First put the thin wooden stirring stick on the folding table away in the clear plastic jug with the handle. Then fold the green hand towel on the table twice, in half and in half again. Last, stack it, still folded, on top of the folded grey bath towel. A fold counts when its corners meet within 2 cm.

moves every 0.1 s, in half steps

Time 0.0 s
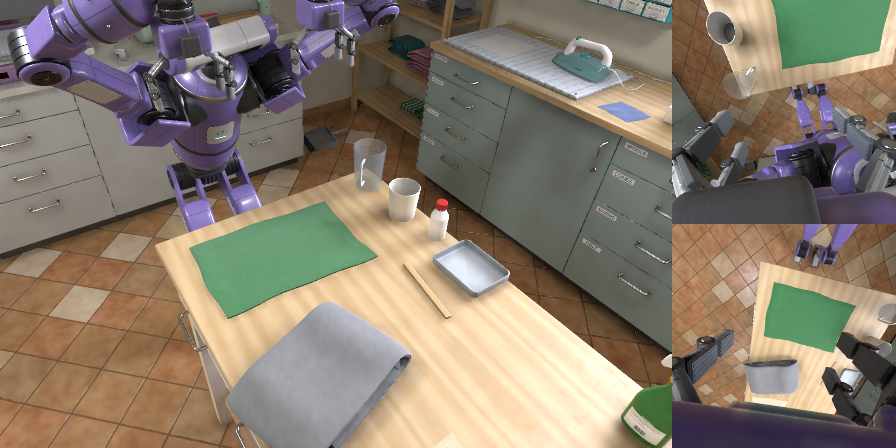C539 R432611486500600500585500553128e358590493 L496620554500600500415500447128e537600615

L500500500500500500495
L508510490
L518526473500502500486e514520481
L533544456e520530472
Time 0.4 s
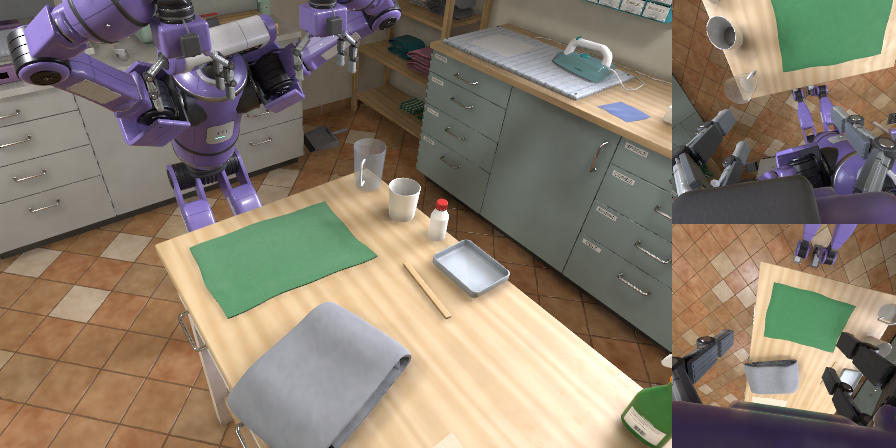C539 R432611487500600500585500553128e358590493 L499624550500600500415500447119e538601613

L545558441500504500480e518528476
L548566434500504500500e513524477
L548566434500504500490e512522478
L548566434499504498500
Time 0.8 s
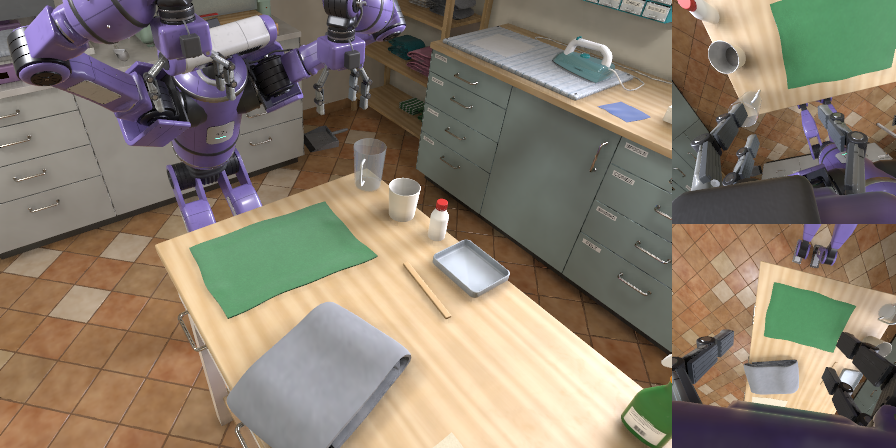C539 R432611486500600500585500553128e358591493 L510638535499600501413500450096e542607607

L549566433497504499490
L549568433497504499500
L549566433499502498490
L549566433499502498500e503516462
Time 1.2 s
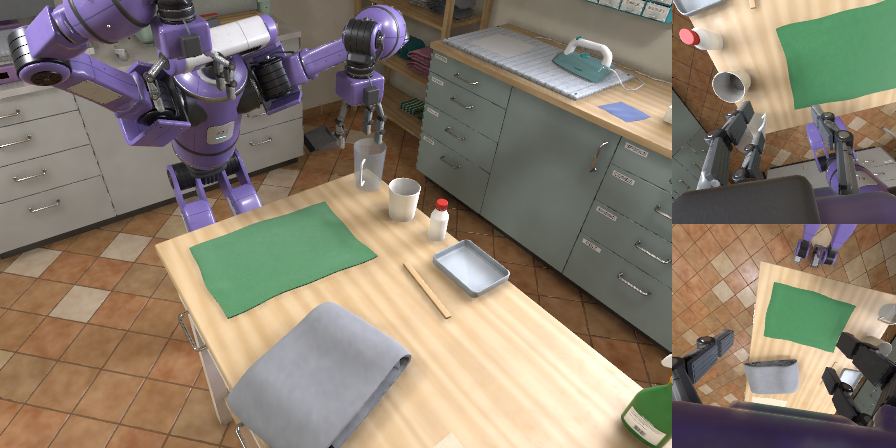C539 R432611486500600500585500553128e358590493 L520654520499600501412500452079e544612599

L548568432499504498490
L549566433499504498500
L549566433497504499490
L549566433496504498500
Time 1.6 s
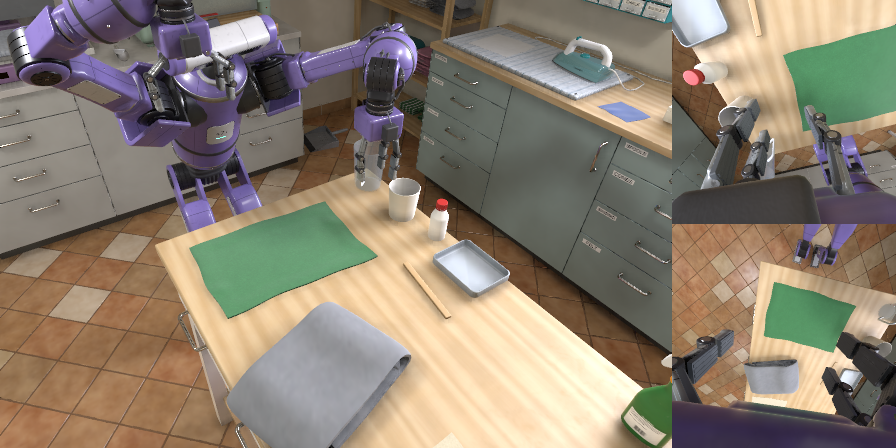C539 R432611486500600500585500553128e358591493 L531669505499600501411499455061e544618589

L549568433498504497490e495522450
L548566432499504498500
L548566432499504498490
L549568433497504499500
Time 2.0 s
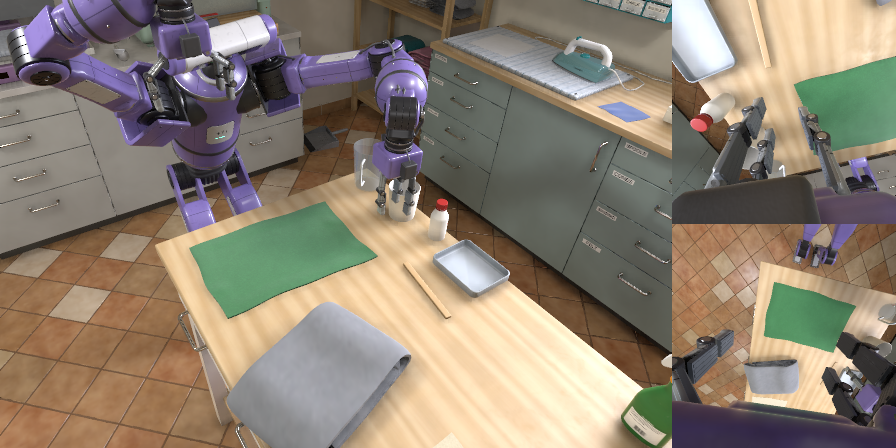C539 R432611486500600500585500553128e358590493 L542684490499600501409500458043e542624575

L548568434497504499495
L542564443
L531560453498502497500e482530452
L523556466e487526466
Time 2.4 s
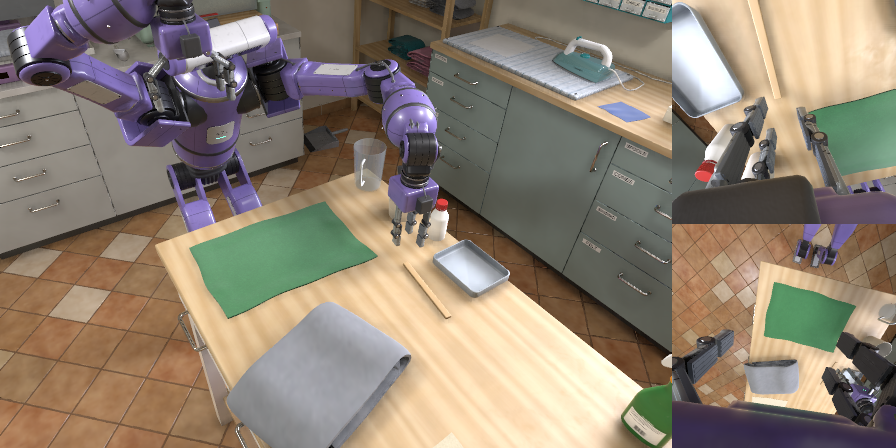C539 R432611486500600500585500553128e358590493 L550698479499600501408500460040e538633563

L517556474e491528475
L514554481
L512550485
L507532488
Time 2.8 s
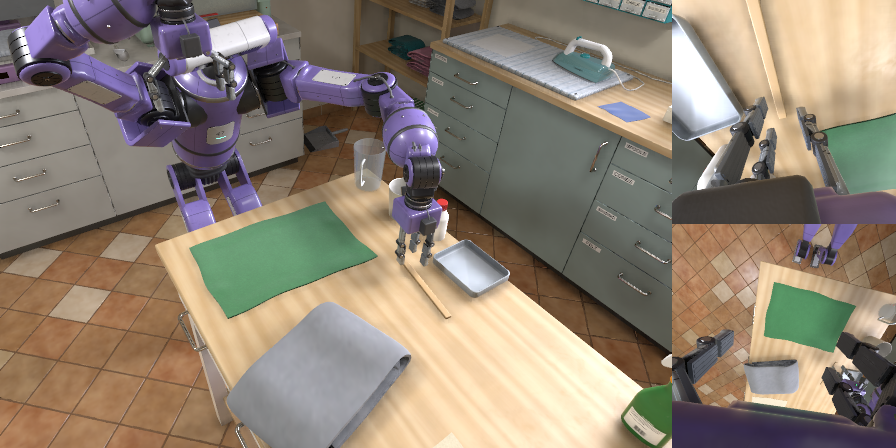C539 R432611486500600500585500553128e358591493 L553709475500600501408500460040e536640557

L502514496
hold
hold
hold
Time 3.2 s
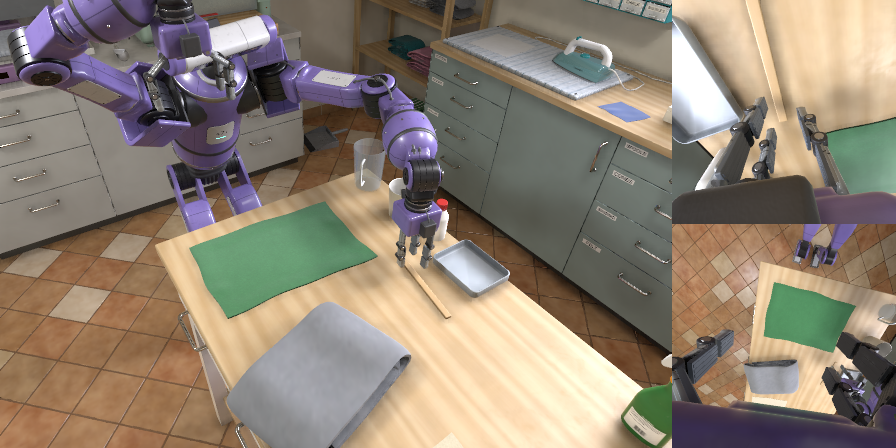C539 R432611486500600500585500553128e358591493 L553710475500600500408500460040e536641557

L502502499
L503506498
L505510497
L505510497
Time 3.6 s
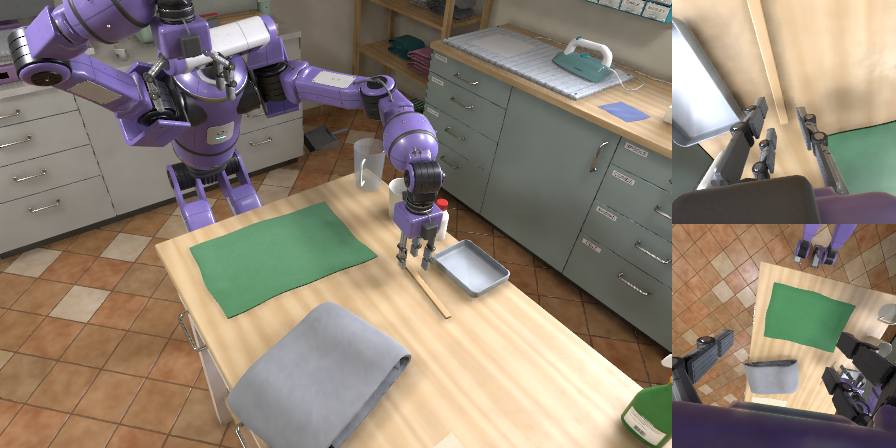C539 R432611486500600500585500553128e358591493 L554712474500600500408500460040e536642556

L505510497
L506510498
L506510498
L503508498
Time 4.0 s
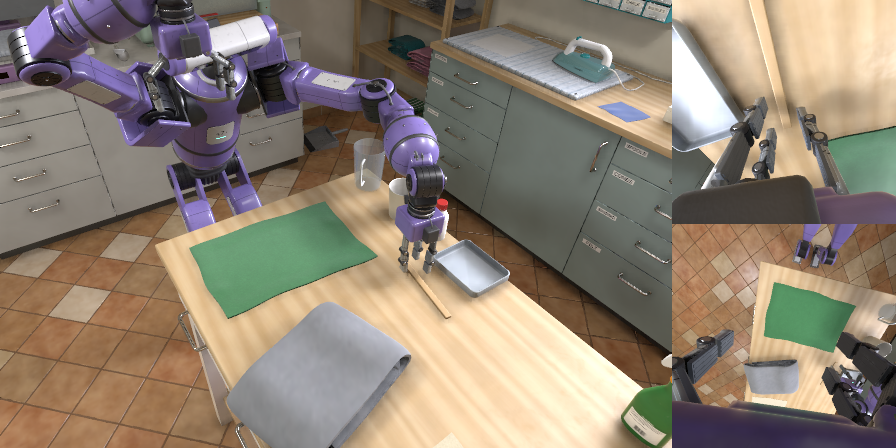C539 R432611486500600500585500553128e358591493 L555714474500600500408500460040e535643555

L502510499500502500500
L502510499
L502510499
L500510500
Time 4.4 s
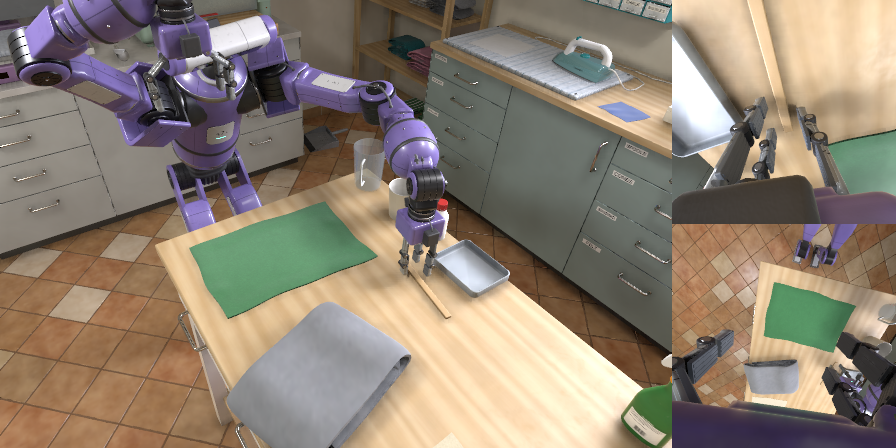C539 R432611486500600500585500553128e358591493 L555716473500600500408500461040e535645555

L500512500
L500510500
L500510500
L500510500
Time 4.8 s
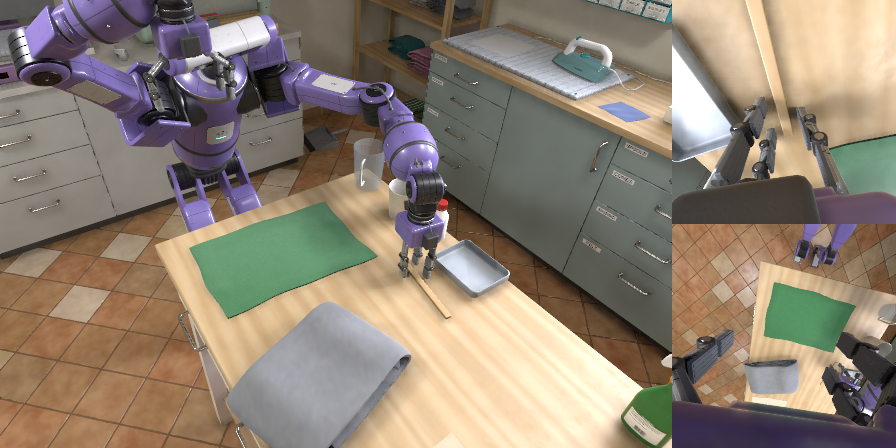C539 R432611486500600500585500553128e358591493 L555718473500600500408500461040e535646555

L500512500
L500500500
hold
hold
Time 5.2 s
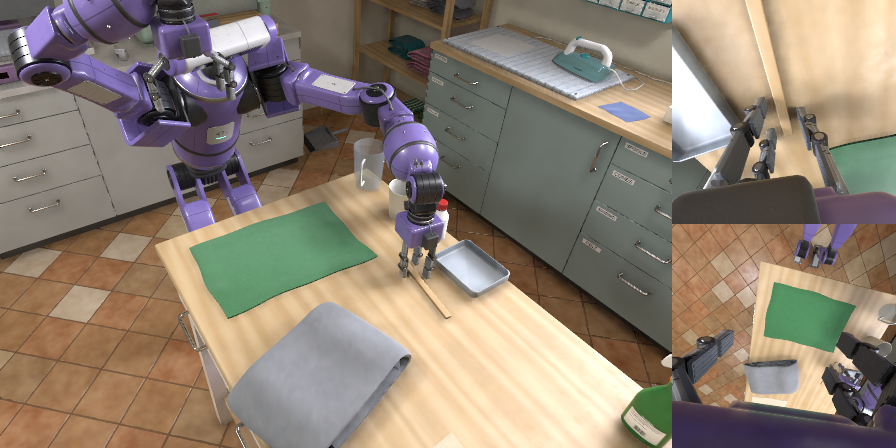C539 R432611486500600500585500553128e358591493 L555718473500600500408500461040e535646555

hold
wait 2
L500500500500500500460
hold
hold
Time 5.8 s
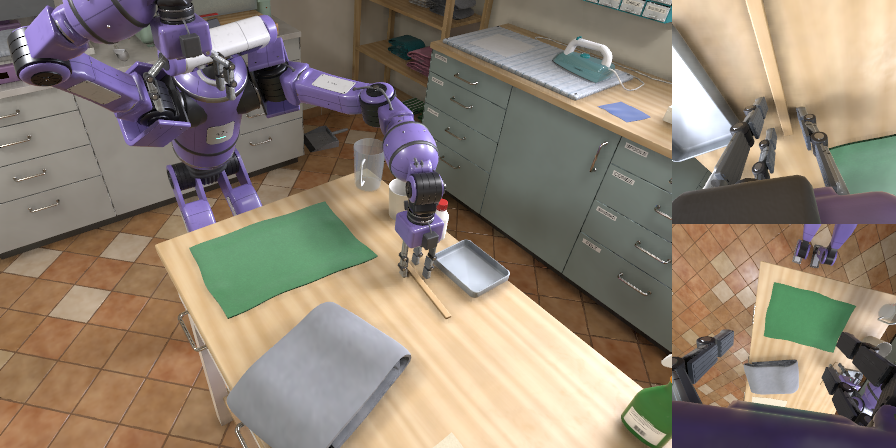C539 R432611486500600500585500553128e358591493 L555718474500600500408500461040e535646555

L500498500
hold
hold
hold
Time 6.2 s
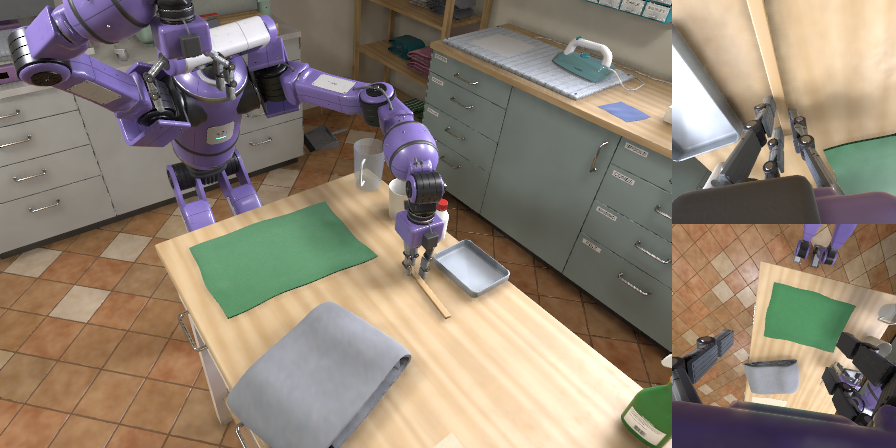C539 R432611486500600500585500553128e358591493 L555718474500600500408500461015e535646555

hold
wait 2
L496478505
L492452510
L489432517
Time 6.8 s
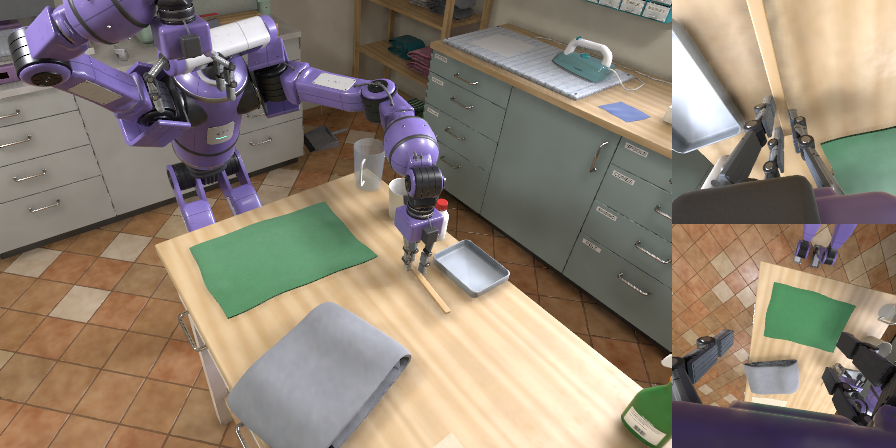C539 R432611486500600500585500553128e358591493 L555715474500600500408500461015e536643557

L491426526498496501500
Re500500500 L498422540497482507500e522456550
L504424553494466513500e527460566
L508424562494460516500e528464575
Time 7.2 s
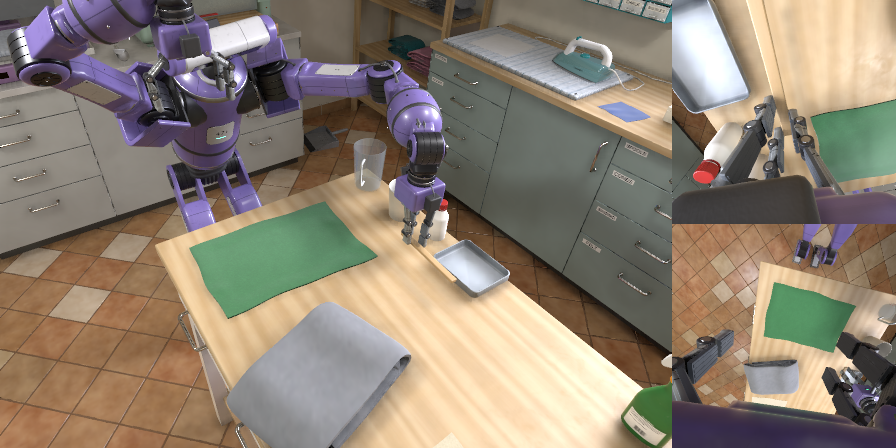C539 R432611486500600500585500553128e358591493 L554696483497600497414495448015e542634568

L511424567494458516500e526468582
L511426570494458516500e522470586
L506430570494460516500
L503432570495460518500
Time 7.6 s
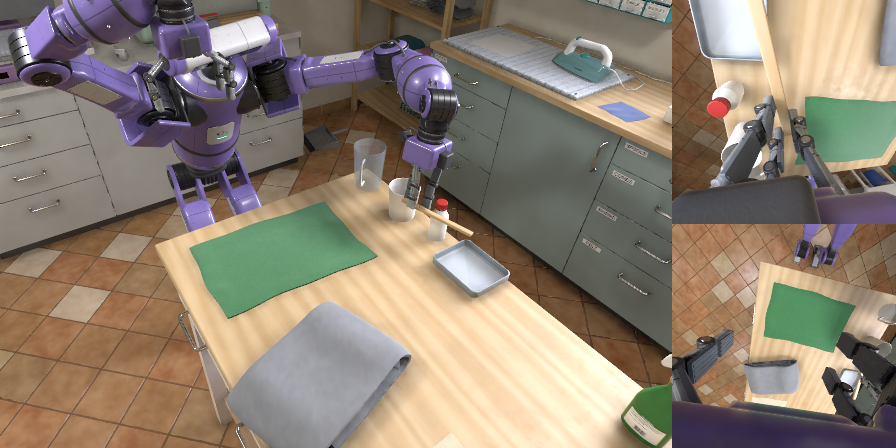C539 R432611486500600500585500553128e358591493 L556679498488599488436483425015e547627587

L499440570496460522500
L495446568496460527500
L492450568496462527500
L490452567496462527500
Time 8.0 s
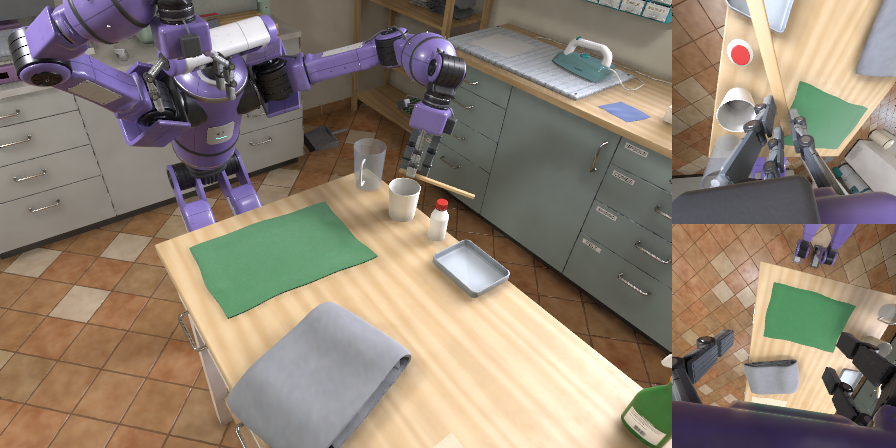C539 R432611486500600500585500553128e358591493 L555667514476595479465472411015e549625606

L486454569497462528500
L481458568497464531500
L478462568498466533500
L474466565499468534500
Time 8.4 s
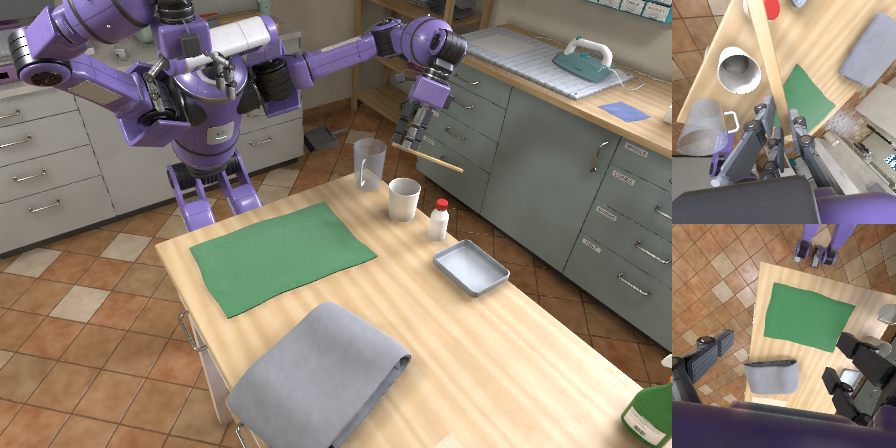C539 R432611486500600500585500553128e358591493 L551658529463587468499465406015e547626625

L471468565498470537500
L466468564500472539500
L465470562500472539500
L461474560500476539500
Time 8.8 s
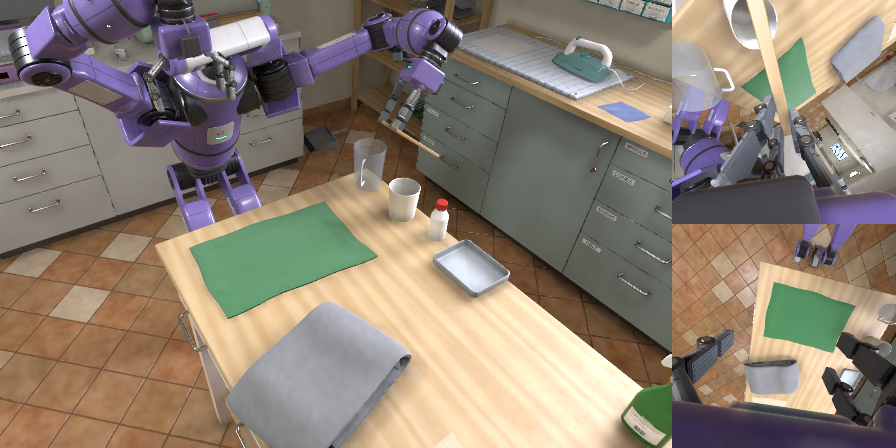C539 R432611486500600500585500553128e358591493 L545651541450576459526468409015e542627643

L458476559499480542500
L457476558501482545500e467516566
L455476554501486545500e470520556
L459480547502490539500e472518548
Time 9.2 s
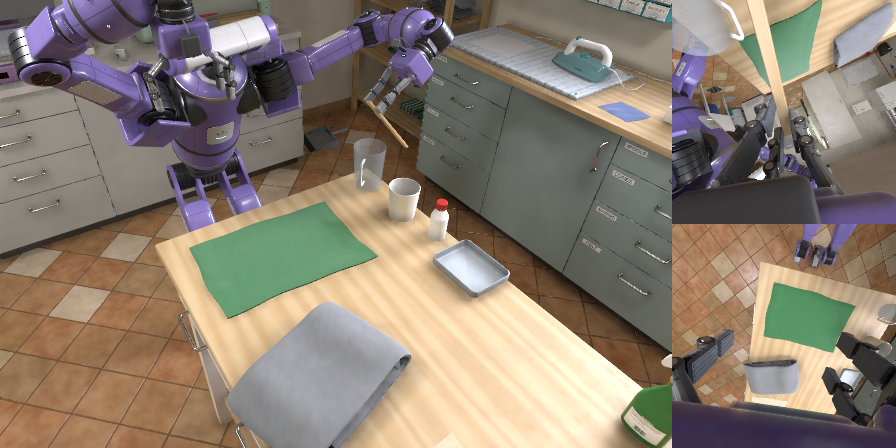C539 R432611486500600500585500553128e358591493 L534645556434556449550482415015e534630659

L466484539502492532500e477534542
L468486536501492531500e484560537
L471488532500492529500e487568531
L476490526501494523500e488560522
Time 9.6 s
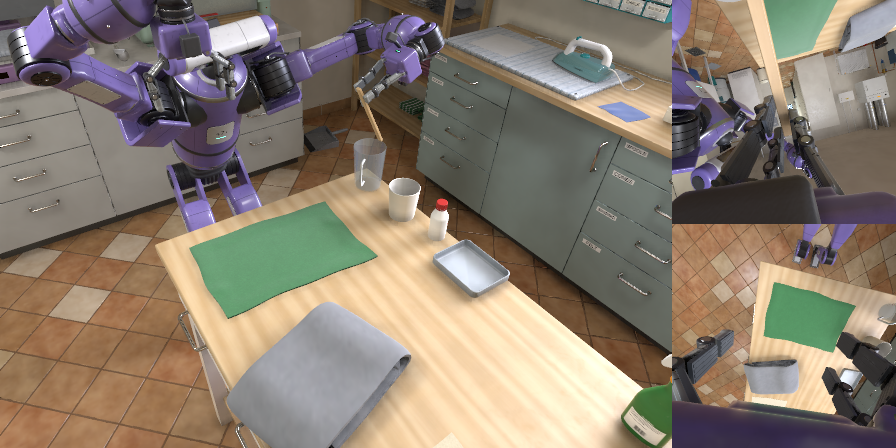C539 R432611486500600500585500553128e358591493 L527642564427540445558496419015e530641667

L486496514502498513500e496534508
hold
L500500500
hold
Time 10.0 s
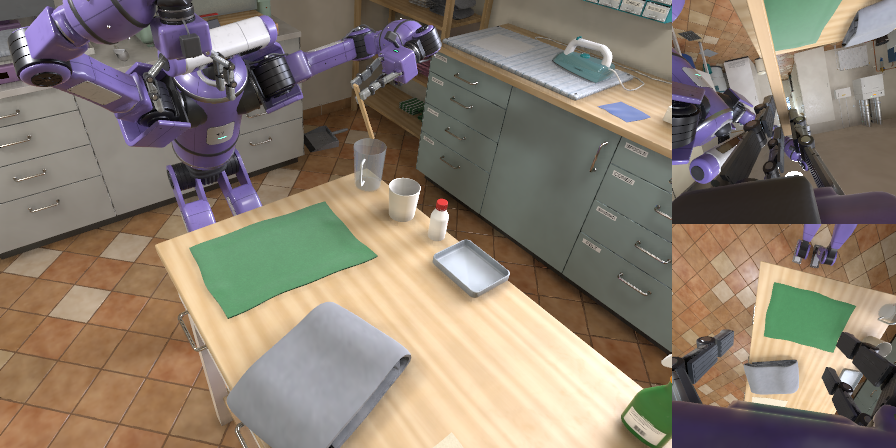C539 R432611486500600500585500553128e358591493 L525641566425536445559500419015e529646669

L501504502
L501522502
L501544504
L504560507
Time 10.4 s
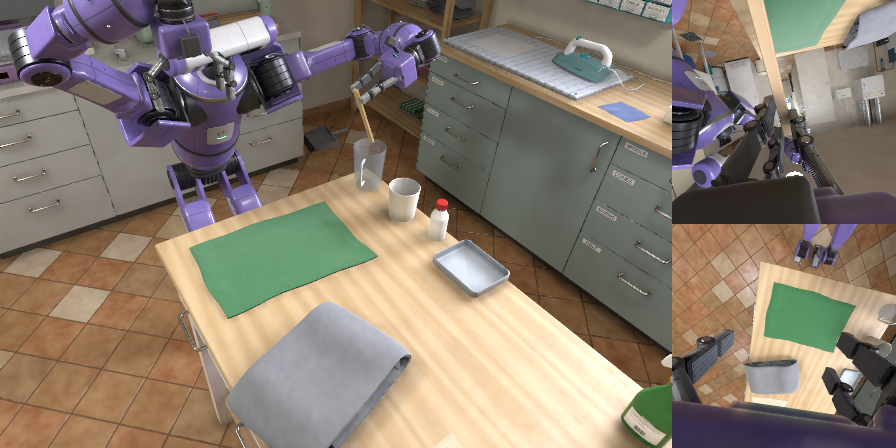C539 R432611486500600500585500553128e358591493 L525645567425536445559500419015e528646670

L507568507e491518511
L506576506500500500500
L505580504
L506576506
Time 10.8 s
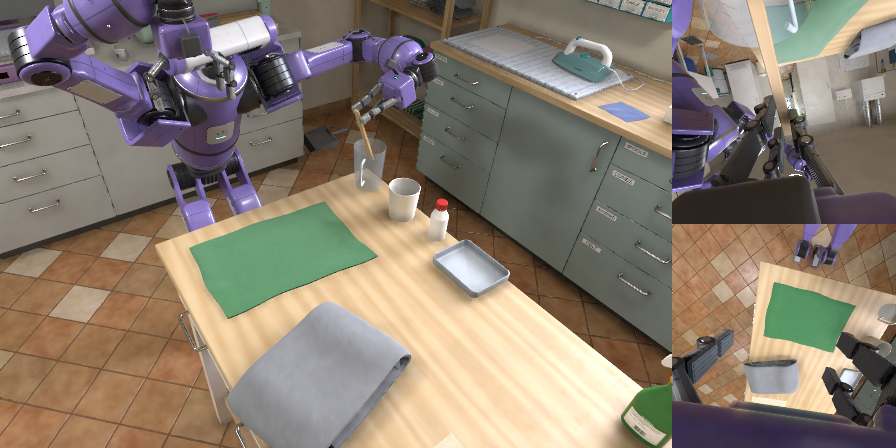C539 R432611486500600500585500553128e358591493 L526663568424535445559500419015e526649672

L506564506e498506501
L505550504e500508500
L504538502e500504500
L503532501e502504499
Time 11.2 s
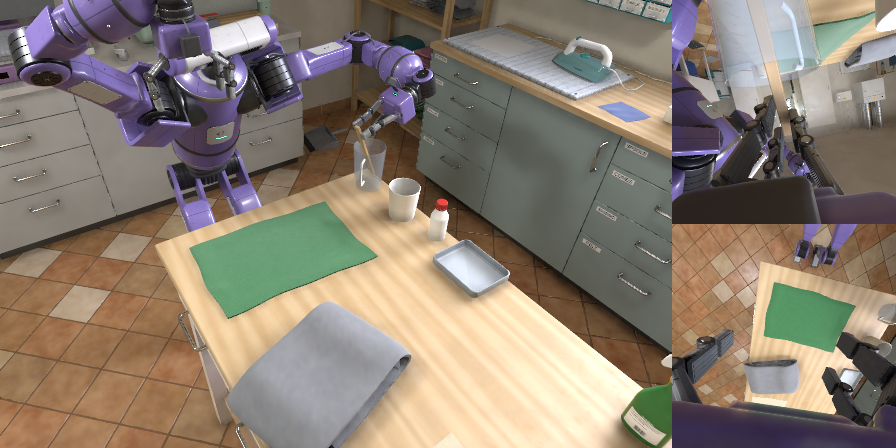C539 R432611486500600500585500553128e358591493 L527675569424535445559500419015e526650672

L503528501e500502500
L503516501
L501506502
hold
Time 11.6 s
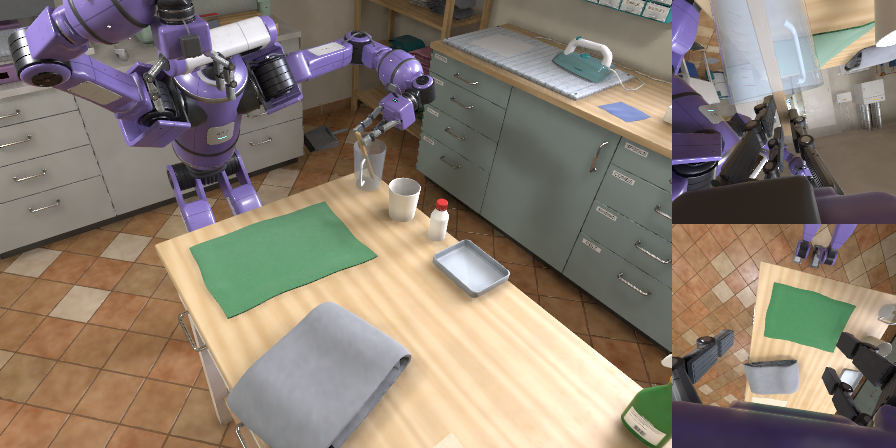C539 R432611486500600500585500553128e358591493 L528679569425535445559500419015e526650672

hold
L498500501500500500517
hold
hold
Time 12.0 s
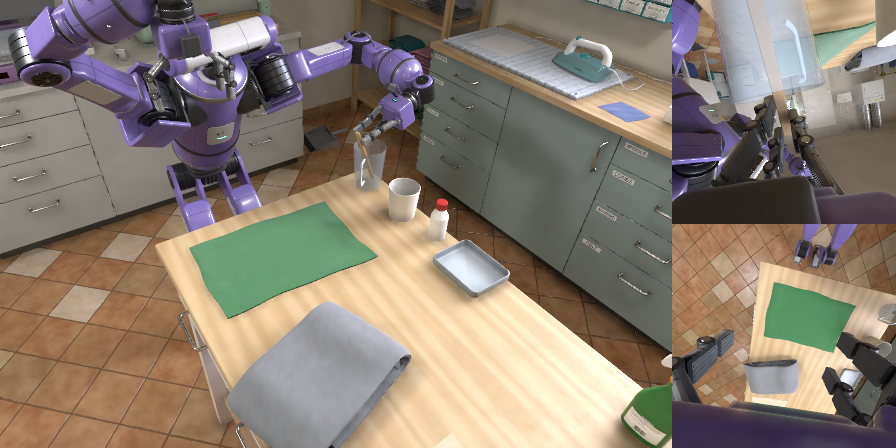C539 R432611486500600500585500553128e358591493 L528679569425536445559500419015e526650672

hold
hold
hold
hold
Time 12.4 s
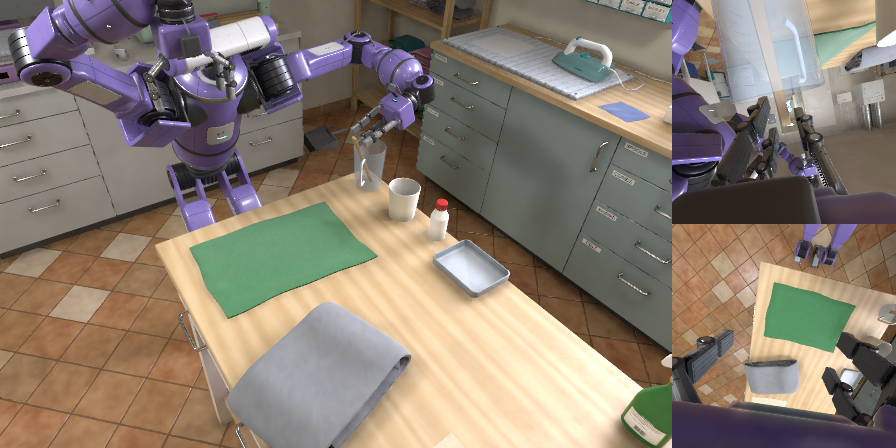C539 R432611486500600500585500553128e358591493 L528679569425536445559500419032e526650672

hold
hold
L505476504
L511450509
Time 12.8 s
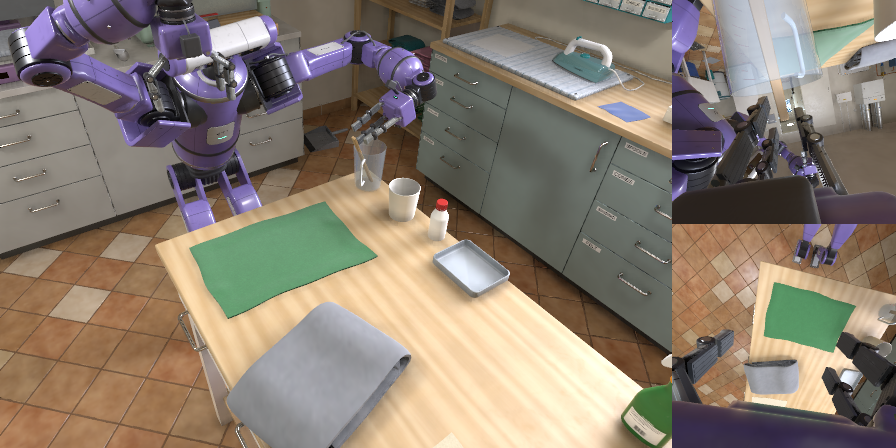C539 R432611486500600500585500553128e358591493 L529675570425536445559500419032e526650672

L517430511e500494500
L516424506499502498500e507496493
L510444493494512487500
L503470479488524475500
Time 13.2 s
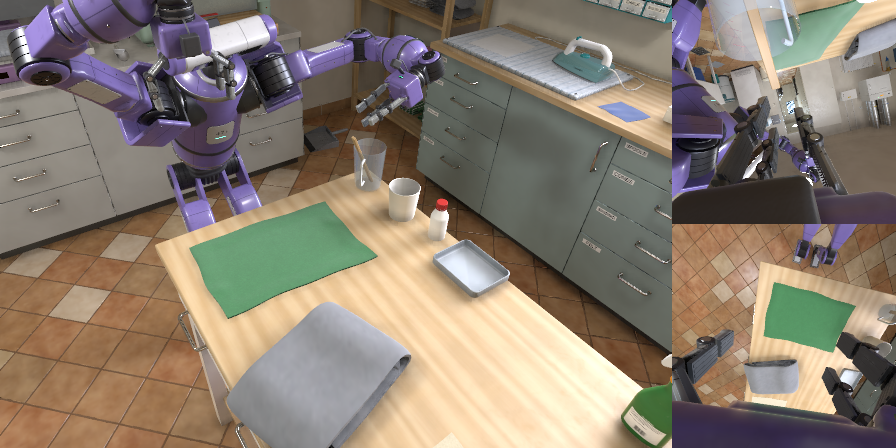C539 R432611487500600500585500553128e358590493 L531662570424540448554493416032e528648670

L498490468486532464500
L494500463483534461500e535460452
L492508462483536461500e531456453
L492510462482536459500
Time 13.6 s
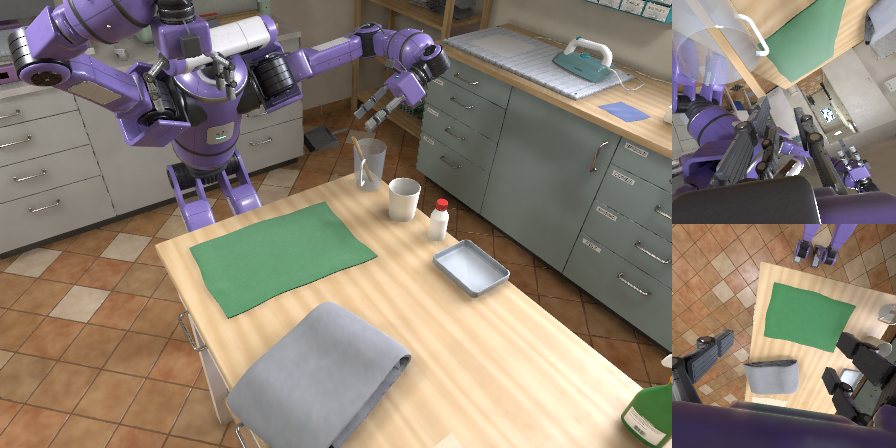C539 R432611486500600500585500553128e358591493 L530662562427557463523469408032e535640660

L492510460481536460500
L491510458482538462500
L491508461484540465500
L491508461484544470500
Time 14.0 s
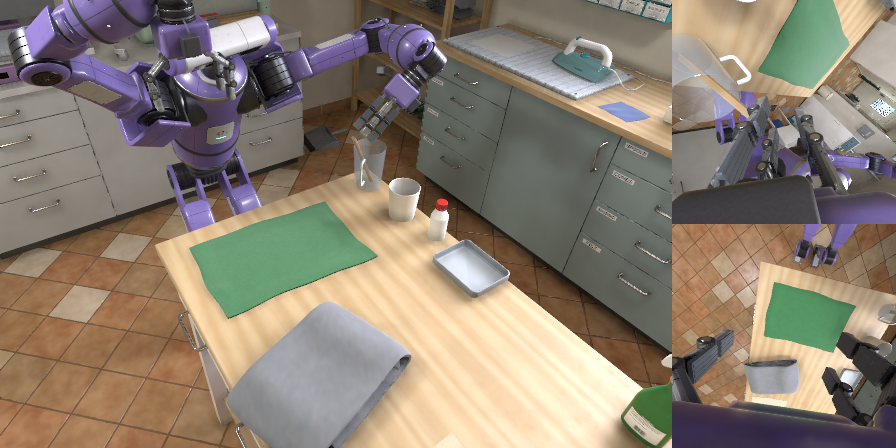C539 R432611486500600500585500553128e358591493 L528664553435572475484455412032e541632649

L491510461484546472500
L491510461484544472500
L489510462483544471500
R500504500500502500495 L486512464483546471500
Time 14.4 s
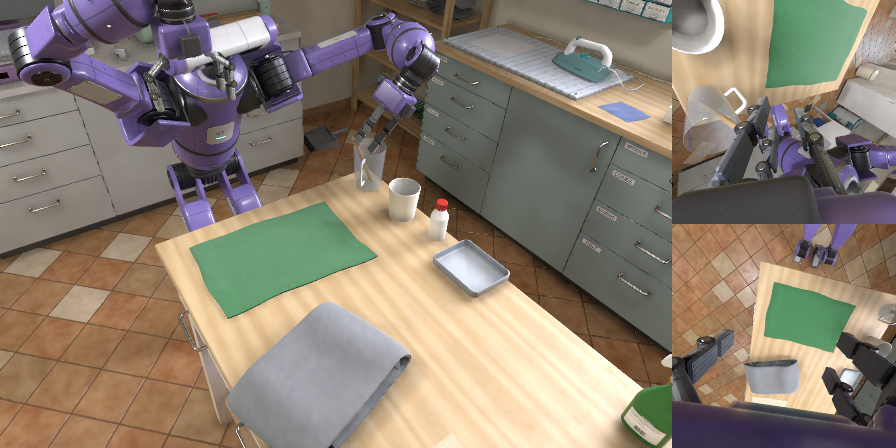C539 R432611486500600500585500553128e358591493 L526666545444581486449452428032e544625636

R502522499500512500500 L486512464484546472500
R502546496500526500485e492526481 L484514462486548476500
R504570492500540500500e490542471 L483514463487550477500
R508588490502550499476e486546471 L481516465487550480500
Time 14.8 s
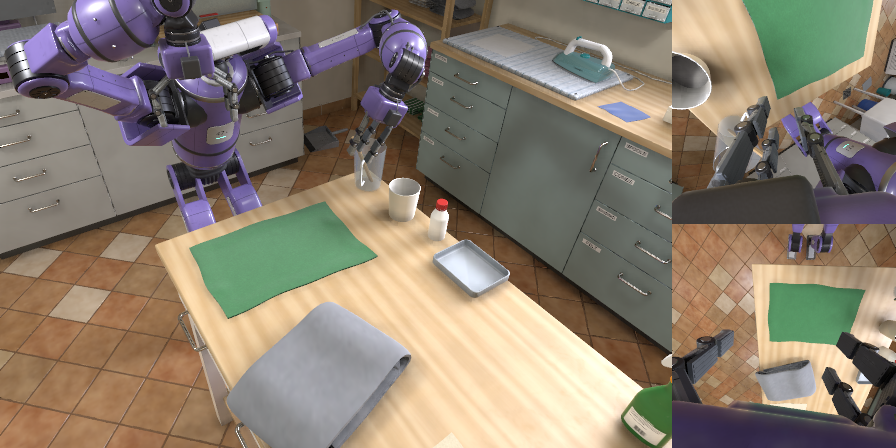C539 R433621486500600499593500536128e357596489 L522669537457590495419458459032e545619624

R508594490502552499500 L479516466487550480500
R507592493500552500466 L478518467487550480500
R506592494500554500500 L475518466488552482500
R506594491502554499478 L474520465489552481504
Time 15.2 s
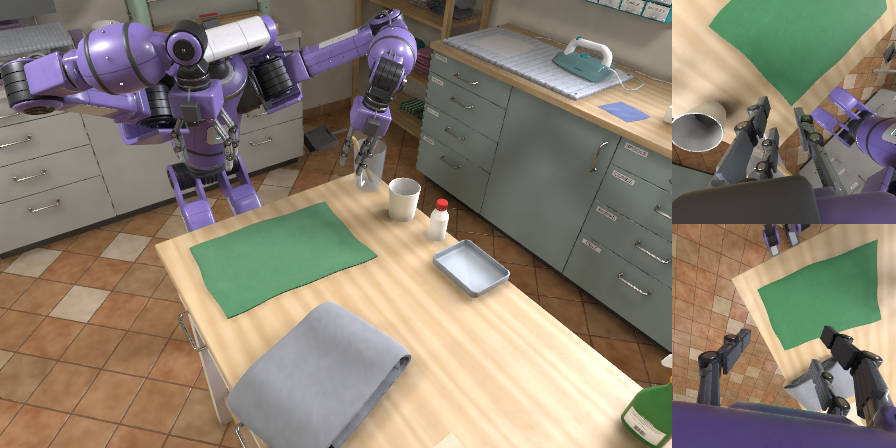C539 R435645484500600499599500489092e353603485 L516674528471596501404471505032e545616612

R508594490502554499500e487520492 L473520463489552481500
R506594491502554499489e491516494 L473522463490552485510
R507592493499554498500e496518491 L472520466491552487500e490486449
R507594493499552498489e499522488 L471522467493554486515e489486447
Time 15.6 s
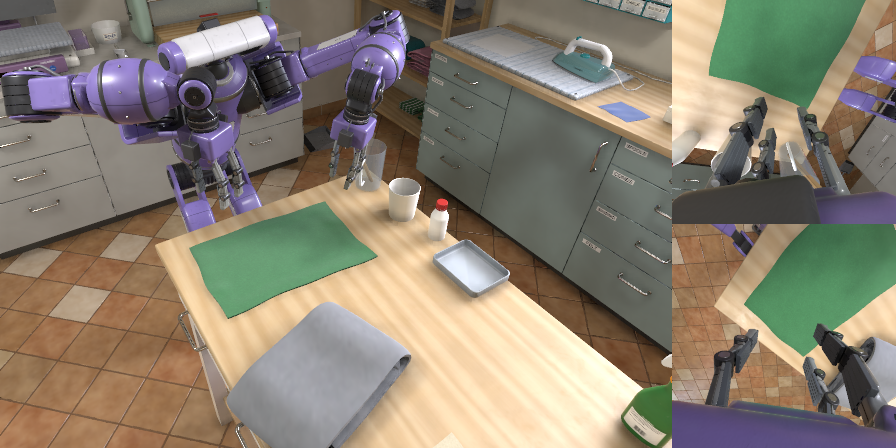C539 R436666482500600500586500449073e352608483 L510679520485599503412485545047e544613600

R508594490500552500500e504520488 L468522463493554486500e490492446
R508592490502554499489e508520487 L468526463491554487506e490498449
R509588492501554497500e510520486 L473528467491554487500e489502452
R507582493499548498497e513520487 L478532474494552487500e491502458
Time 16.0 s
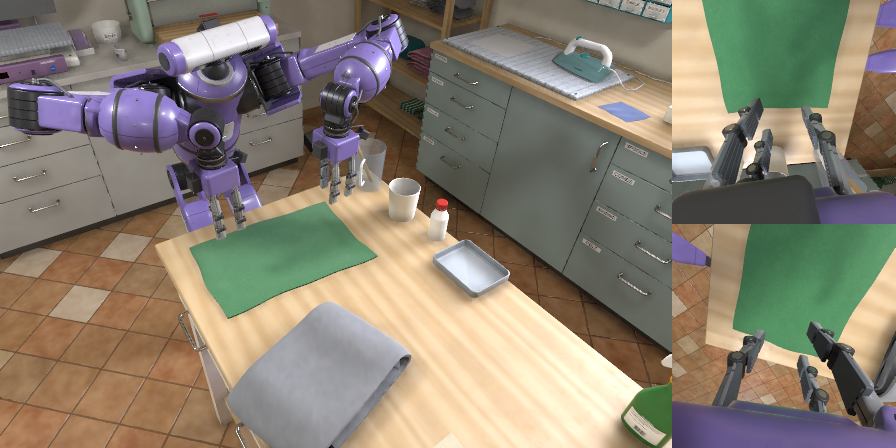C539 R438687479500600500558500419055e354612480 L503685512496600502438496578053e541612588

R506572491500532500500e516518487 L479546476494538492500e493508461
R506564491500516500500e516518487 L481560479497522495500e497516463
R508560490e516518487 L488574486e502524470
R509558489e517518489 L496582493499502498503e506528477
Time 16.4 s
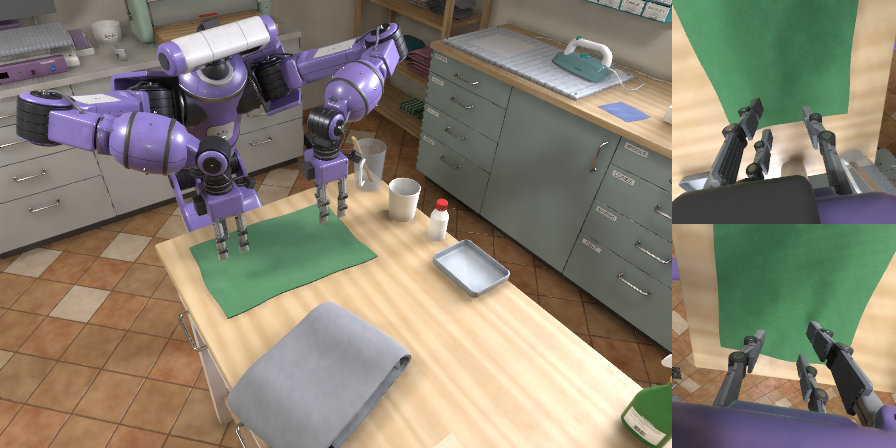C539 R439702477499600500549501413055e358616477 L500699509500600501451500587053e540615580

R509552489 L500574500e506528484
R507542493 L501556502498500501500e506522491
R505524497 L500530500
L500508500498498501503
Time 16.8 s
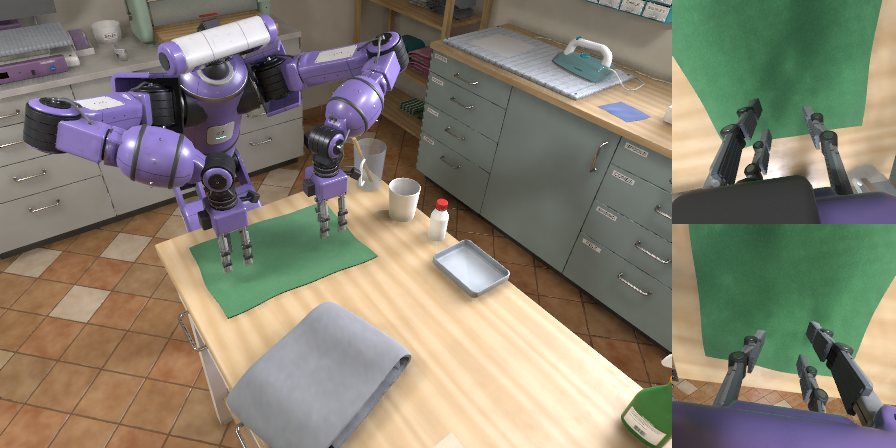C539 R441709476500600500549500413055e362619475 L500710508500600500451500587056e541620577

hold
L498498501500500500500
L500500500
hold
hold
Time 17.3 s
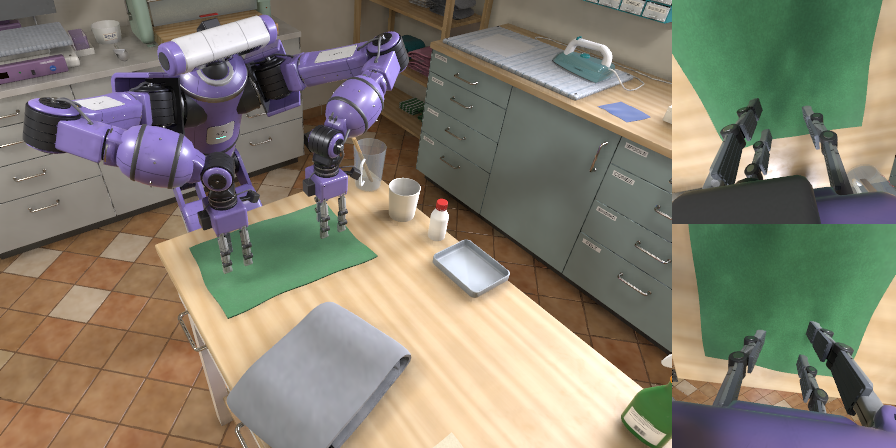C539 R441709476500600500549500413055e361619475 L500710509500600500451500587056e541620577

hold
R500516500 L499516503
R498532501 L498532504
R498534501 L498532504
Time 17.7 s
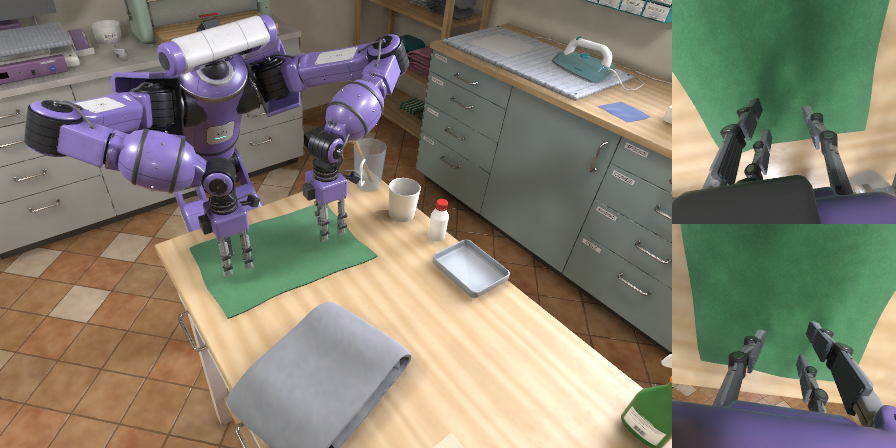C539 R441714476500600500549500413055e362621474 L500714509500600500450500587056e542622576

R500526500 L498522501500502500500
R501520502 L499518503
R500516500 L501516502
R499508498 L500510500
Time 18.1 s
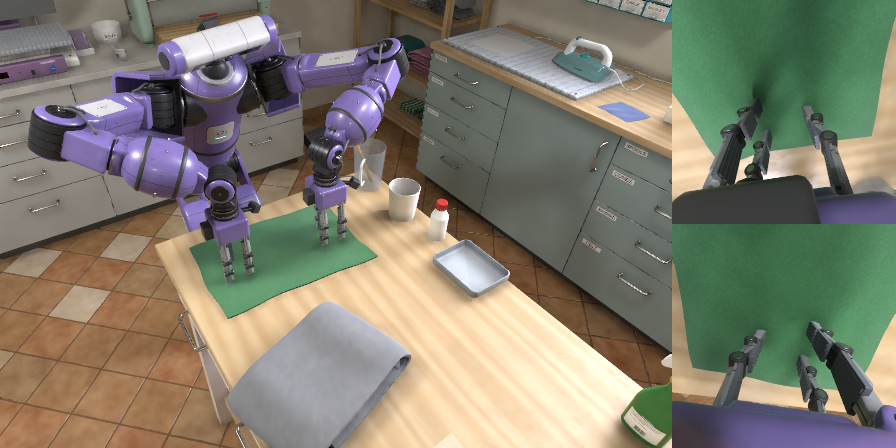C539 R441718476500600500549500413055e363623473 L500718510500600500451500587056e542624575

L500504500500500500497
L500504500500500500509
R500504500500500500490 L502504499500500500490
L502502499502500499490
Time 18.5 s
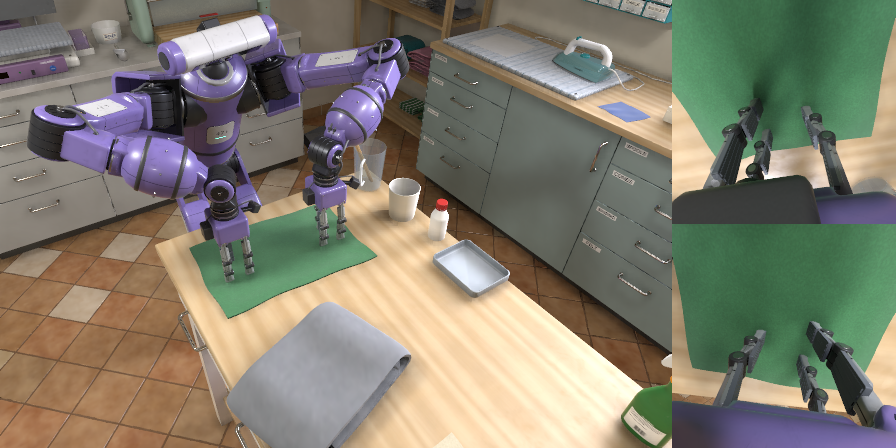C539 R441718476500600500549500413055e363623473 L500718509500600500451500587053e542624575

R499502498
hold
hold
R500504500500500500497
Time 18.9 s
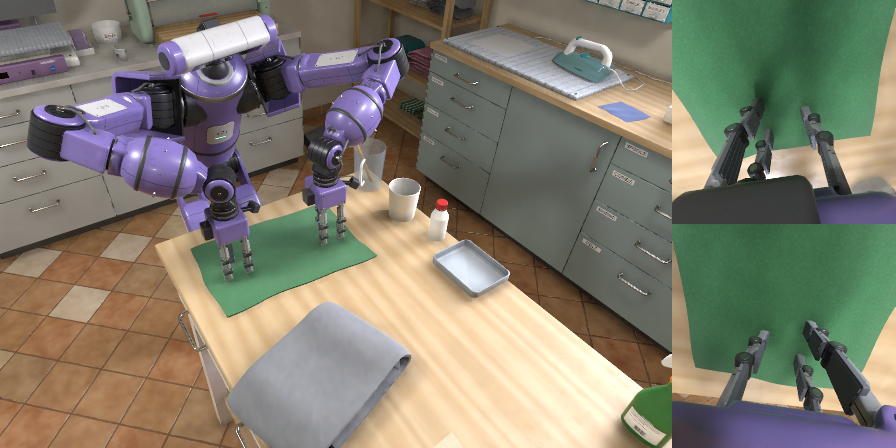C539 R441718476500600500549499413043e363623473 L500717509501600500451500587044e542624575

hold
hold
R500504500500500500490 L500504500501500502490
hold
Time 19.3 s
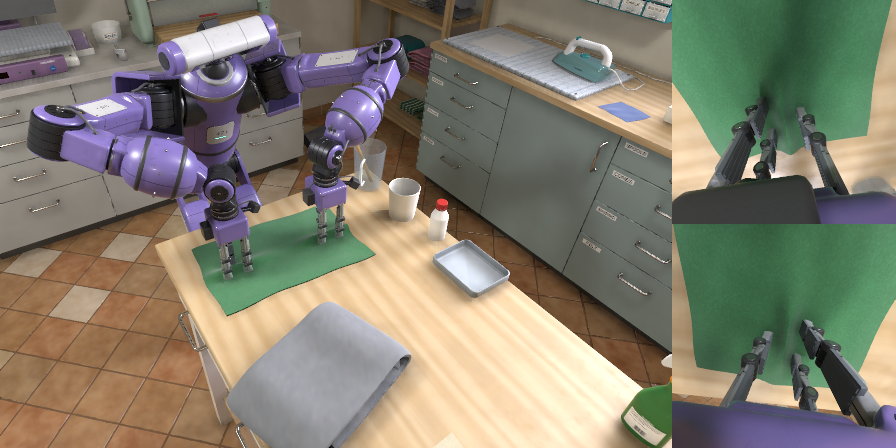C539 R441718476500600499549499413032e363623473 L499717509500600500451500587034e542624575

hold
L501504502500500500497
hold
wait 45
R498504501501500502490 L501504502502500499490
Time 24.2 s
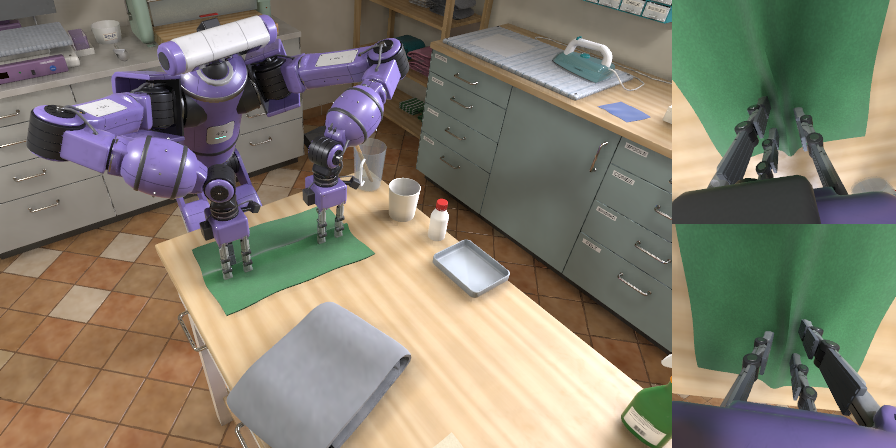C539 R441718476500600499549499413032e363623473 L500717509500600500451500587031e542624575

L501504502502500499490
L501504502500498500490
hold
L501504502503500501490
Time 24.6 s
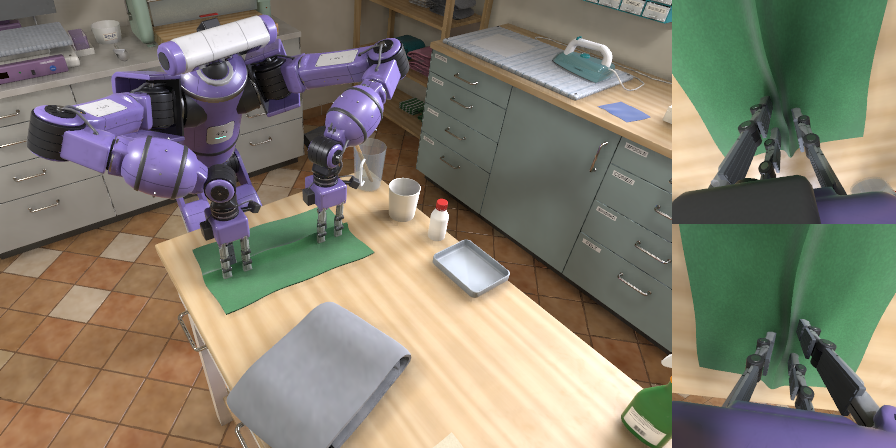C539 R441718476500600499549499413022e363623473 L500718509500600499451501587021e542624575

hold
L500504500500500500500
hold
hold
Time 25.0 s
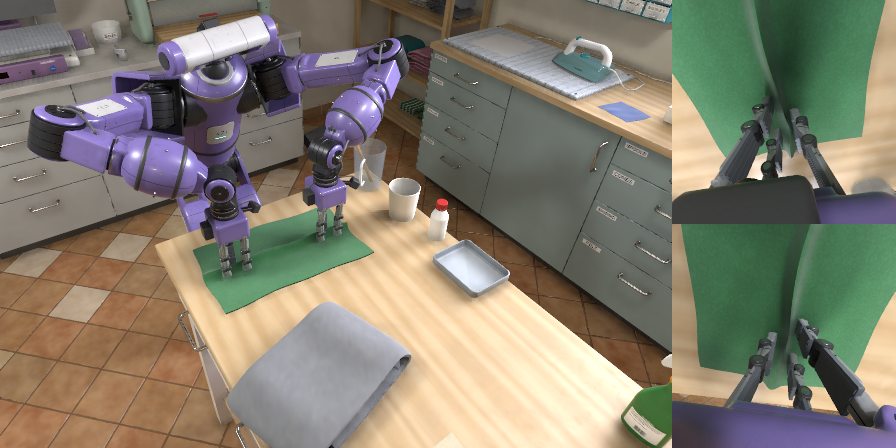C539 R441718476500600499549500413022e363623473 L500718509500600500451500587020e542624575

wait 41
R500504500502500499490 L500504500500500500490
L500504500500500500490
R500506500 L500506500500500500490
hold
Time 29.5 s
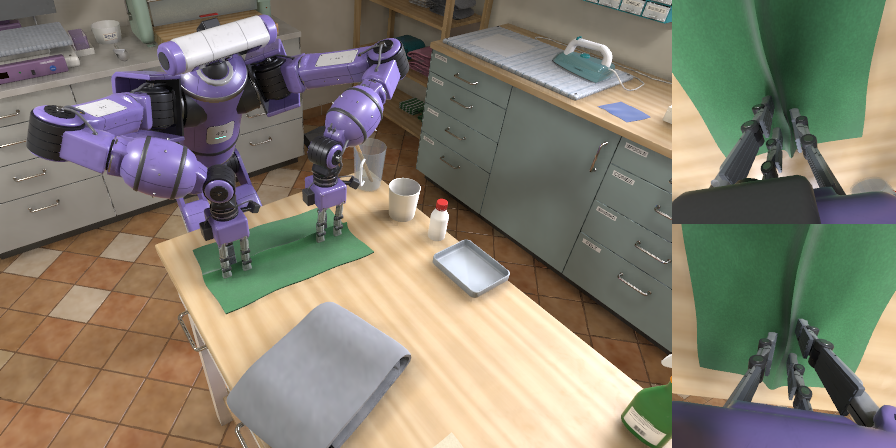C539 R441718476501600500549500413021e363623473 L500718509500600499451501587020e542624575

R500506500500500500490
R499504498500500500494 L500504500503500501494
R498504501501500502494 L500502500503500501495
hold
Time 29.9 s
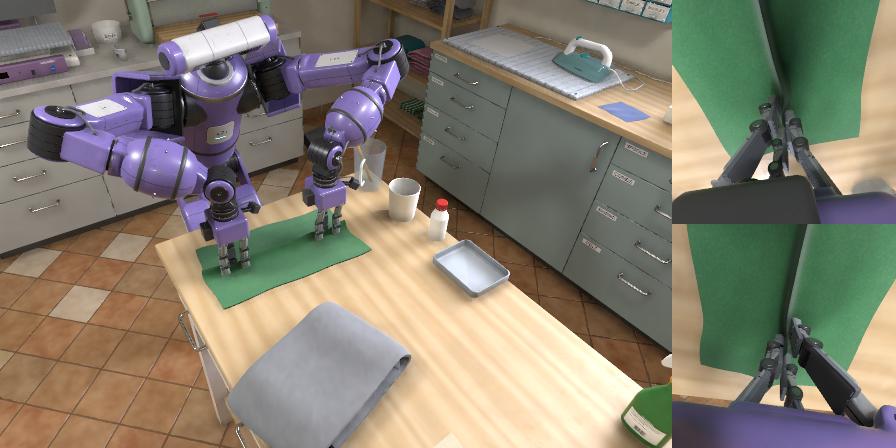C539 R441718476500600500549500413003e363623473 L499718509500600500451500587003e542625575

R500502500
L501502502
hold
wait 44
R498478501 L502478499
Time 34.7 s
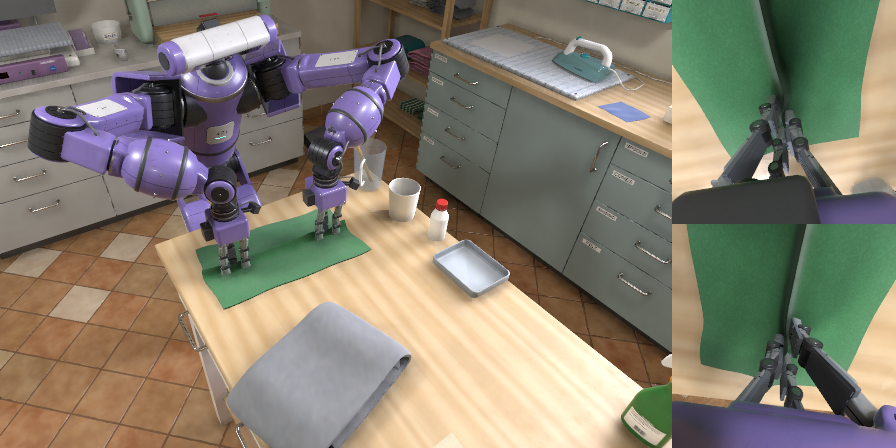C539 R441718476500600500549500413003e363623473 L499718509500600500451500587003e542625575

R498452501 L502452499e497474514
R497434502 L499434503e496468519
R494426506e480470516 L496426505499500498500e496466522
R494416509500500500500e479468519 L496416508e495464525
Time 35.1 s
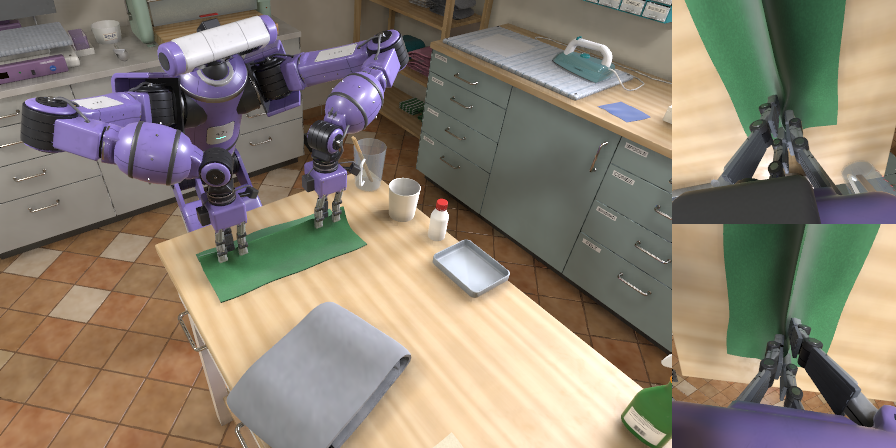C539 R441707477500600500549500413003e359618476 L499707510500600500451500587003e541618579

R494414509e481470518 L497412509e493464526
R501434497504500502500 L502432496504500502500e492474510
R512462478506500506500 L513464479507500503500
R524512457509500506500 L524512460508500504500
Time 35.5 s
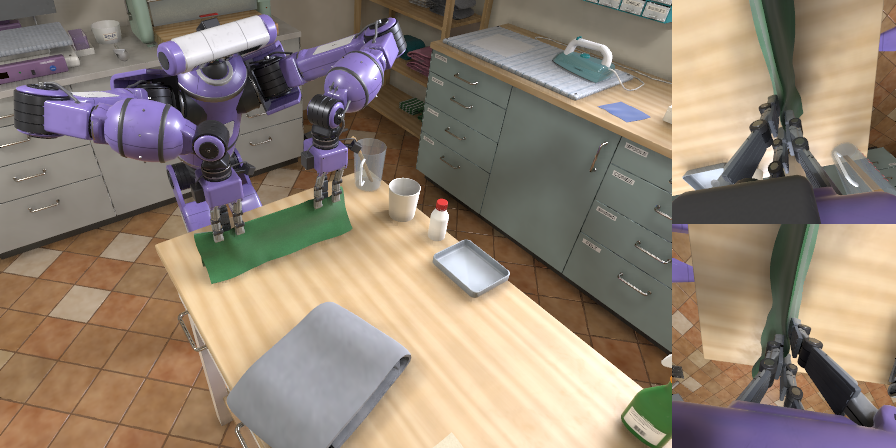C539 R440690477500600501549501413003e358613478 L499690510499600501451499587003e540613581

R531552446509500506500 L533552444509500506500
R534566439509500506500 L537566439511500505500
R535564438511500505500 L537564439511500505500
R534560439512500507500e573534480 L537558439513500506500e479542430
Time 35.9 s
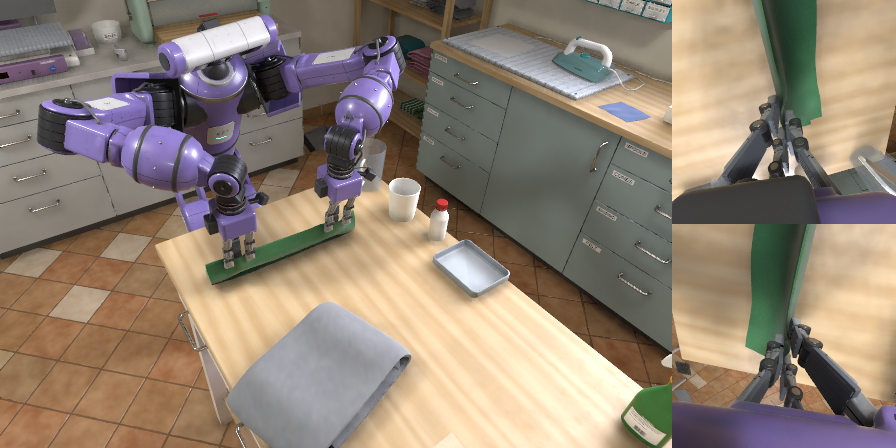C539 R448702463495599511549512414003e371620473 L507702496494599510451489586003e538622568

R534554439513500508500 L537554439514500507500e473544427
R531546446510500508500 L532546447512500507500e475546437
R525538454507500507500 L526540456508500504500e476538449
R520530465505500504500 L520532465507502503500
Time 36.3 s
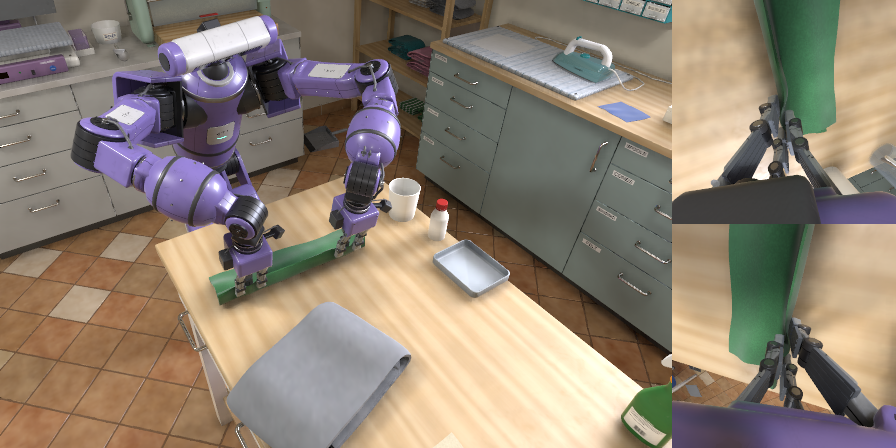C539 R454711453490598520548522415003e386628470 L513711485489598519452478585003e532631554

R514524471504500502500 L517524472506502501500
R508516483504500502500 L511518483503500501500
R503508493
L501502502
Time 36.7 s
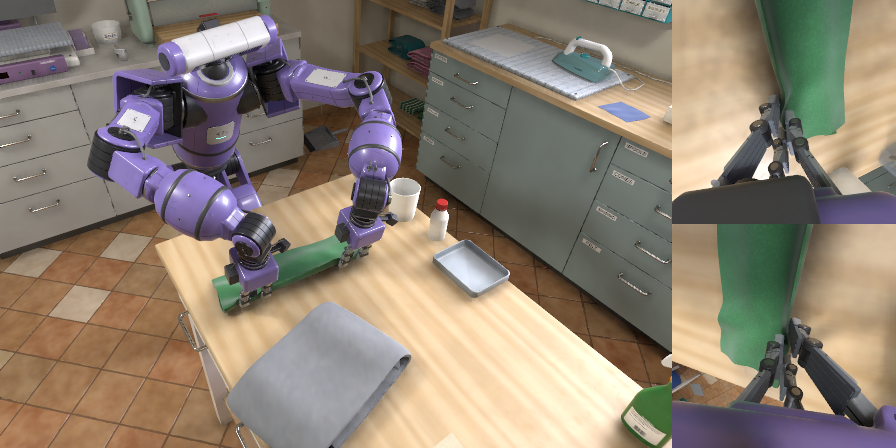C539 R457715447488596524547527416003e392632469 L516715480487596523453474584003e528636548

hold
hold
R493482512494500499500 L494482513496500498500
R483458526491500497500 L486458526494500494500
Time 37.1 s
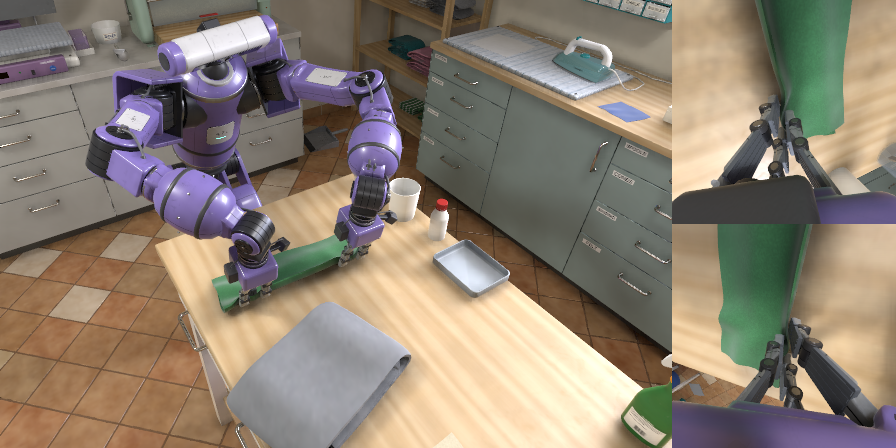C539 R457714448488597522547525415003e390631469 L515714481488597521452475584003e530634550

R476438540489498495500 L479436541490500492500
R472430545488498493500 L475428546488500493500e523440559
R473430547488500493500 L473430547488500493500e520442562
R470434549489500495500 L471434551491500494500e517450561
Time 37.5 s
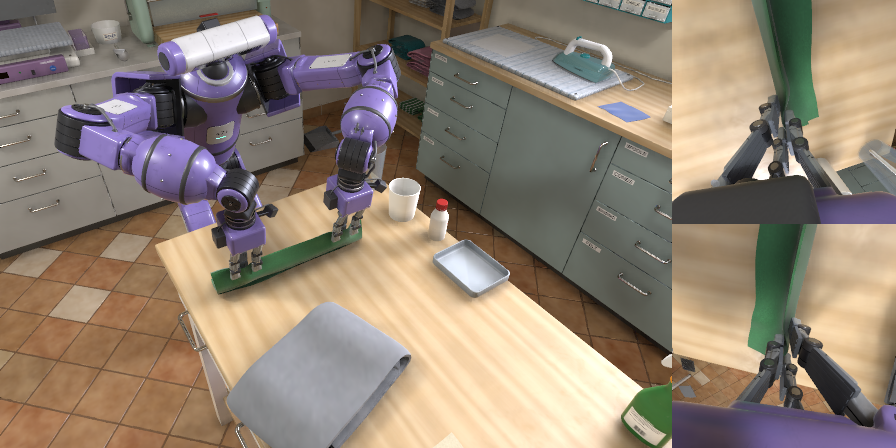C539 R452701457493599513549515414003e376620472 L511701489493599514451485586003e535622563

R468442553491500497500 L471442553492500496500e514456560
R466450557492500496500 L468448557492500496500
R465458559493500497500 L466456561494502494500
R463462561493500497500e452476522 L465462562495502496500
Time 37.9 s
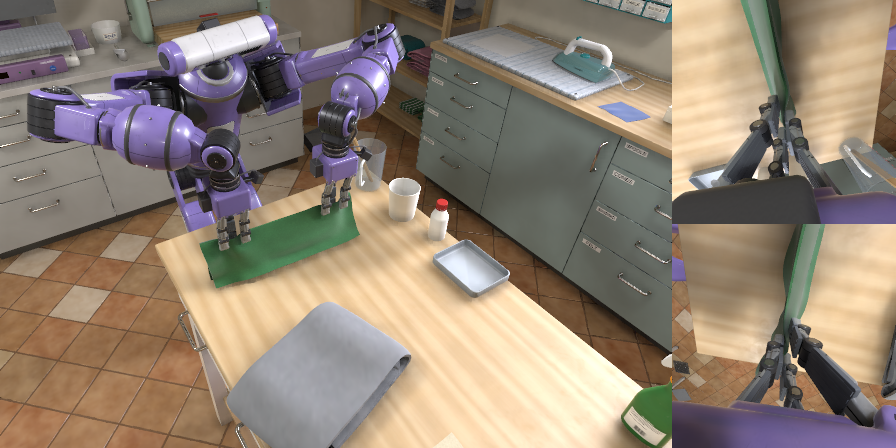C539 R444688470497600505549506413003e363614477 L503688503498600505451494587003e538614576

R463466561495500496500 L465466562496500498500
R463468561496500498500 L465468562496500498500e505476550
R466472554496500501500 L467470556496500498500
R472478545497498499500 L475476546496500498500
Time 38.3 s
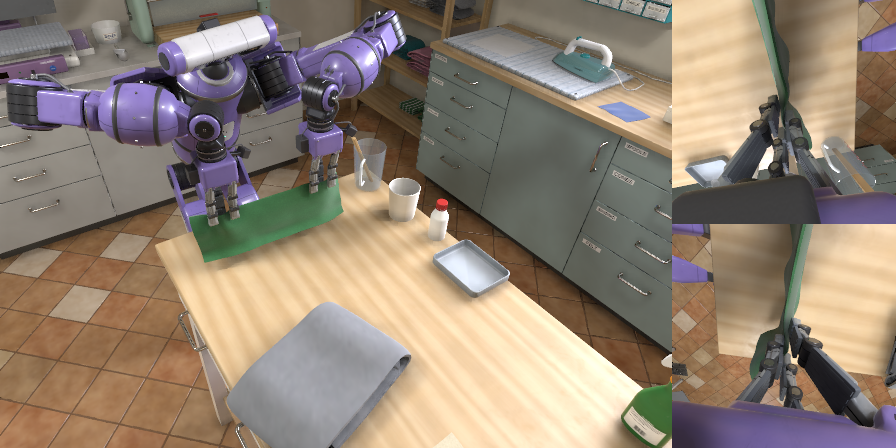C539 R437681483500600500549500413003e353610481 L496681516500600500451500587003e540609587

R485488524 L488488525
R494496506500500500500 L496496508
hold
hold
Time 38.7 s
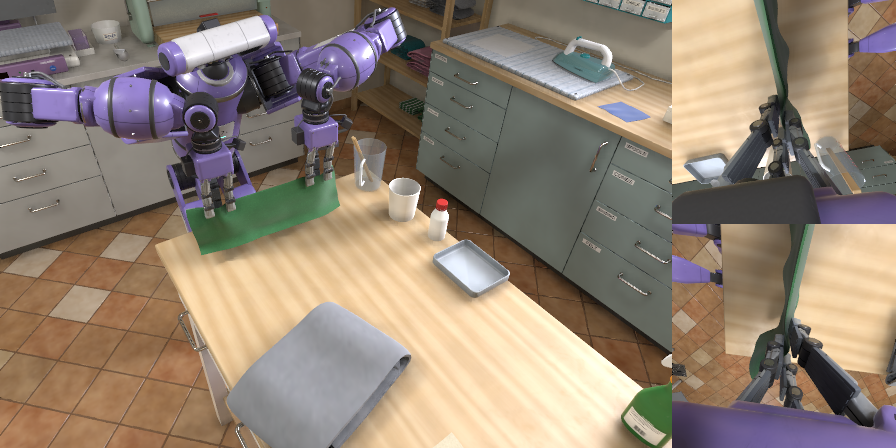C539 R435680487501600499549499413003e350610483 L494679520500600499451501587003e540608590

R500498500
L501500502
hold
hold
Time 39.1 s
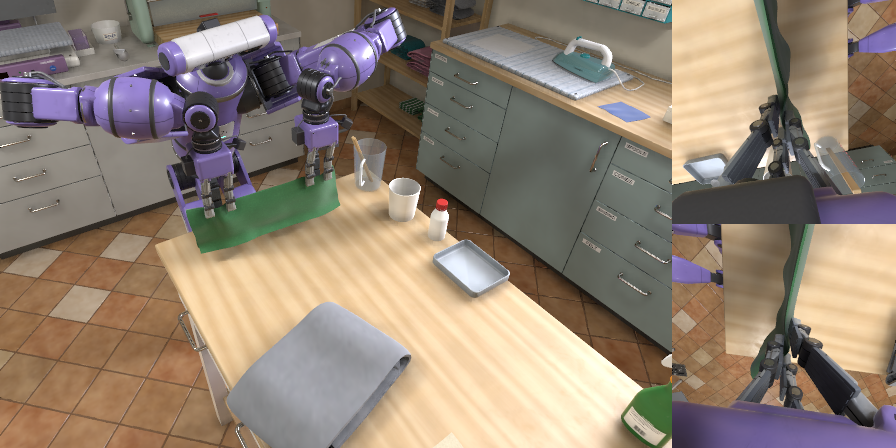C539 R435680487501600499549499413003e350610482 L494679520500600500451501587003e540608590

hold
hold
hold
hold
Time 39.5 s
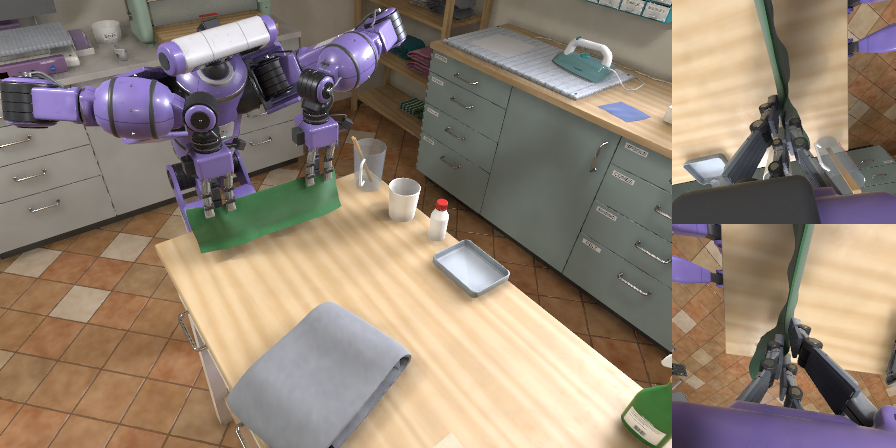C539 R435680487501600499549499413003e350610482 L494679520500600500451500587003e540608590

hold
hold
hold
hold
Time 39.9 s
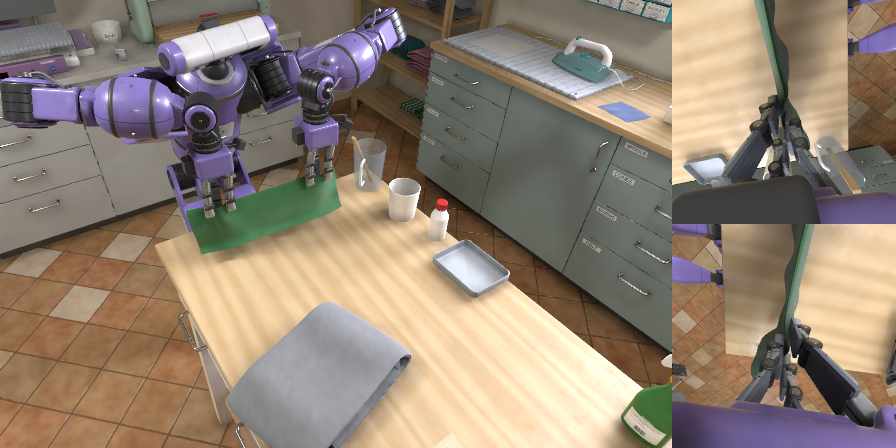C539 R435680487501600499549499413003e350610482 L494679520500600500451500587003e540608590

hold
hold
hold
hold
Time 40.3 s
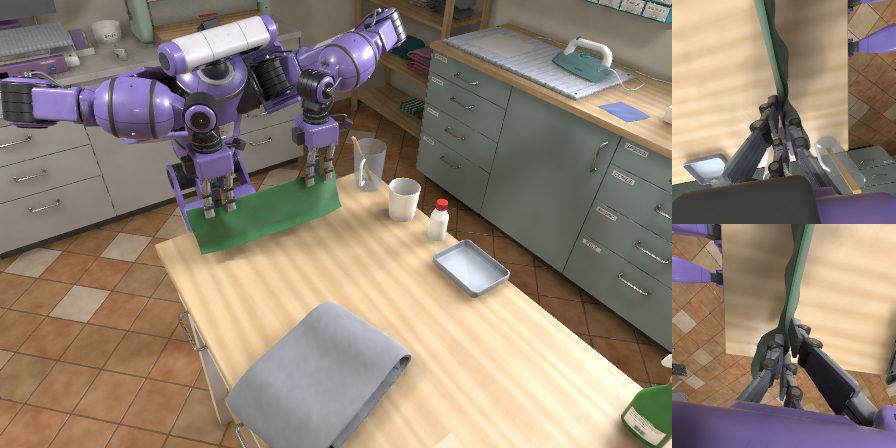C539 R435680487501600499549499413003e350610482 L494679520500600500451500587003e540608590

hold
hold
hold
hold
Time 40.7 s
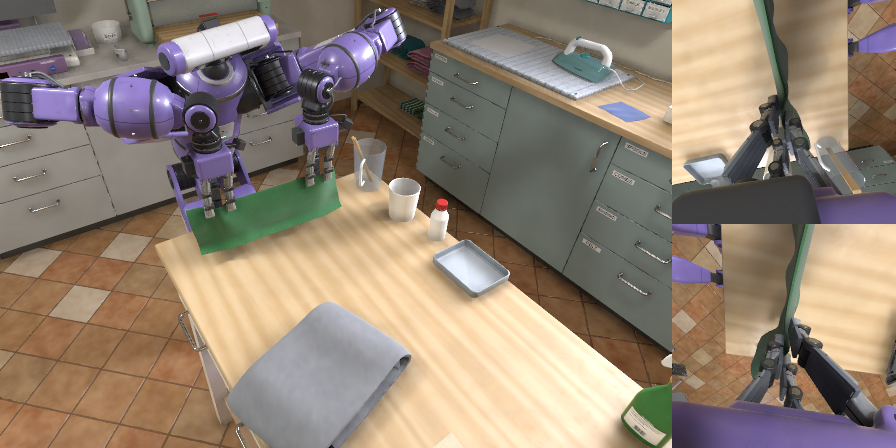C539 R435680487501600499549499413003e350610482 L494679520500600500451500587003e540608590

hold
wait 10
R508518487501500502500 L507518488
R515538473 L514538474
R525546454502500503500 L526548456503500501500
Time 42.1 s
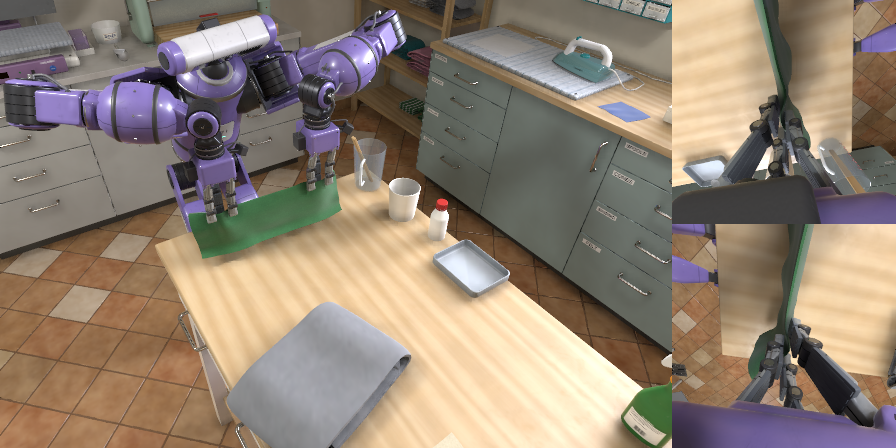C539 R436684484500600500549500413003e353611481 L495683517500600500451500587003e540610587

R532544443505500504500e544508483 L534546446504500502500e497518456
R537536437505500504500 L538536438505500504500e492516452
R539528433504500502500 L539528433504500502500
R538526431504500502500 L539526433506500501500
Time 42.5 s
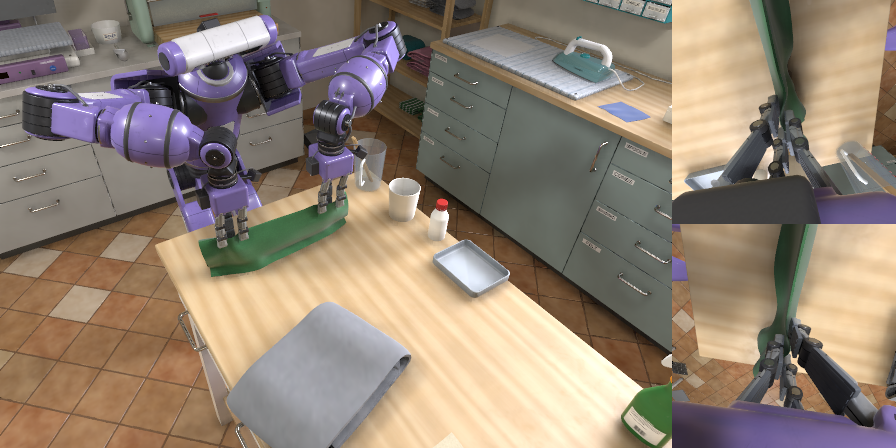C539 R444692471497600504549505413003e363614477 L503692504498600504451496587003e539615577

R538528431505500504500 L539528433506500501500
R536534435505500504500 L537532437505500504500e484526443
R535538441505500504500 L535536441505500504500e482528445
R531540446505500504500 L533540444507500503500e481534446
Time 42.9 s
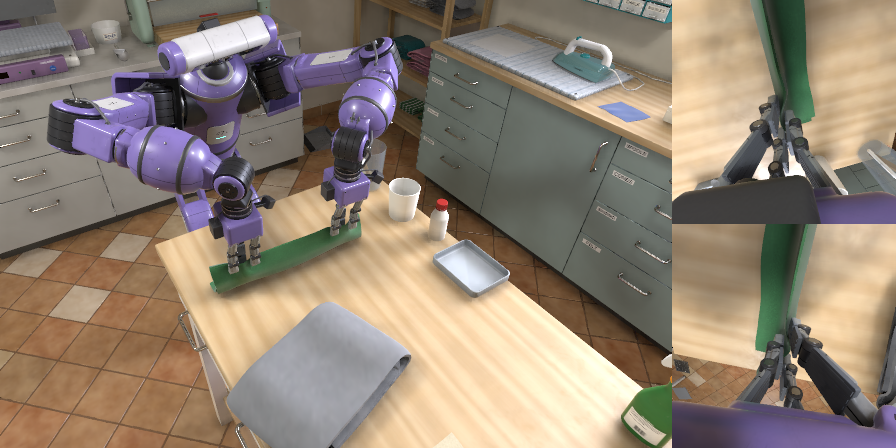C539 R451698458495599509549510413003e376619473 L510698491495600509451490587003e535621564

R529544447507500503500 L530544448507500503500e478540442
R526544449508500504500 L528546452508500504500e478546445
R525542454509500506500 L528542455511500505500e470546441
R524540457509500506500 L525540459511500505500e465544444
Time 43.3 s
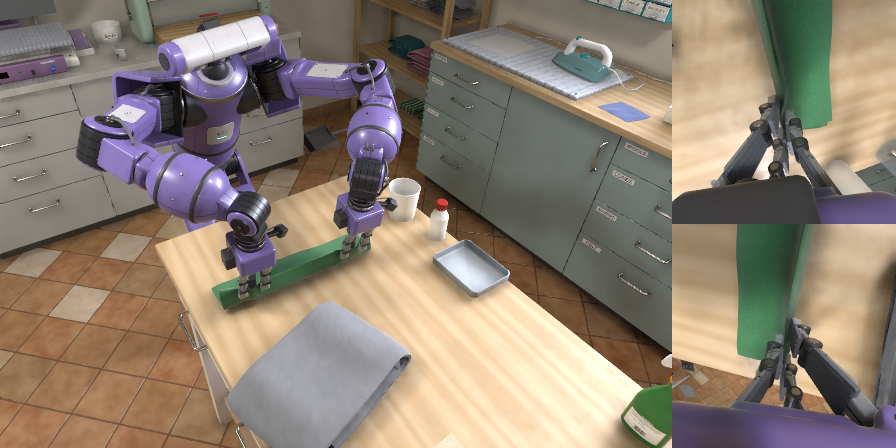C539 R457707447491598515548518414003e389628470 L516707480491598515451482586003e529631551

R522536461509500506500 L523536463509500503500
R517532467506500506500 L519532471507500503500
R512524475505498504500 L515524476506502501500
R508514487 L508514487503502501500
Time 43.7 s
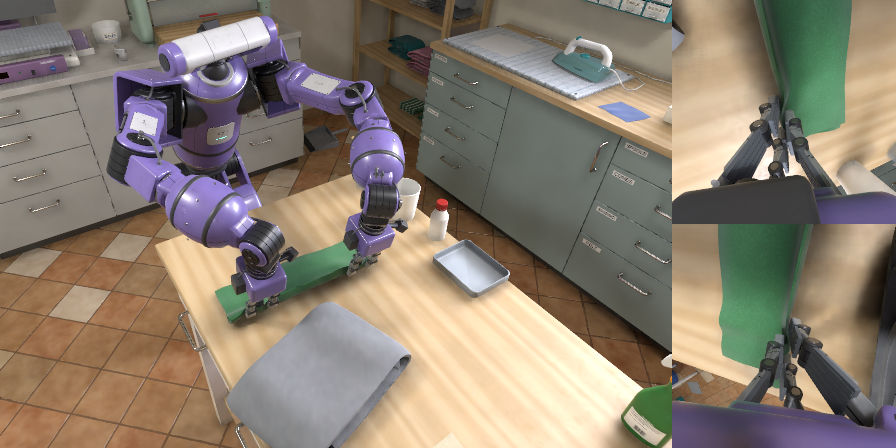C539 R462715438487596523547526416002e401637470 L521715471487597523453474584003e521640540

hold
hold
hold
R499502498500500500525 L502502499502500499525
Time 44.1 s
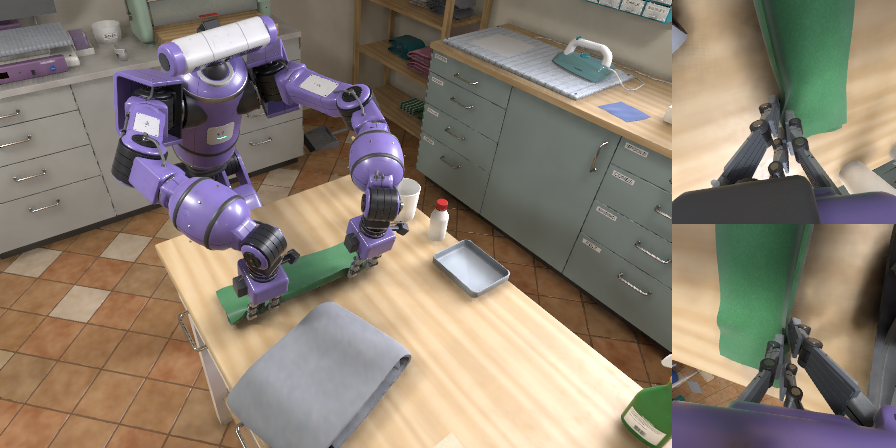C539 R463715438487597523548526416003e402638470 L521715471487597523453474584003e521641540

hold
L502502499500500500500
hold
L500500500
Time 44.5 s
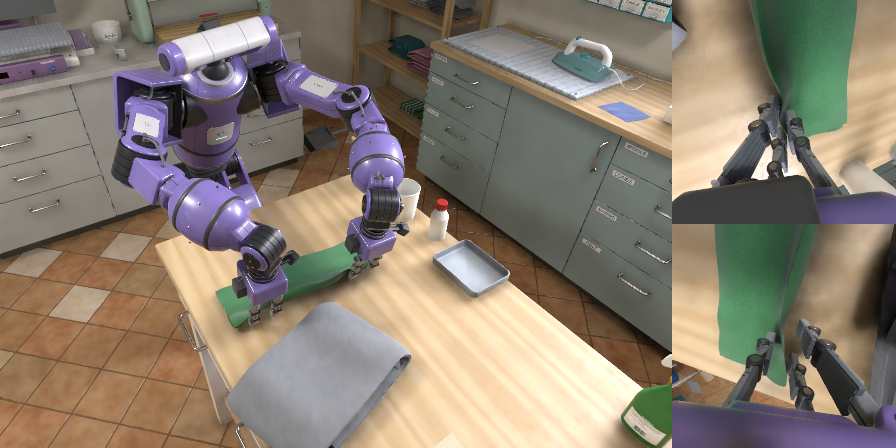C539 R462715438487596523548526416028e402638470 L522715471487596523452474584012e520641539

hold
hold
hold
R500496500 L500496500
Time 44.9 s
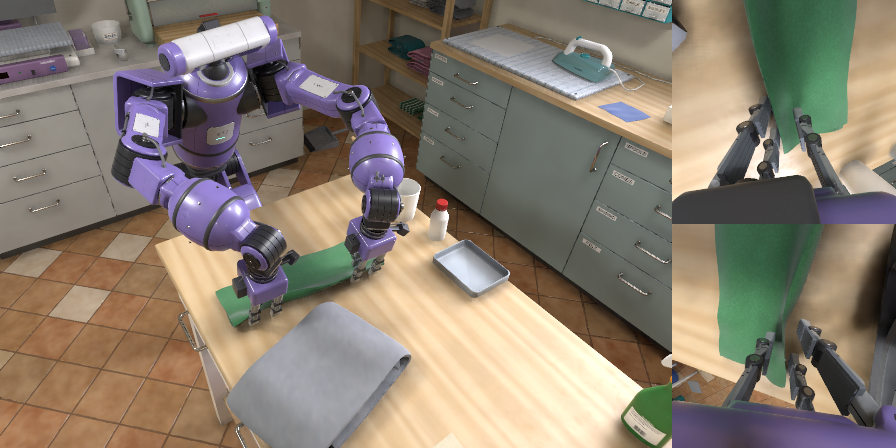C539 R462715438487596523548526416028e402638470 L522715471487597523453474584028e520641539

R504482495 L502482496
R506464491500500500503 L504466492
R508450490e517478508 L505456489
R509444492e518474509 L506450491
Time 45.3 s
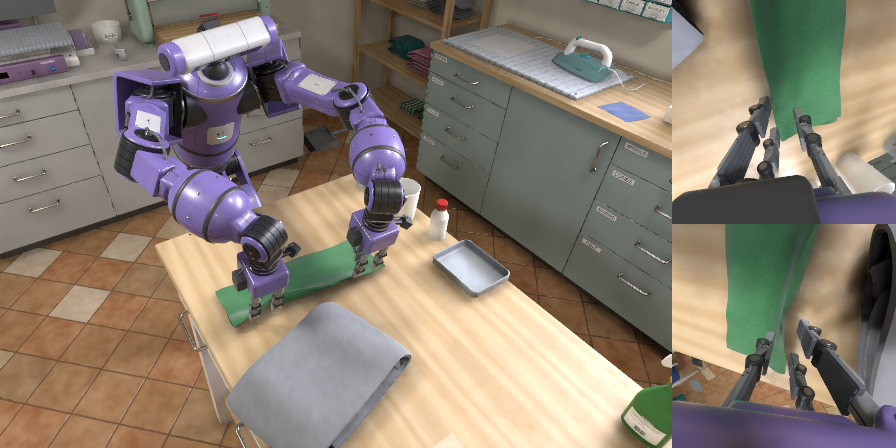C539 R463708436487596523548526416028e404635471 L522709469487597523453474584028e519639538

R512442499498504501500 L508440497
R516444509498512501510 L513436508500500500519
R517462515497526502500 L518448527495500496500
R516482520492542503506 L517470544490500492537e557446575
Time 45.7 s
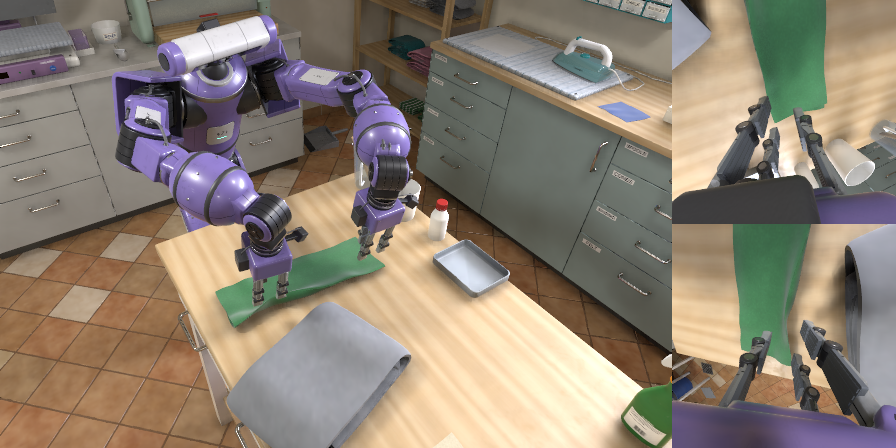C539 R467697438489597522534525409040e406629473 L526696473490597520452477585035e521632542

R516494528489548502500 L521482560488500493500e563448588
R517494529491548501505 L522484569487500494540
R517498532492550503500 L523486574487500494523
R519498533492550503506 L523486574487500494521
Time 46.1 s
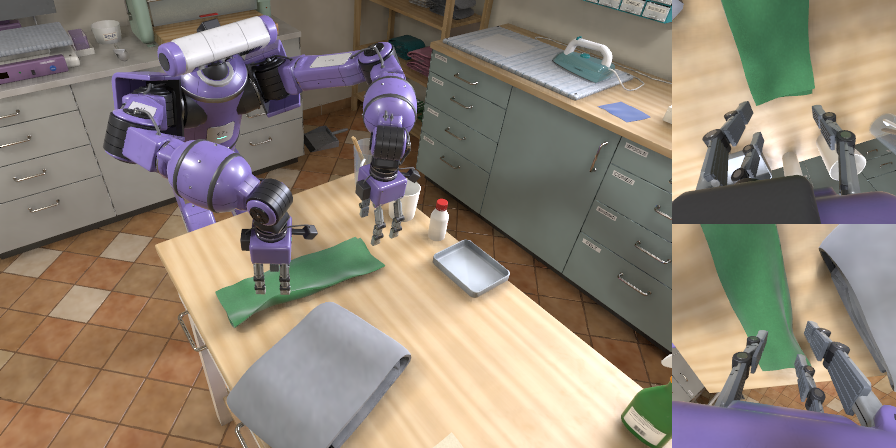C539 R471696445495598518496518402051e401624473 L531692488495599509451489587086e535622563

R519500535491548501500 L522488572488500493500
R519500535491548501506e491468508 L520486569489500495519e530480591
R518500534491550501500 L515490555492500496500
R521498534491550501506 L514492539495500496500
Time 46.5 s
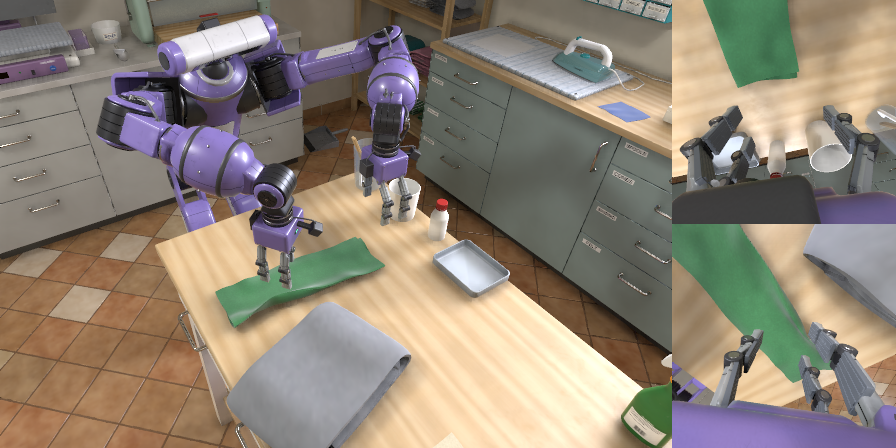C539 R475696452499599511459510409064e399618475 L535690502500600501451499587110e543618583

R518500534492548503500 L506498520497500499500
R518502534492548503506
R519502533491550501500 L500502500
R517502529491550501505
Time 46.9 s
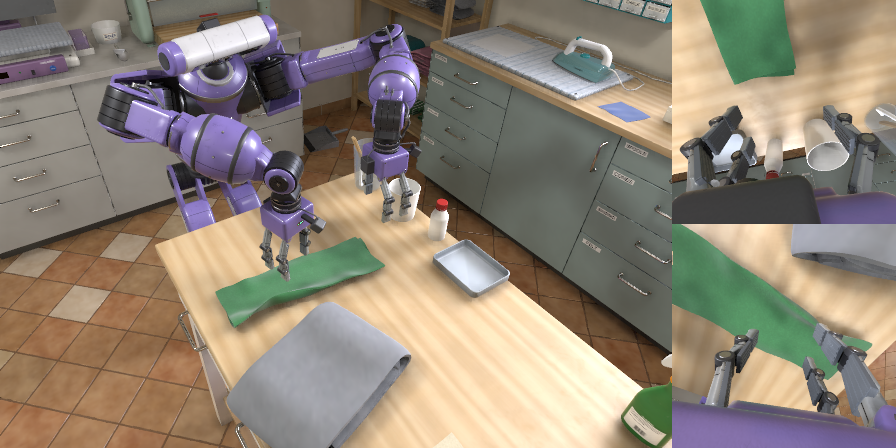C539 R480696460501600505428504431077e400612477 L535689503500600500451500587110e544618587

R515504526492546503500e519474518
R513510523492542503500
R515522526494526502500
R517536529498508501500
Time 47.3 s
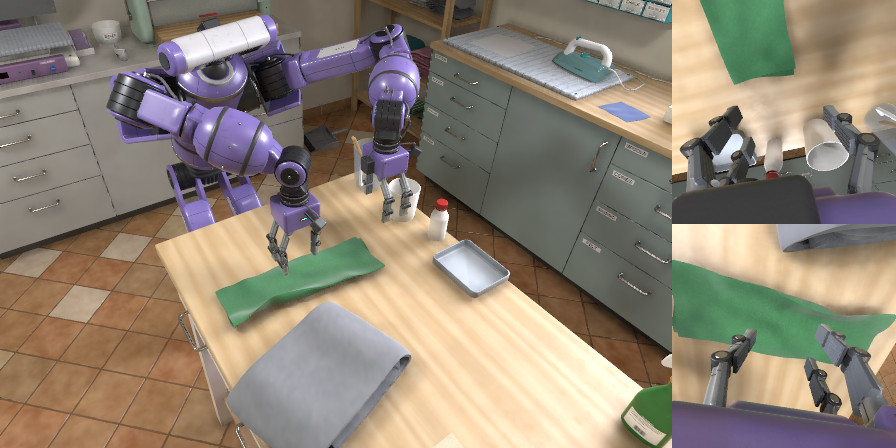C539 R483700466499600499413499451080e405608481 L535689503500600500451500587110e544618587

R516544523
R512542514
R506526506
hold
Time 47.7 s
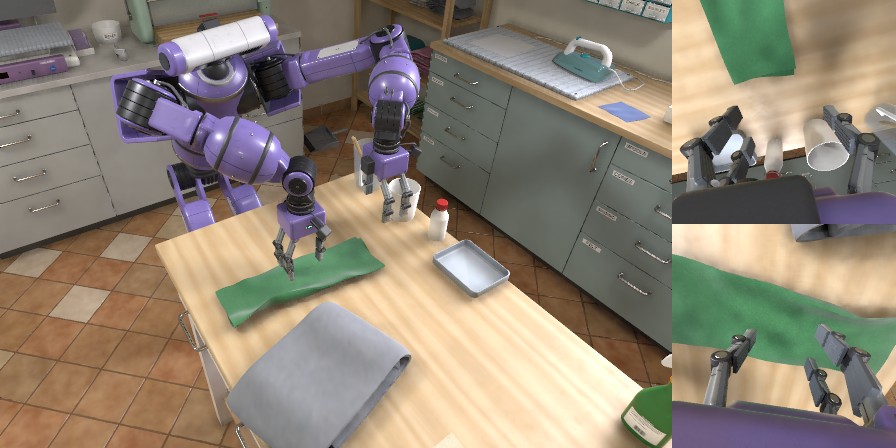C539 R485707468499600500413499451080e409612480 L535690503500600500451500587110e544618587

L500498500
hold
R500502500
R500516500
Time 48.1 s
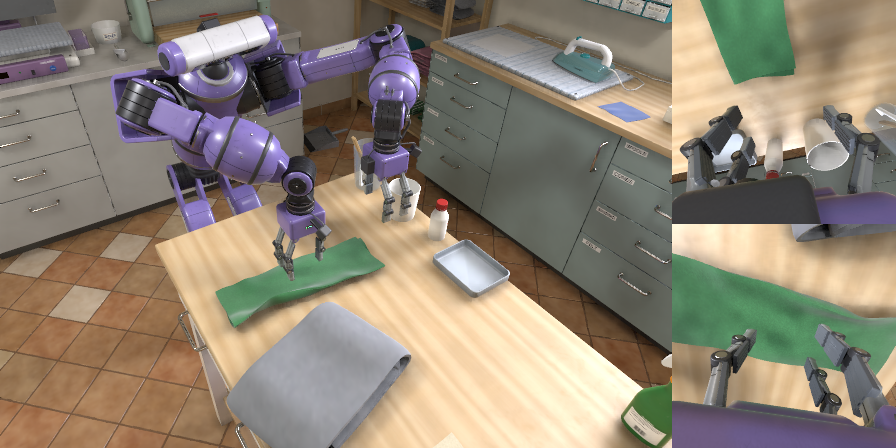C539 R485707468499600500413499451080e409612480 L536689503500600500451500587110e544618587

R498530501501502497500
R498534501
R500526500
R500520500
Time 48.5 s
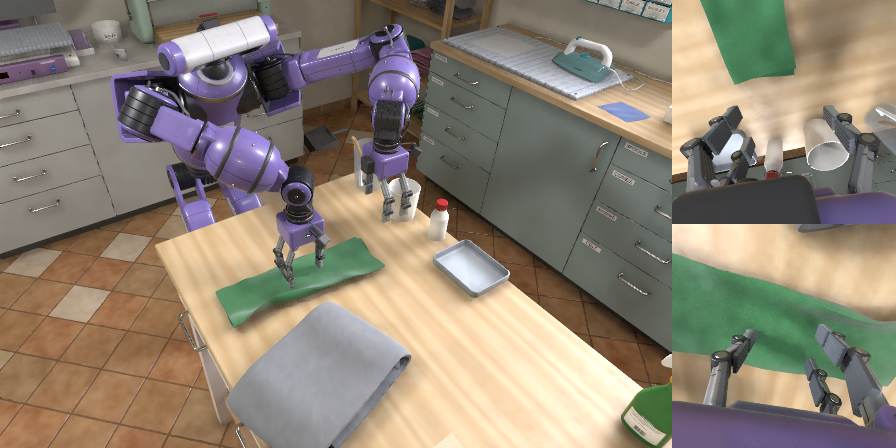C539 R485714469500600500413500451080e410615479 L535689503500600500451500587110e544618587

R500518500
R500518500
R500516500
hold
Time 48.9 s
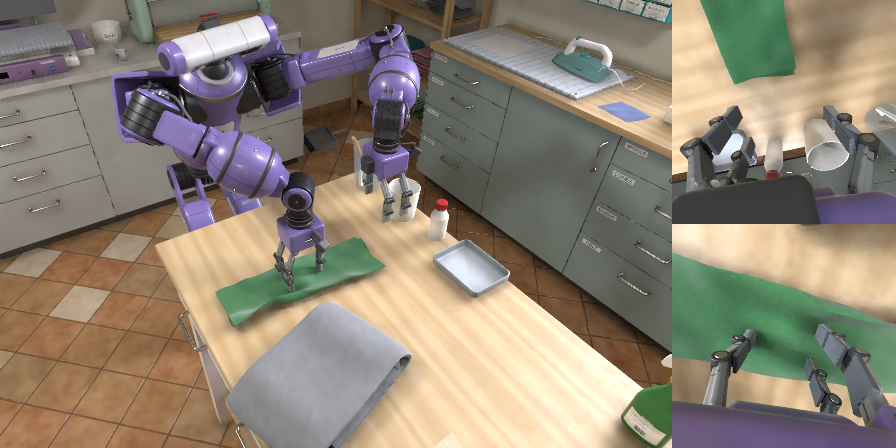C539 R485717469500600500413500451080e411617479 L535689503500600500451500587110e544618587

hold
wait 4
R500502500500500500490
R500502500500500500490
R500500500500500500490
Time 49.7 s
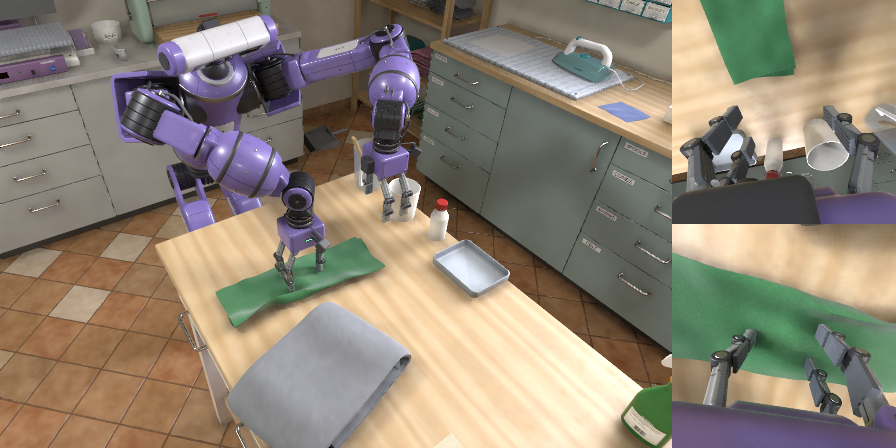C539 R485717469500600500413500451080e411616479 L535689503500600500451500587110e544618587

hold
R500500500502500499490
R499500498502500499490
R497502499500500500490
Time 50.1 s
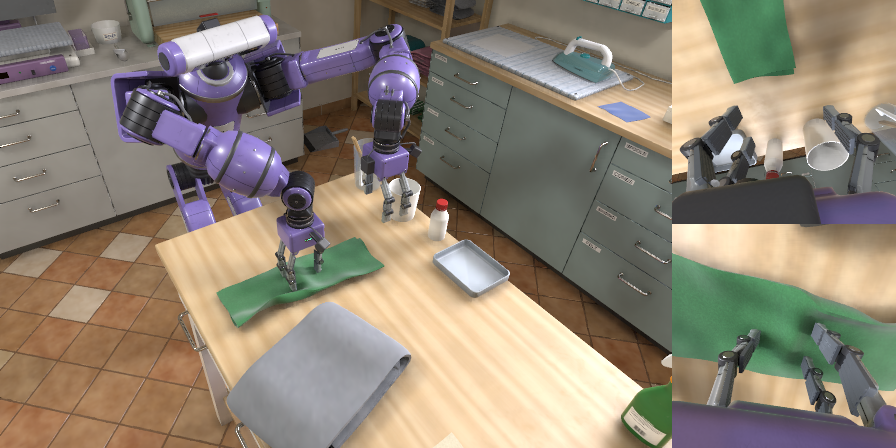C539 R485717469501600500413500451070e410616479 L535689503500600500451500587110e544618587

R498502501500500500490
hold
R500502500500500500490
hold
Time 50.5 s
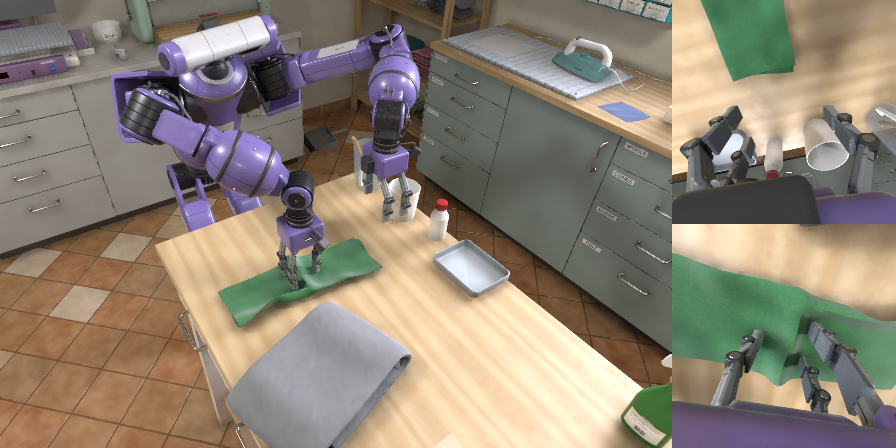C539 R485717469500600500413500451058e410616479 L535689503500600500451500587110e544618587

hold
hold
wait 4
R500504500502500499490
hold
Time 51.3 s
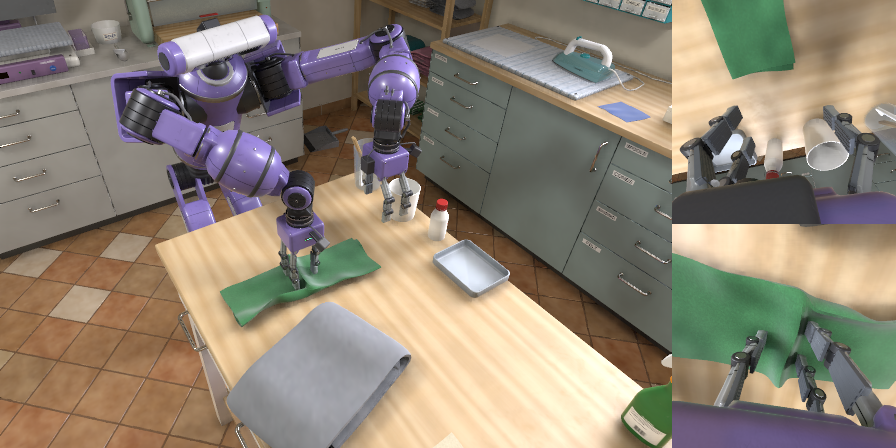C539 R485717469500600500413500451051e410616479 L535689503500600500451500587110e544618587

hold
hold
hold
hold
R500504500500500500490
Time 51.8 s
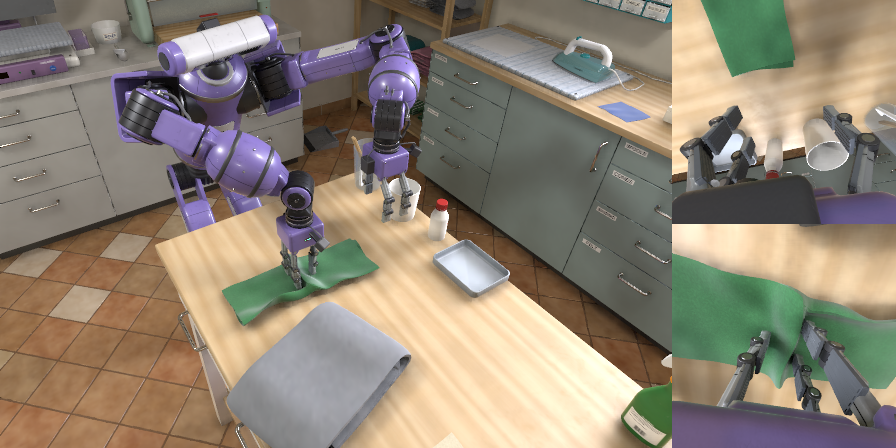C539 R485717469501600500413501451041e410616479 L535689503500600500451500587110e544618587

hold
hold
hold
R500504500500500500490
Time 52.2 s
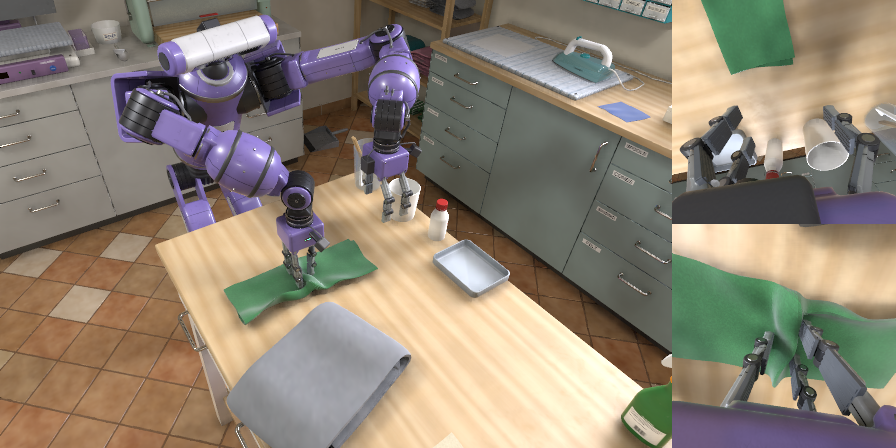C539 R485717468500600500413500451031e410616479 L535689503500600500451500587110e544618587

R500504500500500500490
hold
hold
R500504500500500500490
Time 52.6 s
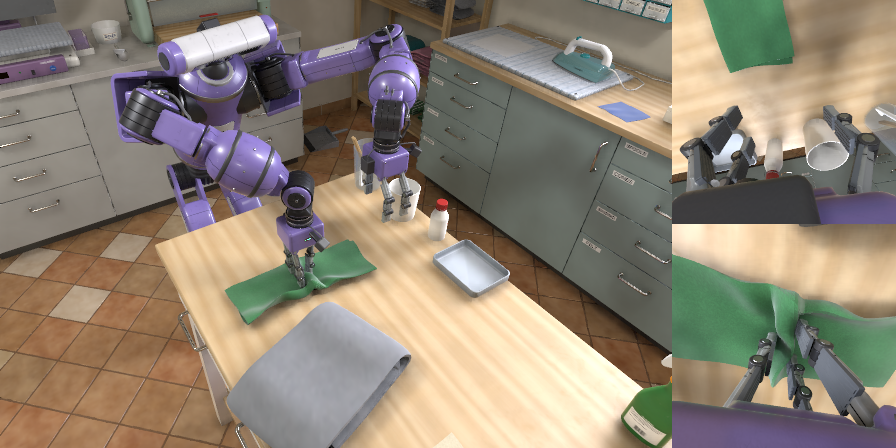C539 R485717468500600500413500451022e410616479 L535689503500600500451500587110e544618587

R501504502500500500490
hold
hold
R500504500502500499492
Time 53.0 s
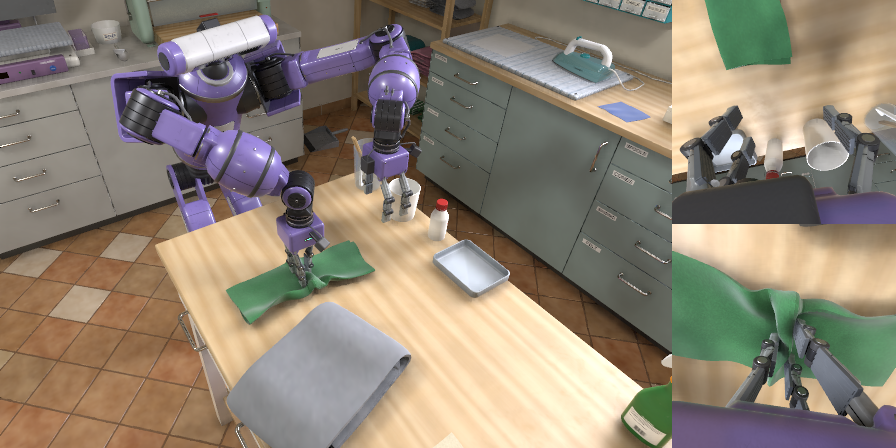C539 R485717469500600500413500451015e410616479 L535689503500600500451500587110e544618587

R500504500502500499492
R500504500500500500496
hold
hold
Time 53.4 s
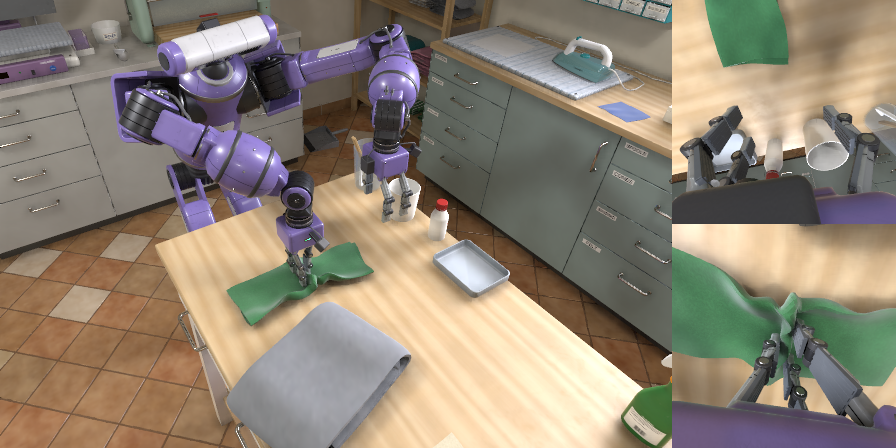C539 R485717468501600500413500451012e410616479 L535689503500600500451500587110e544618587

hold
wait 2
R503490501
R503476501e499486506
R500470500e497482507
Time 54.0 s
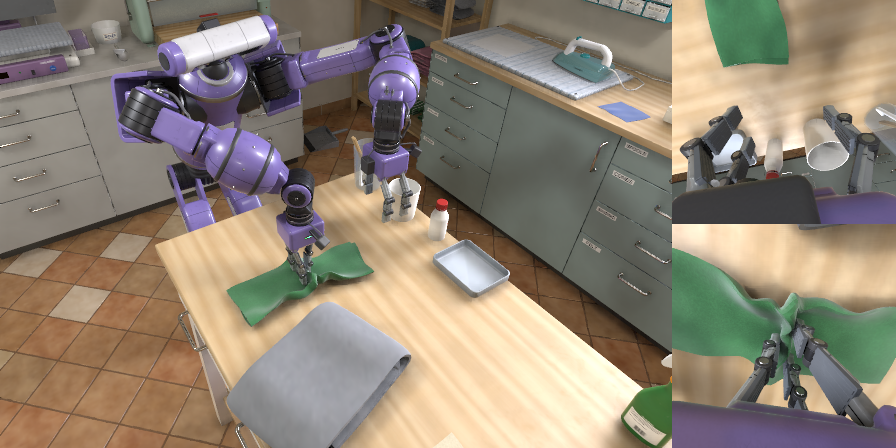C539 R485714468501600500413500451012e410615479 L536689503500600500451500587110e544619587

R500468500e494482506
R501458502
R506446501
R508432504501500502500
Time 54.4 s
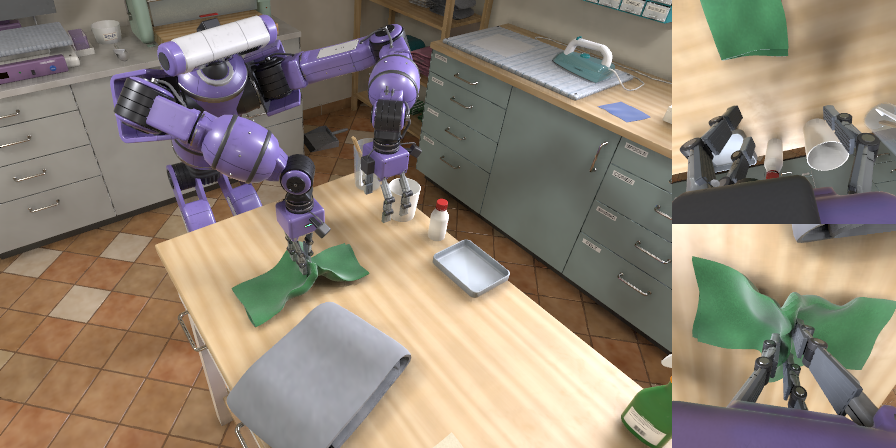C539 R485706469501600500413501451011e408610481 L535689503500600500451500587110e544618587

R511418505
R512414507
R514416507
R516422509
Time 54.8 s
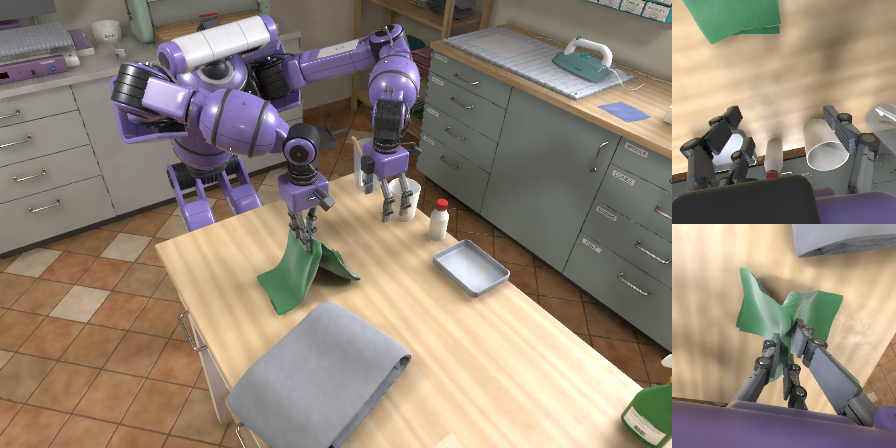C539 R488688470500600500413500451011e407604484 L535689503500600500451500587110e544618587

R518430509e513474523
R522434512e518476524
R523438513e520480523
R522444512
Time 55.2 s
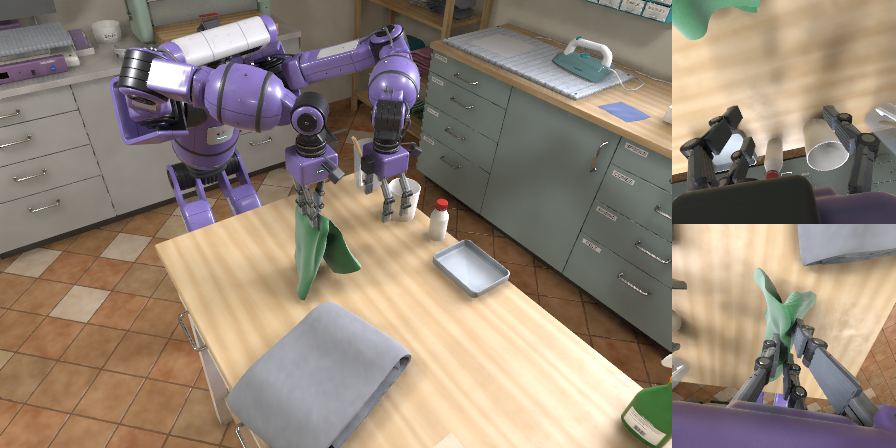C539 R493671473500600500413500451011e411598489 L536689503500600500451500587110e544619587

R519454511
R512474507500498500500
hold
R499500498
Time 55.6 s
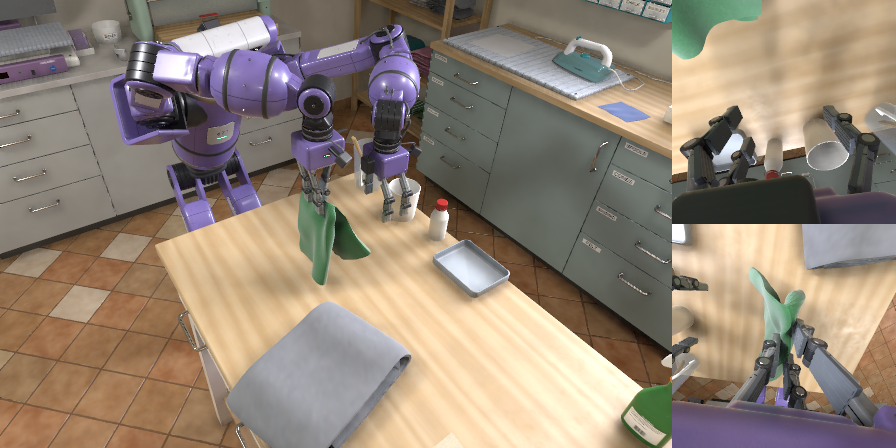C539 R496664474500600500413500450011e413597491 L536689503500600500451500587110e544619587

hold
R500500500
hold
hold
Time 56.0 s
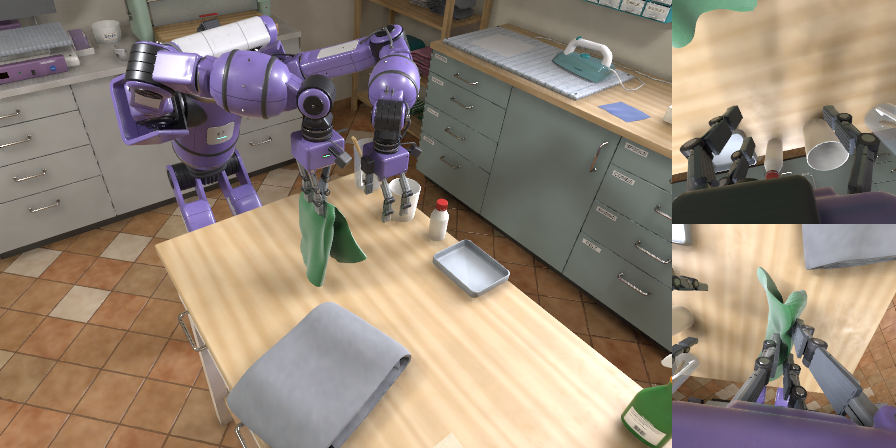C539 R495664474500600500413500450011e413597491 L536689503500600500451500587110e544619587

hold
hold
hold
hold
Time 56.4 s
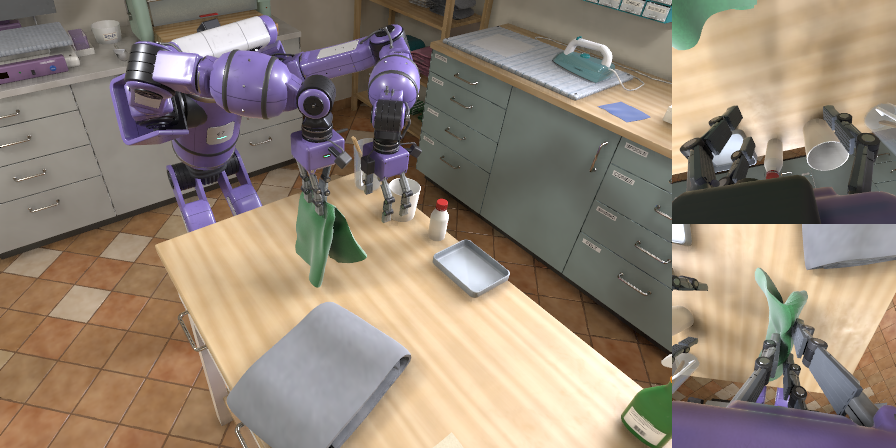C539 R495664474500600500413500450011e413597491 L536689503500600500451500587110e544619587

hold
R482516491501502497500
R461532481503502493500
R443536468506500491500
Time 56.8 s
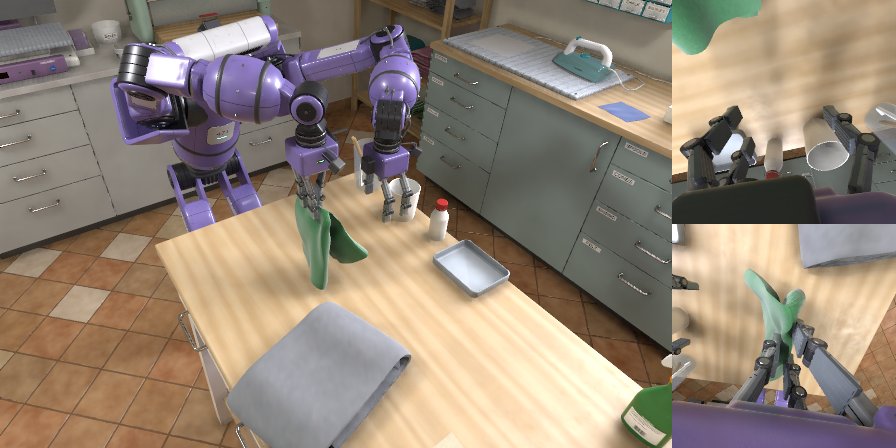C539 R491668472502600501413502451011e408598488 L536689503500600500451500587110e544619587

R434532462506500491500
R430528460506500491500
R428526461508500490500e416516475
R427530460507500488500e416518479
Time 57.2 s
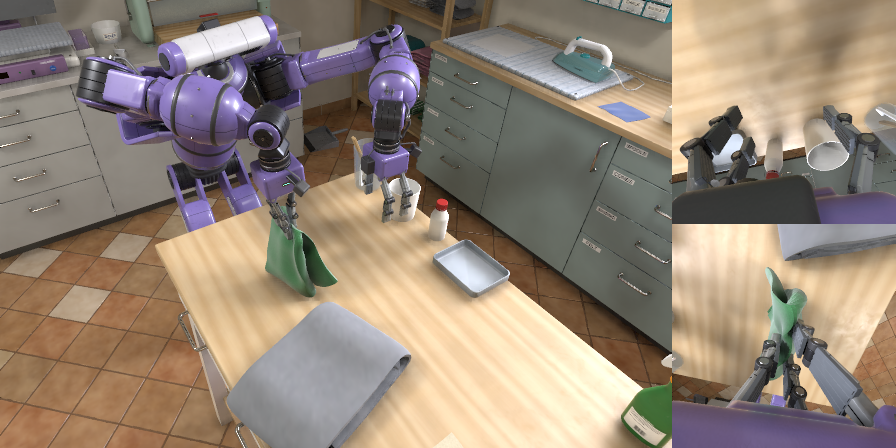C539 R476675464510599506413511451011e389601482 L536689503500600500451500587110e544619587

R430534460507500488500
R433538461508500487500
R437544463511502483500
R441550465513500479500
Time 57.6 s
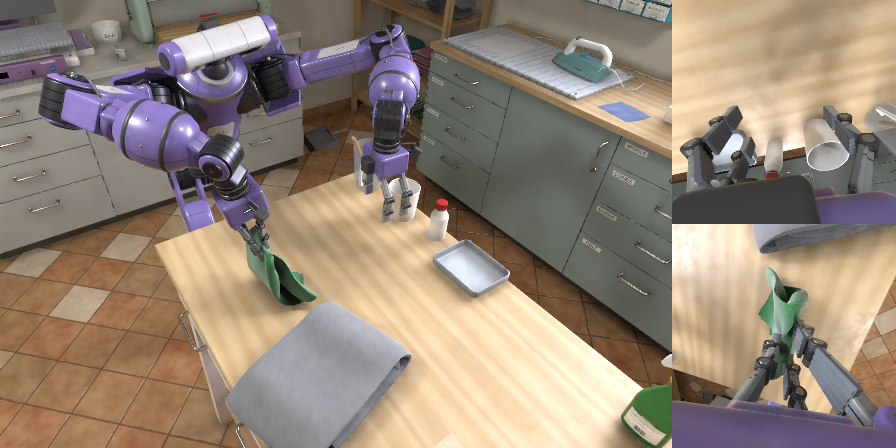C539 R461684455521597512415524453011e370609478 L536689503500600500451500587110e544619587

R442552467514500478500
R443554468513500477500
R446556469513500477500
R449554471513500477500e446542502
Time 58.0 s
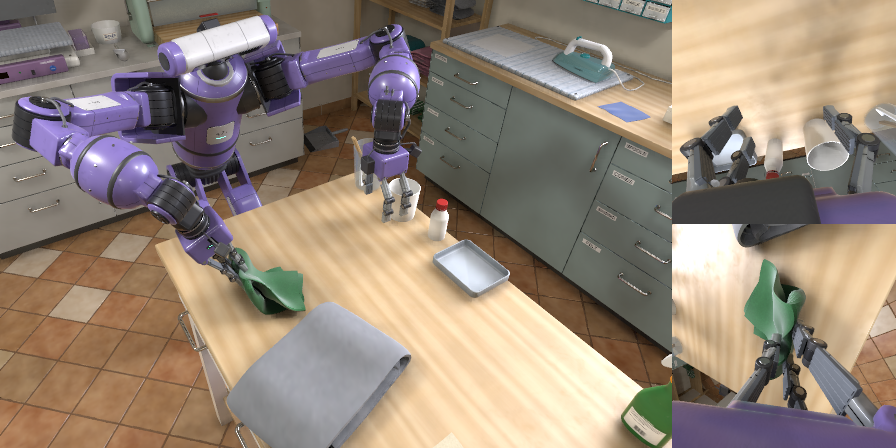C539 R448696448537590522421543456010e354621476 L535689503500600500451500587110e544619587

R452552472513502477500
R456546474515502476500
R460542476513500477500
R465538480509500482500
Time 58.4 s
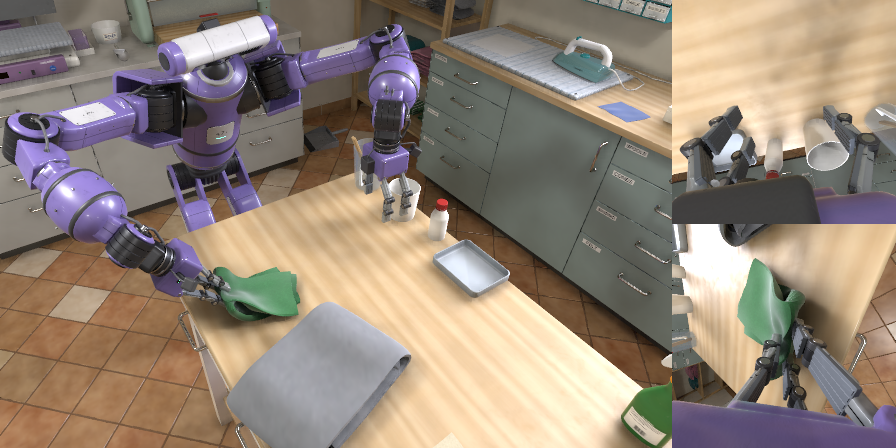C539 R438707442553579530431561461010e346630477 L535689503500600500451500587110e544619587

R470532484507500486500
R476528485507500488500
R479526487507502488500
R488516493
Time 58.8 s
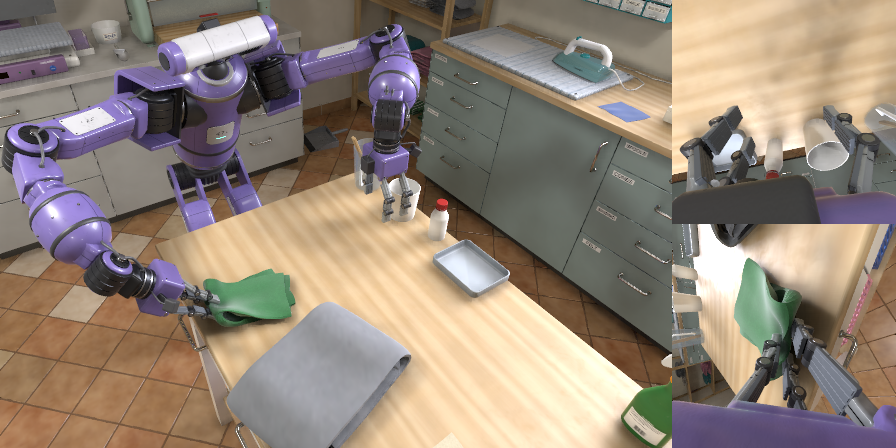C539 R432713439561571534438570465010e343636476 L536689503500600500451500587110e544619587

hold
hold
hold
hold
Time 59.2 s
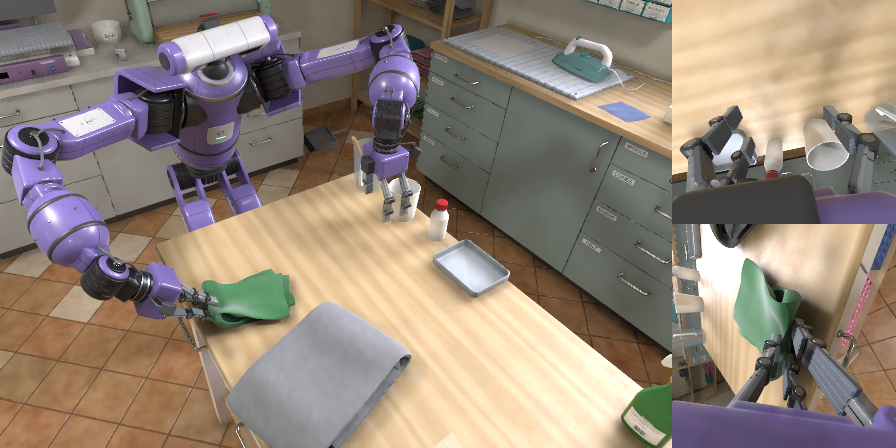C539 R432714439562571534438571466010e343636476 L536689503500600500451500587110e544619587

L483502482499500498493
L467504462496500498479
L451506441496502498500e481494446
R499500498 L438508429495502496468e473492434
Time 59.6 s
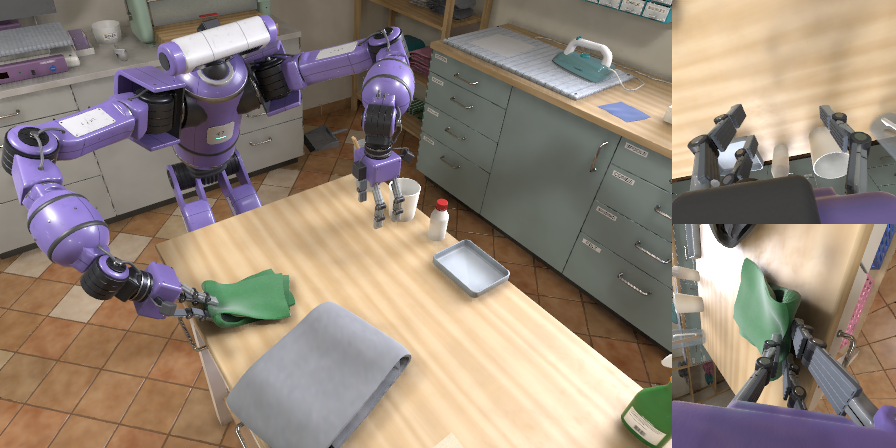C539 R432714439562571534438570466010e343636476 L529690496501600498452502587094e541618579

L434508424492502496500e469496429
L434508424492502496487e468500430
L434506424492500496500e463502431
R500502500 L433508422491500497481e459502431
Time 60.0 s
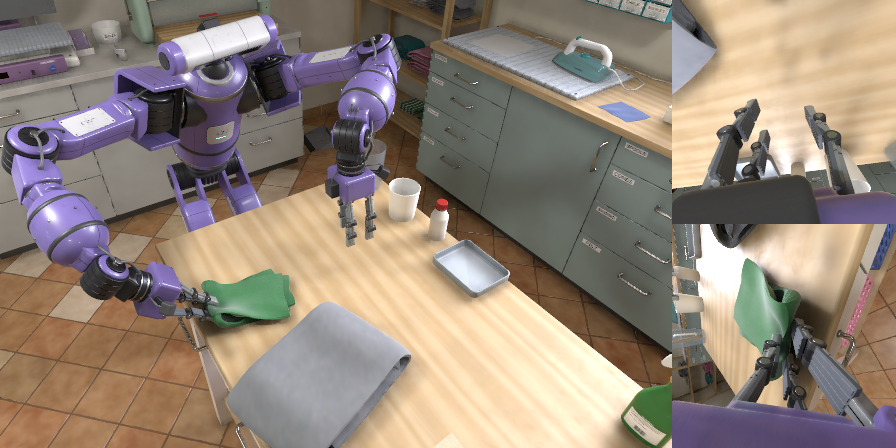C539 R432714439562571534438570466010e343636477 L514692479505600493452508588063e533618563

L433508422491502497500e456504434
L434506424492502496480e451506434
L434508426493502497500e448508436
L433508425492502498480
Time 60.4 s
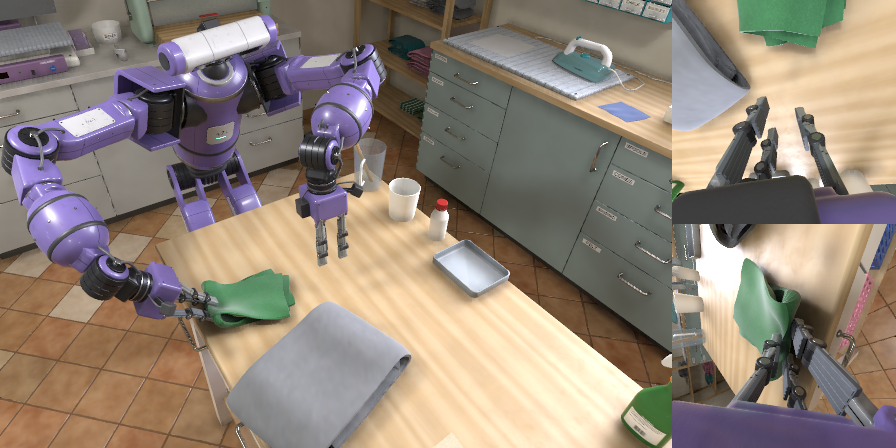C539 R431714439562571534438570466010e343636476 L499694462507599488454514588035e522619548

L434510424491502497500
L437512427492502496489
L445516436493500497500e439516449
L453518447493500497500
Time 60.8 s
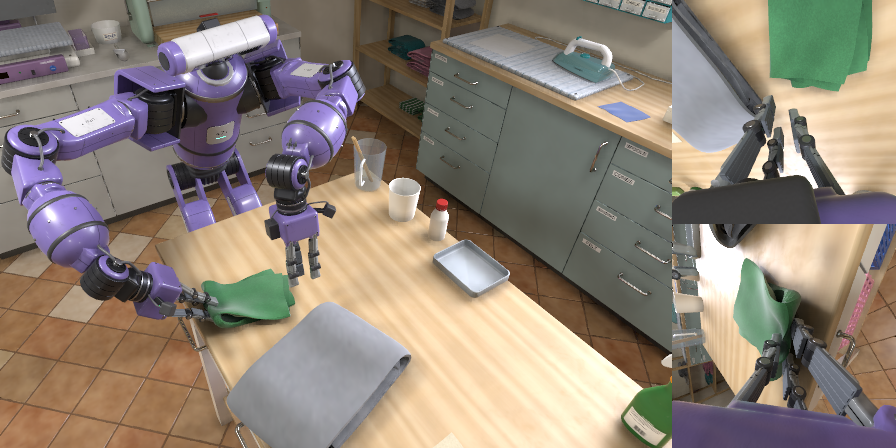C539 R431714439562571534438570466010e343636476 L486696448509598484455518587016e508624534

L459522457
L464530461
L469530465
L472526473
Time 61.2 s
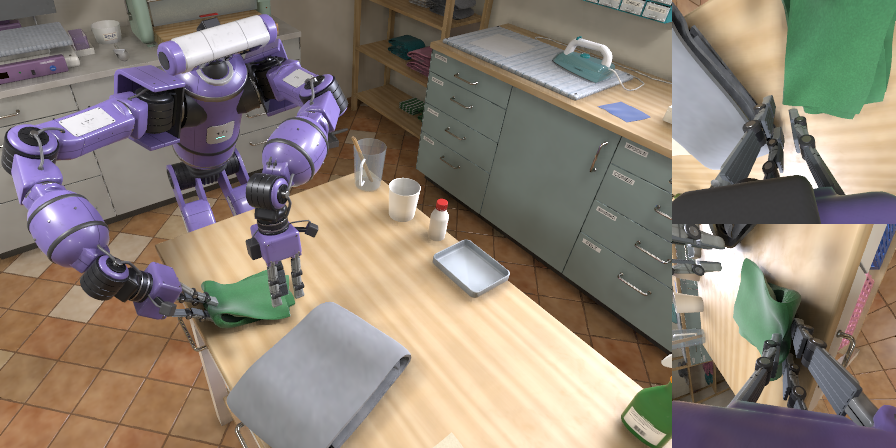C539 R431714439562571534438570466010e343636476 L477702438510598482455520587016e497630527

L486514486
hold
hold
L500500500
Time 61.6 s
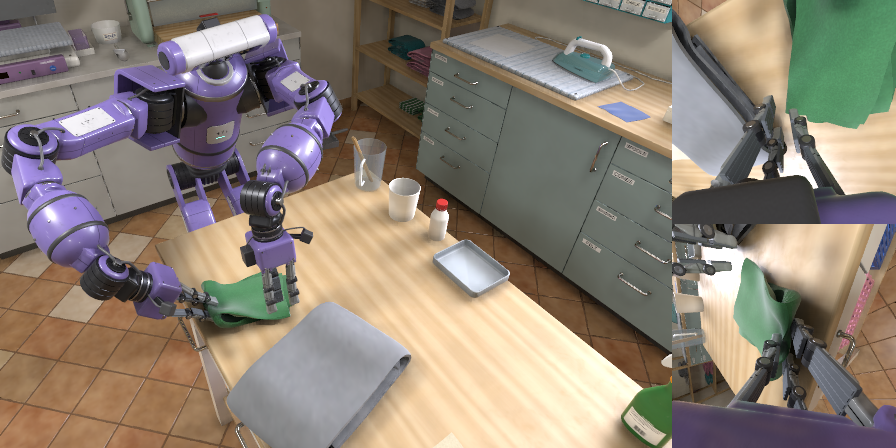C539 R431714439562571534438570466010e343636476 L474704435510598482455521587016e495632526

L499504498
L499518498
L501534497
L501538497
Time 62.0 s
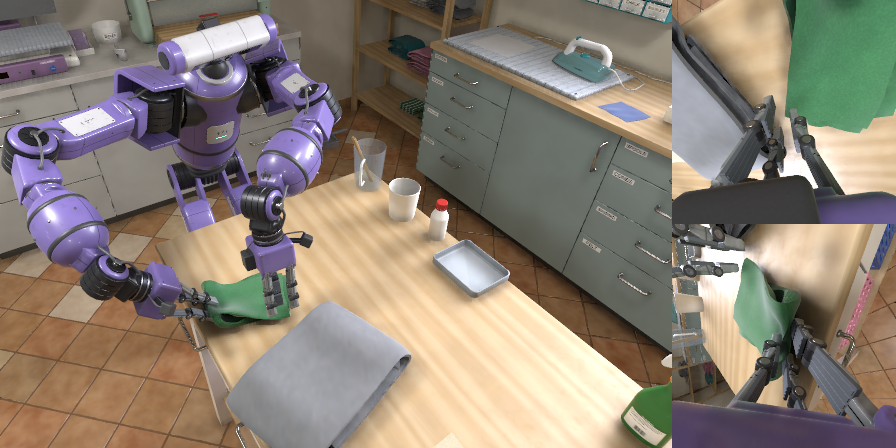C539 R431714439562571534438570466010e343636476 L474708435510598482455521587016e495634525

L501534497e496516493
L501526497e497508499
L499516498
L500514500
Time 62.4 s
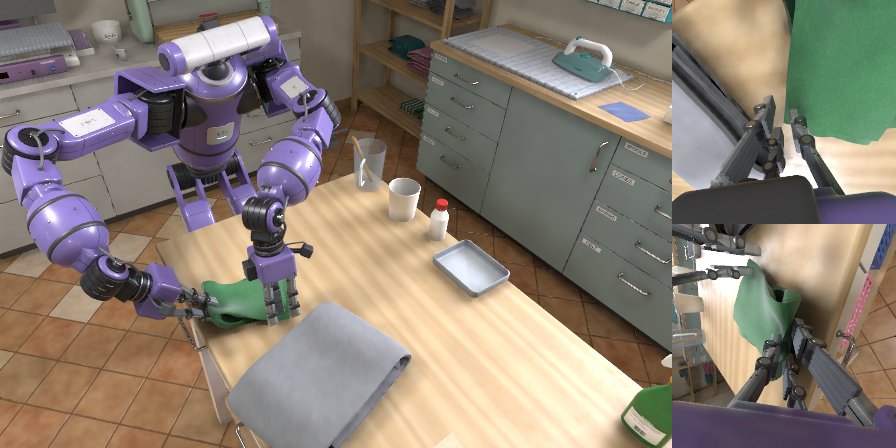C539 R431714439562571534438570466010e343637477 L474714434510598482455521587016e494637524

L501516502
L508510504
L514502507
L518502509
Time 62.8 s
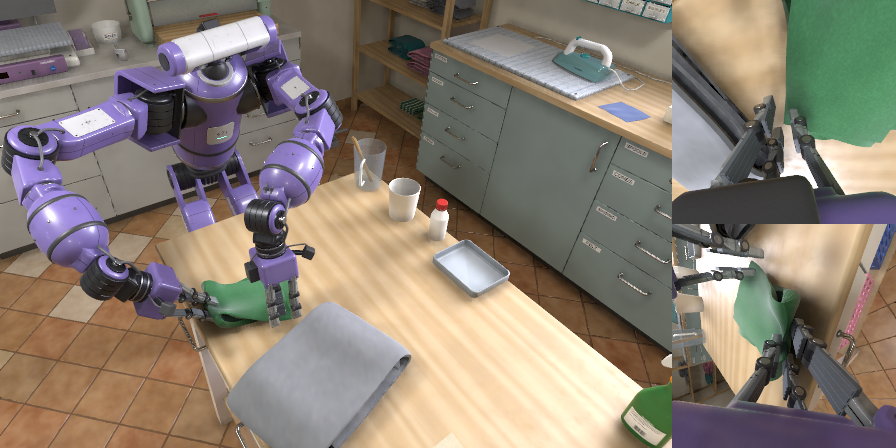C539 R431714439562571534438571466010e343637477 L475716435510598481455521587016e496638525

L518504509
L517502511
L518502512
L518502509
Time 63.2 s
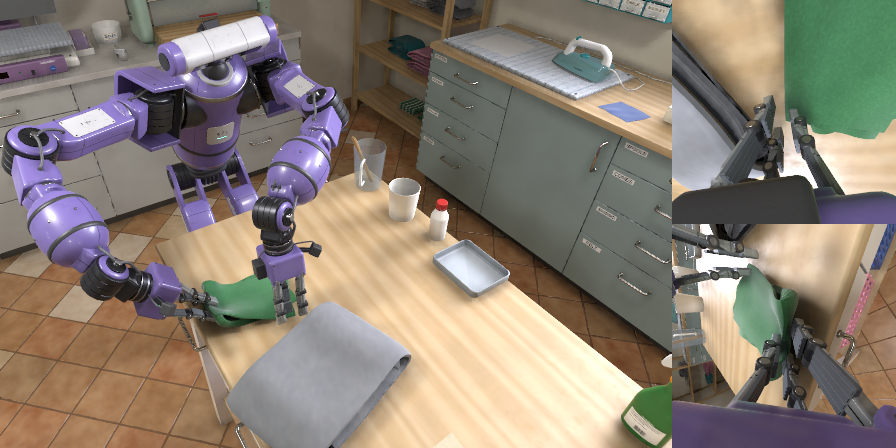C539 R432714439562571534438571466010e343637476 L479716438510598481455521587016e500637527

L518502509
L518502509
L518502509
hold
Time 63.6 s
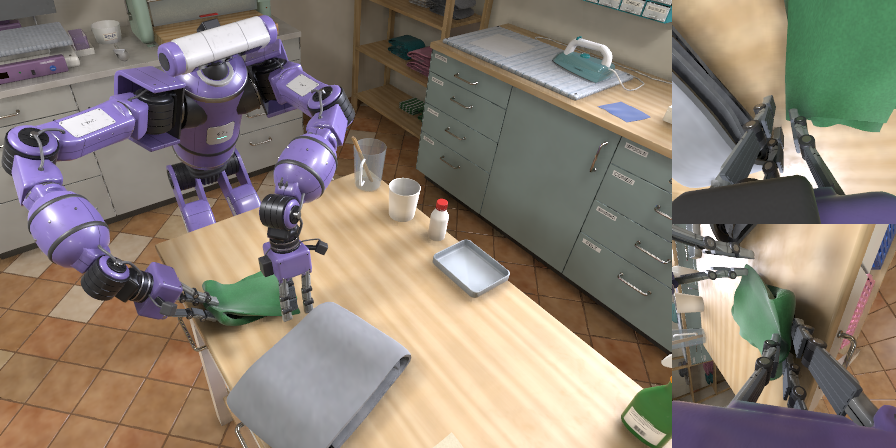C539 R432714439562571534438571466010e343637476 L482716440509598481455521587016e503636529

hold
hold
L500500500
hold
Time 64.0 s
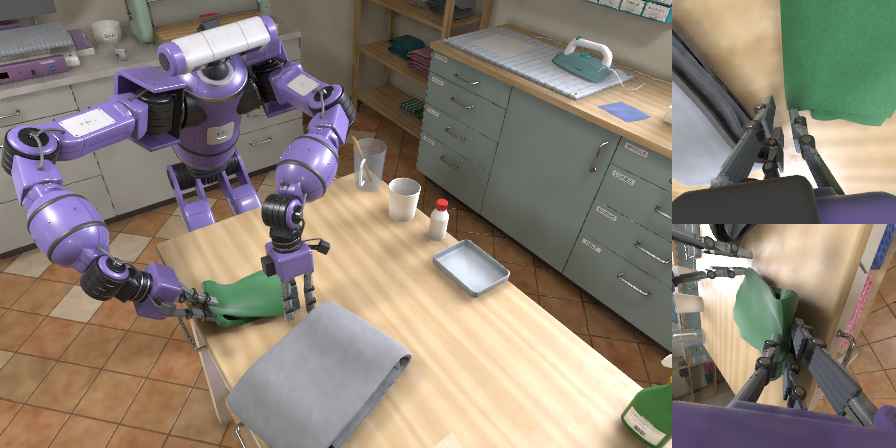C539 R431714439562571534438571466010e343637476 L483716440510598482455521587016e504637529

L500494500e497492499
L500484500e497482502
L494476499
L487476494
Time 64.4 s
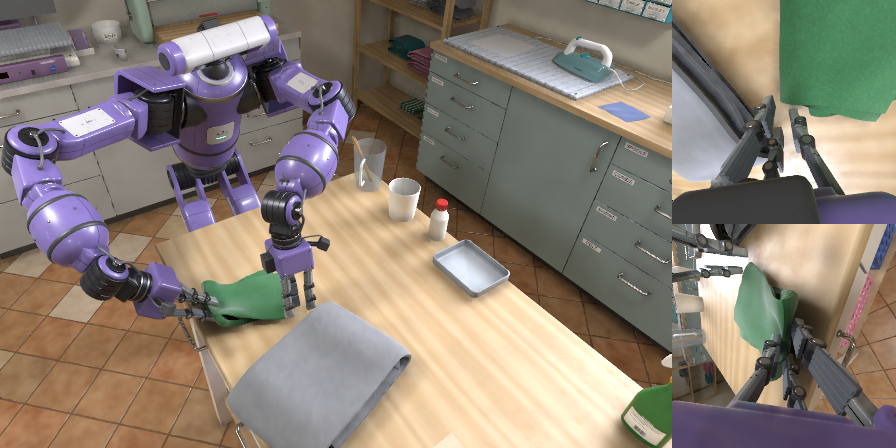C539 R431714439562571534438571466010e343636476 L483713440510598481455521587016e503634529

L480486492
L477492491
L481496493
hold
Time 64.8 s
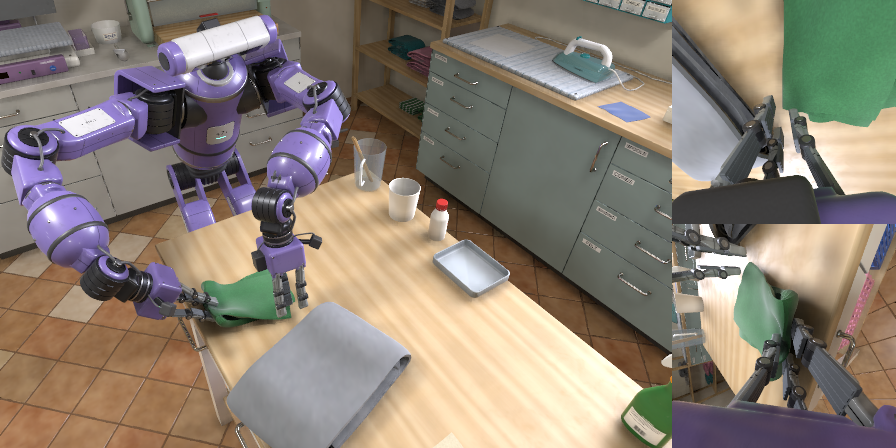C539 R431714439562571534438571466010e343636476 L479711438510598482455521587016e500633527

hold
hold
L505474497496496501500
L511448495489490502500
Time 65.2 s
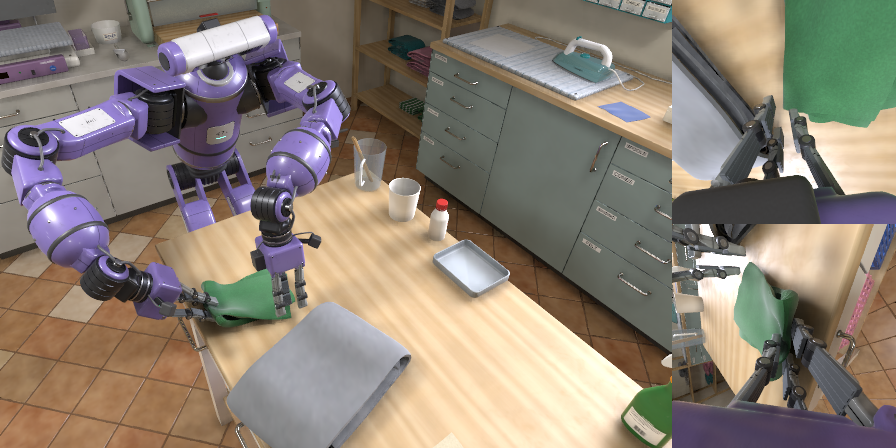C539 R431714439562571534438571466010e343636476 L479709438510598480454522586016e500632528

L519430492481482503500
L526428492474474505500e531446535
L531430489468468507500
L533440485465466509500
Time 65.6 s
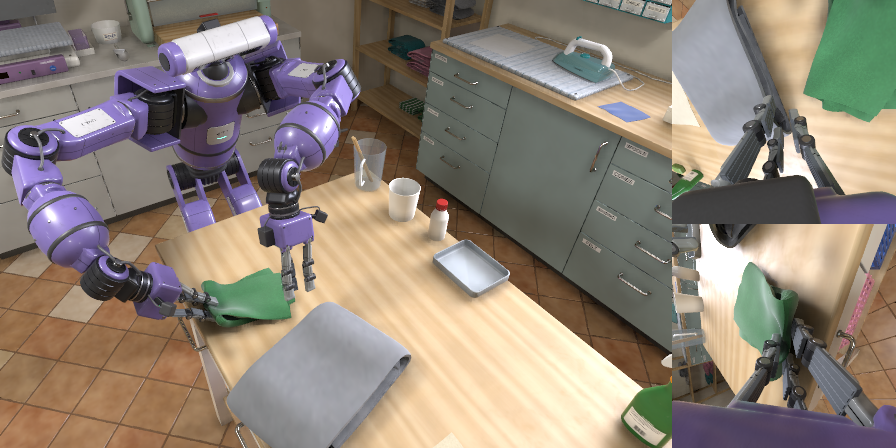C539 R431714439562571534438571466010e343637476 L484693436512593464438535570016e507621535

L535454481464468514500
L540468478463470517500
L542474477463472520500
L539476479463474524500e537494533
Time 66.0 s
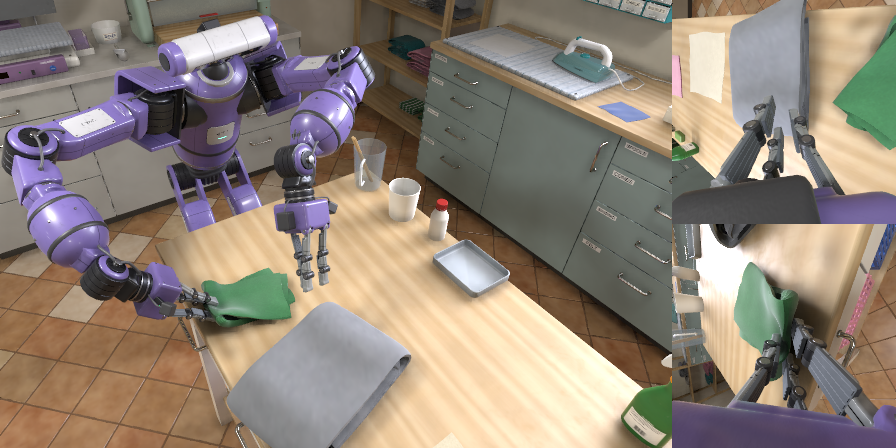C539 R432714439562571534438571466010e343637477 L493685431512581442419542542016e516618543

L535478484466478528500e539500537
L531476489465480531500
L527480494467482534500
L522476497470486537500
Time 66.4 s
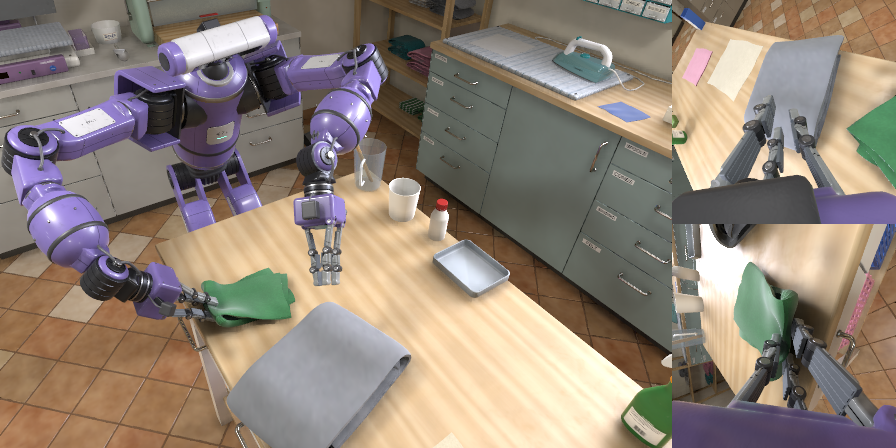C539 R431714439562571534438571466010e343636477 L499680428506567426407531520016e526620552

L519480504472490541500
L516480506474492544510
L512484511478496546500e543538546
R500498500 L508488516483502547520
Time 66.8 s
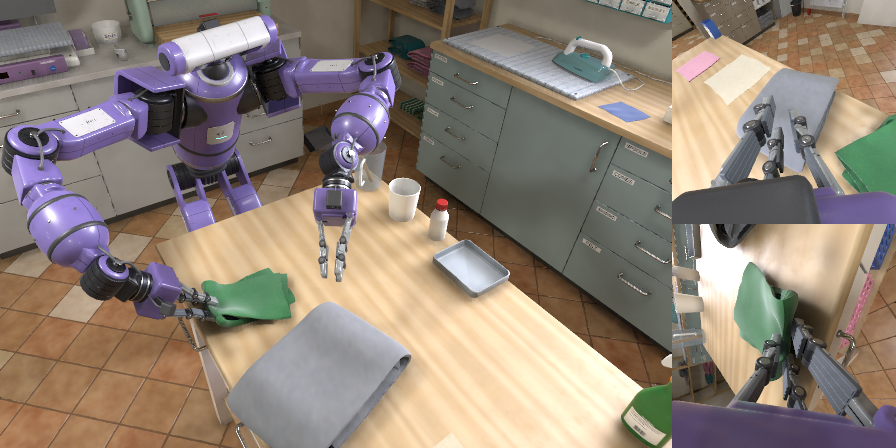C539 R432714439562571534438571466010e343636477 L503675430491549413400498509016e536628561

R502480503500498500500 L504490524489506548500
R506460506 L500490529493506548530
R508460504e495492503 L499492527497506538500e513494530
R506468506e499486503 L497494521499506527500e514512524
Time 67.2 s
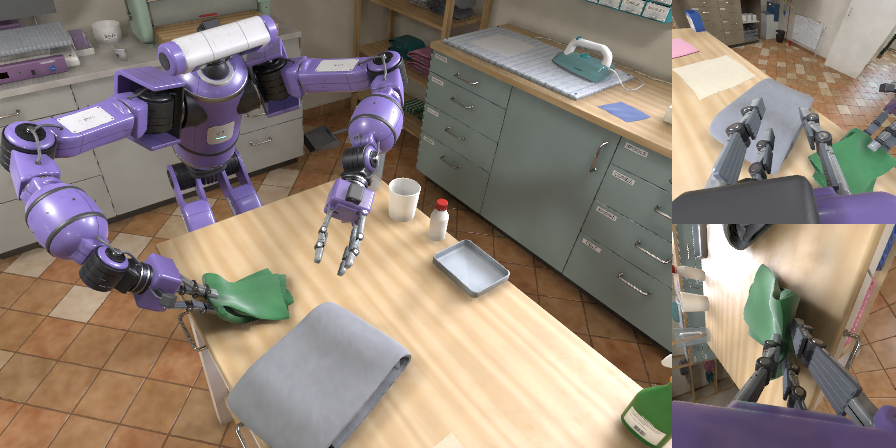C539 R433707440561571535438570465010e342635477 L504673435473537411407465514046e541630569

R505474504502498499500e502484503 L497498517500504522500
R505474504 L496500519500506522500
R509464506 L494496528503508527509
R515444512501500497500 L493496543508510538500
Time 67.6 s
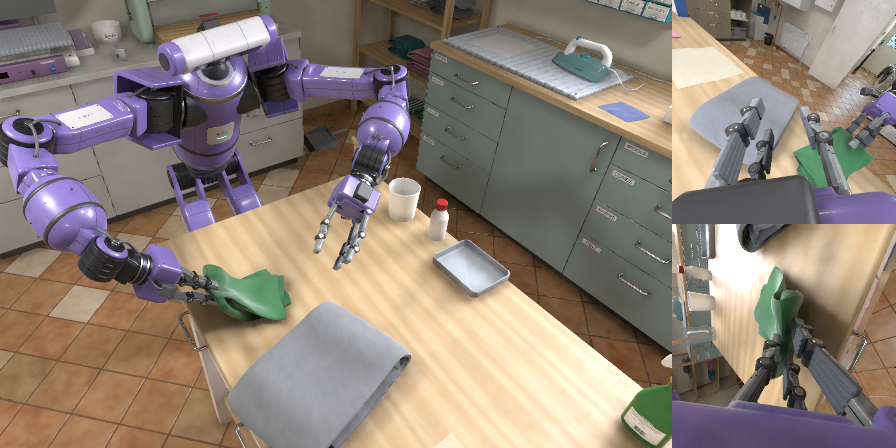C539 R434701441561571535439571465010e342632478 L503672440463533413416448516054e546643575

R518430517 L489496555511514545510
R522424519503498498500 L489500563512516547500
R525422519502498496500 L487500564516518545509e509558539
R525424519502500496500 L487502564522520543500e506548534
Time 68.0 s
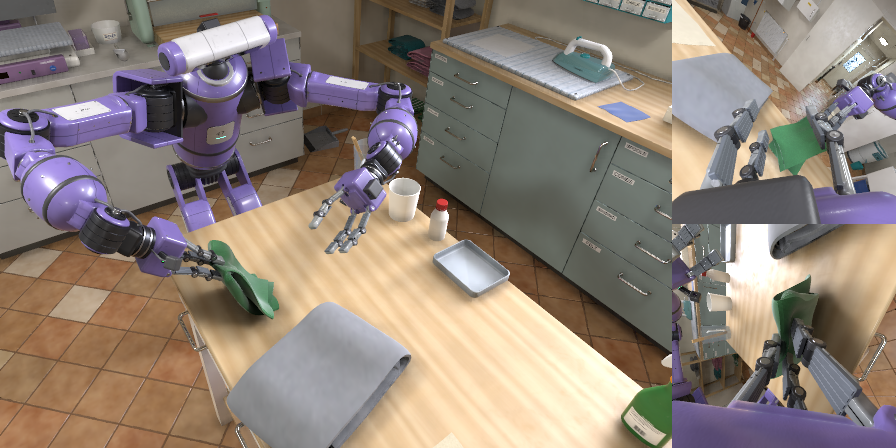C539 R439684445562569536440572465010e340627480 L501672454443526422441421517072e550659585

R523422520502500496500 L488502565525520541508e503552529
R523422520503498498500 L491506569527520540500e500554529
R522422519502498496500 L492504570528520539508e498550526
R520428516502500496500 L492508568532520537500e496546519
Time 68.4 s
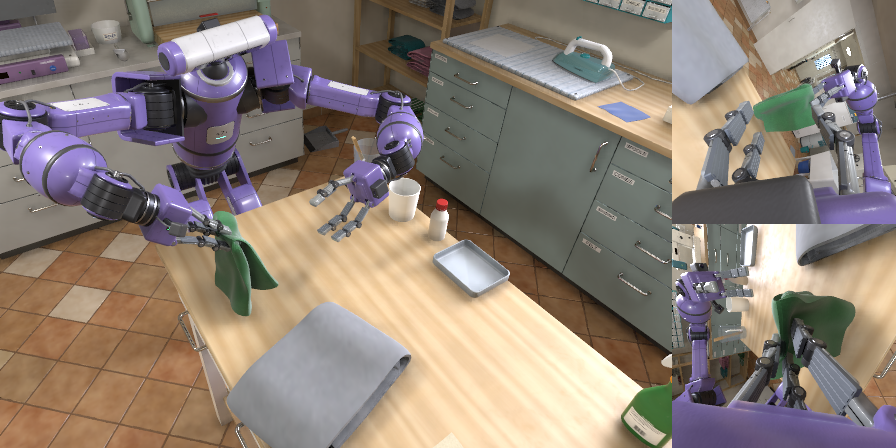C539 R444668448563568538442574466010e341623481 L499672467428521434466406508082e550669592

R513432513502500496500 L492508560530520530503e494542513
R512434511 L494506545522514522500e494536509
R511436509502500496500 L496506527512508511500e494526506
R509436511 L498504511505504504500
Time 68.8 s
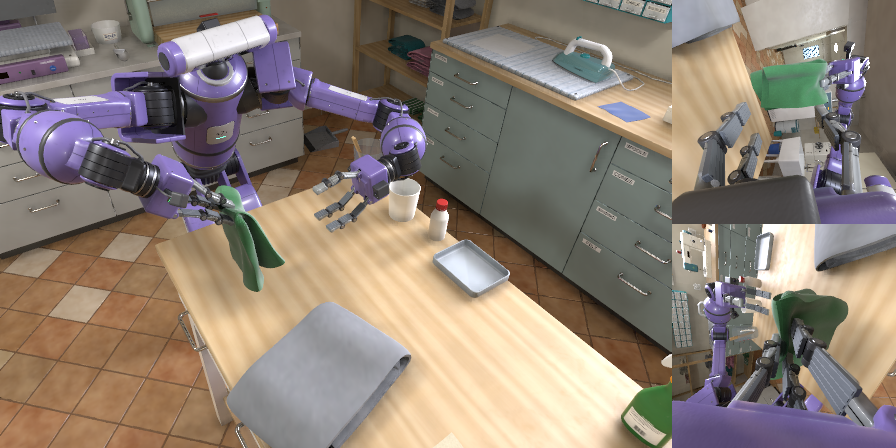C539 R447651452565566538443575467010e342619482 L498673479417517447485401492090e549676595

R508438509503500498500
R508444509
R507460507501500497500
R502482503
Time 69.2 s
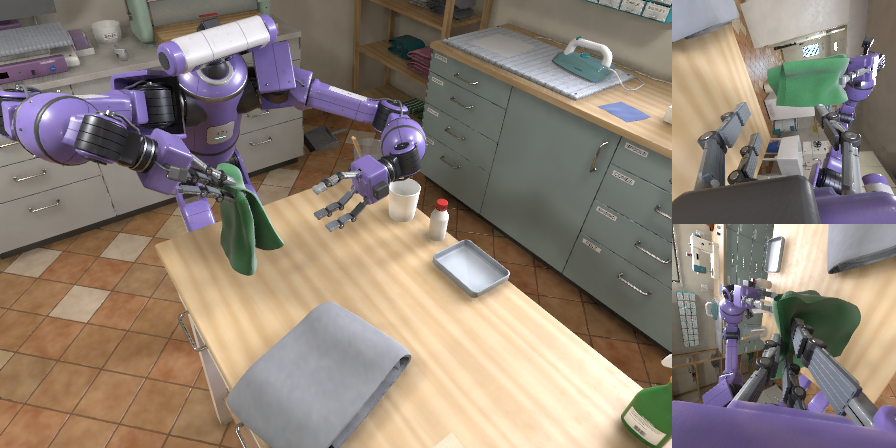C539 R449640453566565539444576467010e344617482 L498673480417517447485401491090e549677595

R500496500 L498500501
hold
hold
hold
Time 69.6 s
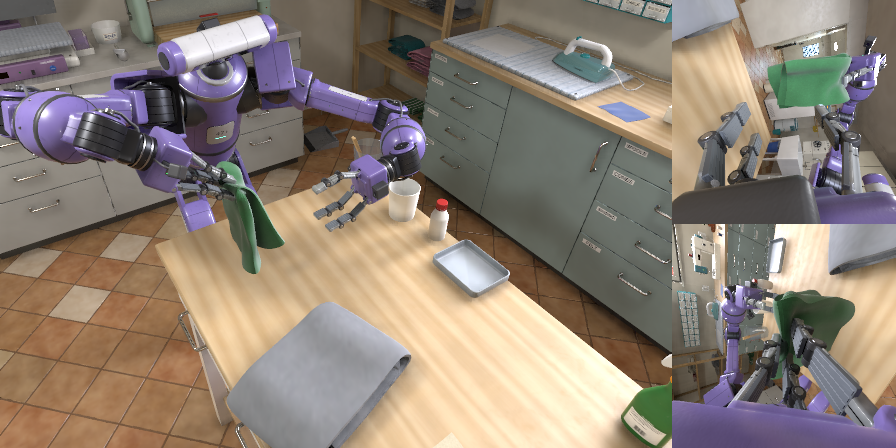C539 R449639453566564539445577467010e344617482 L498673480417517447485401491090e549677595

hold
hold
hold
hold
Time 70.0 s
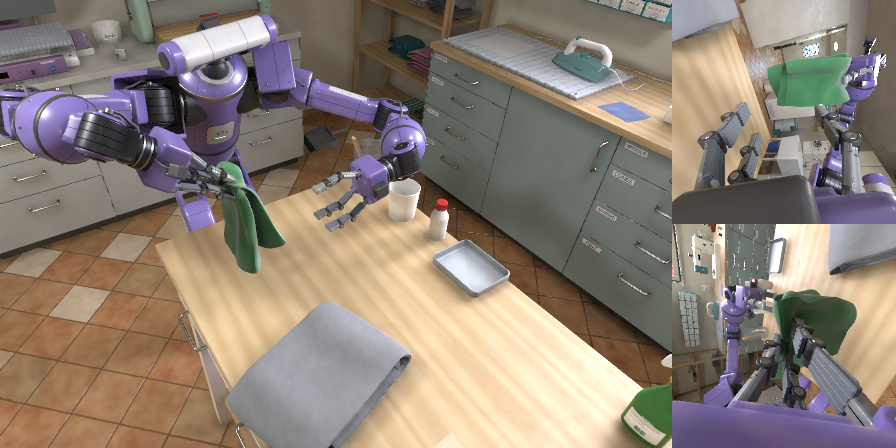C539 R449639453566564539445577467010e344617482 L498673480417517447485401491090e549677595

hold
hold
hold
hold
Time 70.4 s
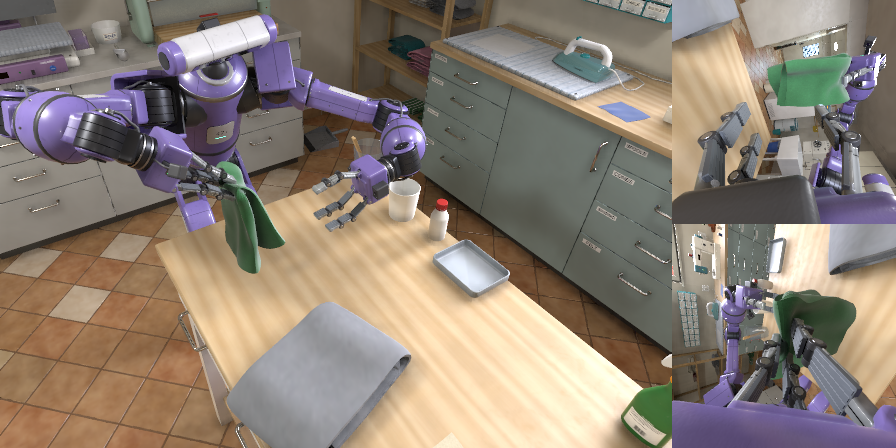C539 R449639453566564539445577467010e344617482 L498673480417517447485401491090e549677595

hold
hold
hold
hold
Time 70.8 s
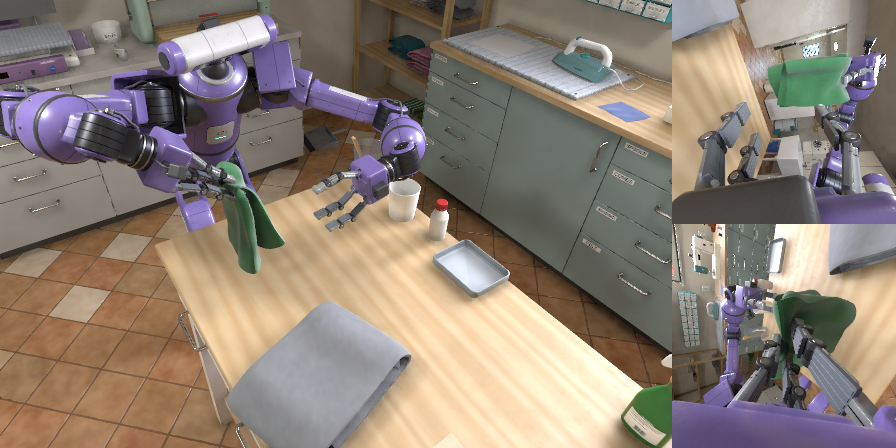C539 R449639453566564539445577467010e344617482 L498673480417517447485401491090e549677595

hold
hold
hold
hold
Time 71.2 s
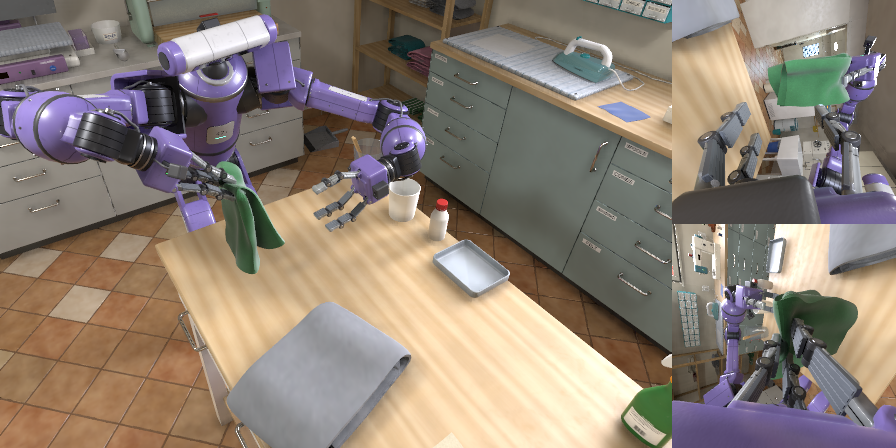C539 R449639453566564539445577467010e344617482 L498673480417517447485401491090e549677595

hold
hold
hold
hold
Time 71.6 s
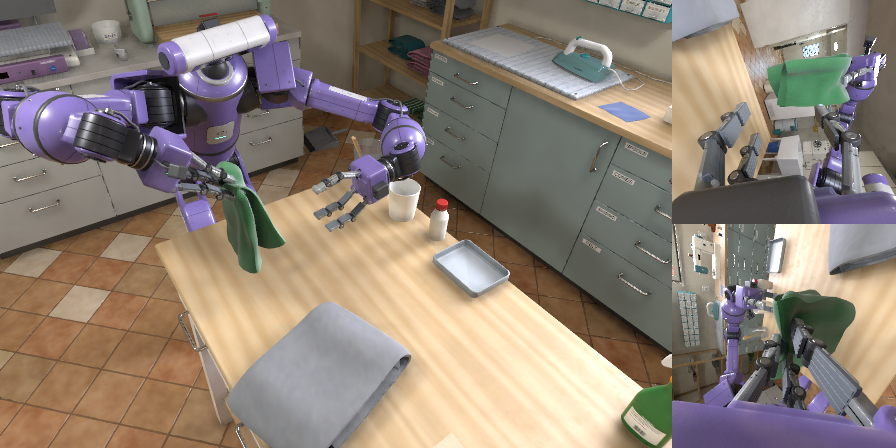C539 R449639453566564539445577467010e344617482 L498673480417517447485401491090e549677595

hold
hold
hold
hold
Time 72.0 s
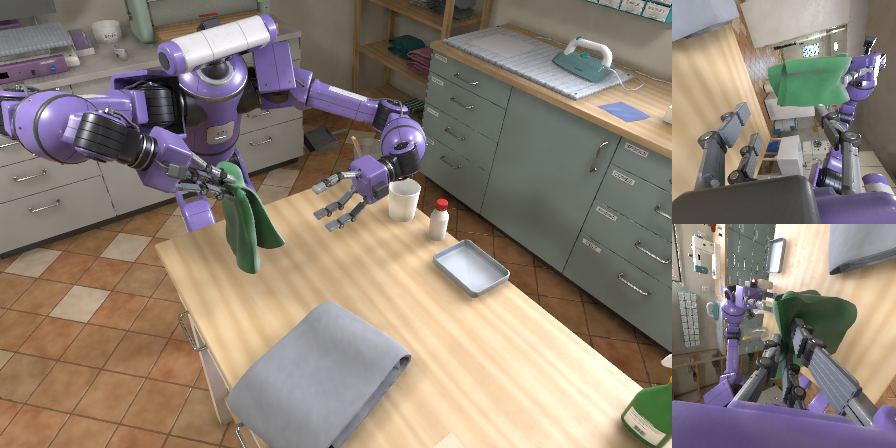C539 R449639453566564539445577467010e344617482 L498673480417517447485401491090e549677595

hold
hold
hold
hold
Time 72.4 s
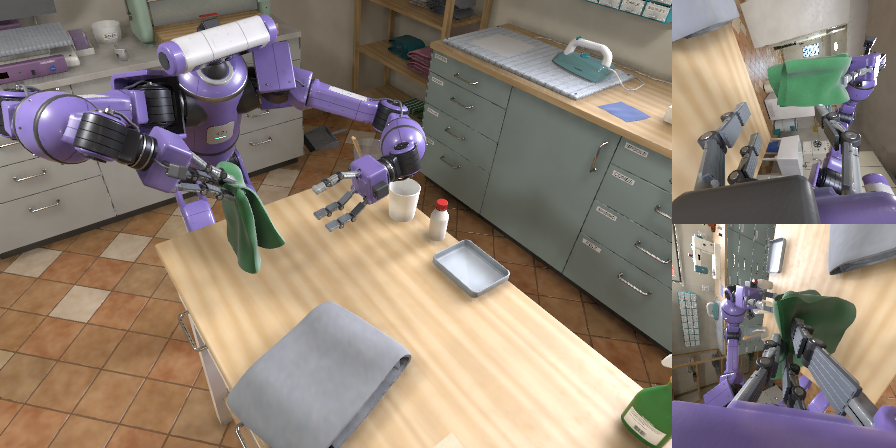C539 R449639453566564539445577467010e344617482 L498673480417517447485401491090e549677595

hold
hold
L499502498
L495504496502500496500
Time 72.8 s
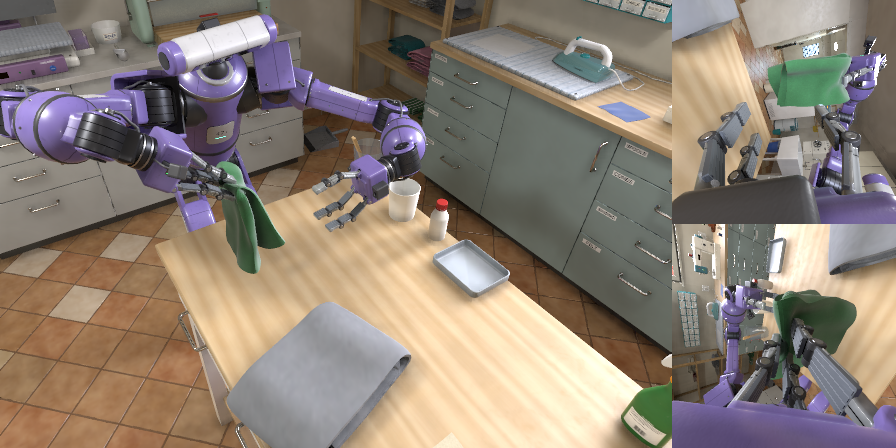C539 R449639453566564539445577467010e344617482 L498673480417517447485401491090e549677595

L490508492503500491500
L485512488504500485500
L480516484506498479500
L481522482507496474500
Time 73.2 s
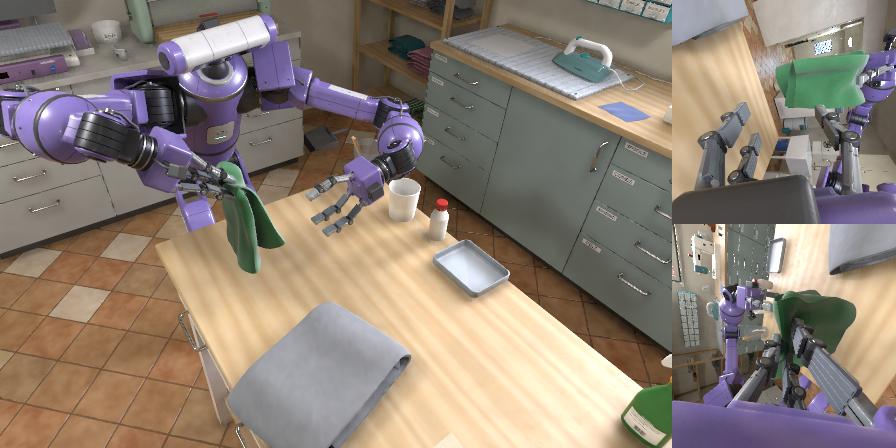C539 R449639453566564539445577467010e344617482 L495676477419528448475404488090e550673592

L481524479506496469500
L486522476505494465500e503446476
Re502494503 L491520475503492462500e502436477
L498514475501490458500e501434480
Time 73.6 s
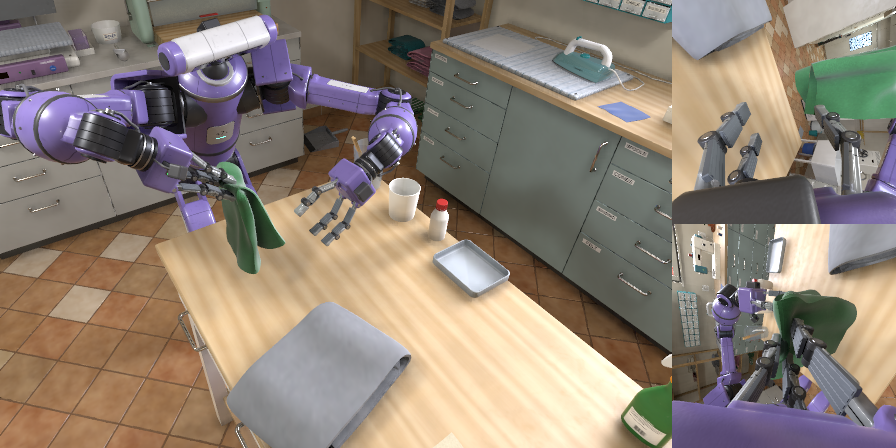C539 R449639453566564539445577467010e344616482 L492680472430547446455412484090e550662587

L505508475497490456500e499432484
L514498474492488455500e497424488
L518488473487488456500e494428487
L521478474484488458500e493426493
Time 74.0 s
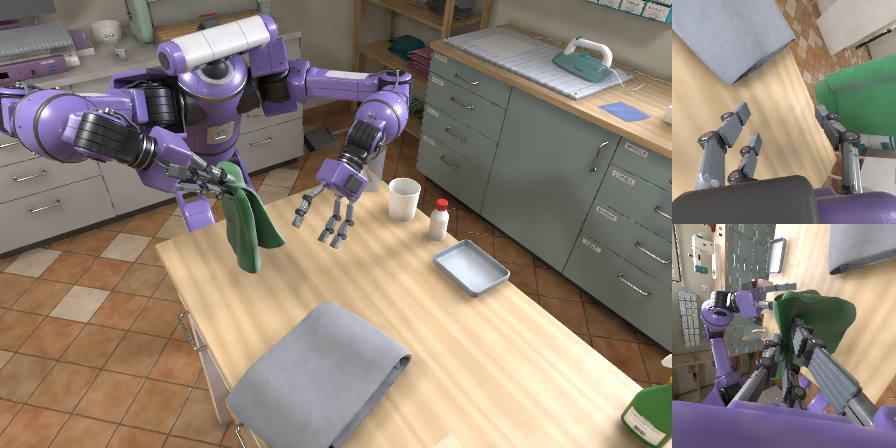C539 R449639453566564539445577467010e344615483 L494681465456564437427434483090e549647583

L523468477482490459500e490424499
L522456483479492461500e488424503
L520450487477494465500e488428511
L518446491476496468500e488436515
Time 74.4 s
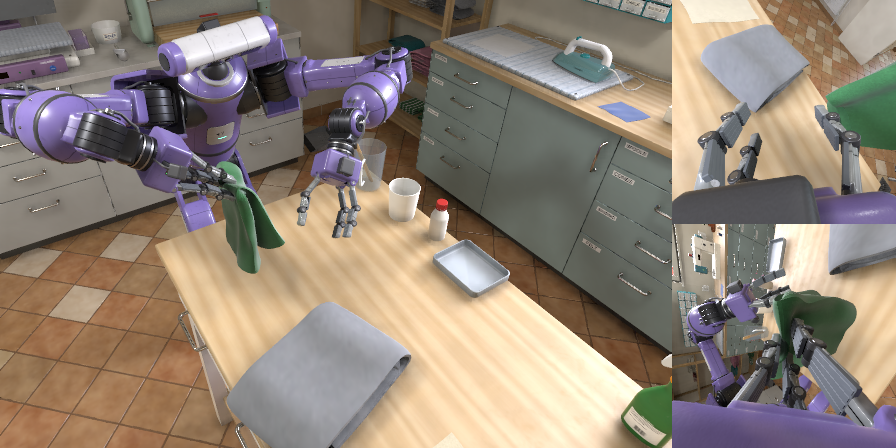C539 R449639453566564539445577467010e344616483 L499672461480562424412455487090e547630584

L513446494477498470500e486438514
L508448497478500474500e486442519
L504450502480502477500e487450521
L502456506483504482500e489460519
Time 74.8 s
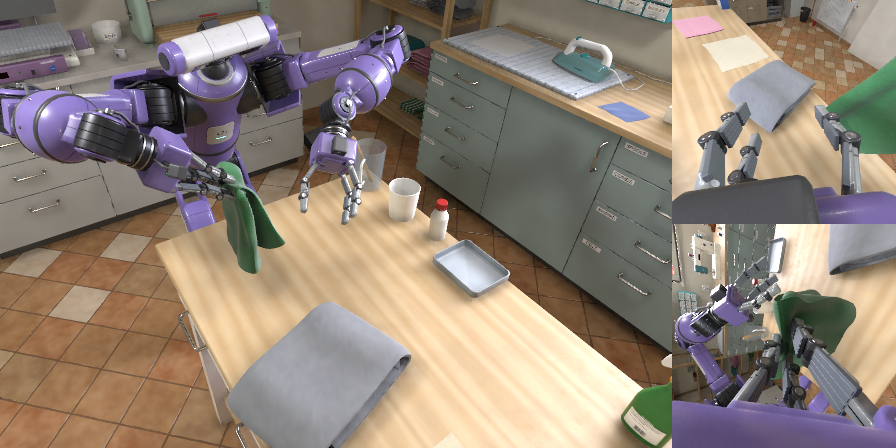C539 R449639453566564539445577467010e344616483 L500660460491551414404473494090e544618588

L500460507486504486500e489464519
L497468507487504487500e489470517
L497474507491504489500e493478514
L497480507493504493500e494486509
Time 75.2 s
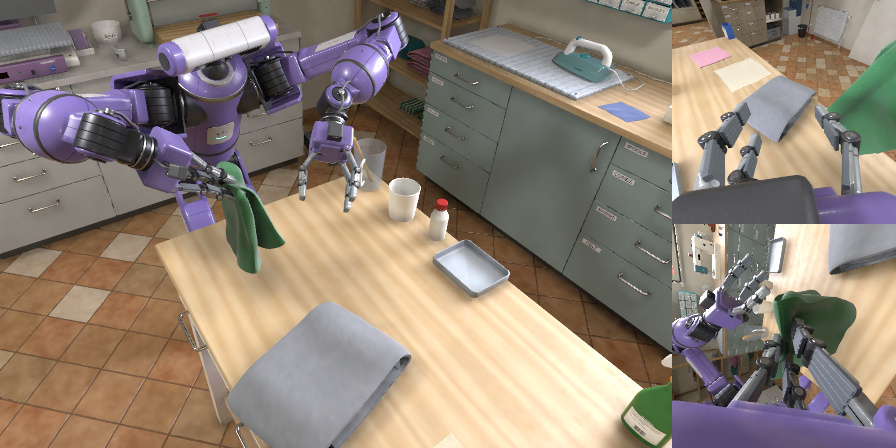C539 R449639454566564539445577467010e344616483 L500654462493543410402481499090e542611592

L498486504495502496500e496488508
hold
L498498501499500498500
hold
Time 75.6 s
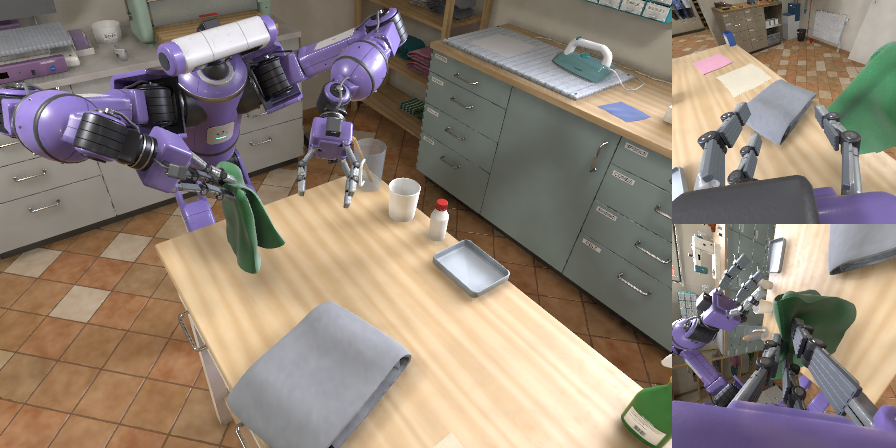C539 R449639454566564539445577467010e344616483 L500651463493541409401484501090e541610593

L500500500
hold
hold
R497496492499506506500
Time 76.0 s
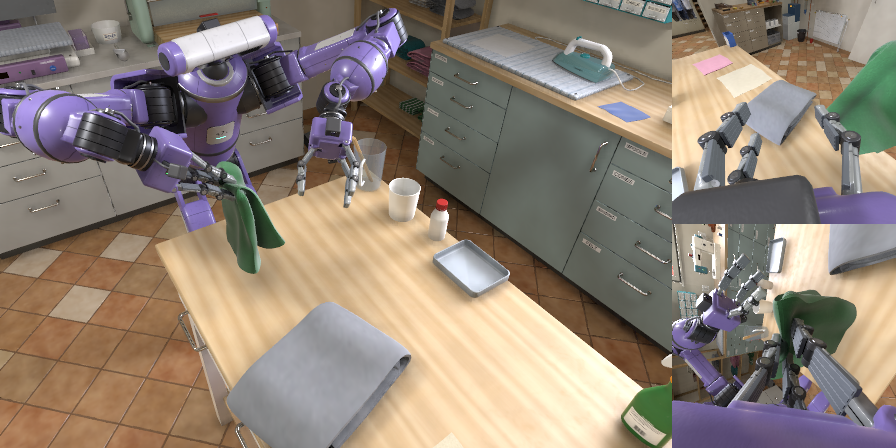C539 R449639453566564539445577467010e344616483 L500651463493540409401484501090e541610593

R493492483497512514500
R490486478496516522500
R488486475494520528500
R488484472494524528500
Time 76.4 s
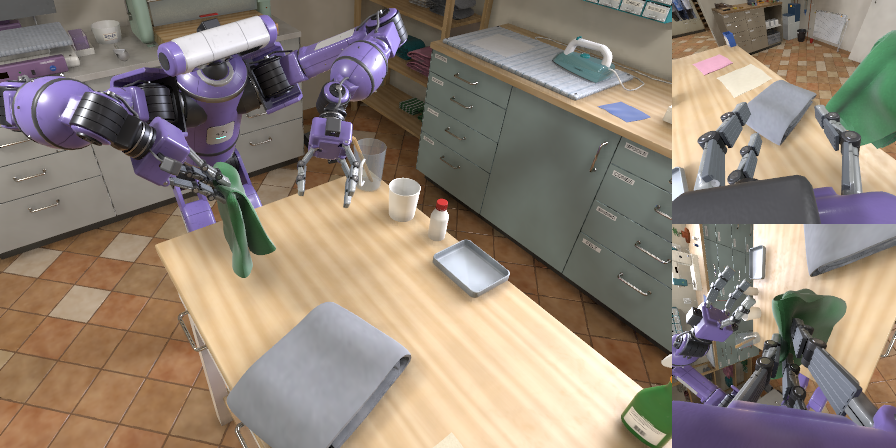C539 R447637449559575529430566473010e347612483 L500651463493540409401484501090e541610593

R487484470493524529500 L497502499500500500496
R487484470494522531500e535482496 L479508502496502498500
R487484470494524531500e539486493 L459514503491502497490
R487486470494524531496e542476498 L442518503485502496500
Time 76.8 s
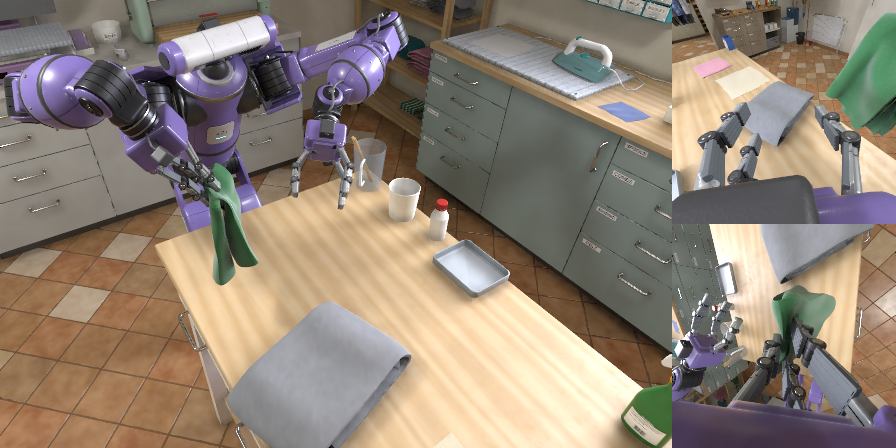C539 R444633443547586518415550483009e354607483 L496652463493538408401485502090e542612591

R488482472494522531508 L430522503482504495485
R488482472493522529500 L428522505481504496500
R488484472491522530500 L428524505481504496494
R487484470492524532500 L426524504481506493500e497540445
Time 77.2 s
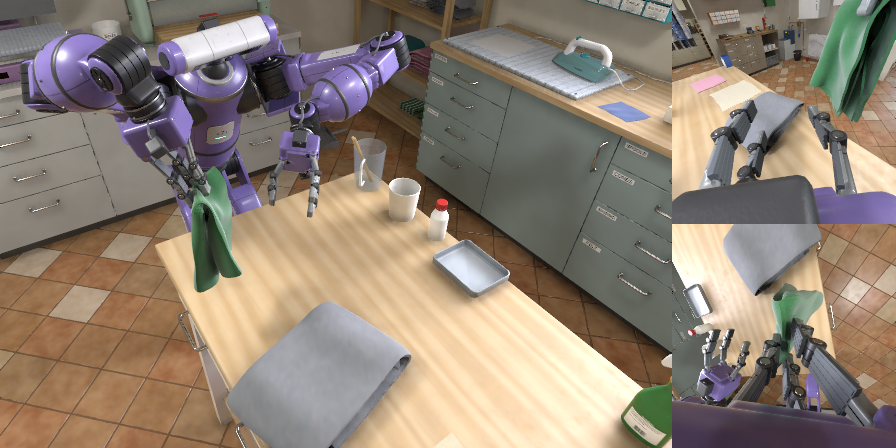C539 R441630436529595507404529497010e365601483 L482657464492526404401489506071e544623581

R487486473494522531500 L426524504481506493493e490540439
R488488479495518525500 L426522501479504494500e486546432
R493490483495514518500 L430522496479504494497e483550432
R496494491 L439520488482504495500e478546435
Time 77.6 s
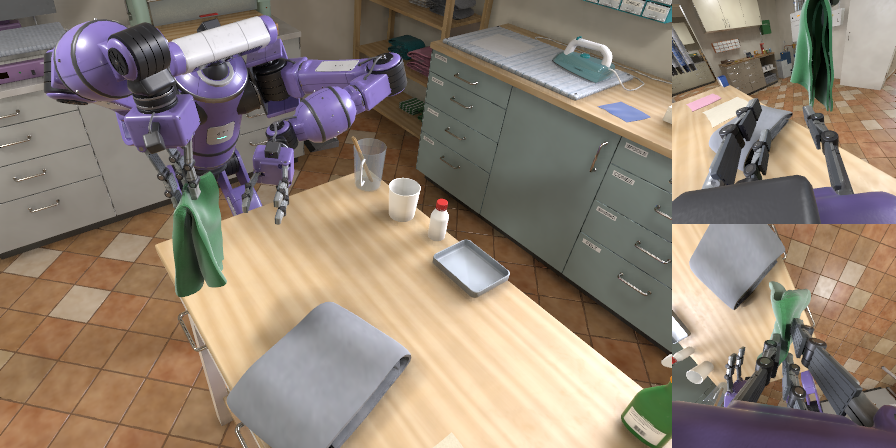C539 R438627431510600500401510512010e376597484 L465662465489512401401495510058e540632566

R499498498499502503500 L449516478486504497500e474538440
L459514472489502498500
L469512472491502497500
L483506482
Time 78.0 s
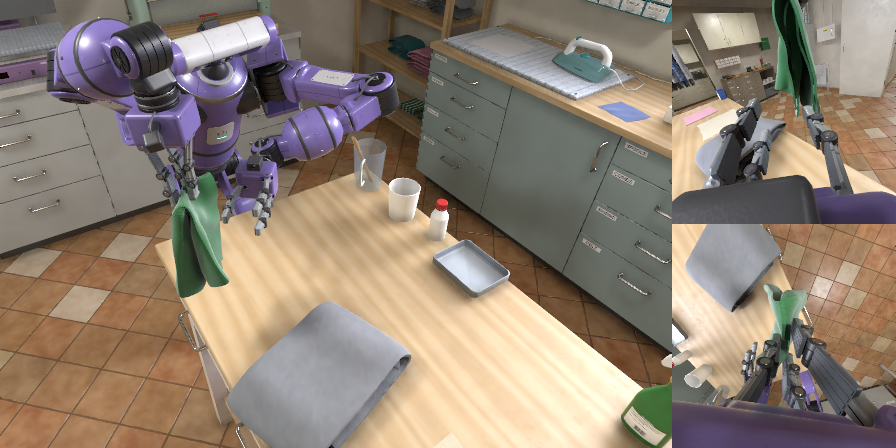C539 R438626430507600500401507514010e377597484 L454666460487502401401499513057e535640555

L497502495499500498497
L501500502500500500500
R500500500498500501500
R500500500 L500500500
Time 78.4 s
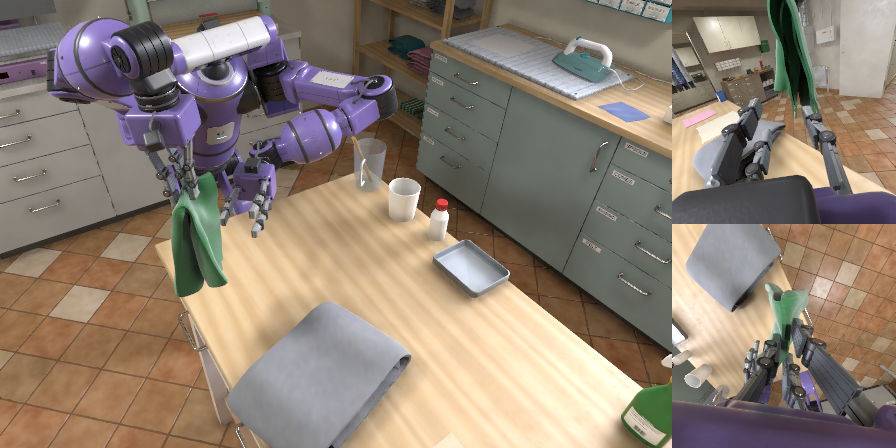C539 R438626430507600499401507513010e377597484 L453666459487500401401500513054e534641554

hold
hold
hold
hold
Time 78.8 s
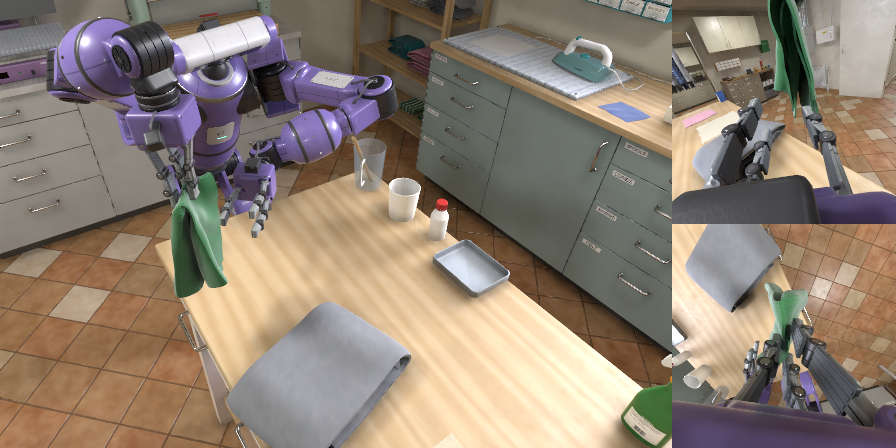C539 R438626430507600499401507513010e377597484 L453666459487500401401500513054e534641554

hold
hold
hold
hold
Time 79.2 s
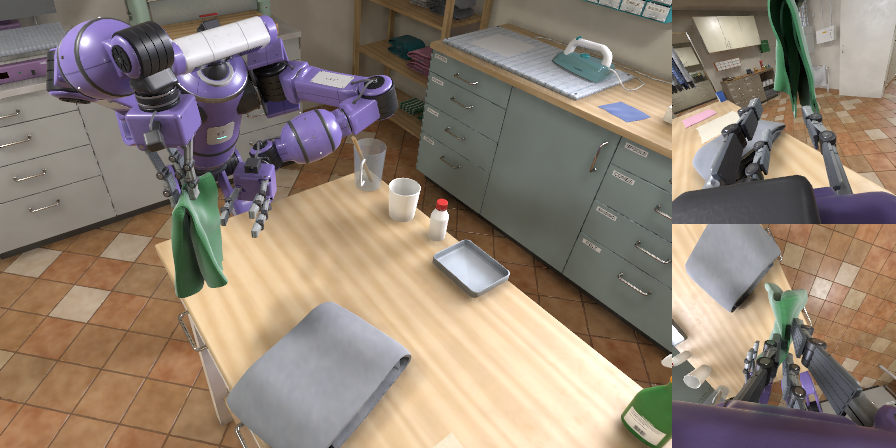C539 R438626430507600499401507513010e377597484 L453666459487500401401500513054e534641554

hold
hold
hold
hold
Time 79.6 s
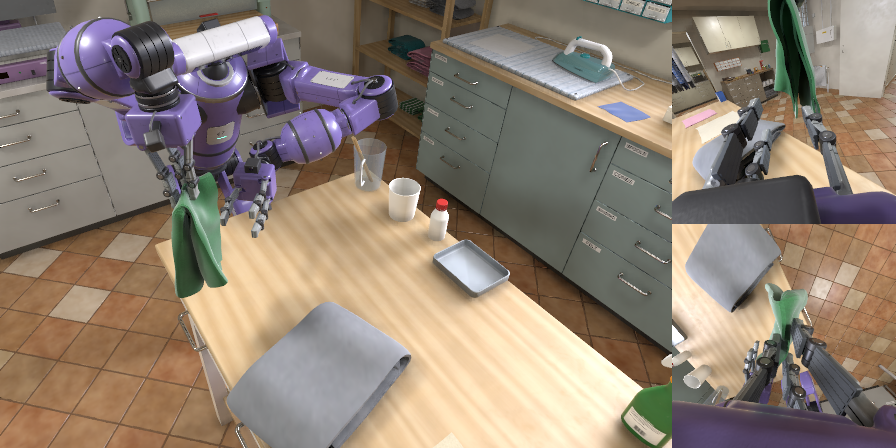C539 R438626430507600499401507513010e377597484 L453666459487500401401500513054e534641554

hold
hold
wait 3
Le496484498
Le488460493
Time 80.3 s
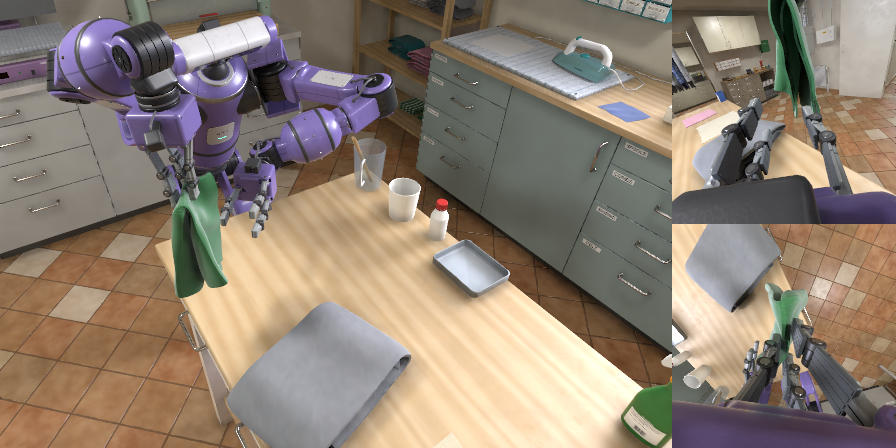C539 R438626430507600499401507513010e377597484 L453666459487500401401500513054e534639554

Le479444490
Le473434489
Le472434490
Le470438491
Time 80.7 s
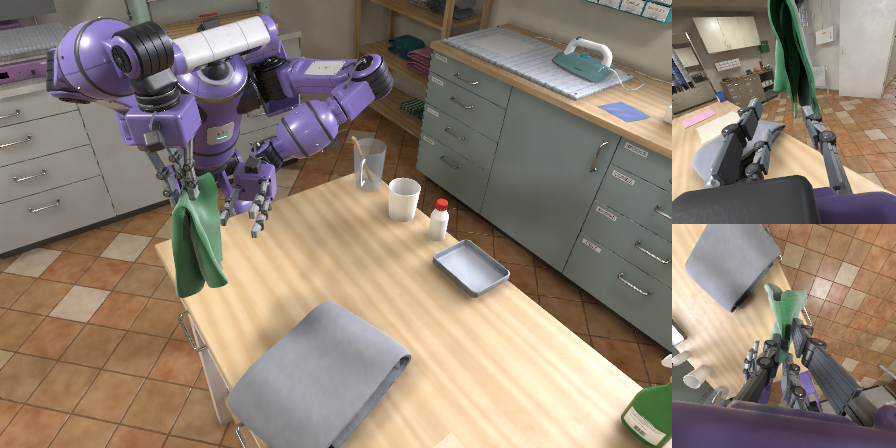C539 R438626430507600499401507513010e377597484 L453666459487500401401500513054e529626552

Le473452492
hold
hold
hold
hold
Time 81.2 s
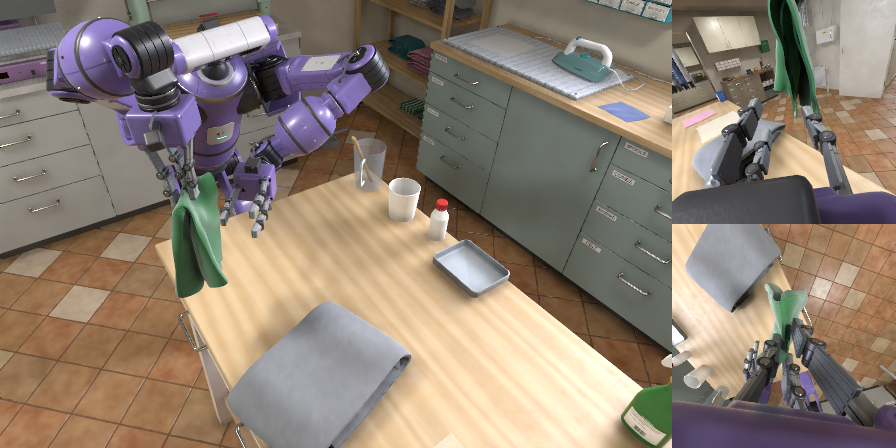C539 R438626430507600499401507513010e377597484 L453666459487500401401500513054e525620551

hold
hold
hold
L496504491494504502494
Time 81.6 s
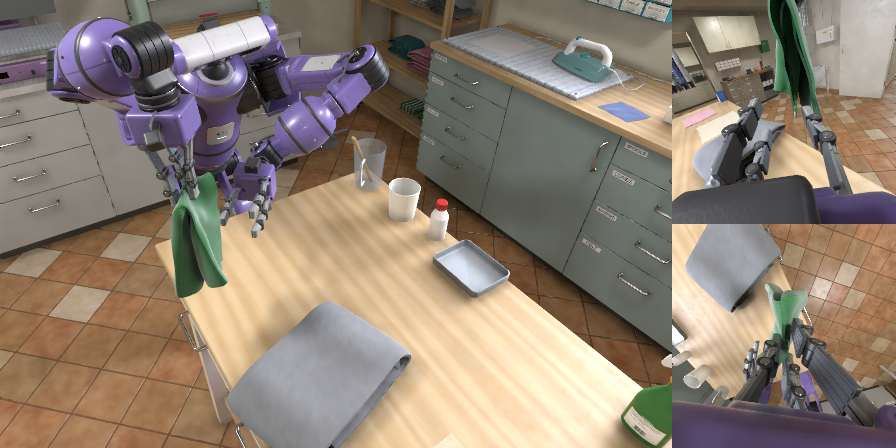C539 R438626430507600499401507513010e377597484 L453666458486500401401500514054e525620551

L492510481487508502485e499530484
L491514475484508501500
L488514475482508502480
L489512473483508504500
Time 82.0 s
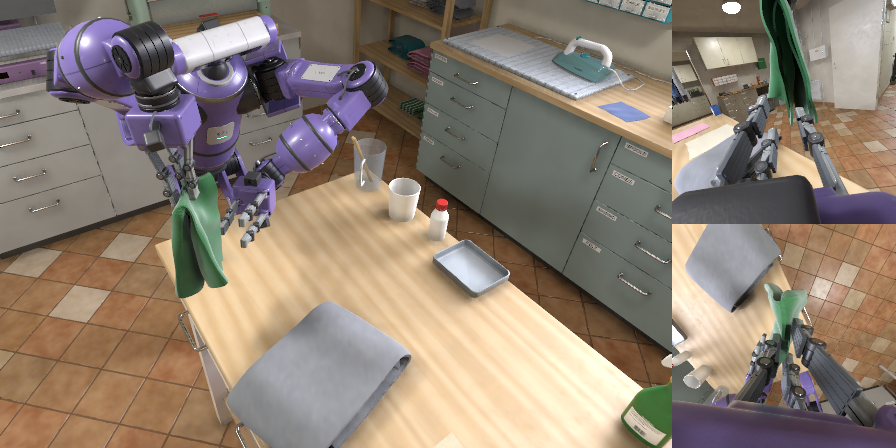C539 R438626430507600499401507513010e377597484 L450669453480487403402500520034e525629546

L491508472488508503500
L493500468
L494496463e486500486
L495492460e483492485
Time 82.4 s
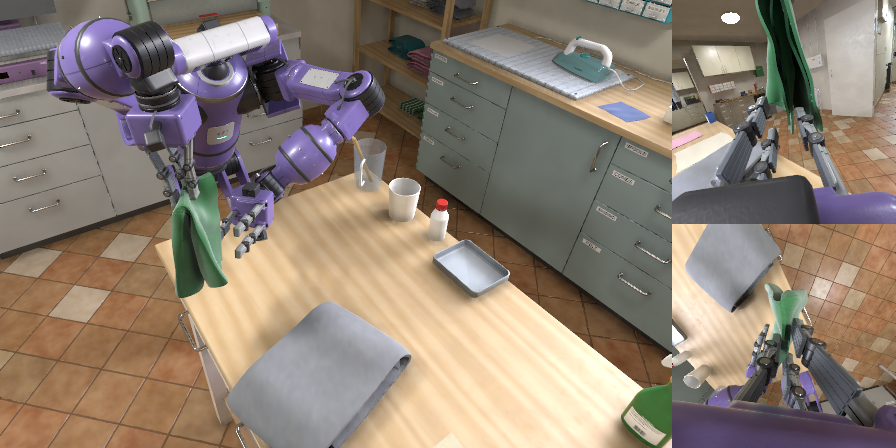C539 R438626430507600499401507513010e377597484 L449669445478483404403500523034e523634543

L495492460e483496485
L496492462e483498485
L496494462e482504483
L494492463e483500485
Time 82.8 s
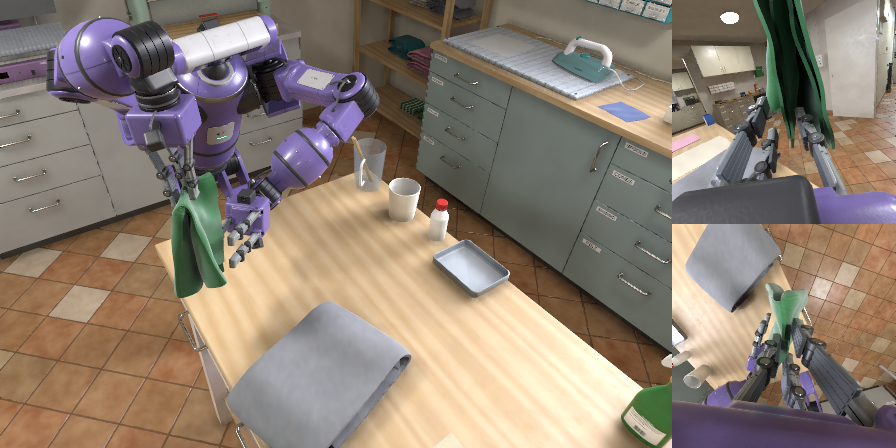C539 R438626430507600499401507513010e377597484 L448667437478483404403500523034e519633539

L496496469500500500500e484500487
L498496482
hold
L500498500
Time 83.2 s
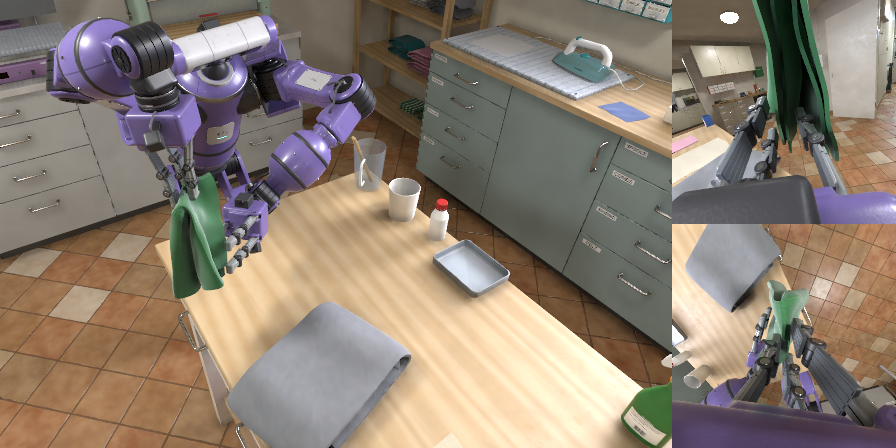C539 R438626430507600499401507513010e377597484 L447666432478483404403500523034e516633538

hold
hold
hold
hold
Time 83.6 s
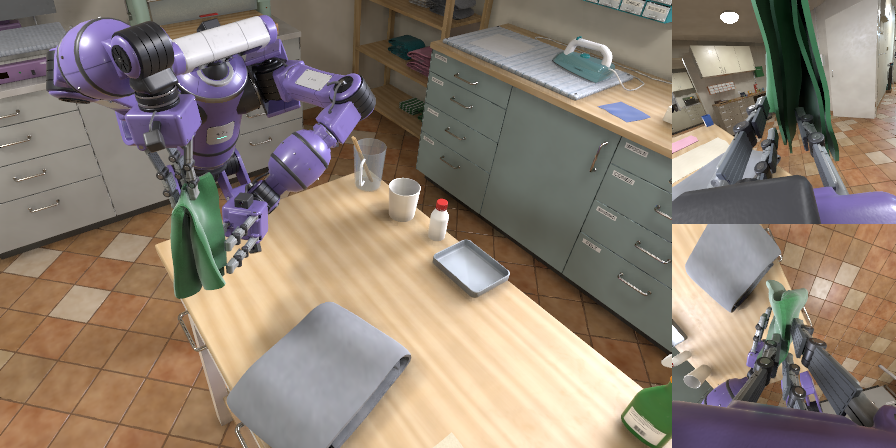C539 R438626430507600499401507513010e377597484 L447666432478483404403500523034e516633538

hold
hold
hold
hold
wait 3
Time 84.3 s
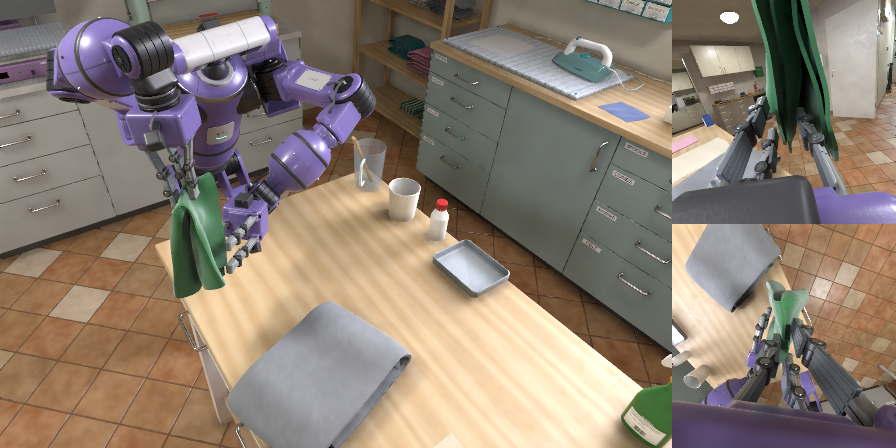C539 R438626430507600499401507513010e377597484 L447666432478483404403500523034e516633538

L502500499498500494488
L503500501498500487480
L503500501498500479500
L504498499496500472500
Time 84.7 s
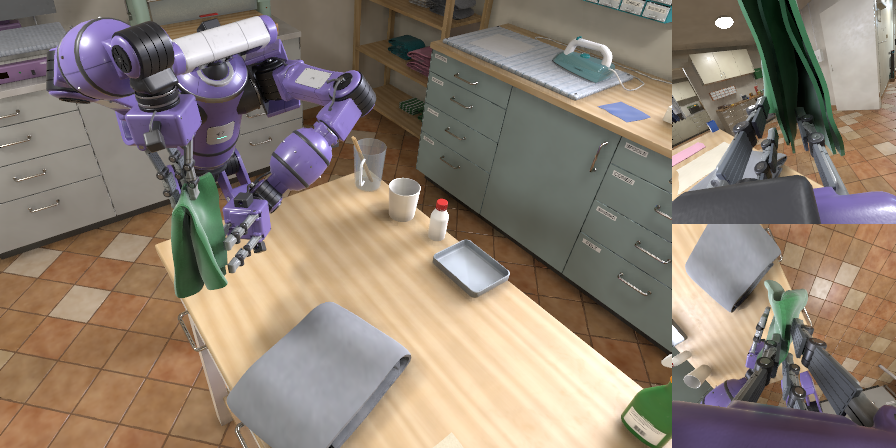C539 R438626430507600499401507513010e377597484 L448666432476484404403512523033e516631538

L506496498495500467500e493468504
L509498499497500463500
L509496499496500462500
L509498499494500463497e489464505
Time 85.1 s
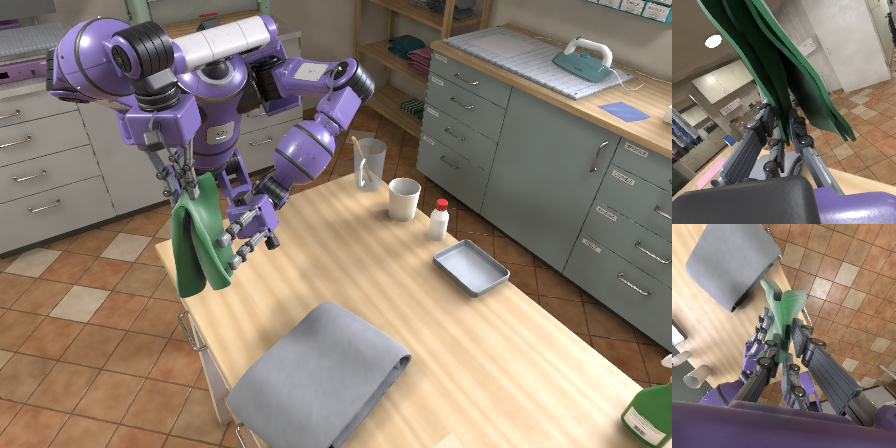C539 R438626430507600499401507513010e376597484 L450666432471488405411540522012e515625539

L509496499496500465500
L509494499497500463500
L511496498496498462500
L511494498494498463500
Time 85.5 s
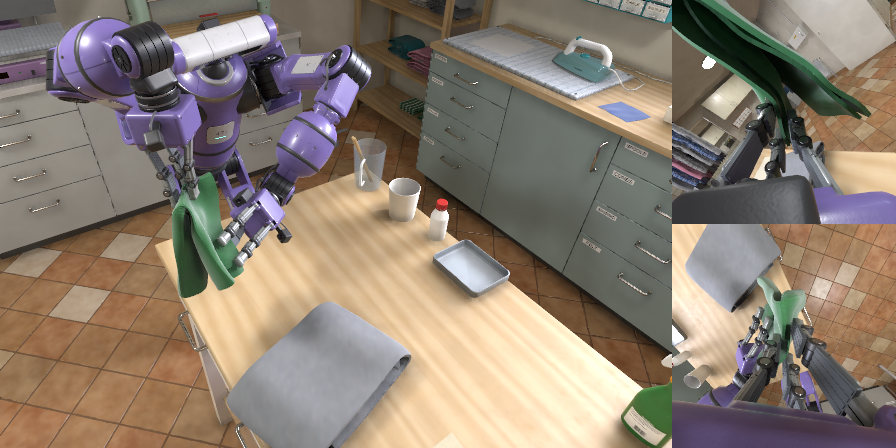C539 R438626430507600499401507513010e376597484 L452665432469492405426565519011e513617541

L511494498497500463500e498476511
L512492499497500463500e503478515
L512492499496500465500e507486514
L513492498494500463500e510488515
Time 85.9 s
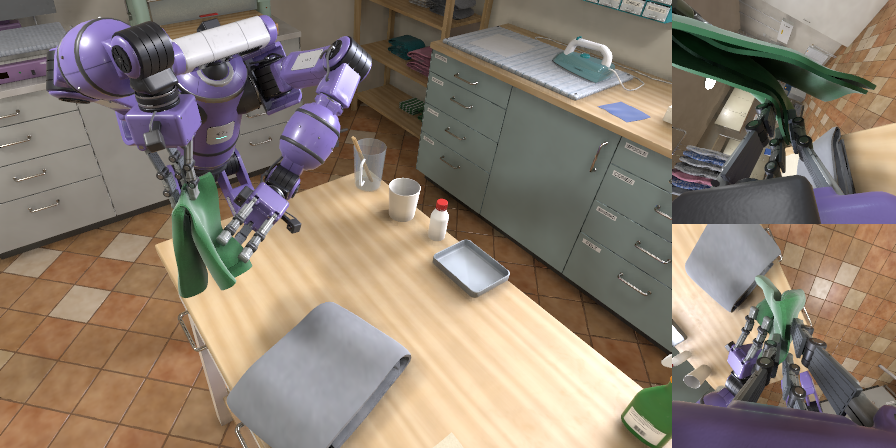C539 R438626430507600499401507513010e377597484 L454663432467498405447583516011e513613543

L515490497496500462500e510488515
L515488497497500463500e514492517
L514488500496500465500e510490515
L514490500494500463500e504484514
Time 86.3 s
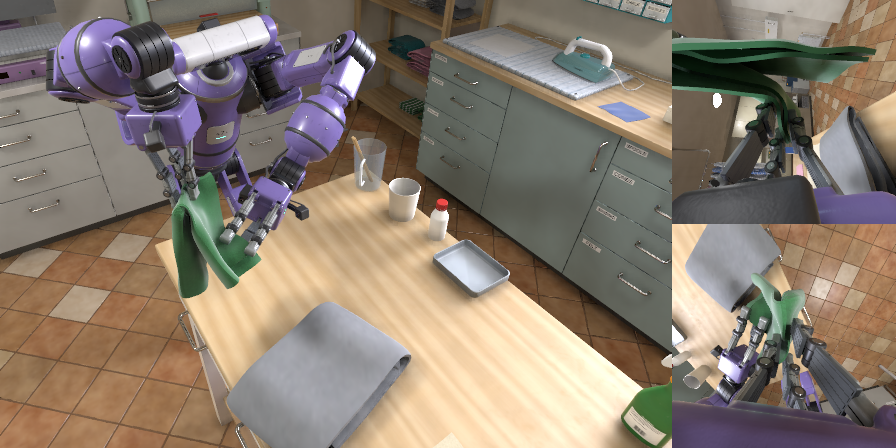C539 R438626430507600499401507513010e376597484 L458660431468504405474596513011e515610547

L513488498496500462500e504486514
L515490497497500463500e504488514
L516486499496500465500e499482513
L516484499494500463500e499480513
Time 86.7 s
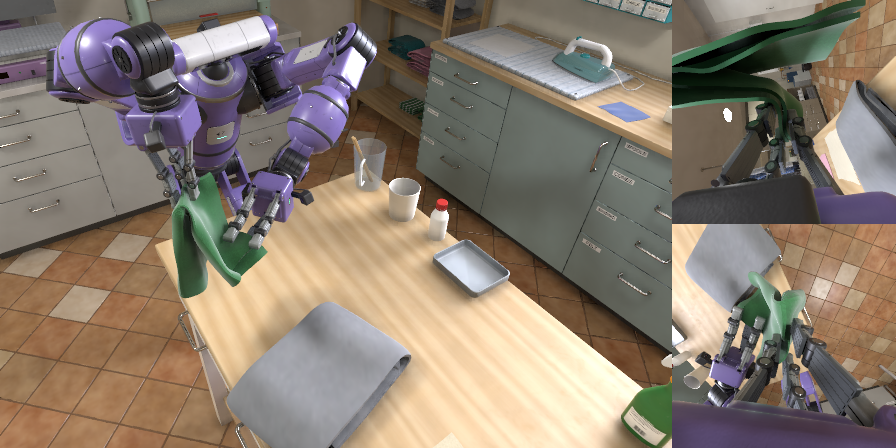C539 R438626430507600499401507513010e376597484 L461657431469509405502600509011e516607550

L515484497496498462500e501484512
L513482498496498462500e499484513
L513484498496500462500e499484513
L513484498496500465500e497484509
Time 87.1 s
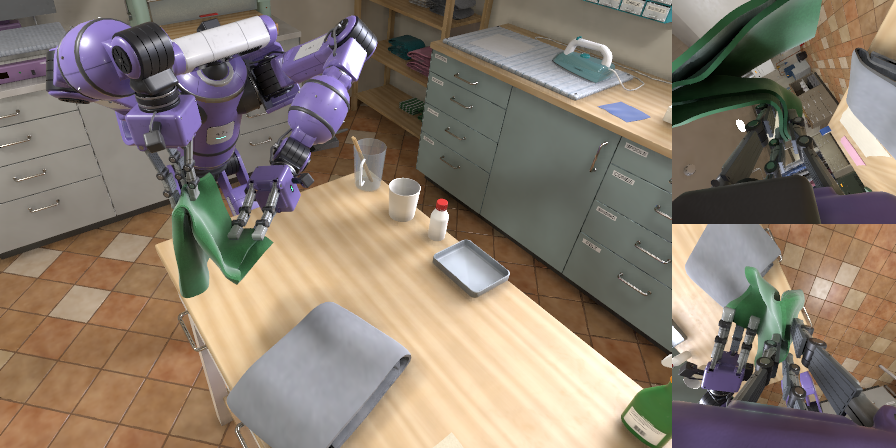C539 R438626430507600499401507513010e376597484 L464653430473514405530595505012e516603553

L512486499497500471500e496486508
L509492499497500478500e497490507
L506496498499500488500e498496501
hold
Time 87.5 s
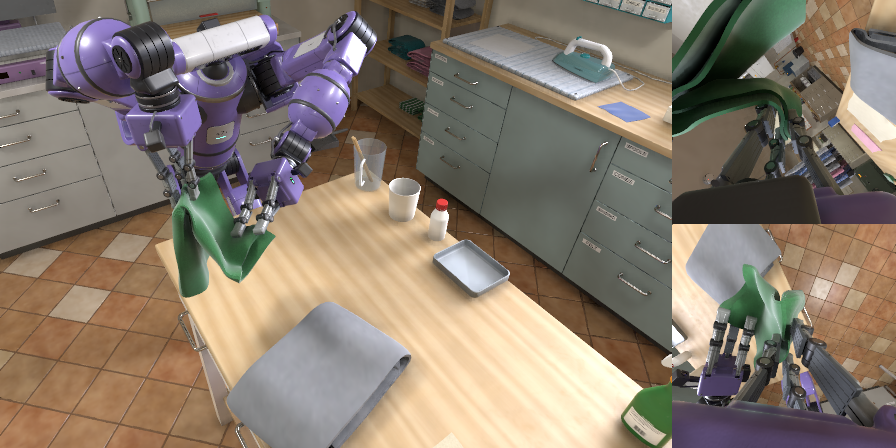C539 R438626430507600499401507513010e376597484 L465651430474515405543590503012e516601554

hold
hold
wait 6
R496498498 L493508497501498509500
R491496497 L485512496503498522500
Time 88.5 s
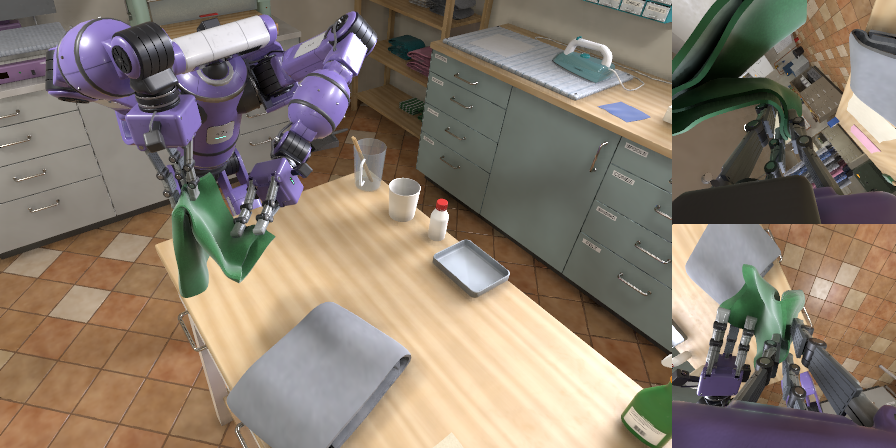C539 R438626430507600499401507513010e376597484 L465651430474515405540592504012e516602554

R483496492 L474518491505500533500
R478496488 L465518487505500540500
R472496487 L457518486506500544500
R467494486 L451518485504498545500
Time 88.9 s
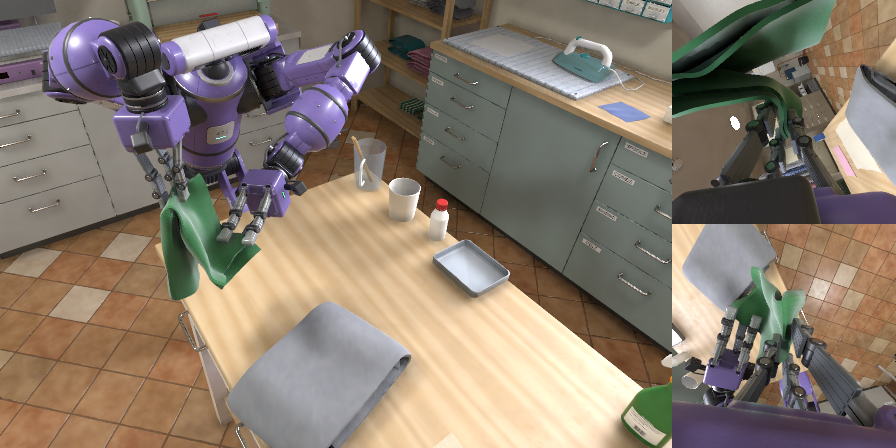C539 R434626428507600499401507513010e374597484 L459655428471512405516598508011e519612549

R463492484 L445516482504498545500e496556465
R459492482 L441512480504500545503e490556463
R457494478 L441510480504500545500e484556462
R457494478 L441508480504500545500
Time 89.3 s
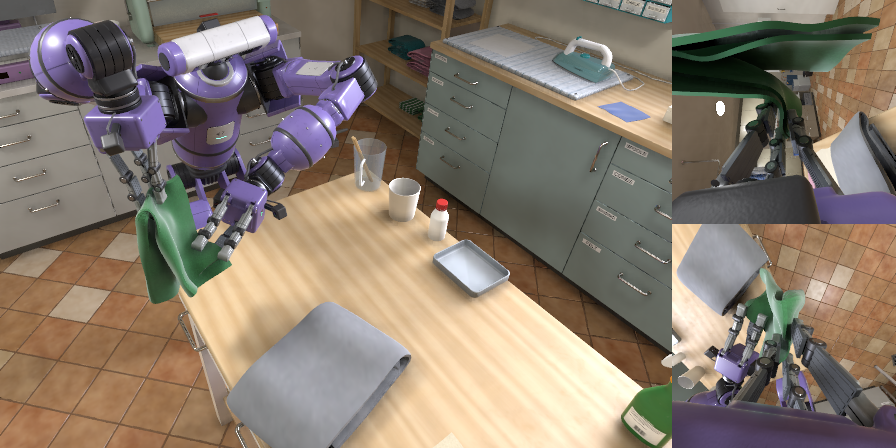C539 R425624425507600499401507513010e371598484 L446658424469506405481598512011e516625540

R456494481501500502500 L439506481504500545500
R458492480 L439504481504500545504
R458494480 L442504481506500544500e469562465
R462496482 L445504482506500544500e471562471
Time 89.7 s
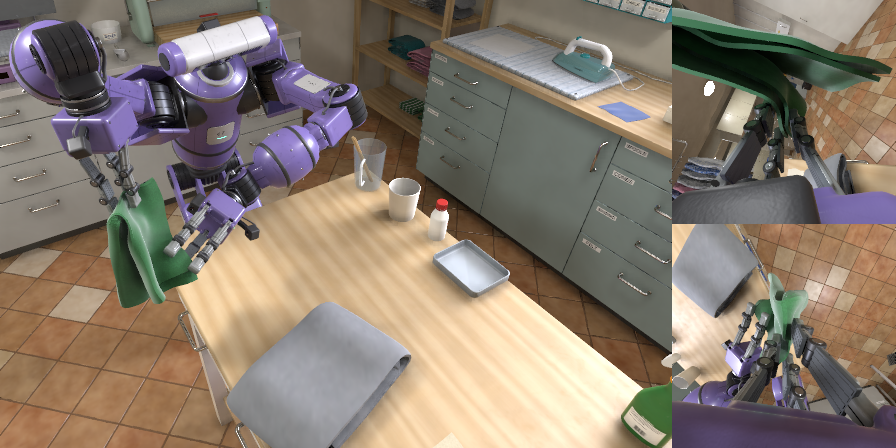C539 R414622420507600500401507513010e370599484 L431659419469499405445582517015e511639532

R466494485 L450504486503502544500e471566474
R469496487 L456508488503500544503e471568478
R476494489 L463502488504500545500e472566483
R482498491 L468504492504500545500e475566488
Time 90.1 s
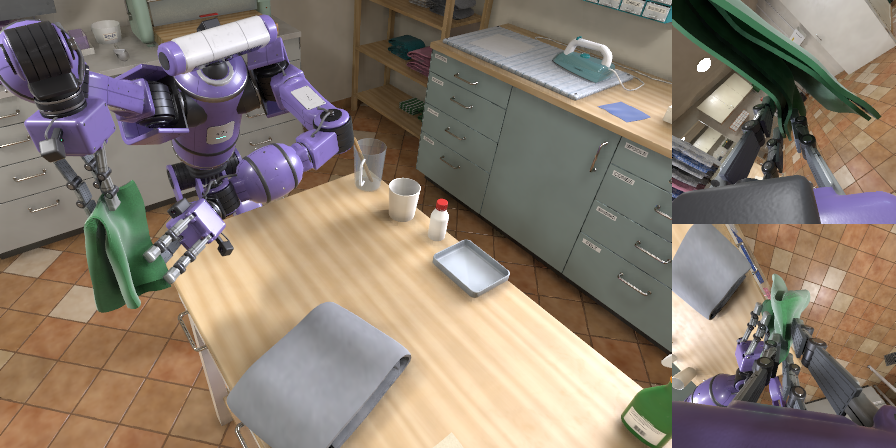C539 R408622417507600500401507513010e369599484 L422660416470492405423561520018e504653527

R489498495 L479502497503500544500
R496498498 L487504499505500543503
L493502500505500543500
R500500500 L494500502504500538500
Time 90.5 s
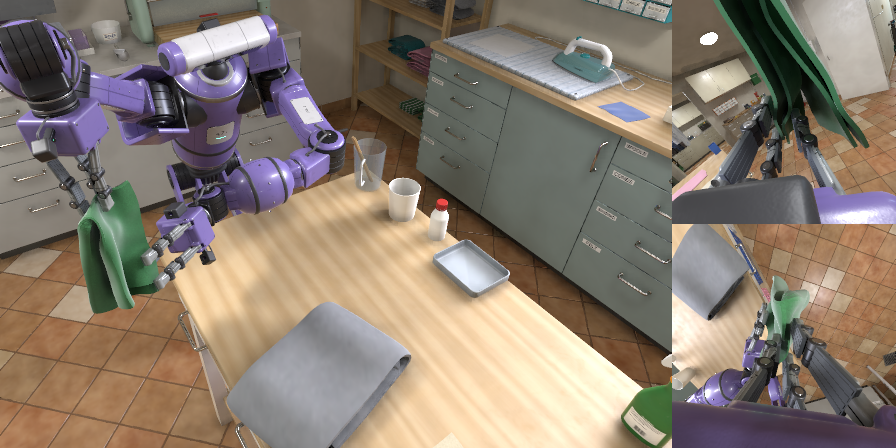C539 R406621416507600500401507513010e370599484 L417661415474486404406527522021e499667526

L496500498502500525500
L496498493499500513500e489510498
L497500495499500506500e493500497
Le500500500
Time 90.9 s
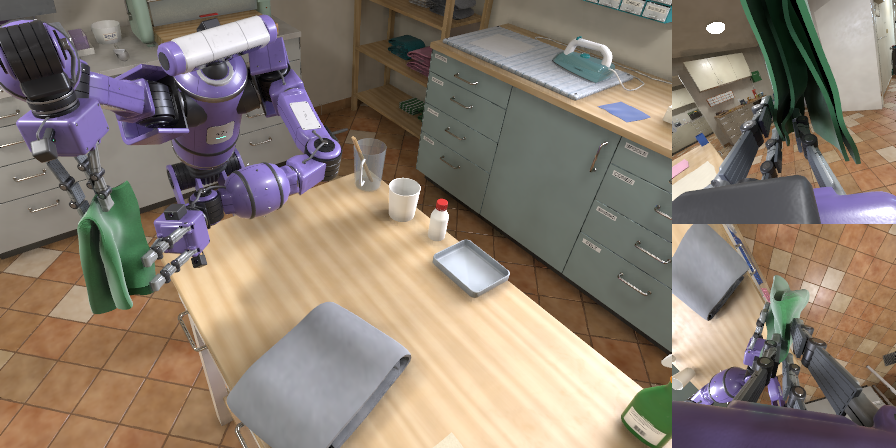C539 R405621416507600499401507513010e370599484 L417661414476484404403514522021e497671526

hold
hold
hold
hold
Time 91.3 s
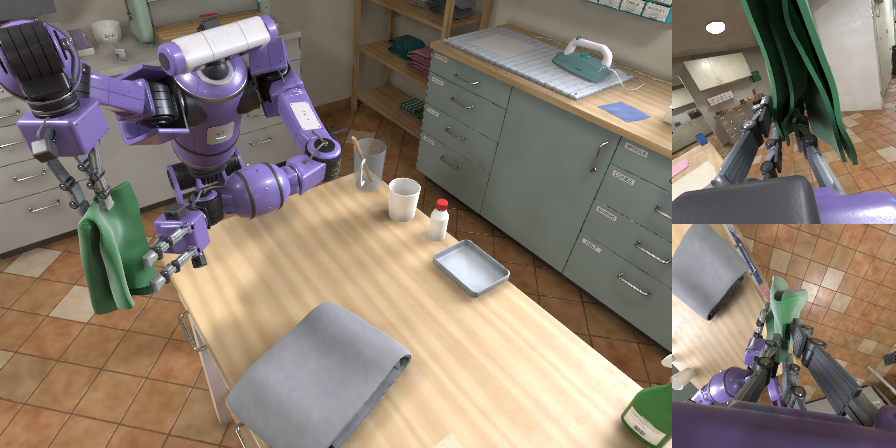C539 R406621416507600499401507513010e370599484 L417661414476484404403514522021e497671526

hold
hold
hold
hold
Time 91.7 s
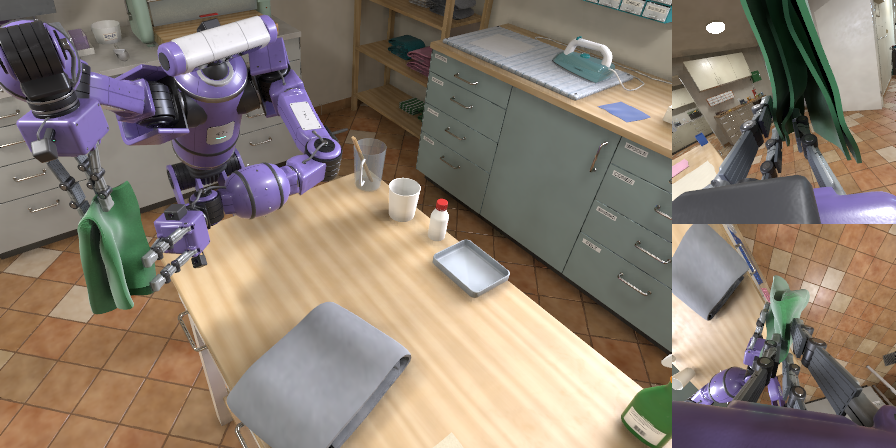C539 R406621416507600499401507513010e370599484 L417661414476484404403514522021e497671526

hold
hold
hold
hold
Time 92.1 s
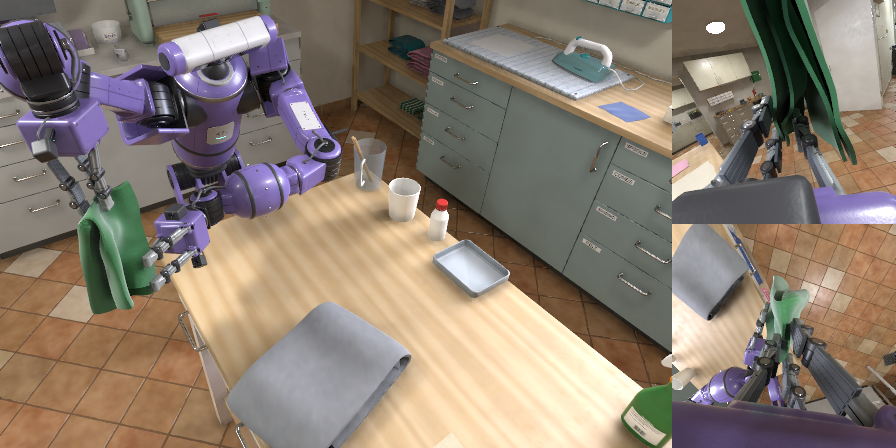C539 R406621416507600499401507513010e370599484 L417661414476484404403514522021e497671526

hold
hold
hold
hold
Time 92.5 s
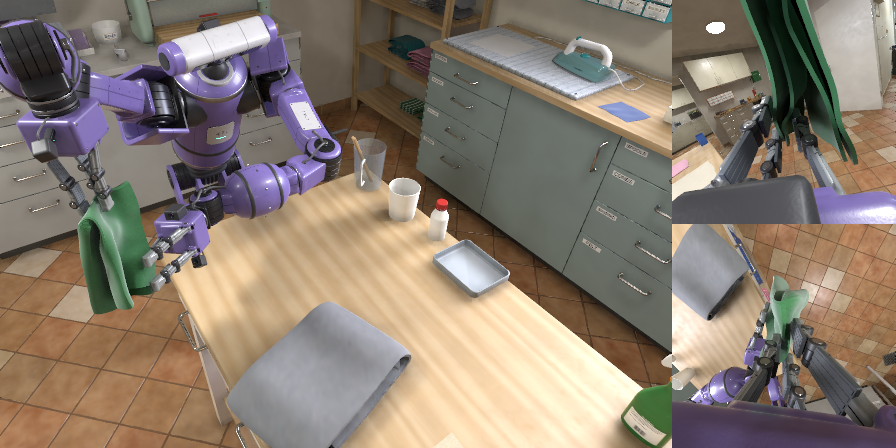C539 R406621416507600499401507513010e370599484 L417661414476484404403514522021e497671526

hold
hold
L504494499
L509490499
L506486498
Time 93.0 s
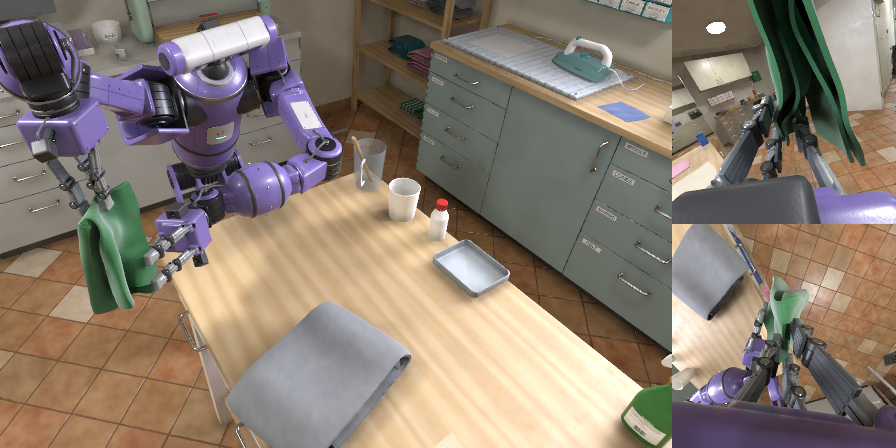C539 R406621416507600499401507513010e370599484 L418659414476484404403514522021e498670526

L500486500
L498490501
L500496500
hold
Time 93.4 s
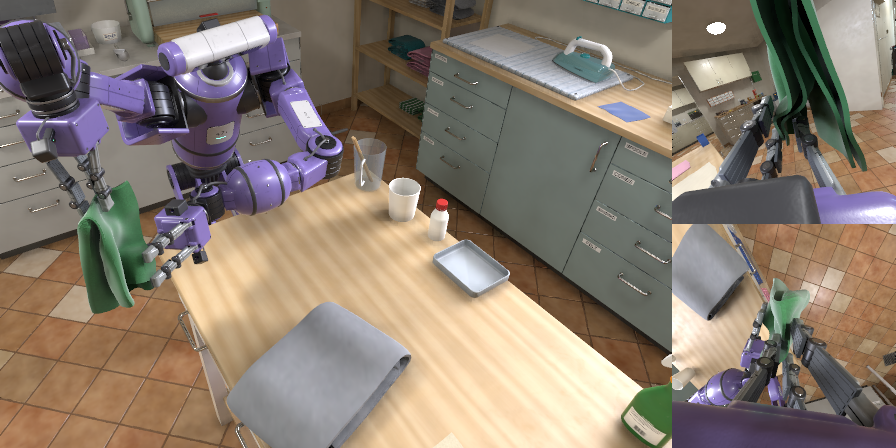C539 R405621416507600499401507513010e370599484 L418658414476484404403514522021e498669526

hold
hold
hold
hold
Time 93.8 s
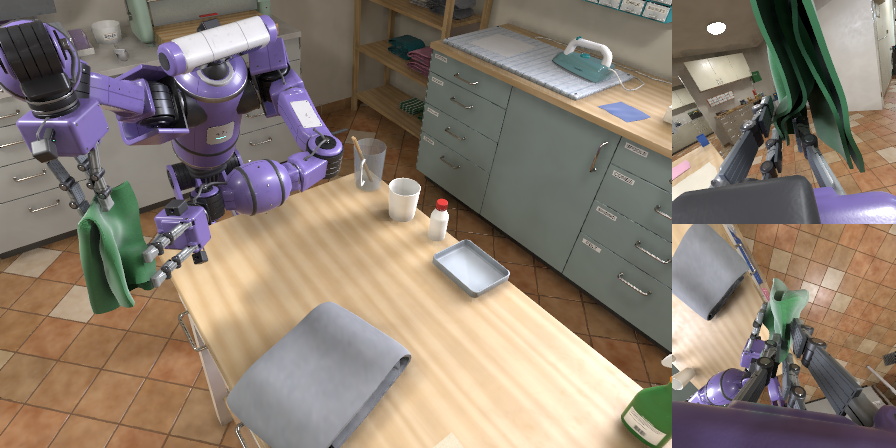C539 R405621416507600499401507513010e370599484 L418658414476484404403514522021e498669526

hold
hold
hold
hold
hold
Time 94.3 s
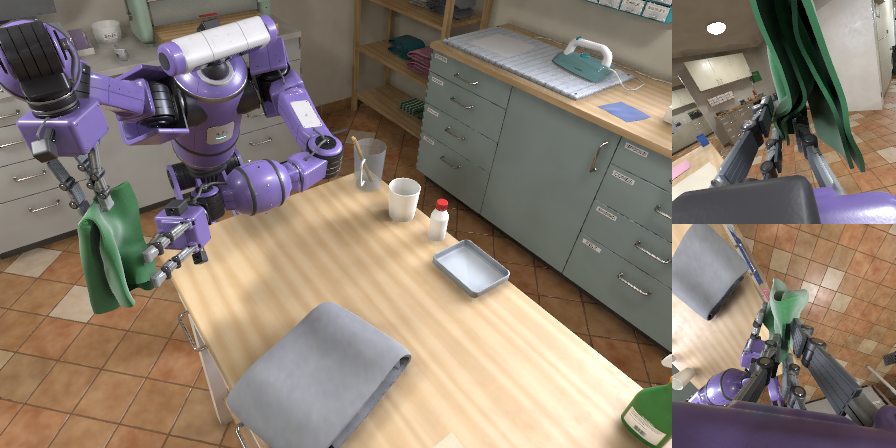C539 R406621416507600499401507513010e370599484 L418658414476484404403514522021e498669526

L504498499500500500508
L508498497500500500515
L508498497
L509500499
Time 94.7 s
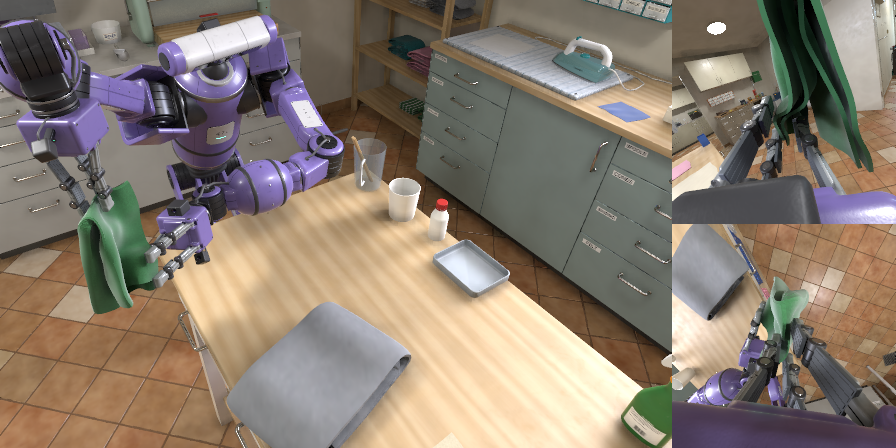C539 R406621416507600499401507513010e370599484 L419657414476484404403514522021e499669526

hold
hold
hold
hold
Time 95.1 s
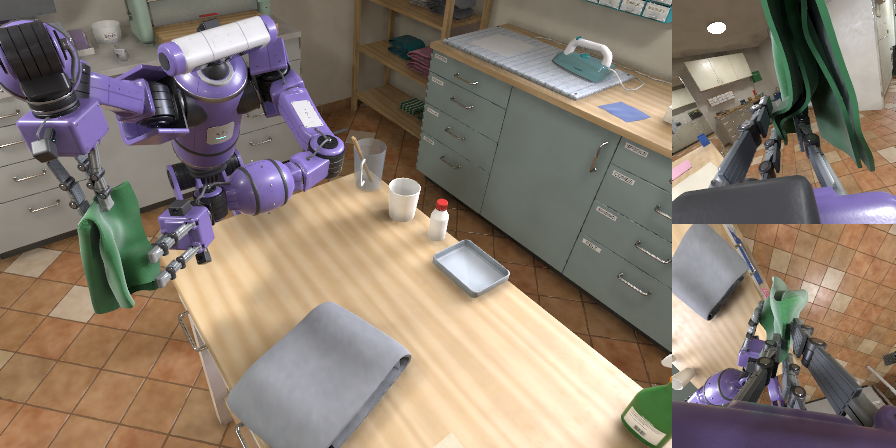C539 R406621416507600499401507513010e370599484 L420657414476484404403514522032e499669527

hold
hold
hold
hold
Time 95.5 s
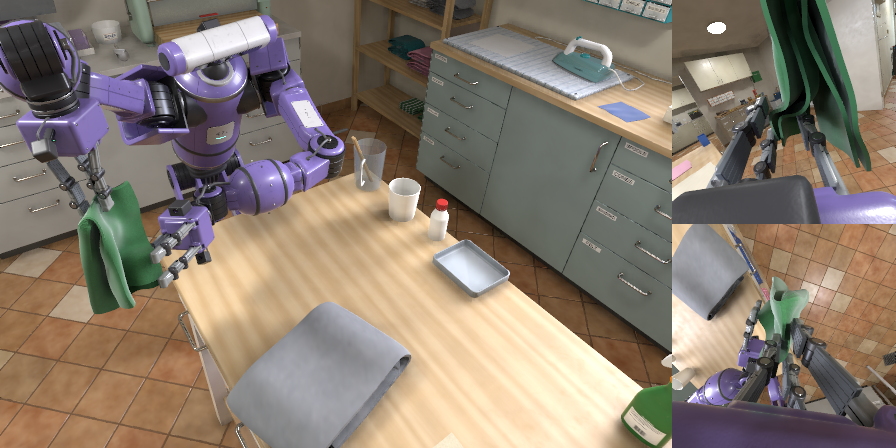C539 R406621416507600499401507513010e370599484 L420657414476484404403514522036e499669527

hold
hold
hold
hold
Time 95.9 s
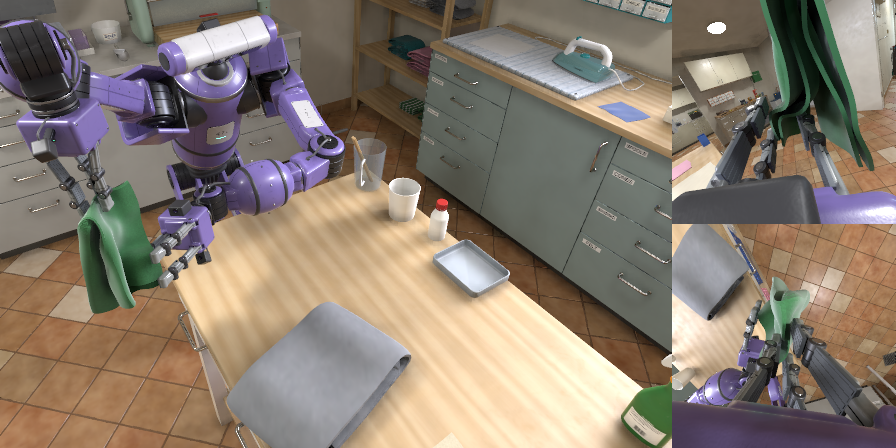C539 R406621416507600499401507513010e370599484 L420657414476484404403514522036e499669527

hold
hold
hold
hold
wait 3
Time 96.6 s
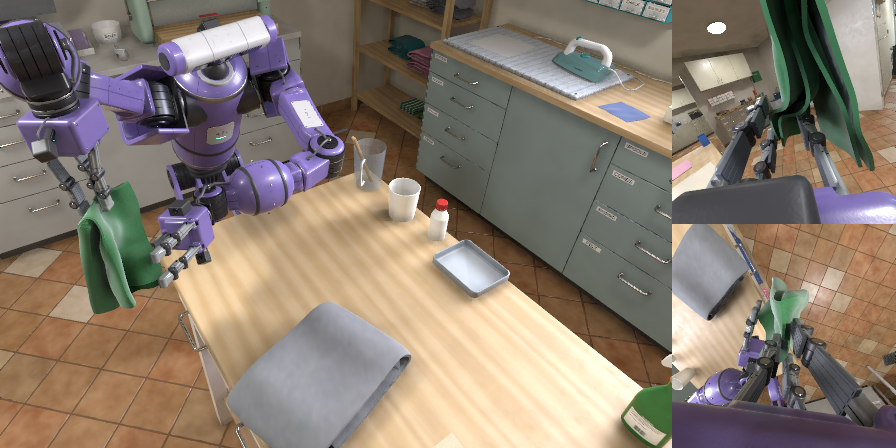C539 R406621416507600499401507513010e370599484 L420657414476484404403514522036e499669527

L498498501497498485496
L496496501494496470490
L496496501491494465500
L496498501491494465490e498462494
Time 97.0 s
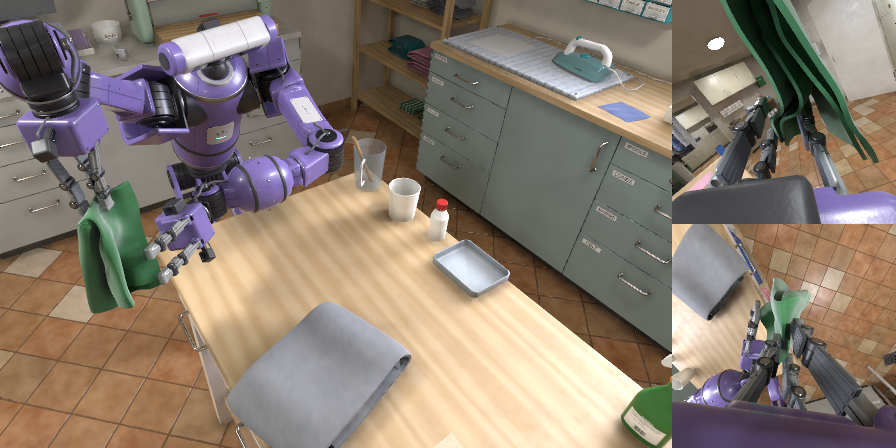C539 R406621416507600499401507513010e370599484 L419657414476484404407532518036e499664526

L494500502493494464500
L494498502493494464483
L494500502493494464500
L496502501492494467490
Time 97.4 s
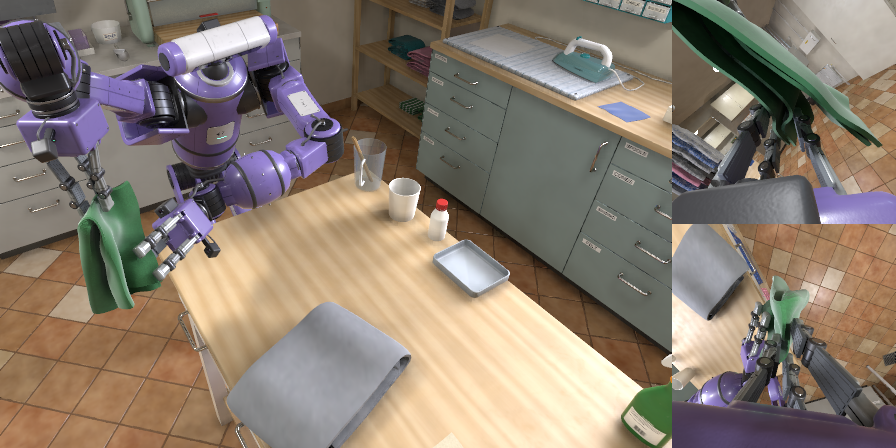C539 R406621416507600499401507513010e370599484 L417657414476484404421561510026e498656525

L496504501493494471490
L494504502494496477490e493476497
L496504501499498488491
hold
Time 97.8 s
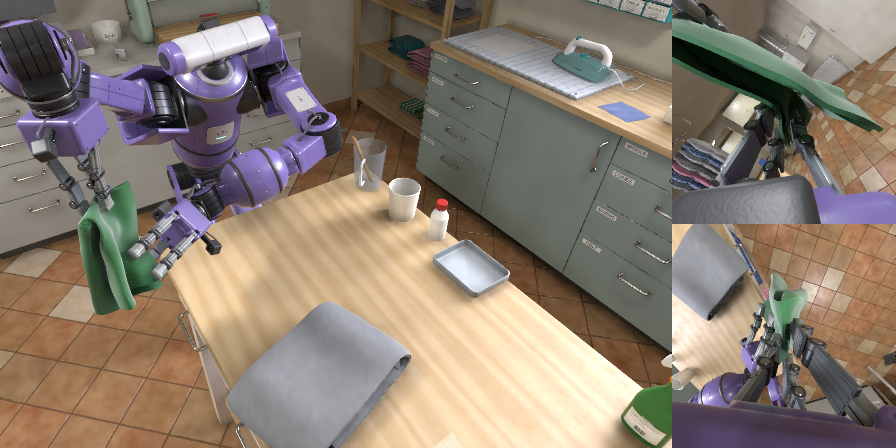C539 R405621416507600499401507513010e370599484 L417657414476484404430571506010e497652524

L500500500500500500500
L500500500500500500497
hold
hold
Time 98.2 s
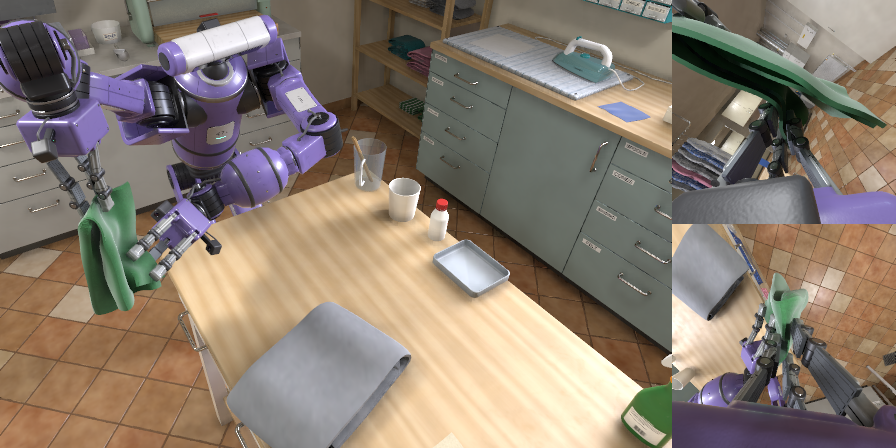C539 R406621416507600499401507513010e370599484 L417657414476484404430571506005e497652524

hold
hold
L500500500500500500509
hold
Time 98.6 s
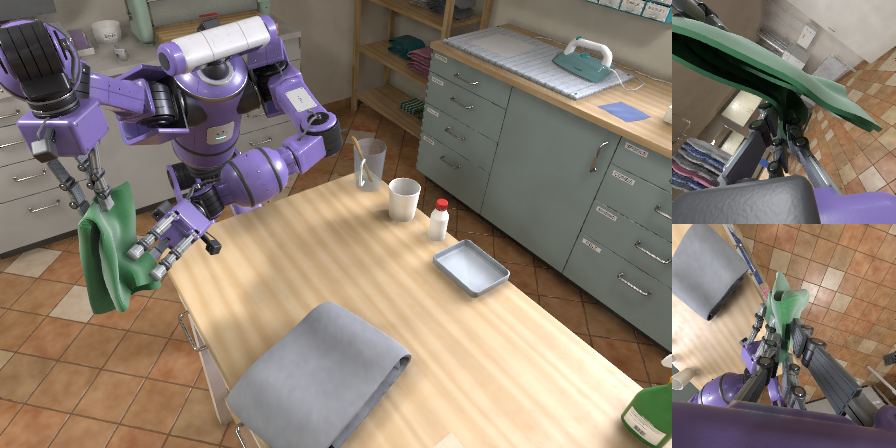C539 R406621416507600499401507513010e370599484 L417657414476485404430571506005e497652524

hold
hold
hold
hold
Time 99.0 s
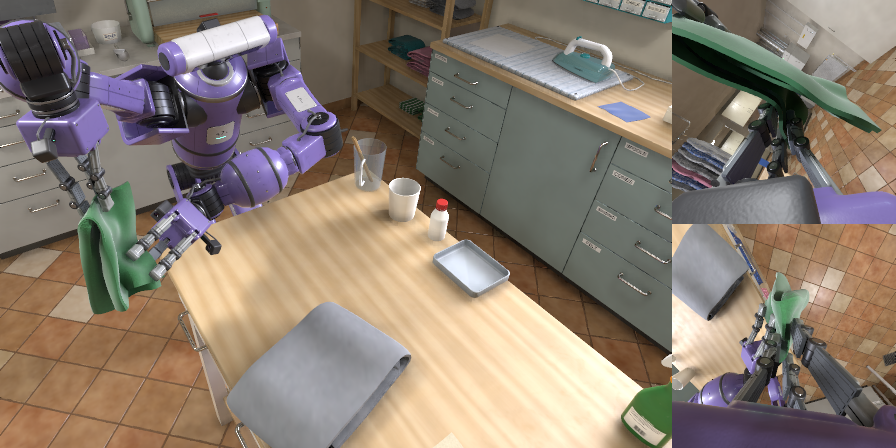C539 R406621416507600499401507513010e370599484 L416657414476485404430571506006e497652524

hold
hold
hold
hold
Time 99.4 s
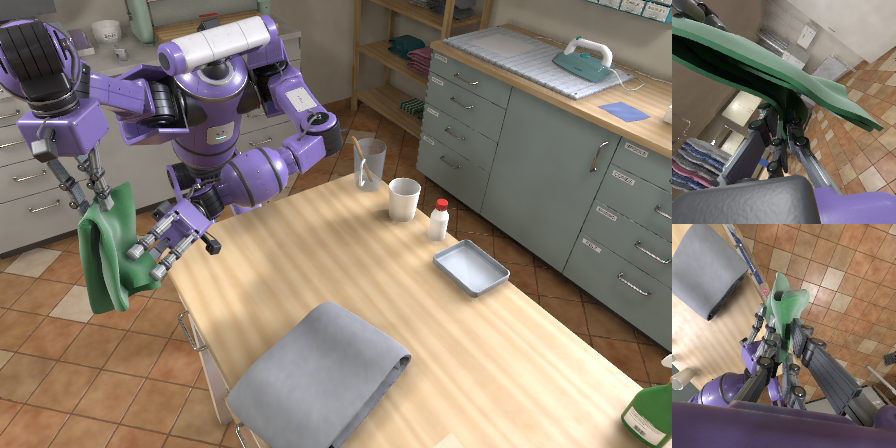C539 R406621416507600499401507513010e370599484 L416657414476484404430571506006e497652524

hold
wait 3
R512502507499500498500 L518498509500498493500
R523506513499498496500 L537496523500496486500
R533508521500496493500 L555494535501494483500e549460527
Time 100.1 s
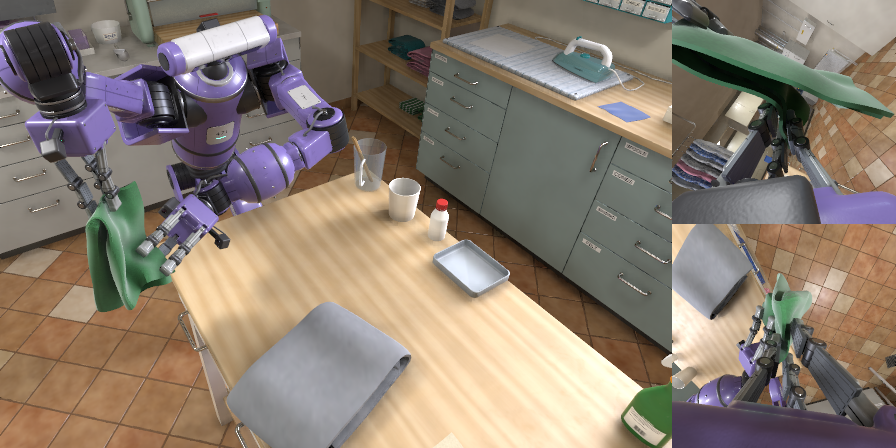C539 R409622418509600499401509512010e368599484 L422657418477486404435576504006e501650526

R541510525500494493500 L567492542500492478500e553452532
R542510527500494493500 L573490545502490474500e558450540
R545510528499494491500 L575492544502490474500e556450544
R545512528501494490500e483500507 L575492544502490474500e552452545
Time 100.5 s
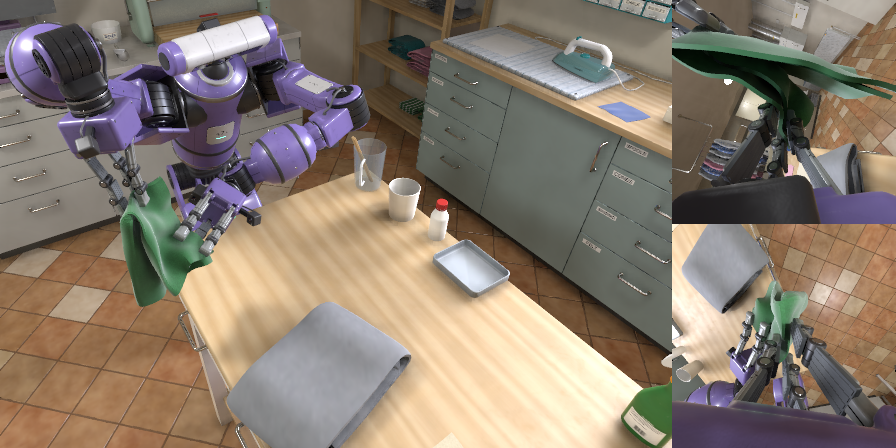C539 R418624423513599499401513508010e364600484 L436655426481490402448585501006e514639534

R545516528501494490500e485500503 L574494546501490473500e549456549
R548518528499494491500 L574494546501490473500e547456553
R548522528499494491500 L575498544502490474500e543460553
R551524529501492490500 L575500544503492476500e539462555
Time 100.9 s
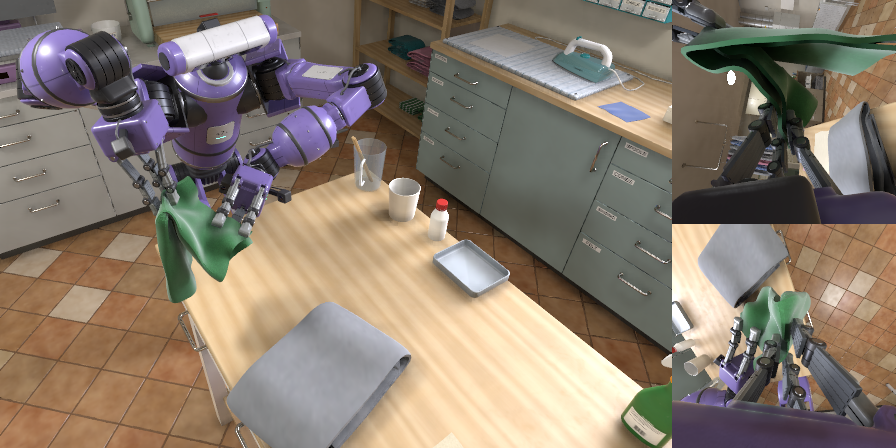C539 R430629430521598499402521503010e361601485 L455655438488495401468595499006e524630546

R554528531501492490500 L573502545503492476500e539466558
R557530532502490492500 L574502546505492475500e536468560
R558534533502488492500e504518488 L576506545505492475500e533470564
R561538534501490490500e504524485 L575506544505492475500e531474561
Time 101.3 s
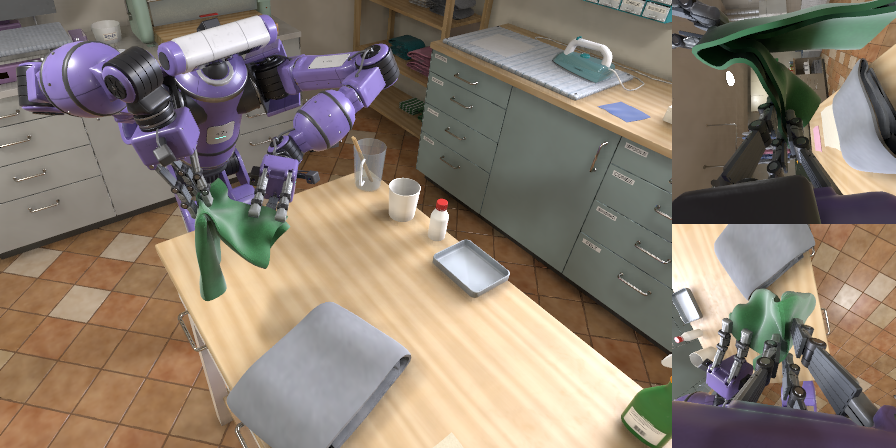C539 R441635436526597501403526496009e361603483 L470655447492499400485599500006e533622560

R560542532501490490500 L573510545505492475500e528478563
R563542533501488490500 L573510545505492475500e526480564
R564544534501488490500 L573512545507492474500e525484565
R563548533501490490500 L571514544508494476500e523488567
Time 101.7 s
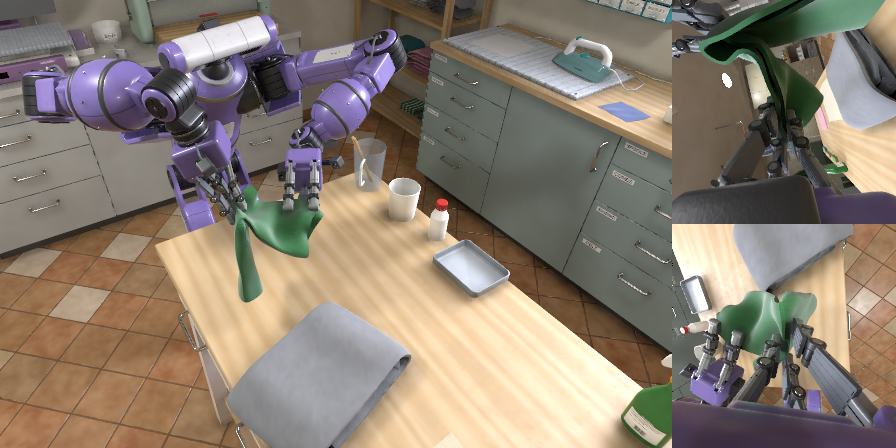C539 R457647444533594504406533487009e363606480 L489658458499504400507600504006e539618574

R562550531501490490500 L568516544507496478500e521492568
R562552531502490492500 L564516542507498481500e517494565
R563554530502492492500 L560518539508498483500e516498564
R559552528502492492500 L556518537508498483500
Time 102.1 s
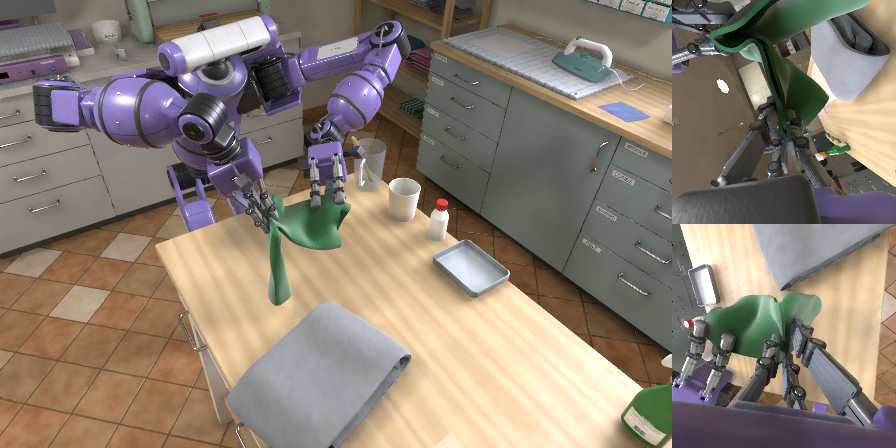C539 R471658451538592508410539482009e369610478 L503662467502510400521597510006e544617589

R553550525502492492500 L551520533508498483500
R541540518501494494500 L539516527507500486500
R529528512499494496500 L527510518505500489500
R515514504 L514504510
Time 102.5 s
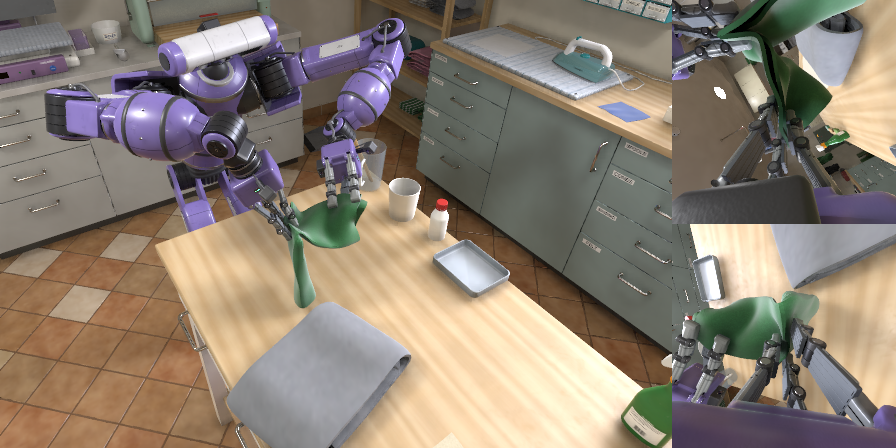C539 R480666455541591510412542478009e374613475 L511665473503513401531594514006e546618599

hold
hold
hold
hold
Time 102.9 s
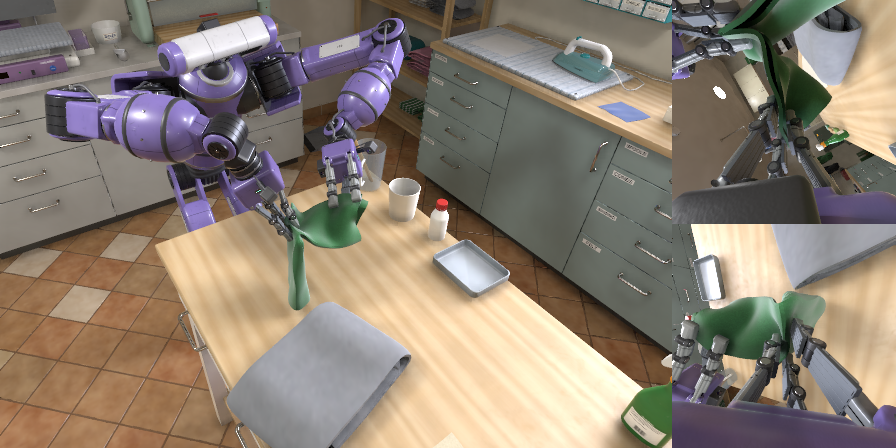C539 R480666455541591510412542477009e374613475 L511665473504513401530594514006e546619599

hold
hold
hold
hold
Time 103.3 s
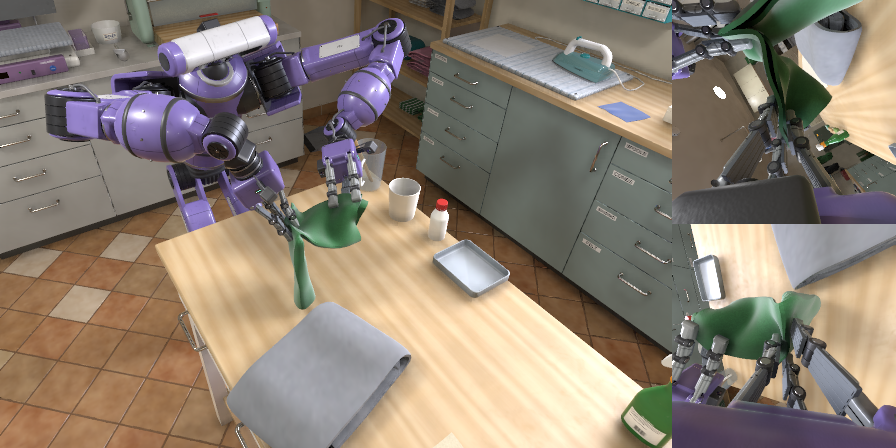C539 R480666455541591510412542477009e374613475 L511665473504513401530594514006e546619599

R482504495501500497500 L482502495502498499500
R461508488502500496500 L462502487501498497500e487482456
R441514480504500495500 L442504481499496496500
R431518476503500493500 L431506476501496494500
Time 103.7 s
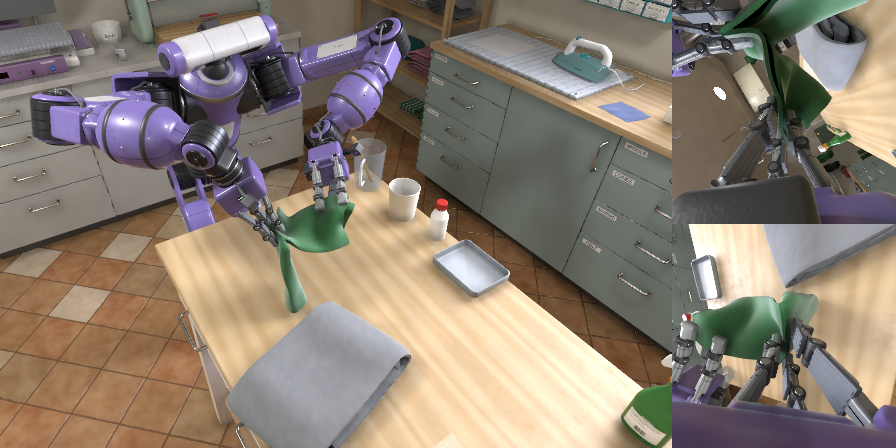C539 R470669452544589511414545478009e366615475 L501666470506513401532594515006e544616591

R430522477502500492500 L427510474502496496500
R430526477502500492500 L427512474502496496500e462482410
R428532476503500491500 L426518475501496494500e457488406
R428538476503500491500 L426520472499496496500e451498405
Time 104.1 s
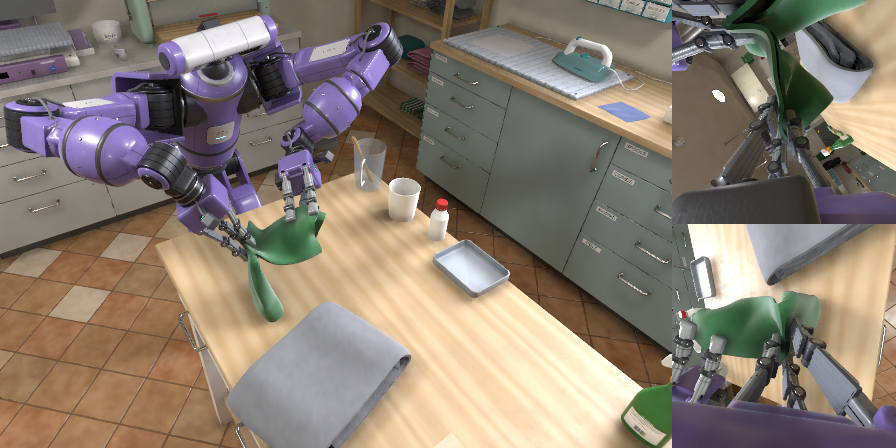C539 R456674448549586512417551479009e350621478 L487668465509514401535592516006e535613571

R432544478506500487500 L429526473499494496500
R436548480505500482500 L433532475501492494500
R441552480506500477500 L437534475501492494500
R443556480508500476500 L438536476501492494500e436522418
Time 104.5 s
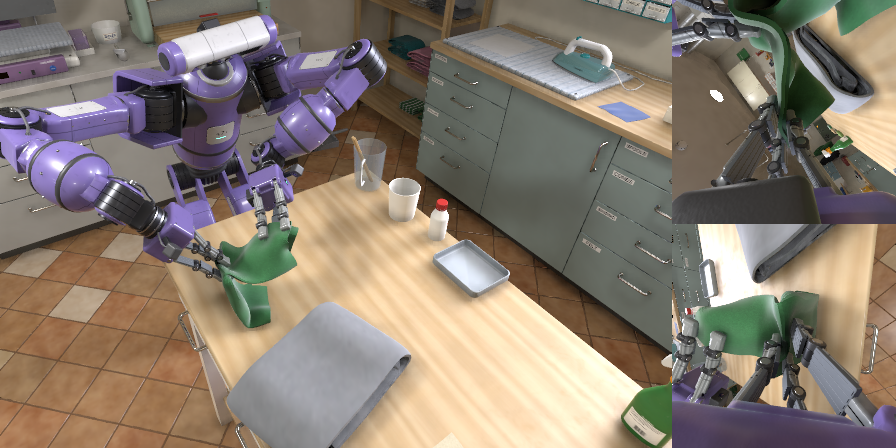C539 R440686443562576516426564482009e336628482 L470676458516514402537591519006e523617551

R445558482508500476500 L441538477501490494500e434524424
R448558484505500475500 L444536477501490494500e436526432
R454556485505500475500 L448534480502490496500e437528441
R457552486506500477500 L449532481502490496500e438532447
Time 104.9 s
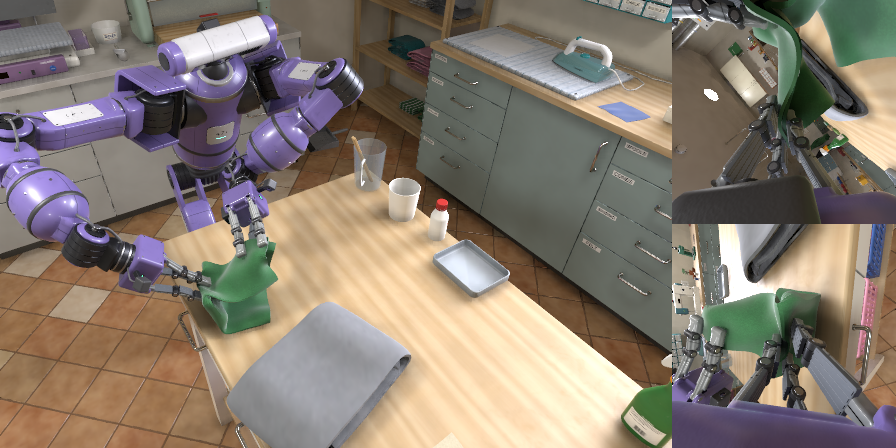C539 R429699439576562520439578485009e328634486 L458684454524514404539589523006e508623535

R459550486506500477500 L452532482501492494500e440534453
R462548487506500477500 L453530481501492494500e439530459
R466544489506500479500 L460526483502492496500
R473536492505500482500 L466522489502492496500
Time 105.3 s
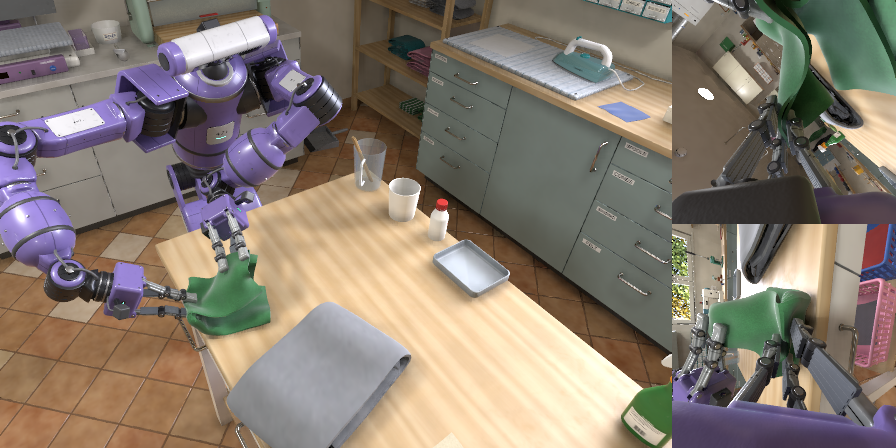C539 R420709436585548522453588489009e327639485 L448690450531514406541587527006e495630526

R479530494504500485500 L472518490501494497500
R482528495503500486500 L476516489501496497500
R482526495503500486500 L476516489501496497500
R482526495503500486500 L474516491501494497500
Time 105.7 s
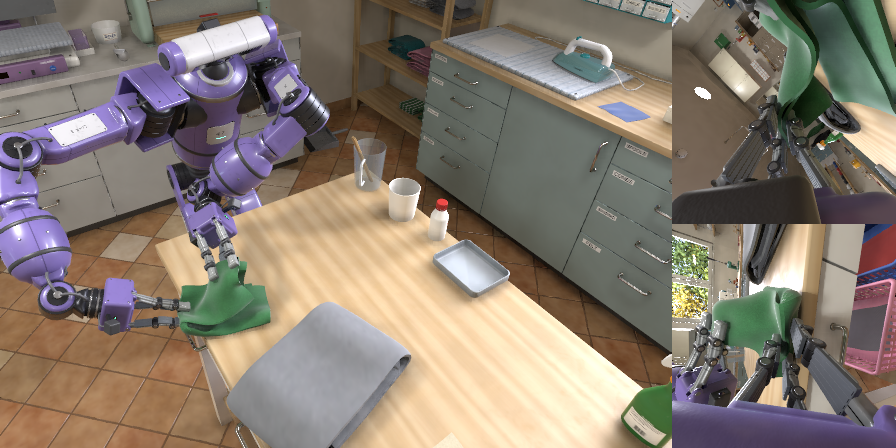C539 R416715435590538523464593491009e328645484 L442694448535514407541586529006e487635522

R484524494503500486500 L478516493501494497500
R488520496504500488500 L481514493502496499500
R493512497
L497502499
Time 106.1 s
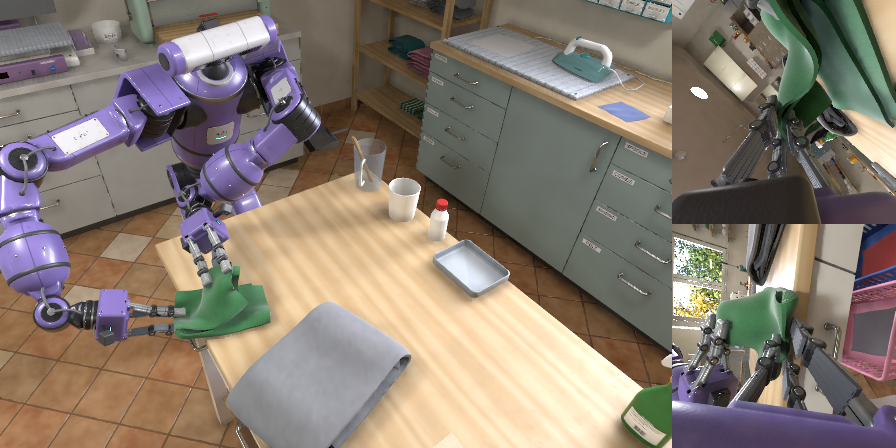C539 R414719434592531524470595493009e330650482 L439697446538514408541586530006e482638520

hold
hold
hold
L502492492497498495500
L502484484491498489500
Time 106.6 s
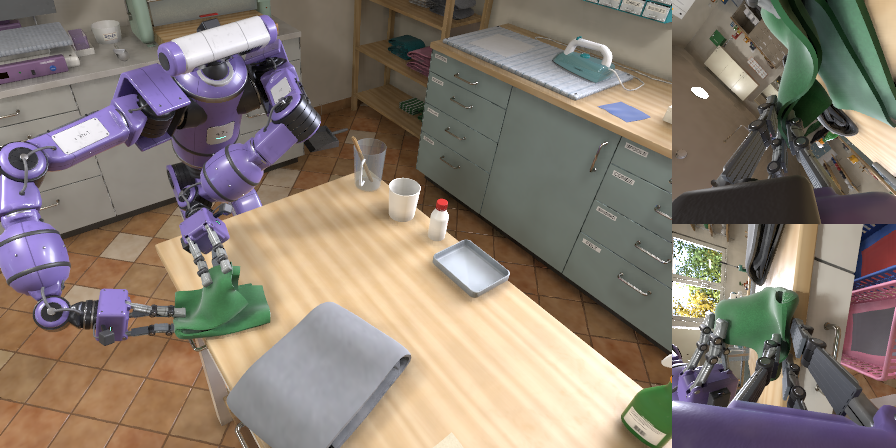C539 R414719434592531523470595493009e330650482 L439696446538514408542586530006e481638520

L502486477486498490500e474504493
Re505496497 L504490471484496491500e474508493
L508498468485494496500e479518494
L513504469486494500500
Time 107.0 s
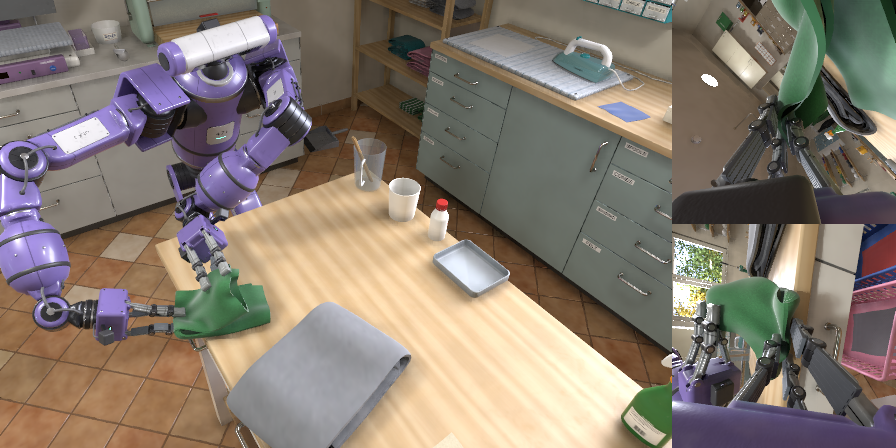C539 R414719434592531523470595493009e330649482 L440693440541501409547586522006e476641519

L514510474486496500500
L511508476488496501500
R498502501 L507502486493498500500
hold
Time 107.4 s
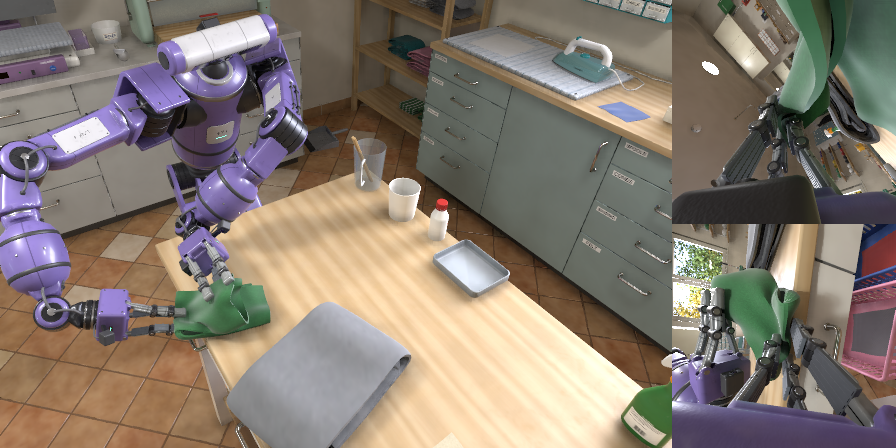C539 R414719434592531523470595493010e331649482 L442695435544493410546588516006e474646518

L503500501498500501500
L502500499
hold
hold
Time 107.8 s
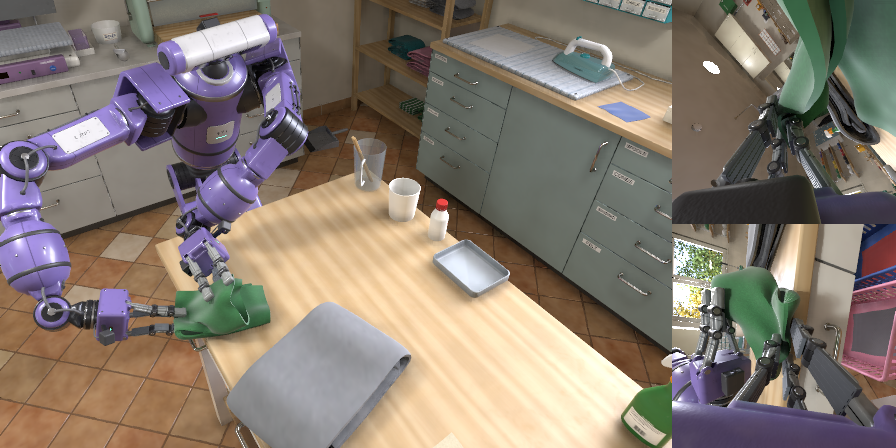C539 R414719434592531523470595493010e331649482 L442695435544493410545588515006e474646518

hold
hold
hold
L506504508502498506500
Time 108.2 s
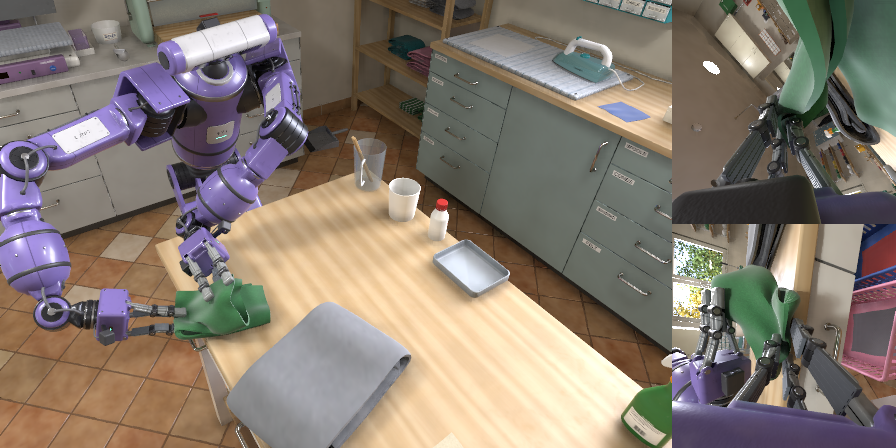C539 R414719434592531523470595493010e331649482 L442695435544493410545588515006e474646518

L511512517504498517500
L517520525505498526500
L518526531506498530500
L514526532504498528500
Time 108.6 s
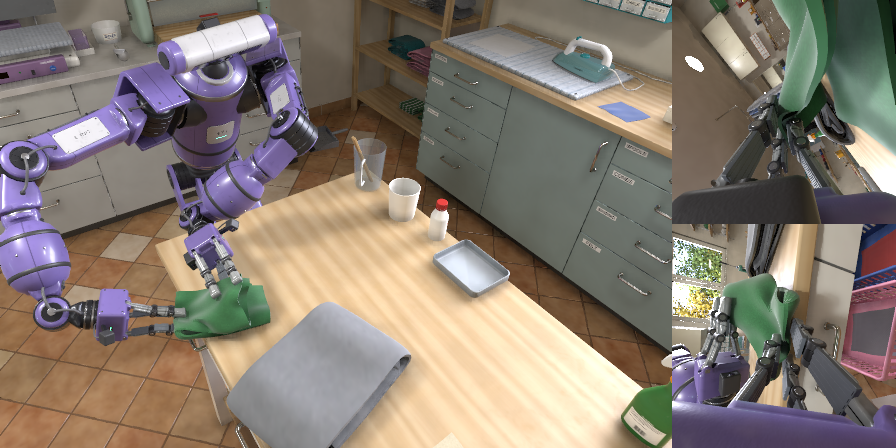C539 R414719434592531523470595493009e331649482 L445699440545504411529594519006e481648519

L510524529505498526500e532506508
L508524526507498522500e526504507
L507522524506498520500
L505520526505498518500
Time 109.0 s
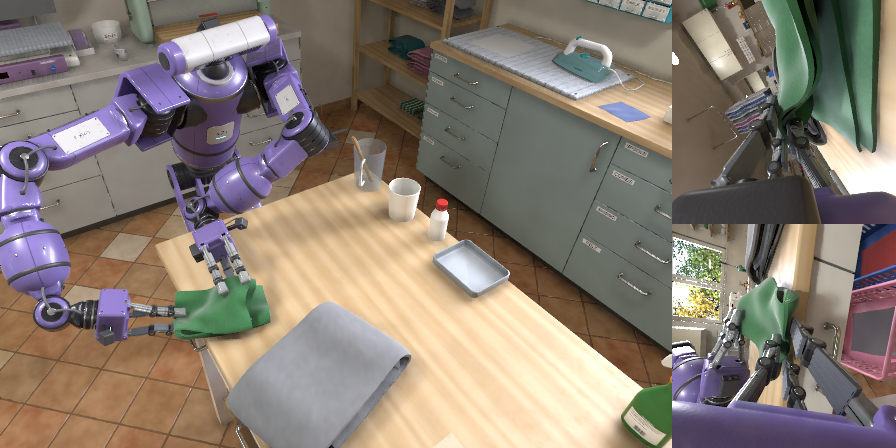C539 R414719435592531523470595493009e330649482 L447704445545515412514596523006e488649521

L507520524507496517500
L504522524507496517500
L504522524507498517500
L504518521506498516500
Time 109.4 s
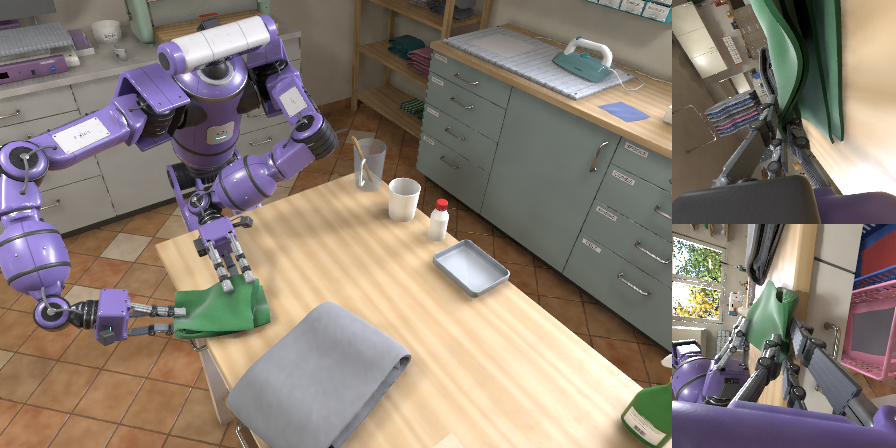C539 R414719434592531523470595493009e330649482 L448709451544525414500596528006e493652523

L503516519504498514500
hold
L499502503
L500502500
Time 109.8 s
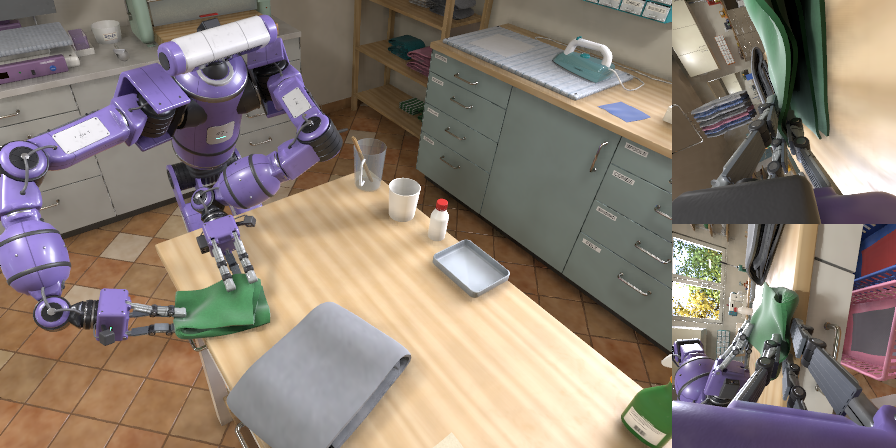C539 R414719435592531523470595493009e330649482 L449711454543531415492595530006e496654524

hold
hold
hold
L498506501501498504500
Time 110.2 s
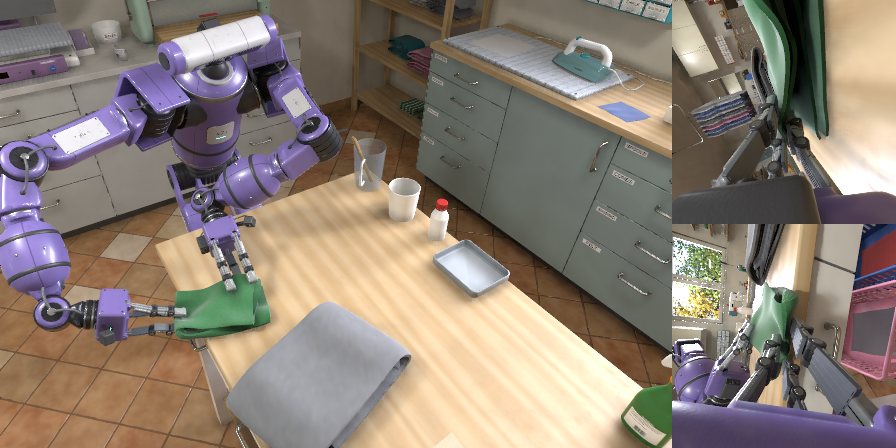C539 R414719435592531523470595493009e330649482 L449712454543531415492595530006e495654523

L499512503503498508500
L501516502504500509500
L501514502504500509500e507504503
L499514503503498508500e503502501
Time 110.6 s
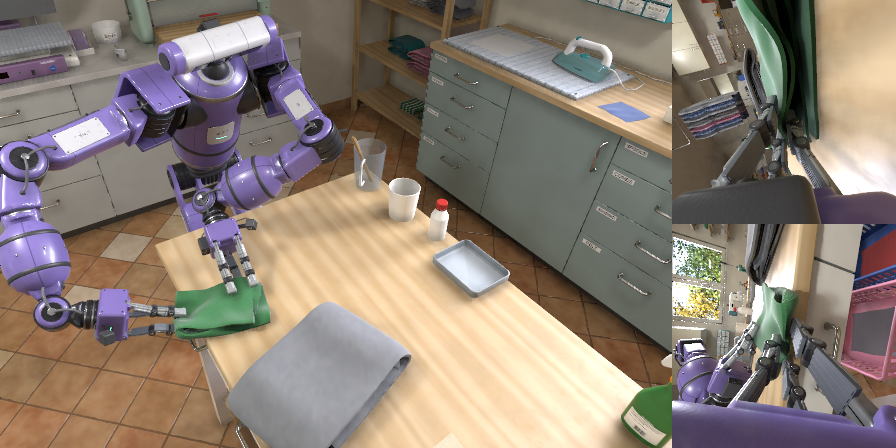C539 R414719435592531523470595493009e330649482 L449715455541535416486594533006e497656524

R500500500500500500510 L499512503503498508500
R500502500 L501508502
R500504500500500500529
hold
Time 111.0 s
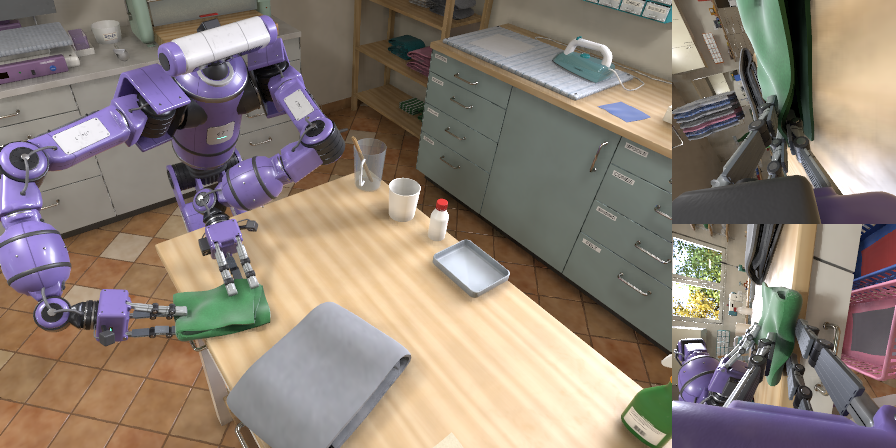C539 R414720435592531523470595493031e330649482 L449716455541538417483593533006e497657524

R497502499500500500523
R489504498
R477502494
R464500490
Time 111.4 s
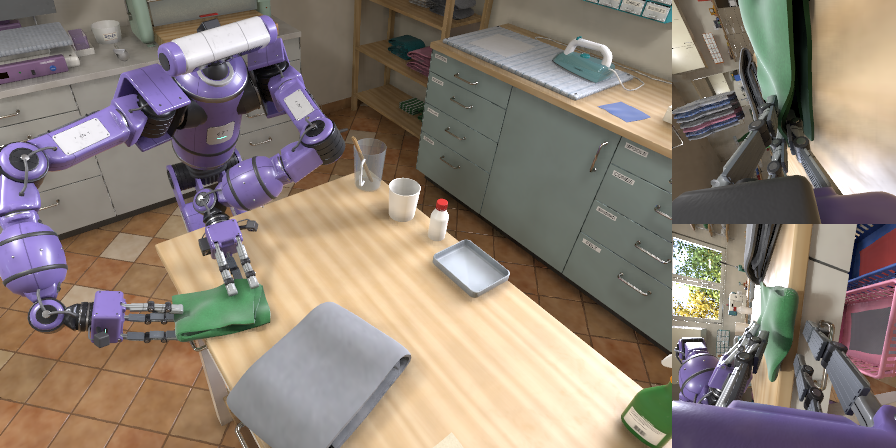C539 R411720434592531523470595493046e330650482 L449716455541538417483593533006e497657524

R455500487500500500504
R453500488
R460500491
R478500493
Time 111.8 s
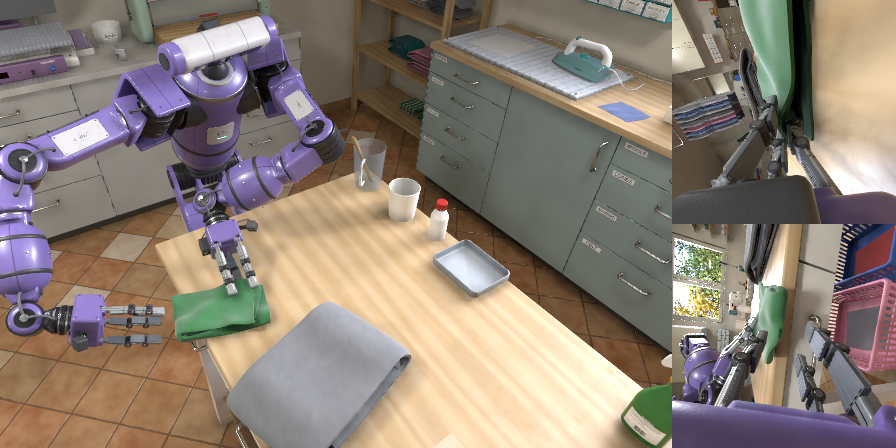C539 R401720431592531523470595493050e329650483 L449716455541538417483593533006e498657524

hold
hold
hold
R498482501504506507500
R497462499510514515495
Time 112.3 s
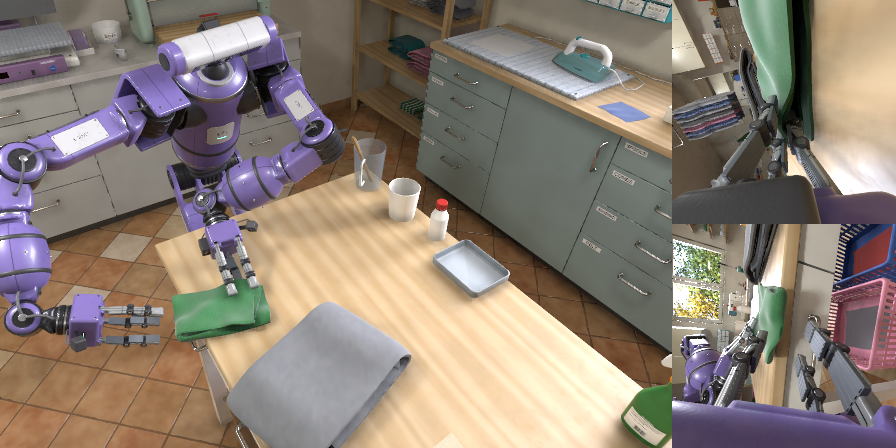C539 R401720431592532523469595494050e328649484 L449716455541538417483593533006e497657524

R501442494514522524500
R507436493518526531500
R516446492518528534500
R523464492518528534500
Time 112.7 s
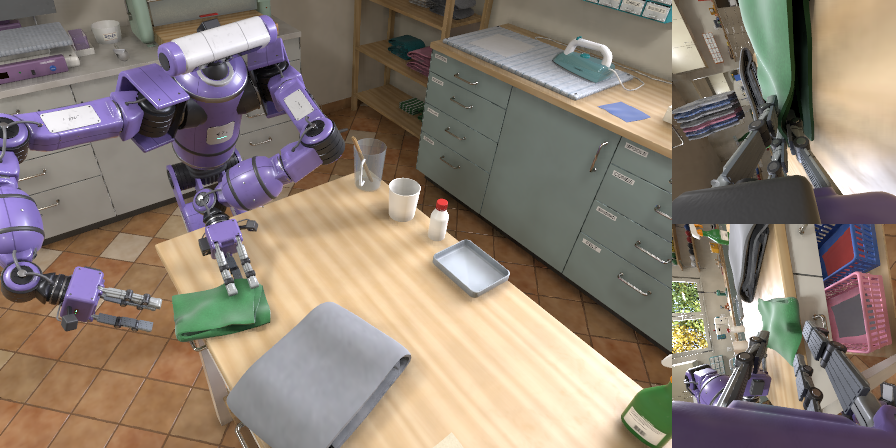C539 R402706430586550510449585514045e320636492 L449716455541538417483593533006e497657524

R530472492519528533500
R537476490519528533500
R540478488519530533500
R540480488519530533500
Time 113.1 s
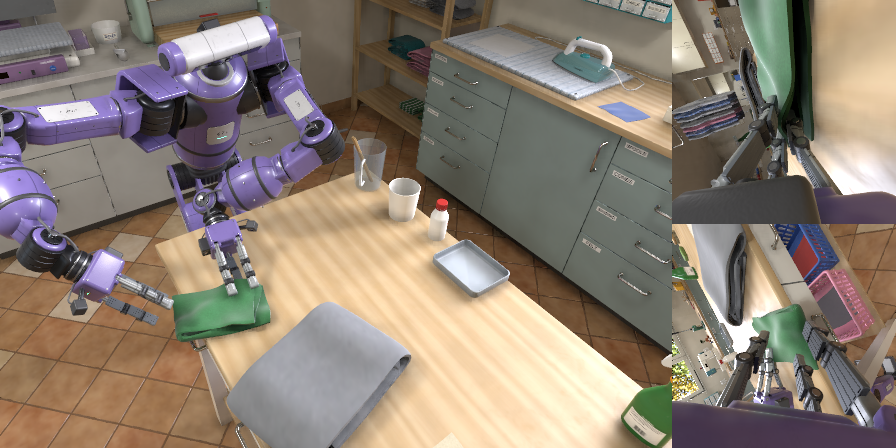C539 R410701427572570502435566539045e320633493 L449716455541538417483593533006e497657524

R541480489519528533500
R543482488519530533500e548490463
R541484489519530533500e555488461
R540484492519530533500e563486461
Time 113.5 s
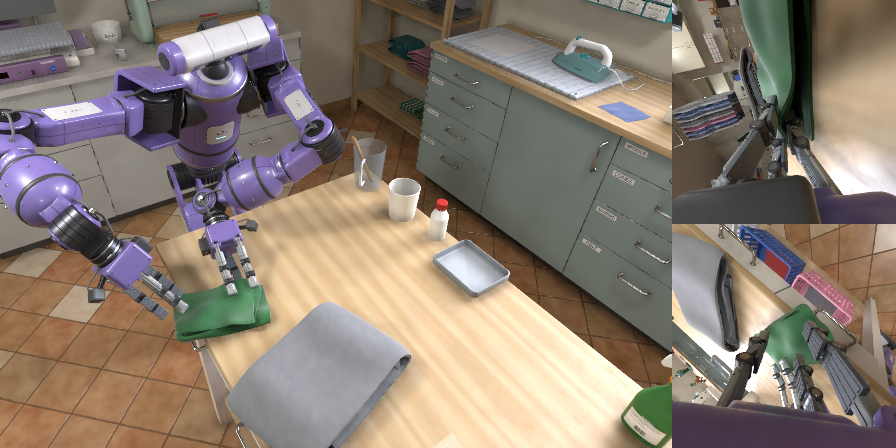C539 R419696425553585500433542562045e329631486 L449716455541538417483593533006e497656524

R537490494519530535500
R538494496518530534500
R540500499519528533500
R543506503519528533500
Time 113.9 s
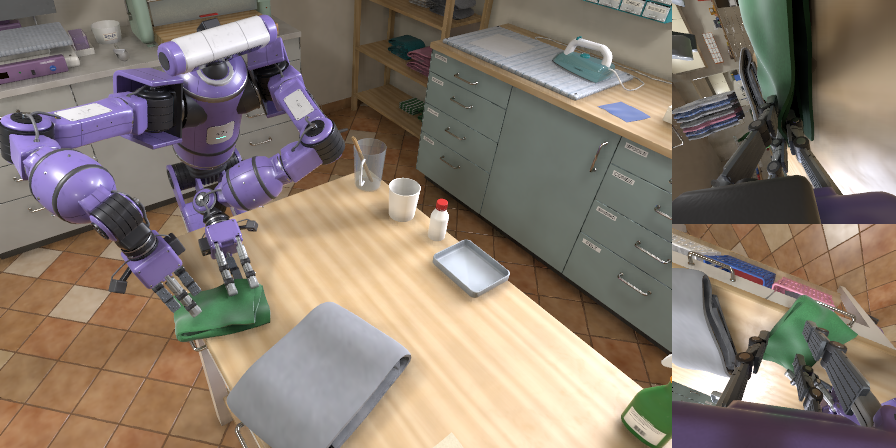C539 R428694424529596504442514580045e347629477 L449716455541538417483593533006e497656524

R545514506519530533500
R542520508518528534500
R538524510518528534500
R538524510518528531500
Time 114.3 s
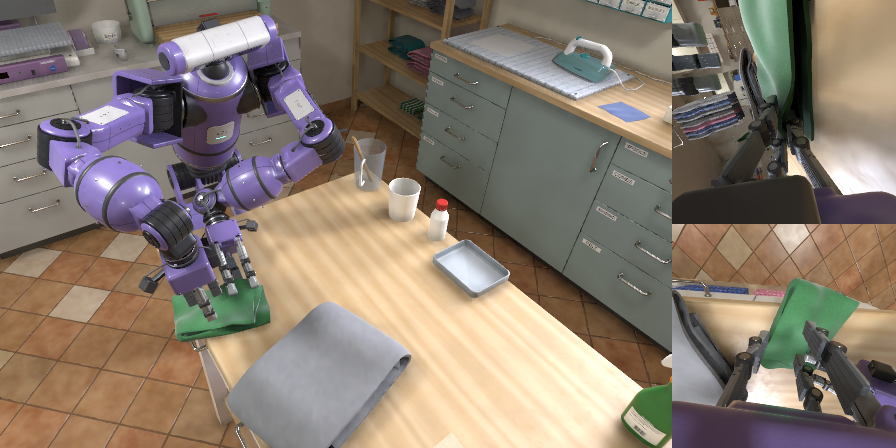C539 R436698425509599513459492591045e369629470 L449716455541538417483593533006e497656524

R531522510515522526500
R522516507509514518500
R509508503504508509500
hold
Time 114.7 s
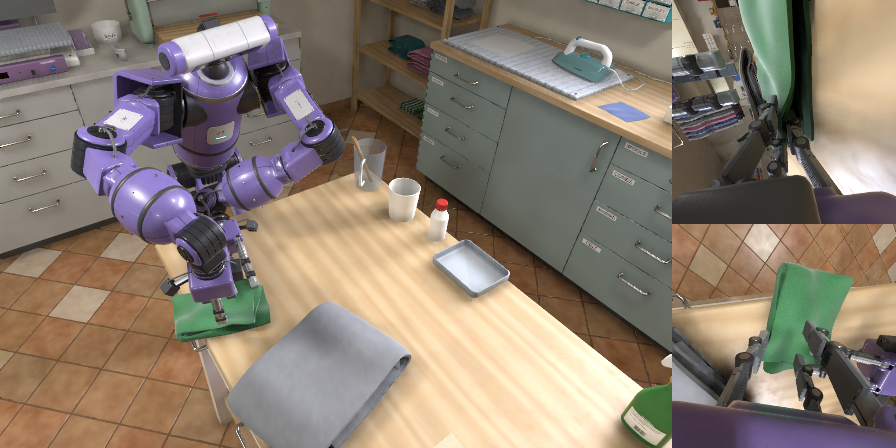C539 R442702427494597523476476594045e383632469 L449716455541538417483593533006e497656524

R500500500
hold
hold
R502510499
R501518497
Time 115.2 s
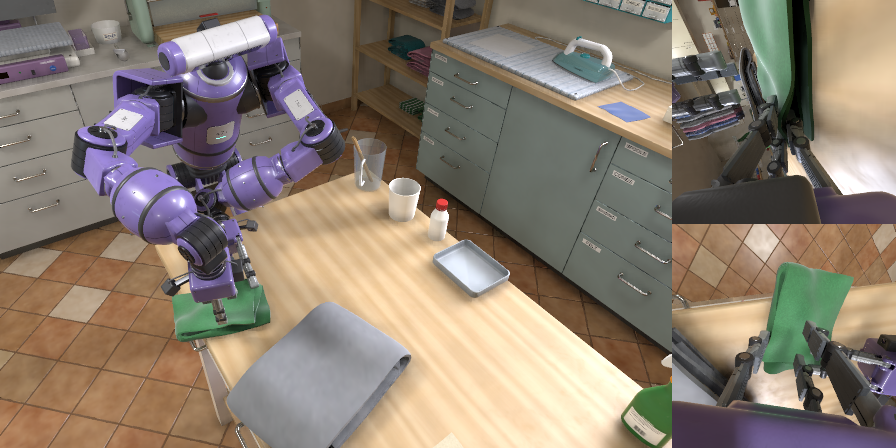C539 R443703427495597523476476594045e384632469 L449716455541538417483593533006e497656524

R501522497
R502522496
R502522499
R502522499
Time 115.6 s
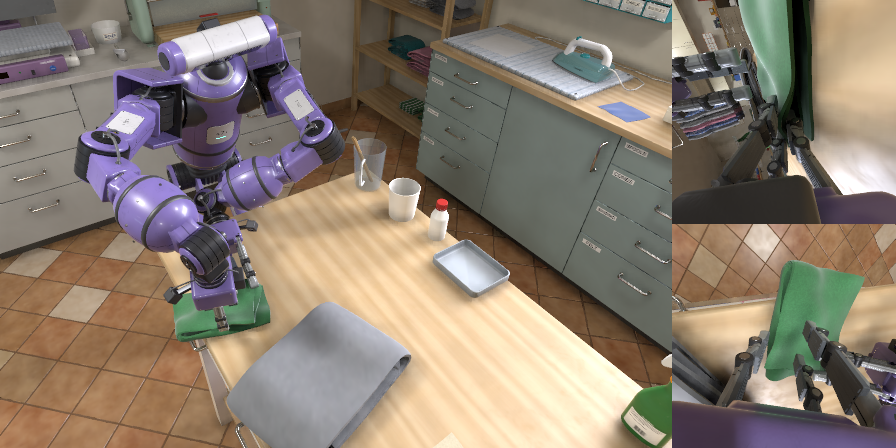C539 R443708426495597523476476594045e384635468 L449716455541538417483593533006e497656524

R501522497
R501520497501498502492
R501512497
R502506496500500500483
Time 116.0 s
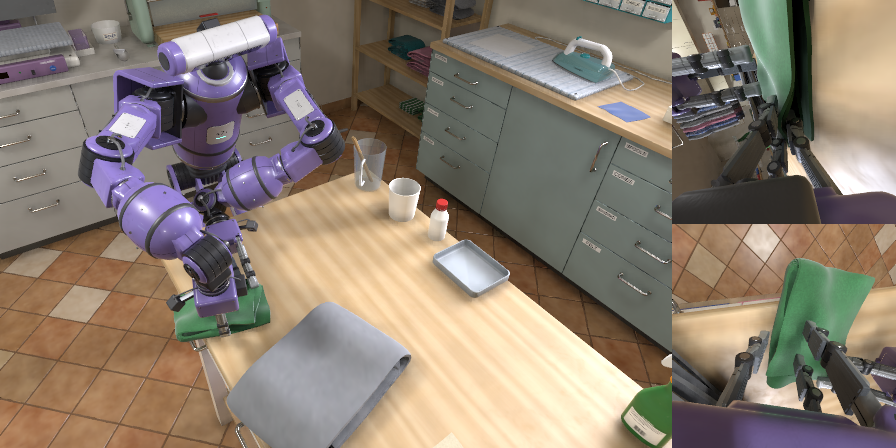C539 R443712426494597524475475594045e386637468 L449716455541538417483593533006e497656524

R501502497
R501502497
R501502497500500500493
hold
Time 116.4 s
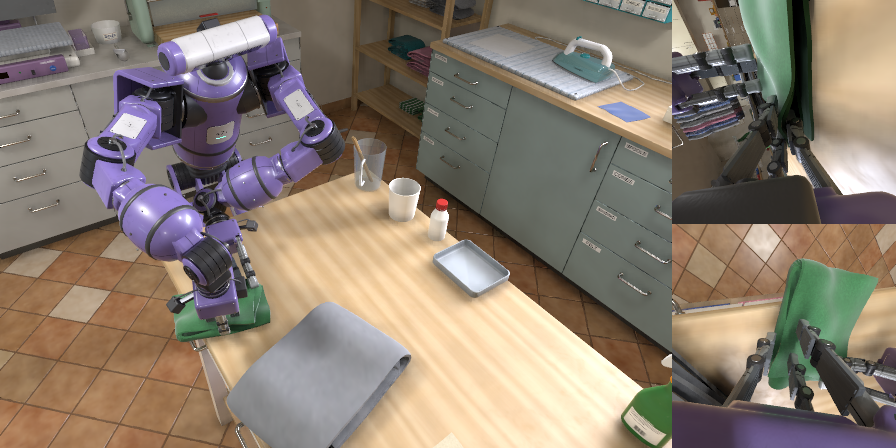C539 R443712425494597524475475594021e387638468 L449716455541538417483593533006e497656524

hold
hold
R500500500500500500493
R500502500
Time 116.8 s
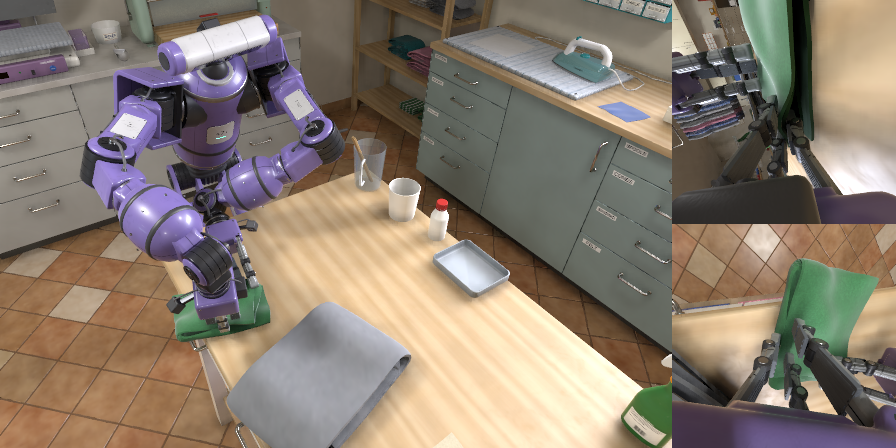C539 R443712425494597524475475594013e387638468 L449716455541538417483593533006e497656524

R500502500500500500493
R500502500
R500504500
hold
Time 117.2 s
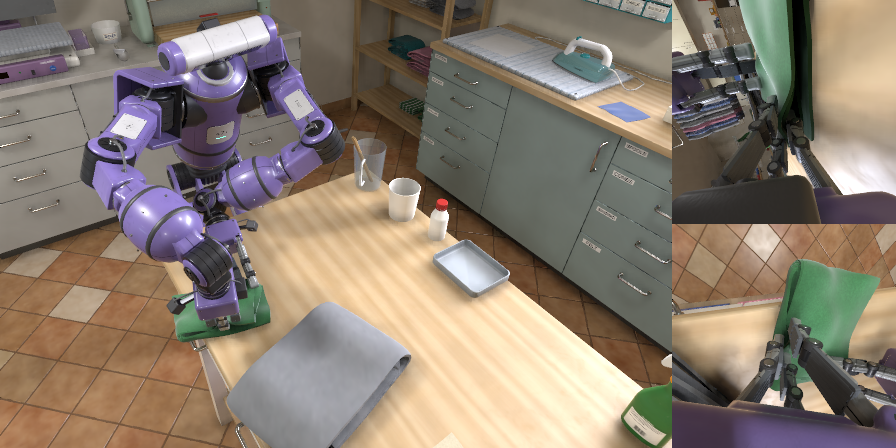C539 R443713425494597524475475594003e387638468 L449716455541538417483593533006e497656524

hold
hold
R500490500500500500510
R500480500497500499525
R497476502492500498500
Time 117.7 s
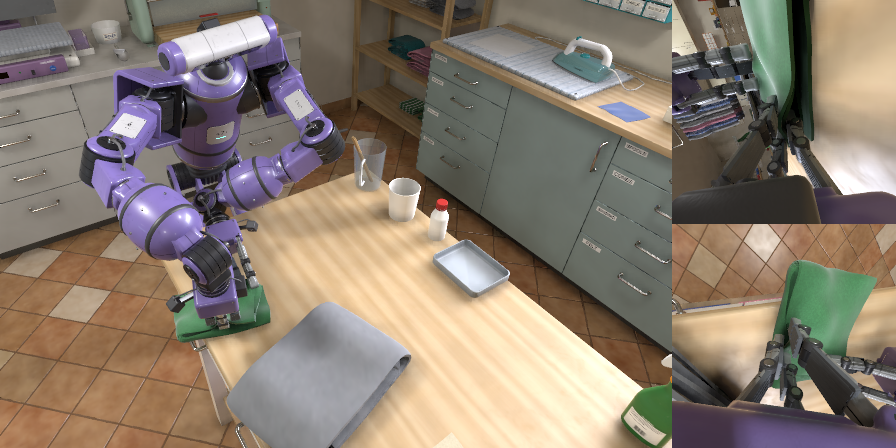C539 R443711425494597523476476594005e386637468 L449716455541538417483593533006e497656524

R492480506486500497539e463466506
R488486508479502494500
R485492510473502492520
R485496510473500492500
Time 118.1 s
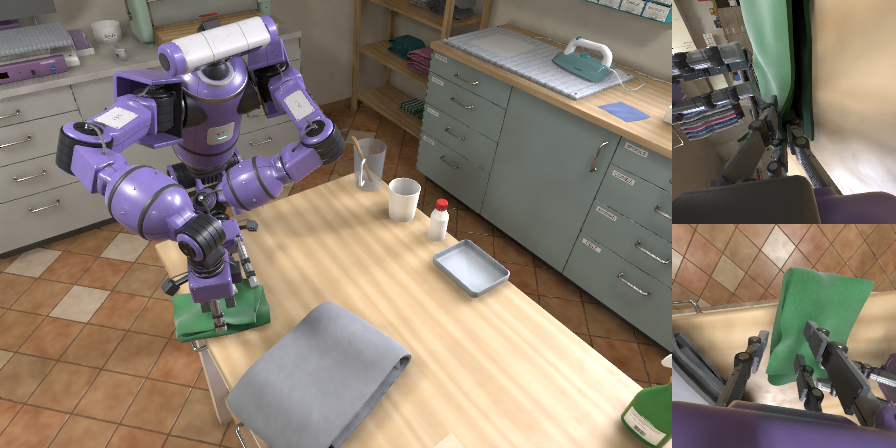C539 R441708427498600507476493597052e374629470 L449716455541538417483593533006e498657524

R488498511476500492508
R493502507482500495500
R495510503489500498500
R498518501494500499500
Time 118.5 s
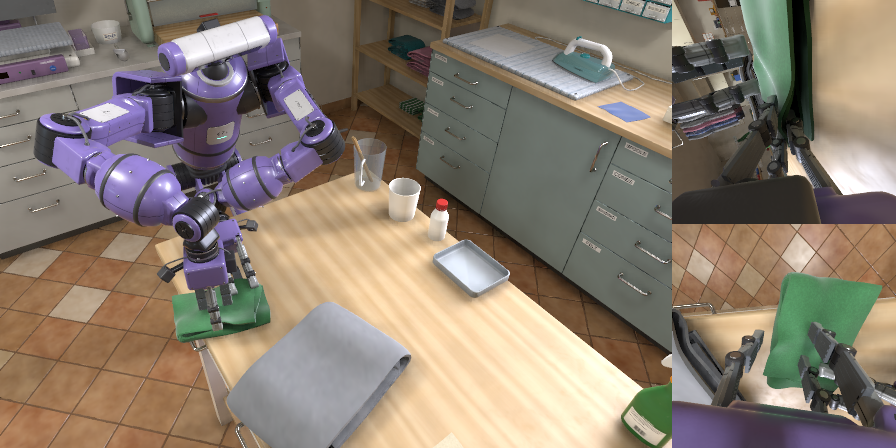C539 R439708428502600492476508597060e365626472 L449716455541538417483593533006e498657524

R498522501497500499500
R498524501499500498500
R499522503496500498490
R499512506492500498500
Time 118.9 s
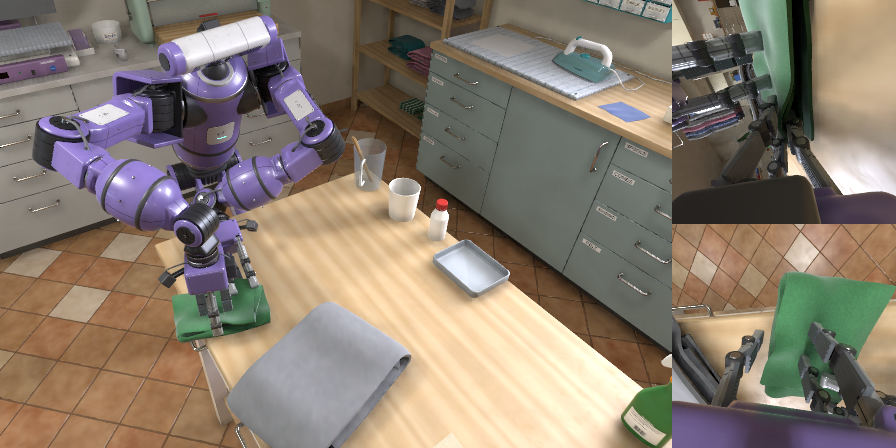C539 R438713429502599490476510596060e364628471 L449716455541538417483593533006e497657524

R498502511489500498480
R497500514485500496500
R496500512484500494479
R494502513482500495500
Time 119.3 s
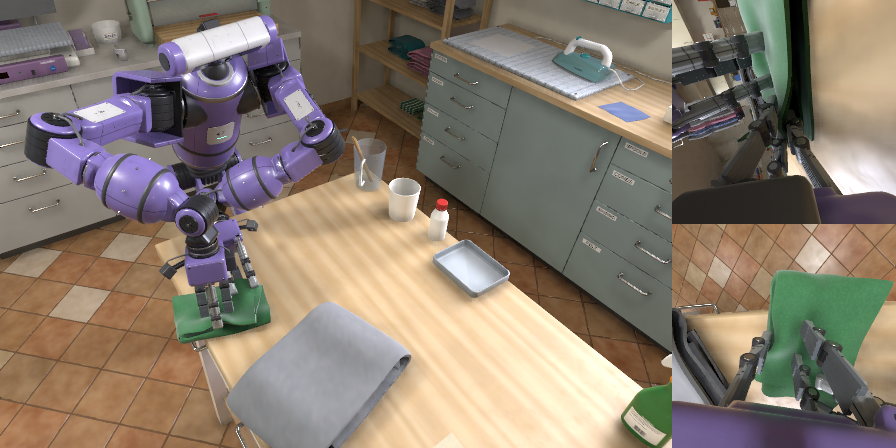C539 R438713431505598480476520595037e360626473 L449716455541538417483593533006e498657524

R494504513483500497490e481490508
R496504512488500496500e487490506
R497504509491500497490
R497506509
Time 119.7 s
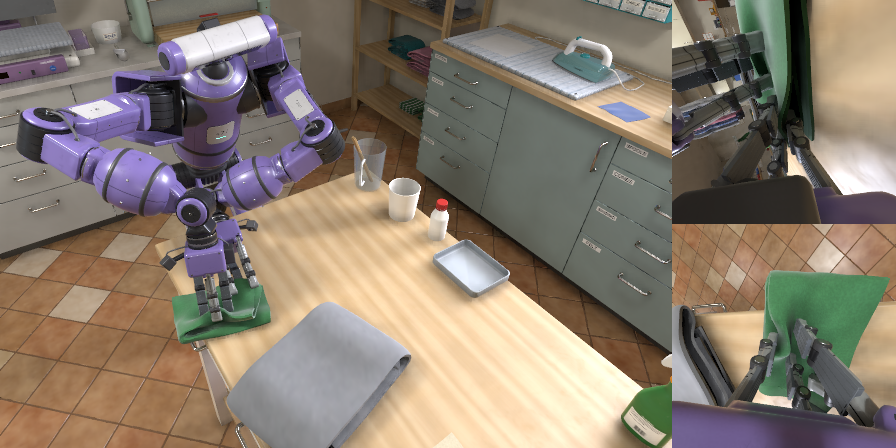C539 R437713434508595469477532592015e356625474 L449716455541538417483593533006e497656524

R498506508500500500493
R499504506500500500500
R498502504500500500497
hold
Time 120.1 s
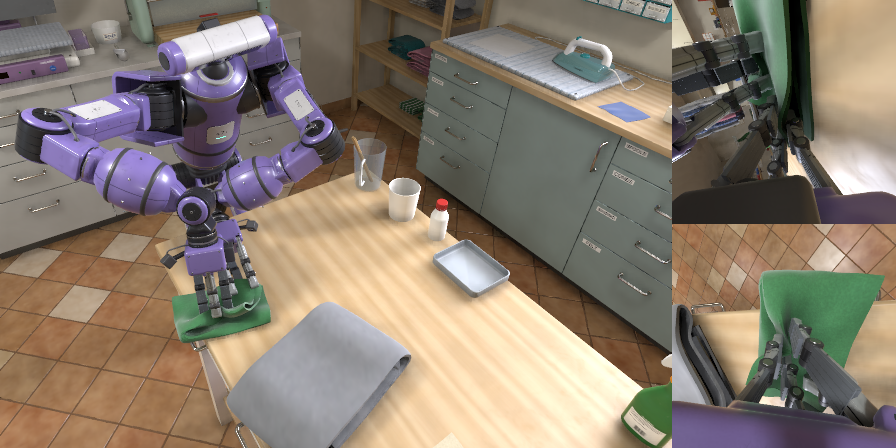C539 R437714436508594468477533592003e356625475 L449716455541538417483593533006e497657524

hold
hold
hold
R504496495506500501500
R508492490512500504500
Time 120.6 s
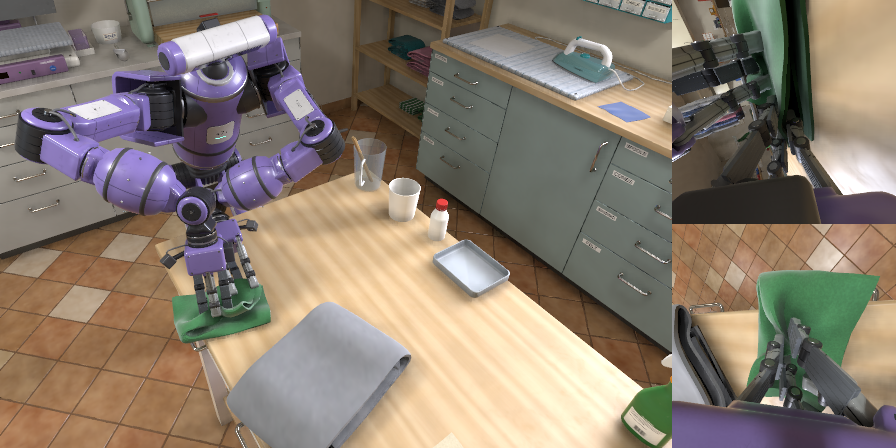C539 R437713436507595470477531592002e356625474 L449716455541538417483593533006e497657524

R513490487518498505505
R514490488519498504500
R515492490515500504500
R518492491511502502500
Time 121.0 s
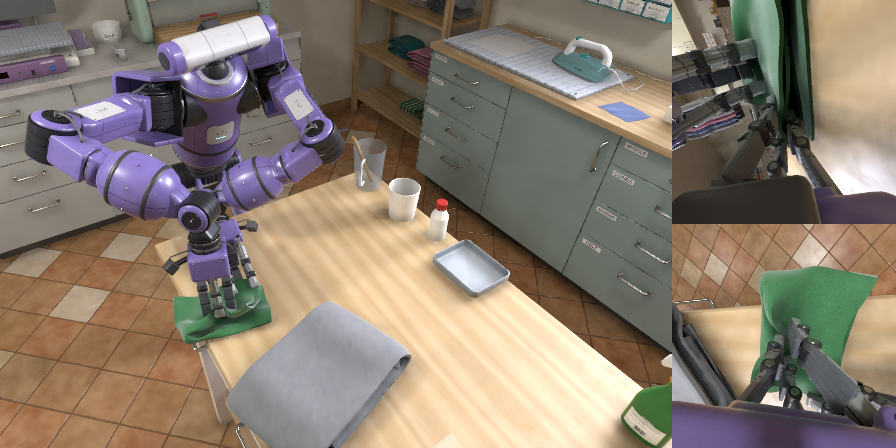C539 R440712434504598483475517595003e362625473 L449716455541537417483593533006e497657524

R522494493508502502500
R523496494507500503497
R524496493506500501500
R524496493506502501500
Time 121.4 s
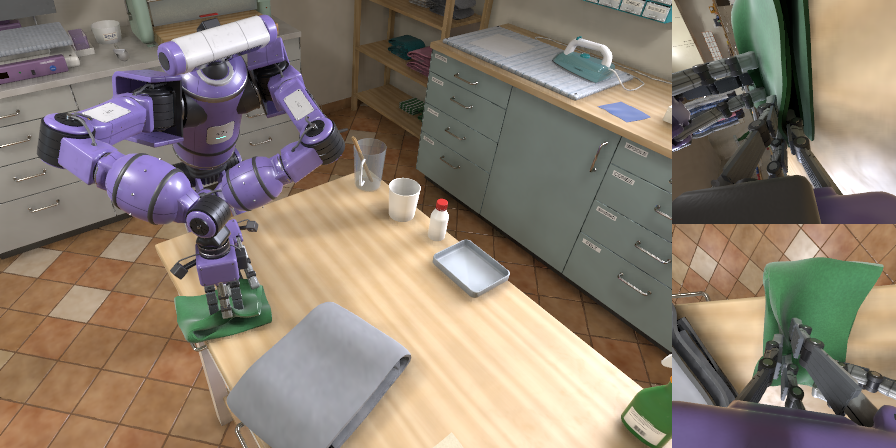C539 R444711433502600490474510596005e368626471 L449716455541537417483593533006e497657524

R526498495506502501507
R524498496506502501500
R516498494
hold
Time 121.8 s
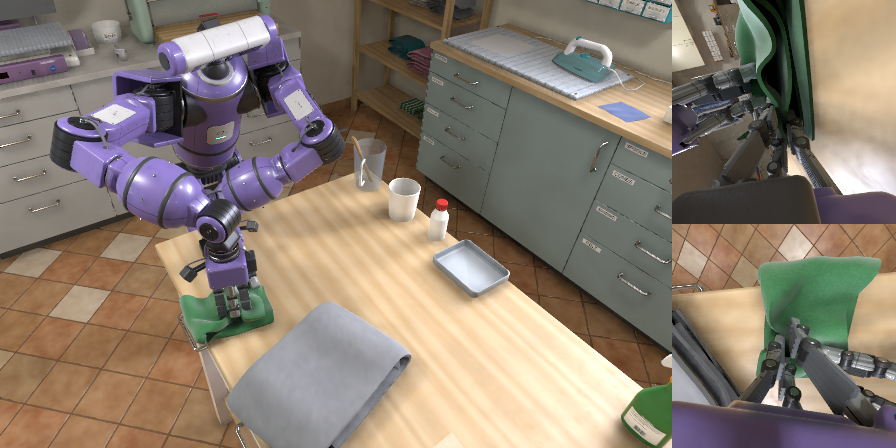C539 R448711433500600496475504597003e374627470 L450716455542537417482593533006e497657524

hold
hold
hold
hold
hold
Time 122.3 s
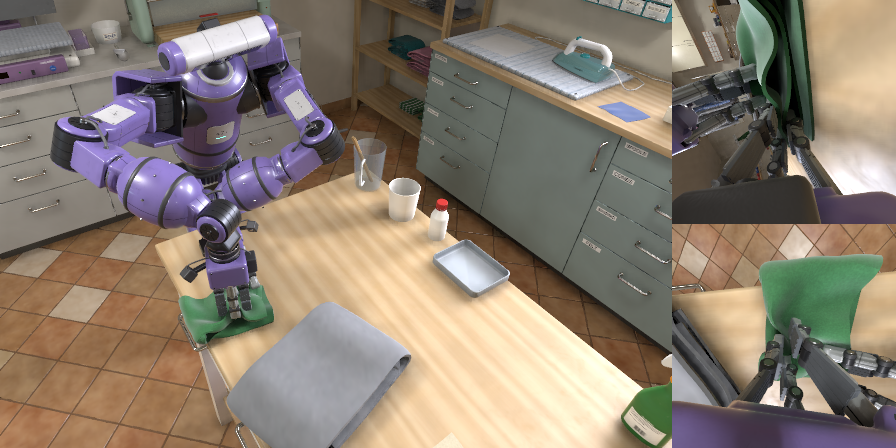C539 R448711432501600495475505597003e374627470 L449716455542537417483593533006e497657524

R509498503
R517500508498500497500
R519502507
R512508507499502498500
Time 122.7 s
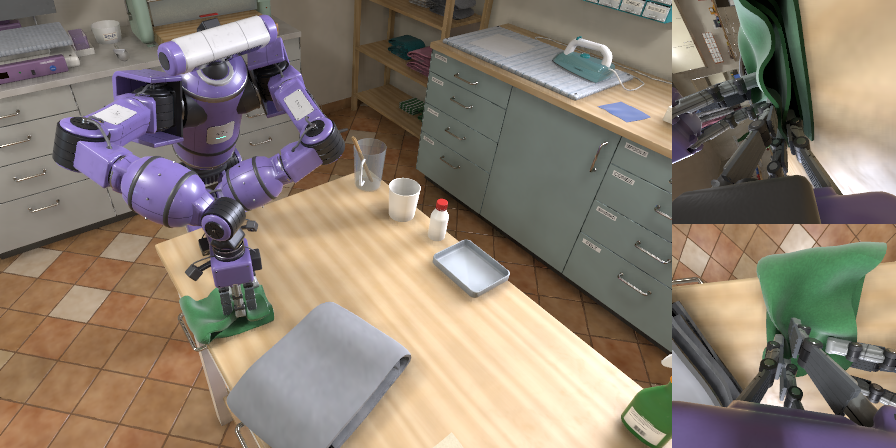C539 R451711434502600494475506597003e375628470 L449716455541538417483593533006e497657524

R511510505
R508512504
R507512503
R505512504499500498511
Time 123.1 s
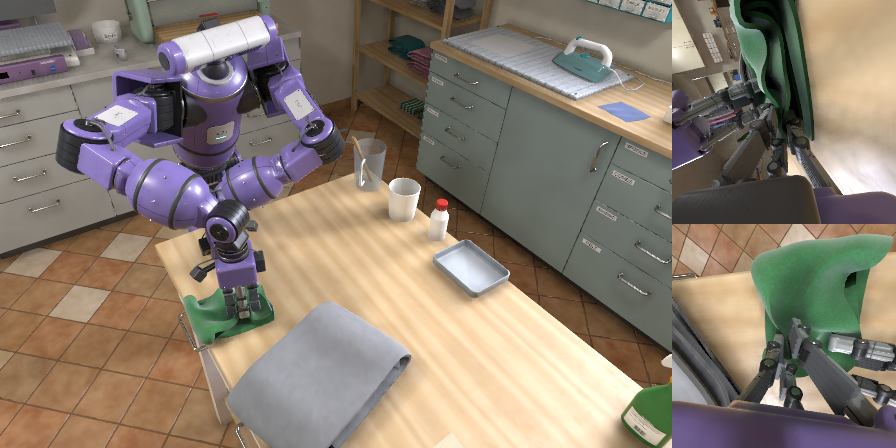C539 R453714435502600494476506597002e377628470 L449716455541538417483593533006e497657524

R504506499493500497500
R503500493486500497526e493486504
R502496492482500495500
R502494492481500493525
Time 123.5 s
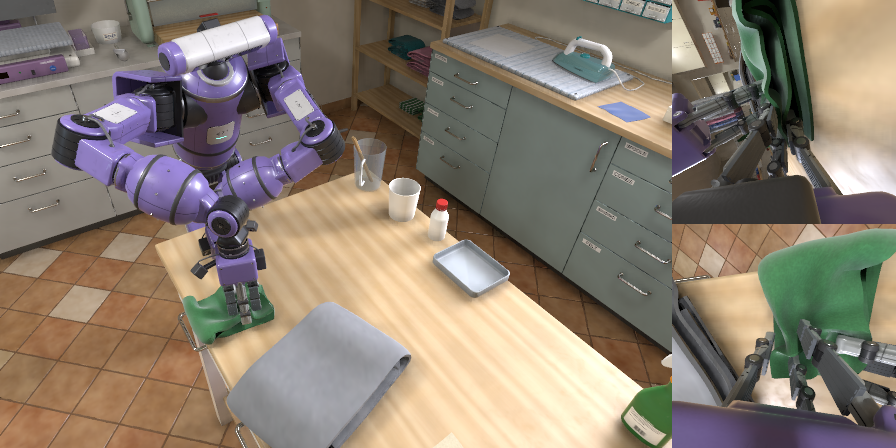C539 R454713433505598483476517596031e375626470 L449716455541538417483593533006e497657524

R502494489484500494500
R503494486489500498500
R501482487498500501500
R498468489506500501500
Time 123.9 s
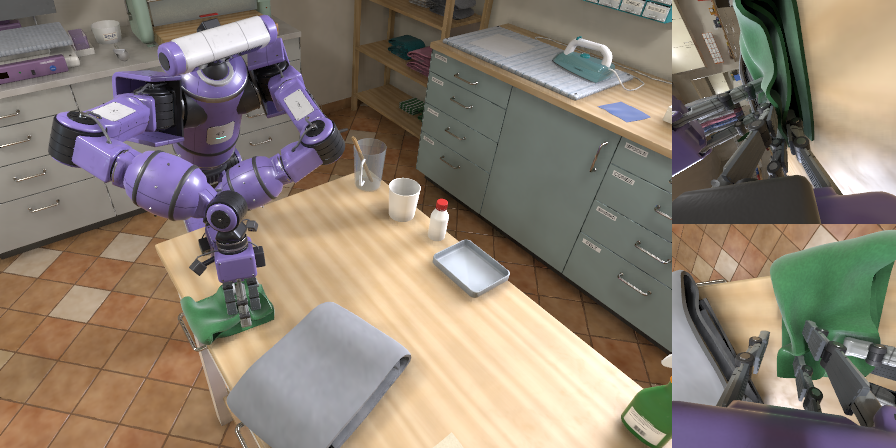C539 R454710431506597478476523594044e374625471 L449716455541538417483593533006e497657524

R494458492508500502500
R493454493509500503500
R494456492509500503500
R497464492508500502500
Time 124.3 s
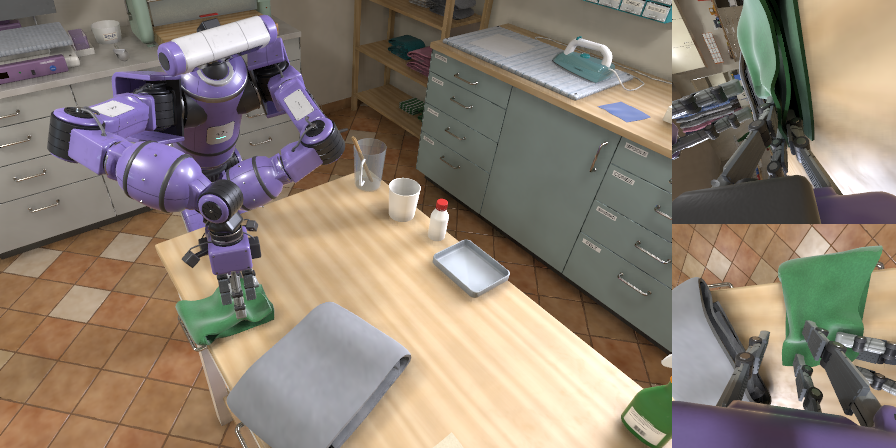C539 R453701429505599484476516596044e374623472 L449716455541538417483593533006e497657524

R498482497
R499494498
hold
hold
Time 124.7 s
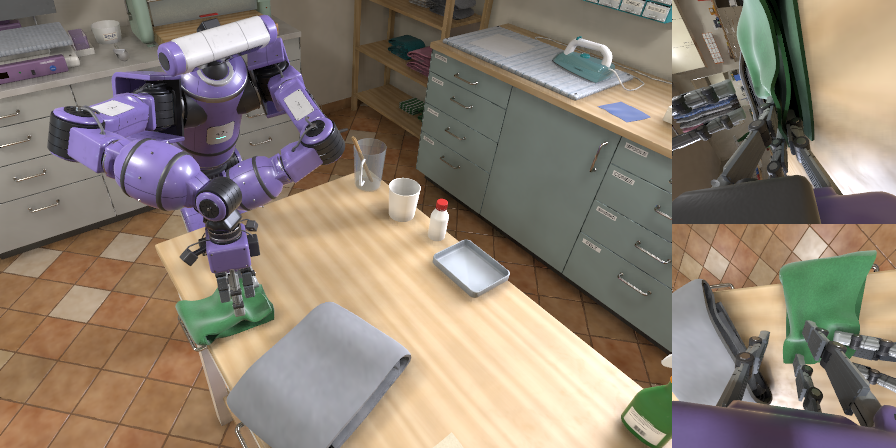C539 R452698429505599486476515596044e374622472 L449716455541538417483593533006e497657524

L500496500500500500510
L500490500501500497518
L499488498
L499488498500500500527
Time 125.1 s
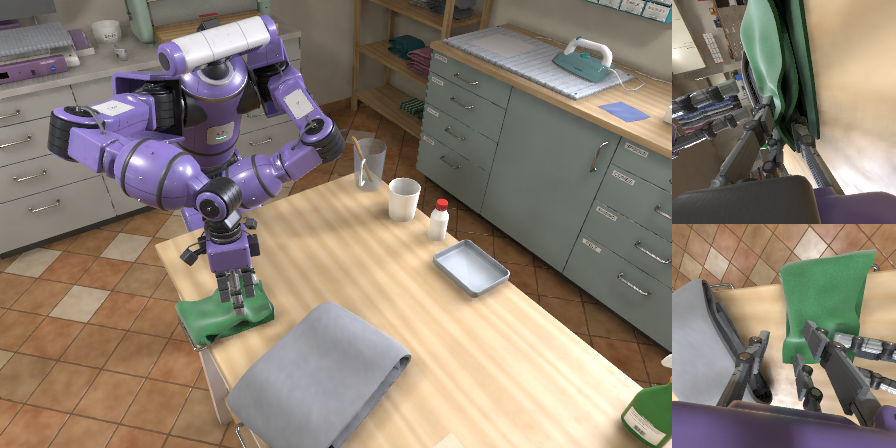C539 R452698429505599486476515596044e374622472 L449714455541537417484593534025e497656524

L501488497
L502492499
L502494499
L499498503
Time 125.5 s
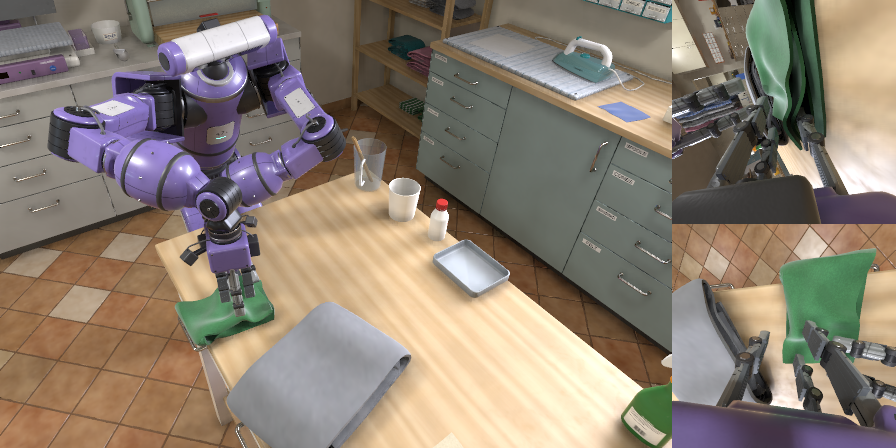C539 R452698429505599486476515596044e374622472 L449713455541537417483593534034e498654524

L491500518
L481498537
L480492542507500503500
L486488541511500505500e504486502
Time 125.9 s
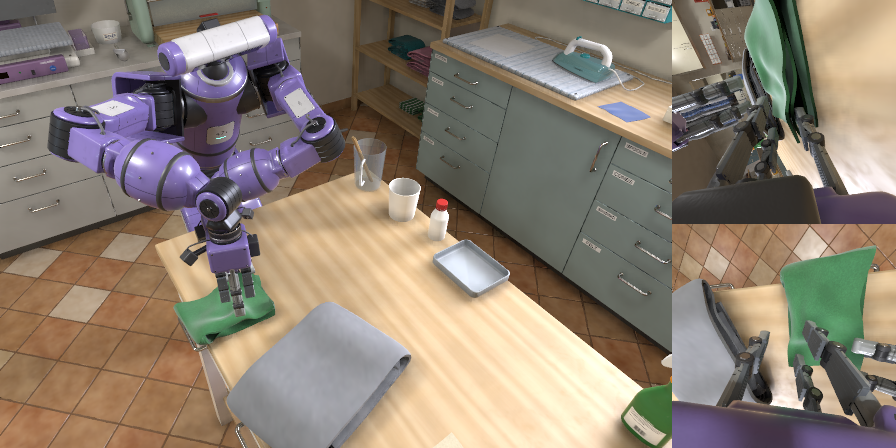C539 R452698429505599486476515596044e374622472 L446711463540541418482591537034e498655524

L497486531513500506500e511480505
L501486519514500507500e517482508
L503492508
hold
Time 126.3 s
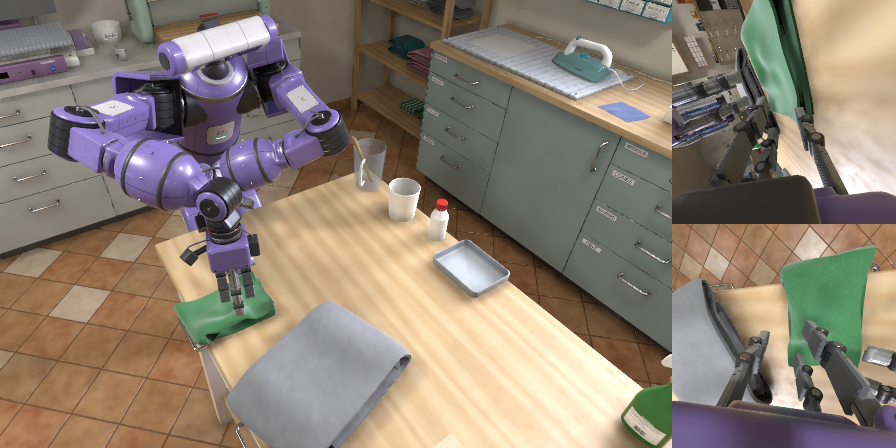C539 R452698429505599486476515596044e374622472 L446709466539548421479588543034e500651526

hold
hold
hold
R512504521504492502493 L501504502500498500497
R523510545507484503483 L499506503500496500500
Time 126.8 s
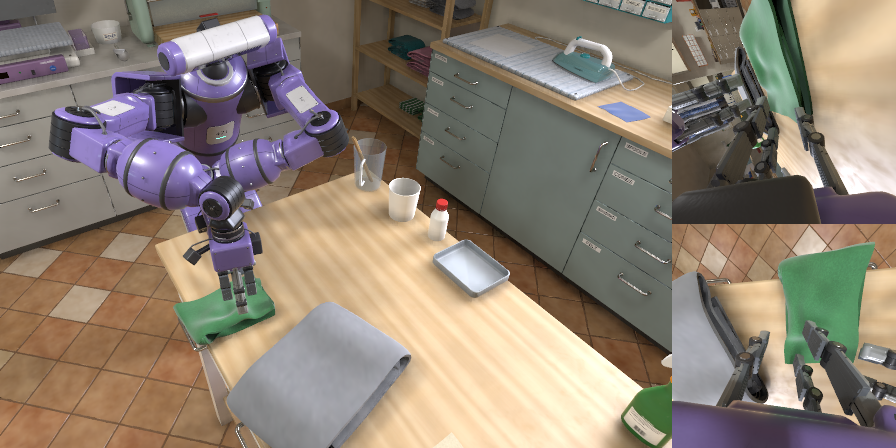C539 R454699432504599488472513595044e375622472 L446710466540548422479588543034e500652526

R531514564508480504500e522496500 L498508504497496499500
R535516573509476506472e530492502 L499510506496496498500
R538516578512472507500e536498500 L500510507496494498500
R538518575512474507494e535506498 L499512506496494498482
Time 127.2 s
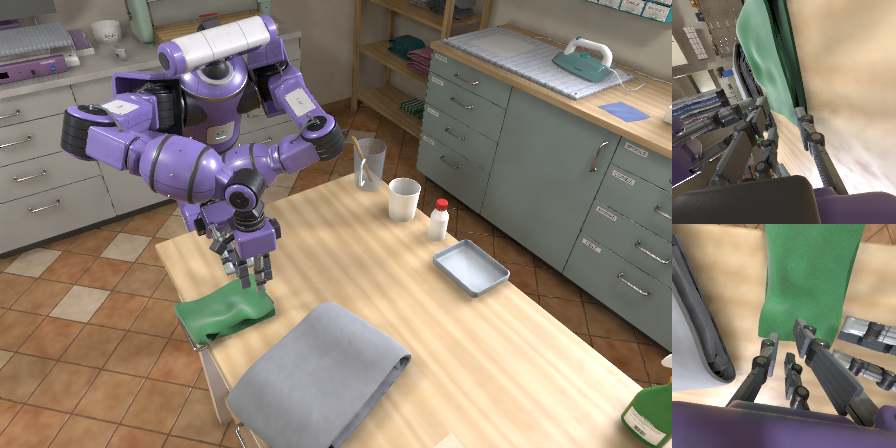C539 R462703448501600496454504588014e381622472 L445712468543545422478589540033e498654524

R528520560509480503500 L498512504496494498500
R520520544507488503500 L499512506496494498484
R515522533 L499510506496494498500
R514524529 L499510506496496498500
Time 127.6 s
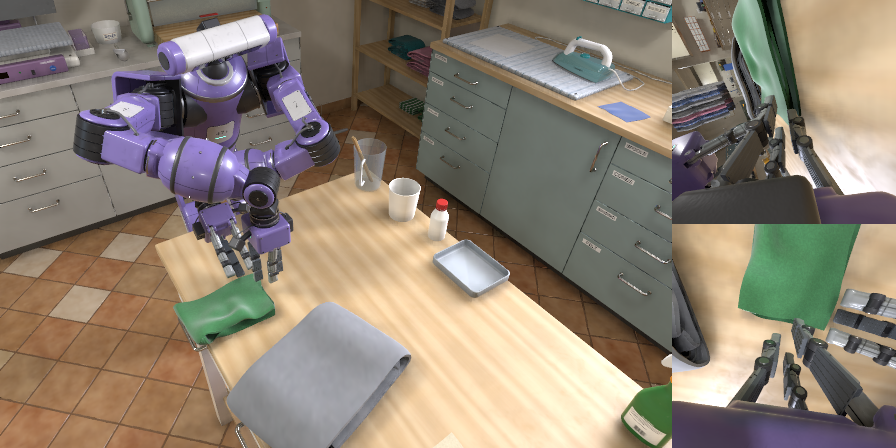C539 R467707457500600500447500585012e386623471 L445714469547543423478590536012e494657523

R512526525 L499508503499496498500
R512524521 L498506501499496498500
R506514513
L501502502500500500503
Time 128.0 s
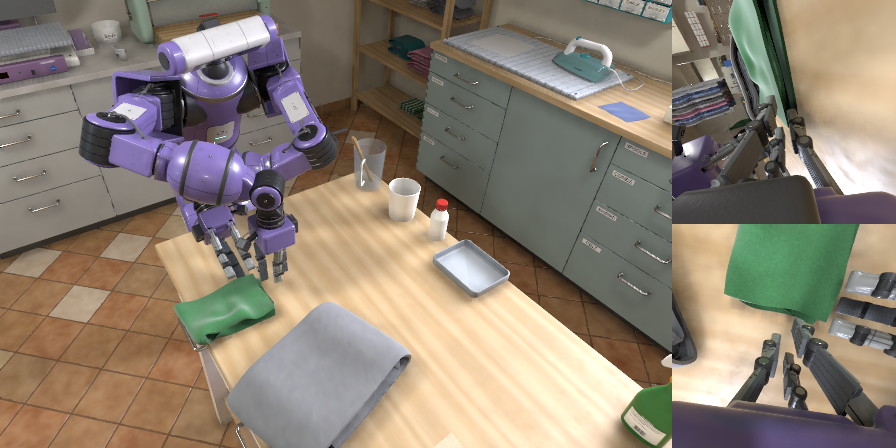C539 R469712462500600500447500585012e389625471 L445715469549541423478591535012e493659523

R500500500 L500500500500500500503
L500500500500500500503
L500500500500500500503
L502500499500500500494
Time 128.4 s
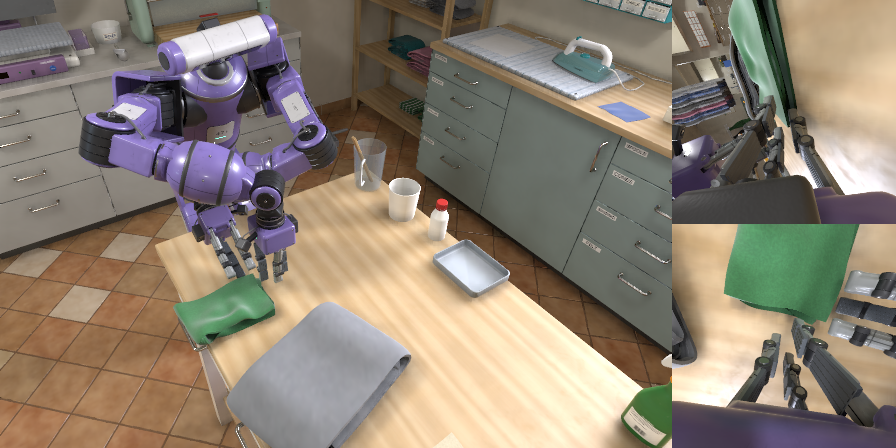C539 R469712462500600500447500585012e389625471 L445716469549541423478591535015e493659523

hold
hold
hold
hold
hold
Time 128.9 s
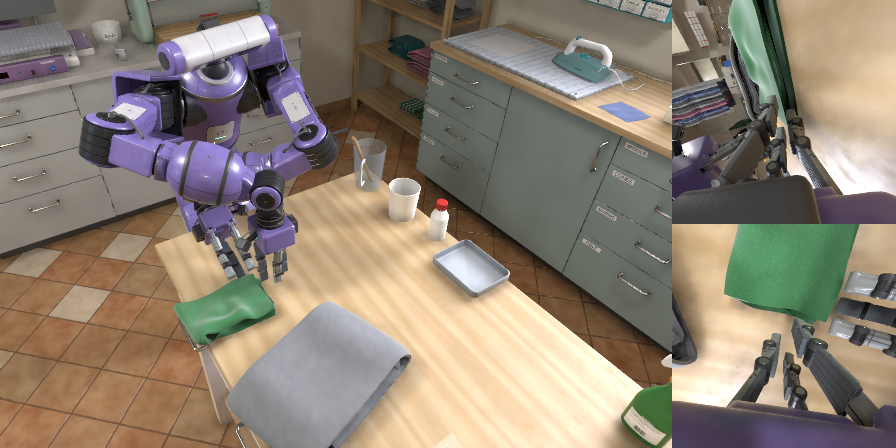C539 R469712462500600500447500585012e389625471 L445716469549541423478591535008e493659523

R498512501500498500500
R495524503 L500504500
R495524503 L501506502498502501503
R498518501 L501506502498502501492
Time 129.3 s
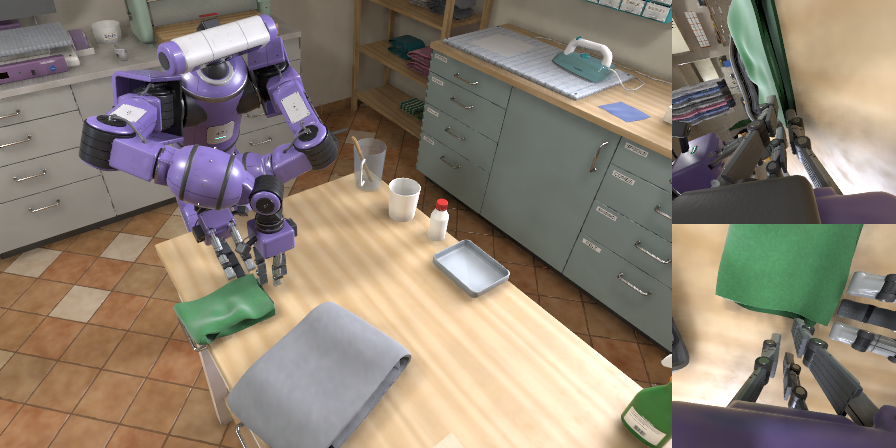C539 R468715462500600500446500584012e389627470 L445716469549541423478591534008e493660523

R498514501 L501504502
R498510501 L500504500
R500506500 L504504495
L507502488
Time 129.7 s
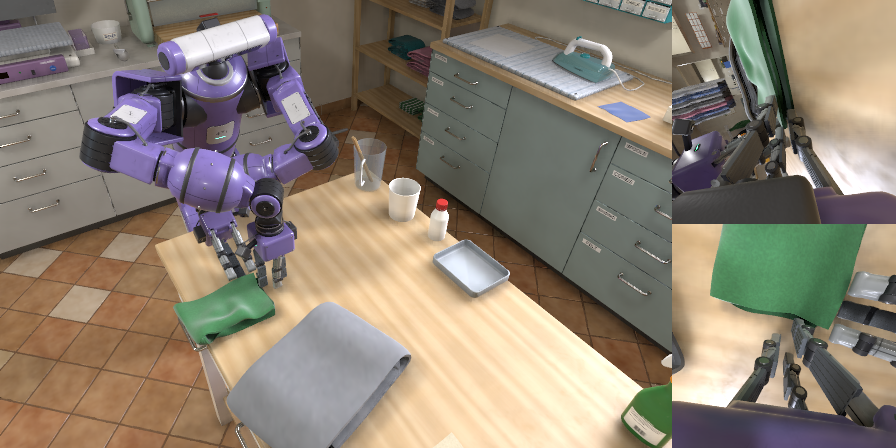C539 R468717462500600500446500584012e389628470 L445717469548541423478591534010e494660523

L508502487
L507504488
L504506492
L502508496
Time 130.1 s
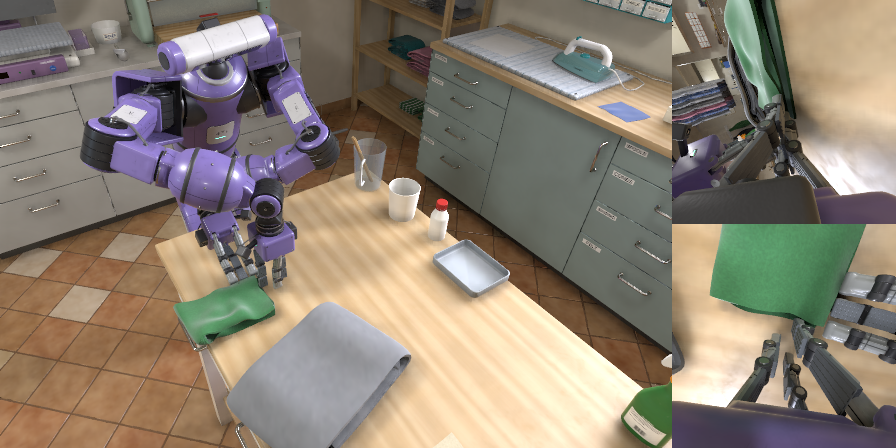C539 R468717462499600500446500584012e389628470 L447718467548541423478591534000e494660523

hold
L500502500
hold
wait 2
R500506500 L500504500
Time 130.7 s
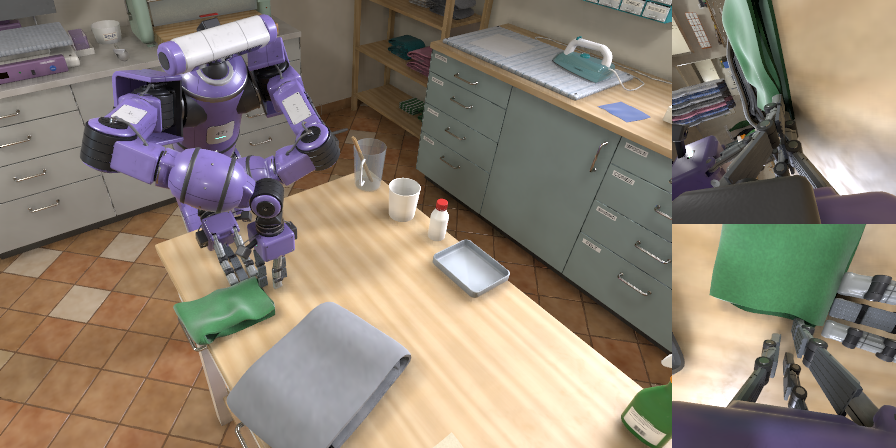C539 R468717462499600500446500584012e389628470 L447718467548541423478591534000e494661523

L500508500
L500508500
L500508500
hold
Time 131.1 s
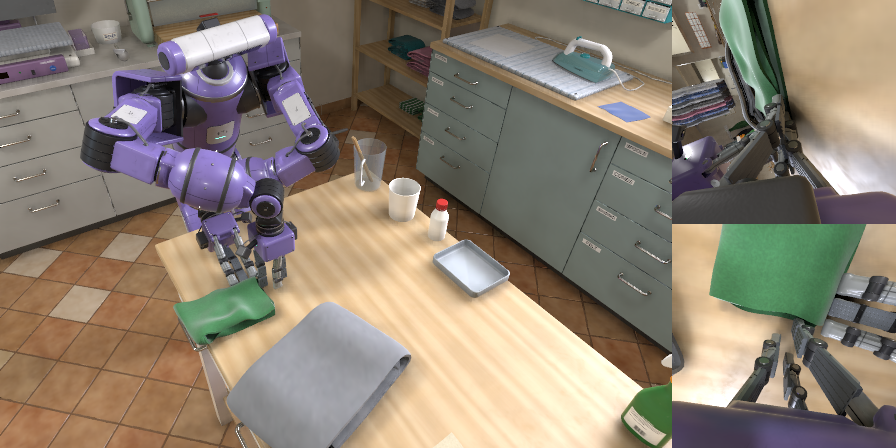C539 R468717462499600500446500584012e389628470 L447720467548541423478591534000e494662524

hold
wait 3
R500506500 L503504501
R500508500 L504504499
L507504500
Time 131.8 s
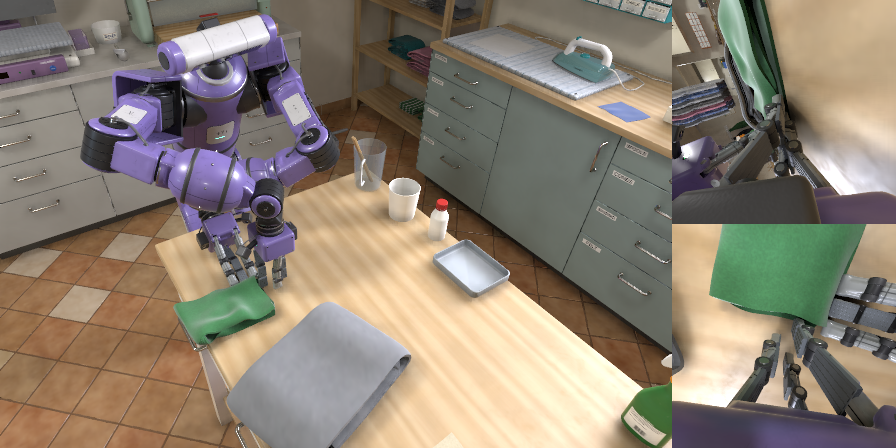C539 R468718462499600499446500584012e389628470 L447720467548541422478591534000e494662524

L513504501
L516504502e508492502
L516504502
L513502501
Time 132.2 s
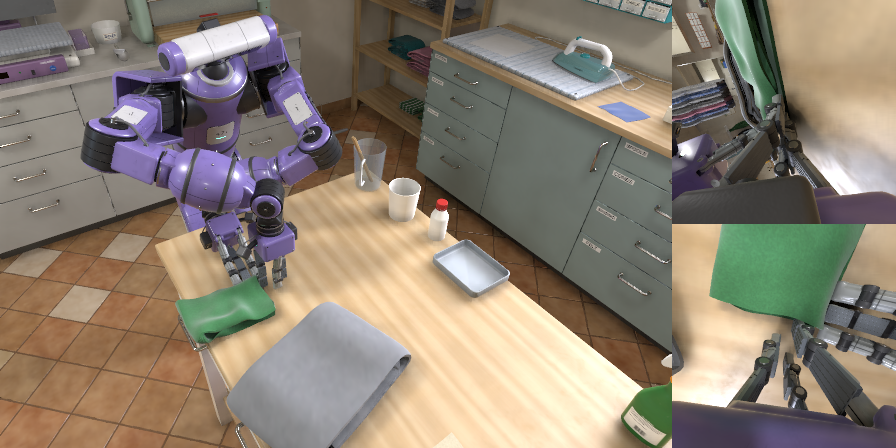C539 R468718462499600499446500584012e389628470 L449720467548540422478591534000e496661524

L513502501
L513504501
L510504501
hold
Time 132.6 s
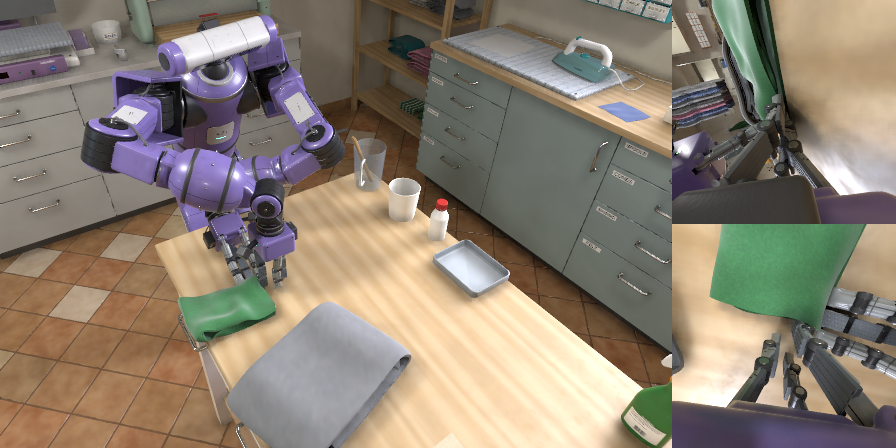C539 R468718462499600499446500584012e389628470 L451720468548541422478591534000e498660525

hold
hold
L504498499
L503492501
L501488502
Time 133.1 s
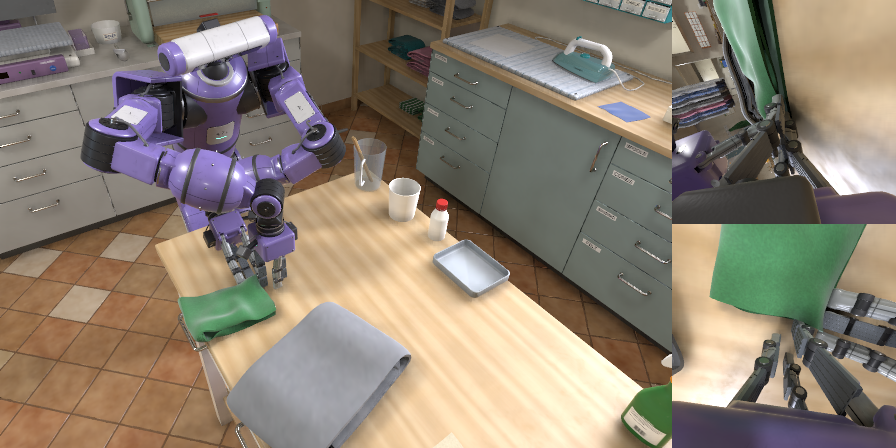C539 R468718462499600499446500584012e389628470 L451719468548541422478591534000e498660525

L496488505
L484490508
L475494509
L474496508
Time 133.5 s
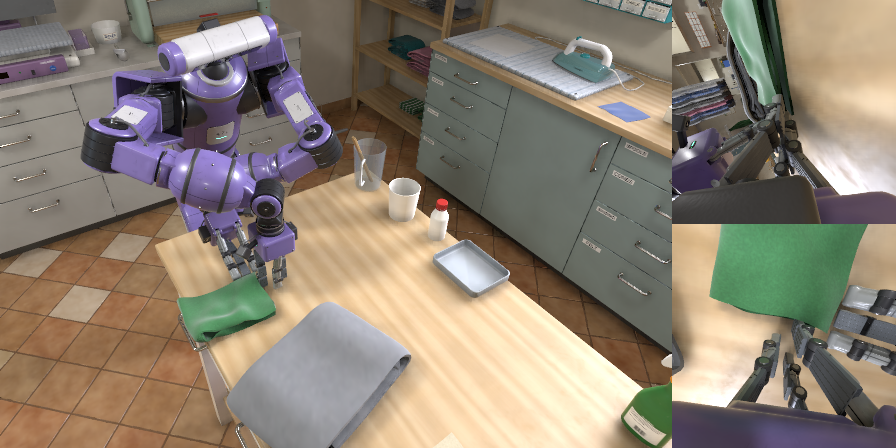C539 R468718462499600499446500584012e389628470 L448717470548541423478591534000e496660524

L476500507
hold
L496502501
hold
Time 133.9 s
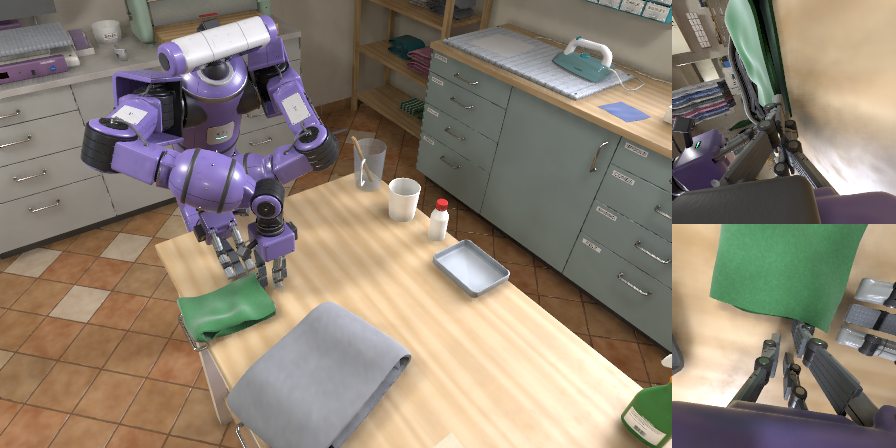C539 R468718462499600499446500584012e389628470 L445717471548541423478591534000e493661523

hold
hold
L502500499
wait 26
L498494497500500500511
L497486495500500500528
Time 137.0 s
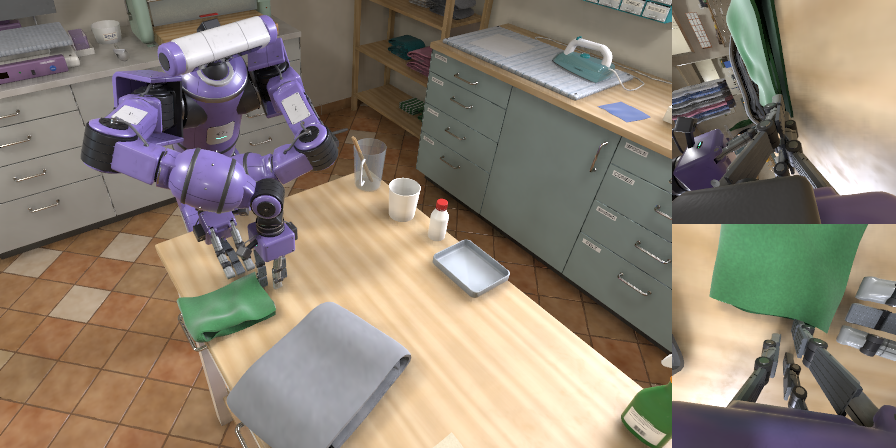C539 R468718462499600499446500584012e389628470 L445716470548541423478591534000e493660523

L496478493
L494474492502500499536e493480497
L494478492e491482497
L496486493e496488498
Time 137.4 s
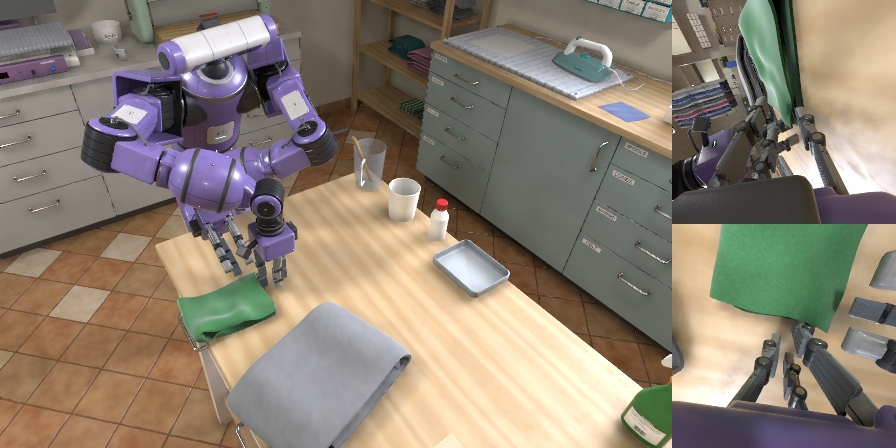C539 R468718462499600499446500584012e389628470 L444711469549541423478591535036e492657522

L498494497
hold
hold
hold
L484498494497502499503
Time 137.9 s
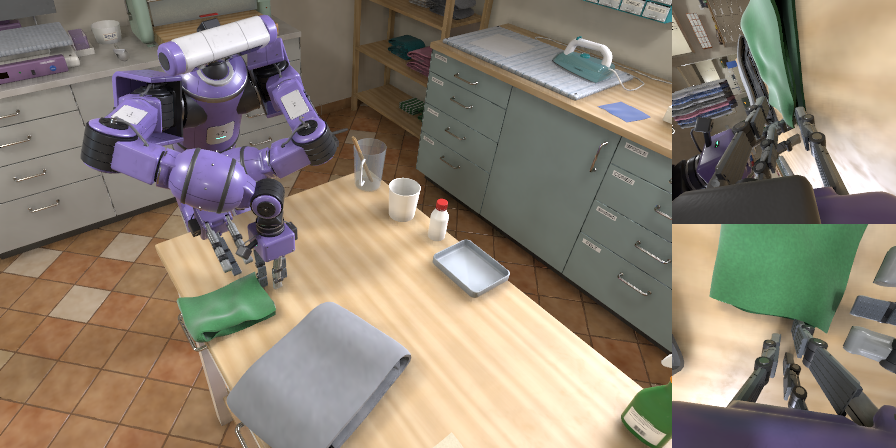C539 R468718462499600499446500584012e389628470 L443711469549541423478591535036e492656522

R500504500 L468496488496504498506
R501490502 L457496483495506496500
R503474505501500497503e493482504 L454496482495506496509
R499464506502500499500 L453498483494506499500
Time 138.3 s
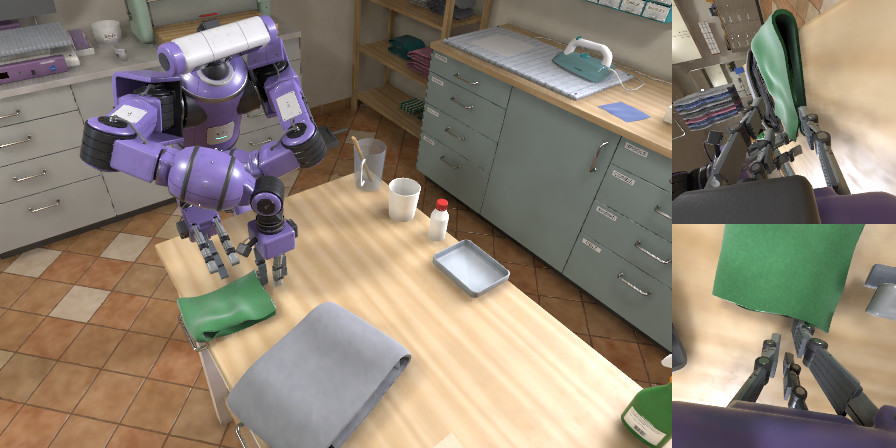C539 R468716462499600500446500584012e389626470 L436710466547538420481593533045e485657520

R491462508502500499504 L450498483494508499500
R475476509503502501500 L450502483496508498500e460496491
R460488512504504502505 L452504482496506498500
R452496515506506501500 L452504482496506498500
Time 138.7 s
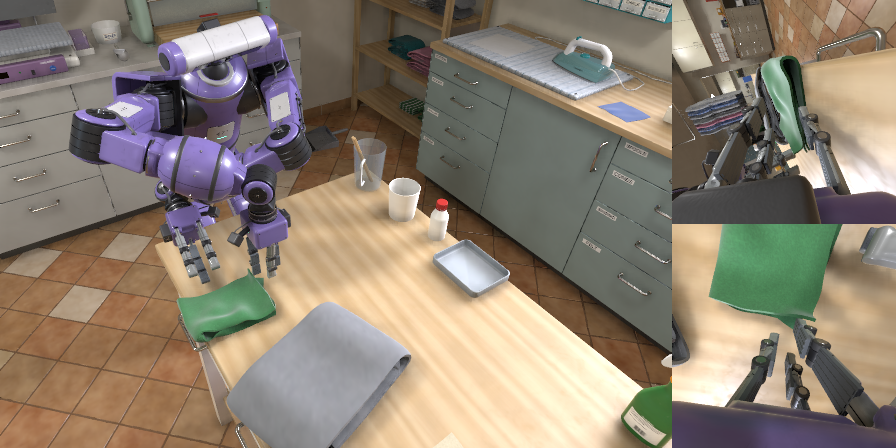C539 R463709465499600501448498585017e383623471 L424710461543534416485594530045e475657518

R451496516506506501500 L453506483496508498500
R451496516504504502500 L458506487496508498500
R452496515504504502503 L466504489497506499500
R456498513505504504500 L481502493
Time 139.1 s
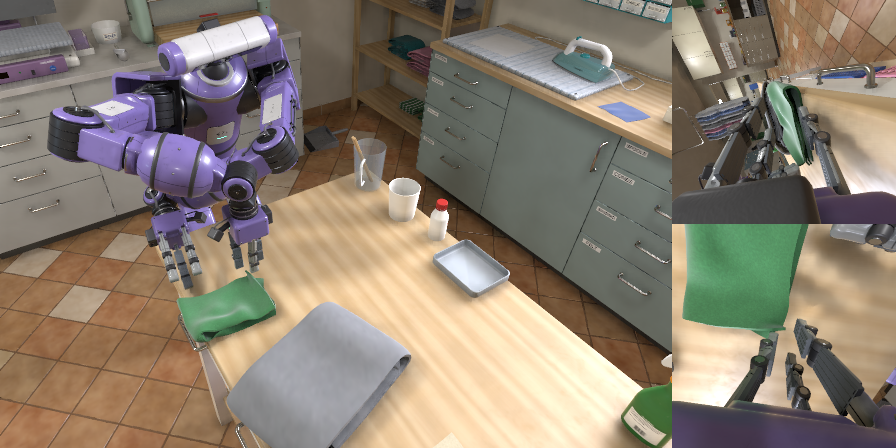C539 R454708468499600504451496587019e372622472 L415711459540531414487595528045e467659517

R462498511505504504500
R478498507
hold
L500500500
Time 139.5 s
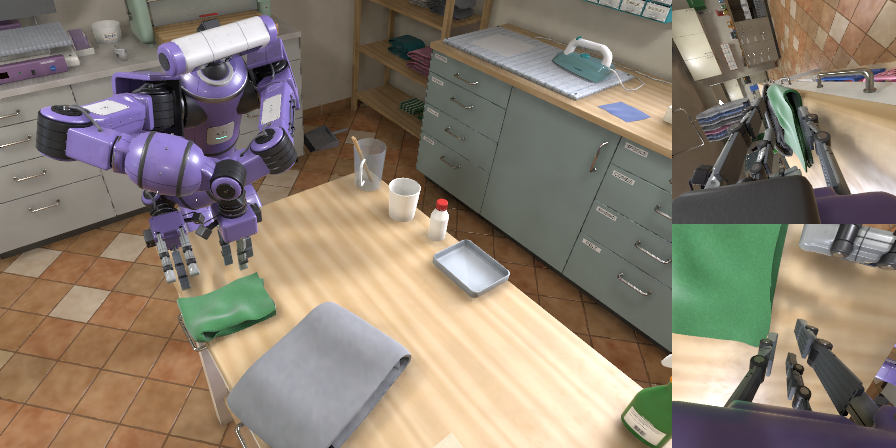C539 R447708470498600507453493588020e368622473 L414711458539531413487595528045e467659517

hold
R504500499500498500506 L501502497
R522494500496494498500 L506504484
R542488498492492496513e532486501 L512506471
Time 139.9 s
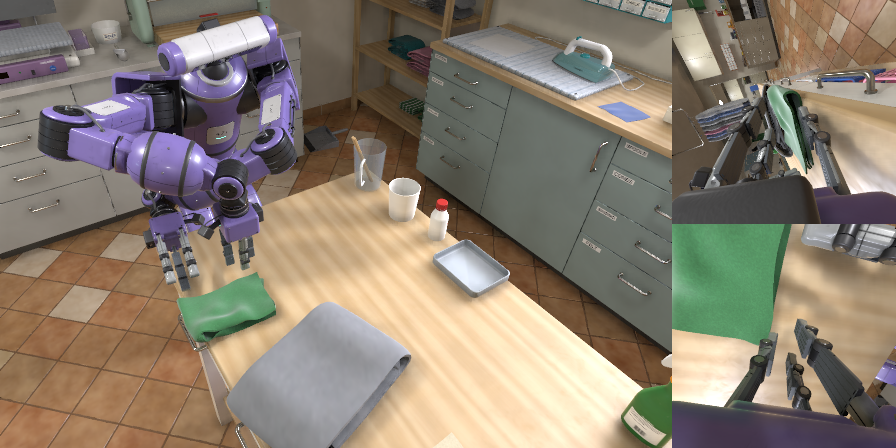C539 R449707470498600506451494587020e370622472 L414711457539531413487595528045e467660517

R560486493491492497500 L515506468
R574488492493492497518 L512504475
R579494488496496498500 L511502481
R577500485499500498506 L509500482
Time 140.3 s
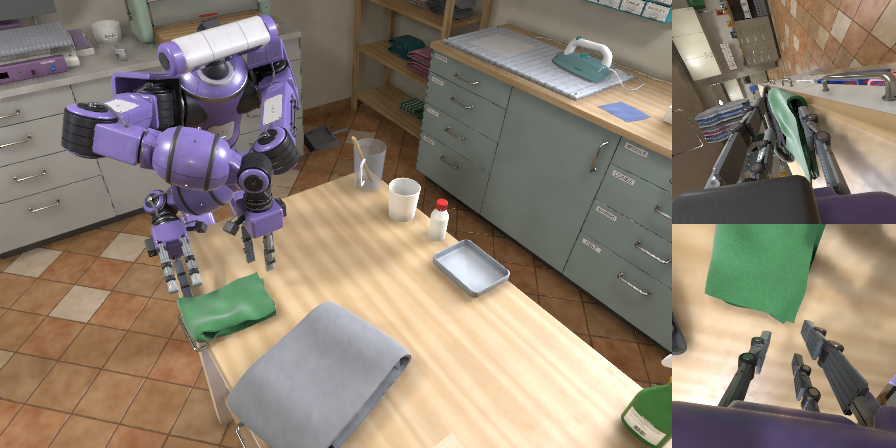C539 R462705468500600501446499584040e383621472 L416712451539531413487595528045e469660518

R577500482 L511498481e504492499
R575500483499500498504 L513498484500500500497e504490499
R563500487 L518496495500498500500
R548500489 L523494506500498500495
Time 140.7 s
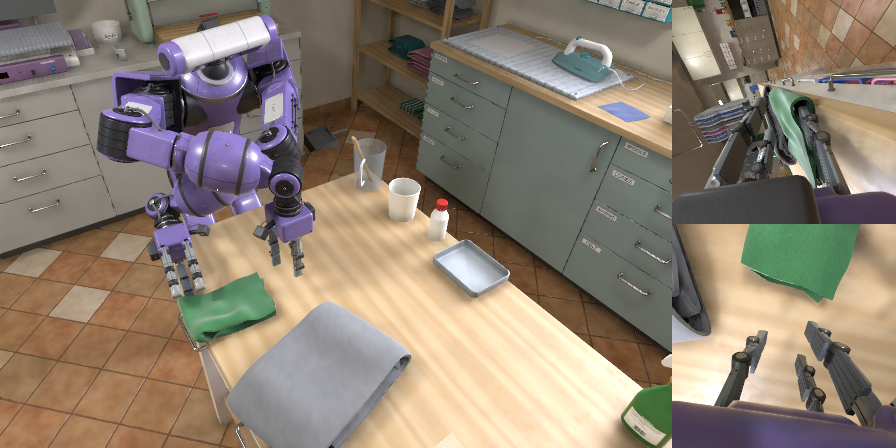C539 R479705465500600501446499584050e399624473 L419712447540531413487595528045e470658518

R526500495 L526494509500498500500
L530494509500496500500
L530496509501496502497
L531496510503498501494
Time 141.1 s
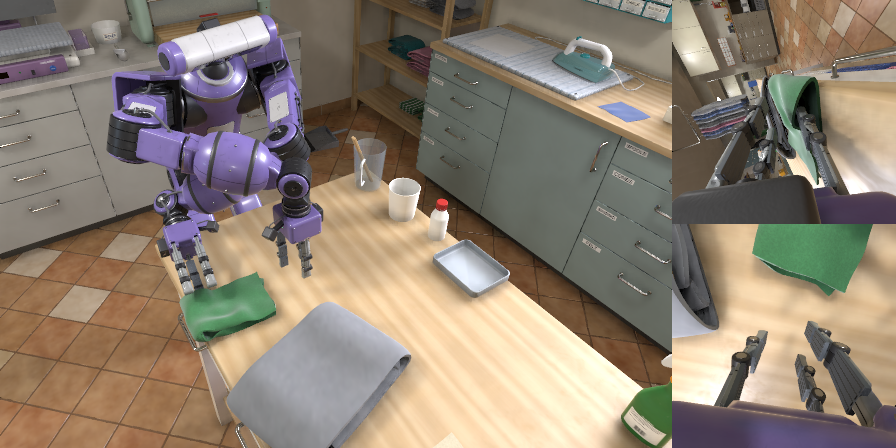C539 R484705464500600500447500585050e402624473 L426711449541531414486595528037e476657518

L535498513503498501500
R502500499 L538498513e531488506
L539500515500498500500
L540502517503496501495
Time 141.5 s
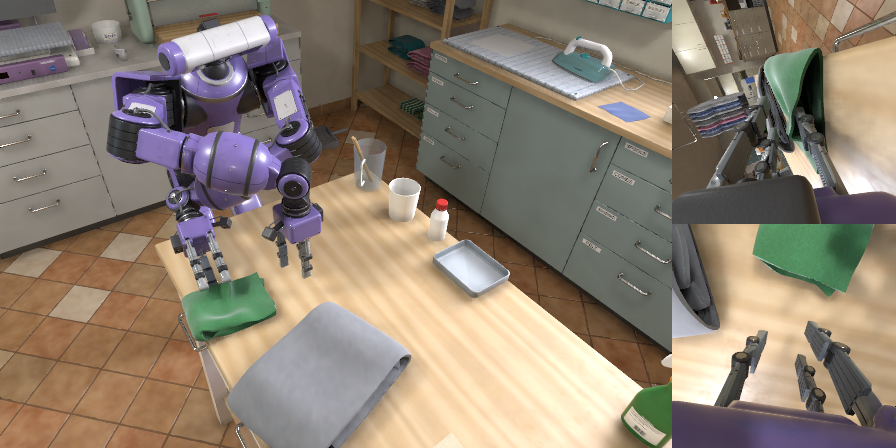C539 R484705463500600500447500585050e402624473 L433710452542532415485595529034e484655520

L539504519
L537504519500498500496
L538506520500498500500
L537506523500498500496e528494510
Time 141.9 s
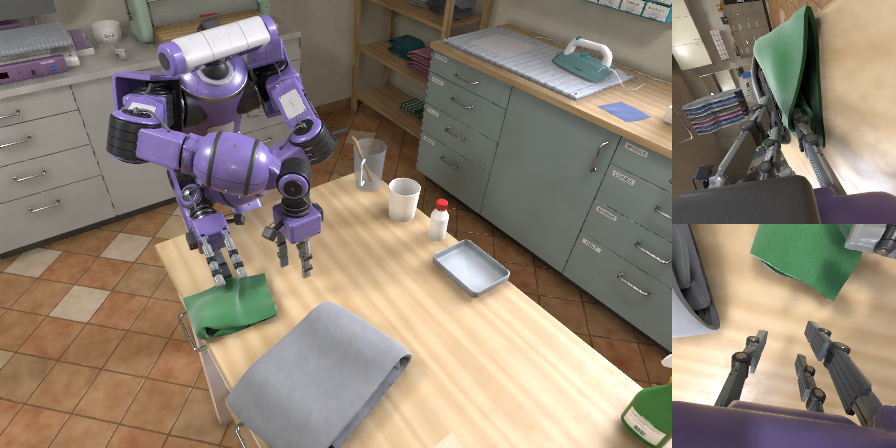C539 R484705464501600500447500585050e402624473 L443711457543534416484594530024e492655522

L534506523500498500500
L529504519500496500500
L519502511
hold
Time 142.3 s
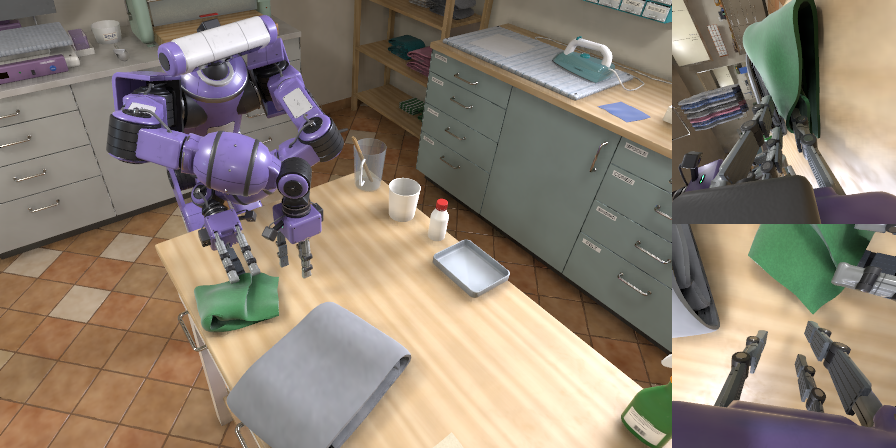C539 R484705464501600500447500585050e402624473 L449712461545533417484594529020e497654524

L500502500
hold
hold
L500504500503500501491
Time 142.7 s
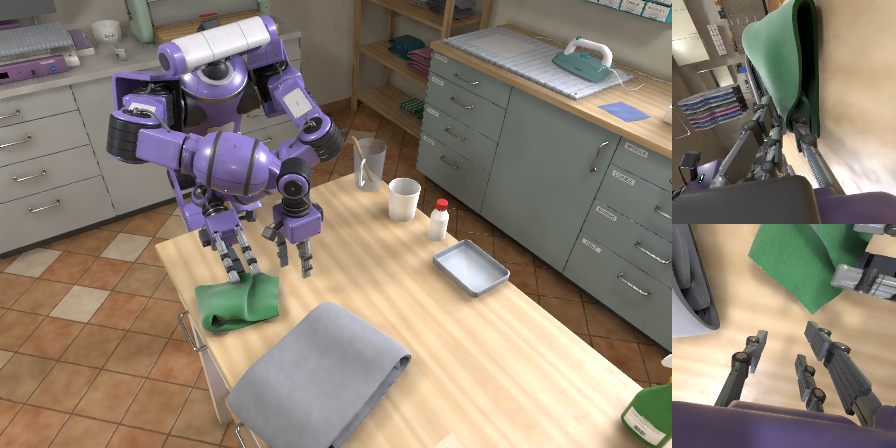C539 R484705464500600500447500585050e402624473 L449712461545533417484594529020e497654524

L500508500503502501487
L500510500
L500510500
hold
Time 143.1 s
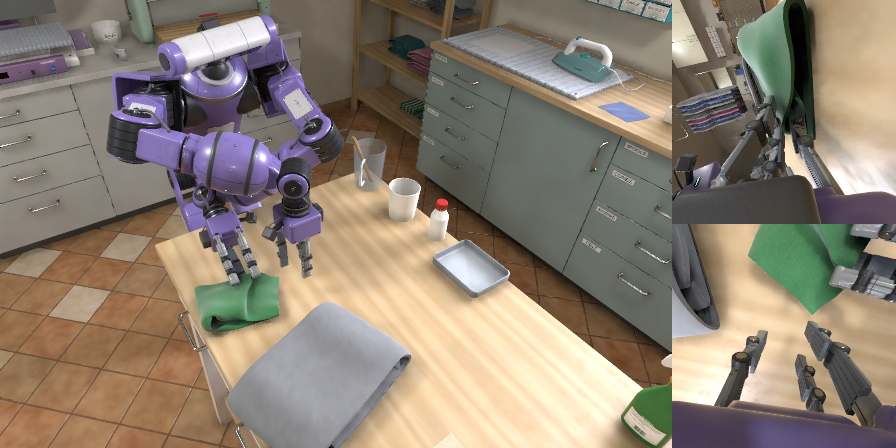C539 R484705464500600500447500585050e402624473 L449714461544535417484594531006e497655524

L502502499500500500497
hold
L500500500500500500507
L493500497
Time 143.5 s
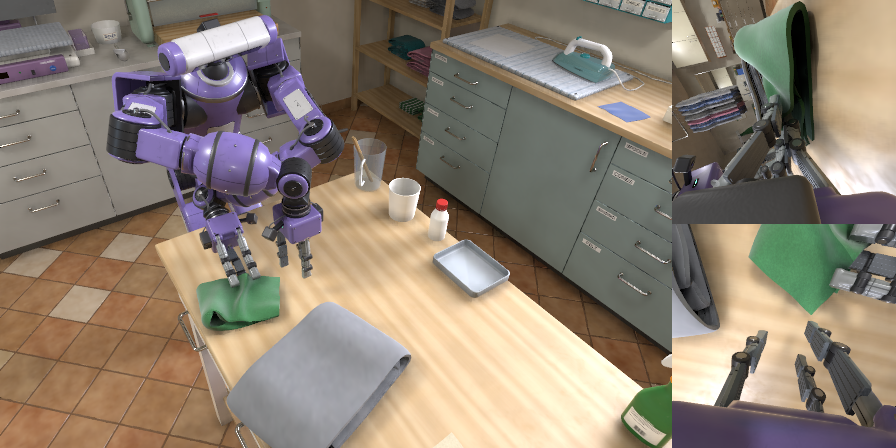C539 R484705464500600500447500585050e402624473 L449714461544535417484594530000e497656524

L484500494502502499500
L481500493502504499500
L483500492500504500500
L483500492498504501497
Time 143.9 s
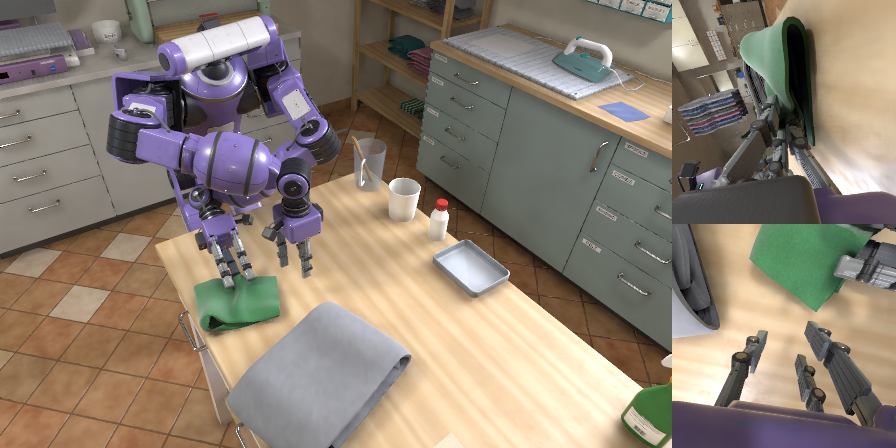C539 R484705463500600500447500585050e402624473 L446714459543535416485594531004e494656523

L483500492
L483500492500504500500e487492494
L484502494500504500509e487490494
L491500497e494502499
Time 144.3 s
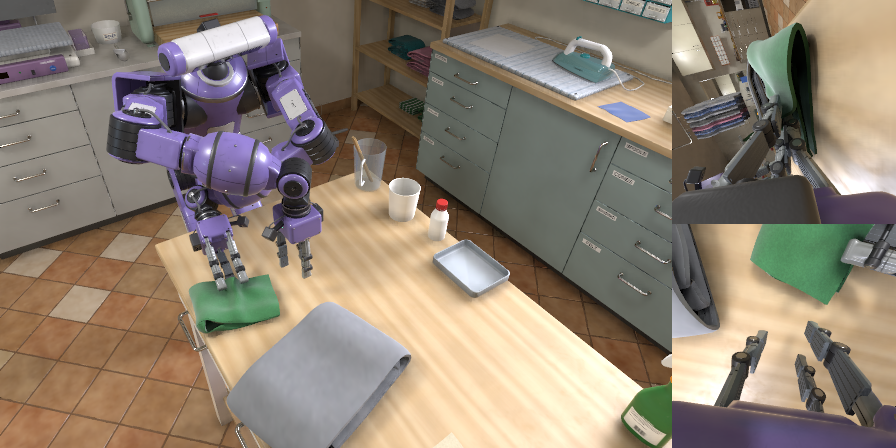C539 R484705463500600500447500585050e402624473 L443714458540534415486594531000e492655522

Le500502500
hold
hold
hold
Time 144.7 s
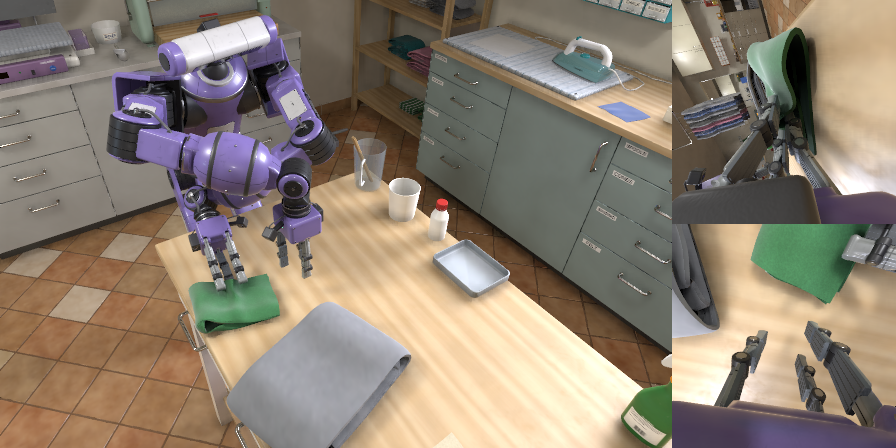C539 R484705463500600500447500585050e402624473 L442715458540534415485594531003e491655522

hold
R478504493500500500490
R456510484498500501475
R437512477
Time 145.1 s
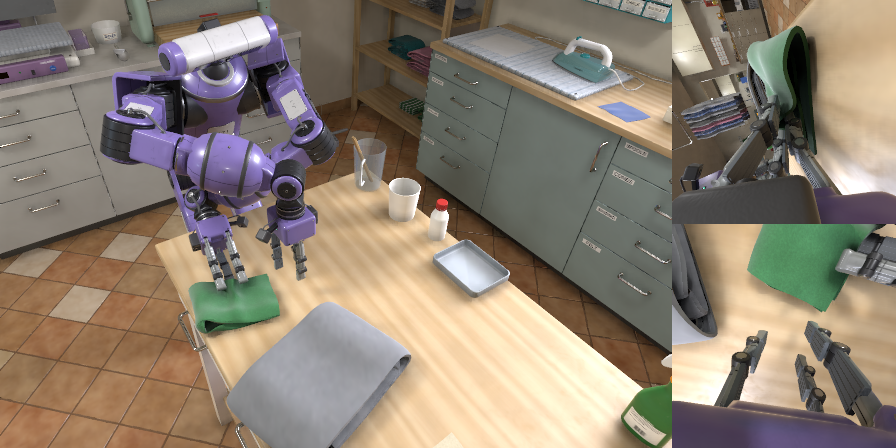C539 R479706462500600500447500585050e397624472 L442714458540534415485594531003e492655522

R434514477501500502470e442496493
R449516481
R468516488
R484520494
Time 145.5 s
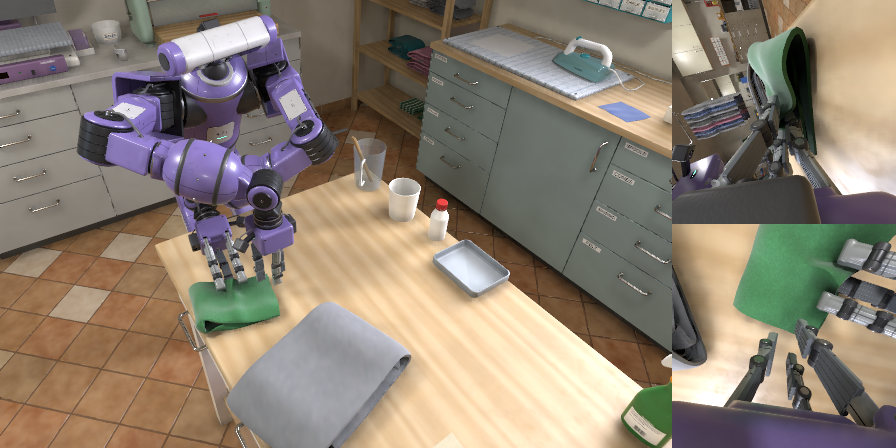C539 R468709458500600500446500584020e388625471 L442714458540534415485594531003e492655522

R493524497500500500500 L500500500500500500509
R497524499 L500496500
R499522498 L500492500500500500519
R500514500 L500488500
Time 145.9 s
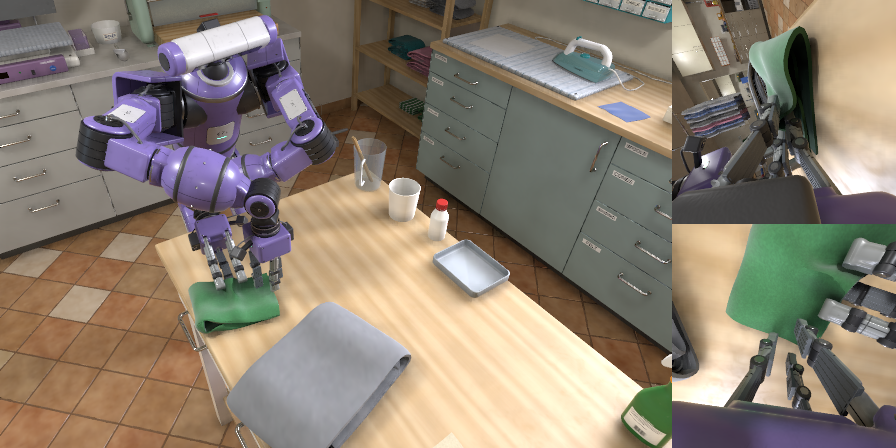C539 R467714457500600500446500584020e387627470 L442714458540534415485594531006e492655522

L500488500500500500524
L501490497
L500492500
L492492517
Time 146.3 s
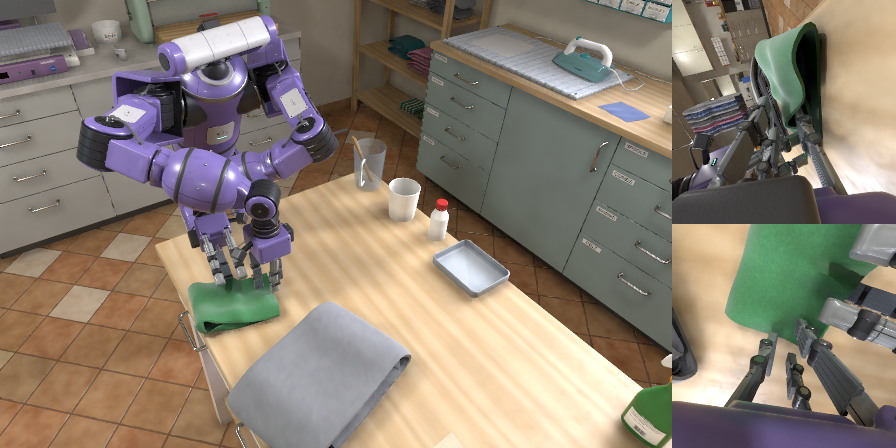C539 R467715458499600500446500584020e387627470 L442712457540534415485594531030e492654522

L486492536500500500503
L491492547504500502500
L503488548509500503503
L514484543513500506500e527478511
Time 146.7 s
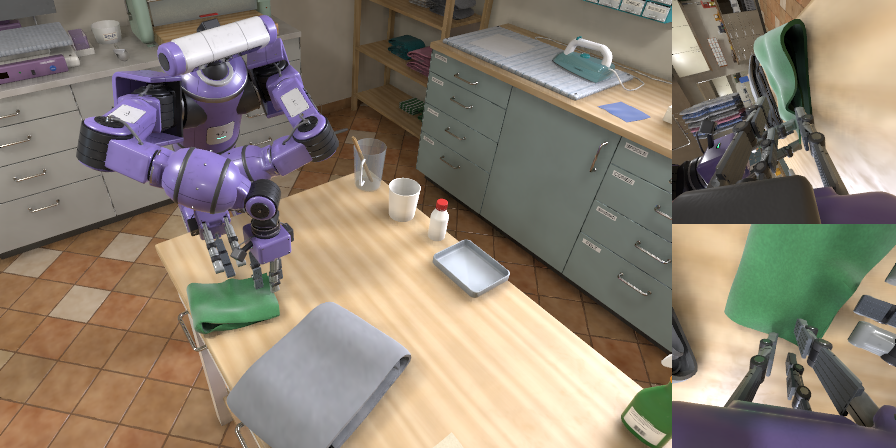C539 R467715458499600500446500584020e388627470 L440709467539538416484593535036e494653523

L518486534512500507500
L512492518507498503500
L506498506503498501500
hold
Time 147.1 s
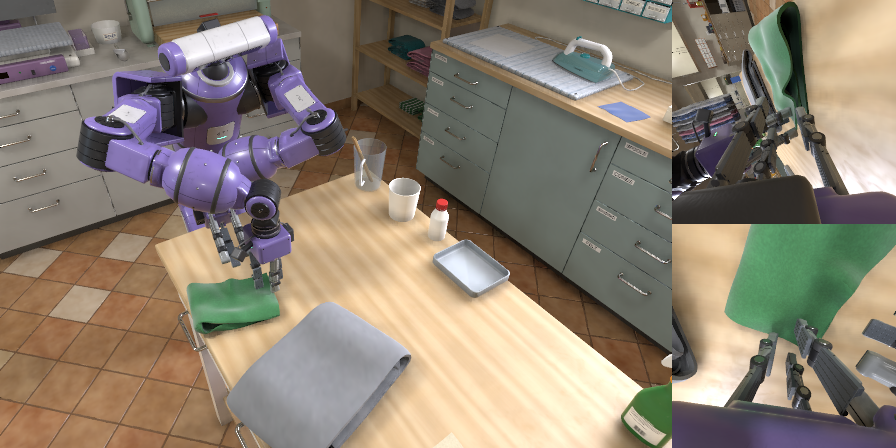C539 R467715458499600500446500584020e387627470 L443707472538544419482590540036e498650525

hold
L503492479503502501500
R500504500 L505486461503504501500
L507482450503504501500
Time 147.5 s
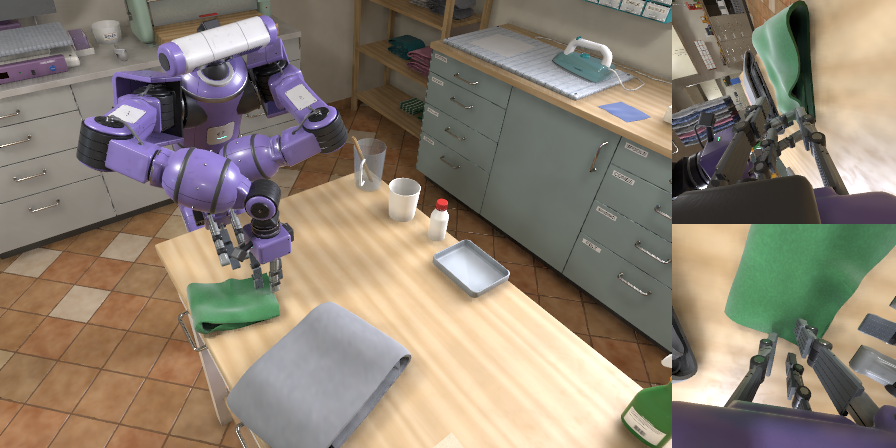C539 R467715458499600500446500584020e388627470 L444706469537545419482589541036e499648525

L506482448504506502500
L508488454
L506500462501504502500e501492502
L503514472
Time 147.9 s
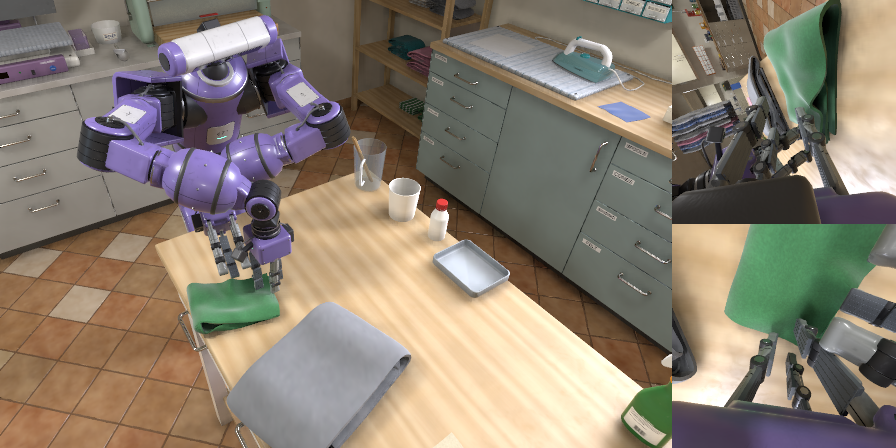C539 R467715458499600500446500584020e388627470 L445703459535547419482588543036e501646526

L499522484
L496526493
L494524494
L492522496
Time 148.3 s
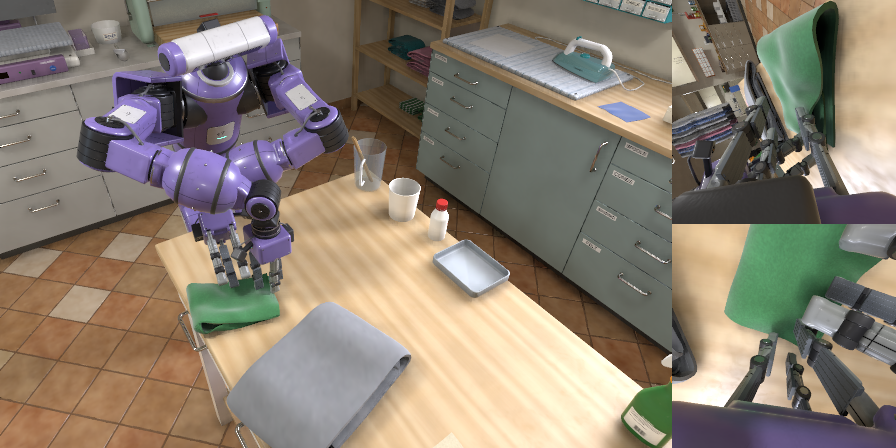C539 R467715458499600500446500584020e388627470 L444708455534547418482588544036e500649525

L492518498
L494490499
L498462504
L503450519504500502500e513462508
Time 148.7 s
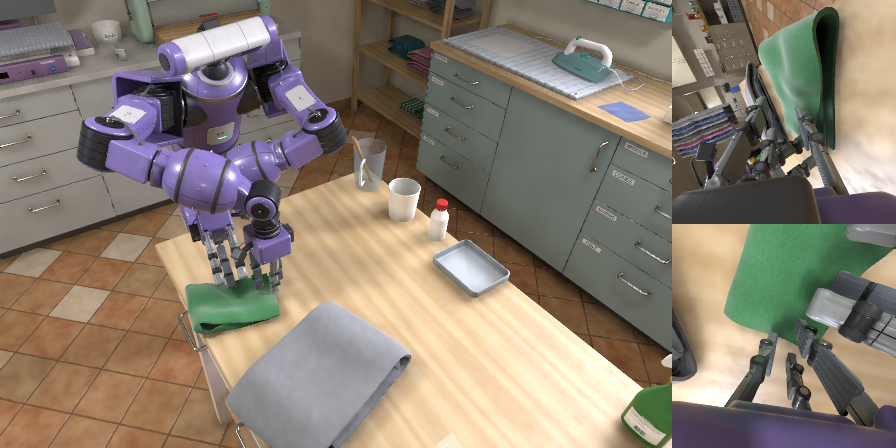C539 R467715457499600500446500584020e388627470 L443706455534547418482588543036e499649525

L510452537509500503497e528456517
L522456558514500507500e542460527
R502500499500500500503 L532466577520500508495e556462537
R493486493 L545470588522496507500
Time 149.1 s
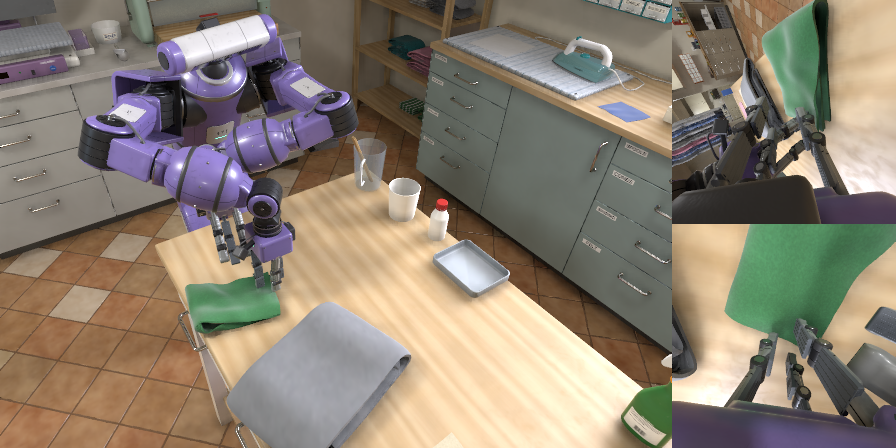C539 R468714459499600499447500585020e389626470 L445697466527557423480582554036e508640531

R488468486501500497506 L556468595522490507500
R484462491504502495500 L543472586526496509500
R475464488503504498512e483496499 L552472578527498508494e563464566
R462476480502510499500e461492502 L564474570528498510500e571466580
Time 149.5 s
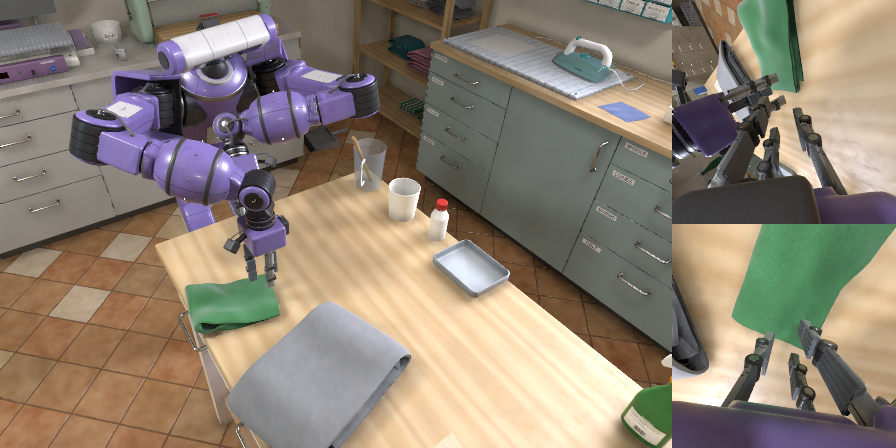C539 R463707456499600500449500586032e384624471 L458690486526572435473570567025e523633544

R453488473500514500504e453492502 L574476564531498513497e569474593
R449494471500516500500e453496502 L577476557531498513500
R448498472500518500503e456498503 L576480553529500512500
R453498473500516500500 L562482543526500509500
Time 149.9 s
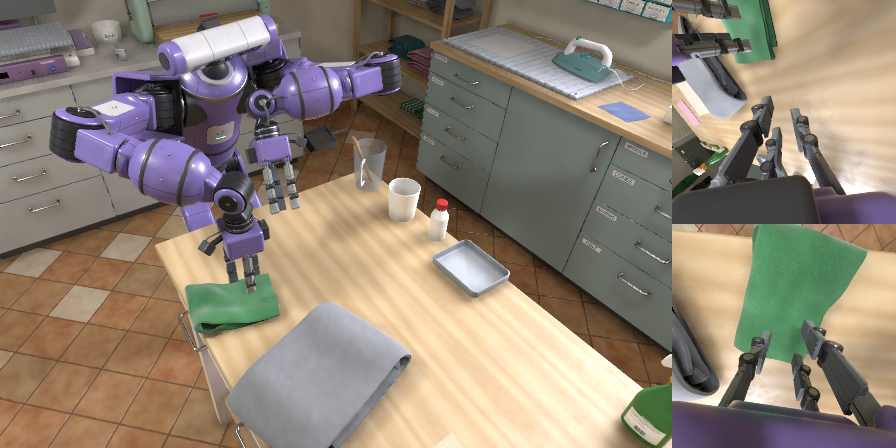C539 R452705450500600500460500592040e373623472 L474685499519586453467551580022e538628565

R461498478500512500500 L546486532519500507500
R477500487 L524494515511500505500
R493500497500502500500
R500500500 L502502499502498499500
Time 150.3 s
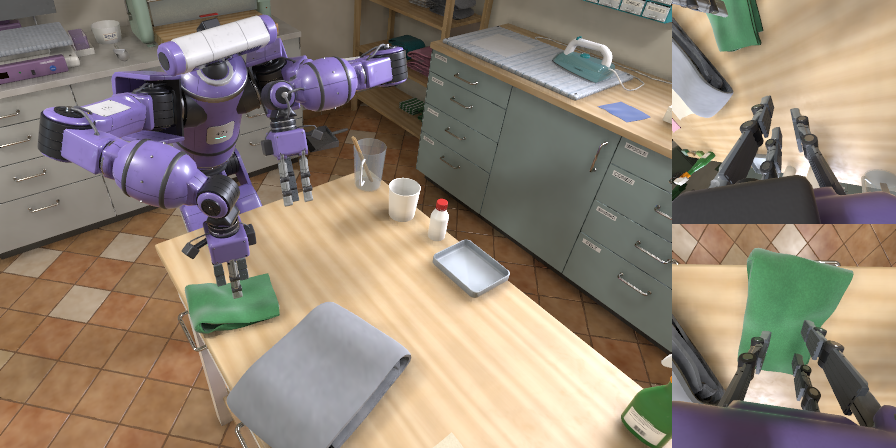C539 R447705447500600500465500594040e369623472 L480683503515591461466542584022e542627573

hold
hold
R500514500
R500526500
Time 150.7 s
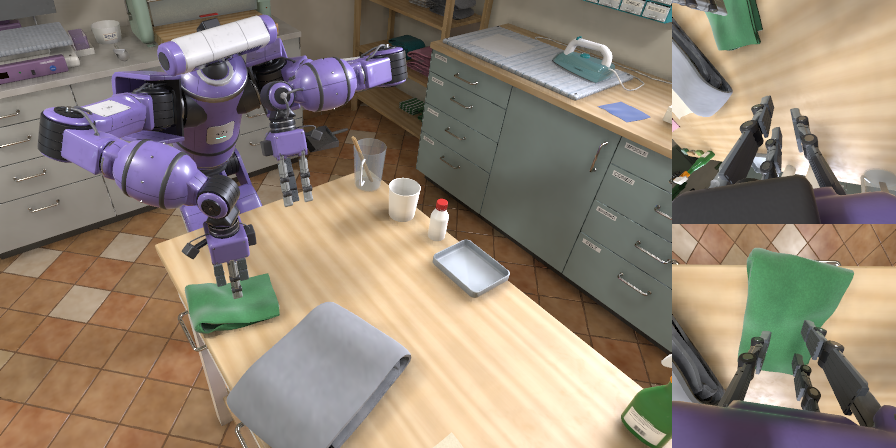C539 R447706447500600500465501594040e369623472 L480683503516591461466542584022e542627572

R500532500501500502500
R500528500 L500500500
R500524500
R500518500
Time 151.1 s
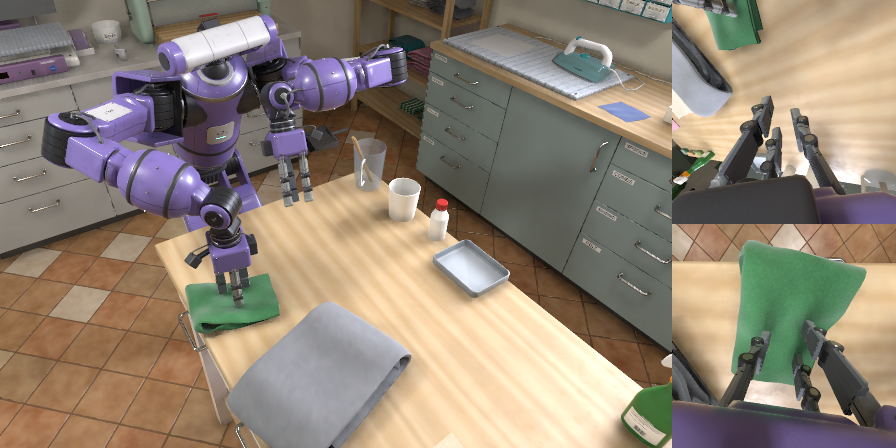C539 R447712447500600500465500594040e370626471 L480683503516591461466542584022e542627572

R500516500
R500516500
hold
hold
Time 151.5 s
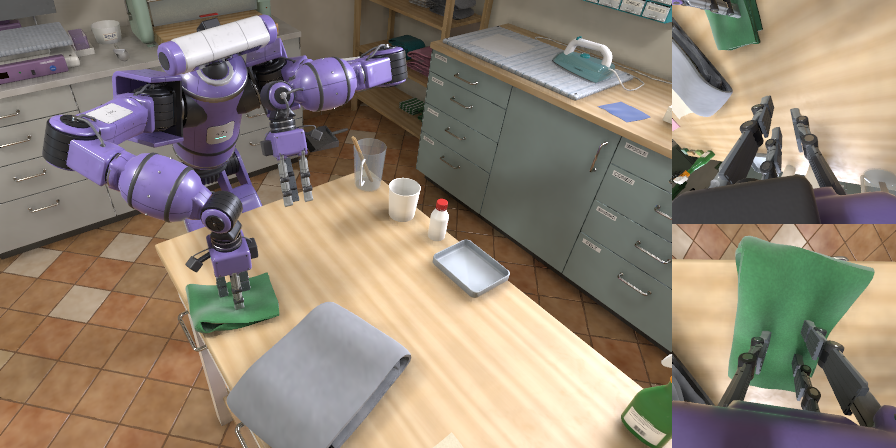C539 R447714447500600500465500594040e370627471 L480683503516591461466542584022e542627572

hold
R501508504502488499500
R501510509501476497500
R502510511499468498500
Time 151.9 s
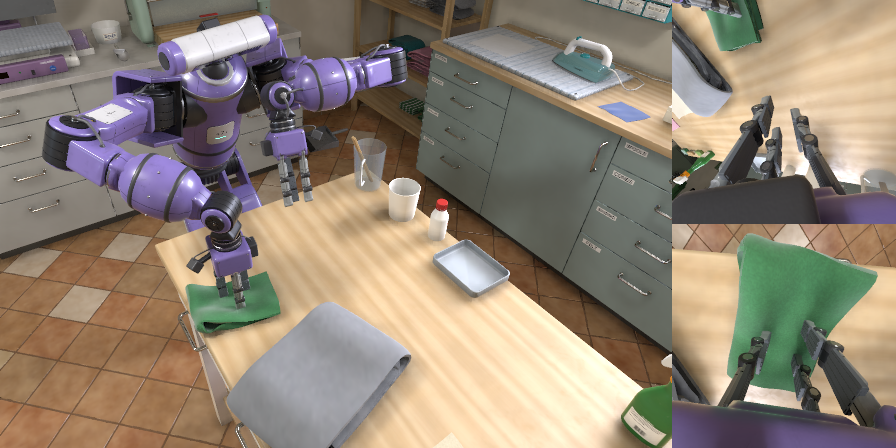C539 R447715448500600500457500590040e370627471 L480683503516591461466542584022e542627572

R501508512500464500500
R501508512500460500500e500500500
R499508510500458500500e500500500
R499508513500454500500e497504499
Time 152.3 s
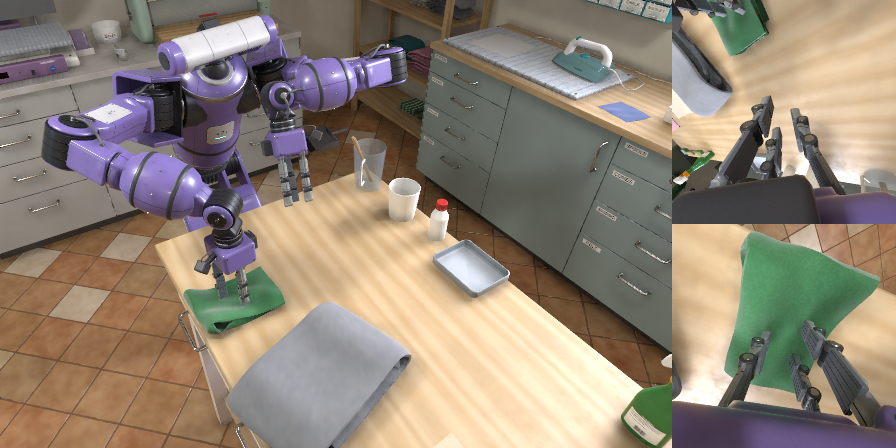C539 R447715450500600500433500574039e370627471 L480683503516591461466542584022e542627572

R498508511500450500500e493504500
R496508512500448500500e494506499
R496508512502446499500e493504500
R493508512502444499500
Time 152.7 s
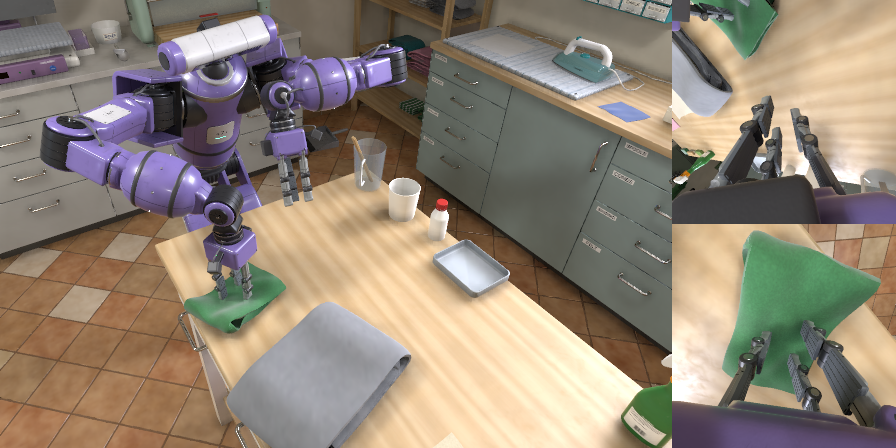C539 R447715453500600500410500543039e369627471 L480683503516591461466542584022e542627572

R492508513500444500500
R492508513500442500500
R491508511500440500500
R488508511503438501500
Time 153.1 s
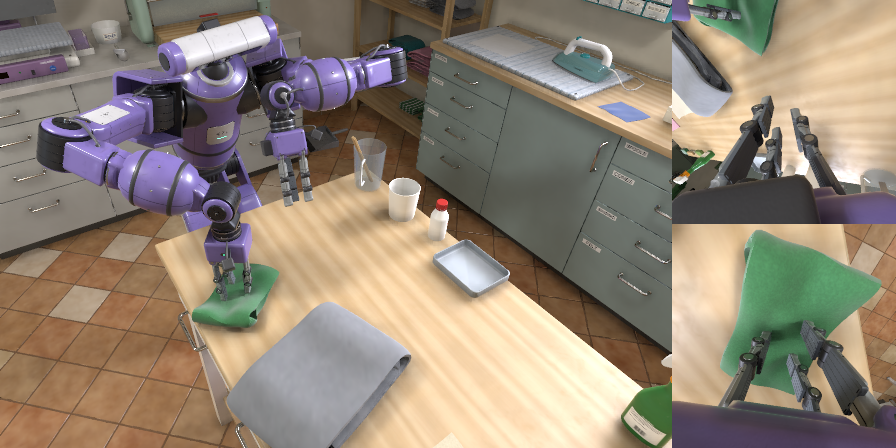C539 R446715455500600499400500506038e366628471 L480683503516591461466542584022e542627572

R486508512503438501500
R485508510500438500500e487502502
R485508510500438500500e485500503
R482508509503438501500e485502503
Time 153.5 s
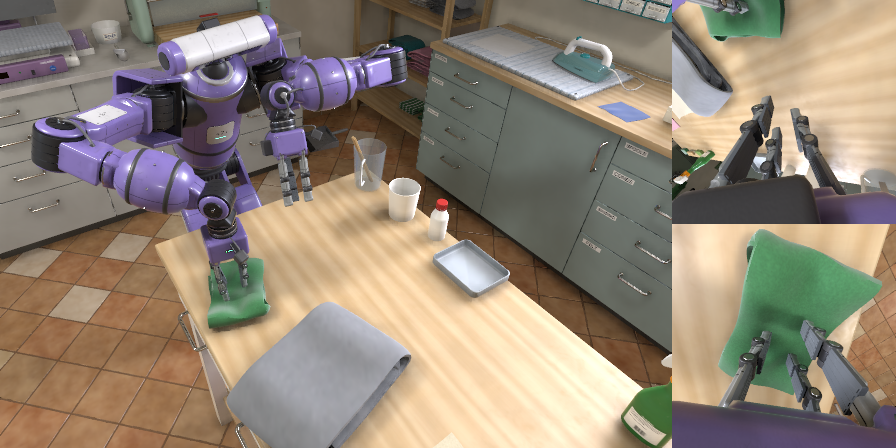C539 R443715457501600499408500460038e363629472 L480683503516591461466542584022e542627572

R479508509503438501500
R478506507501440502500
R478508507501440502500
R476508507501440502500
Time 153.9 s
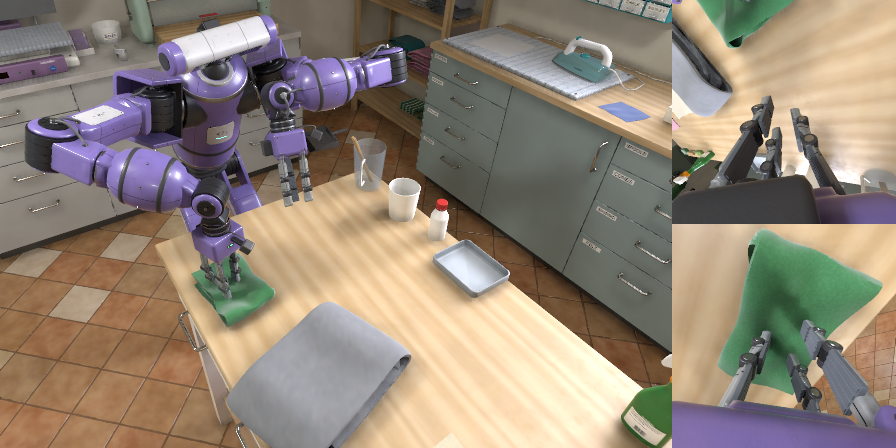C539 R439715459501600499440500420038e359629472 L480683503516591461466542584022e542627572

R476508507501442502500
R476508507503444501500e482502505
R474508505503446501500e480500506
R473508503501448502500e480500506
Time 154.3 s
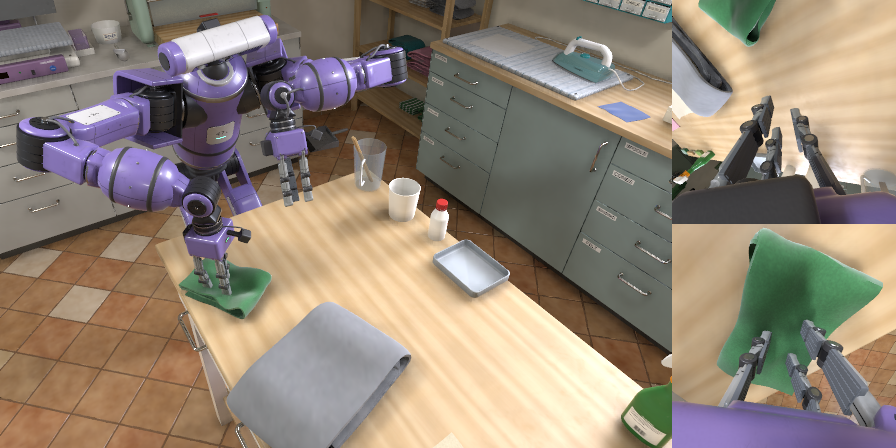C539 R434715460501600500479500402038e354630474 L480683503516591461466542584022e542627572

R473508503501450502500
R475508502501452502500
R475508502501456502500
R475508502502460503500
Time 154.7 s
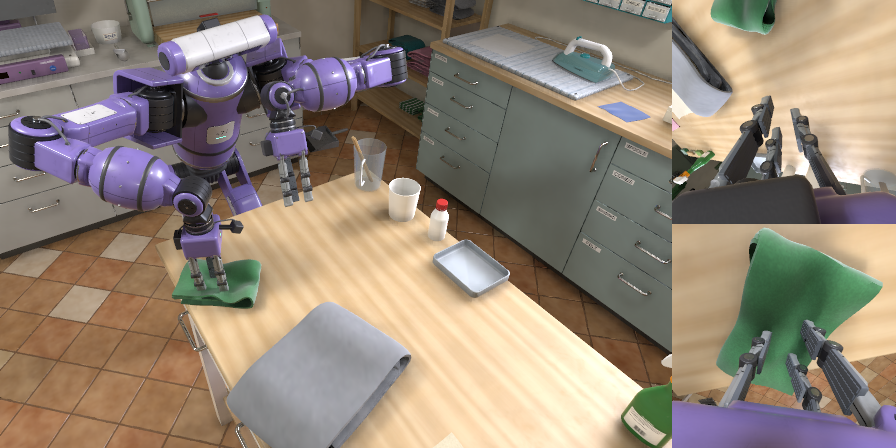C539 R430715461502600500515499401038e349630475 L480683503516591461466542584022e542627572

R477508501501462504500
R478508500499466503500
R479508502501472502500
R486508500501482502500
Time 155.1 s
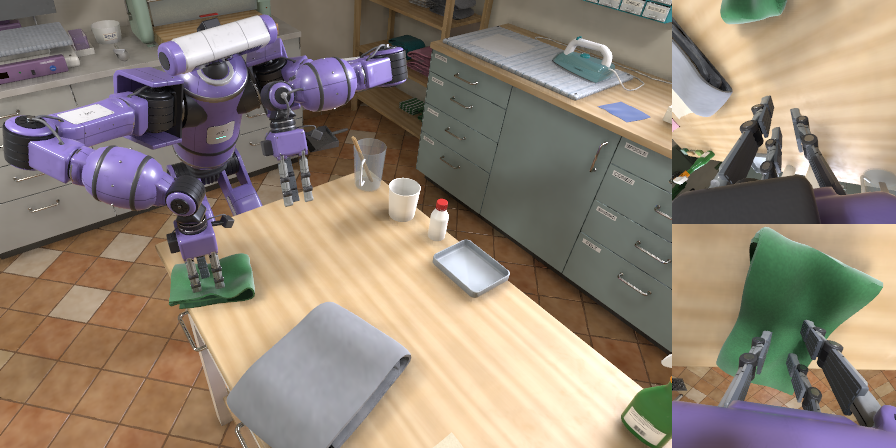C539 R426715461501600499537499407038e345630477 L481683503516591461466542584022e542627572

R493508500
hold
hold
R489508502502490503500
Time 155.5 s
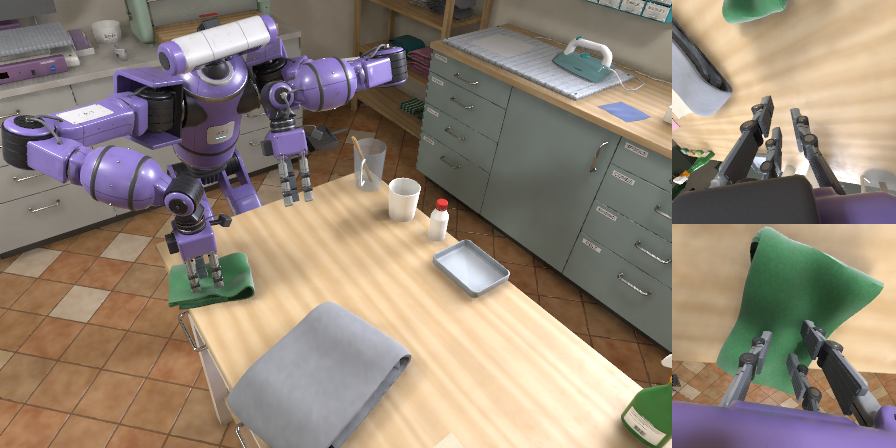C539 R425715461501600500543499410038e345630477 L480683503516591461466542584022e542627572

R482508502503480505500
R479508504502474503500
R479508504502470503500e487496506
R479508504501472504500e493496504
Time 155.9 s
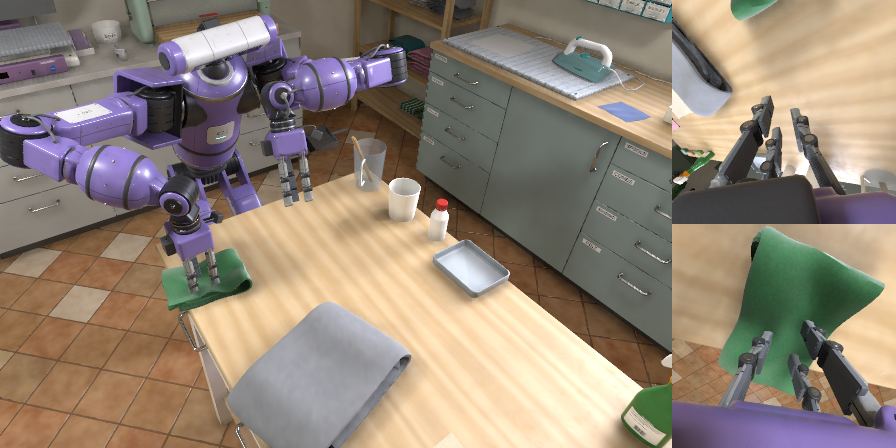C539 R422715462500600500560500420038e343630478 L480683503516591461466542584022e542627572

R483508504499476503500e495500503
R488508501501486502500
R493504500
R496486501
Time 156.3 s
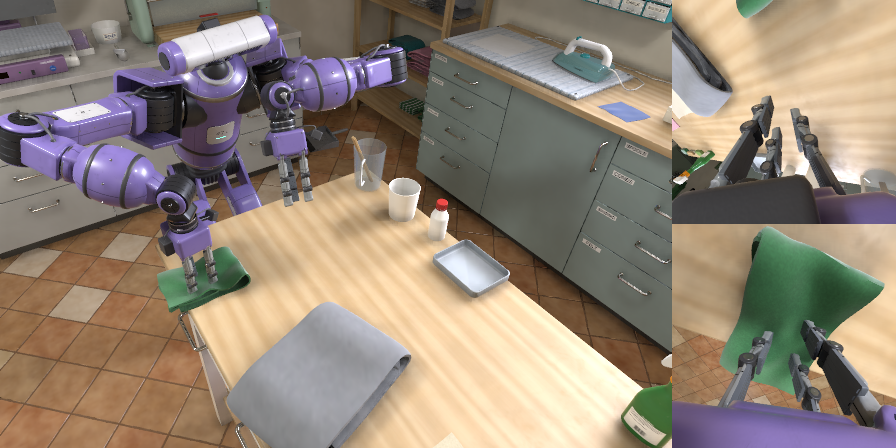C539 R420714462500600500566500425039e341630479 L480683503516591461466542584022e542627572

R494466499
R492454496503500501500
R490452492506504501503
R485466488518516498500
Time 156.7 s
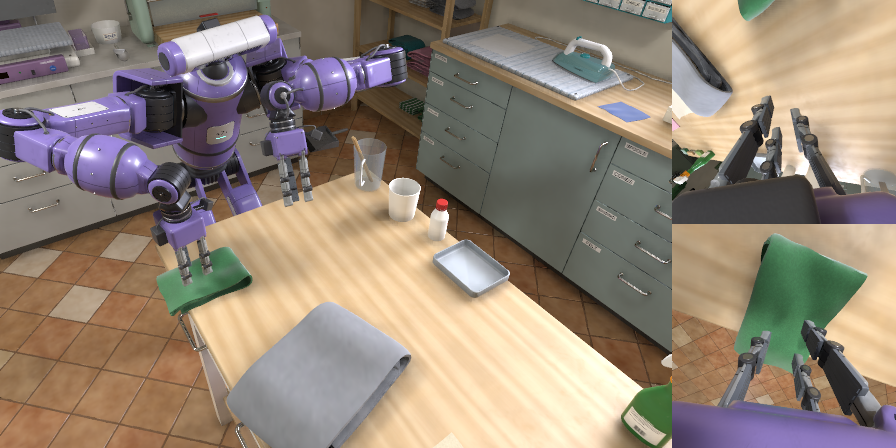C539 R419705461500600504564503423040e339628481 L480683503516591461466542584022e542627572

R481480486528528496504
R474492483535534496500
R471496481535534496504
R469498480535534496500
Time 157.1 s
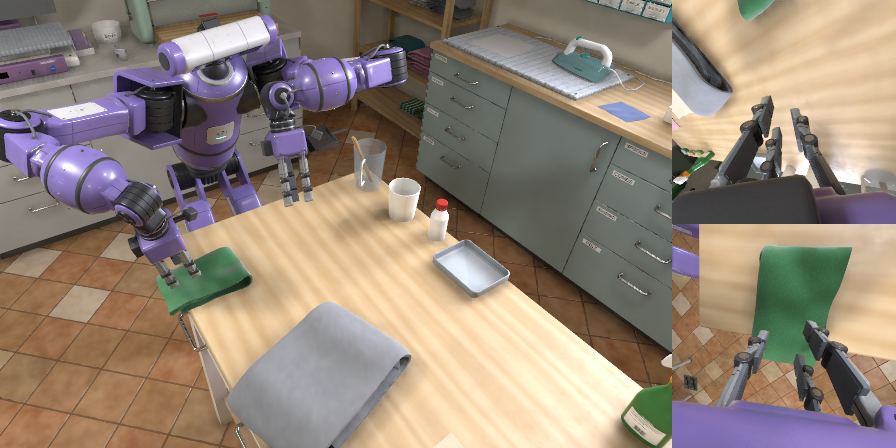C539 R413703458507596526546520414046e336629482 L480683503516591461466542584022e542627572

R469496480534534494500 L498500497
R469498480534534494500 L488504479504498502500
R469502480535534496504 L477508458508498504500
R470504477535534496500e502510496 L466512438512498504500
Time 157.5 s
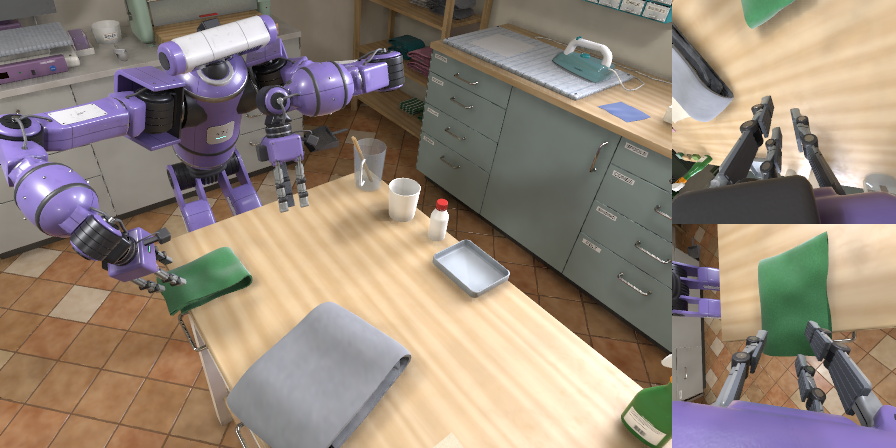C539 R406702453524583550521546414050e335632482 L477684497514593465464538585022e539628567

R471506478535534496500e502512496 L458516427513496506500
R472506480534534494500e501518494 L455516422513496506500
R472508480534536494500e503518493 L456514424513498506500
R472508480535536496500e503522493 L455512422513498508500
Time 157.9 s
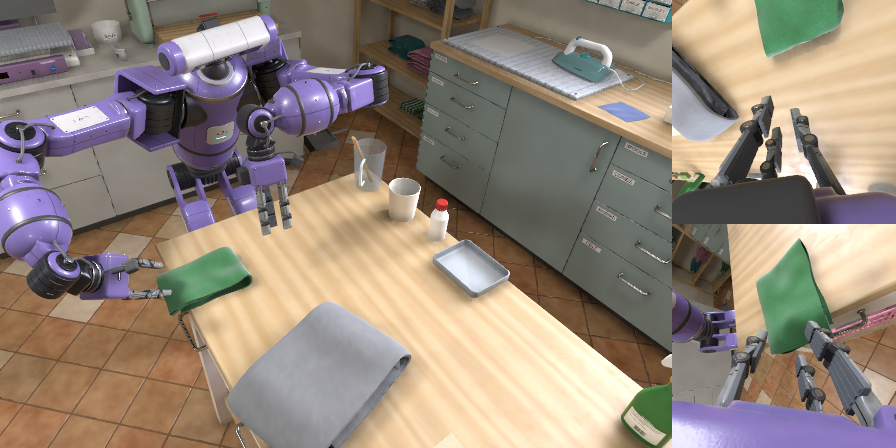C539 R399703448543566562502568427050e335636481 L467688479511597477460525588022e527630549

R473510482535534496500 L455514422513496508500
R473514482534534494500 L454518425512496507500
R473514482534534494500 L452520431511496505500
R473514482535534496500 L454522442508498504500e436510451
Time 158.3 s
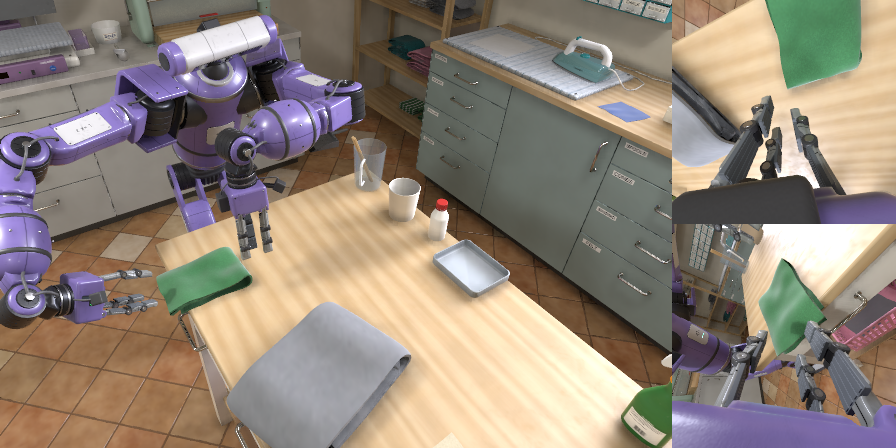C539 R393706444563546563489585449050e335642479 L456692463506599488456514589022e512635534

R474514483535534496500 L457522454504498502500
R479516487534534494500 L459522460501498502500
R485520488534532494500 L457524464501500502500
R494534494530528494500 L456528467501500502500
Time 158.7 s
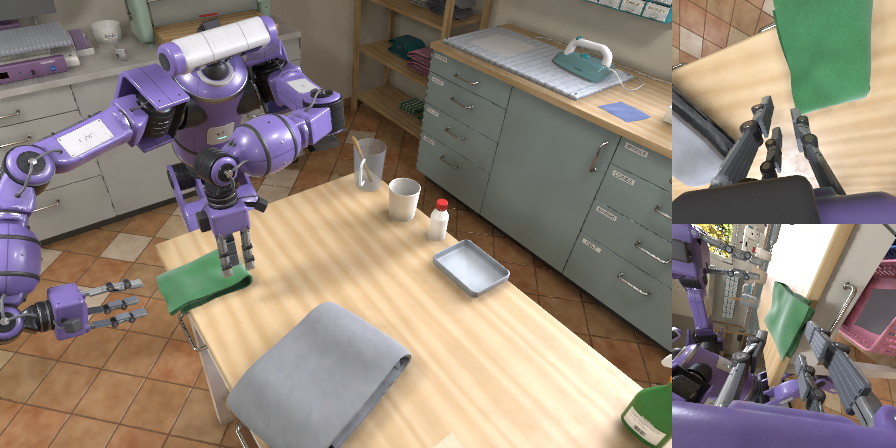C539 R389710441579526555484596478050e335650479 L446697455505599491456510589022e499638526

R503548501524524496500 L456528467501500502500
R512548507518518498500 L454528468501498502500
R513540508513512498500 L456528470501498502500
R509524506507506500500 L459526472501500502500
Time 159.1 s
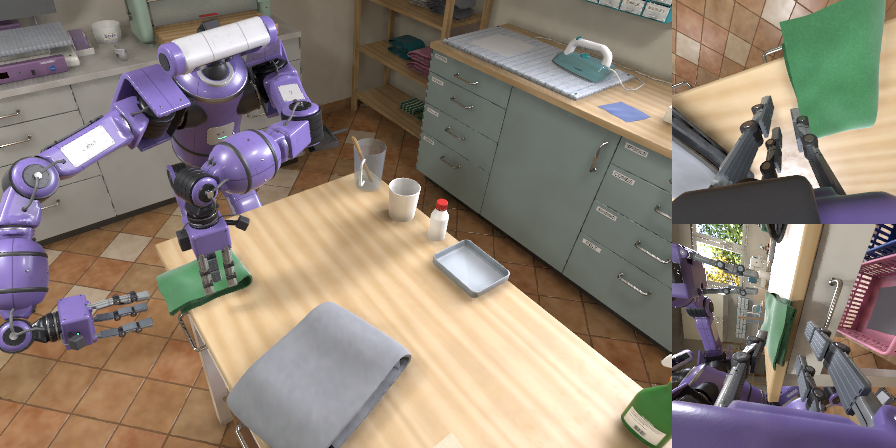C539 R391720442586518547484598492050e334657479 L436704448504600493454508589022e485643520

L466520475501500502500
L481510486
hold
L500500500
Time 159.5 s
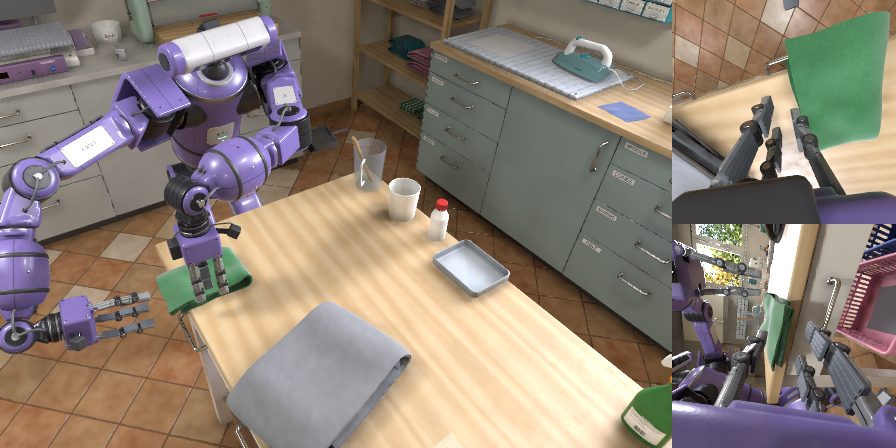C539 R391720442586518547483598493050e334657479 L433706445503600494454507589022e478645519

hold
R501502502 L497502499
R513502506499498498500e508494497 L489510491500498500500
R523502509499494498500 L481520482500494500500
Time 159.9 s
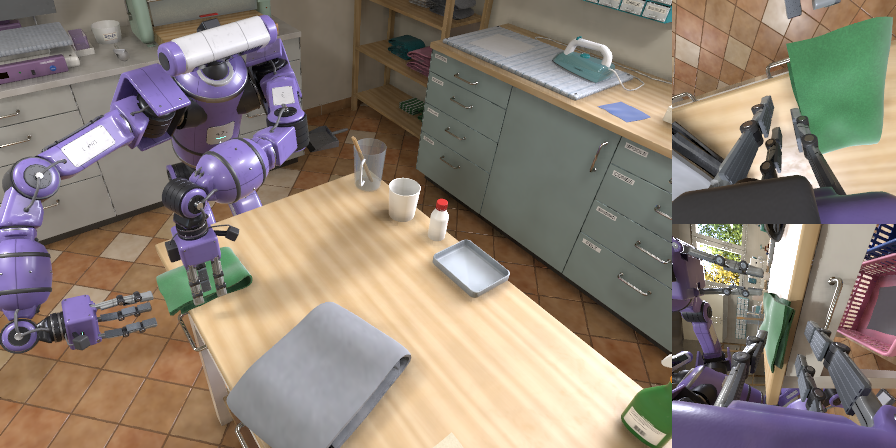C539 R393720443586518548484598492050e335656479 L431707444503600494453507588022e476645518

R528504510499492498500 L478526478500492500500
R529506512502492499500 L479530480500494500500
R528504513502494499500 L485528488
R522502512499496498497 L492528496
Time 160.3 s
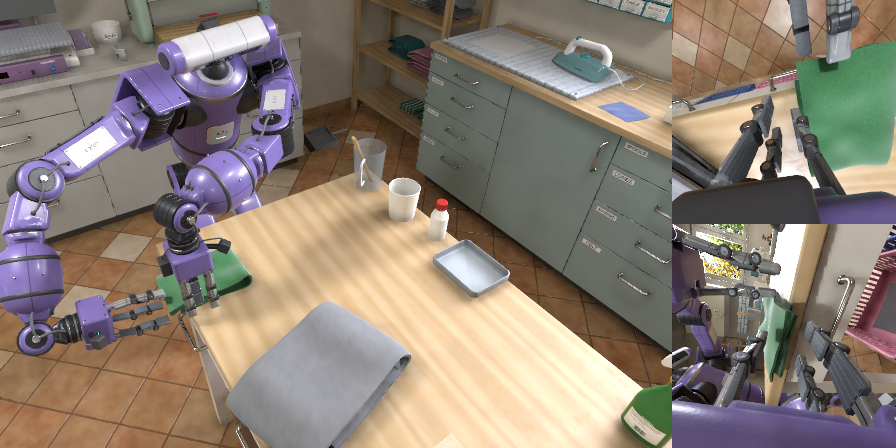C539 R399722445583517553485599491050e338657477 L427714441503600494450507586022e467649517

R518500509 L494522502
R518500509500498500496 L493516507
R518500509 L494508509
R516500509500500500490 L496506508e507494500
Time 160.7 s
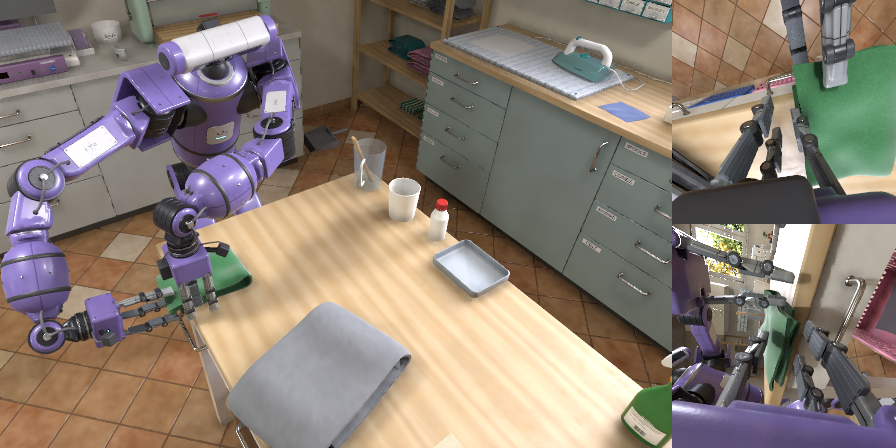C539 R403722447583517554486599491046e338657477 L426717442503600494450507586022e468651517

R508498504 L499508506
R500496500498500501488 L499508503
R497494499 L498506501
R499496498
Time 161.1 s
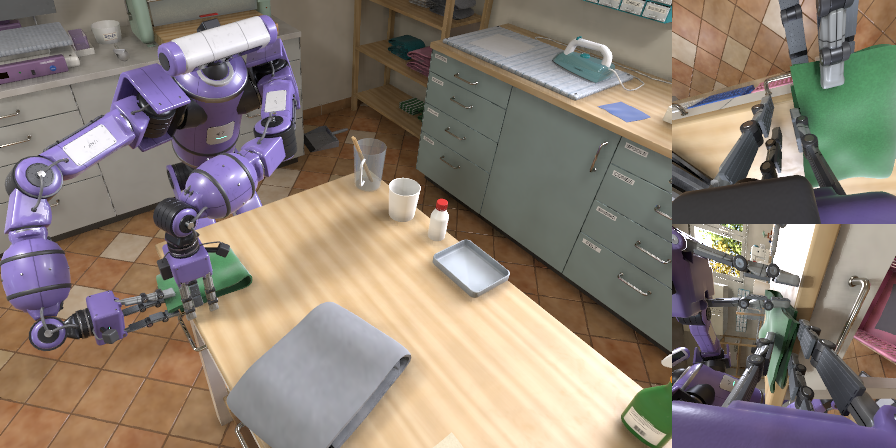C539 R404721448583518553485598490026e337656478 L425717443503600494450507586021e469651517

hold
hold
R500500500502500499490
hold
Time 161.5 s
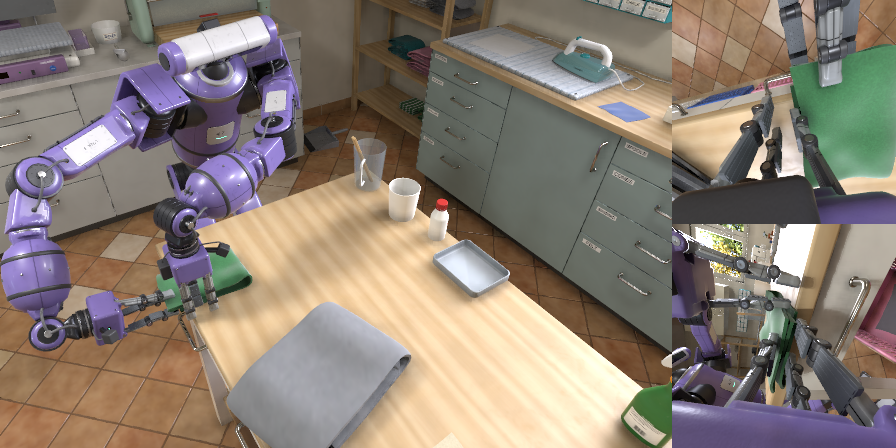C539 R404720448583517553486599491019e337656477 L425718443503600494450507586021e469651517

R500500500
hold
R500500500500500500493
hold
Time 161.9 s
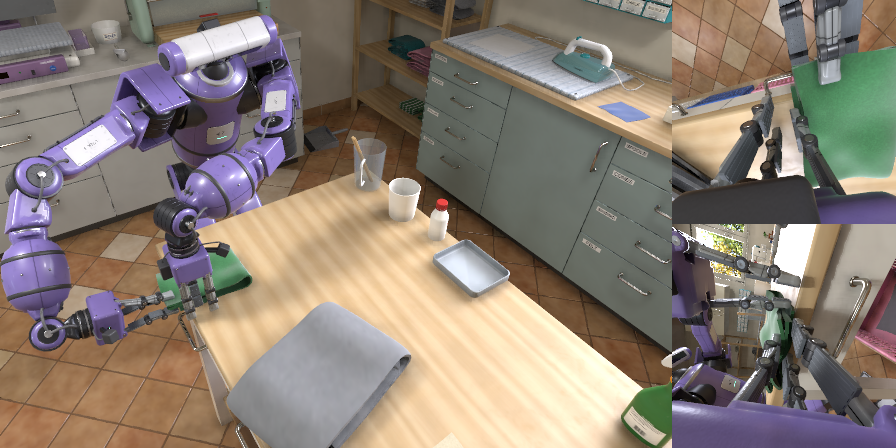C539 R404720448583517553486599491010e337656478 L425718443503600494450507586021e469651517

R500502500500500500497
R500504500
R502506499
hold
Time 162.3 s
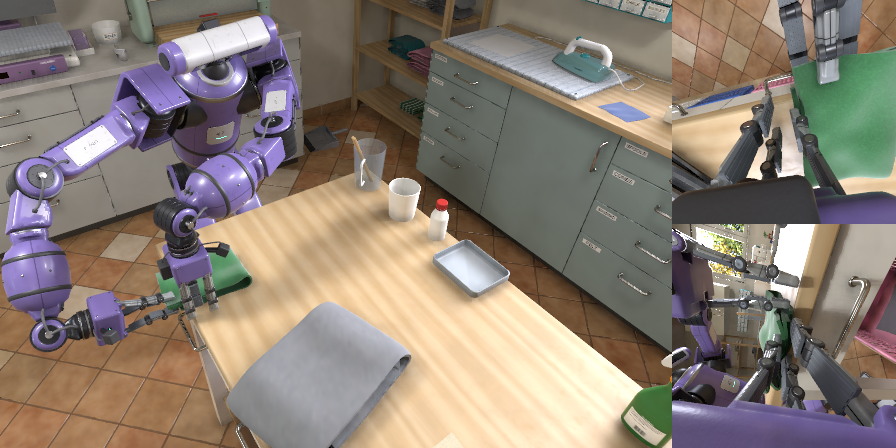C539 R404721448583517553486599491007e338656477 L425718443503600494450507586021e469651517

R500502500
hold
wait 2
R500490500498498504500
R501478502496498505500
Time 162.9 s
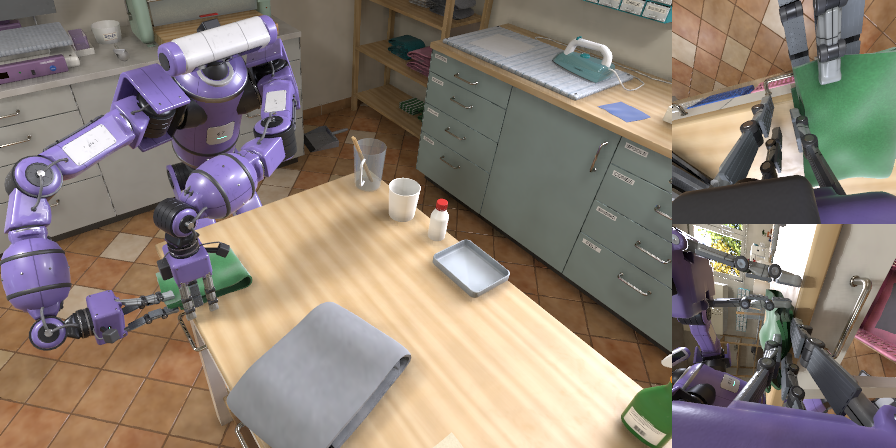C539 R404720448582518554485598490007e337655478 L425718443503600494450507586021e469651517

R504474502496500505500
R504474502497500507500
R506470501496500508500e488464508
R505468504494500509500
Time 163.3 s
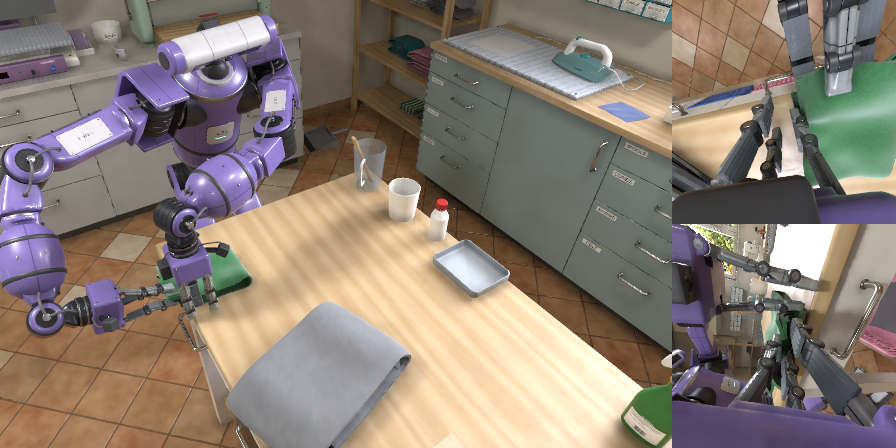C539 R405713449581525553479597486007e334648480 L425717442503600494450507586021e468651517

R509470506494500509500
R510474508494498509500
R512482507494498506500
R513494508
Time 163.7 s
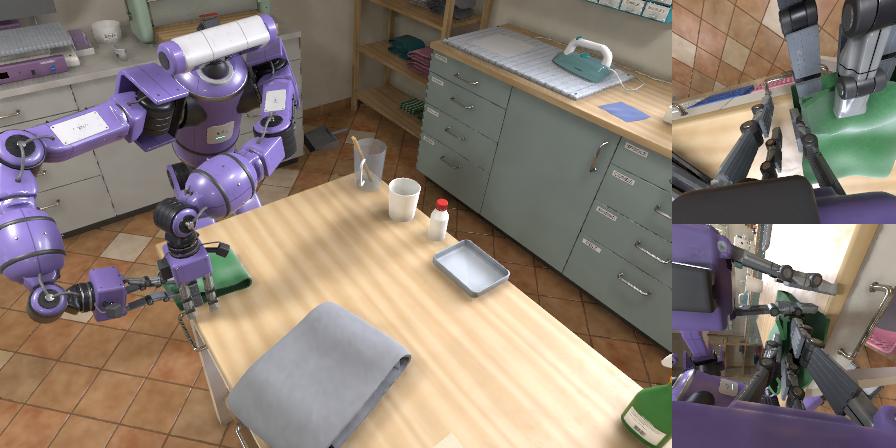C539 R408708450579532552474595482007e331642482 L425718443503600494450507586021e468651517

R514502510
R513504508
R508504504
hold
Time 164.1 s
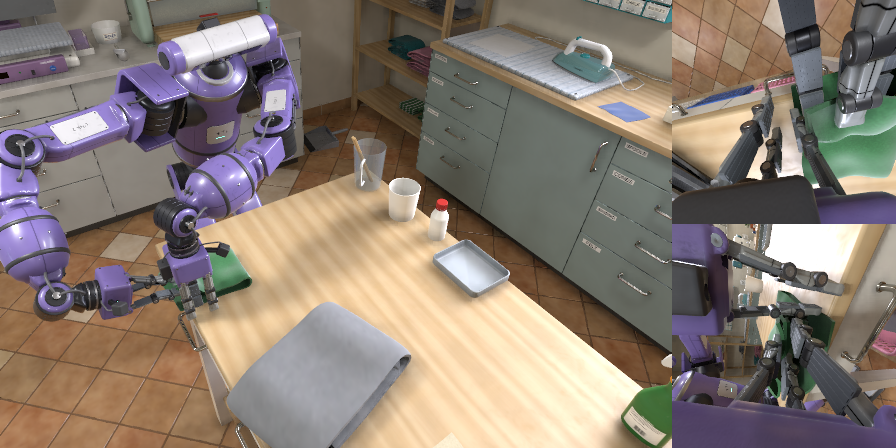C539 R410709452579531552474595482007e331642482 L425718443503600494450507586021e468651517

hold
hold
R501508497503502498500
R499516496506502494500
R499520496506500491500
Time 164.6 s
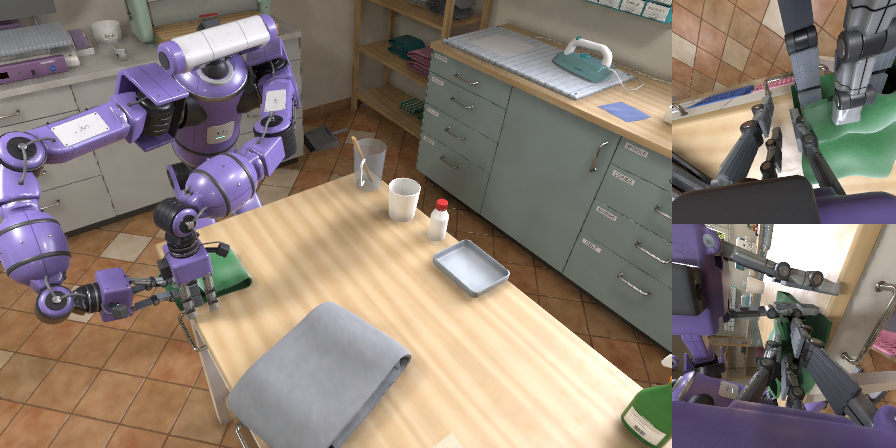C539 R410710452580529552475596484007e332644482 L425718443503600494450507586021e468651517

R498520494506500491500
R497518495506500494500
R497516495504500495500
R498514494504502495500
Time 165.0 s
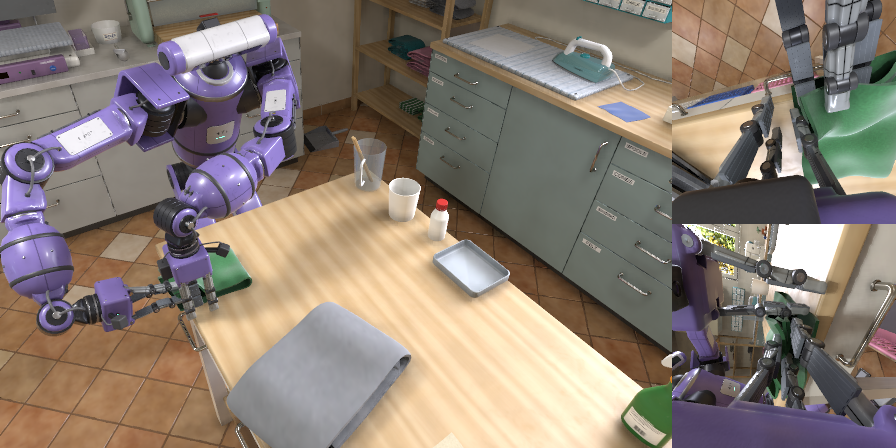C539 R409715451582522554481598488007e335649479 L425718443503600494450507586021e469651517

R499516496506502494500
R499516496504500492500
R498516494504500495500
R501510497
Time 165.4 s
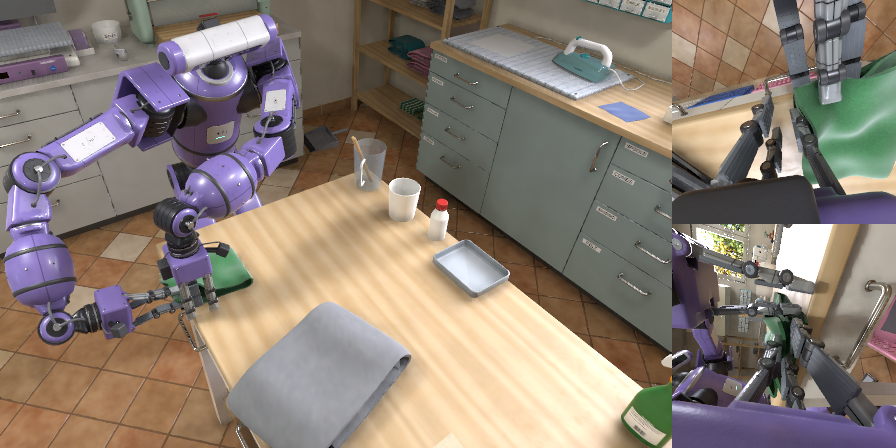C539 R409718449583516554486599492007e337654478 L425718443503600494450507586021e468651517

R500504500
hold
hold
hold
R503500501499498498500 L501506502
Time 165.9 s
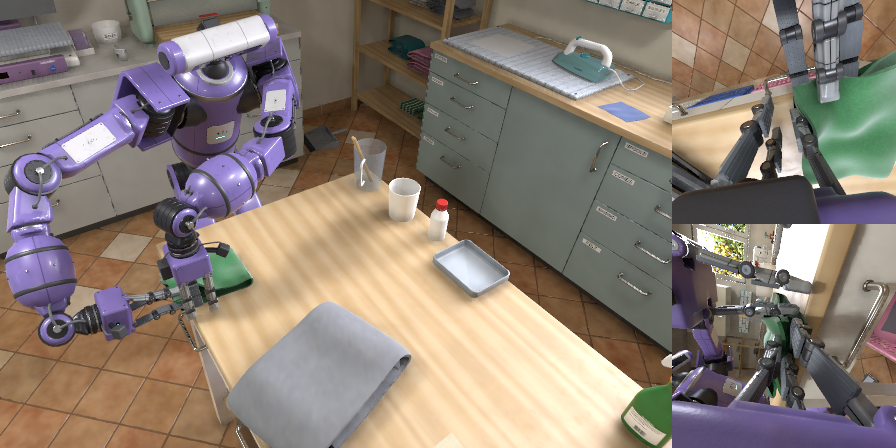C539 R409718449583516554486599492007e337654478 L425718443503600494450507586021e468651517

R507498503 L505508504
R509500503 L511508505
R512500504 L513508506
R513500506 L514508507
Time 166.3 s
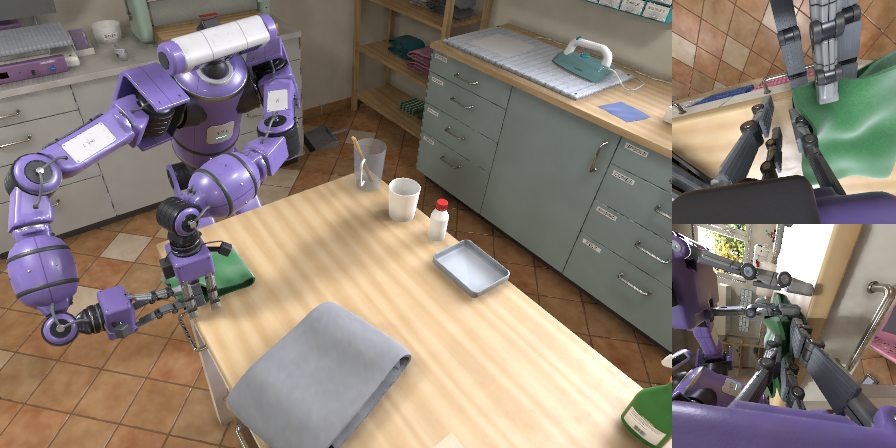C539 R410718450583516554487599491007e338654477 L426718443503600494450507586021e471651517

R513500506 L514506507
R509502503e507496496 L512506507
R507504503 L509508503
R506506501
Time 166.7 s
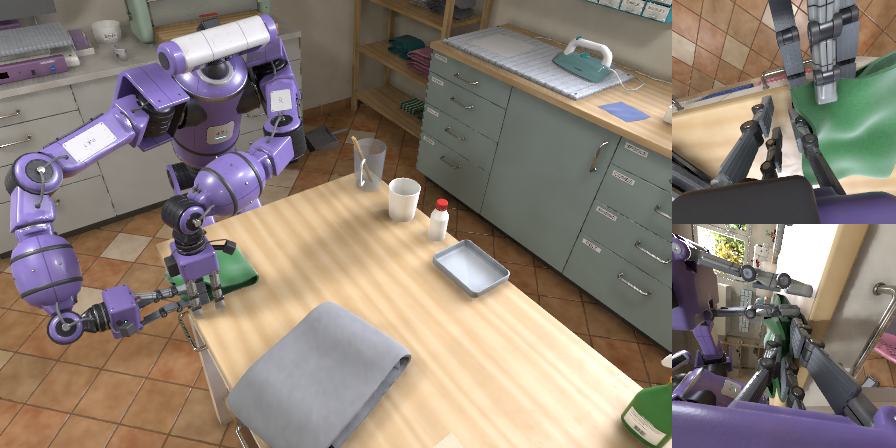C539 R413718451583516554487599491007e338653477 L429718445503600494450507586021e474651518

R502508499 L503506501
hold
R500506500500500500496
hold
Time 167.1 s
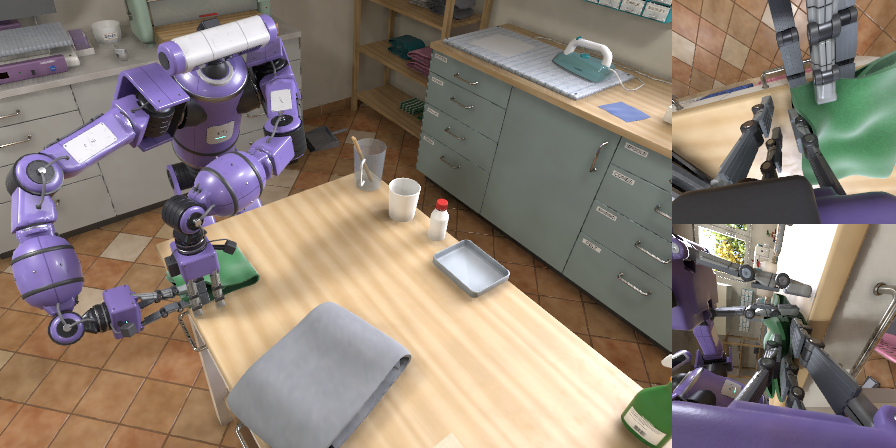C539 R413718451583515554488599491006e339654477 L429718445503600494450507586021e475651518

hold
R502506499501500502508
hold
R500504500500500500510
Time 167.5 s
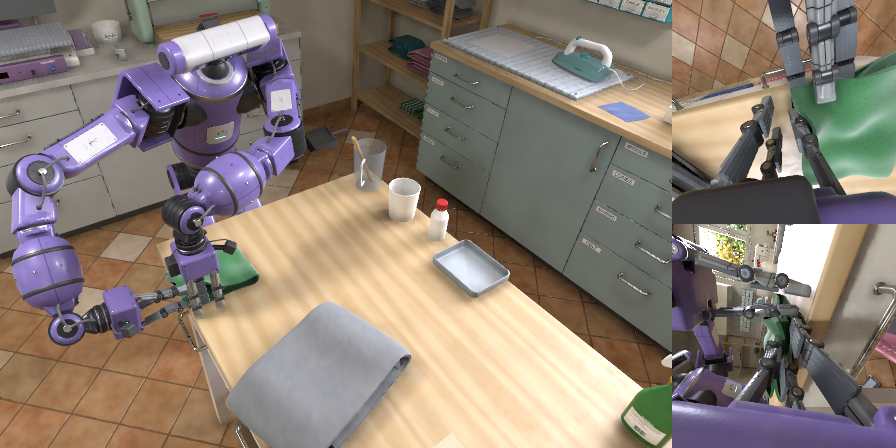C539 R413718451582515555488599492006e339654477 L429718445503600494450507586021e475651518

R500506500498500501497
R500508500498500501493
hold
hold
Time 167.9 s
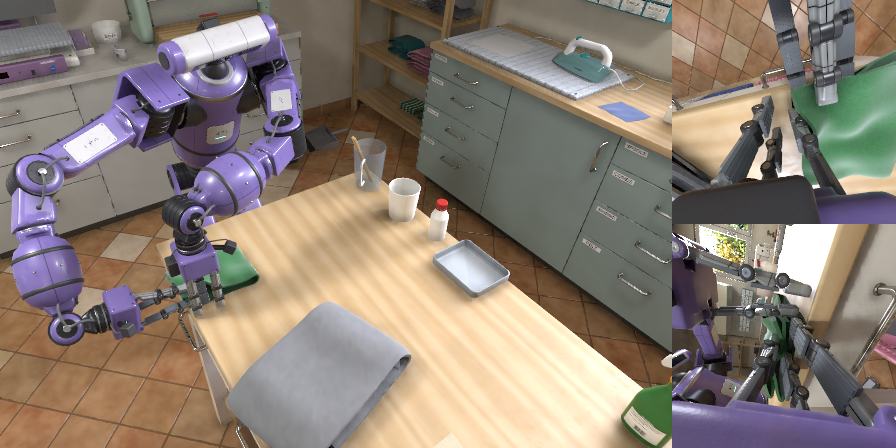C539 R413718451583515554488599491014e339654477 L429718445503600494450507586021e475651518

hold
hold
hold
L503488498
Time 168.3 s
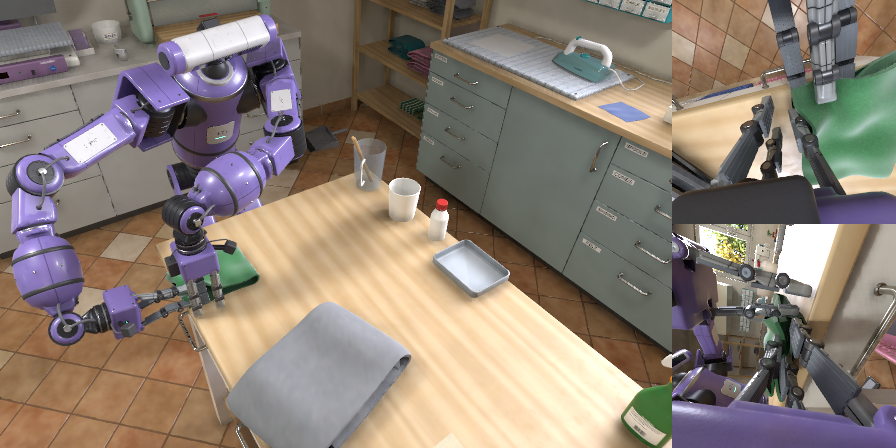C539 R413718451583515554488599491006e339654477 L429717445503600494450507586021e475651518

R500506500501500502509 L505466497499498498500
L502452496
L501448497
R500506500 L496444498502500499500
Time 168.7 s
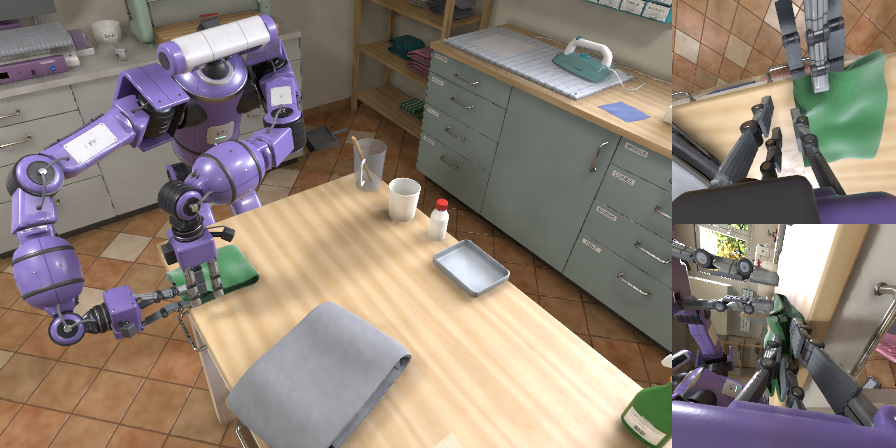C539 R413718451582515555488599492006e339654477 L429708444504600493449508586022e475646518

L488444503
L476466518
L475494531e511486502
L483516526
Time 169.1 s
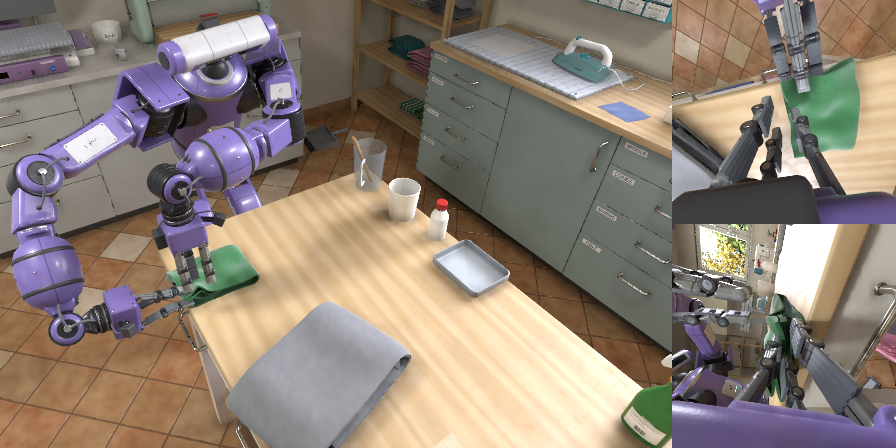C539 R413718451582515555488599492006e339654477 L425701449505600493450508586022e474641518

L496526515
L503532508
L509528503
L513524506
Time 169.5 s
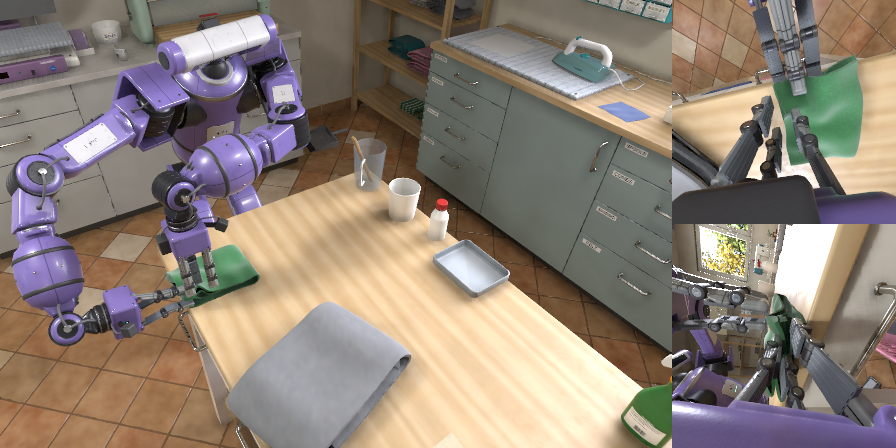C539 R413718451582515555488599492006e339654477 L426707451504600494449508586022e477644519

L514522507
L513520506
L513520506
L512522504
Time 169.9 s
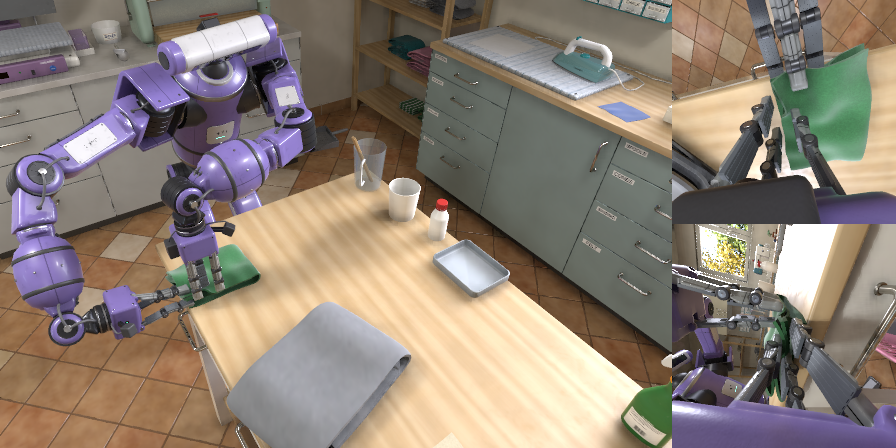C539 R413718451582515555488599492006e339654477 L429712452504600494450507586022e481646519

L511520502
L509520503
L509520503500500500497
L507514503
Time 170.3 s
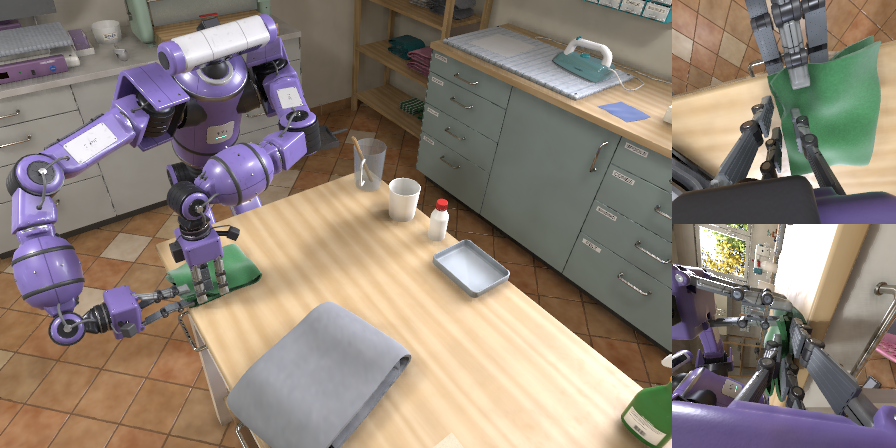C539 R413718451582515555488599492007e339654477 L430715453504600493449508586021e484649520

hold
L504508499502500499496
L506508498
hold
hold
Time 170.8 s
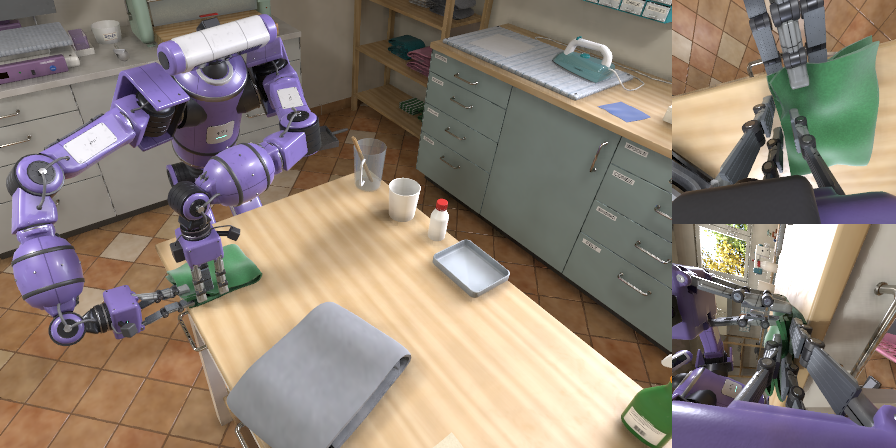C539 R413718451582515555488599492007e339654477 L430715453503600494450507586018e484649520

R499502498498502501510
R498496497498502504515
R496492498
R495488496500500500525
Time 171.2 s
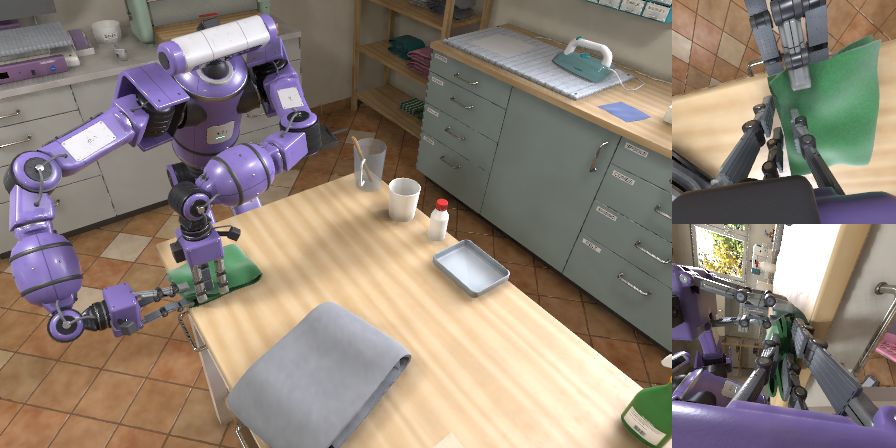C539 R413717451583516554486599491017e338652477 L430715453503600494449507586018e484649520

R498488497
R497492495500500500512
R485494488
R471496481498500501504
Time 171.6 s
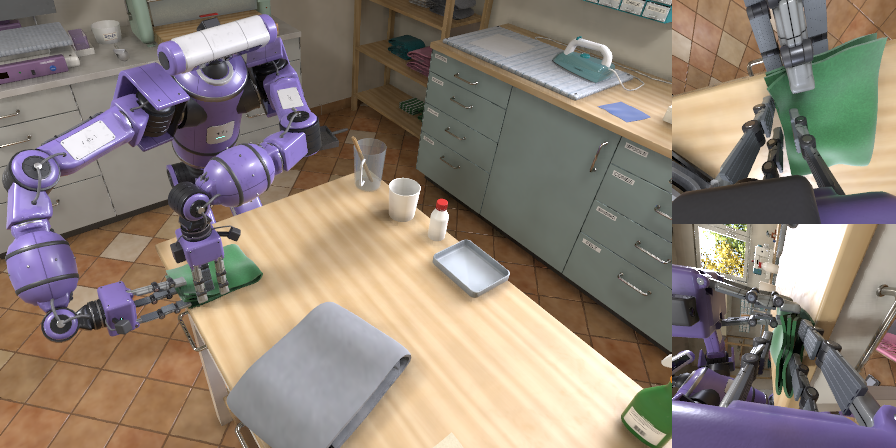C539 R410715450583516554487599491037e337652478 L430715453503600494449507586018e484649520

R464498476
R462502475500500500505
R468510478500500500500
R471520481499500503505
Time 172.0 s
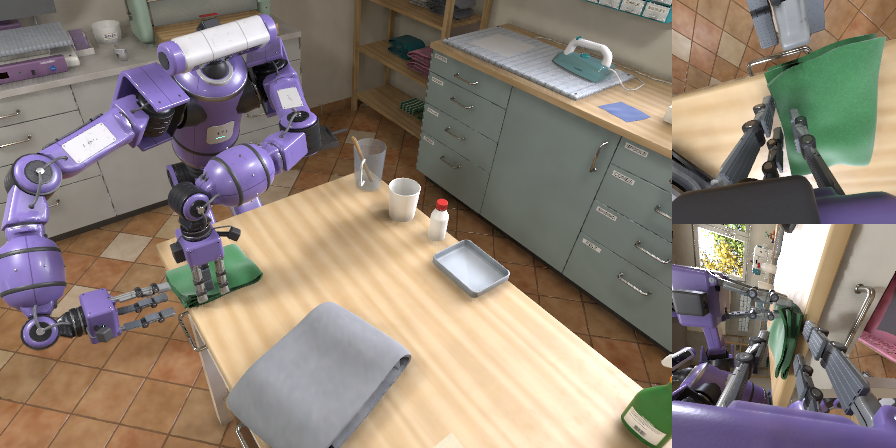C539 R403715445583517554486599490045e337654477 L430715453503600494449507586018e484649520

R474526483
R478526486
R487516492
hold
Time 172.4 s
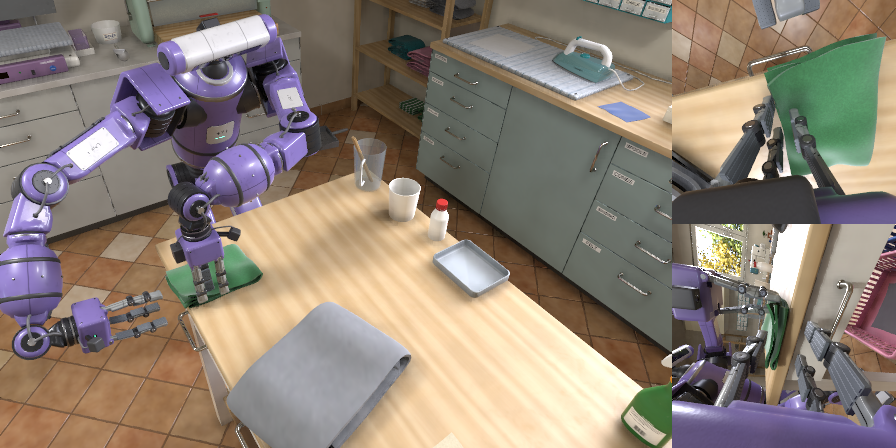C539 R398720442582517554485598490050e340659476 L430715453503600494449507586018e484649520

hold
hold
L497506495
L490506492
L486504490
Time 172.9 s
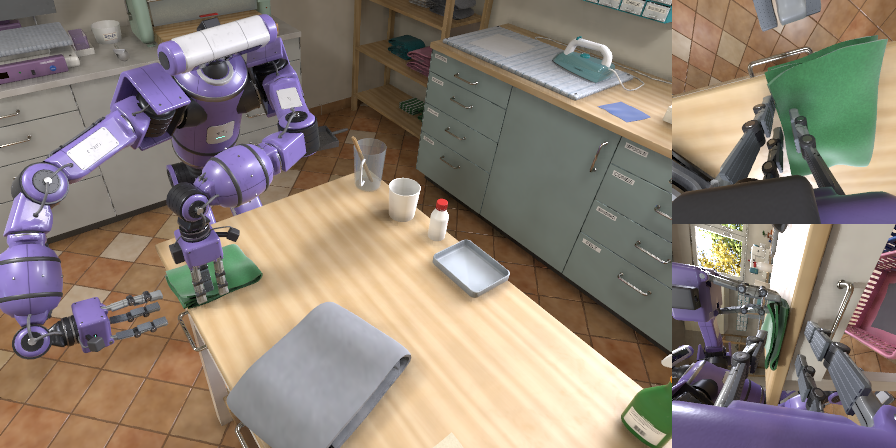C539 R398720443582518554485598490050e340659476 L430715453504600494449507586018e482649519

L483504489
L483506489
L484502491
L488484493e490486499
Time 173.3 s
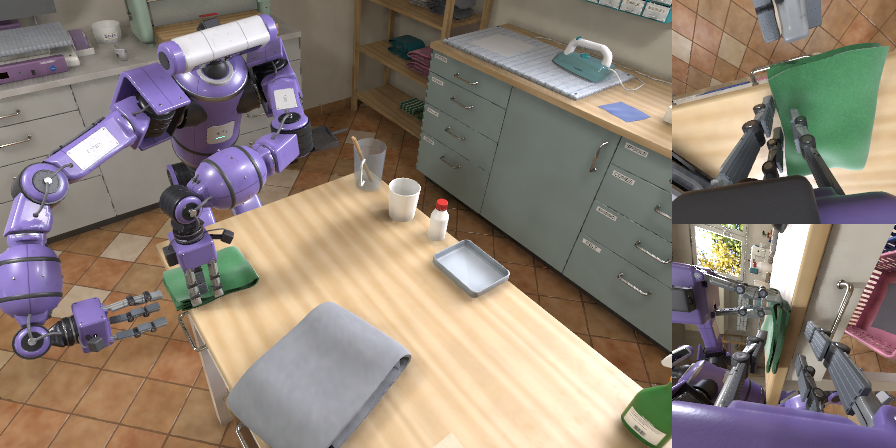C539 R398720443582518554485598490050e340659476 L427715451504600494449507586017e478649519

Re503494498 L495464496498500501503e494472499
L506448501497500499500
L517442508497502499505
L538448520496504498500
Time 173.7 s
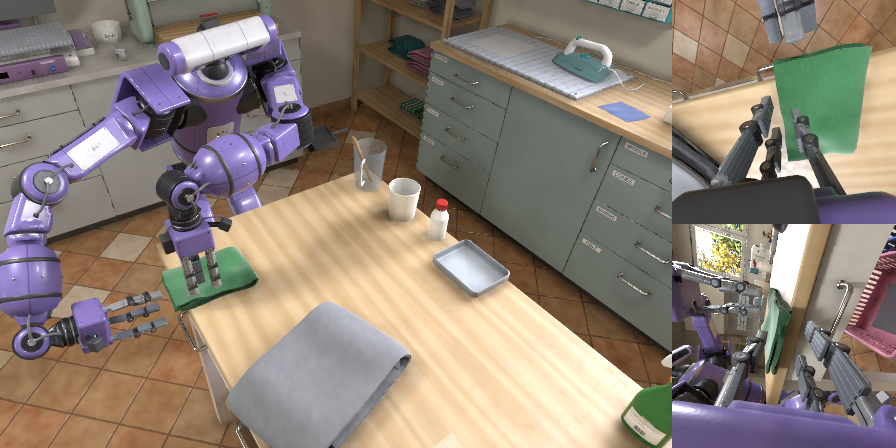C539 R398720442582518554485598490050e340658476 L428705451504600493450508586023e480643519

L559454535495504496503
L571454541492504496500
L573456545492504496503e584462540
L573458548492504496500
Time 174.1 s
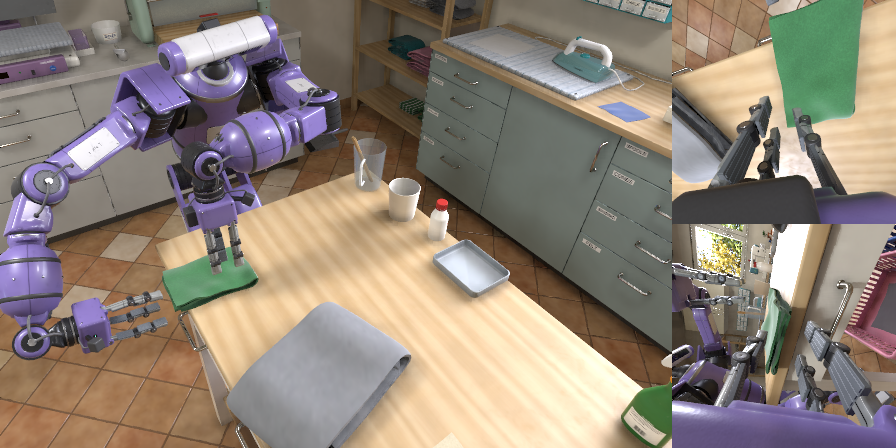C539 R398720442582518554485598490050e340659476 L443695459507599486453516587029e499635526

L574460549494506494500
L574466554494506494503
L574470556491504494505
L570474561488504493500e576478570
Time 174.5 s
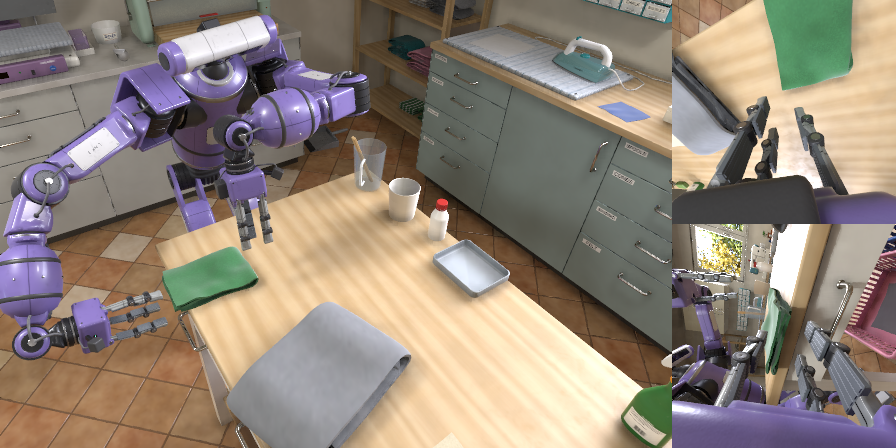C539 R398720442582517554485598490050e340659476 L459686471510597478458524587034e517630539

L568478565488504493503e571482573
L569482567489504495500e567488578
L567484568491504494500e562490581
L566482566490504492500e555486586
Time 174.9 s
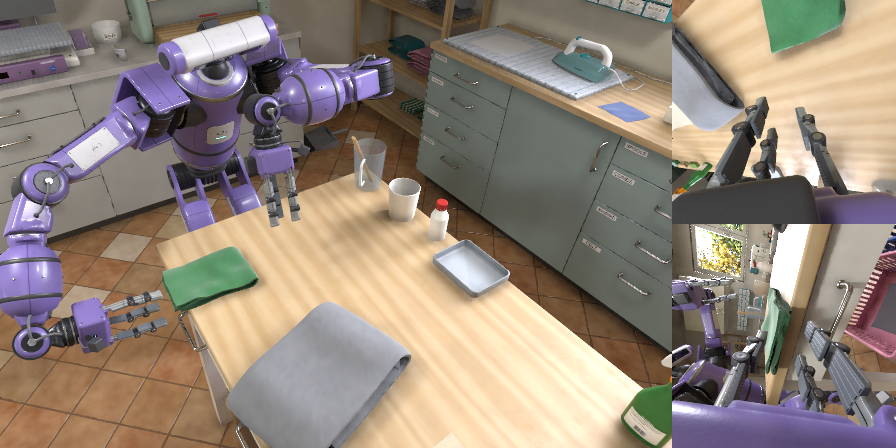C539 R398720442582517554485598490050e340658476 L474682486514594468462535586037e533627557

L562486564489504495503
L552488552492504496500
L537492538495502496500
L519496518
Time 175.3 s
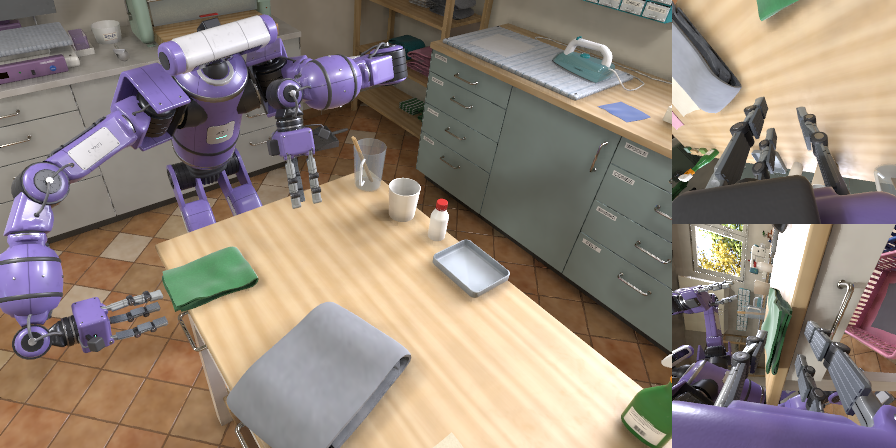C539 R398720443582518554485598490050e340658476 L486679498516590461466543584040e542626574

hold
L500500500
hold
R501500502
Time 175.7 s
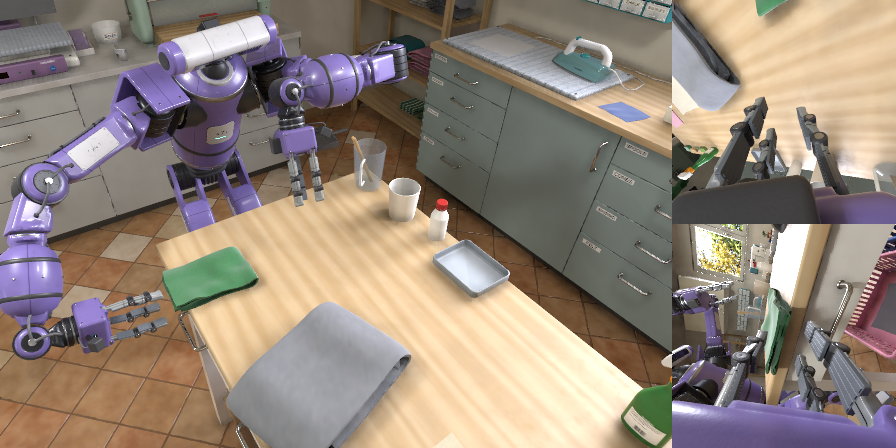C539 R398720442582518554485598490050e340658476 L487679498516591461466542584040e542626575

R507502514498504501500
R515504526500506500500
R517502529500506500500
R519502528500506500500
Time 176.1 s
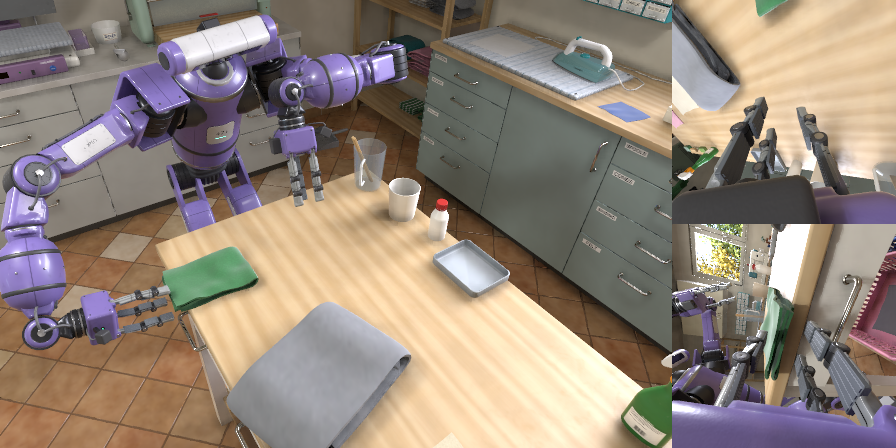C539 R402721448584518550485598491050e336655478 L487679498516591461466542584040e542626575

R519500521
R518500517500502500500
R519500514
R519498514
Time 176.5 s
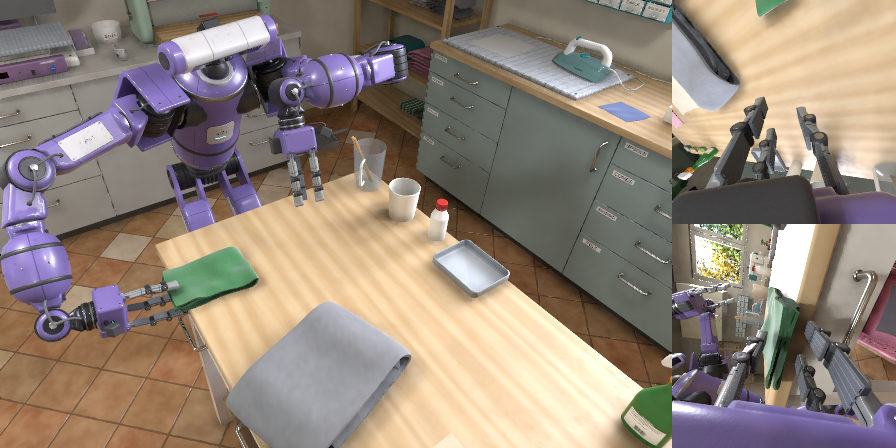C539 R406721452585518549485598491050e334652480 L487679498516591461466542584040e542626575

R518498512
R517500511500500500489
R510498508
R509496506502500499477
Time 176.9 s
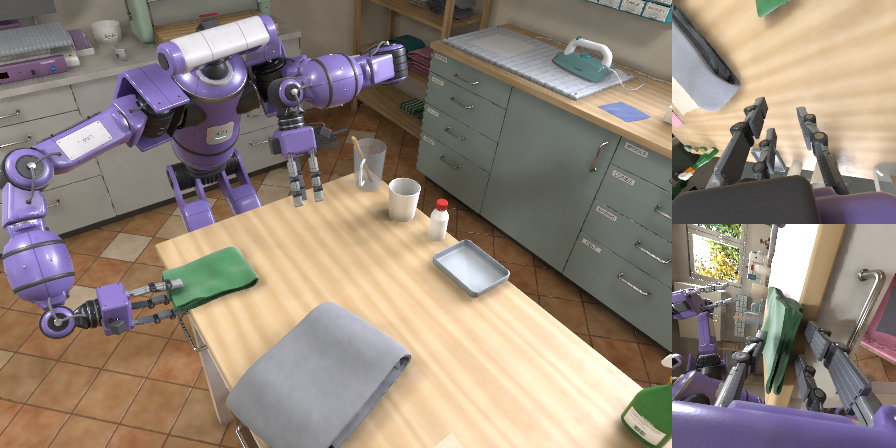C539 R408721453585519549484598490050e333651480 L486679498517591461466542584040e542626575

hold
R509494506
R512488507502500496500
R512490507504502495489
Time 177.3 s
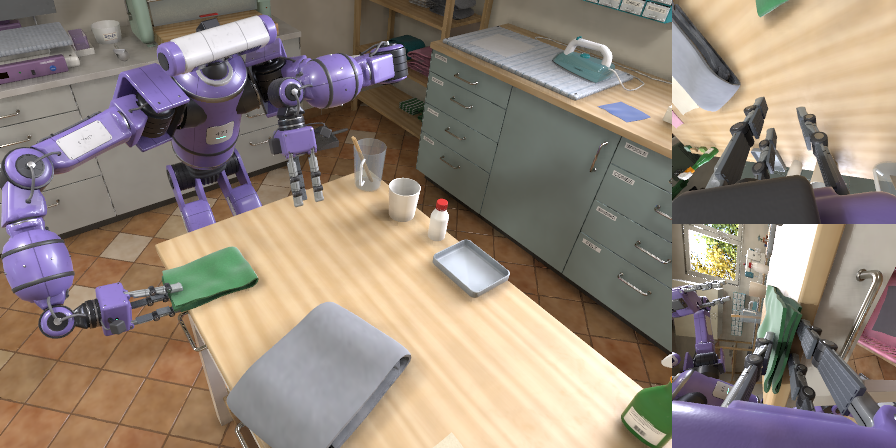C539 R407721453584521550483598488027e333651480 L486679498517591461466542584040e542626575

hold
R512494507505502497489
hold
R513496508505502497493
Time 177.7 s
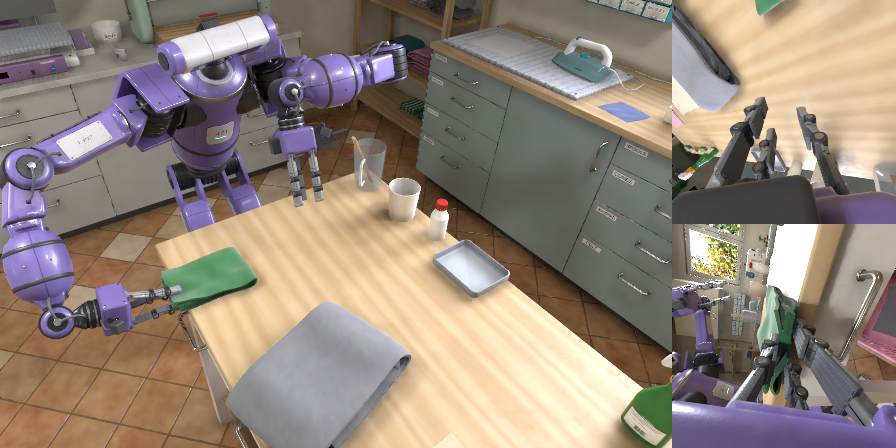C539 R407721452584520550484598488014e333651480 L486679498517591461466542584040e542626575

R513498508
R513498508
hold
hold
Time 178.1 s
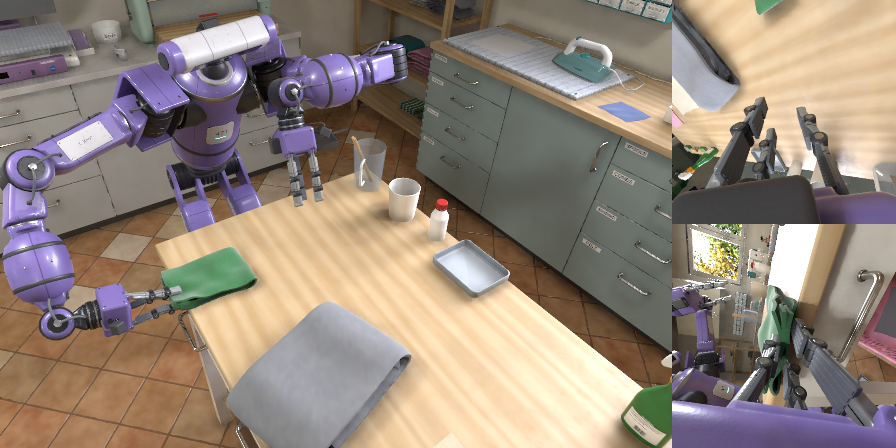C539 R407721453584519550485598488011e334652480 L486679498517591461466542584040e542626575

hold
hold
hold
R512486507507504503500
R512472507508506504500
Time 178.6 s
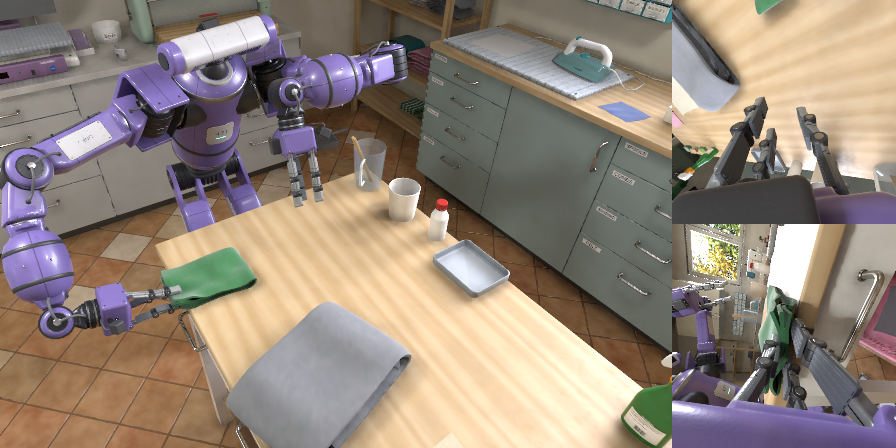C539 R407720452585519549483598490010e333651480 L486679498517591461466542584040e542626575

R514456507505504504500
R516448506499502506500
R510448501497502509500
R512448499495502511500
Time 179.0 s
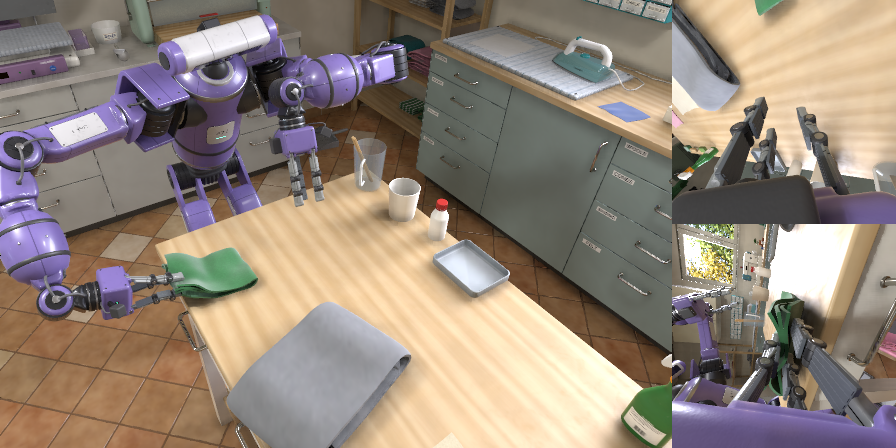C539 R410709453584525548477597489010e328644484 L487679498516591461466542584040e542626575

R521444503495502511500
R528436506495504511500
R533434507493506512500
R535436505493506512500
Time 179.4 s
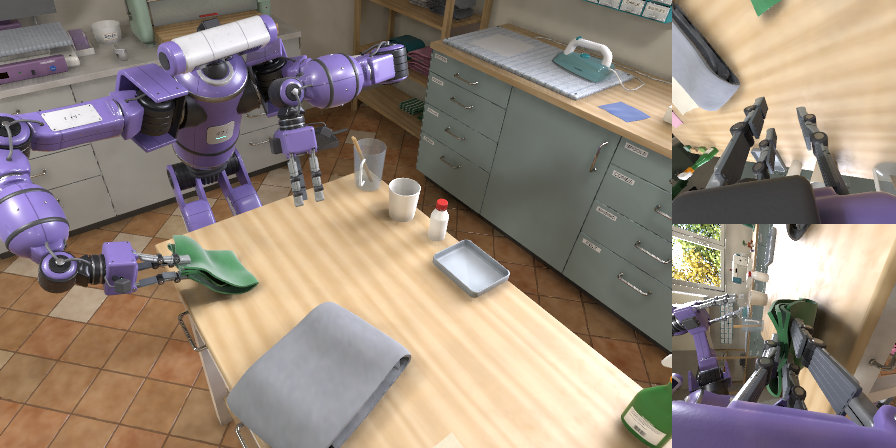C539 R417695455583535543468594485010e323636489 L487679498516591461466542584040e542626575

R535436505494508513500
R536436503494508513500
R539436500493506512500
R539436498495508511500
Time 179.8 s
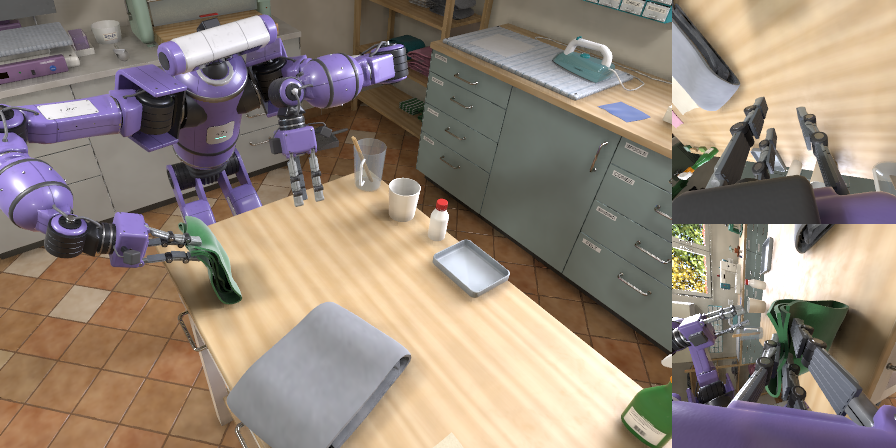C539 R426681455581545537458589483010e321632493 L487679498517591461466542584040e542626575

R540436492497516509500
R543434488498522508500
R545434484498524508500
R545438482497524507500
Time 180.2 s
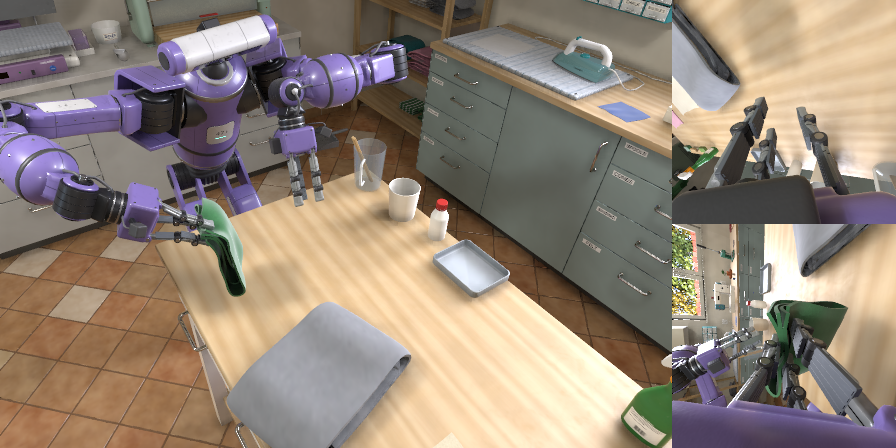C539 R435666452583551523450586489010e321629494 L487679498517591461466542584040e542626575

R546438479499524506500
R544440480500524507500e519484489
R538446482500520507500e519482489
R532454486498516504500
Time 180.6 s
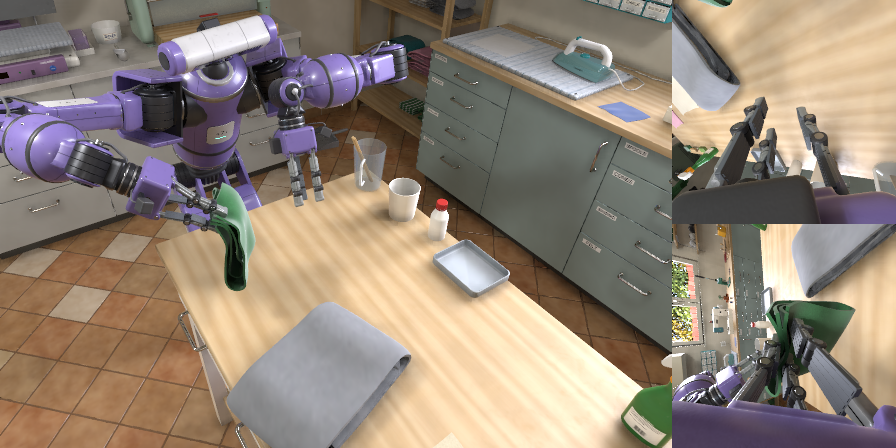C539 R444653448583555509445583497010e324626491 L487679498517591461466542584040e542626575

R518478491499510503500
R505494497
R499500498500502500500
hold
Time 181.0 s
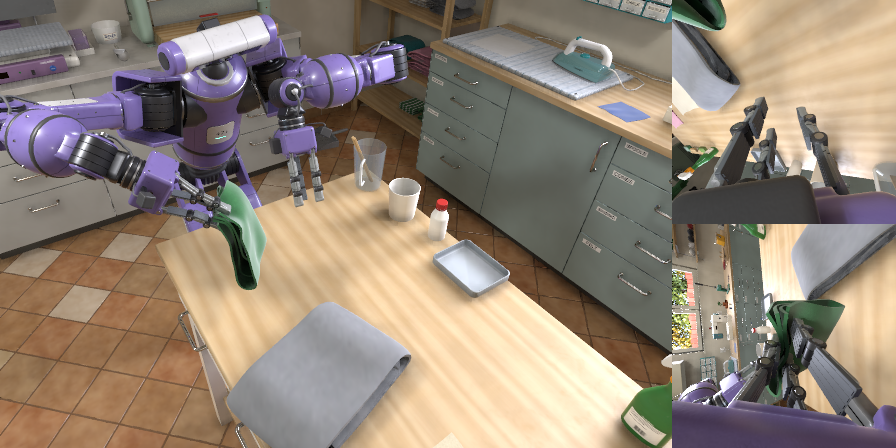C539 R446652447583556506444583498010e326626491 L487679498516591461466542584040e542626575

hold
hold
R500500500
hold
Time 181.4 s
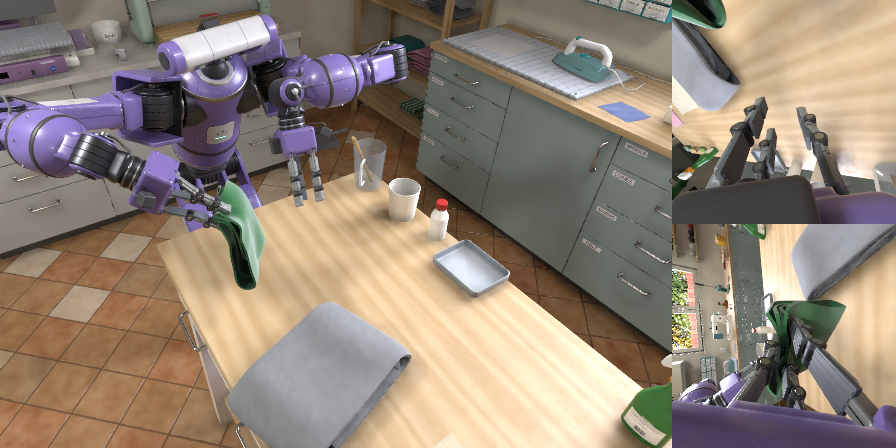C539 R446652447583556506444583498010e325626491 L487679498516591461466542584040e542626575

hold
hold
hold
hold
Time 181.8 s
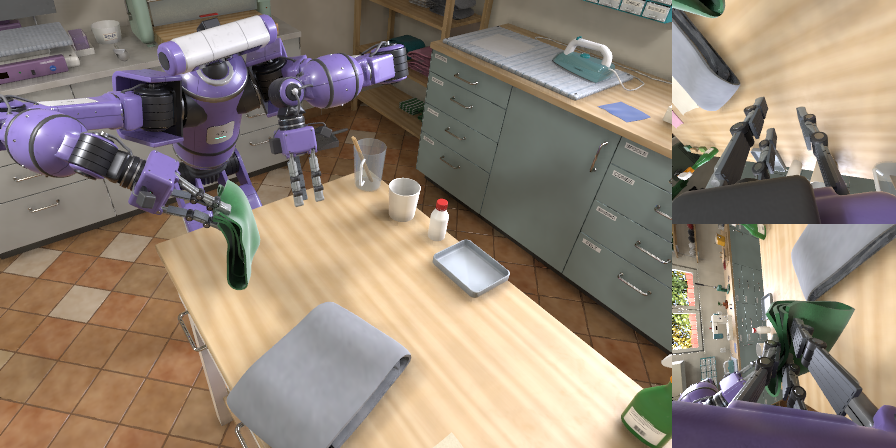C539 R446652447583556506444583498010e325626491 L487679498516591461466542584040e542626575

hold
hold
hold
hold
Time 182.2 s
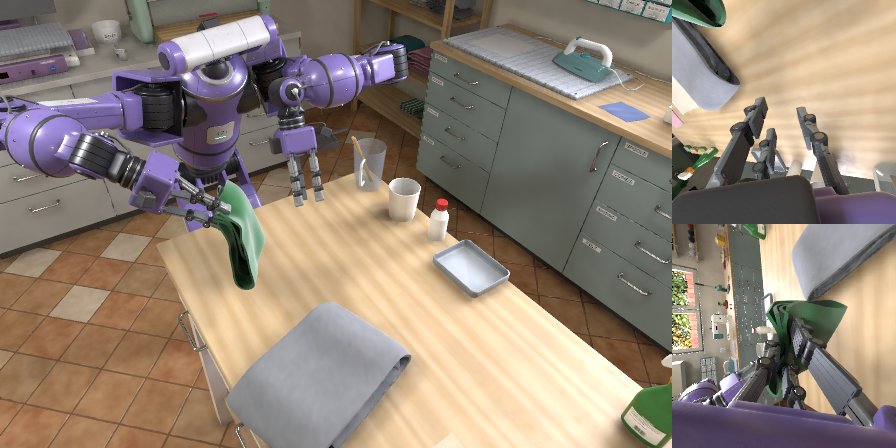C539 R446652447583556506444583498010e325626491 L487679498516591461466542584040e542626575

hold
hold
hold
hold
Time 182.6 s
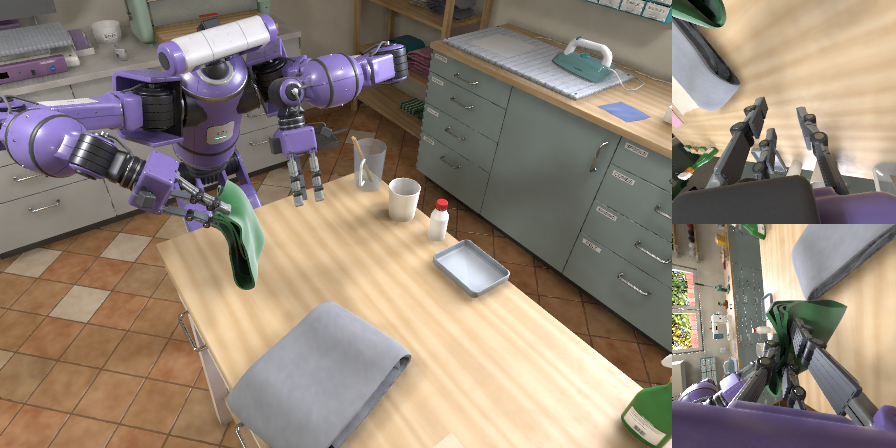C539 R446652447583556506444583498010e325626491 L487679498516591461466542584040e542626575

hold
hold
hold
hold
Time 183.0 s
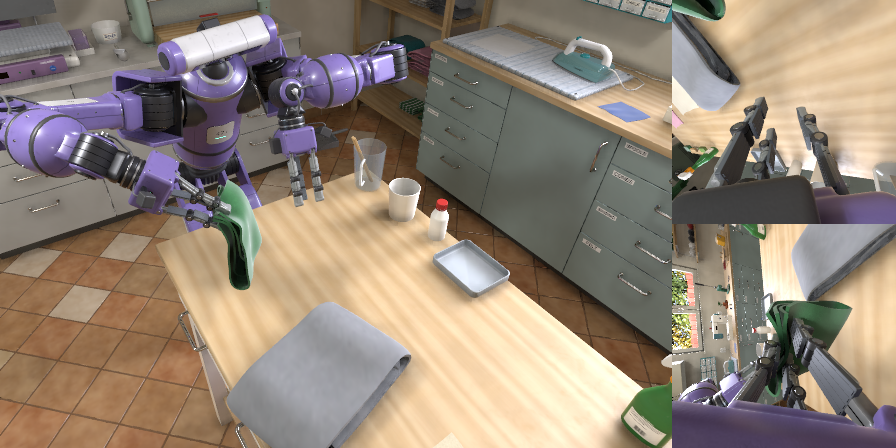C539 R446652447583556506444583498010e325626491 L487679498516591461466542584040e542626575

hold
hold
hold
hold
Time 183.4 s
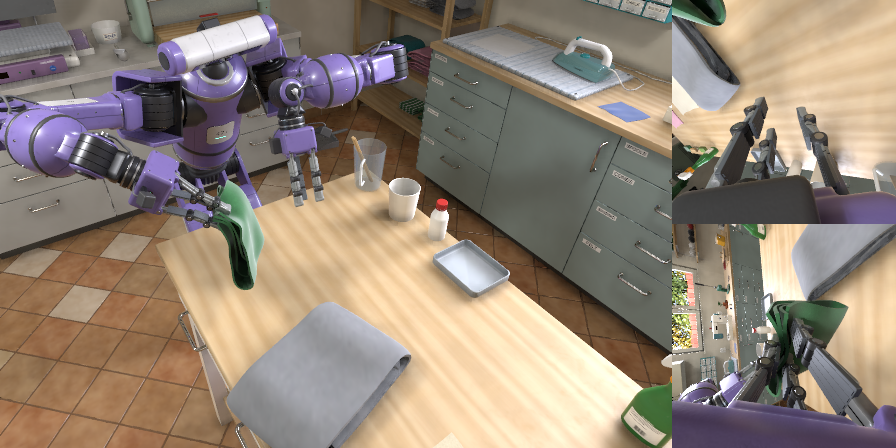C539 R446652447583556506444583498010e325626491 L487679498516591461466542584040e542626575

hold
hold
hold
hold
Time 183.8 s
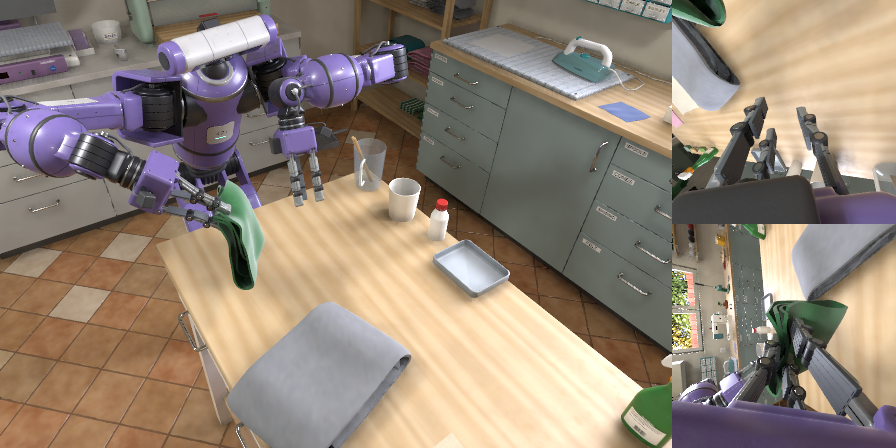C539 R446652447583556506444583498010e325626491 L487679498516591461466542584040e542626575

hold
hold
hold
hold
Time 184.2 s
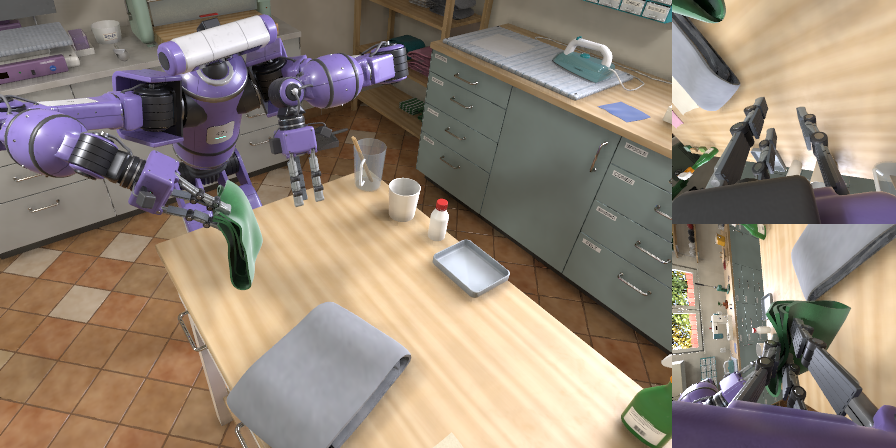C539 R446652447583556506444583498010e325626491 L487679498516591461466542584040e542626575

hold
hold
hold
hold
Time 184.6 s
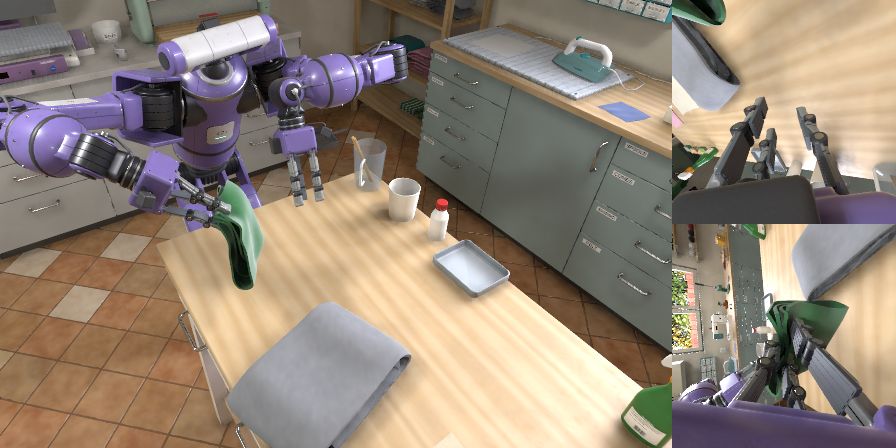C539 R446652447583556506444583498010e325626491 L487679498516591461466542584040e542626575

hold
hold
hold
hold
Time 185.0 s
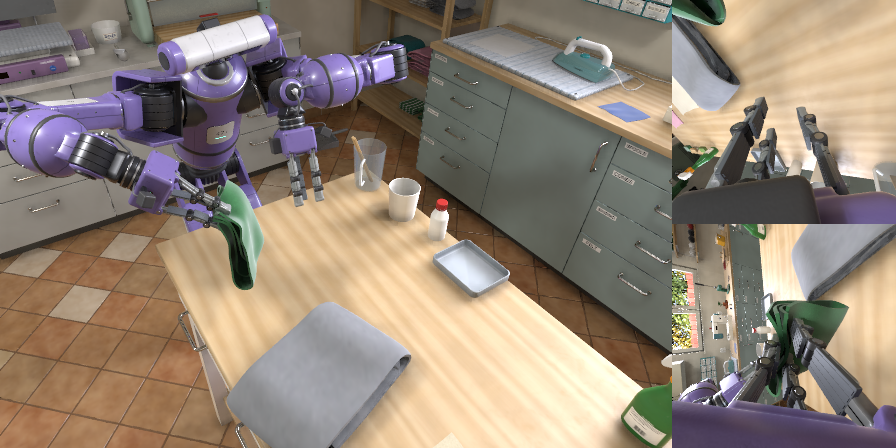C539 R446652447583556506444583498010e325626491 L487679498516591461466542584040e542626575

hold
hold
hold
hold
hold
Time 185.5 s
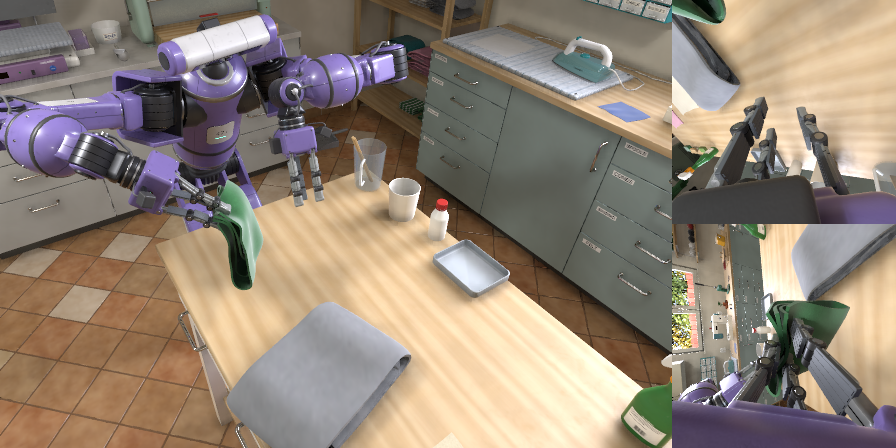C539 R446652447583556506444583498010e325626491 L487679498516591461466542584040e542626575

R518498481501508502500
R537494458501516502500
R554492444499522503500
R564492433499526503500
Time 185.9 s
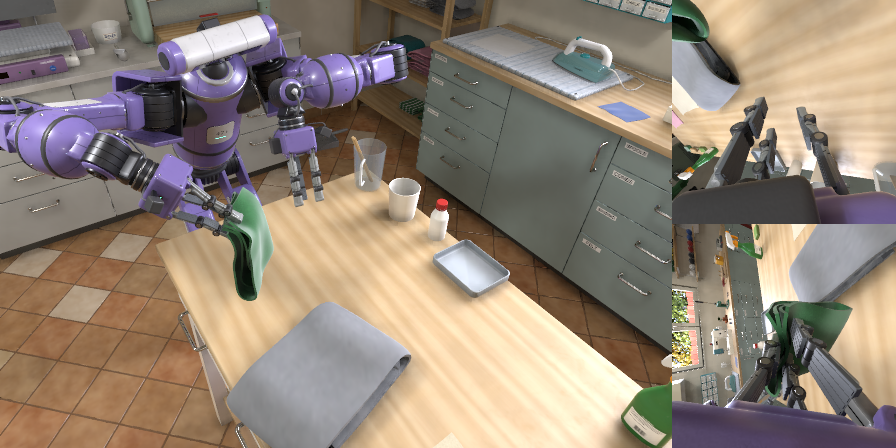C539 R455650437582557496443582505010e332625486 L487679498517591461466542584040e542626575

R566490429499528503500e564480469
R565490428498530501500e567474474
R566488429498530501500
R566490429499530503500
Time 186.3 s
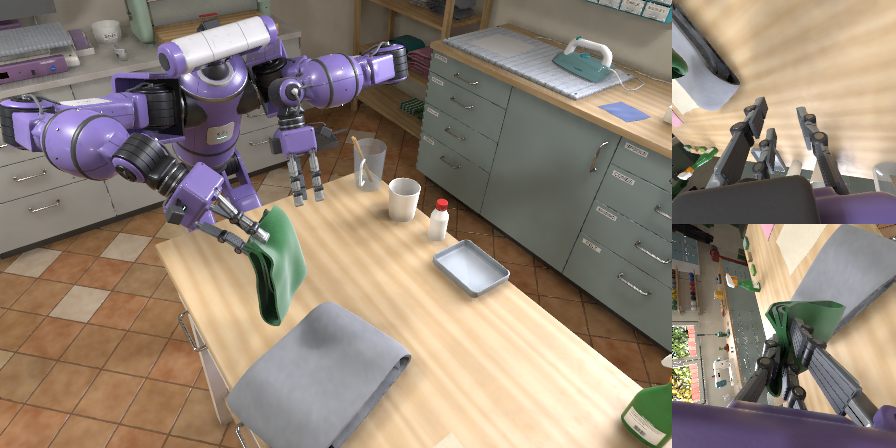C539 R470648421579558479444581517009e347620479 L487679498517591461466542584040e542626575

R565492428499530503500
R566494429498530501500
R565496432498528501500
R565498435497526499500e592478494
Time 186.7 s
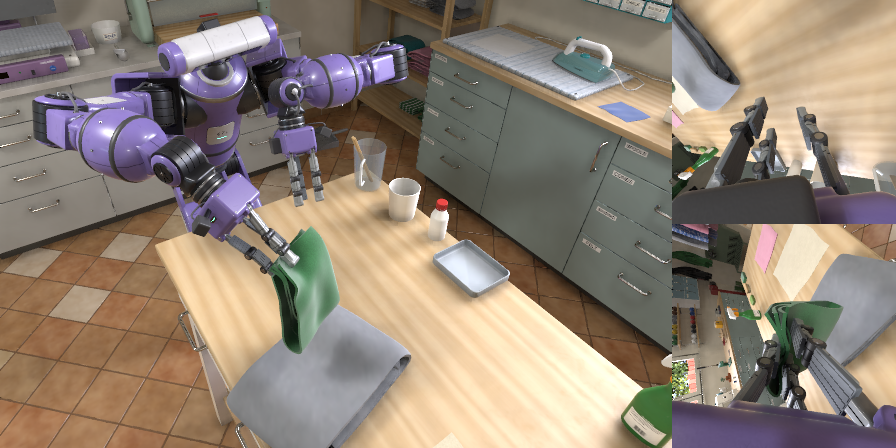C539 R484648405572559463448581528009e367617475 L487679498517591461466542584040e542626575

R561502440496524498500e584488497
R559504444496520498500e586502495
R557510445496516498500e583514498
R557510445497516495500e585520498
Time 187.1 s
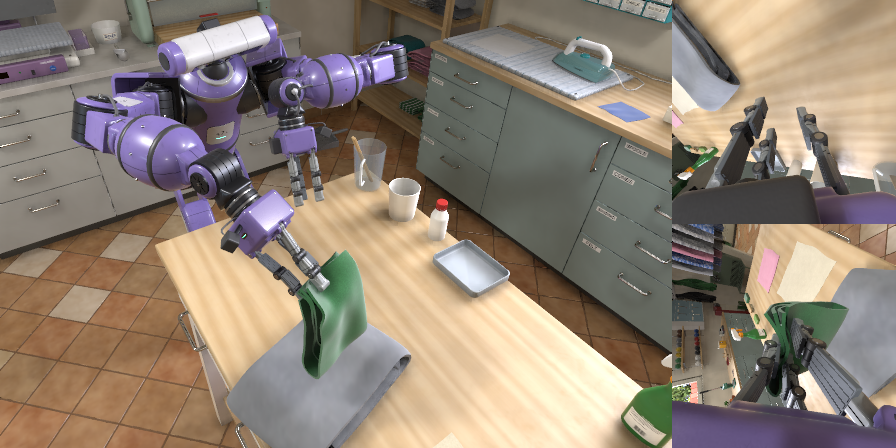C539 R497649393567557453453582533009e386617473 L487679498517591461466542584040e542626575

R558512447497516495500e592524504
R558514449495516496500
R552520456496516498500
R544522461498514497500
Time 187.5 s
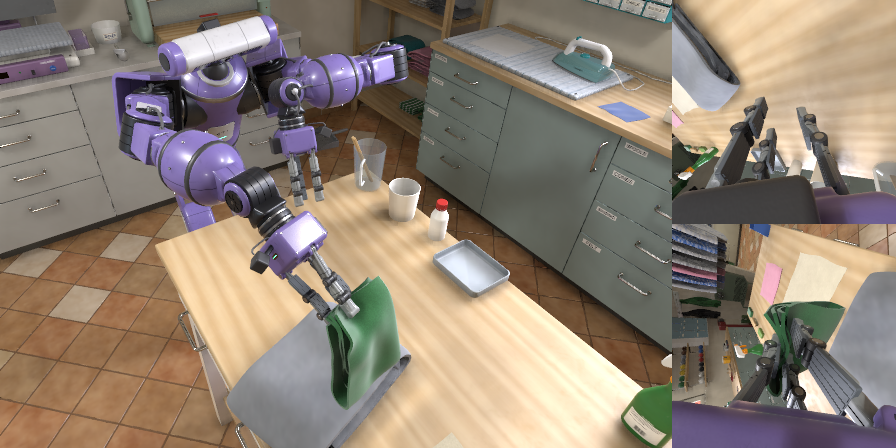C539 R509653382563555445458583536009e408624475 L487679498517591461466542584040e542626575

R520532479499510498500
R497540499501504502500
R484538508502502503500
R483538514505502504500
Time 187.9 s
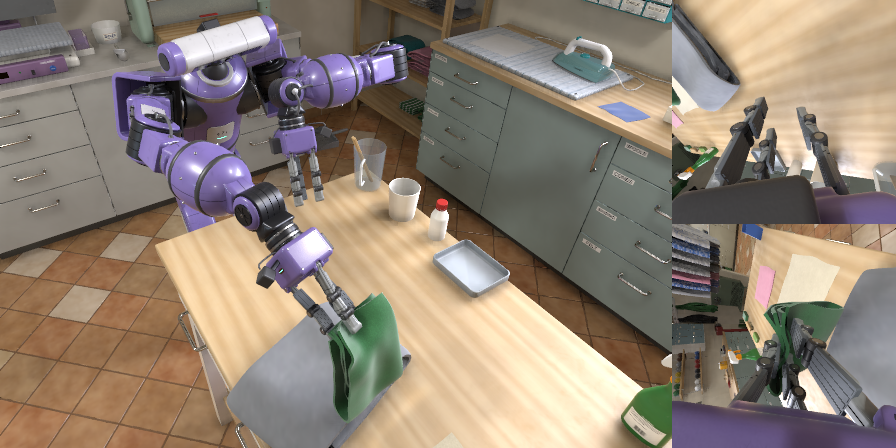C539 R509661382560557444458582538009e411628475 L487679498517591461466542584040e542626575

R482538517
R480540521502500503500
R476540521
R474540522504500502500
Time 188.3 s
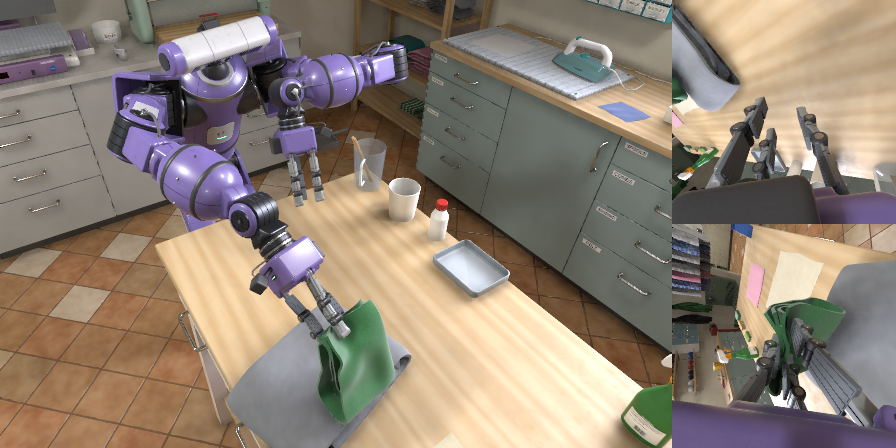C539 R505669386559558444457581539009e403625473 L487679498516591461466542584040e542626575

R472540523
R473538525504500502500
R472540526
R472540526
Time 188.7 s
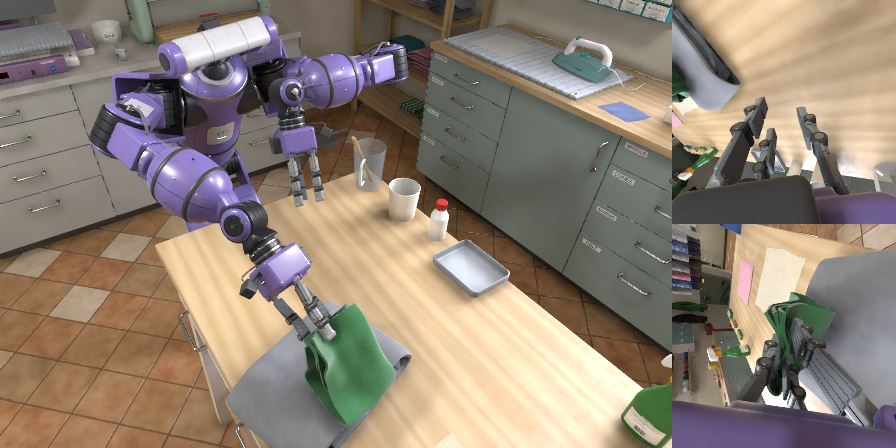C539 R498679392559560446456580541009e396621473 L487679498516591461466542584040e542626575

R470540527501500502500 L500500500
R468540528502500503500e469496497
R468538528e462504494
R468540528e456516491
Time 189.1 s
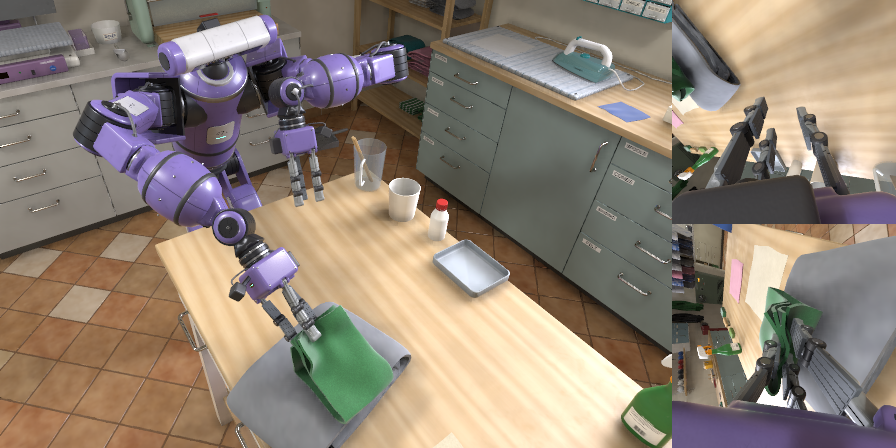C539 R491688399558561446455579541009e389620473 L487679498516591461466542584040e542626575

R473534525503500501500e463518491
R477532520e468520492
R483524518e468524492
R482526517
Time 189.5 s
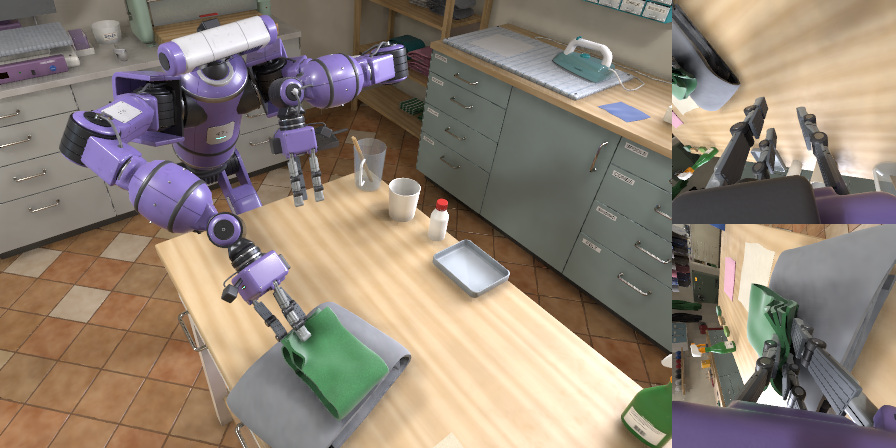C539 R486694403558561446455579542009e381625471 L487679498516591461466542584040e542626575

R483524514
R486524514
R486524514
R486520512e478522496
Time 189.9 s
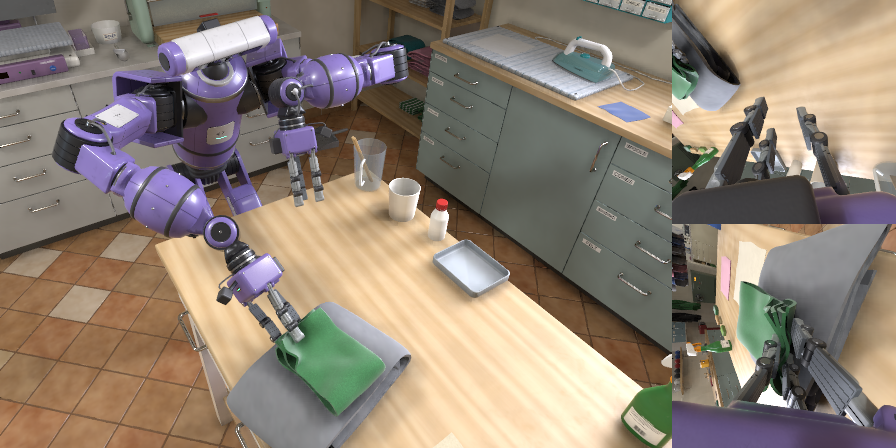C539 R483699406558561446455579542010e376628470 L487679498516591461466542584040e542626575

R491514508e483518497
Re496510498
hold
hold
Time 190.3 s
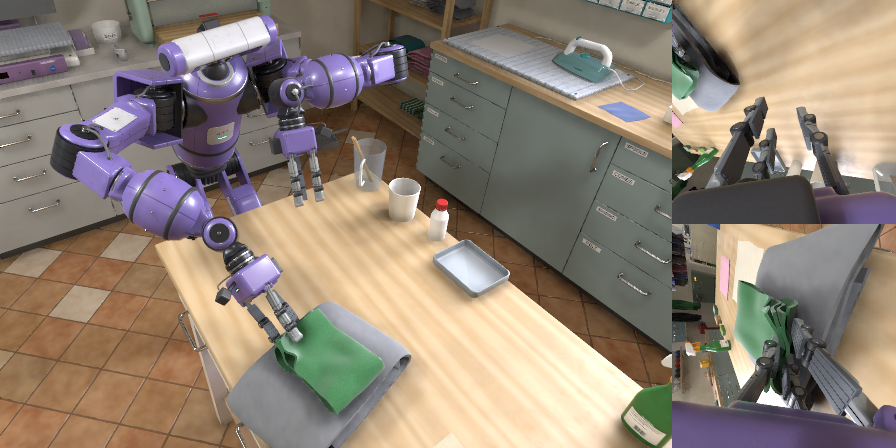C539 R482700407558561446455579542010e374631469 L487679498516591461466542584040e542626575

hold
hold
R497500499502500503506
R499496498502500503518
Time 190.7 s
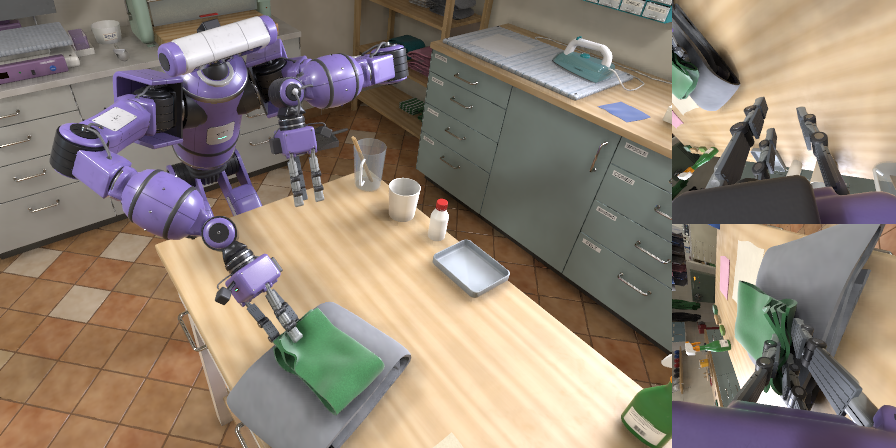C539 R482699407558561446455579542010e374631469 L487679498516591461466542584040e542626575

R503492498
R505490497501500502528
R506486494
R501492497501500502505
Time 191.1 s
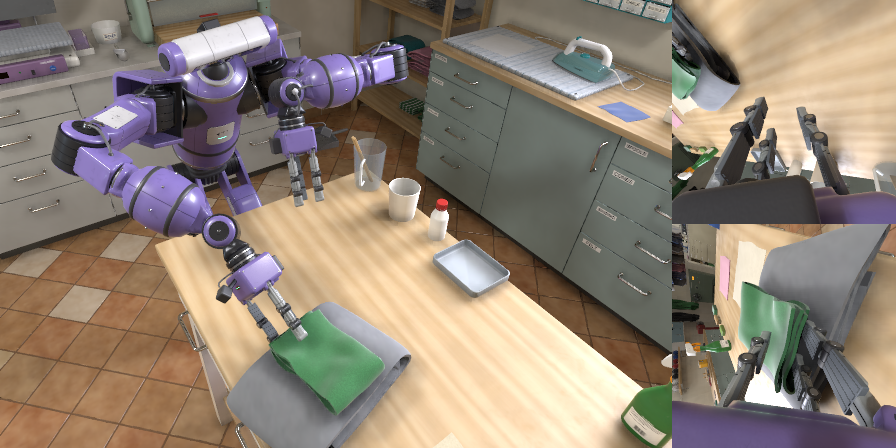C539 R483697406557562447454578542042e375629470 L487679498516591461466542584040e542626575

R491492508
R477492520500500500504
R470488527e461490507
R468484531499500498500e458486509
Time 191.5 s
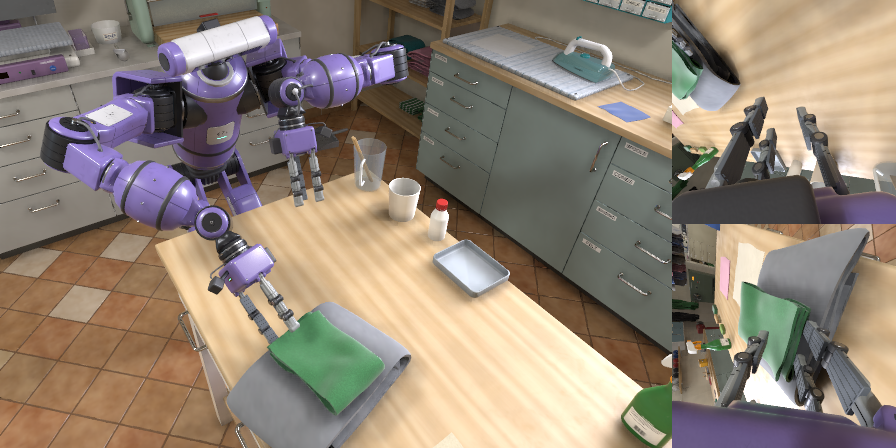C539 R478695411557562447454578542047e369628471 L487679498516591461466542584040e542626575

R470476530498500497500e455486511
R472474526498500497503
R476474521
R482476517499498498500
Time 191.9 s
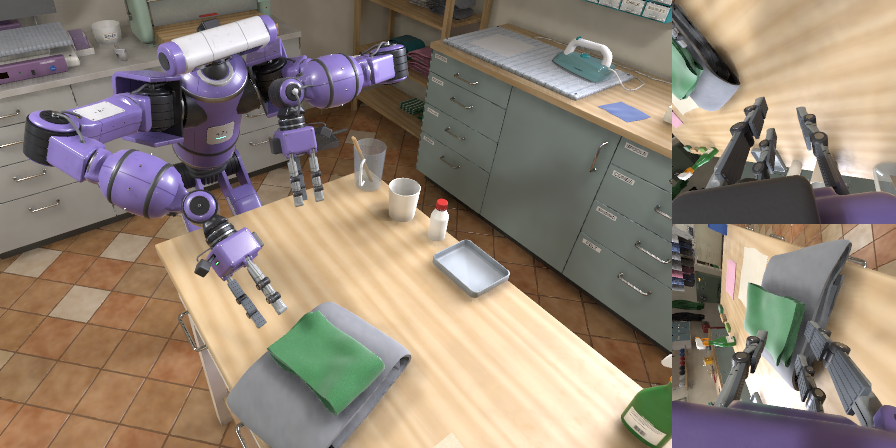C539 R472690416558560446456580541050e360625473 L487679498516591461466542584040e542626575

R489488509
R497498502
hold
hold
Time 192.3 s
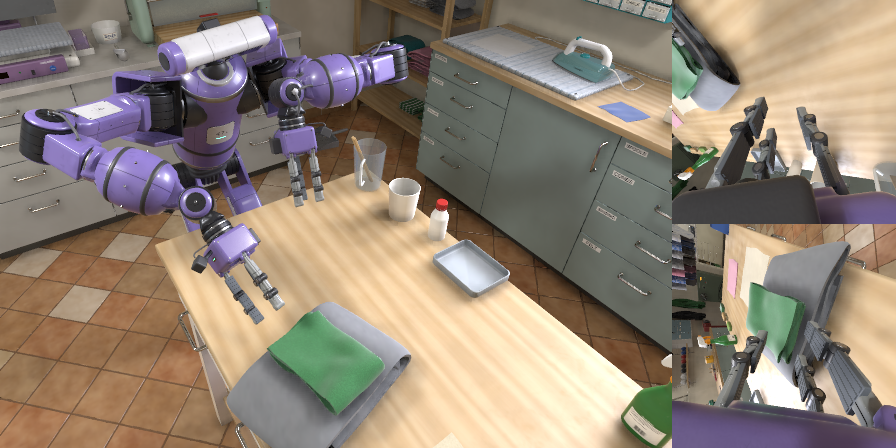C539 R471688417559560446456580540050e358625474 L487679498516591461466542584040e542626575

R508502502506502508500
R521500503514502517497
R534498504523502523500
R538500503527502530496
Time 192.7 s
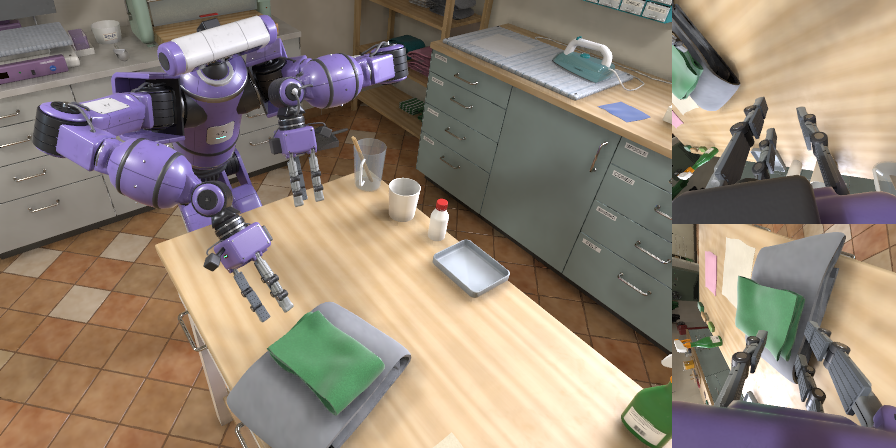C539 R476688417549574454446567551050e367621473 L487679498517591461466542584040e542626575

R542500505529500533500e603478499
R543500507529502533500
R541500507528502532500
R536506507528502532500
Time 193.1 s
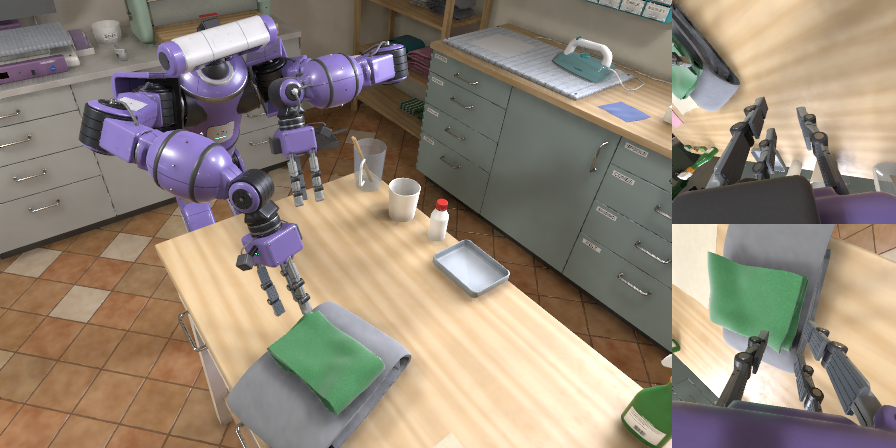C539 R485688419528592473433539564046e390619473 L487679498517591461466542584040e542626575

R532512505524502525500
R527518501517500518500
R519528499512500514497
R516536499508502512500
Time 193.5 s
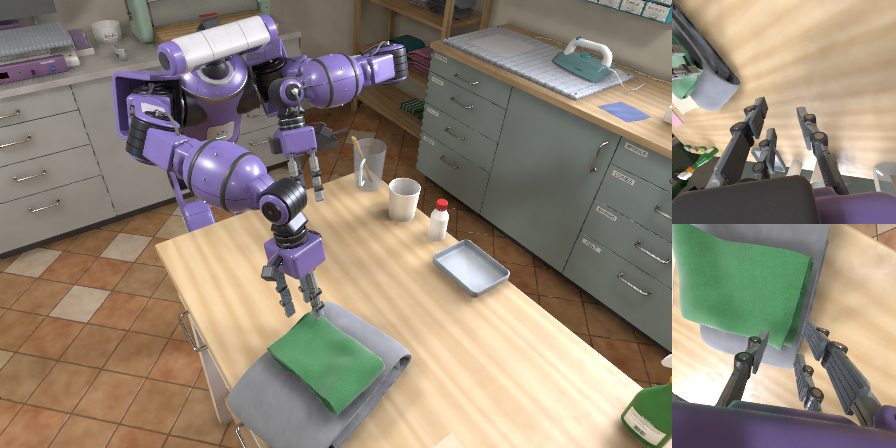C539 R491693419514598487429520568046e411626475 L487679498517591461466542584040e542626575

R512534497506502508500
R508526497503500505500
R503520498502500503500
R501516497
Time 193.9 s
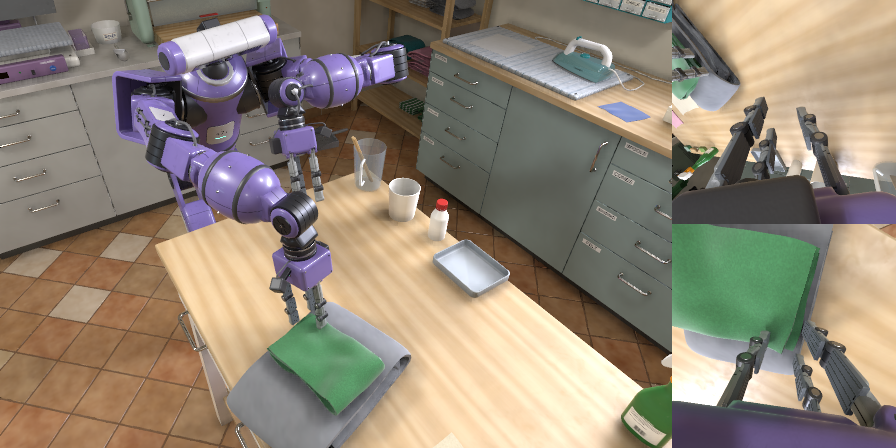C539 R492699419511599490429515569043e419633477 L487679498517591461466542584040e542626575

R502512499501500502500
hold
R502506499
hold
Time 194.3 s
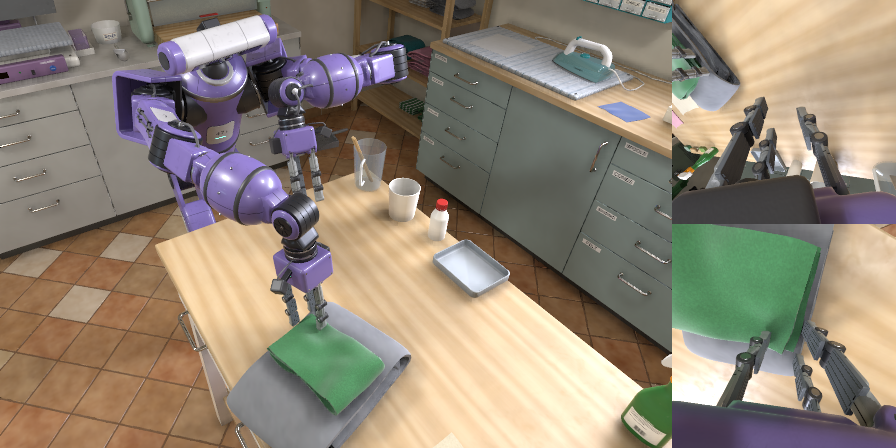C539 R493699419510599490429514569043e420634477 L487679498517591461466542584040e542626575

R500506500500500500496
R498508501499500498500
R498508501498500497490
R497508502498500497490
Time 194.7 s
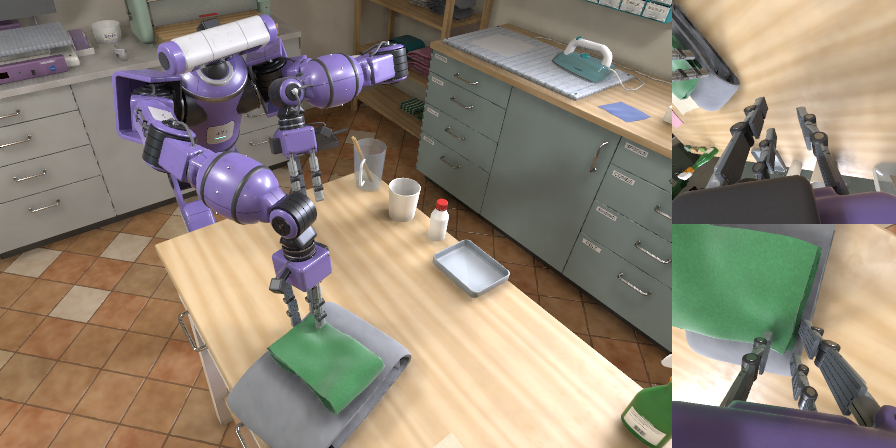C539 R493699419512599488429517568034e418632476 L487679498516591461466542584040e542626575

R494510506498500497497
R493508507
R492508506499500498497
R493508504498500497500
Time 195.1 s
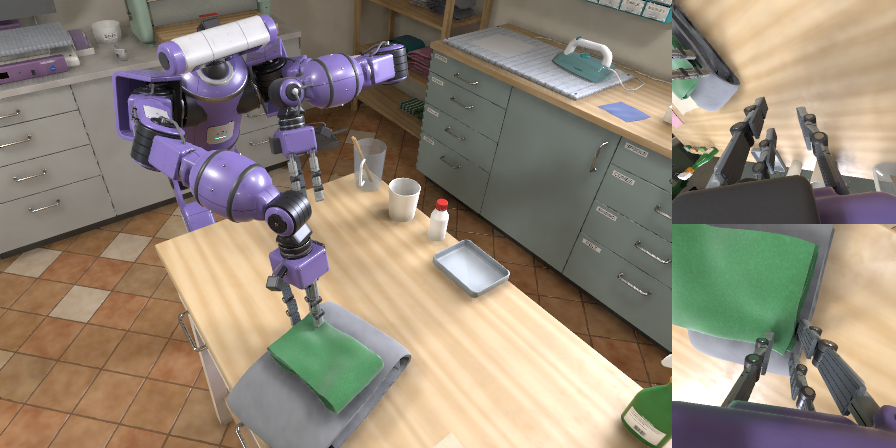C539 R492699419515598485430522568029e413630475 L487679498516591461466542584040e542626575

R493508504499500498500
R493508504
hold
R497508502503500501500
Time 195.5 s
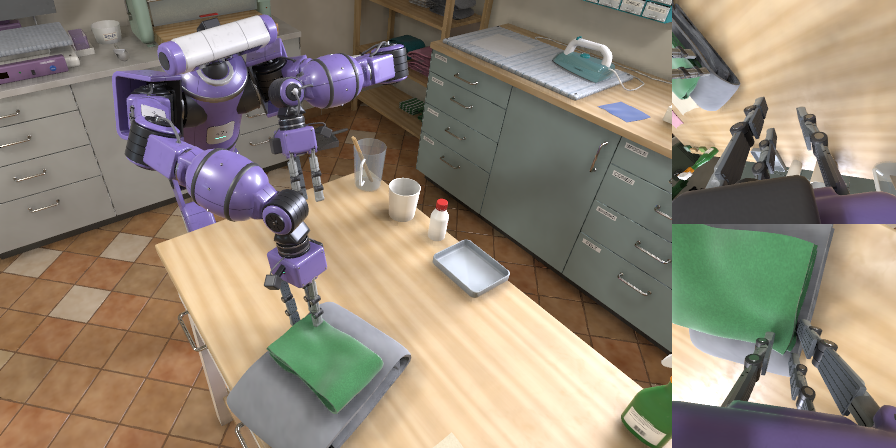C539 R491699420516597484430523567029e410629474 L487679498516591461466542584040e542626575

hold
R497508502501500502500
hold
hold
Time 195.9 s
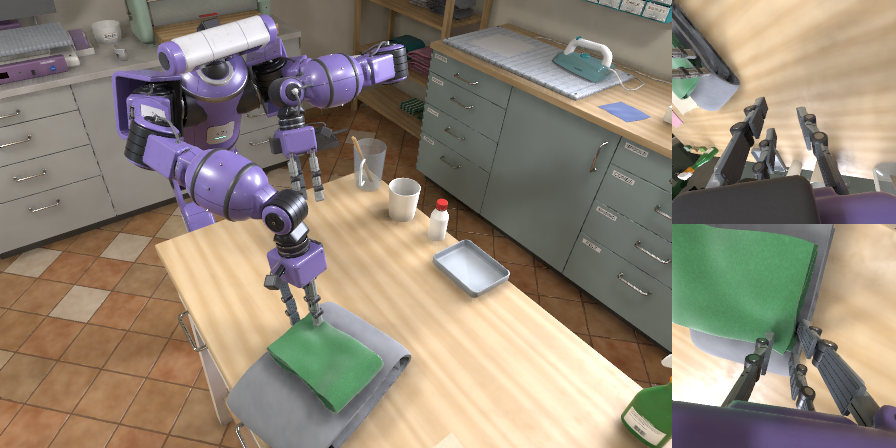C539 R491699420517597484430524567029e410629474 L487679498516591461466542584040e542626575

R495498503501500502503
R493486504501500502506
R492474506
R490462507503500501512
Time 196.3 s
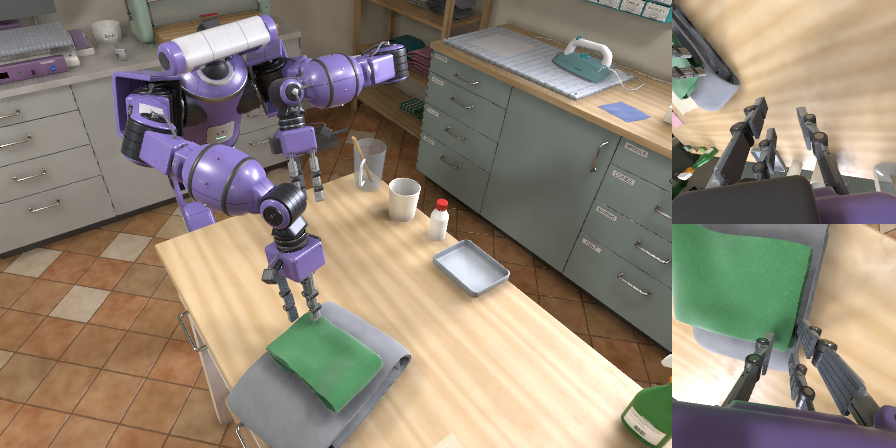C539 R490696421516597484430523567028e409627474 L487679498516591461466542584040e542626575

R484454508499500498500
R476452511497500495509
R460456515489500488500
R445462518482500481504
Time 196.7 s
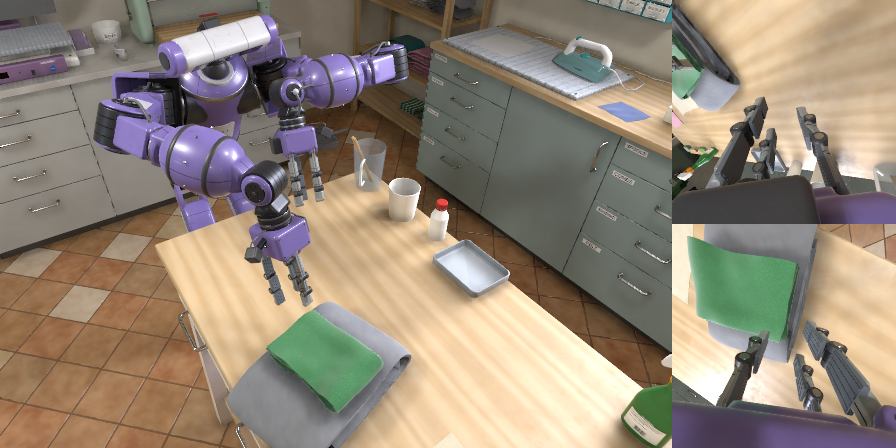C539 R485686423521596480431529566045e397619474 L487679498516591461465542584040e542626575

R432466521480500477500e369456506
R432466524479500476503
R433468526480500477500
R436470523481500479500
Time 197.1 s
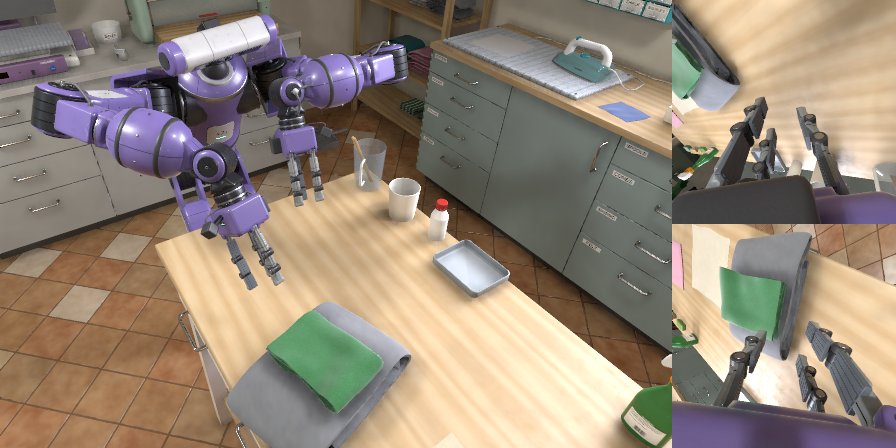C539 R468678429539584462440555558053e368612477 L487679498516591461466542584040e542626575

R447476518485498481500
R464484514489498488500
R483492507
R497498502499500498503
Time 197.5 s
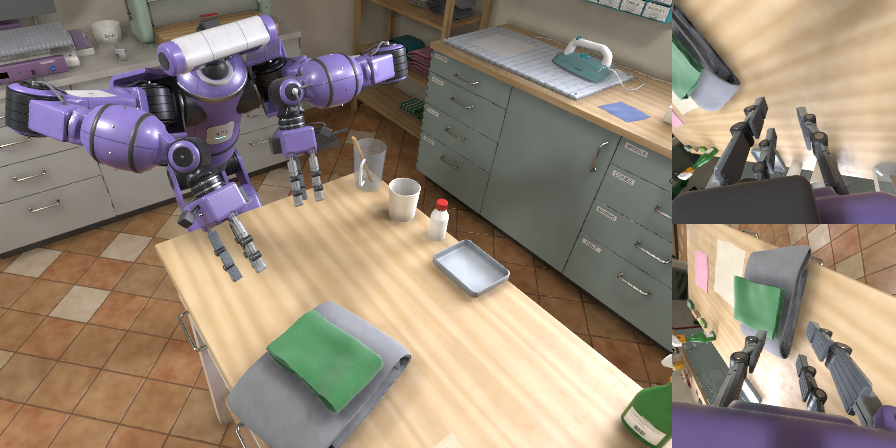C539 R461674432546577456444564553053e353613480 L487679498516591461466542584040e542626575

hold
hold
hold
hold
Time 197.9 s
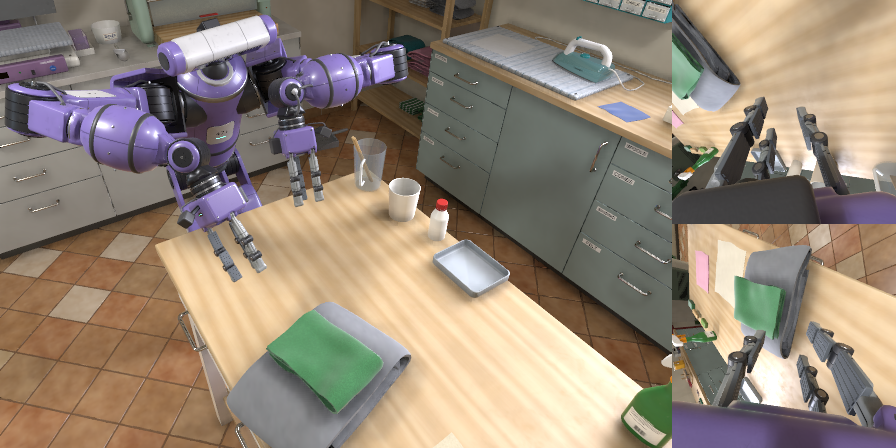C539 R461674432546577456444564553056e352613480 L487679498516591461466542584040e542626575

hold
hold
hold
hold
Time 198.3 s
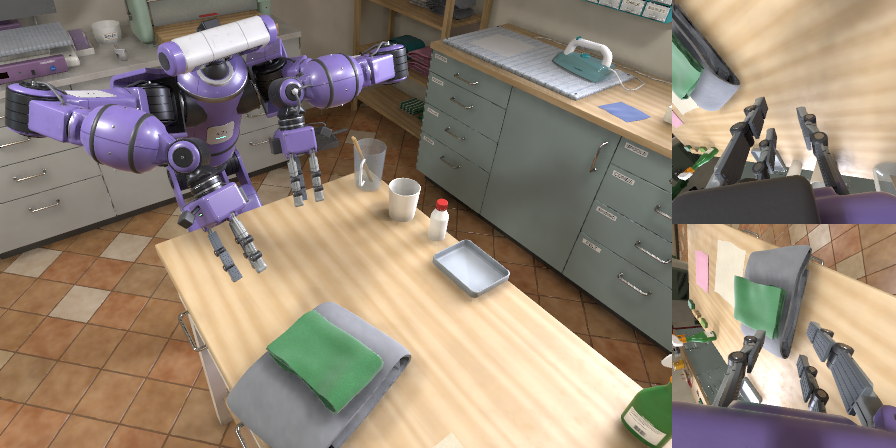C539 R461674432546577456444564553056e352613480 L487679498516591461466542584040e542626575

hold
hold
hold
hold
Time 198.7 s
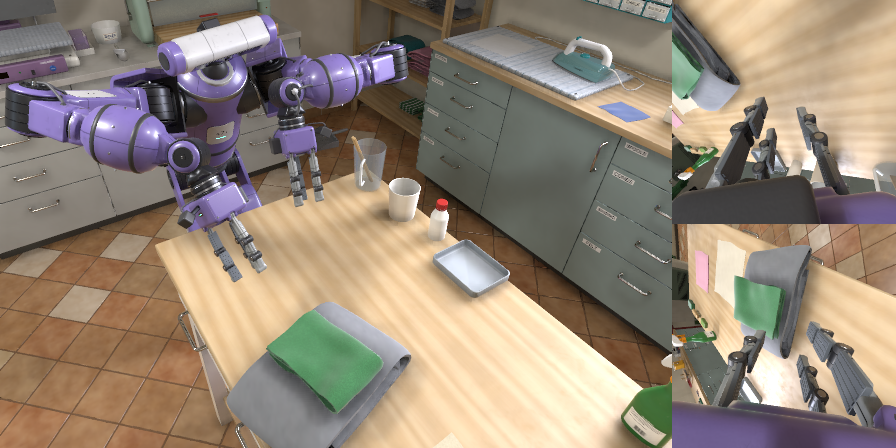C539 R461674432546577456444564553056e352613480 L487679498516591461466542584040e542626575

done
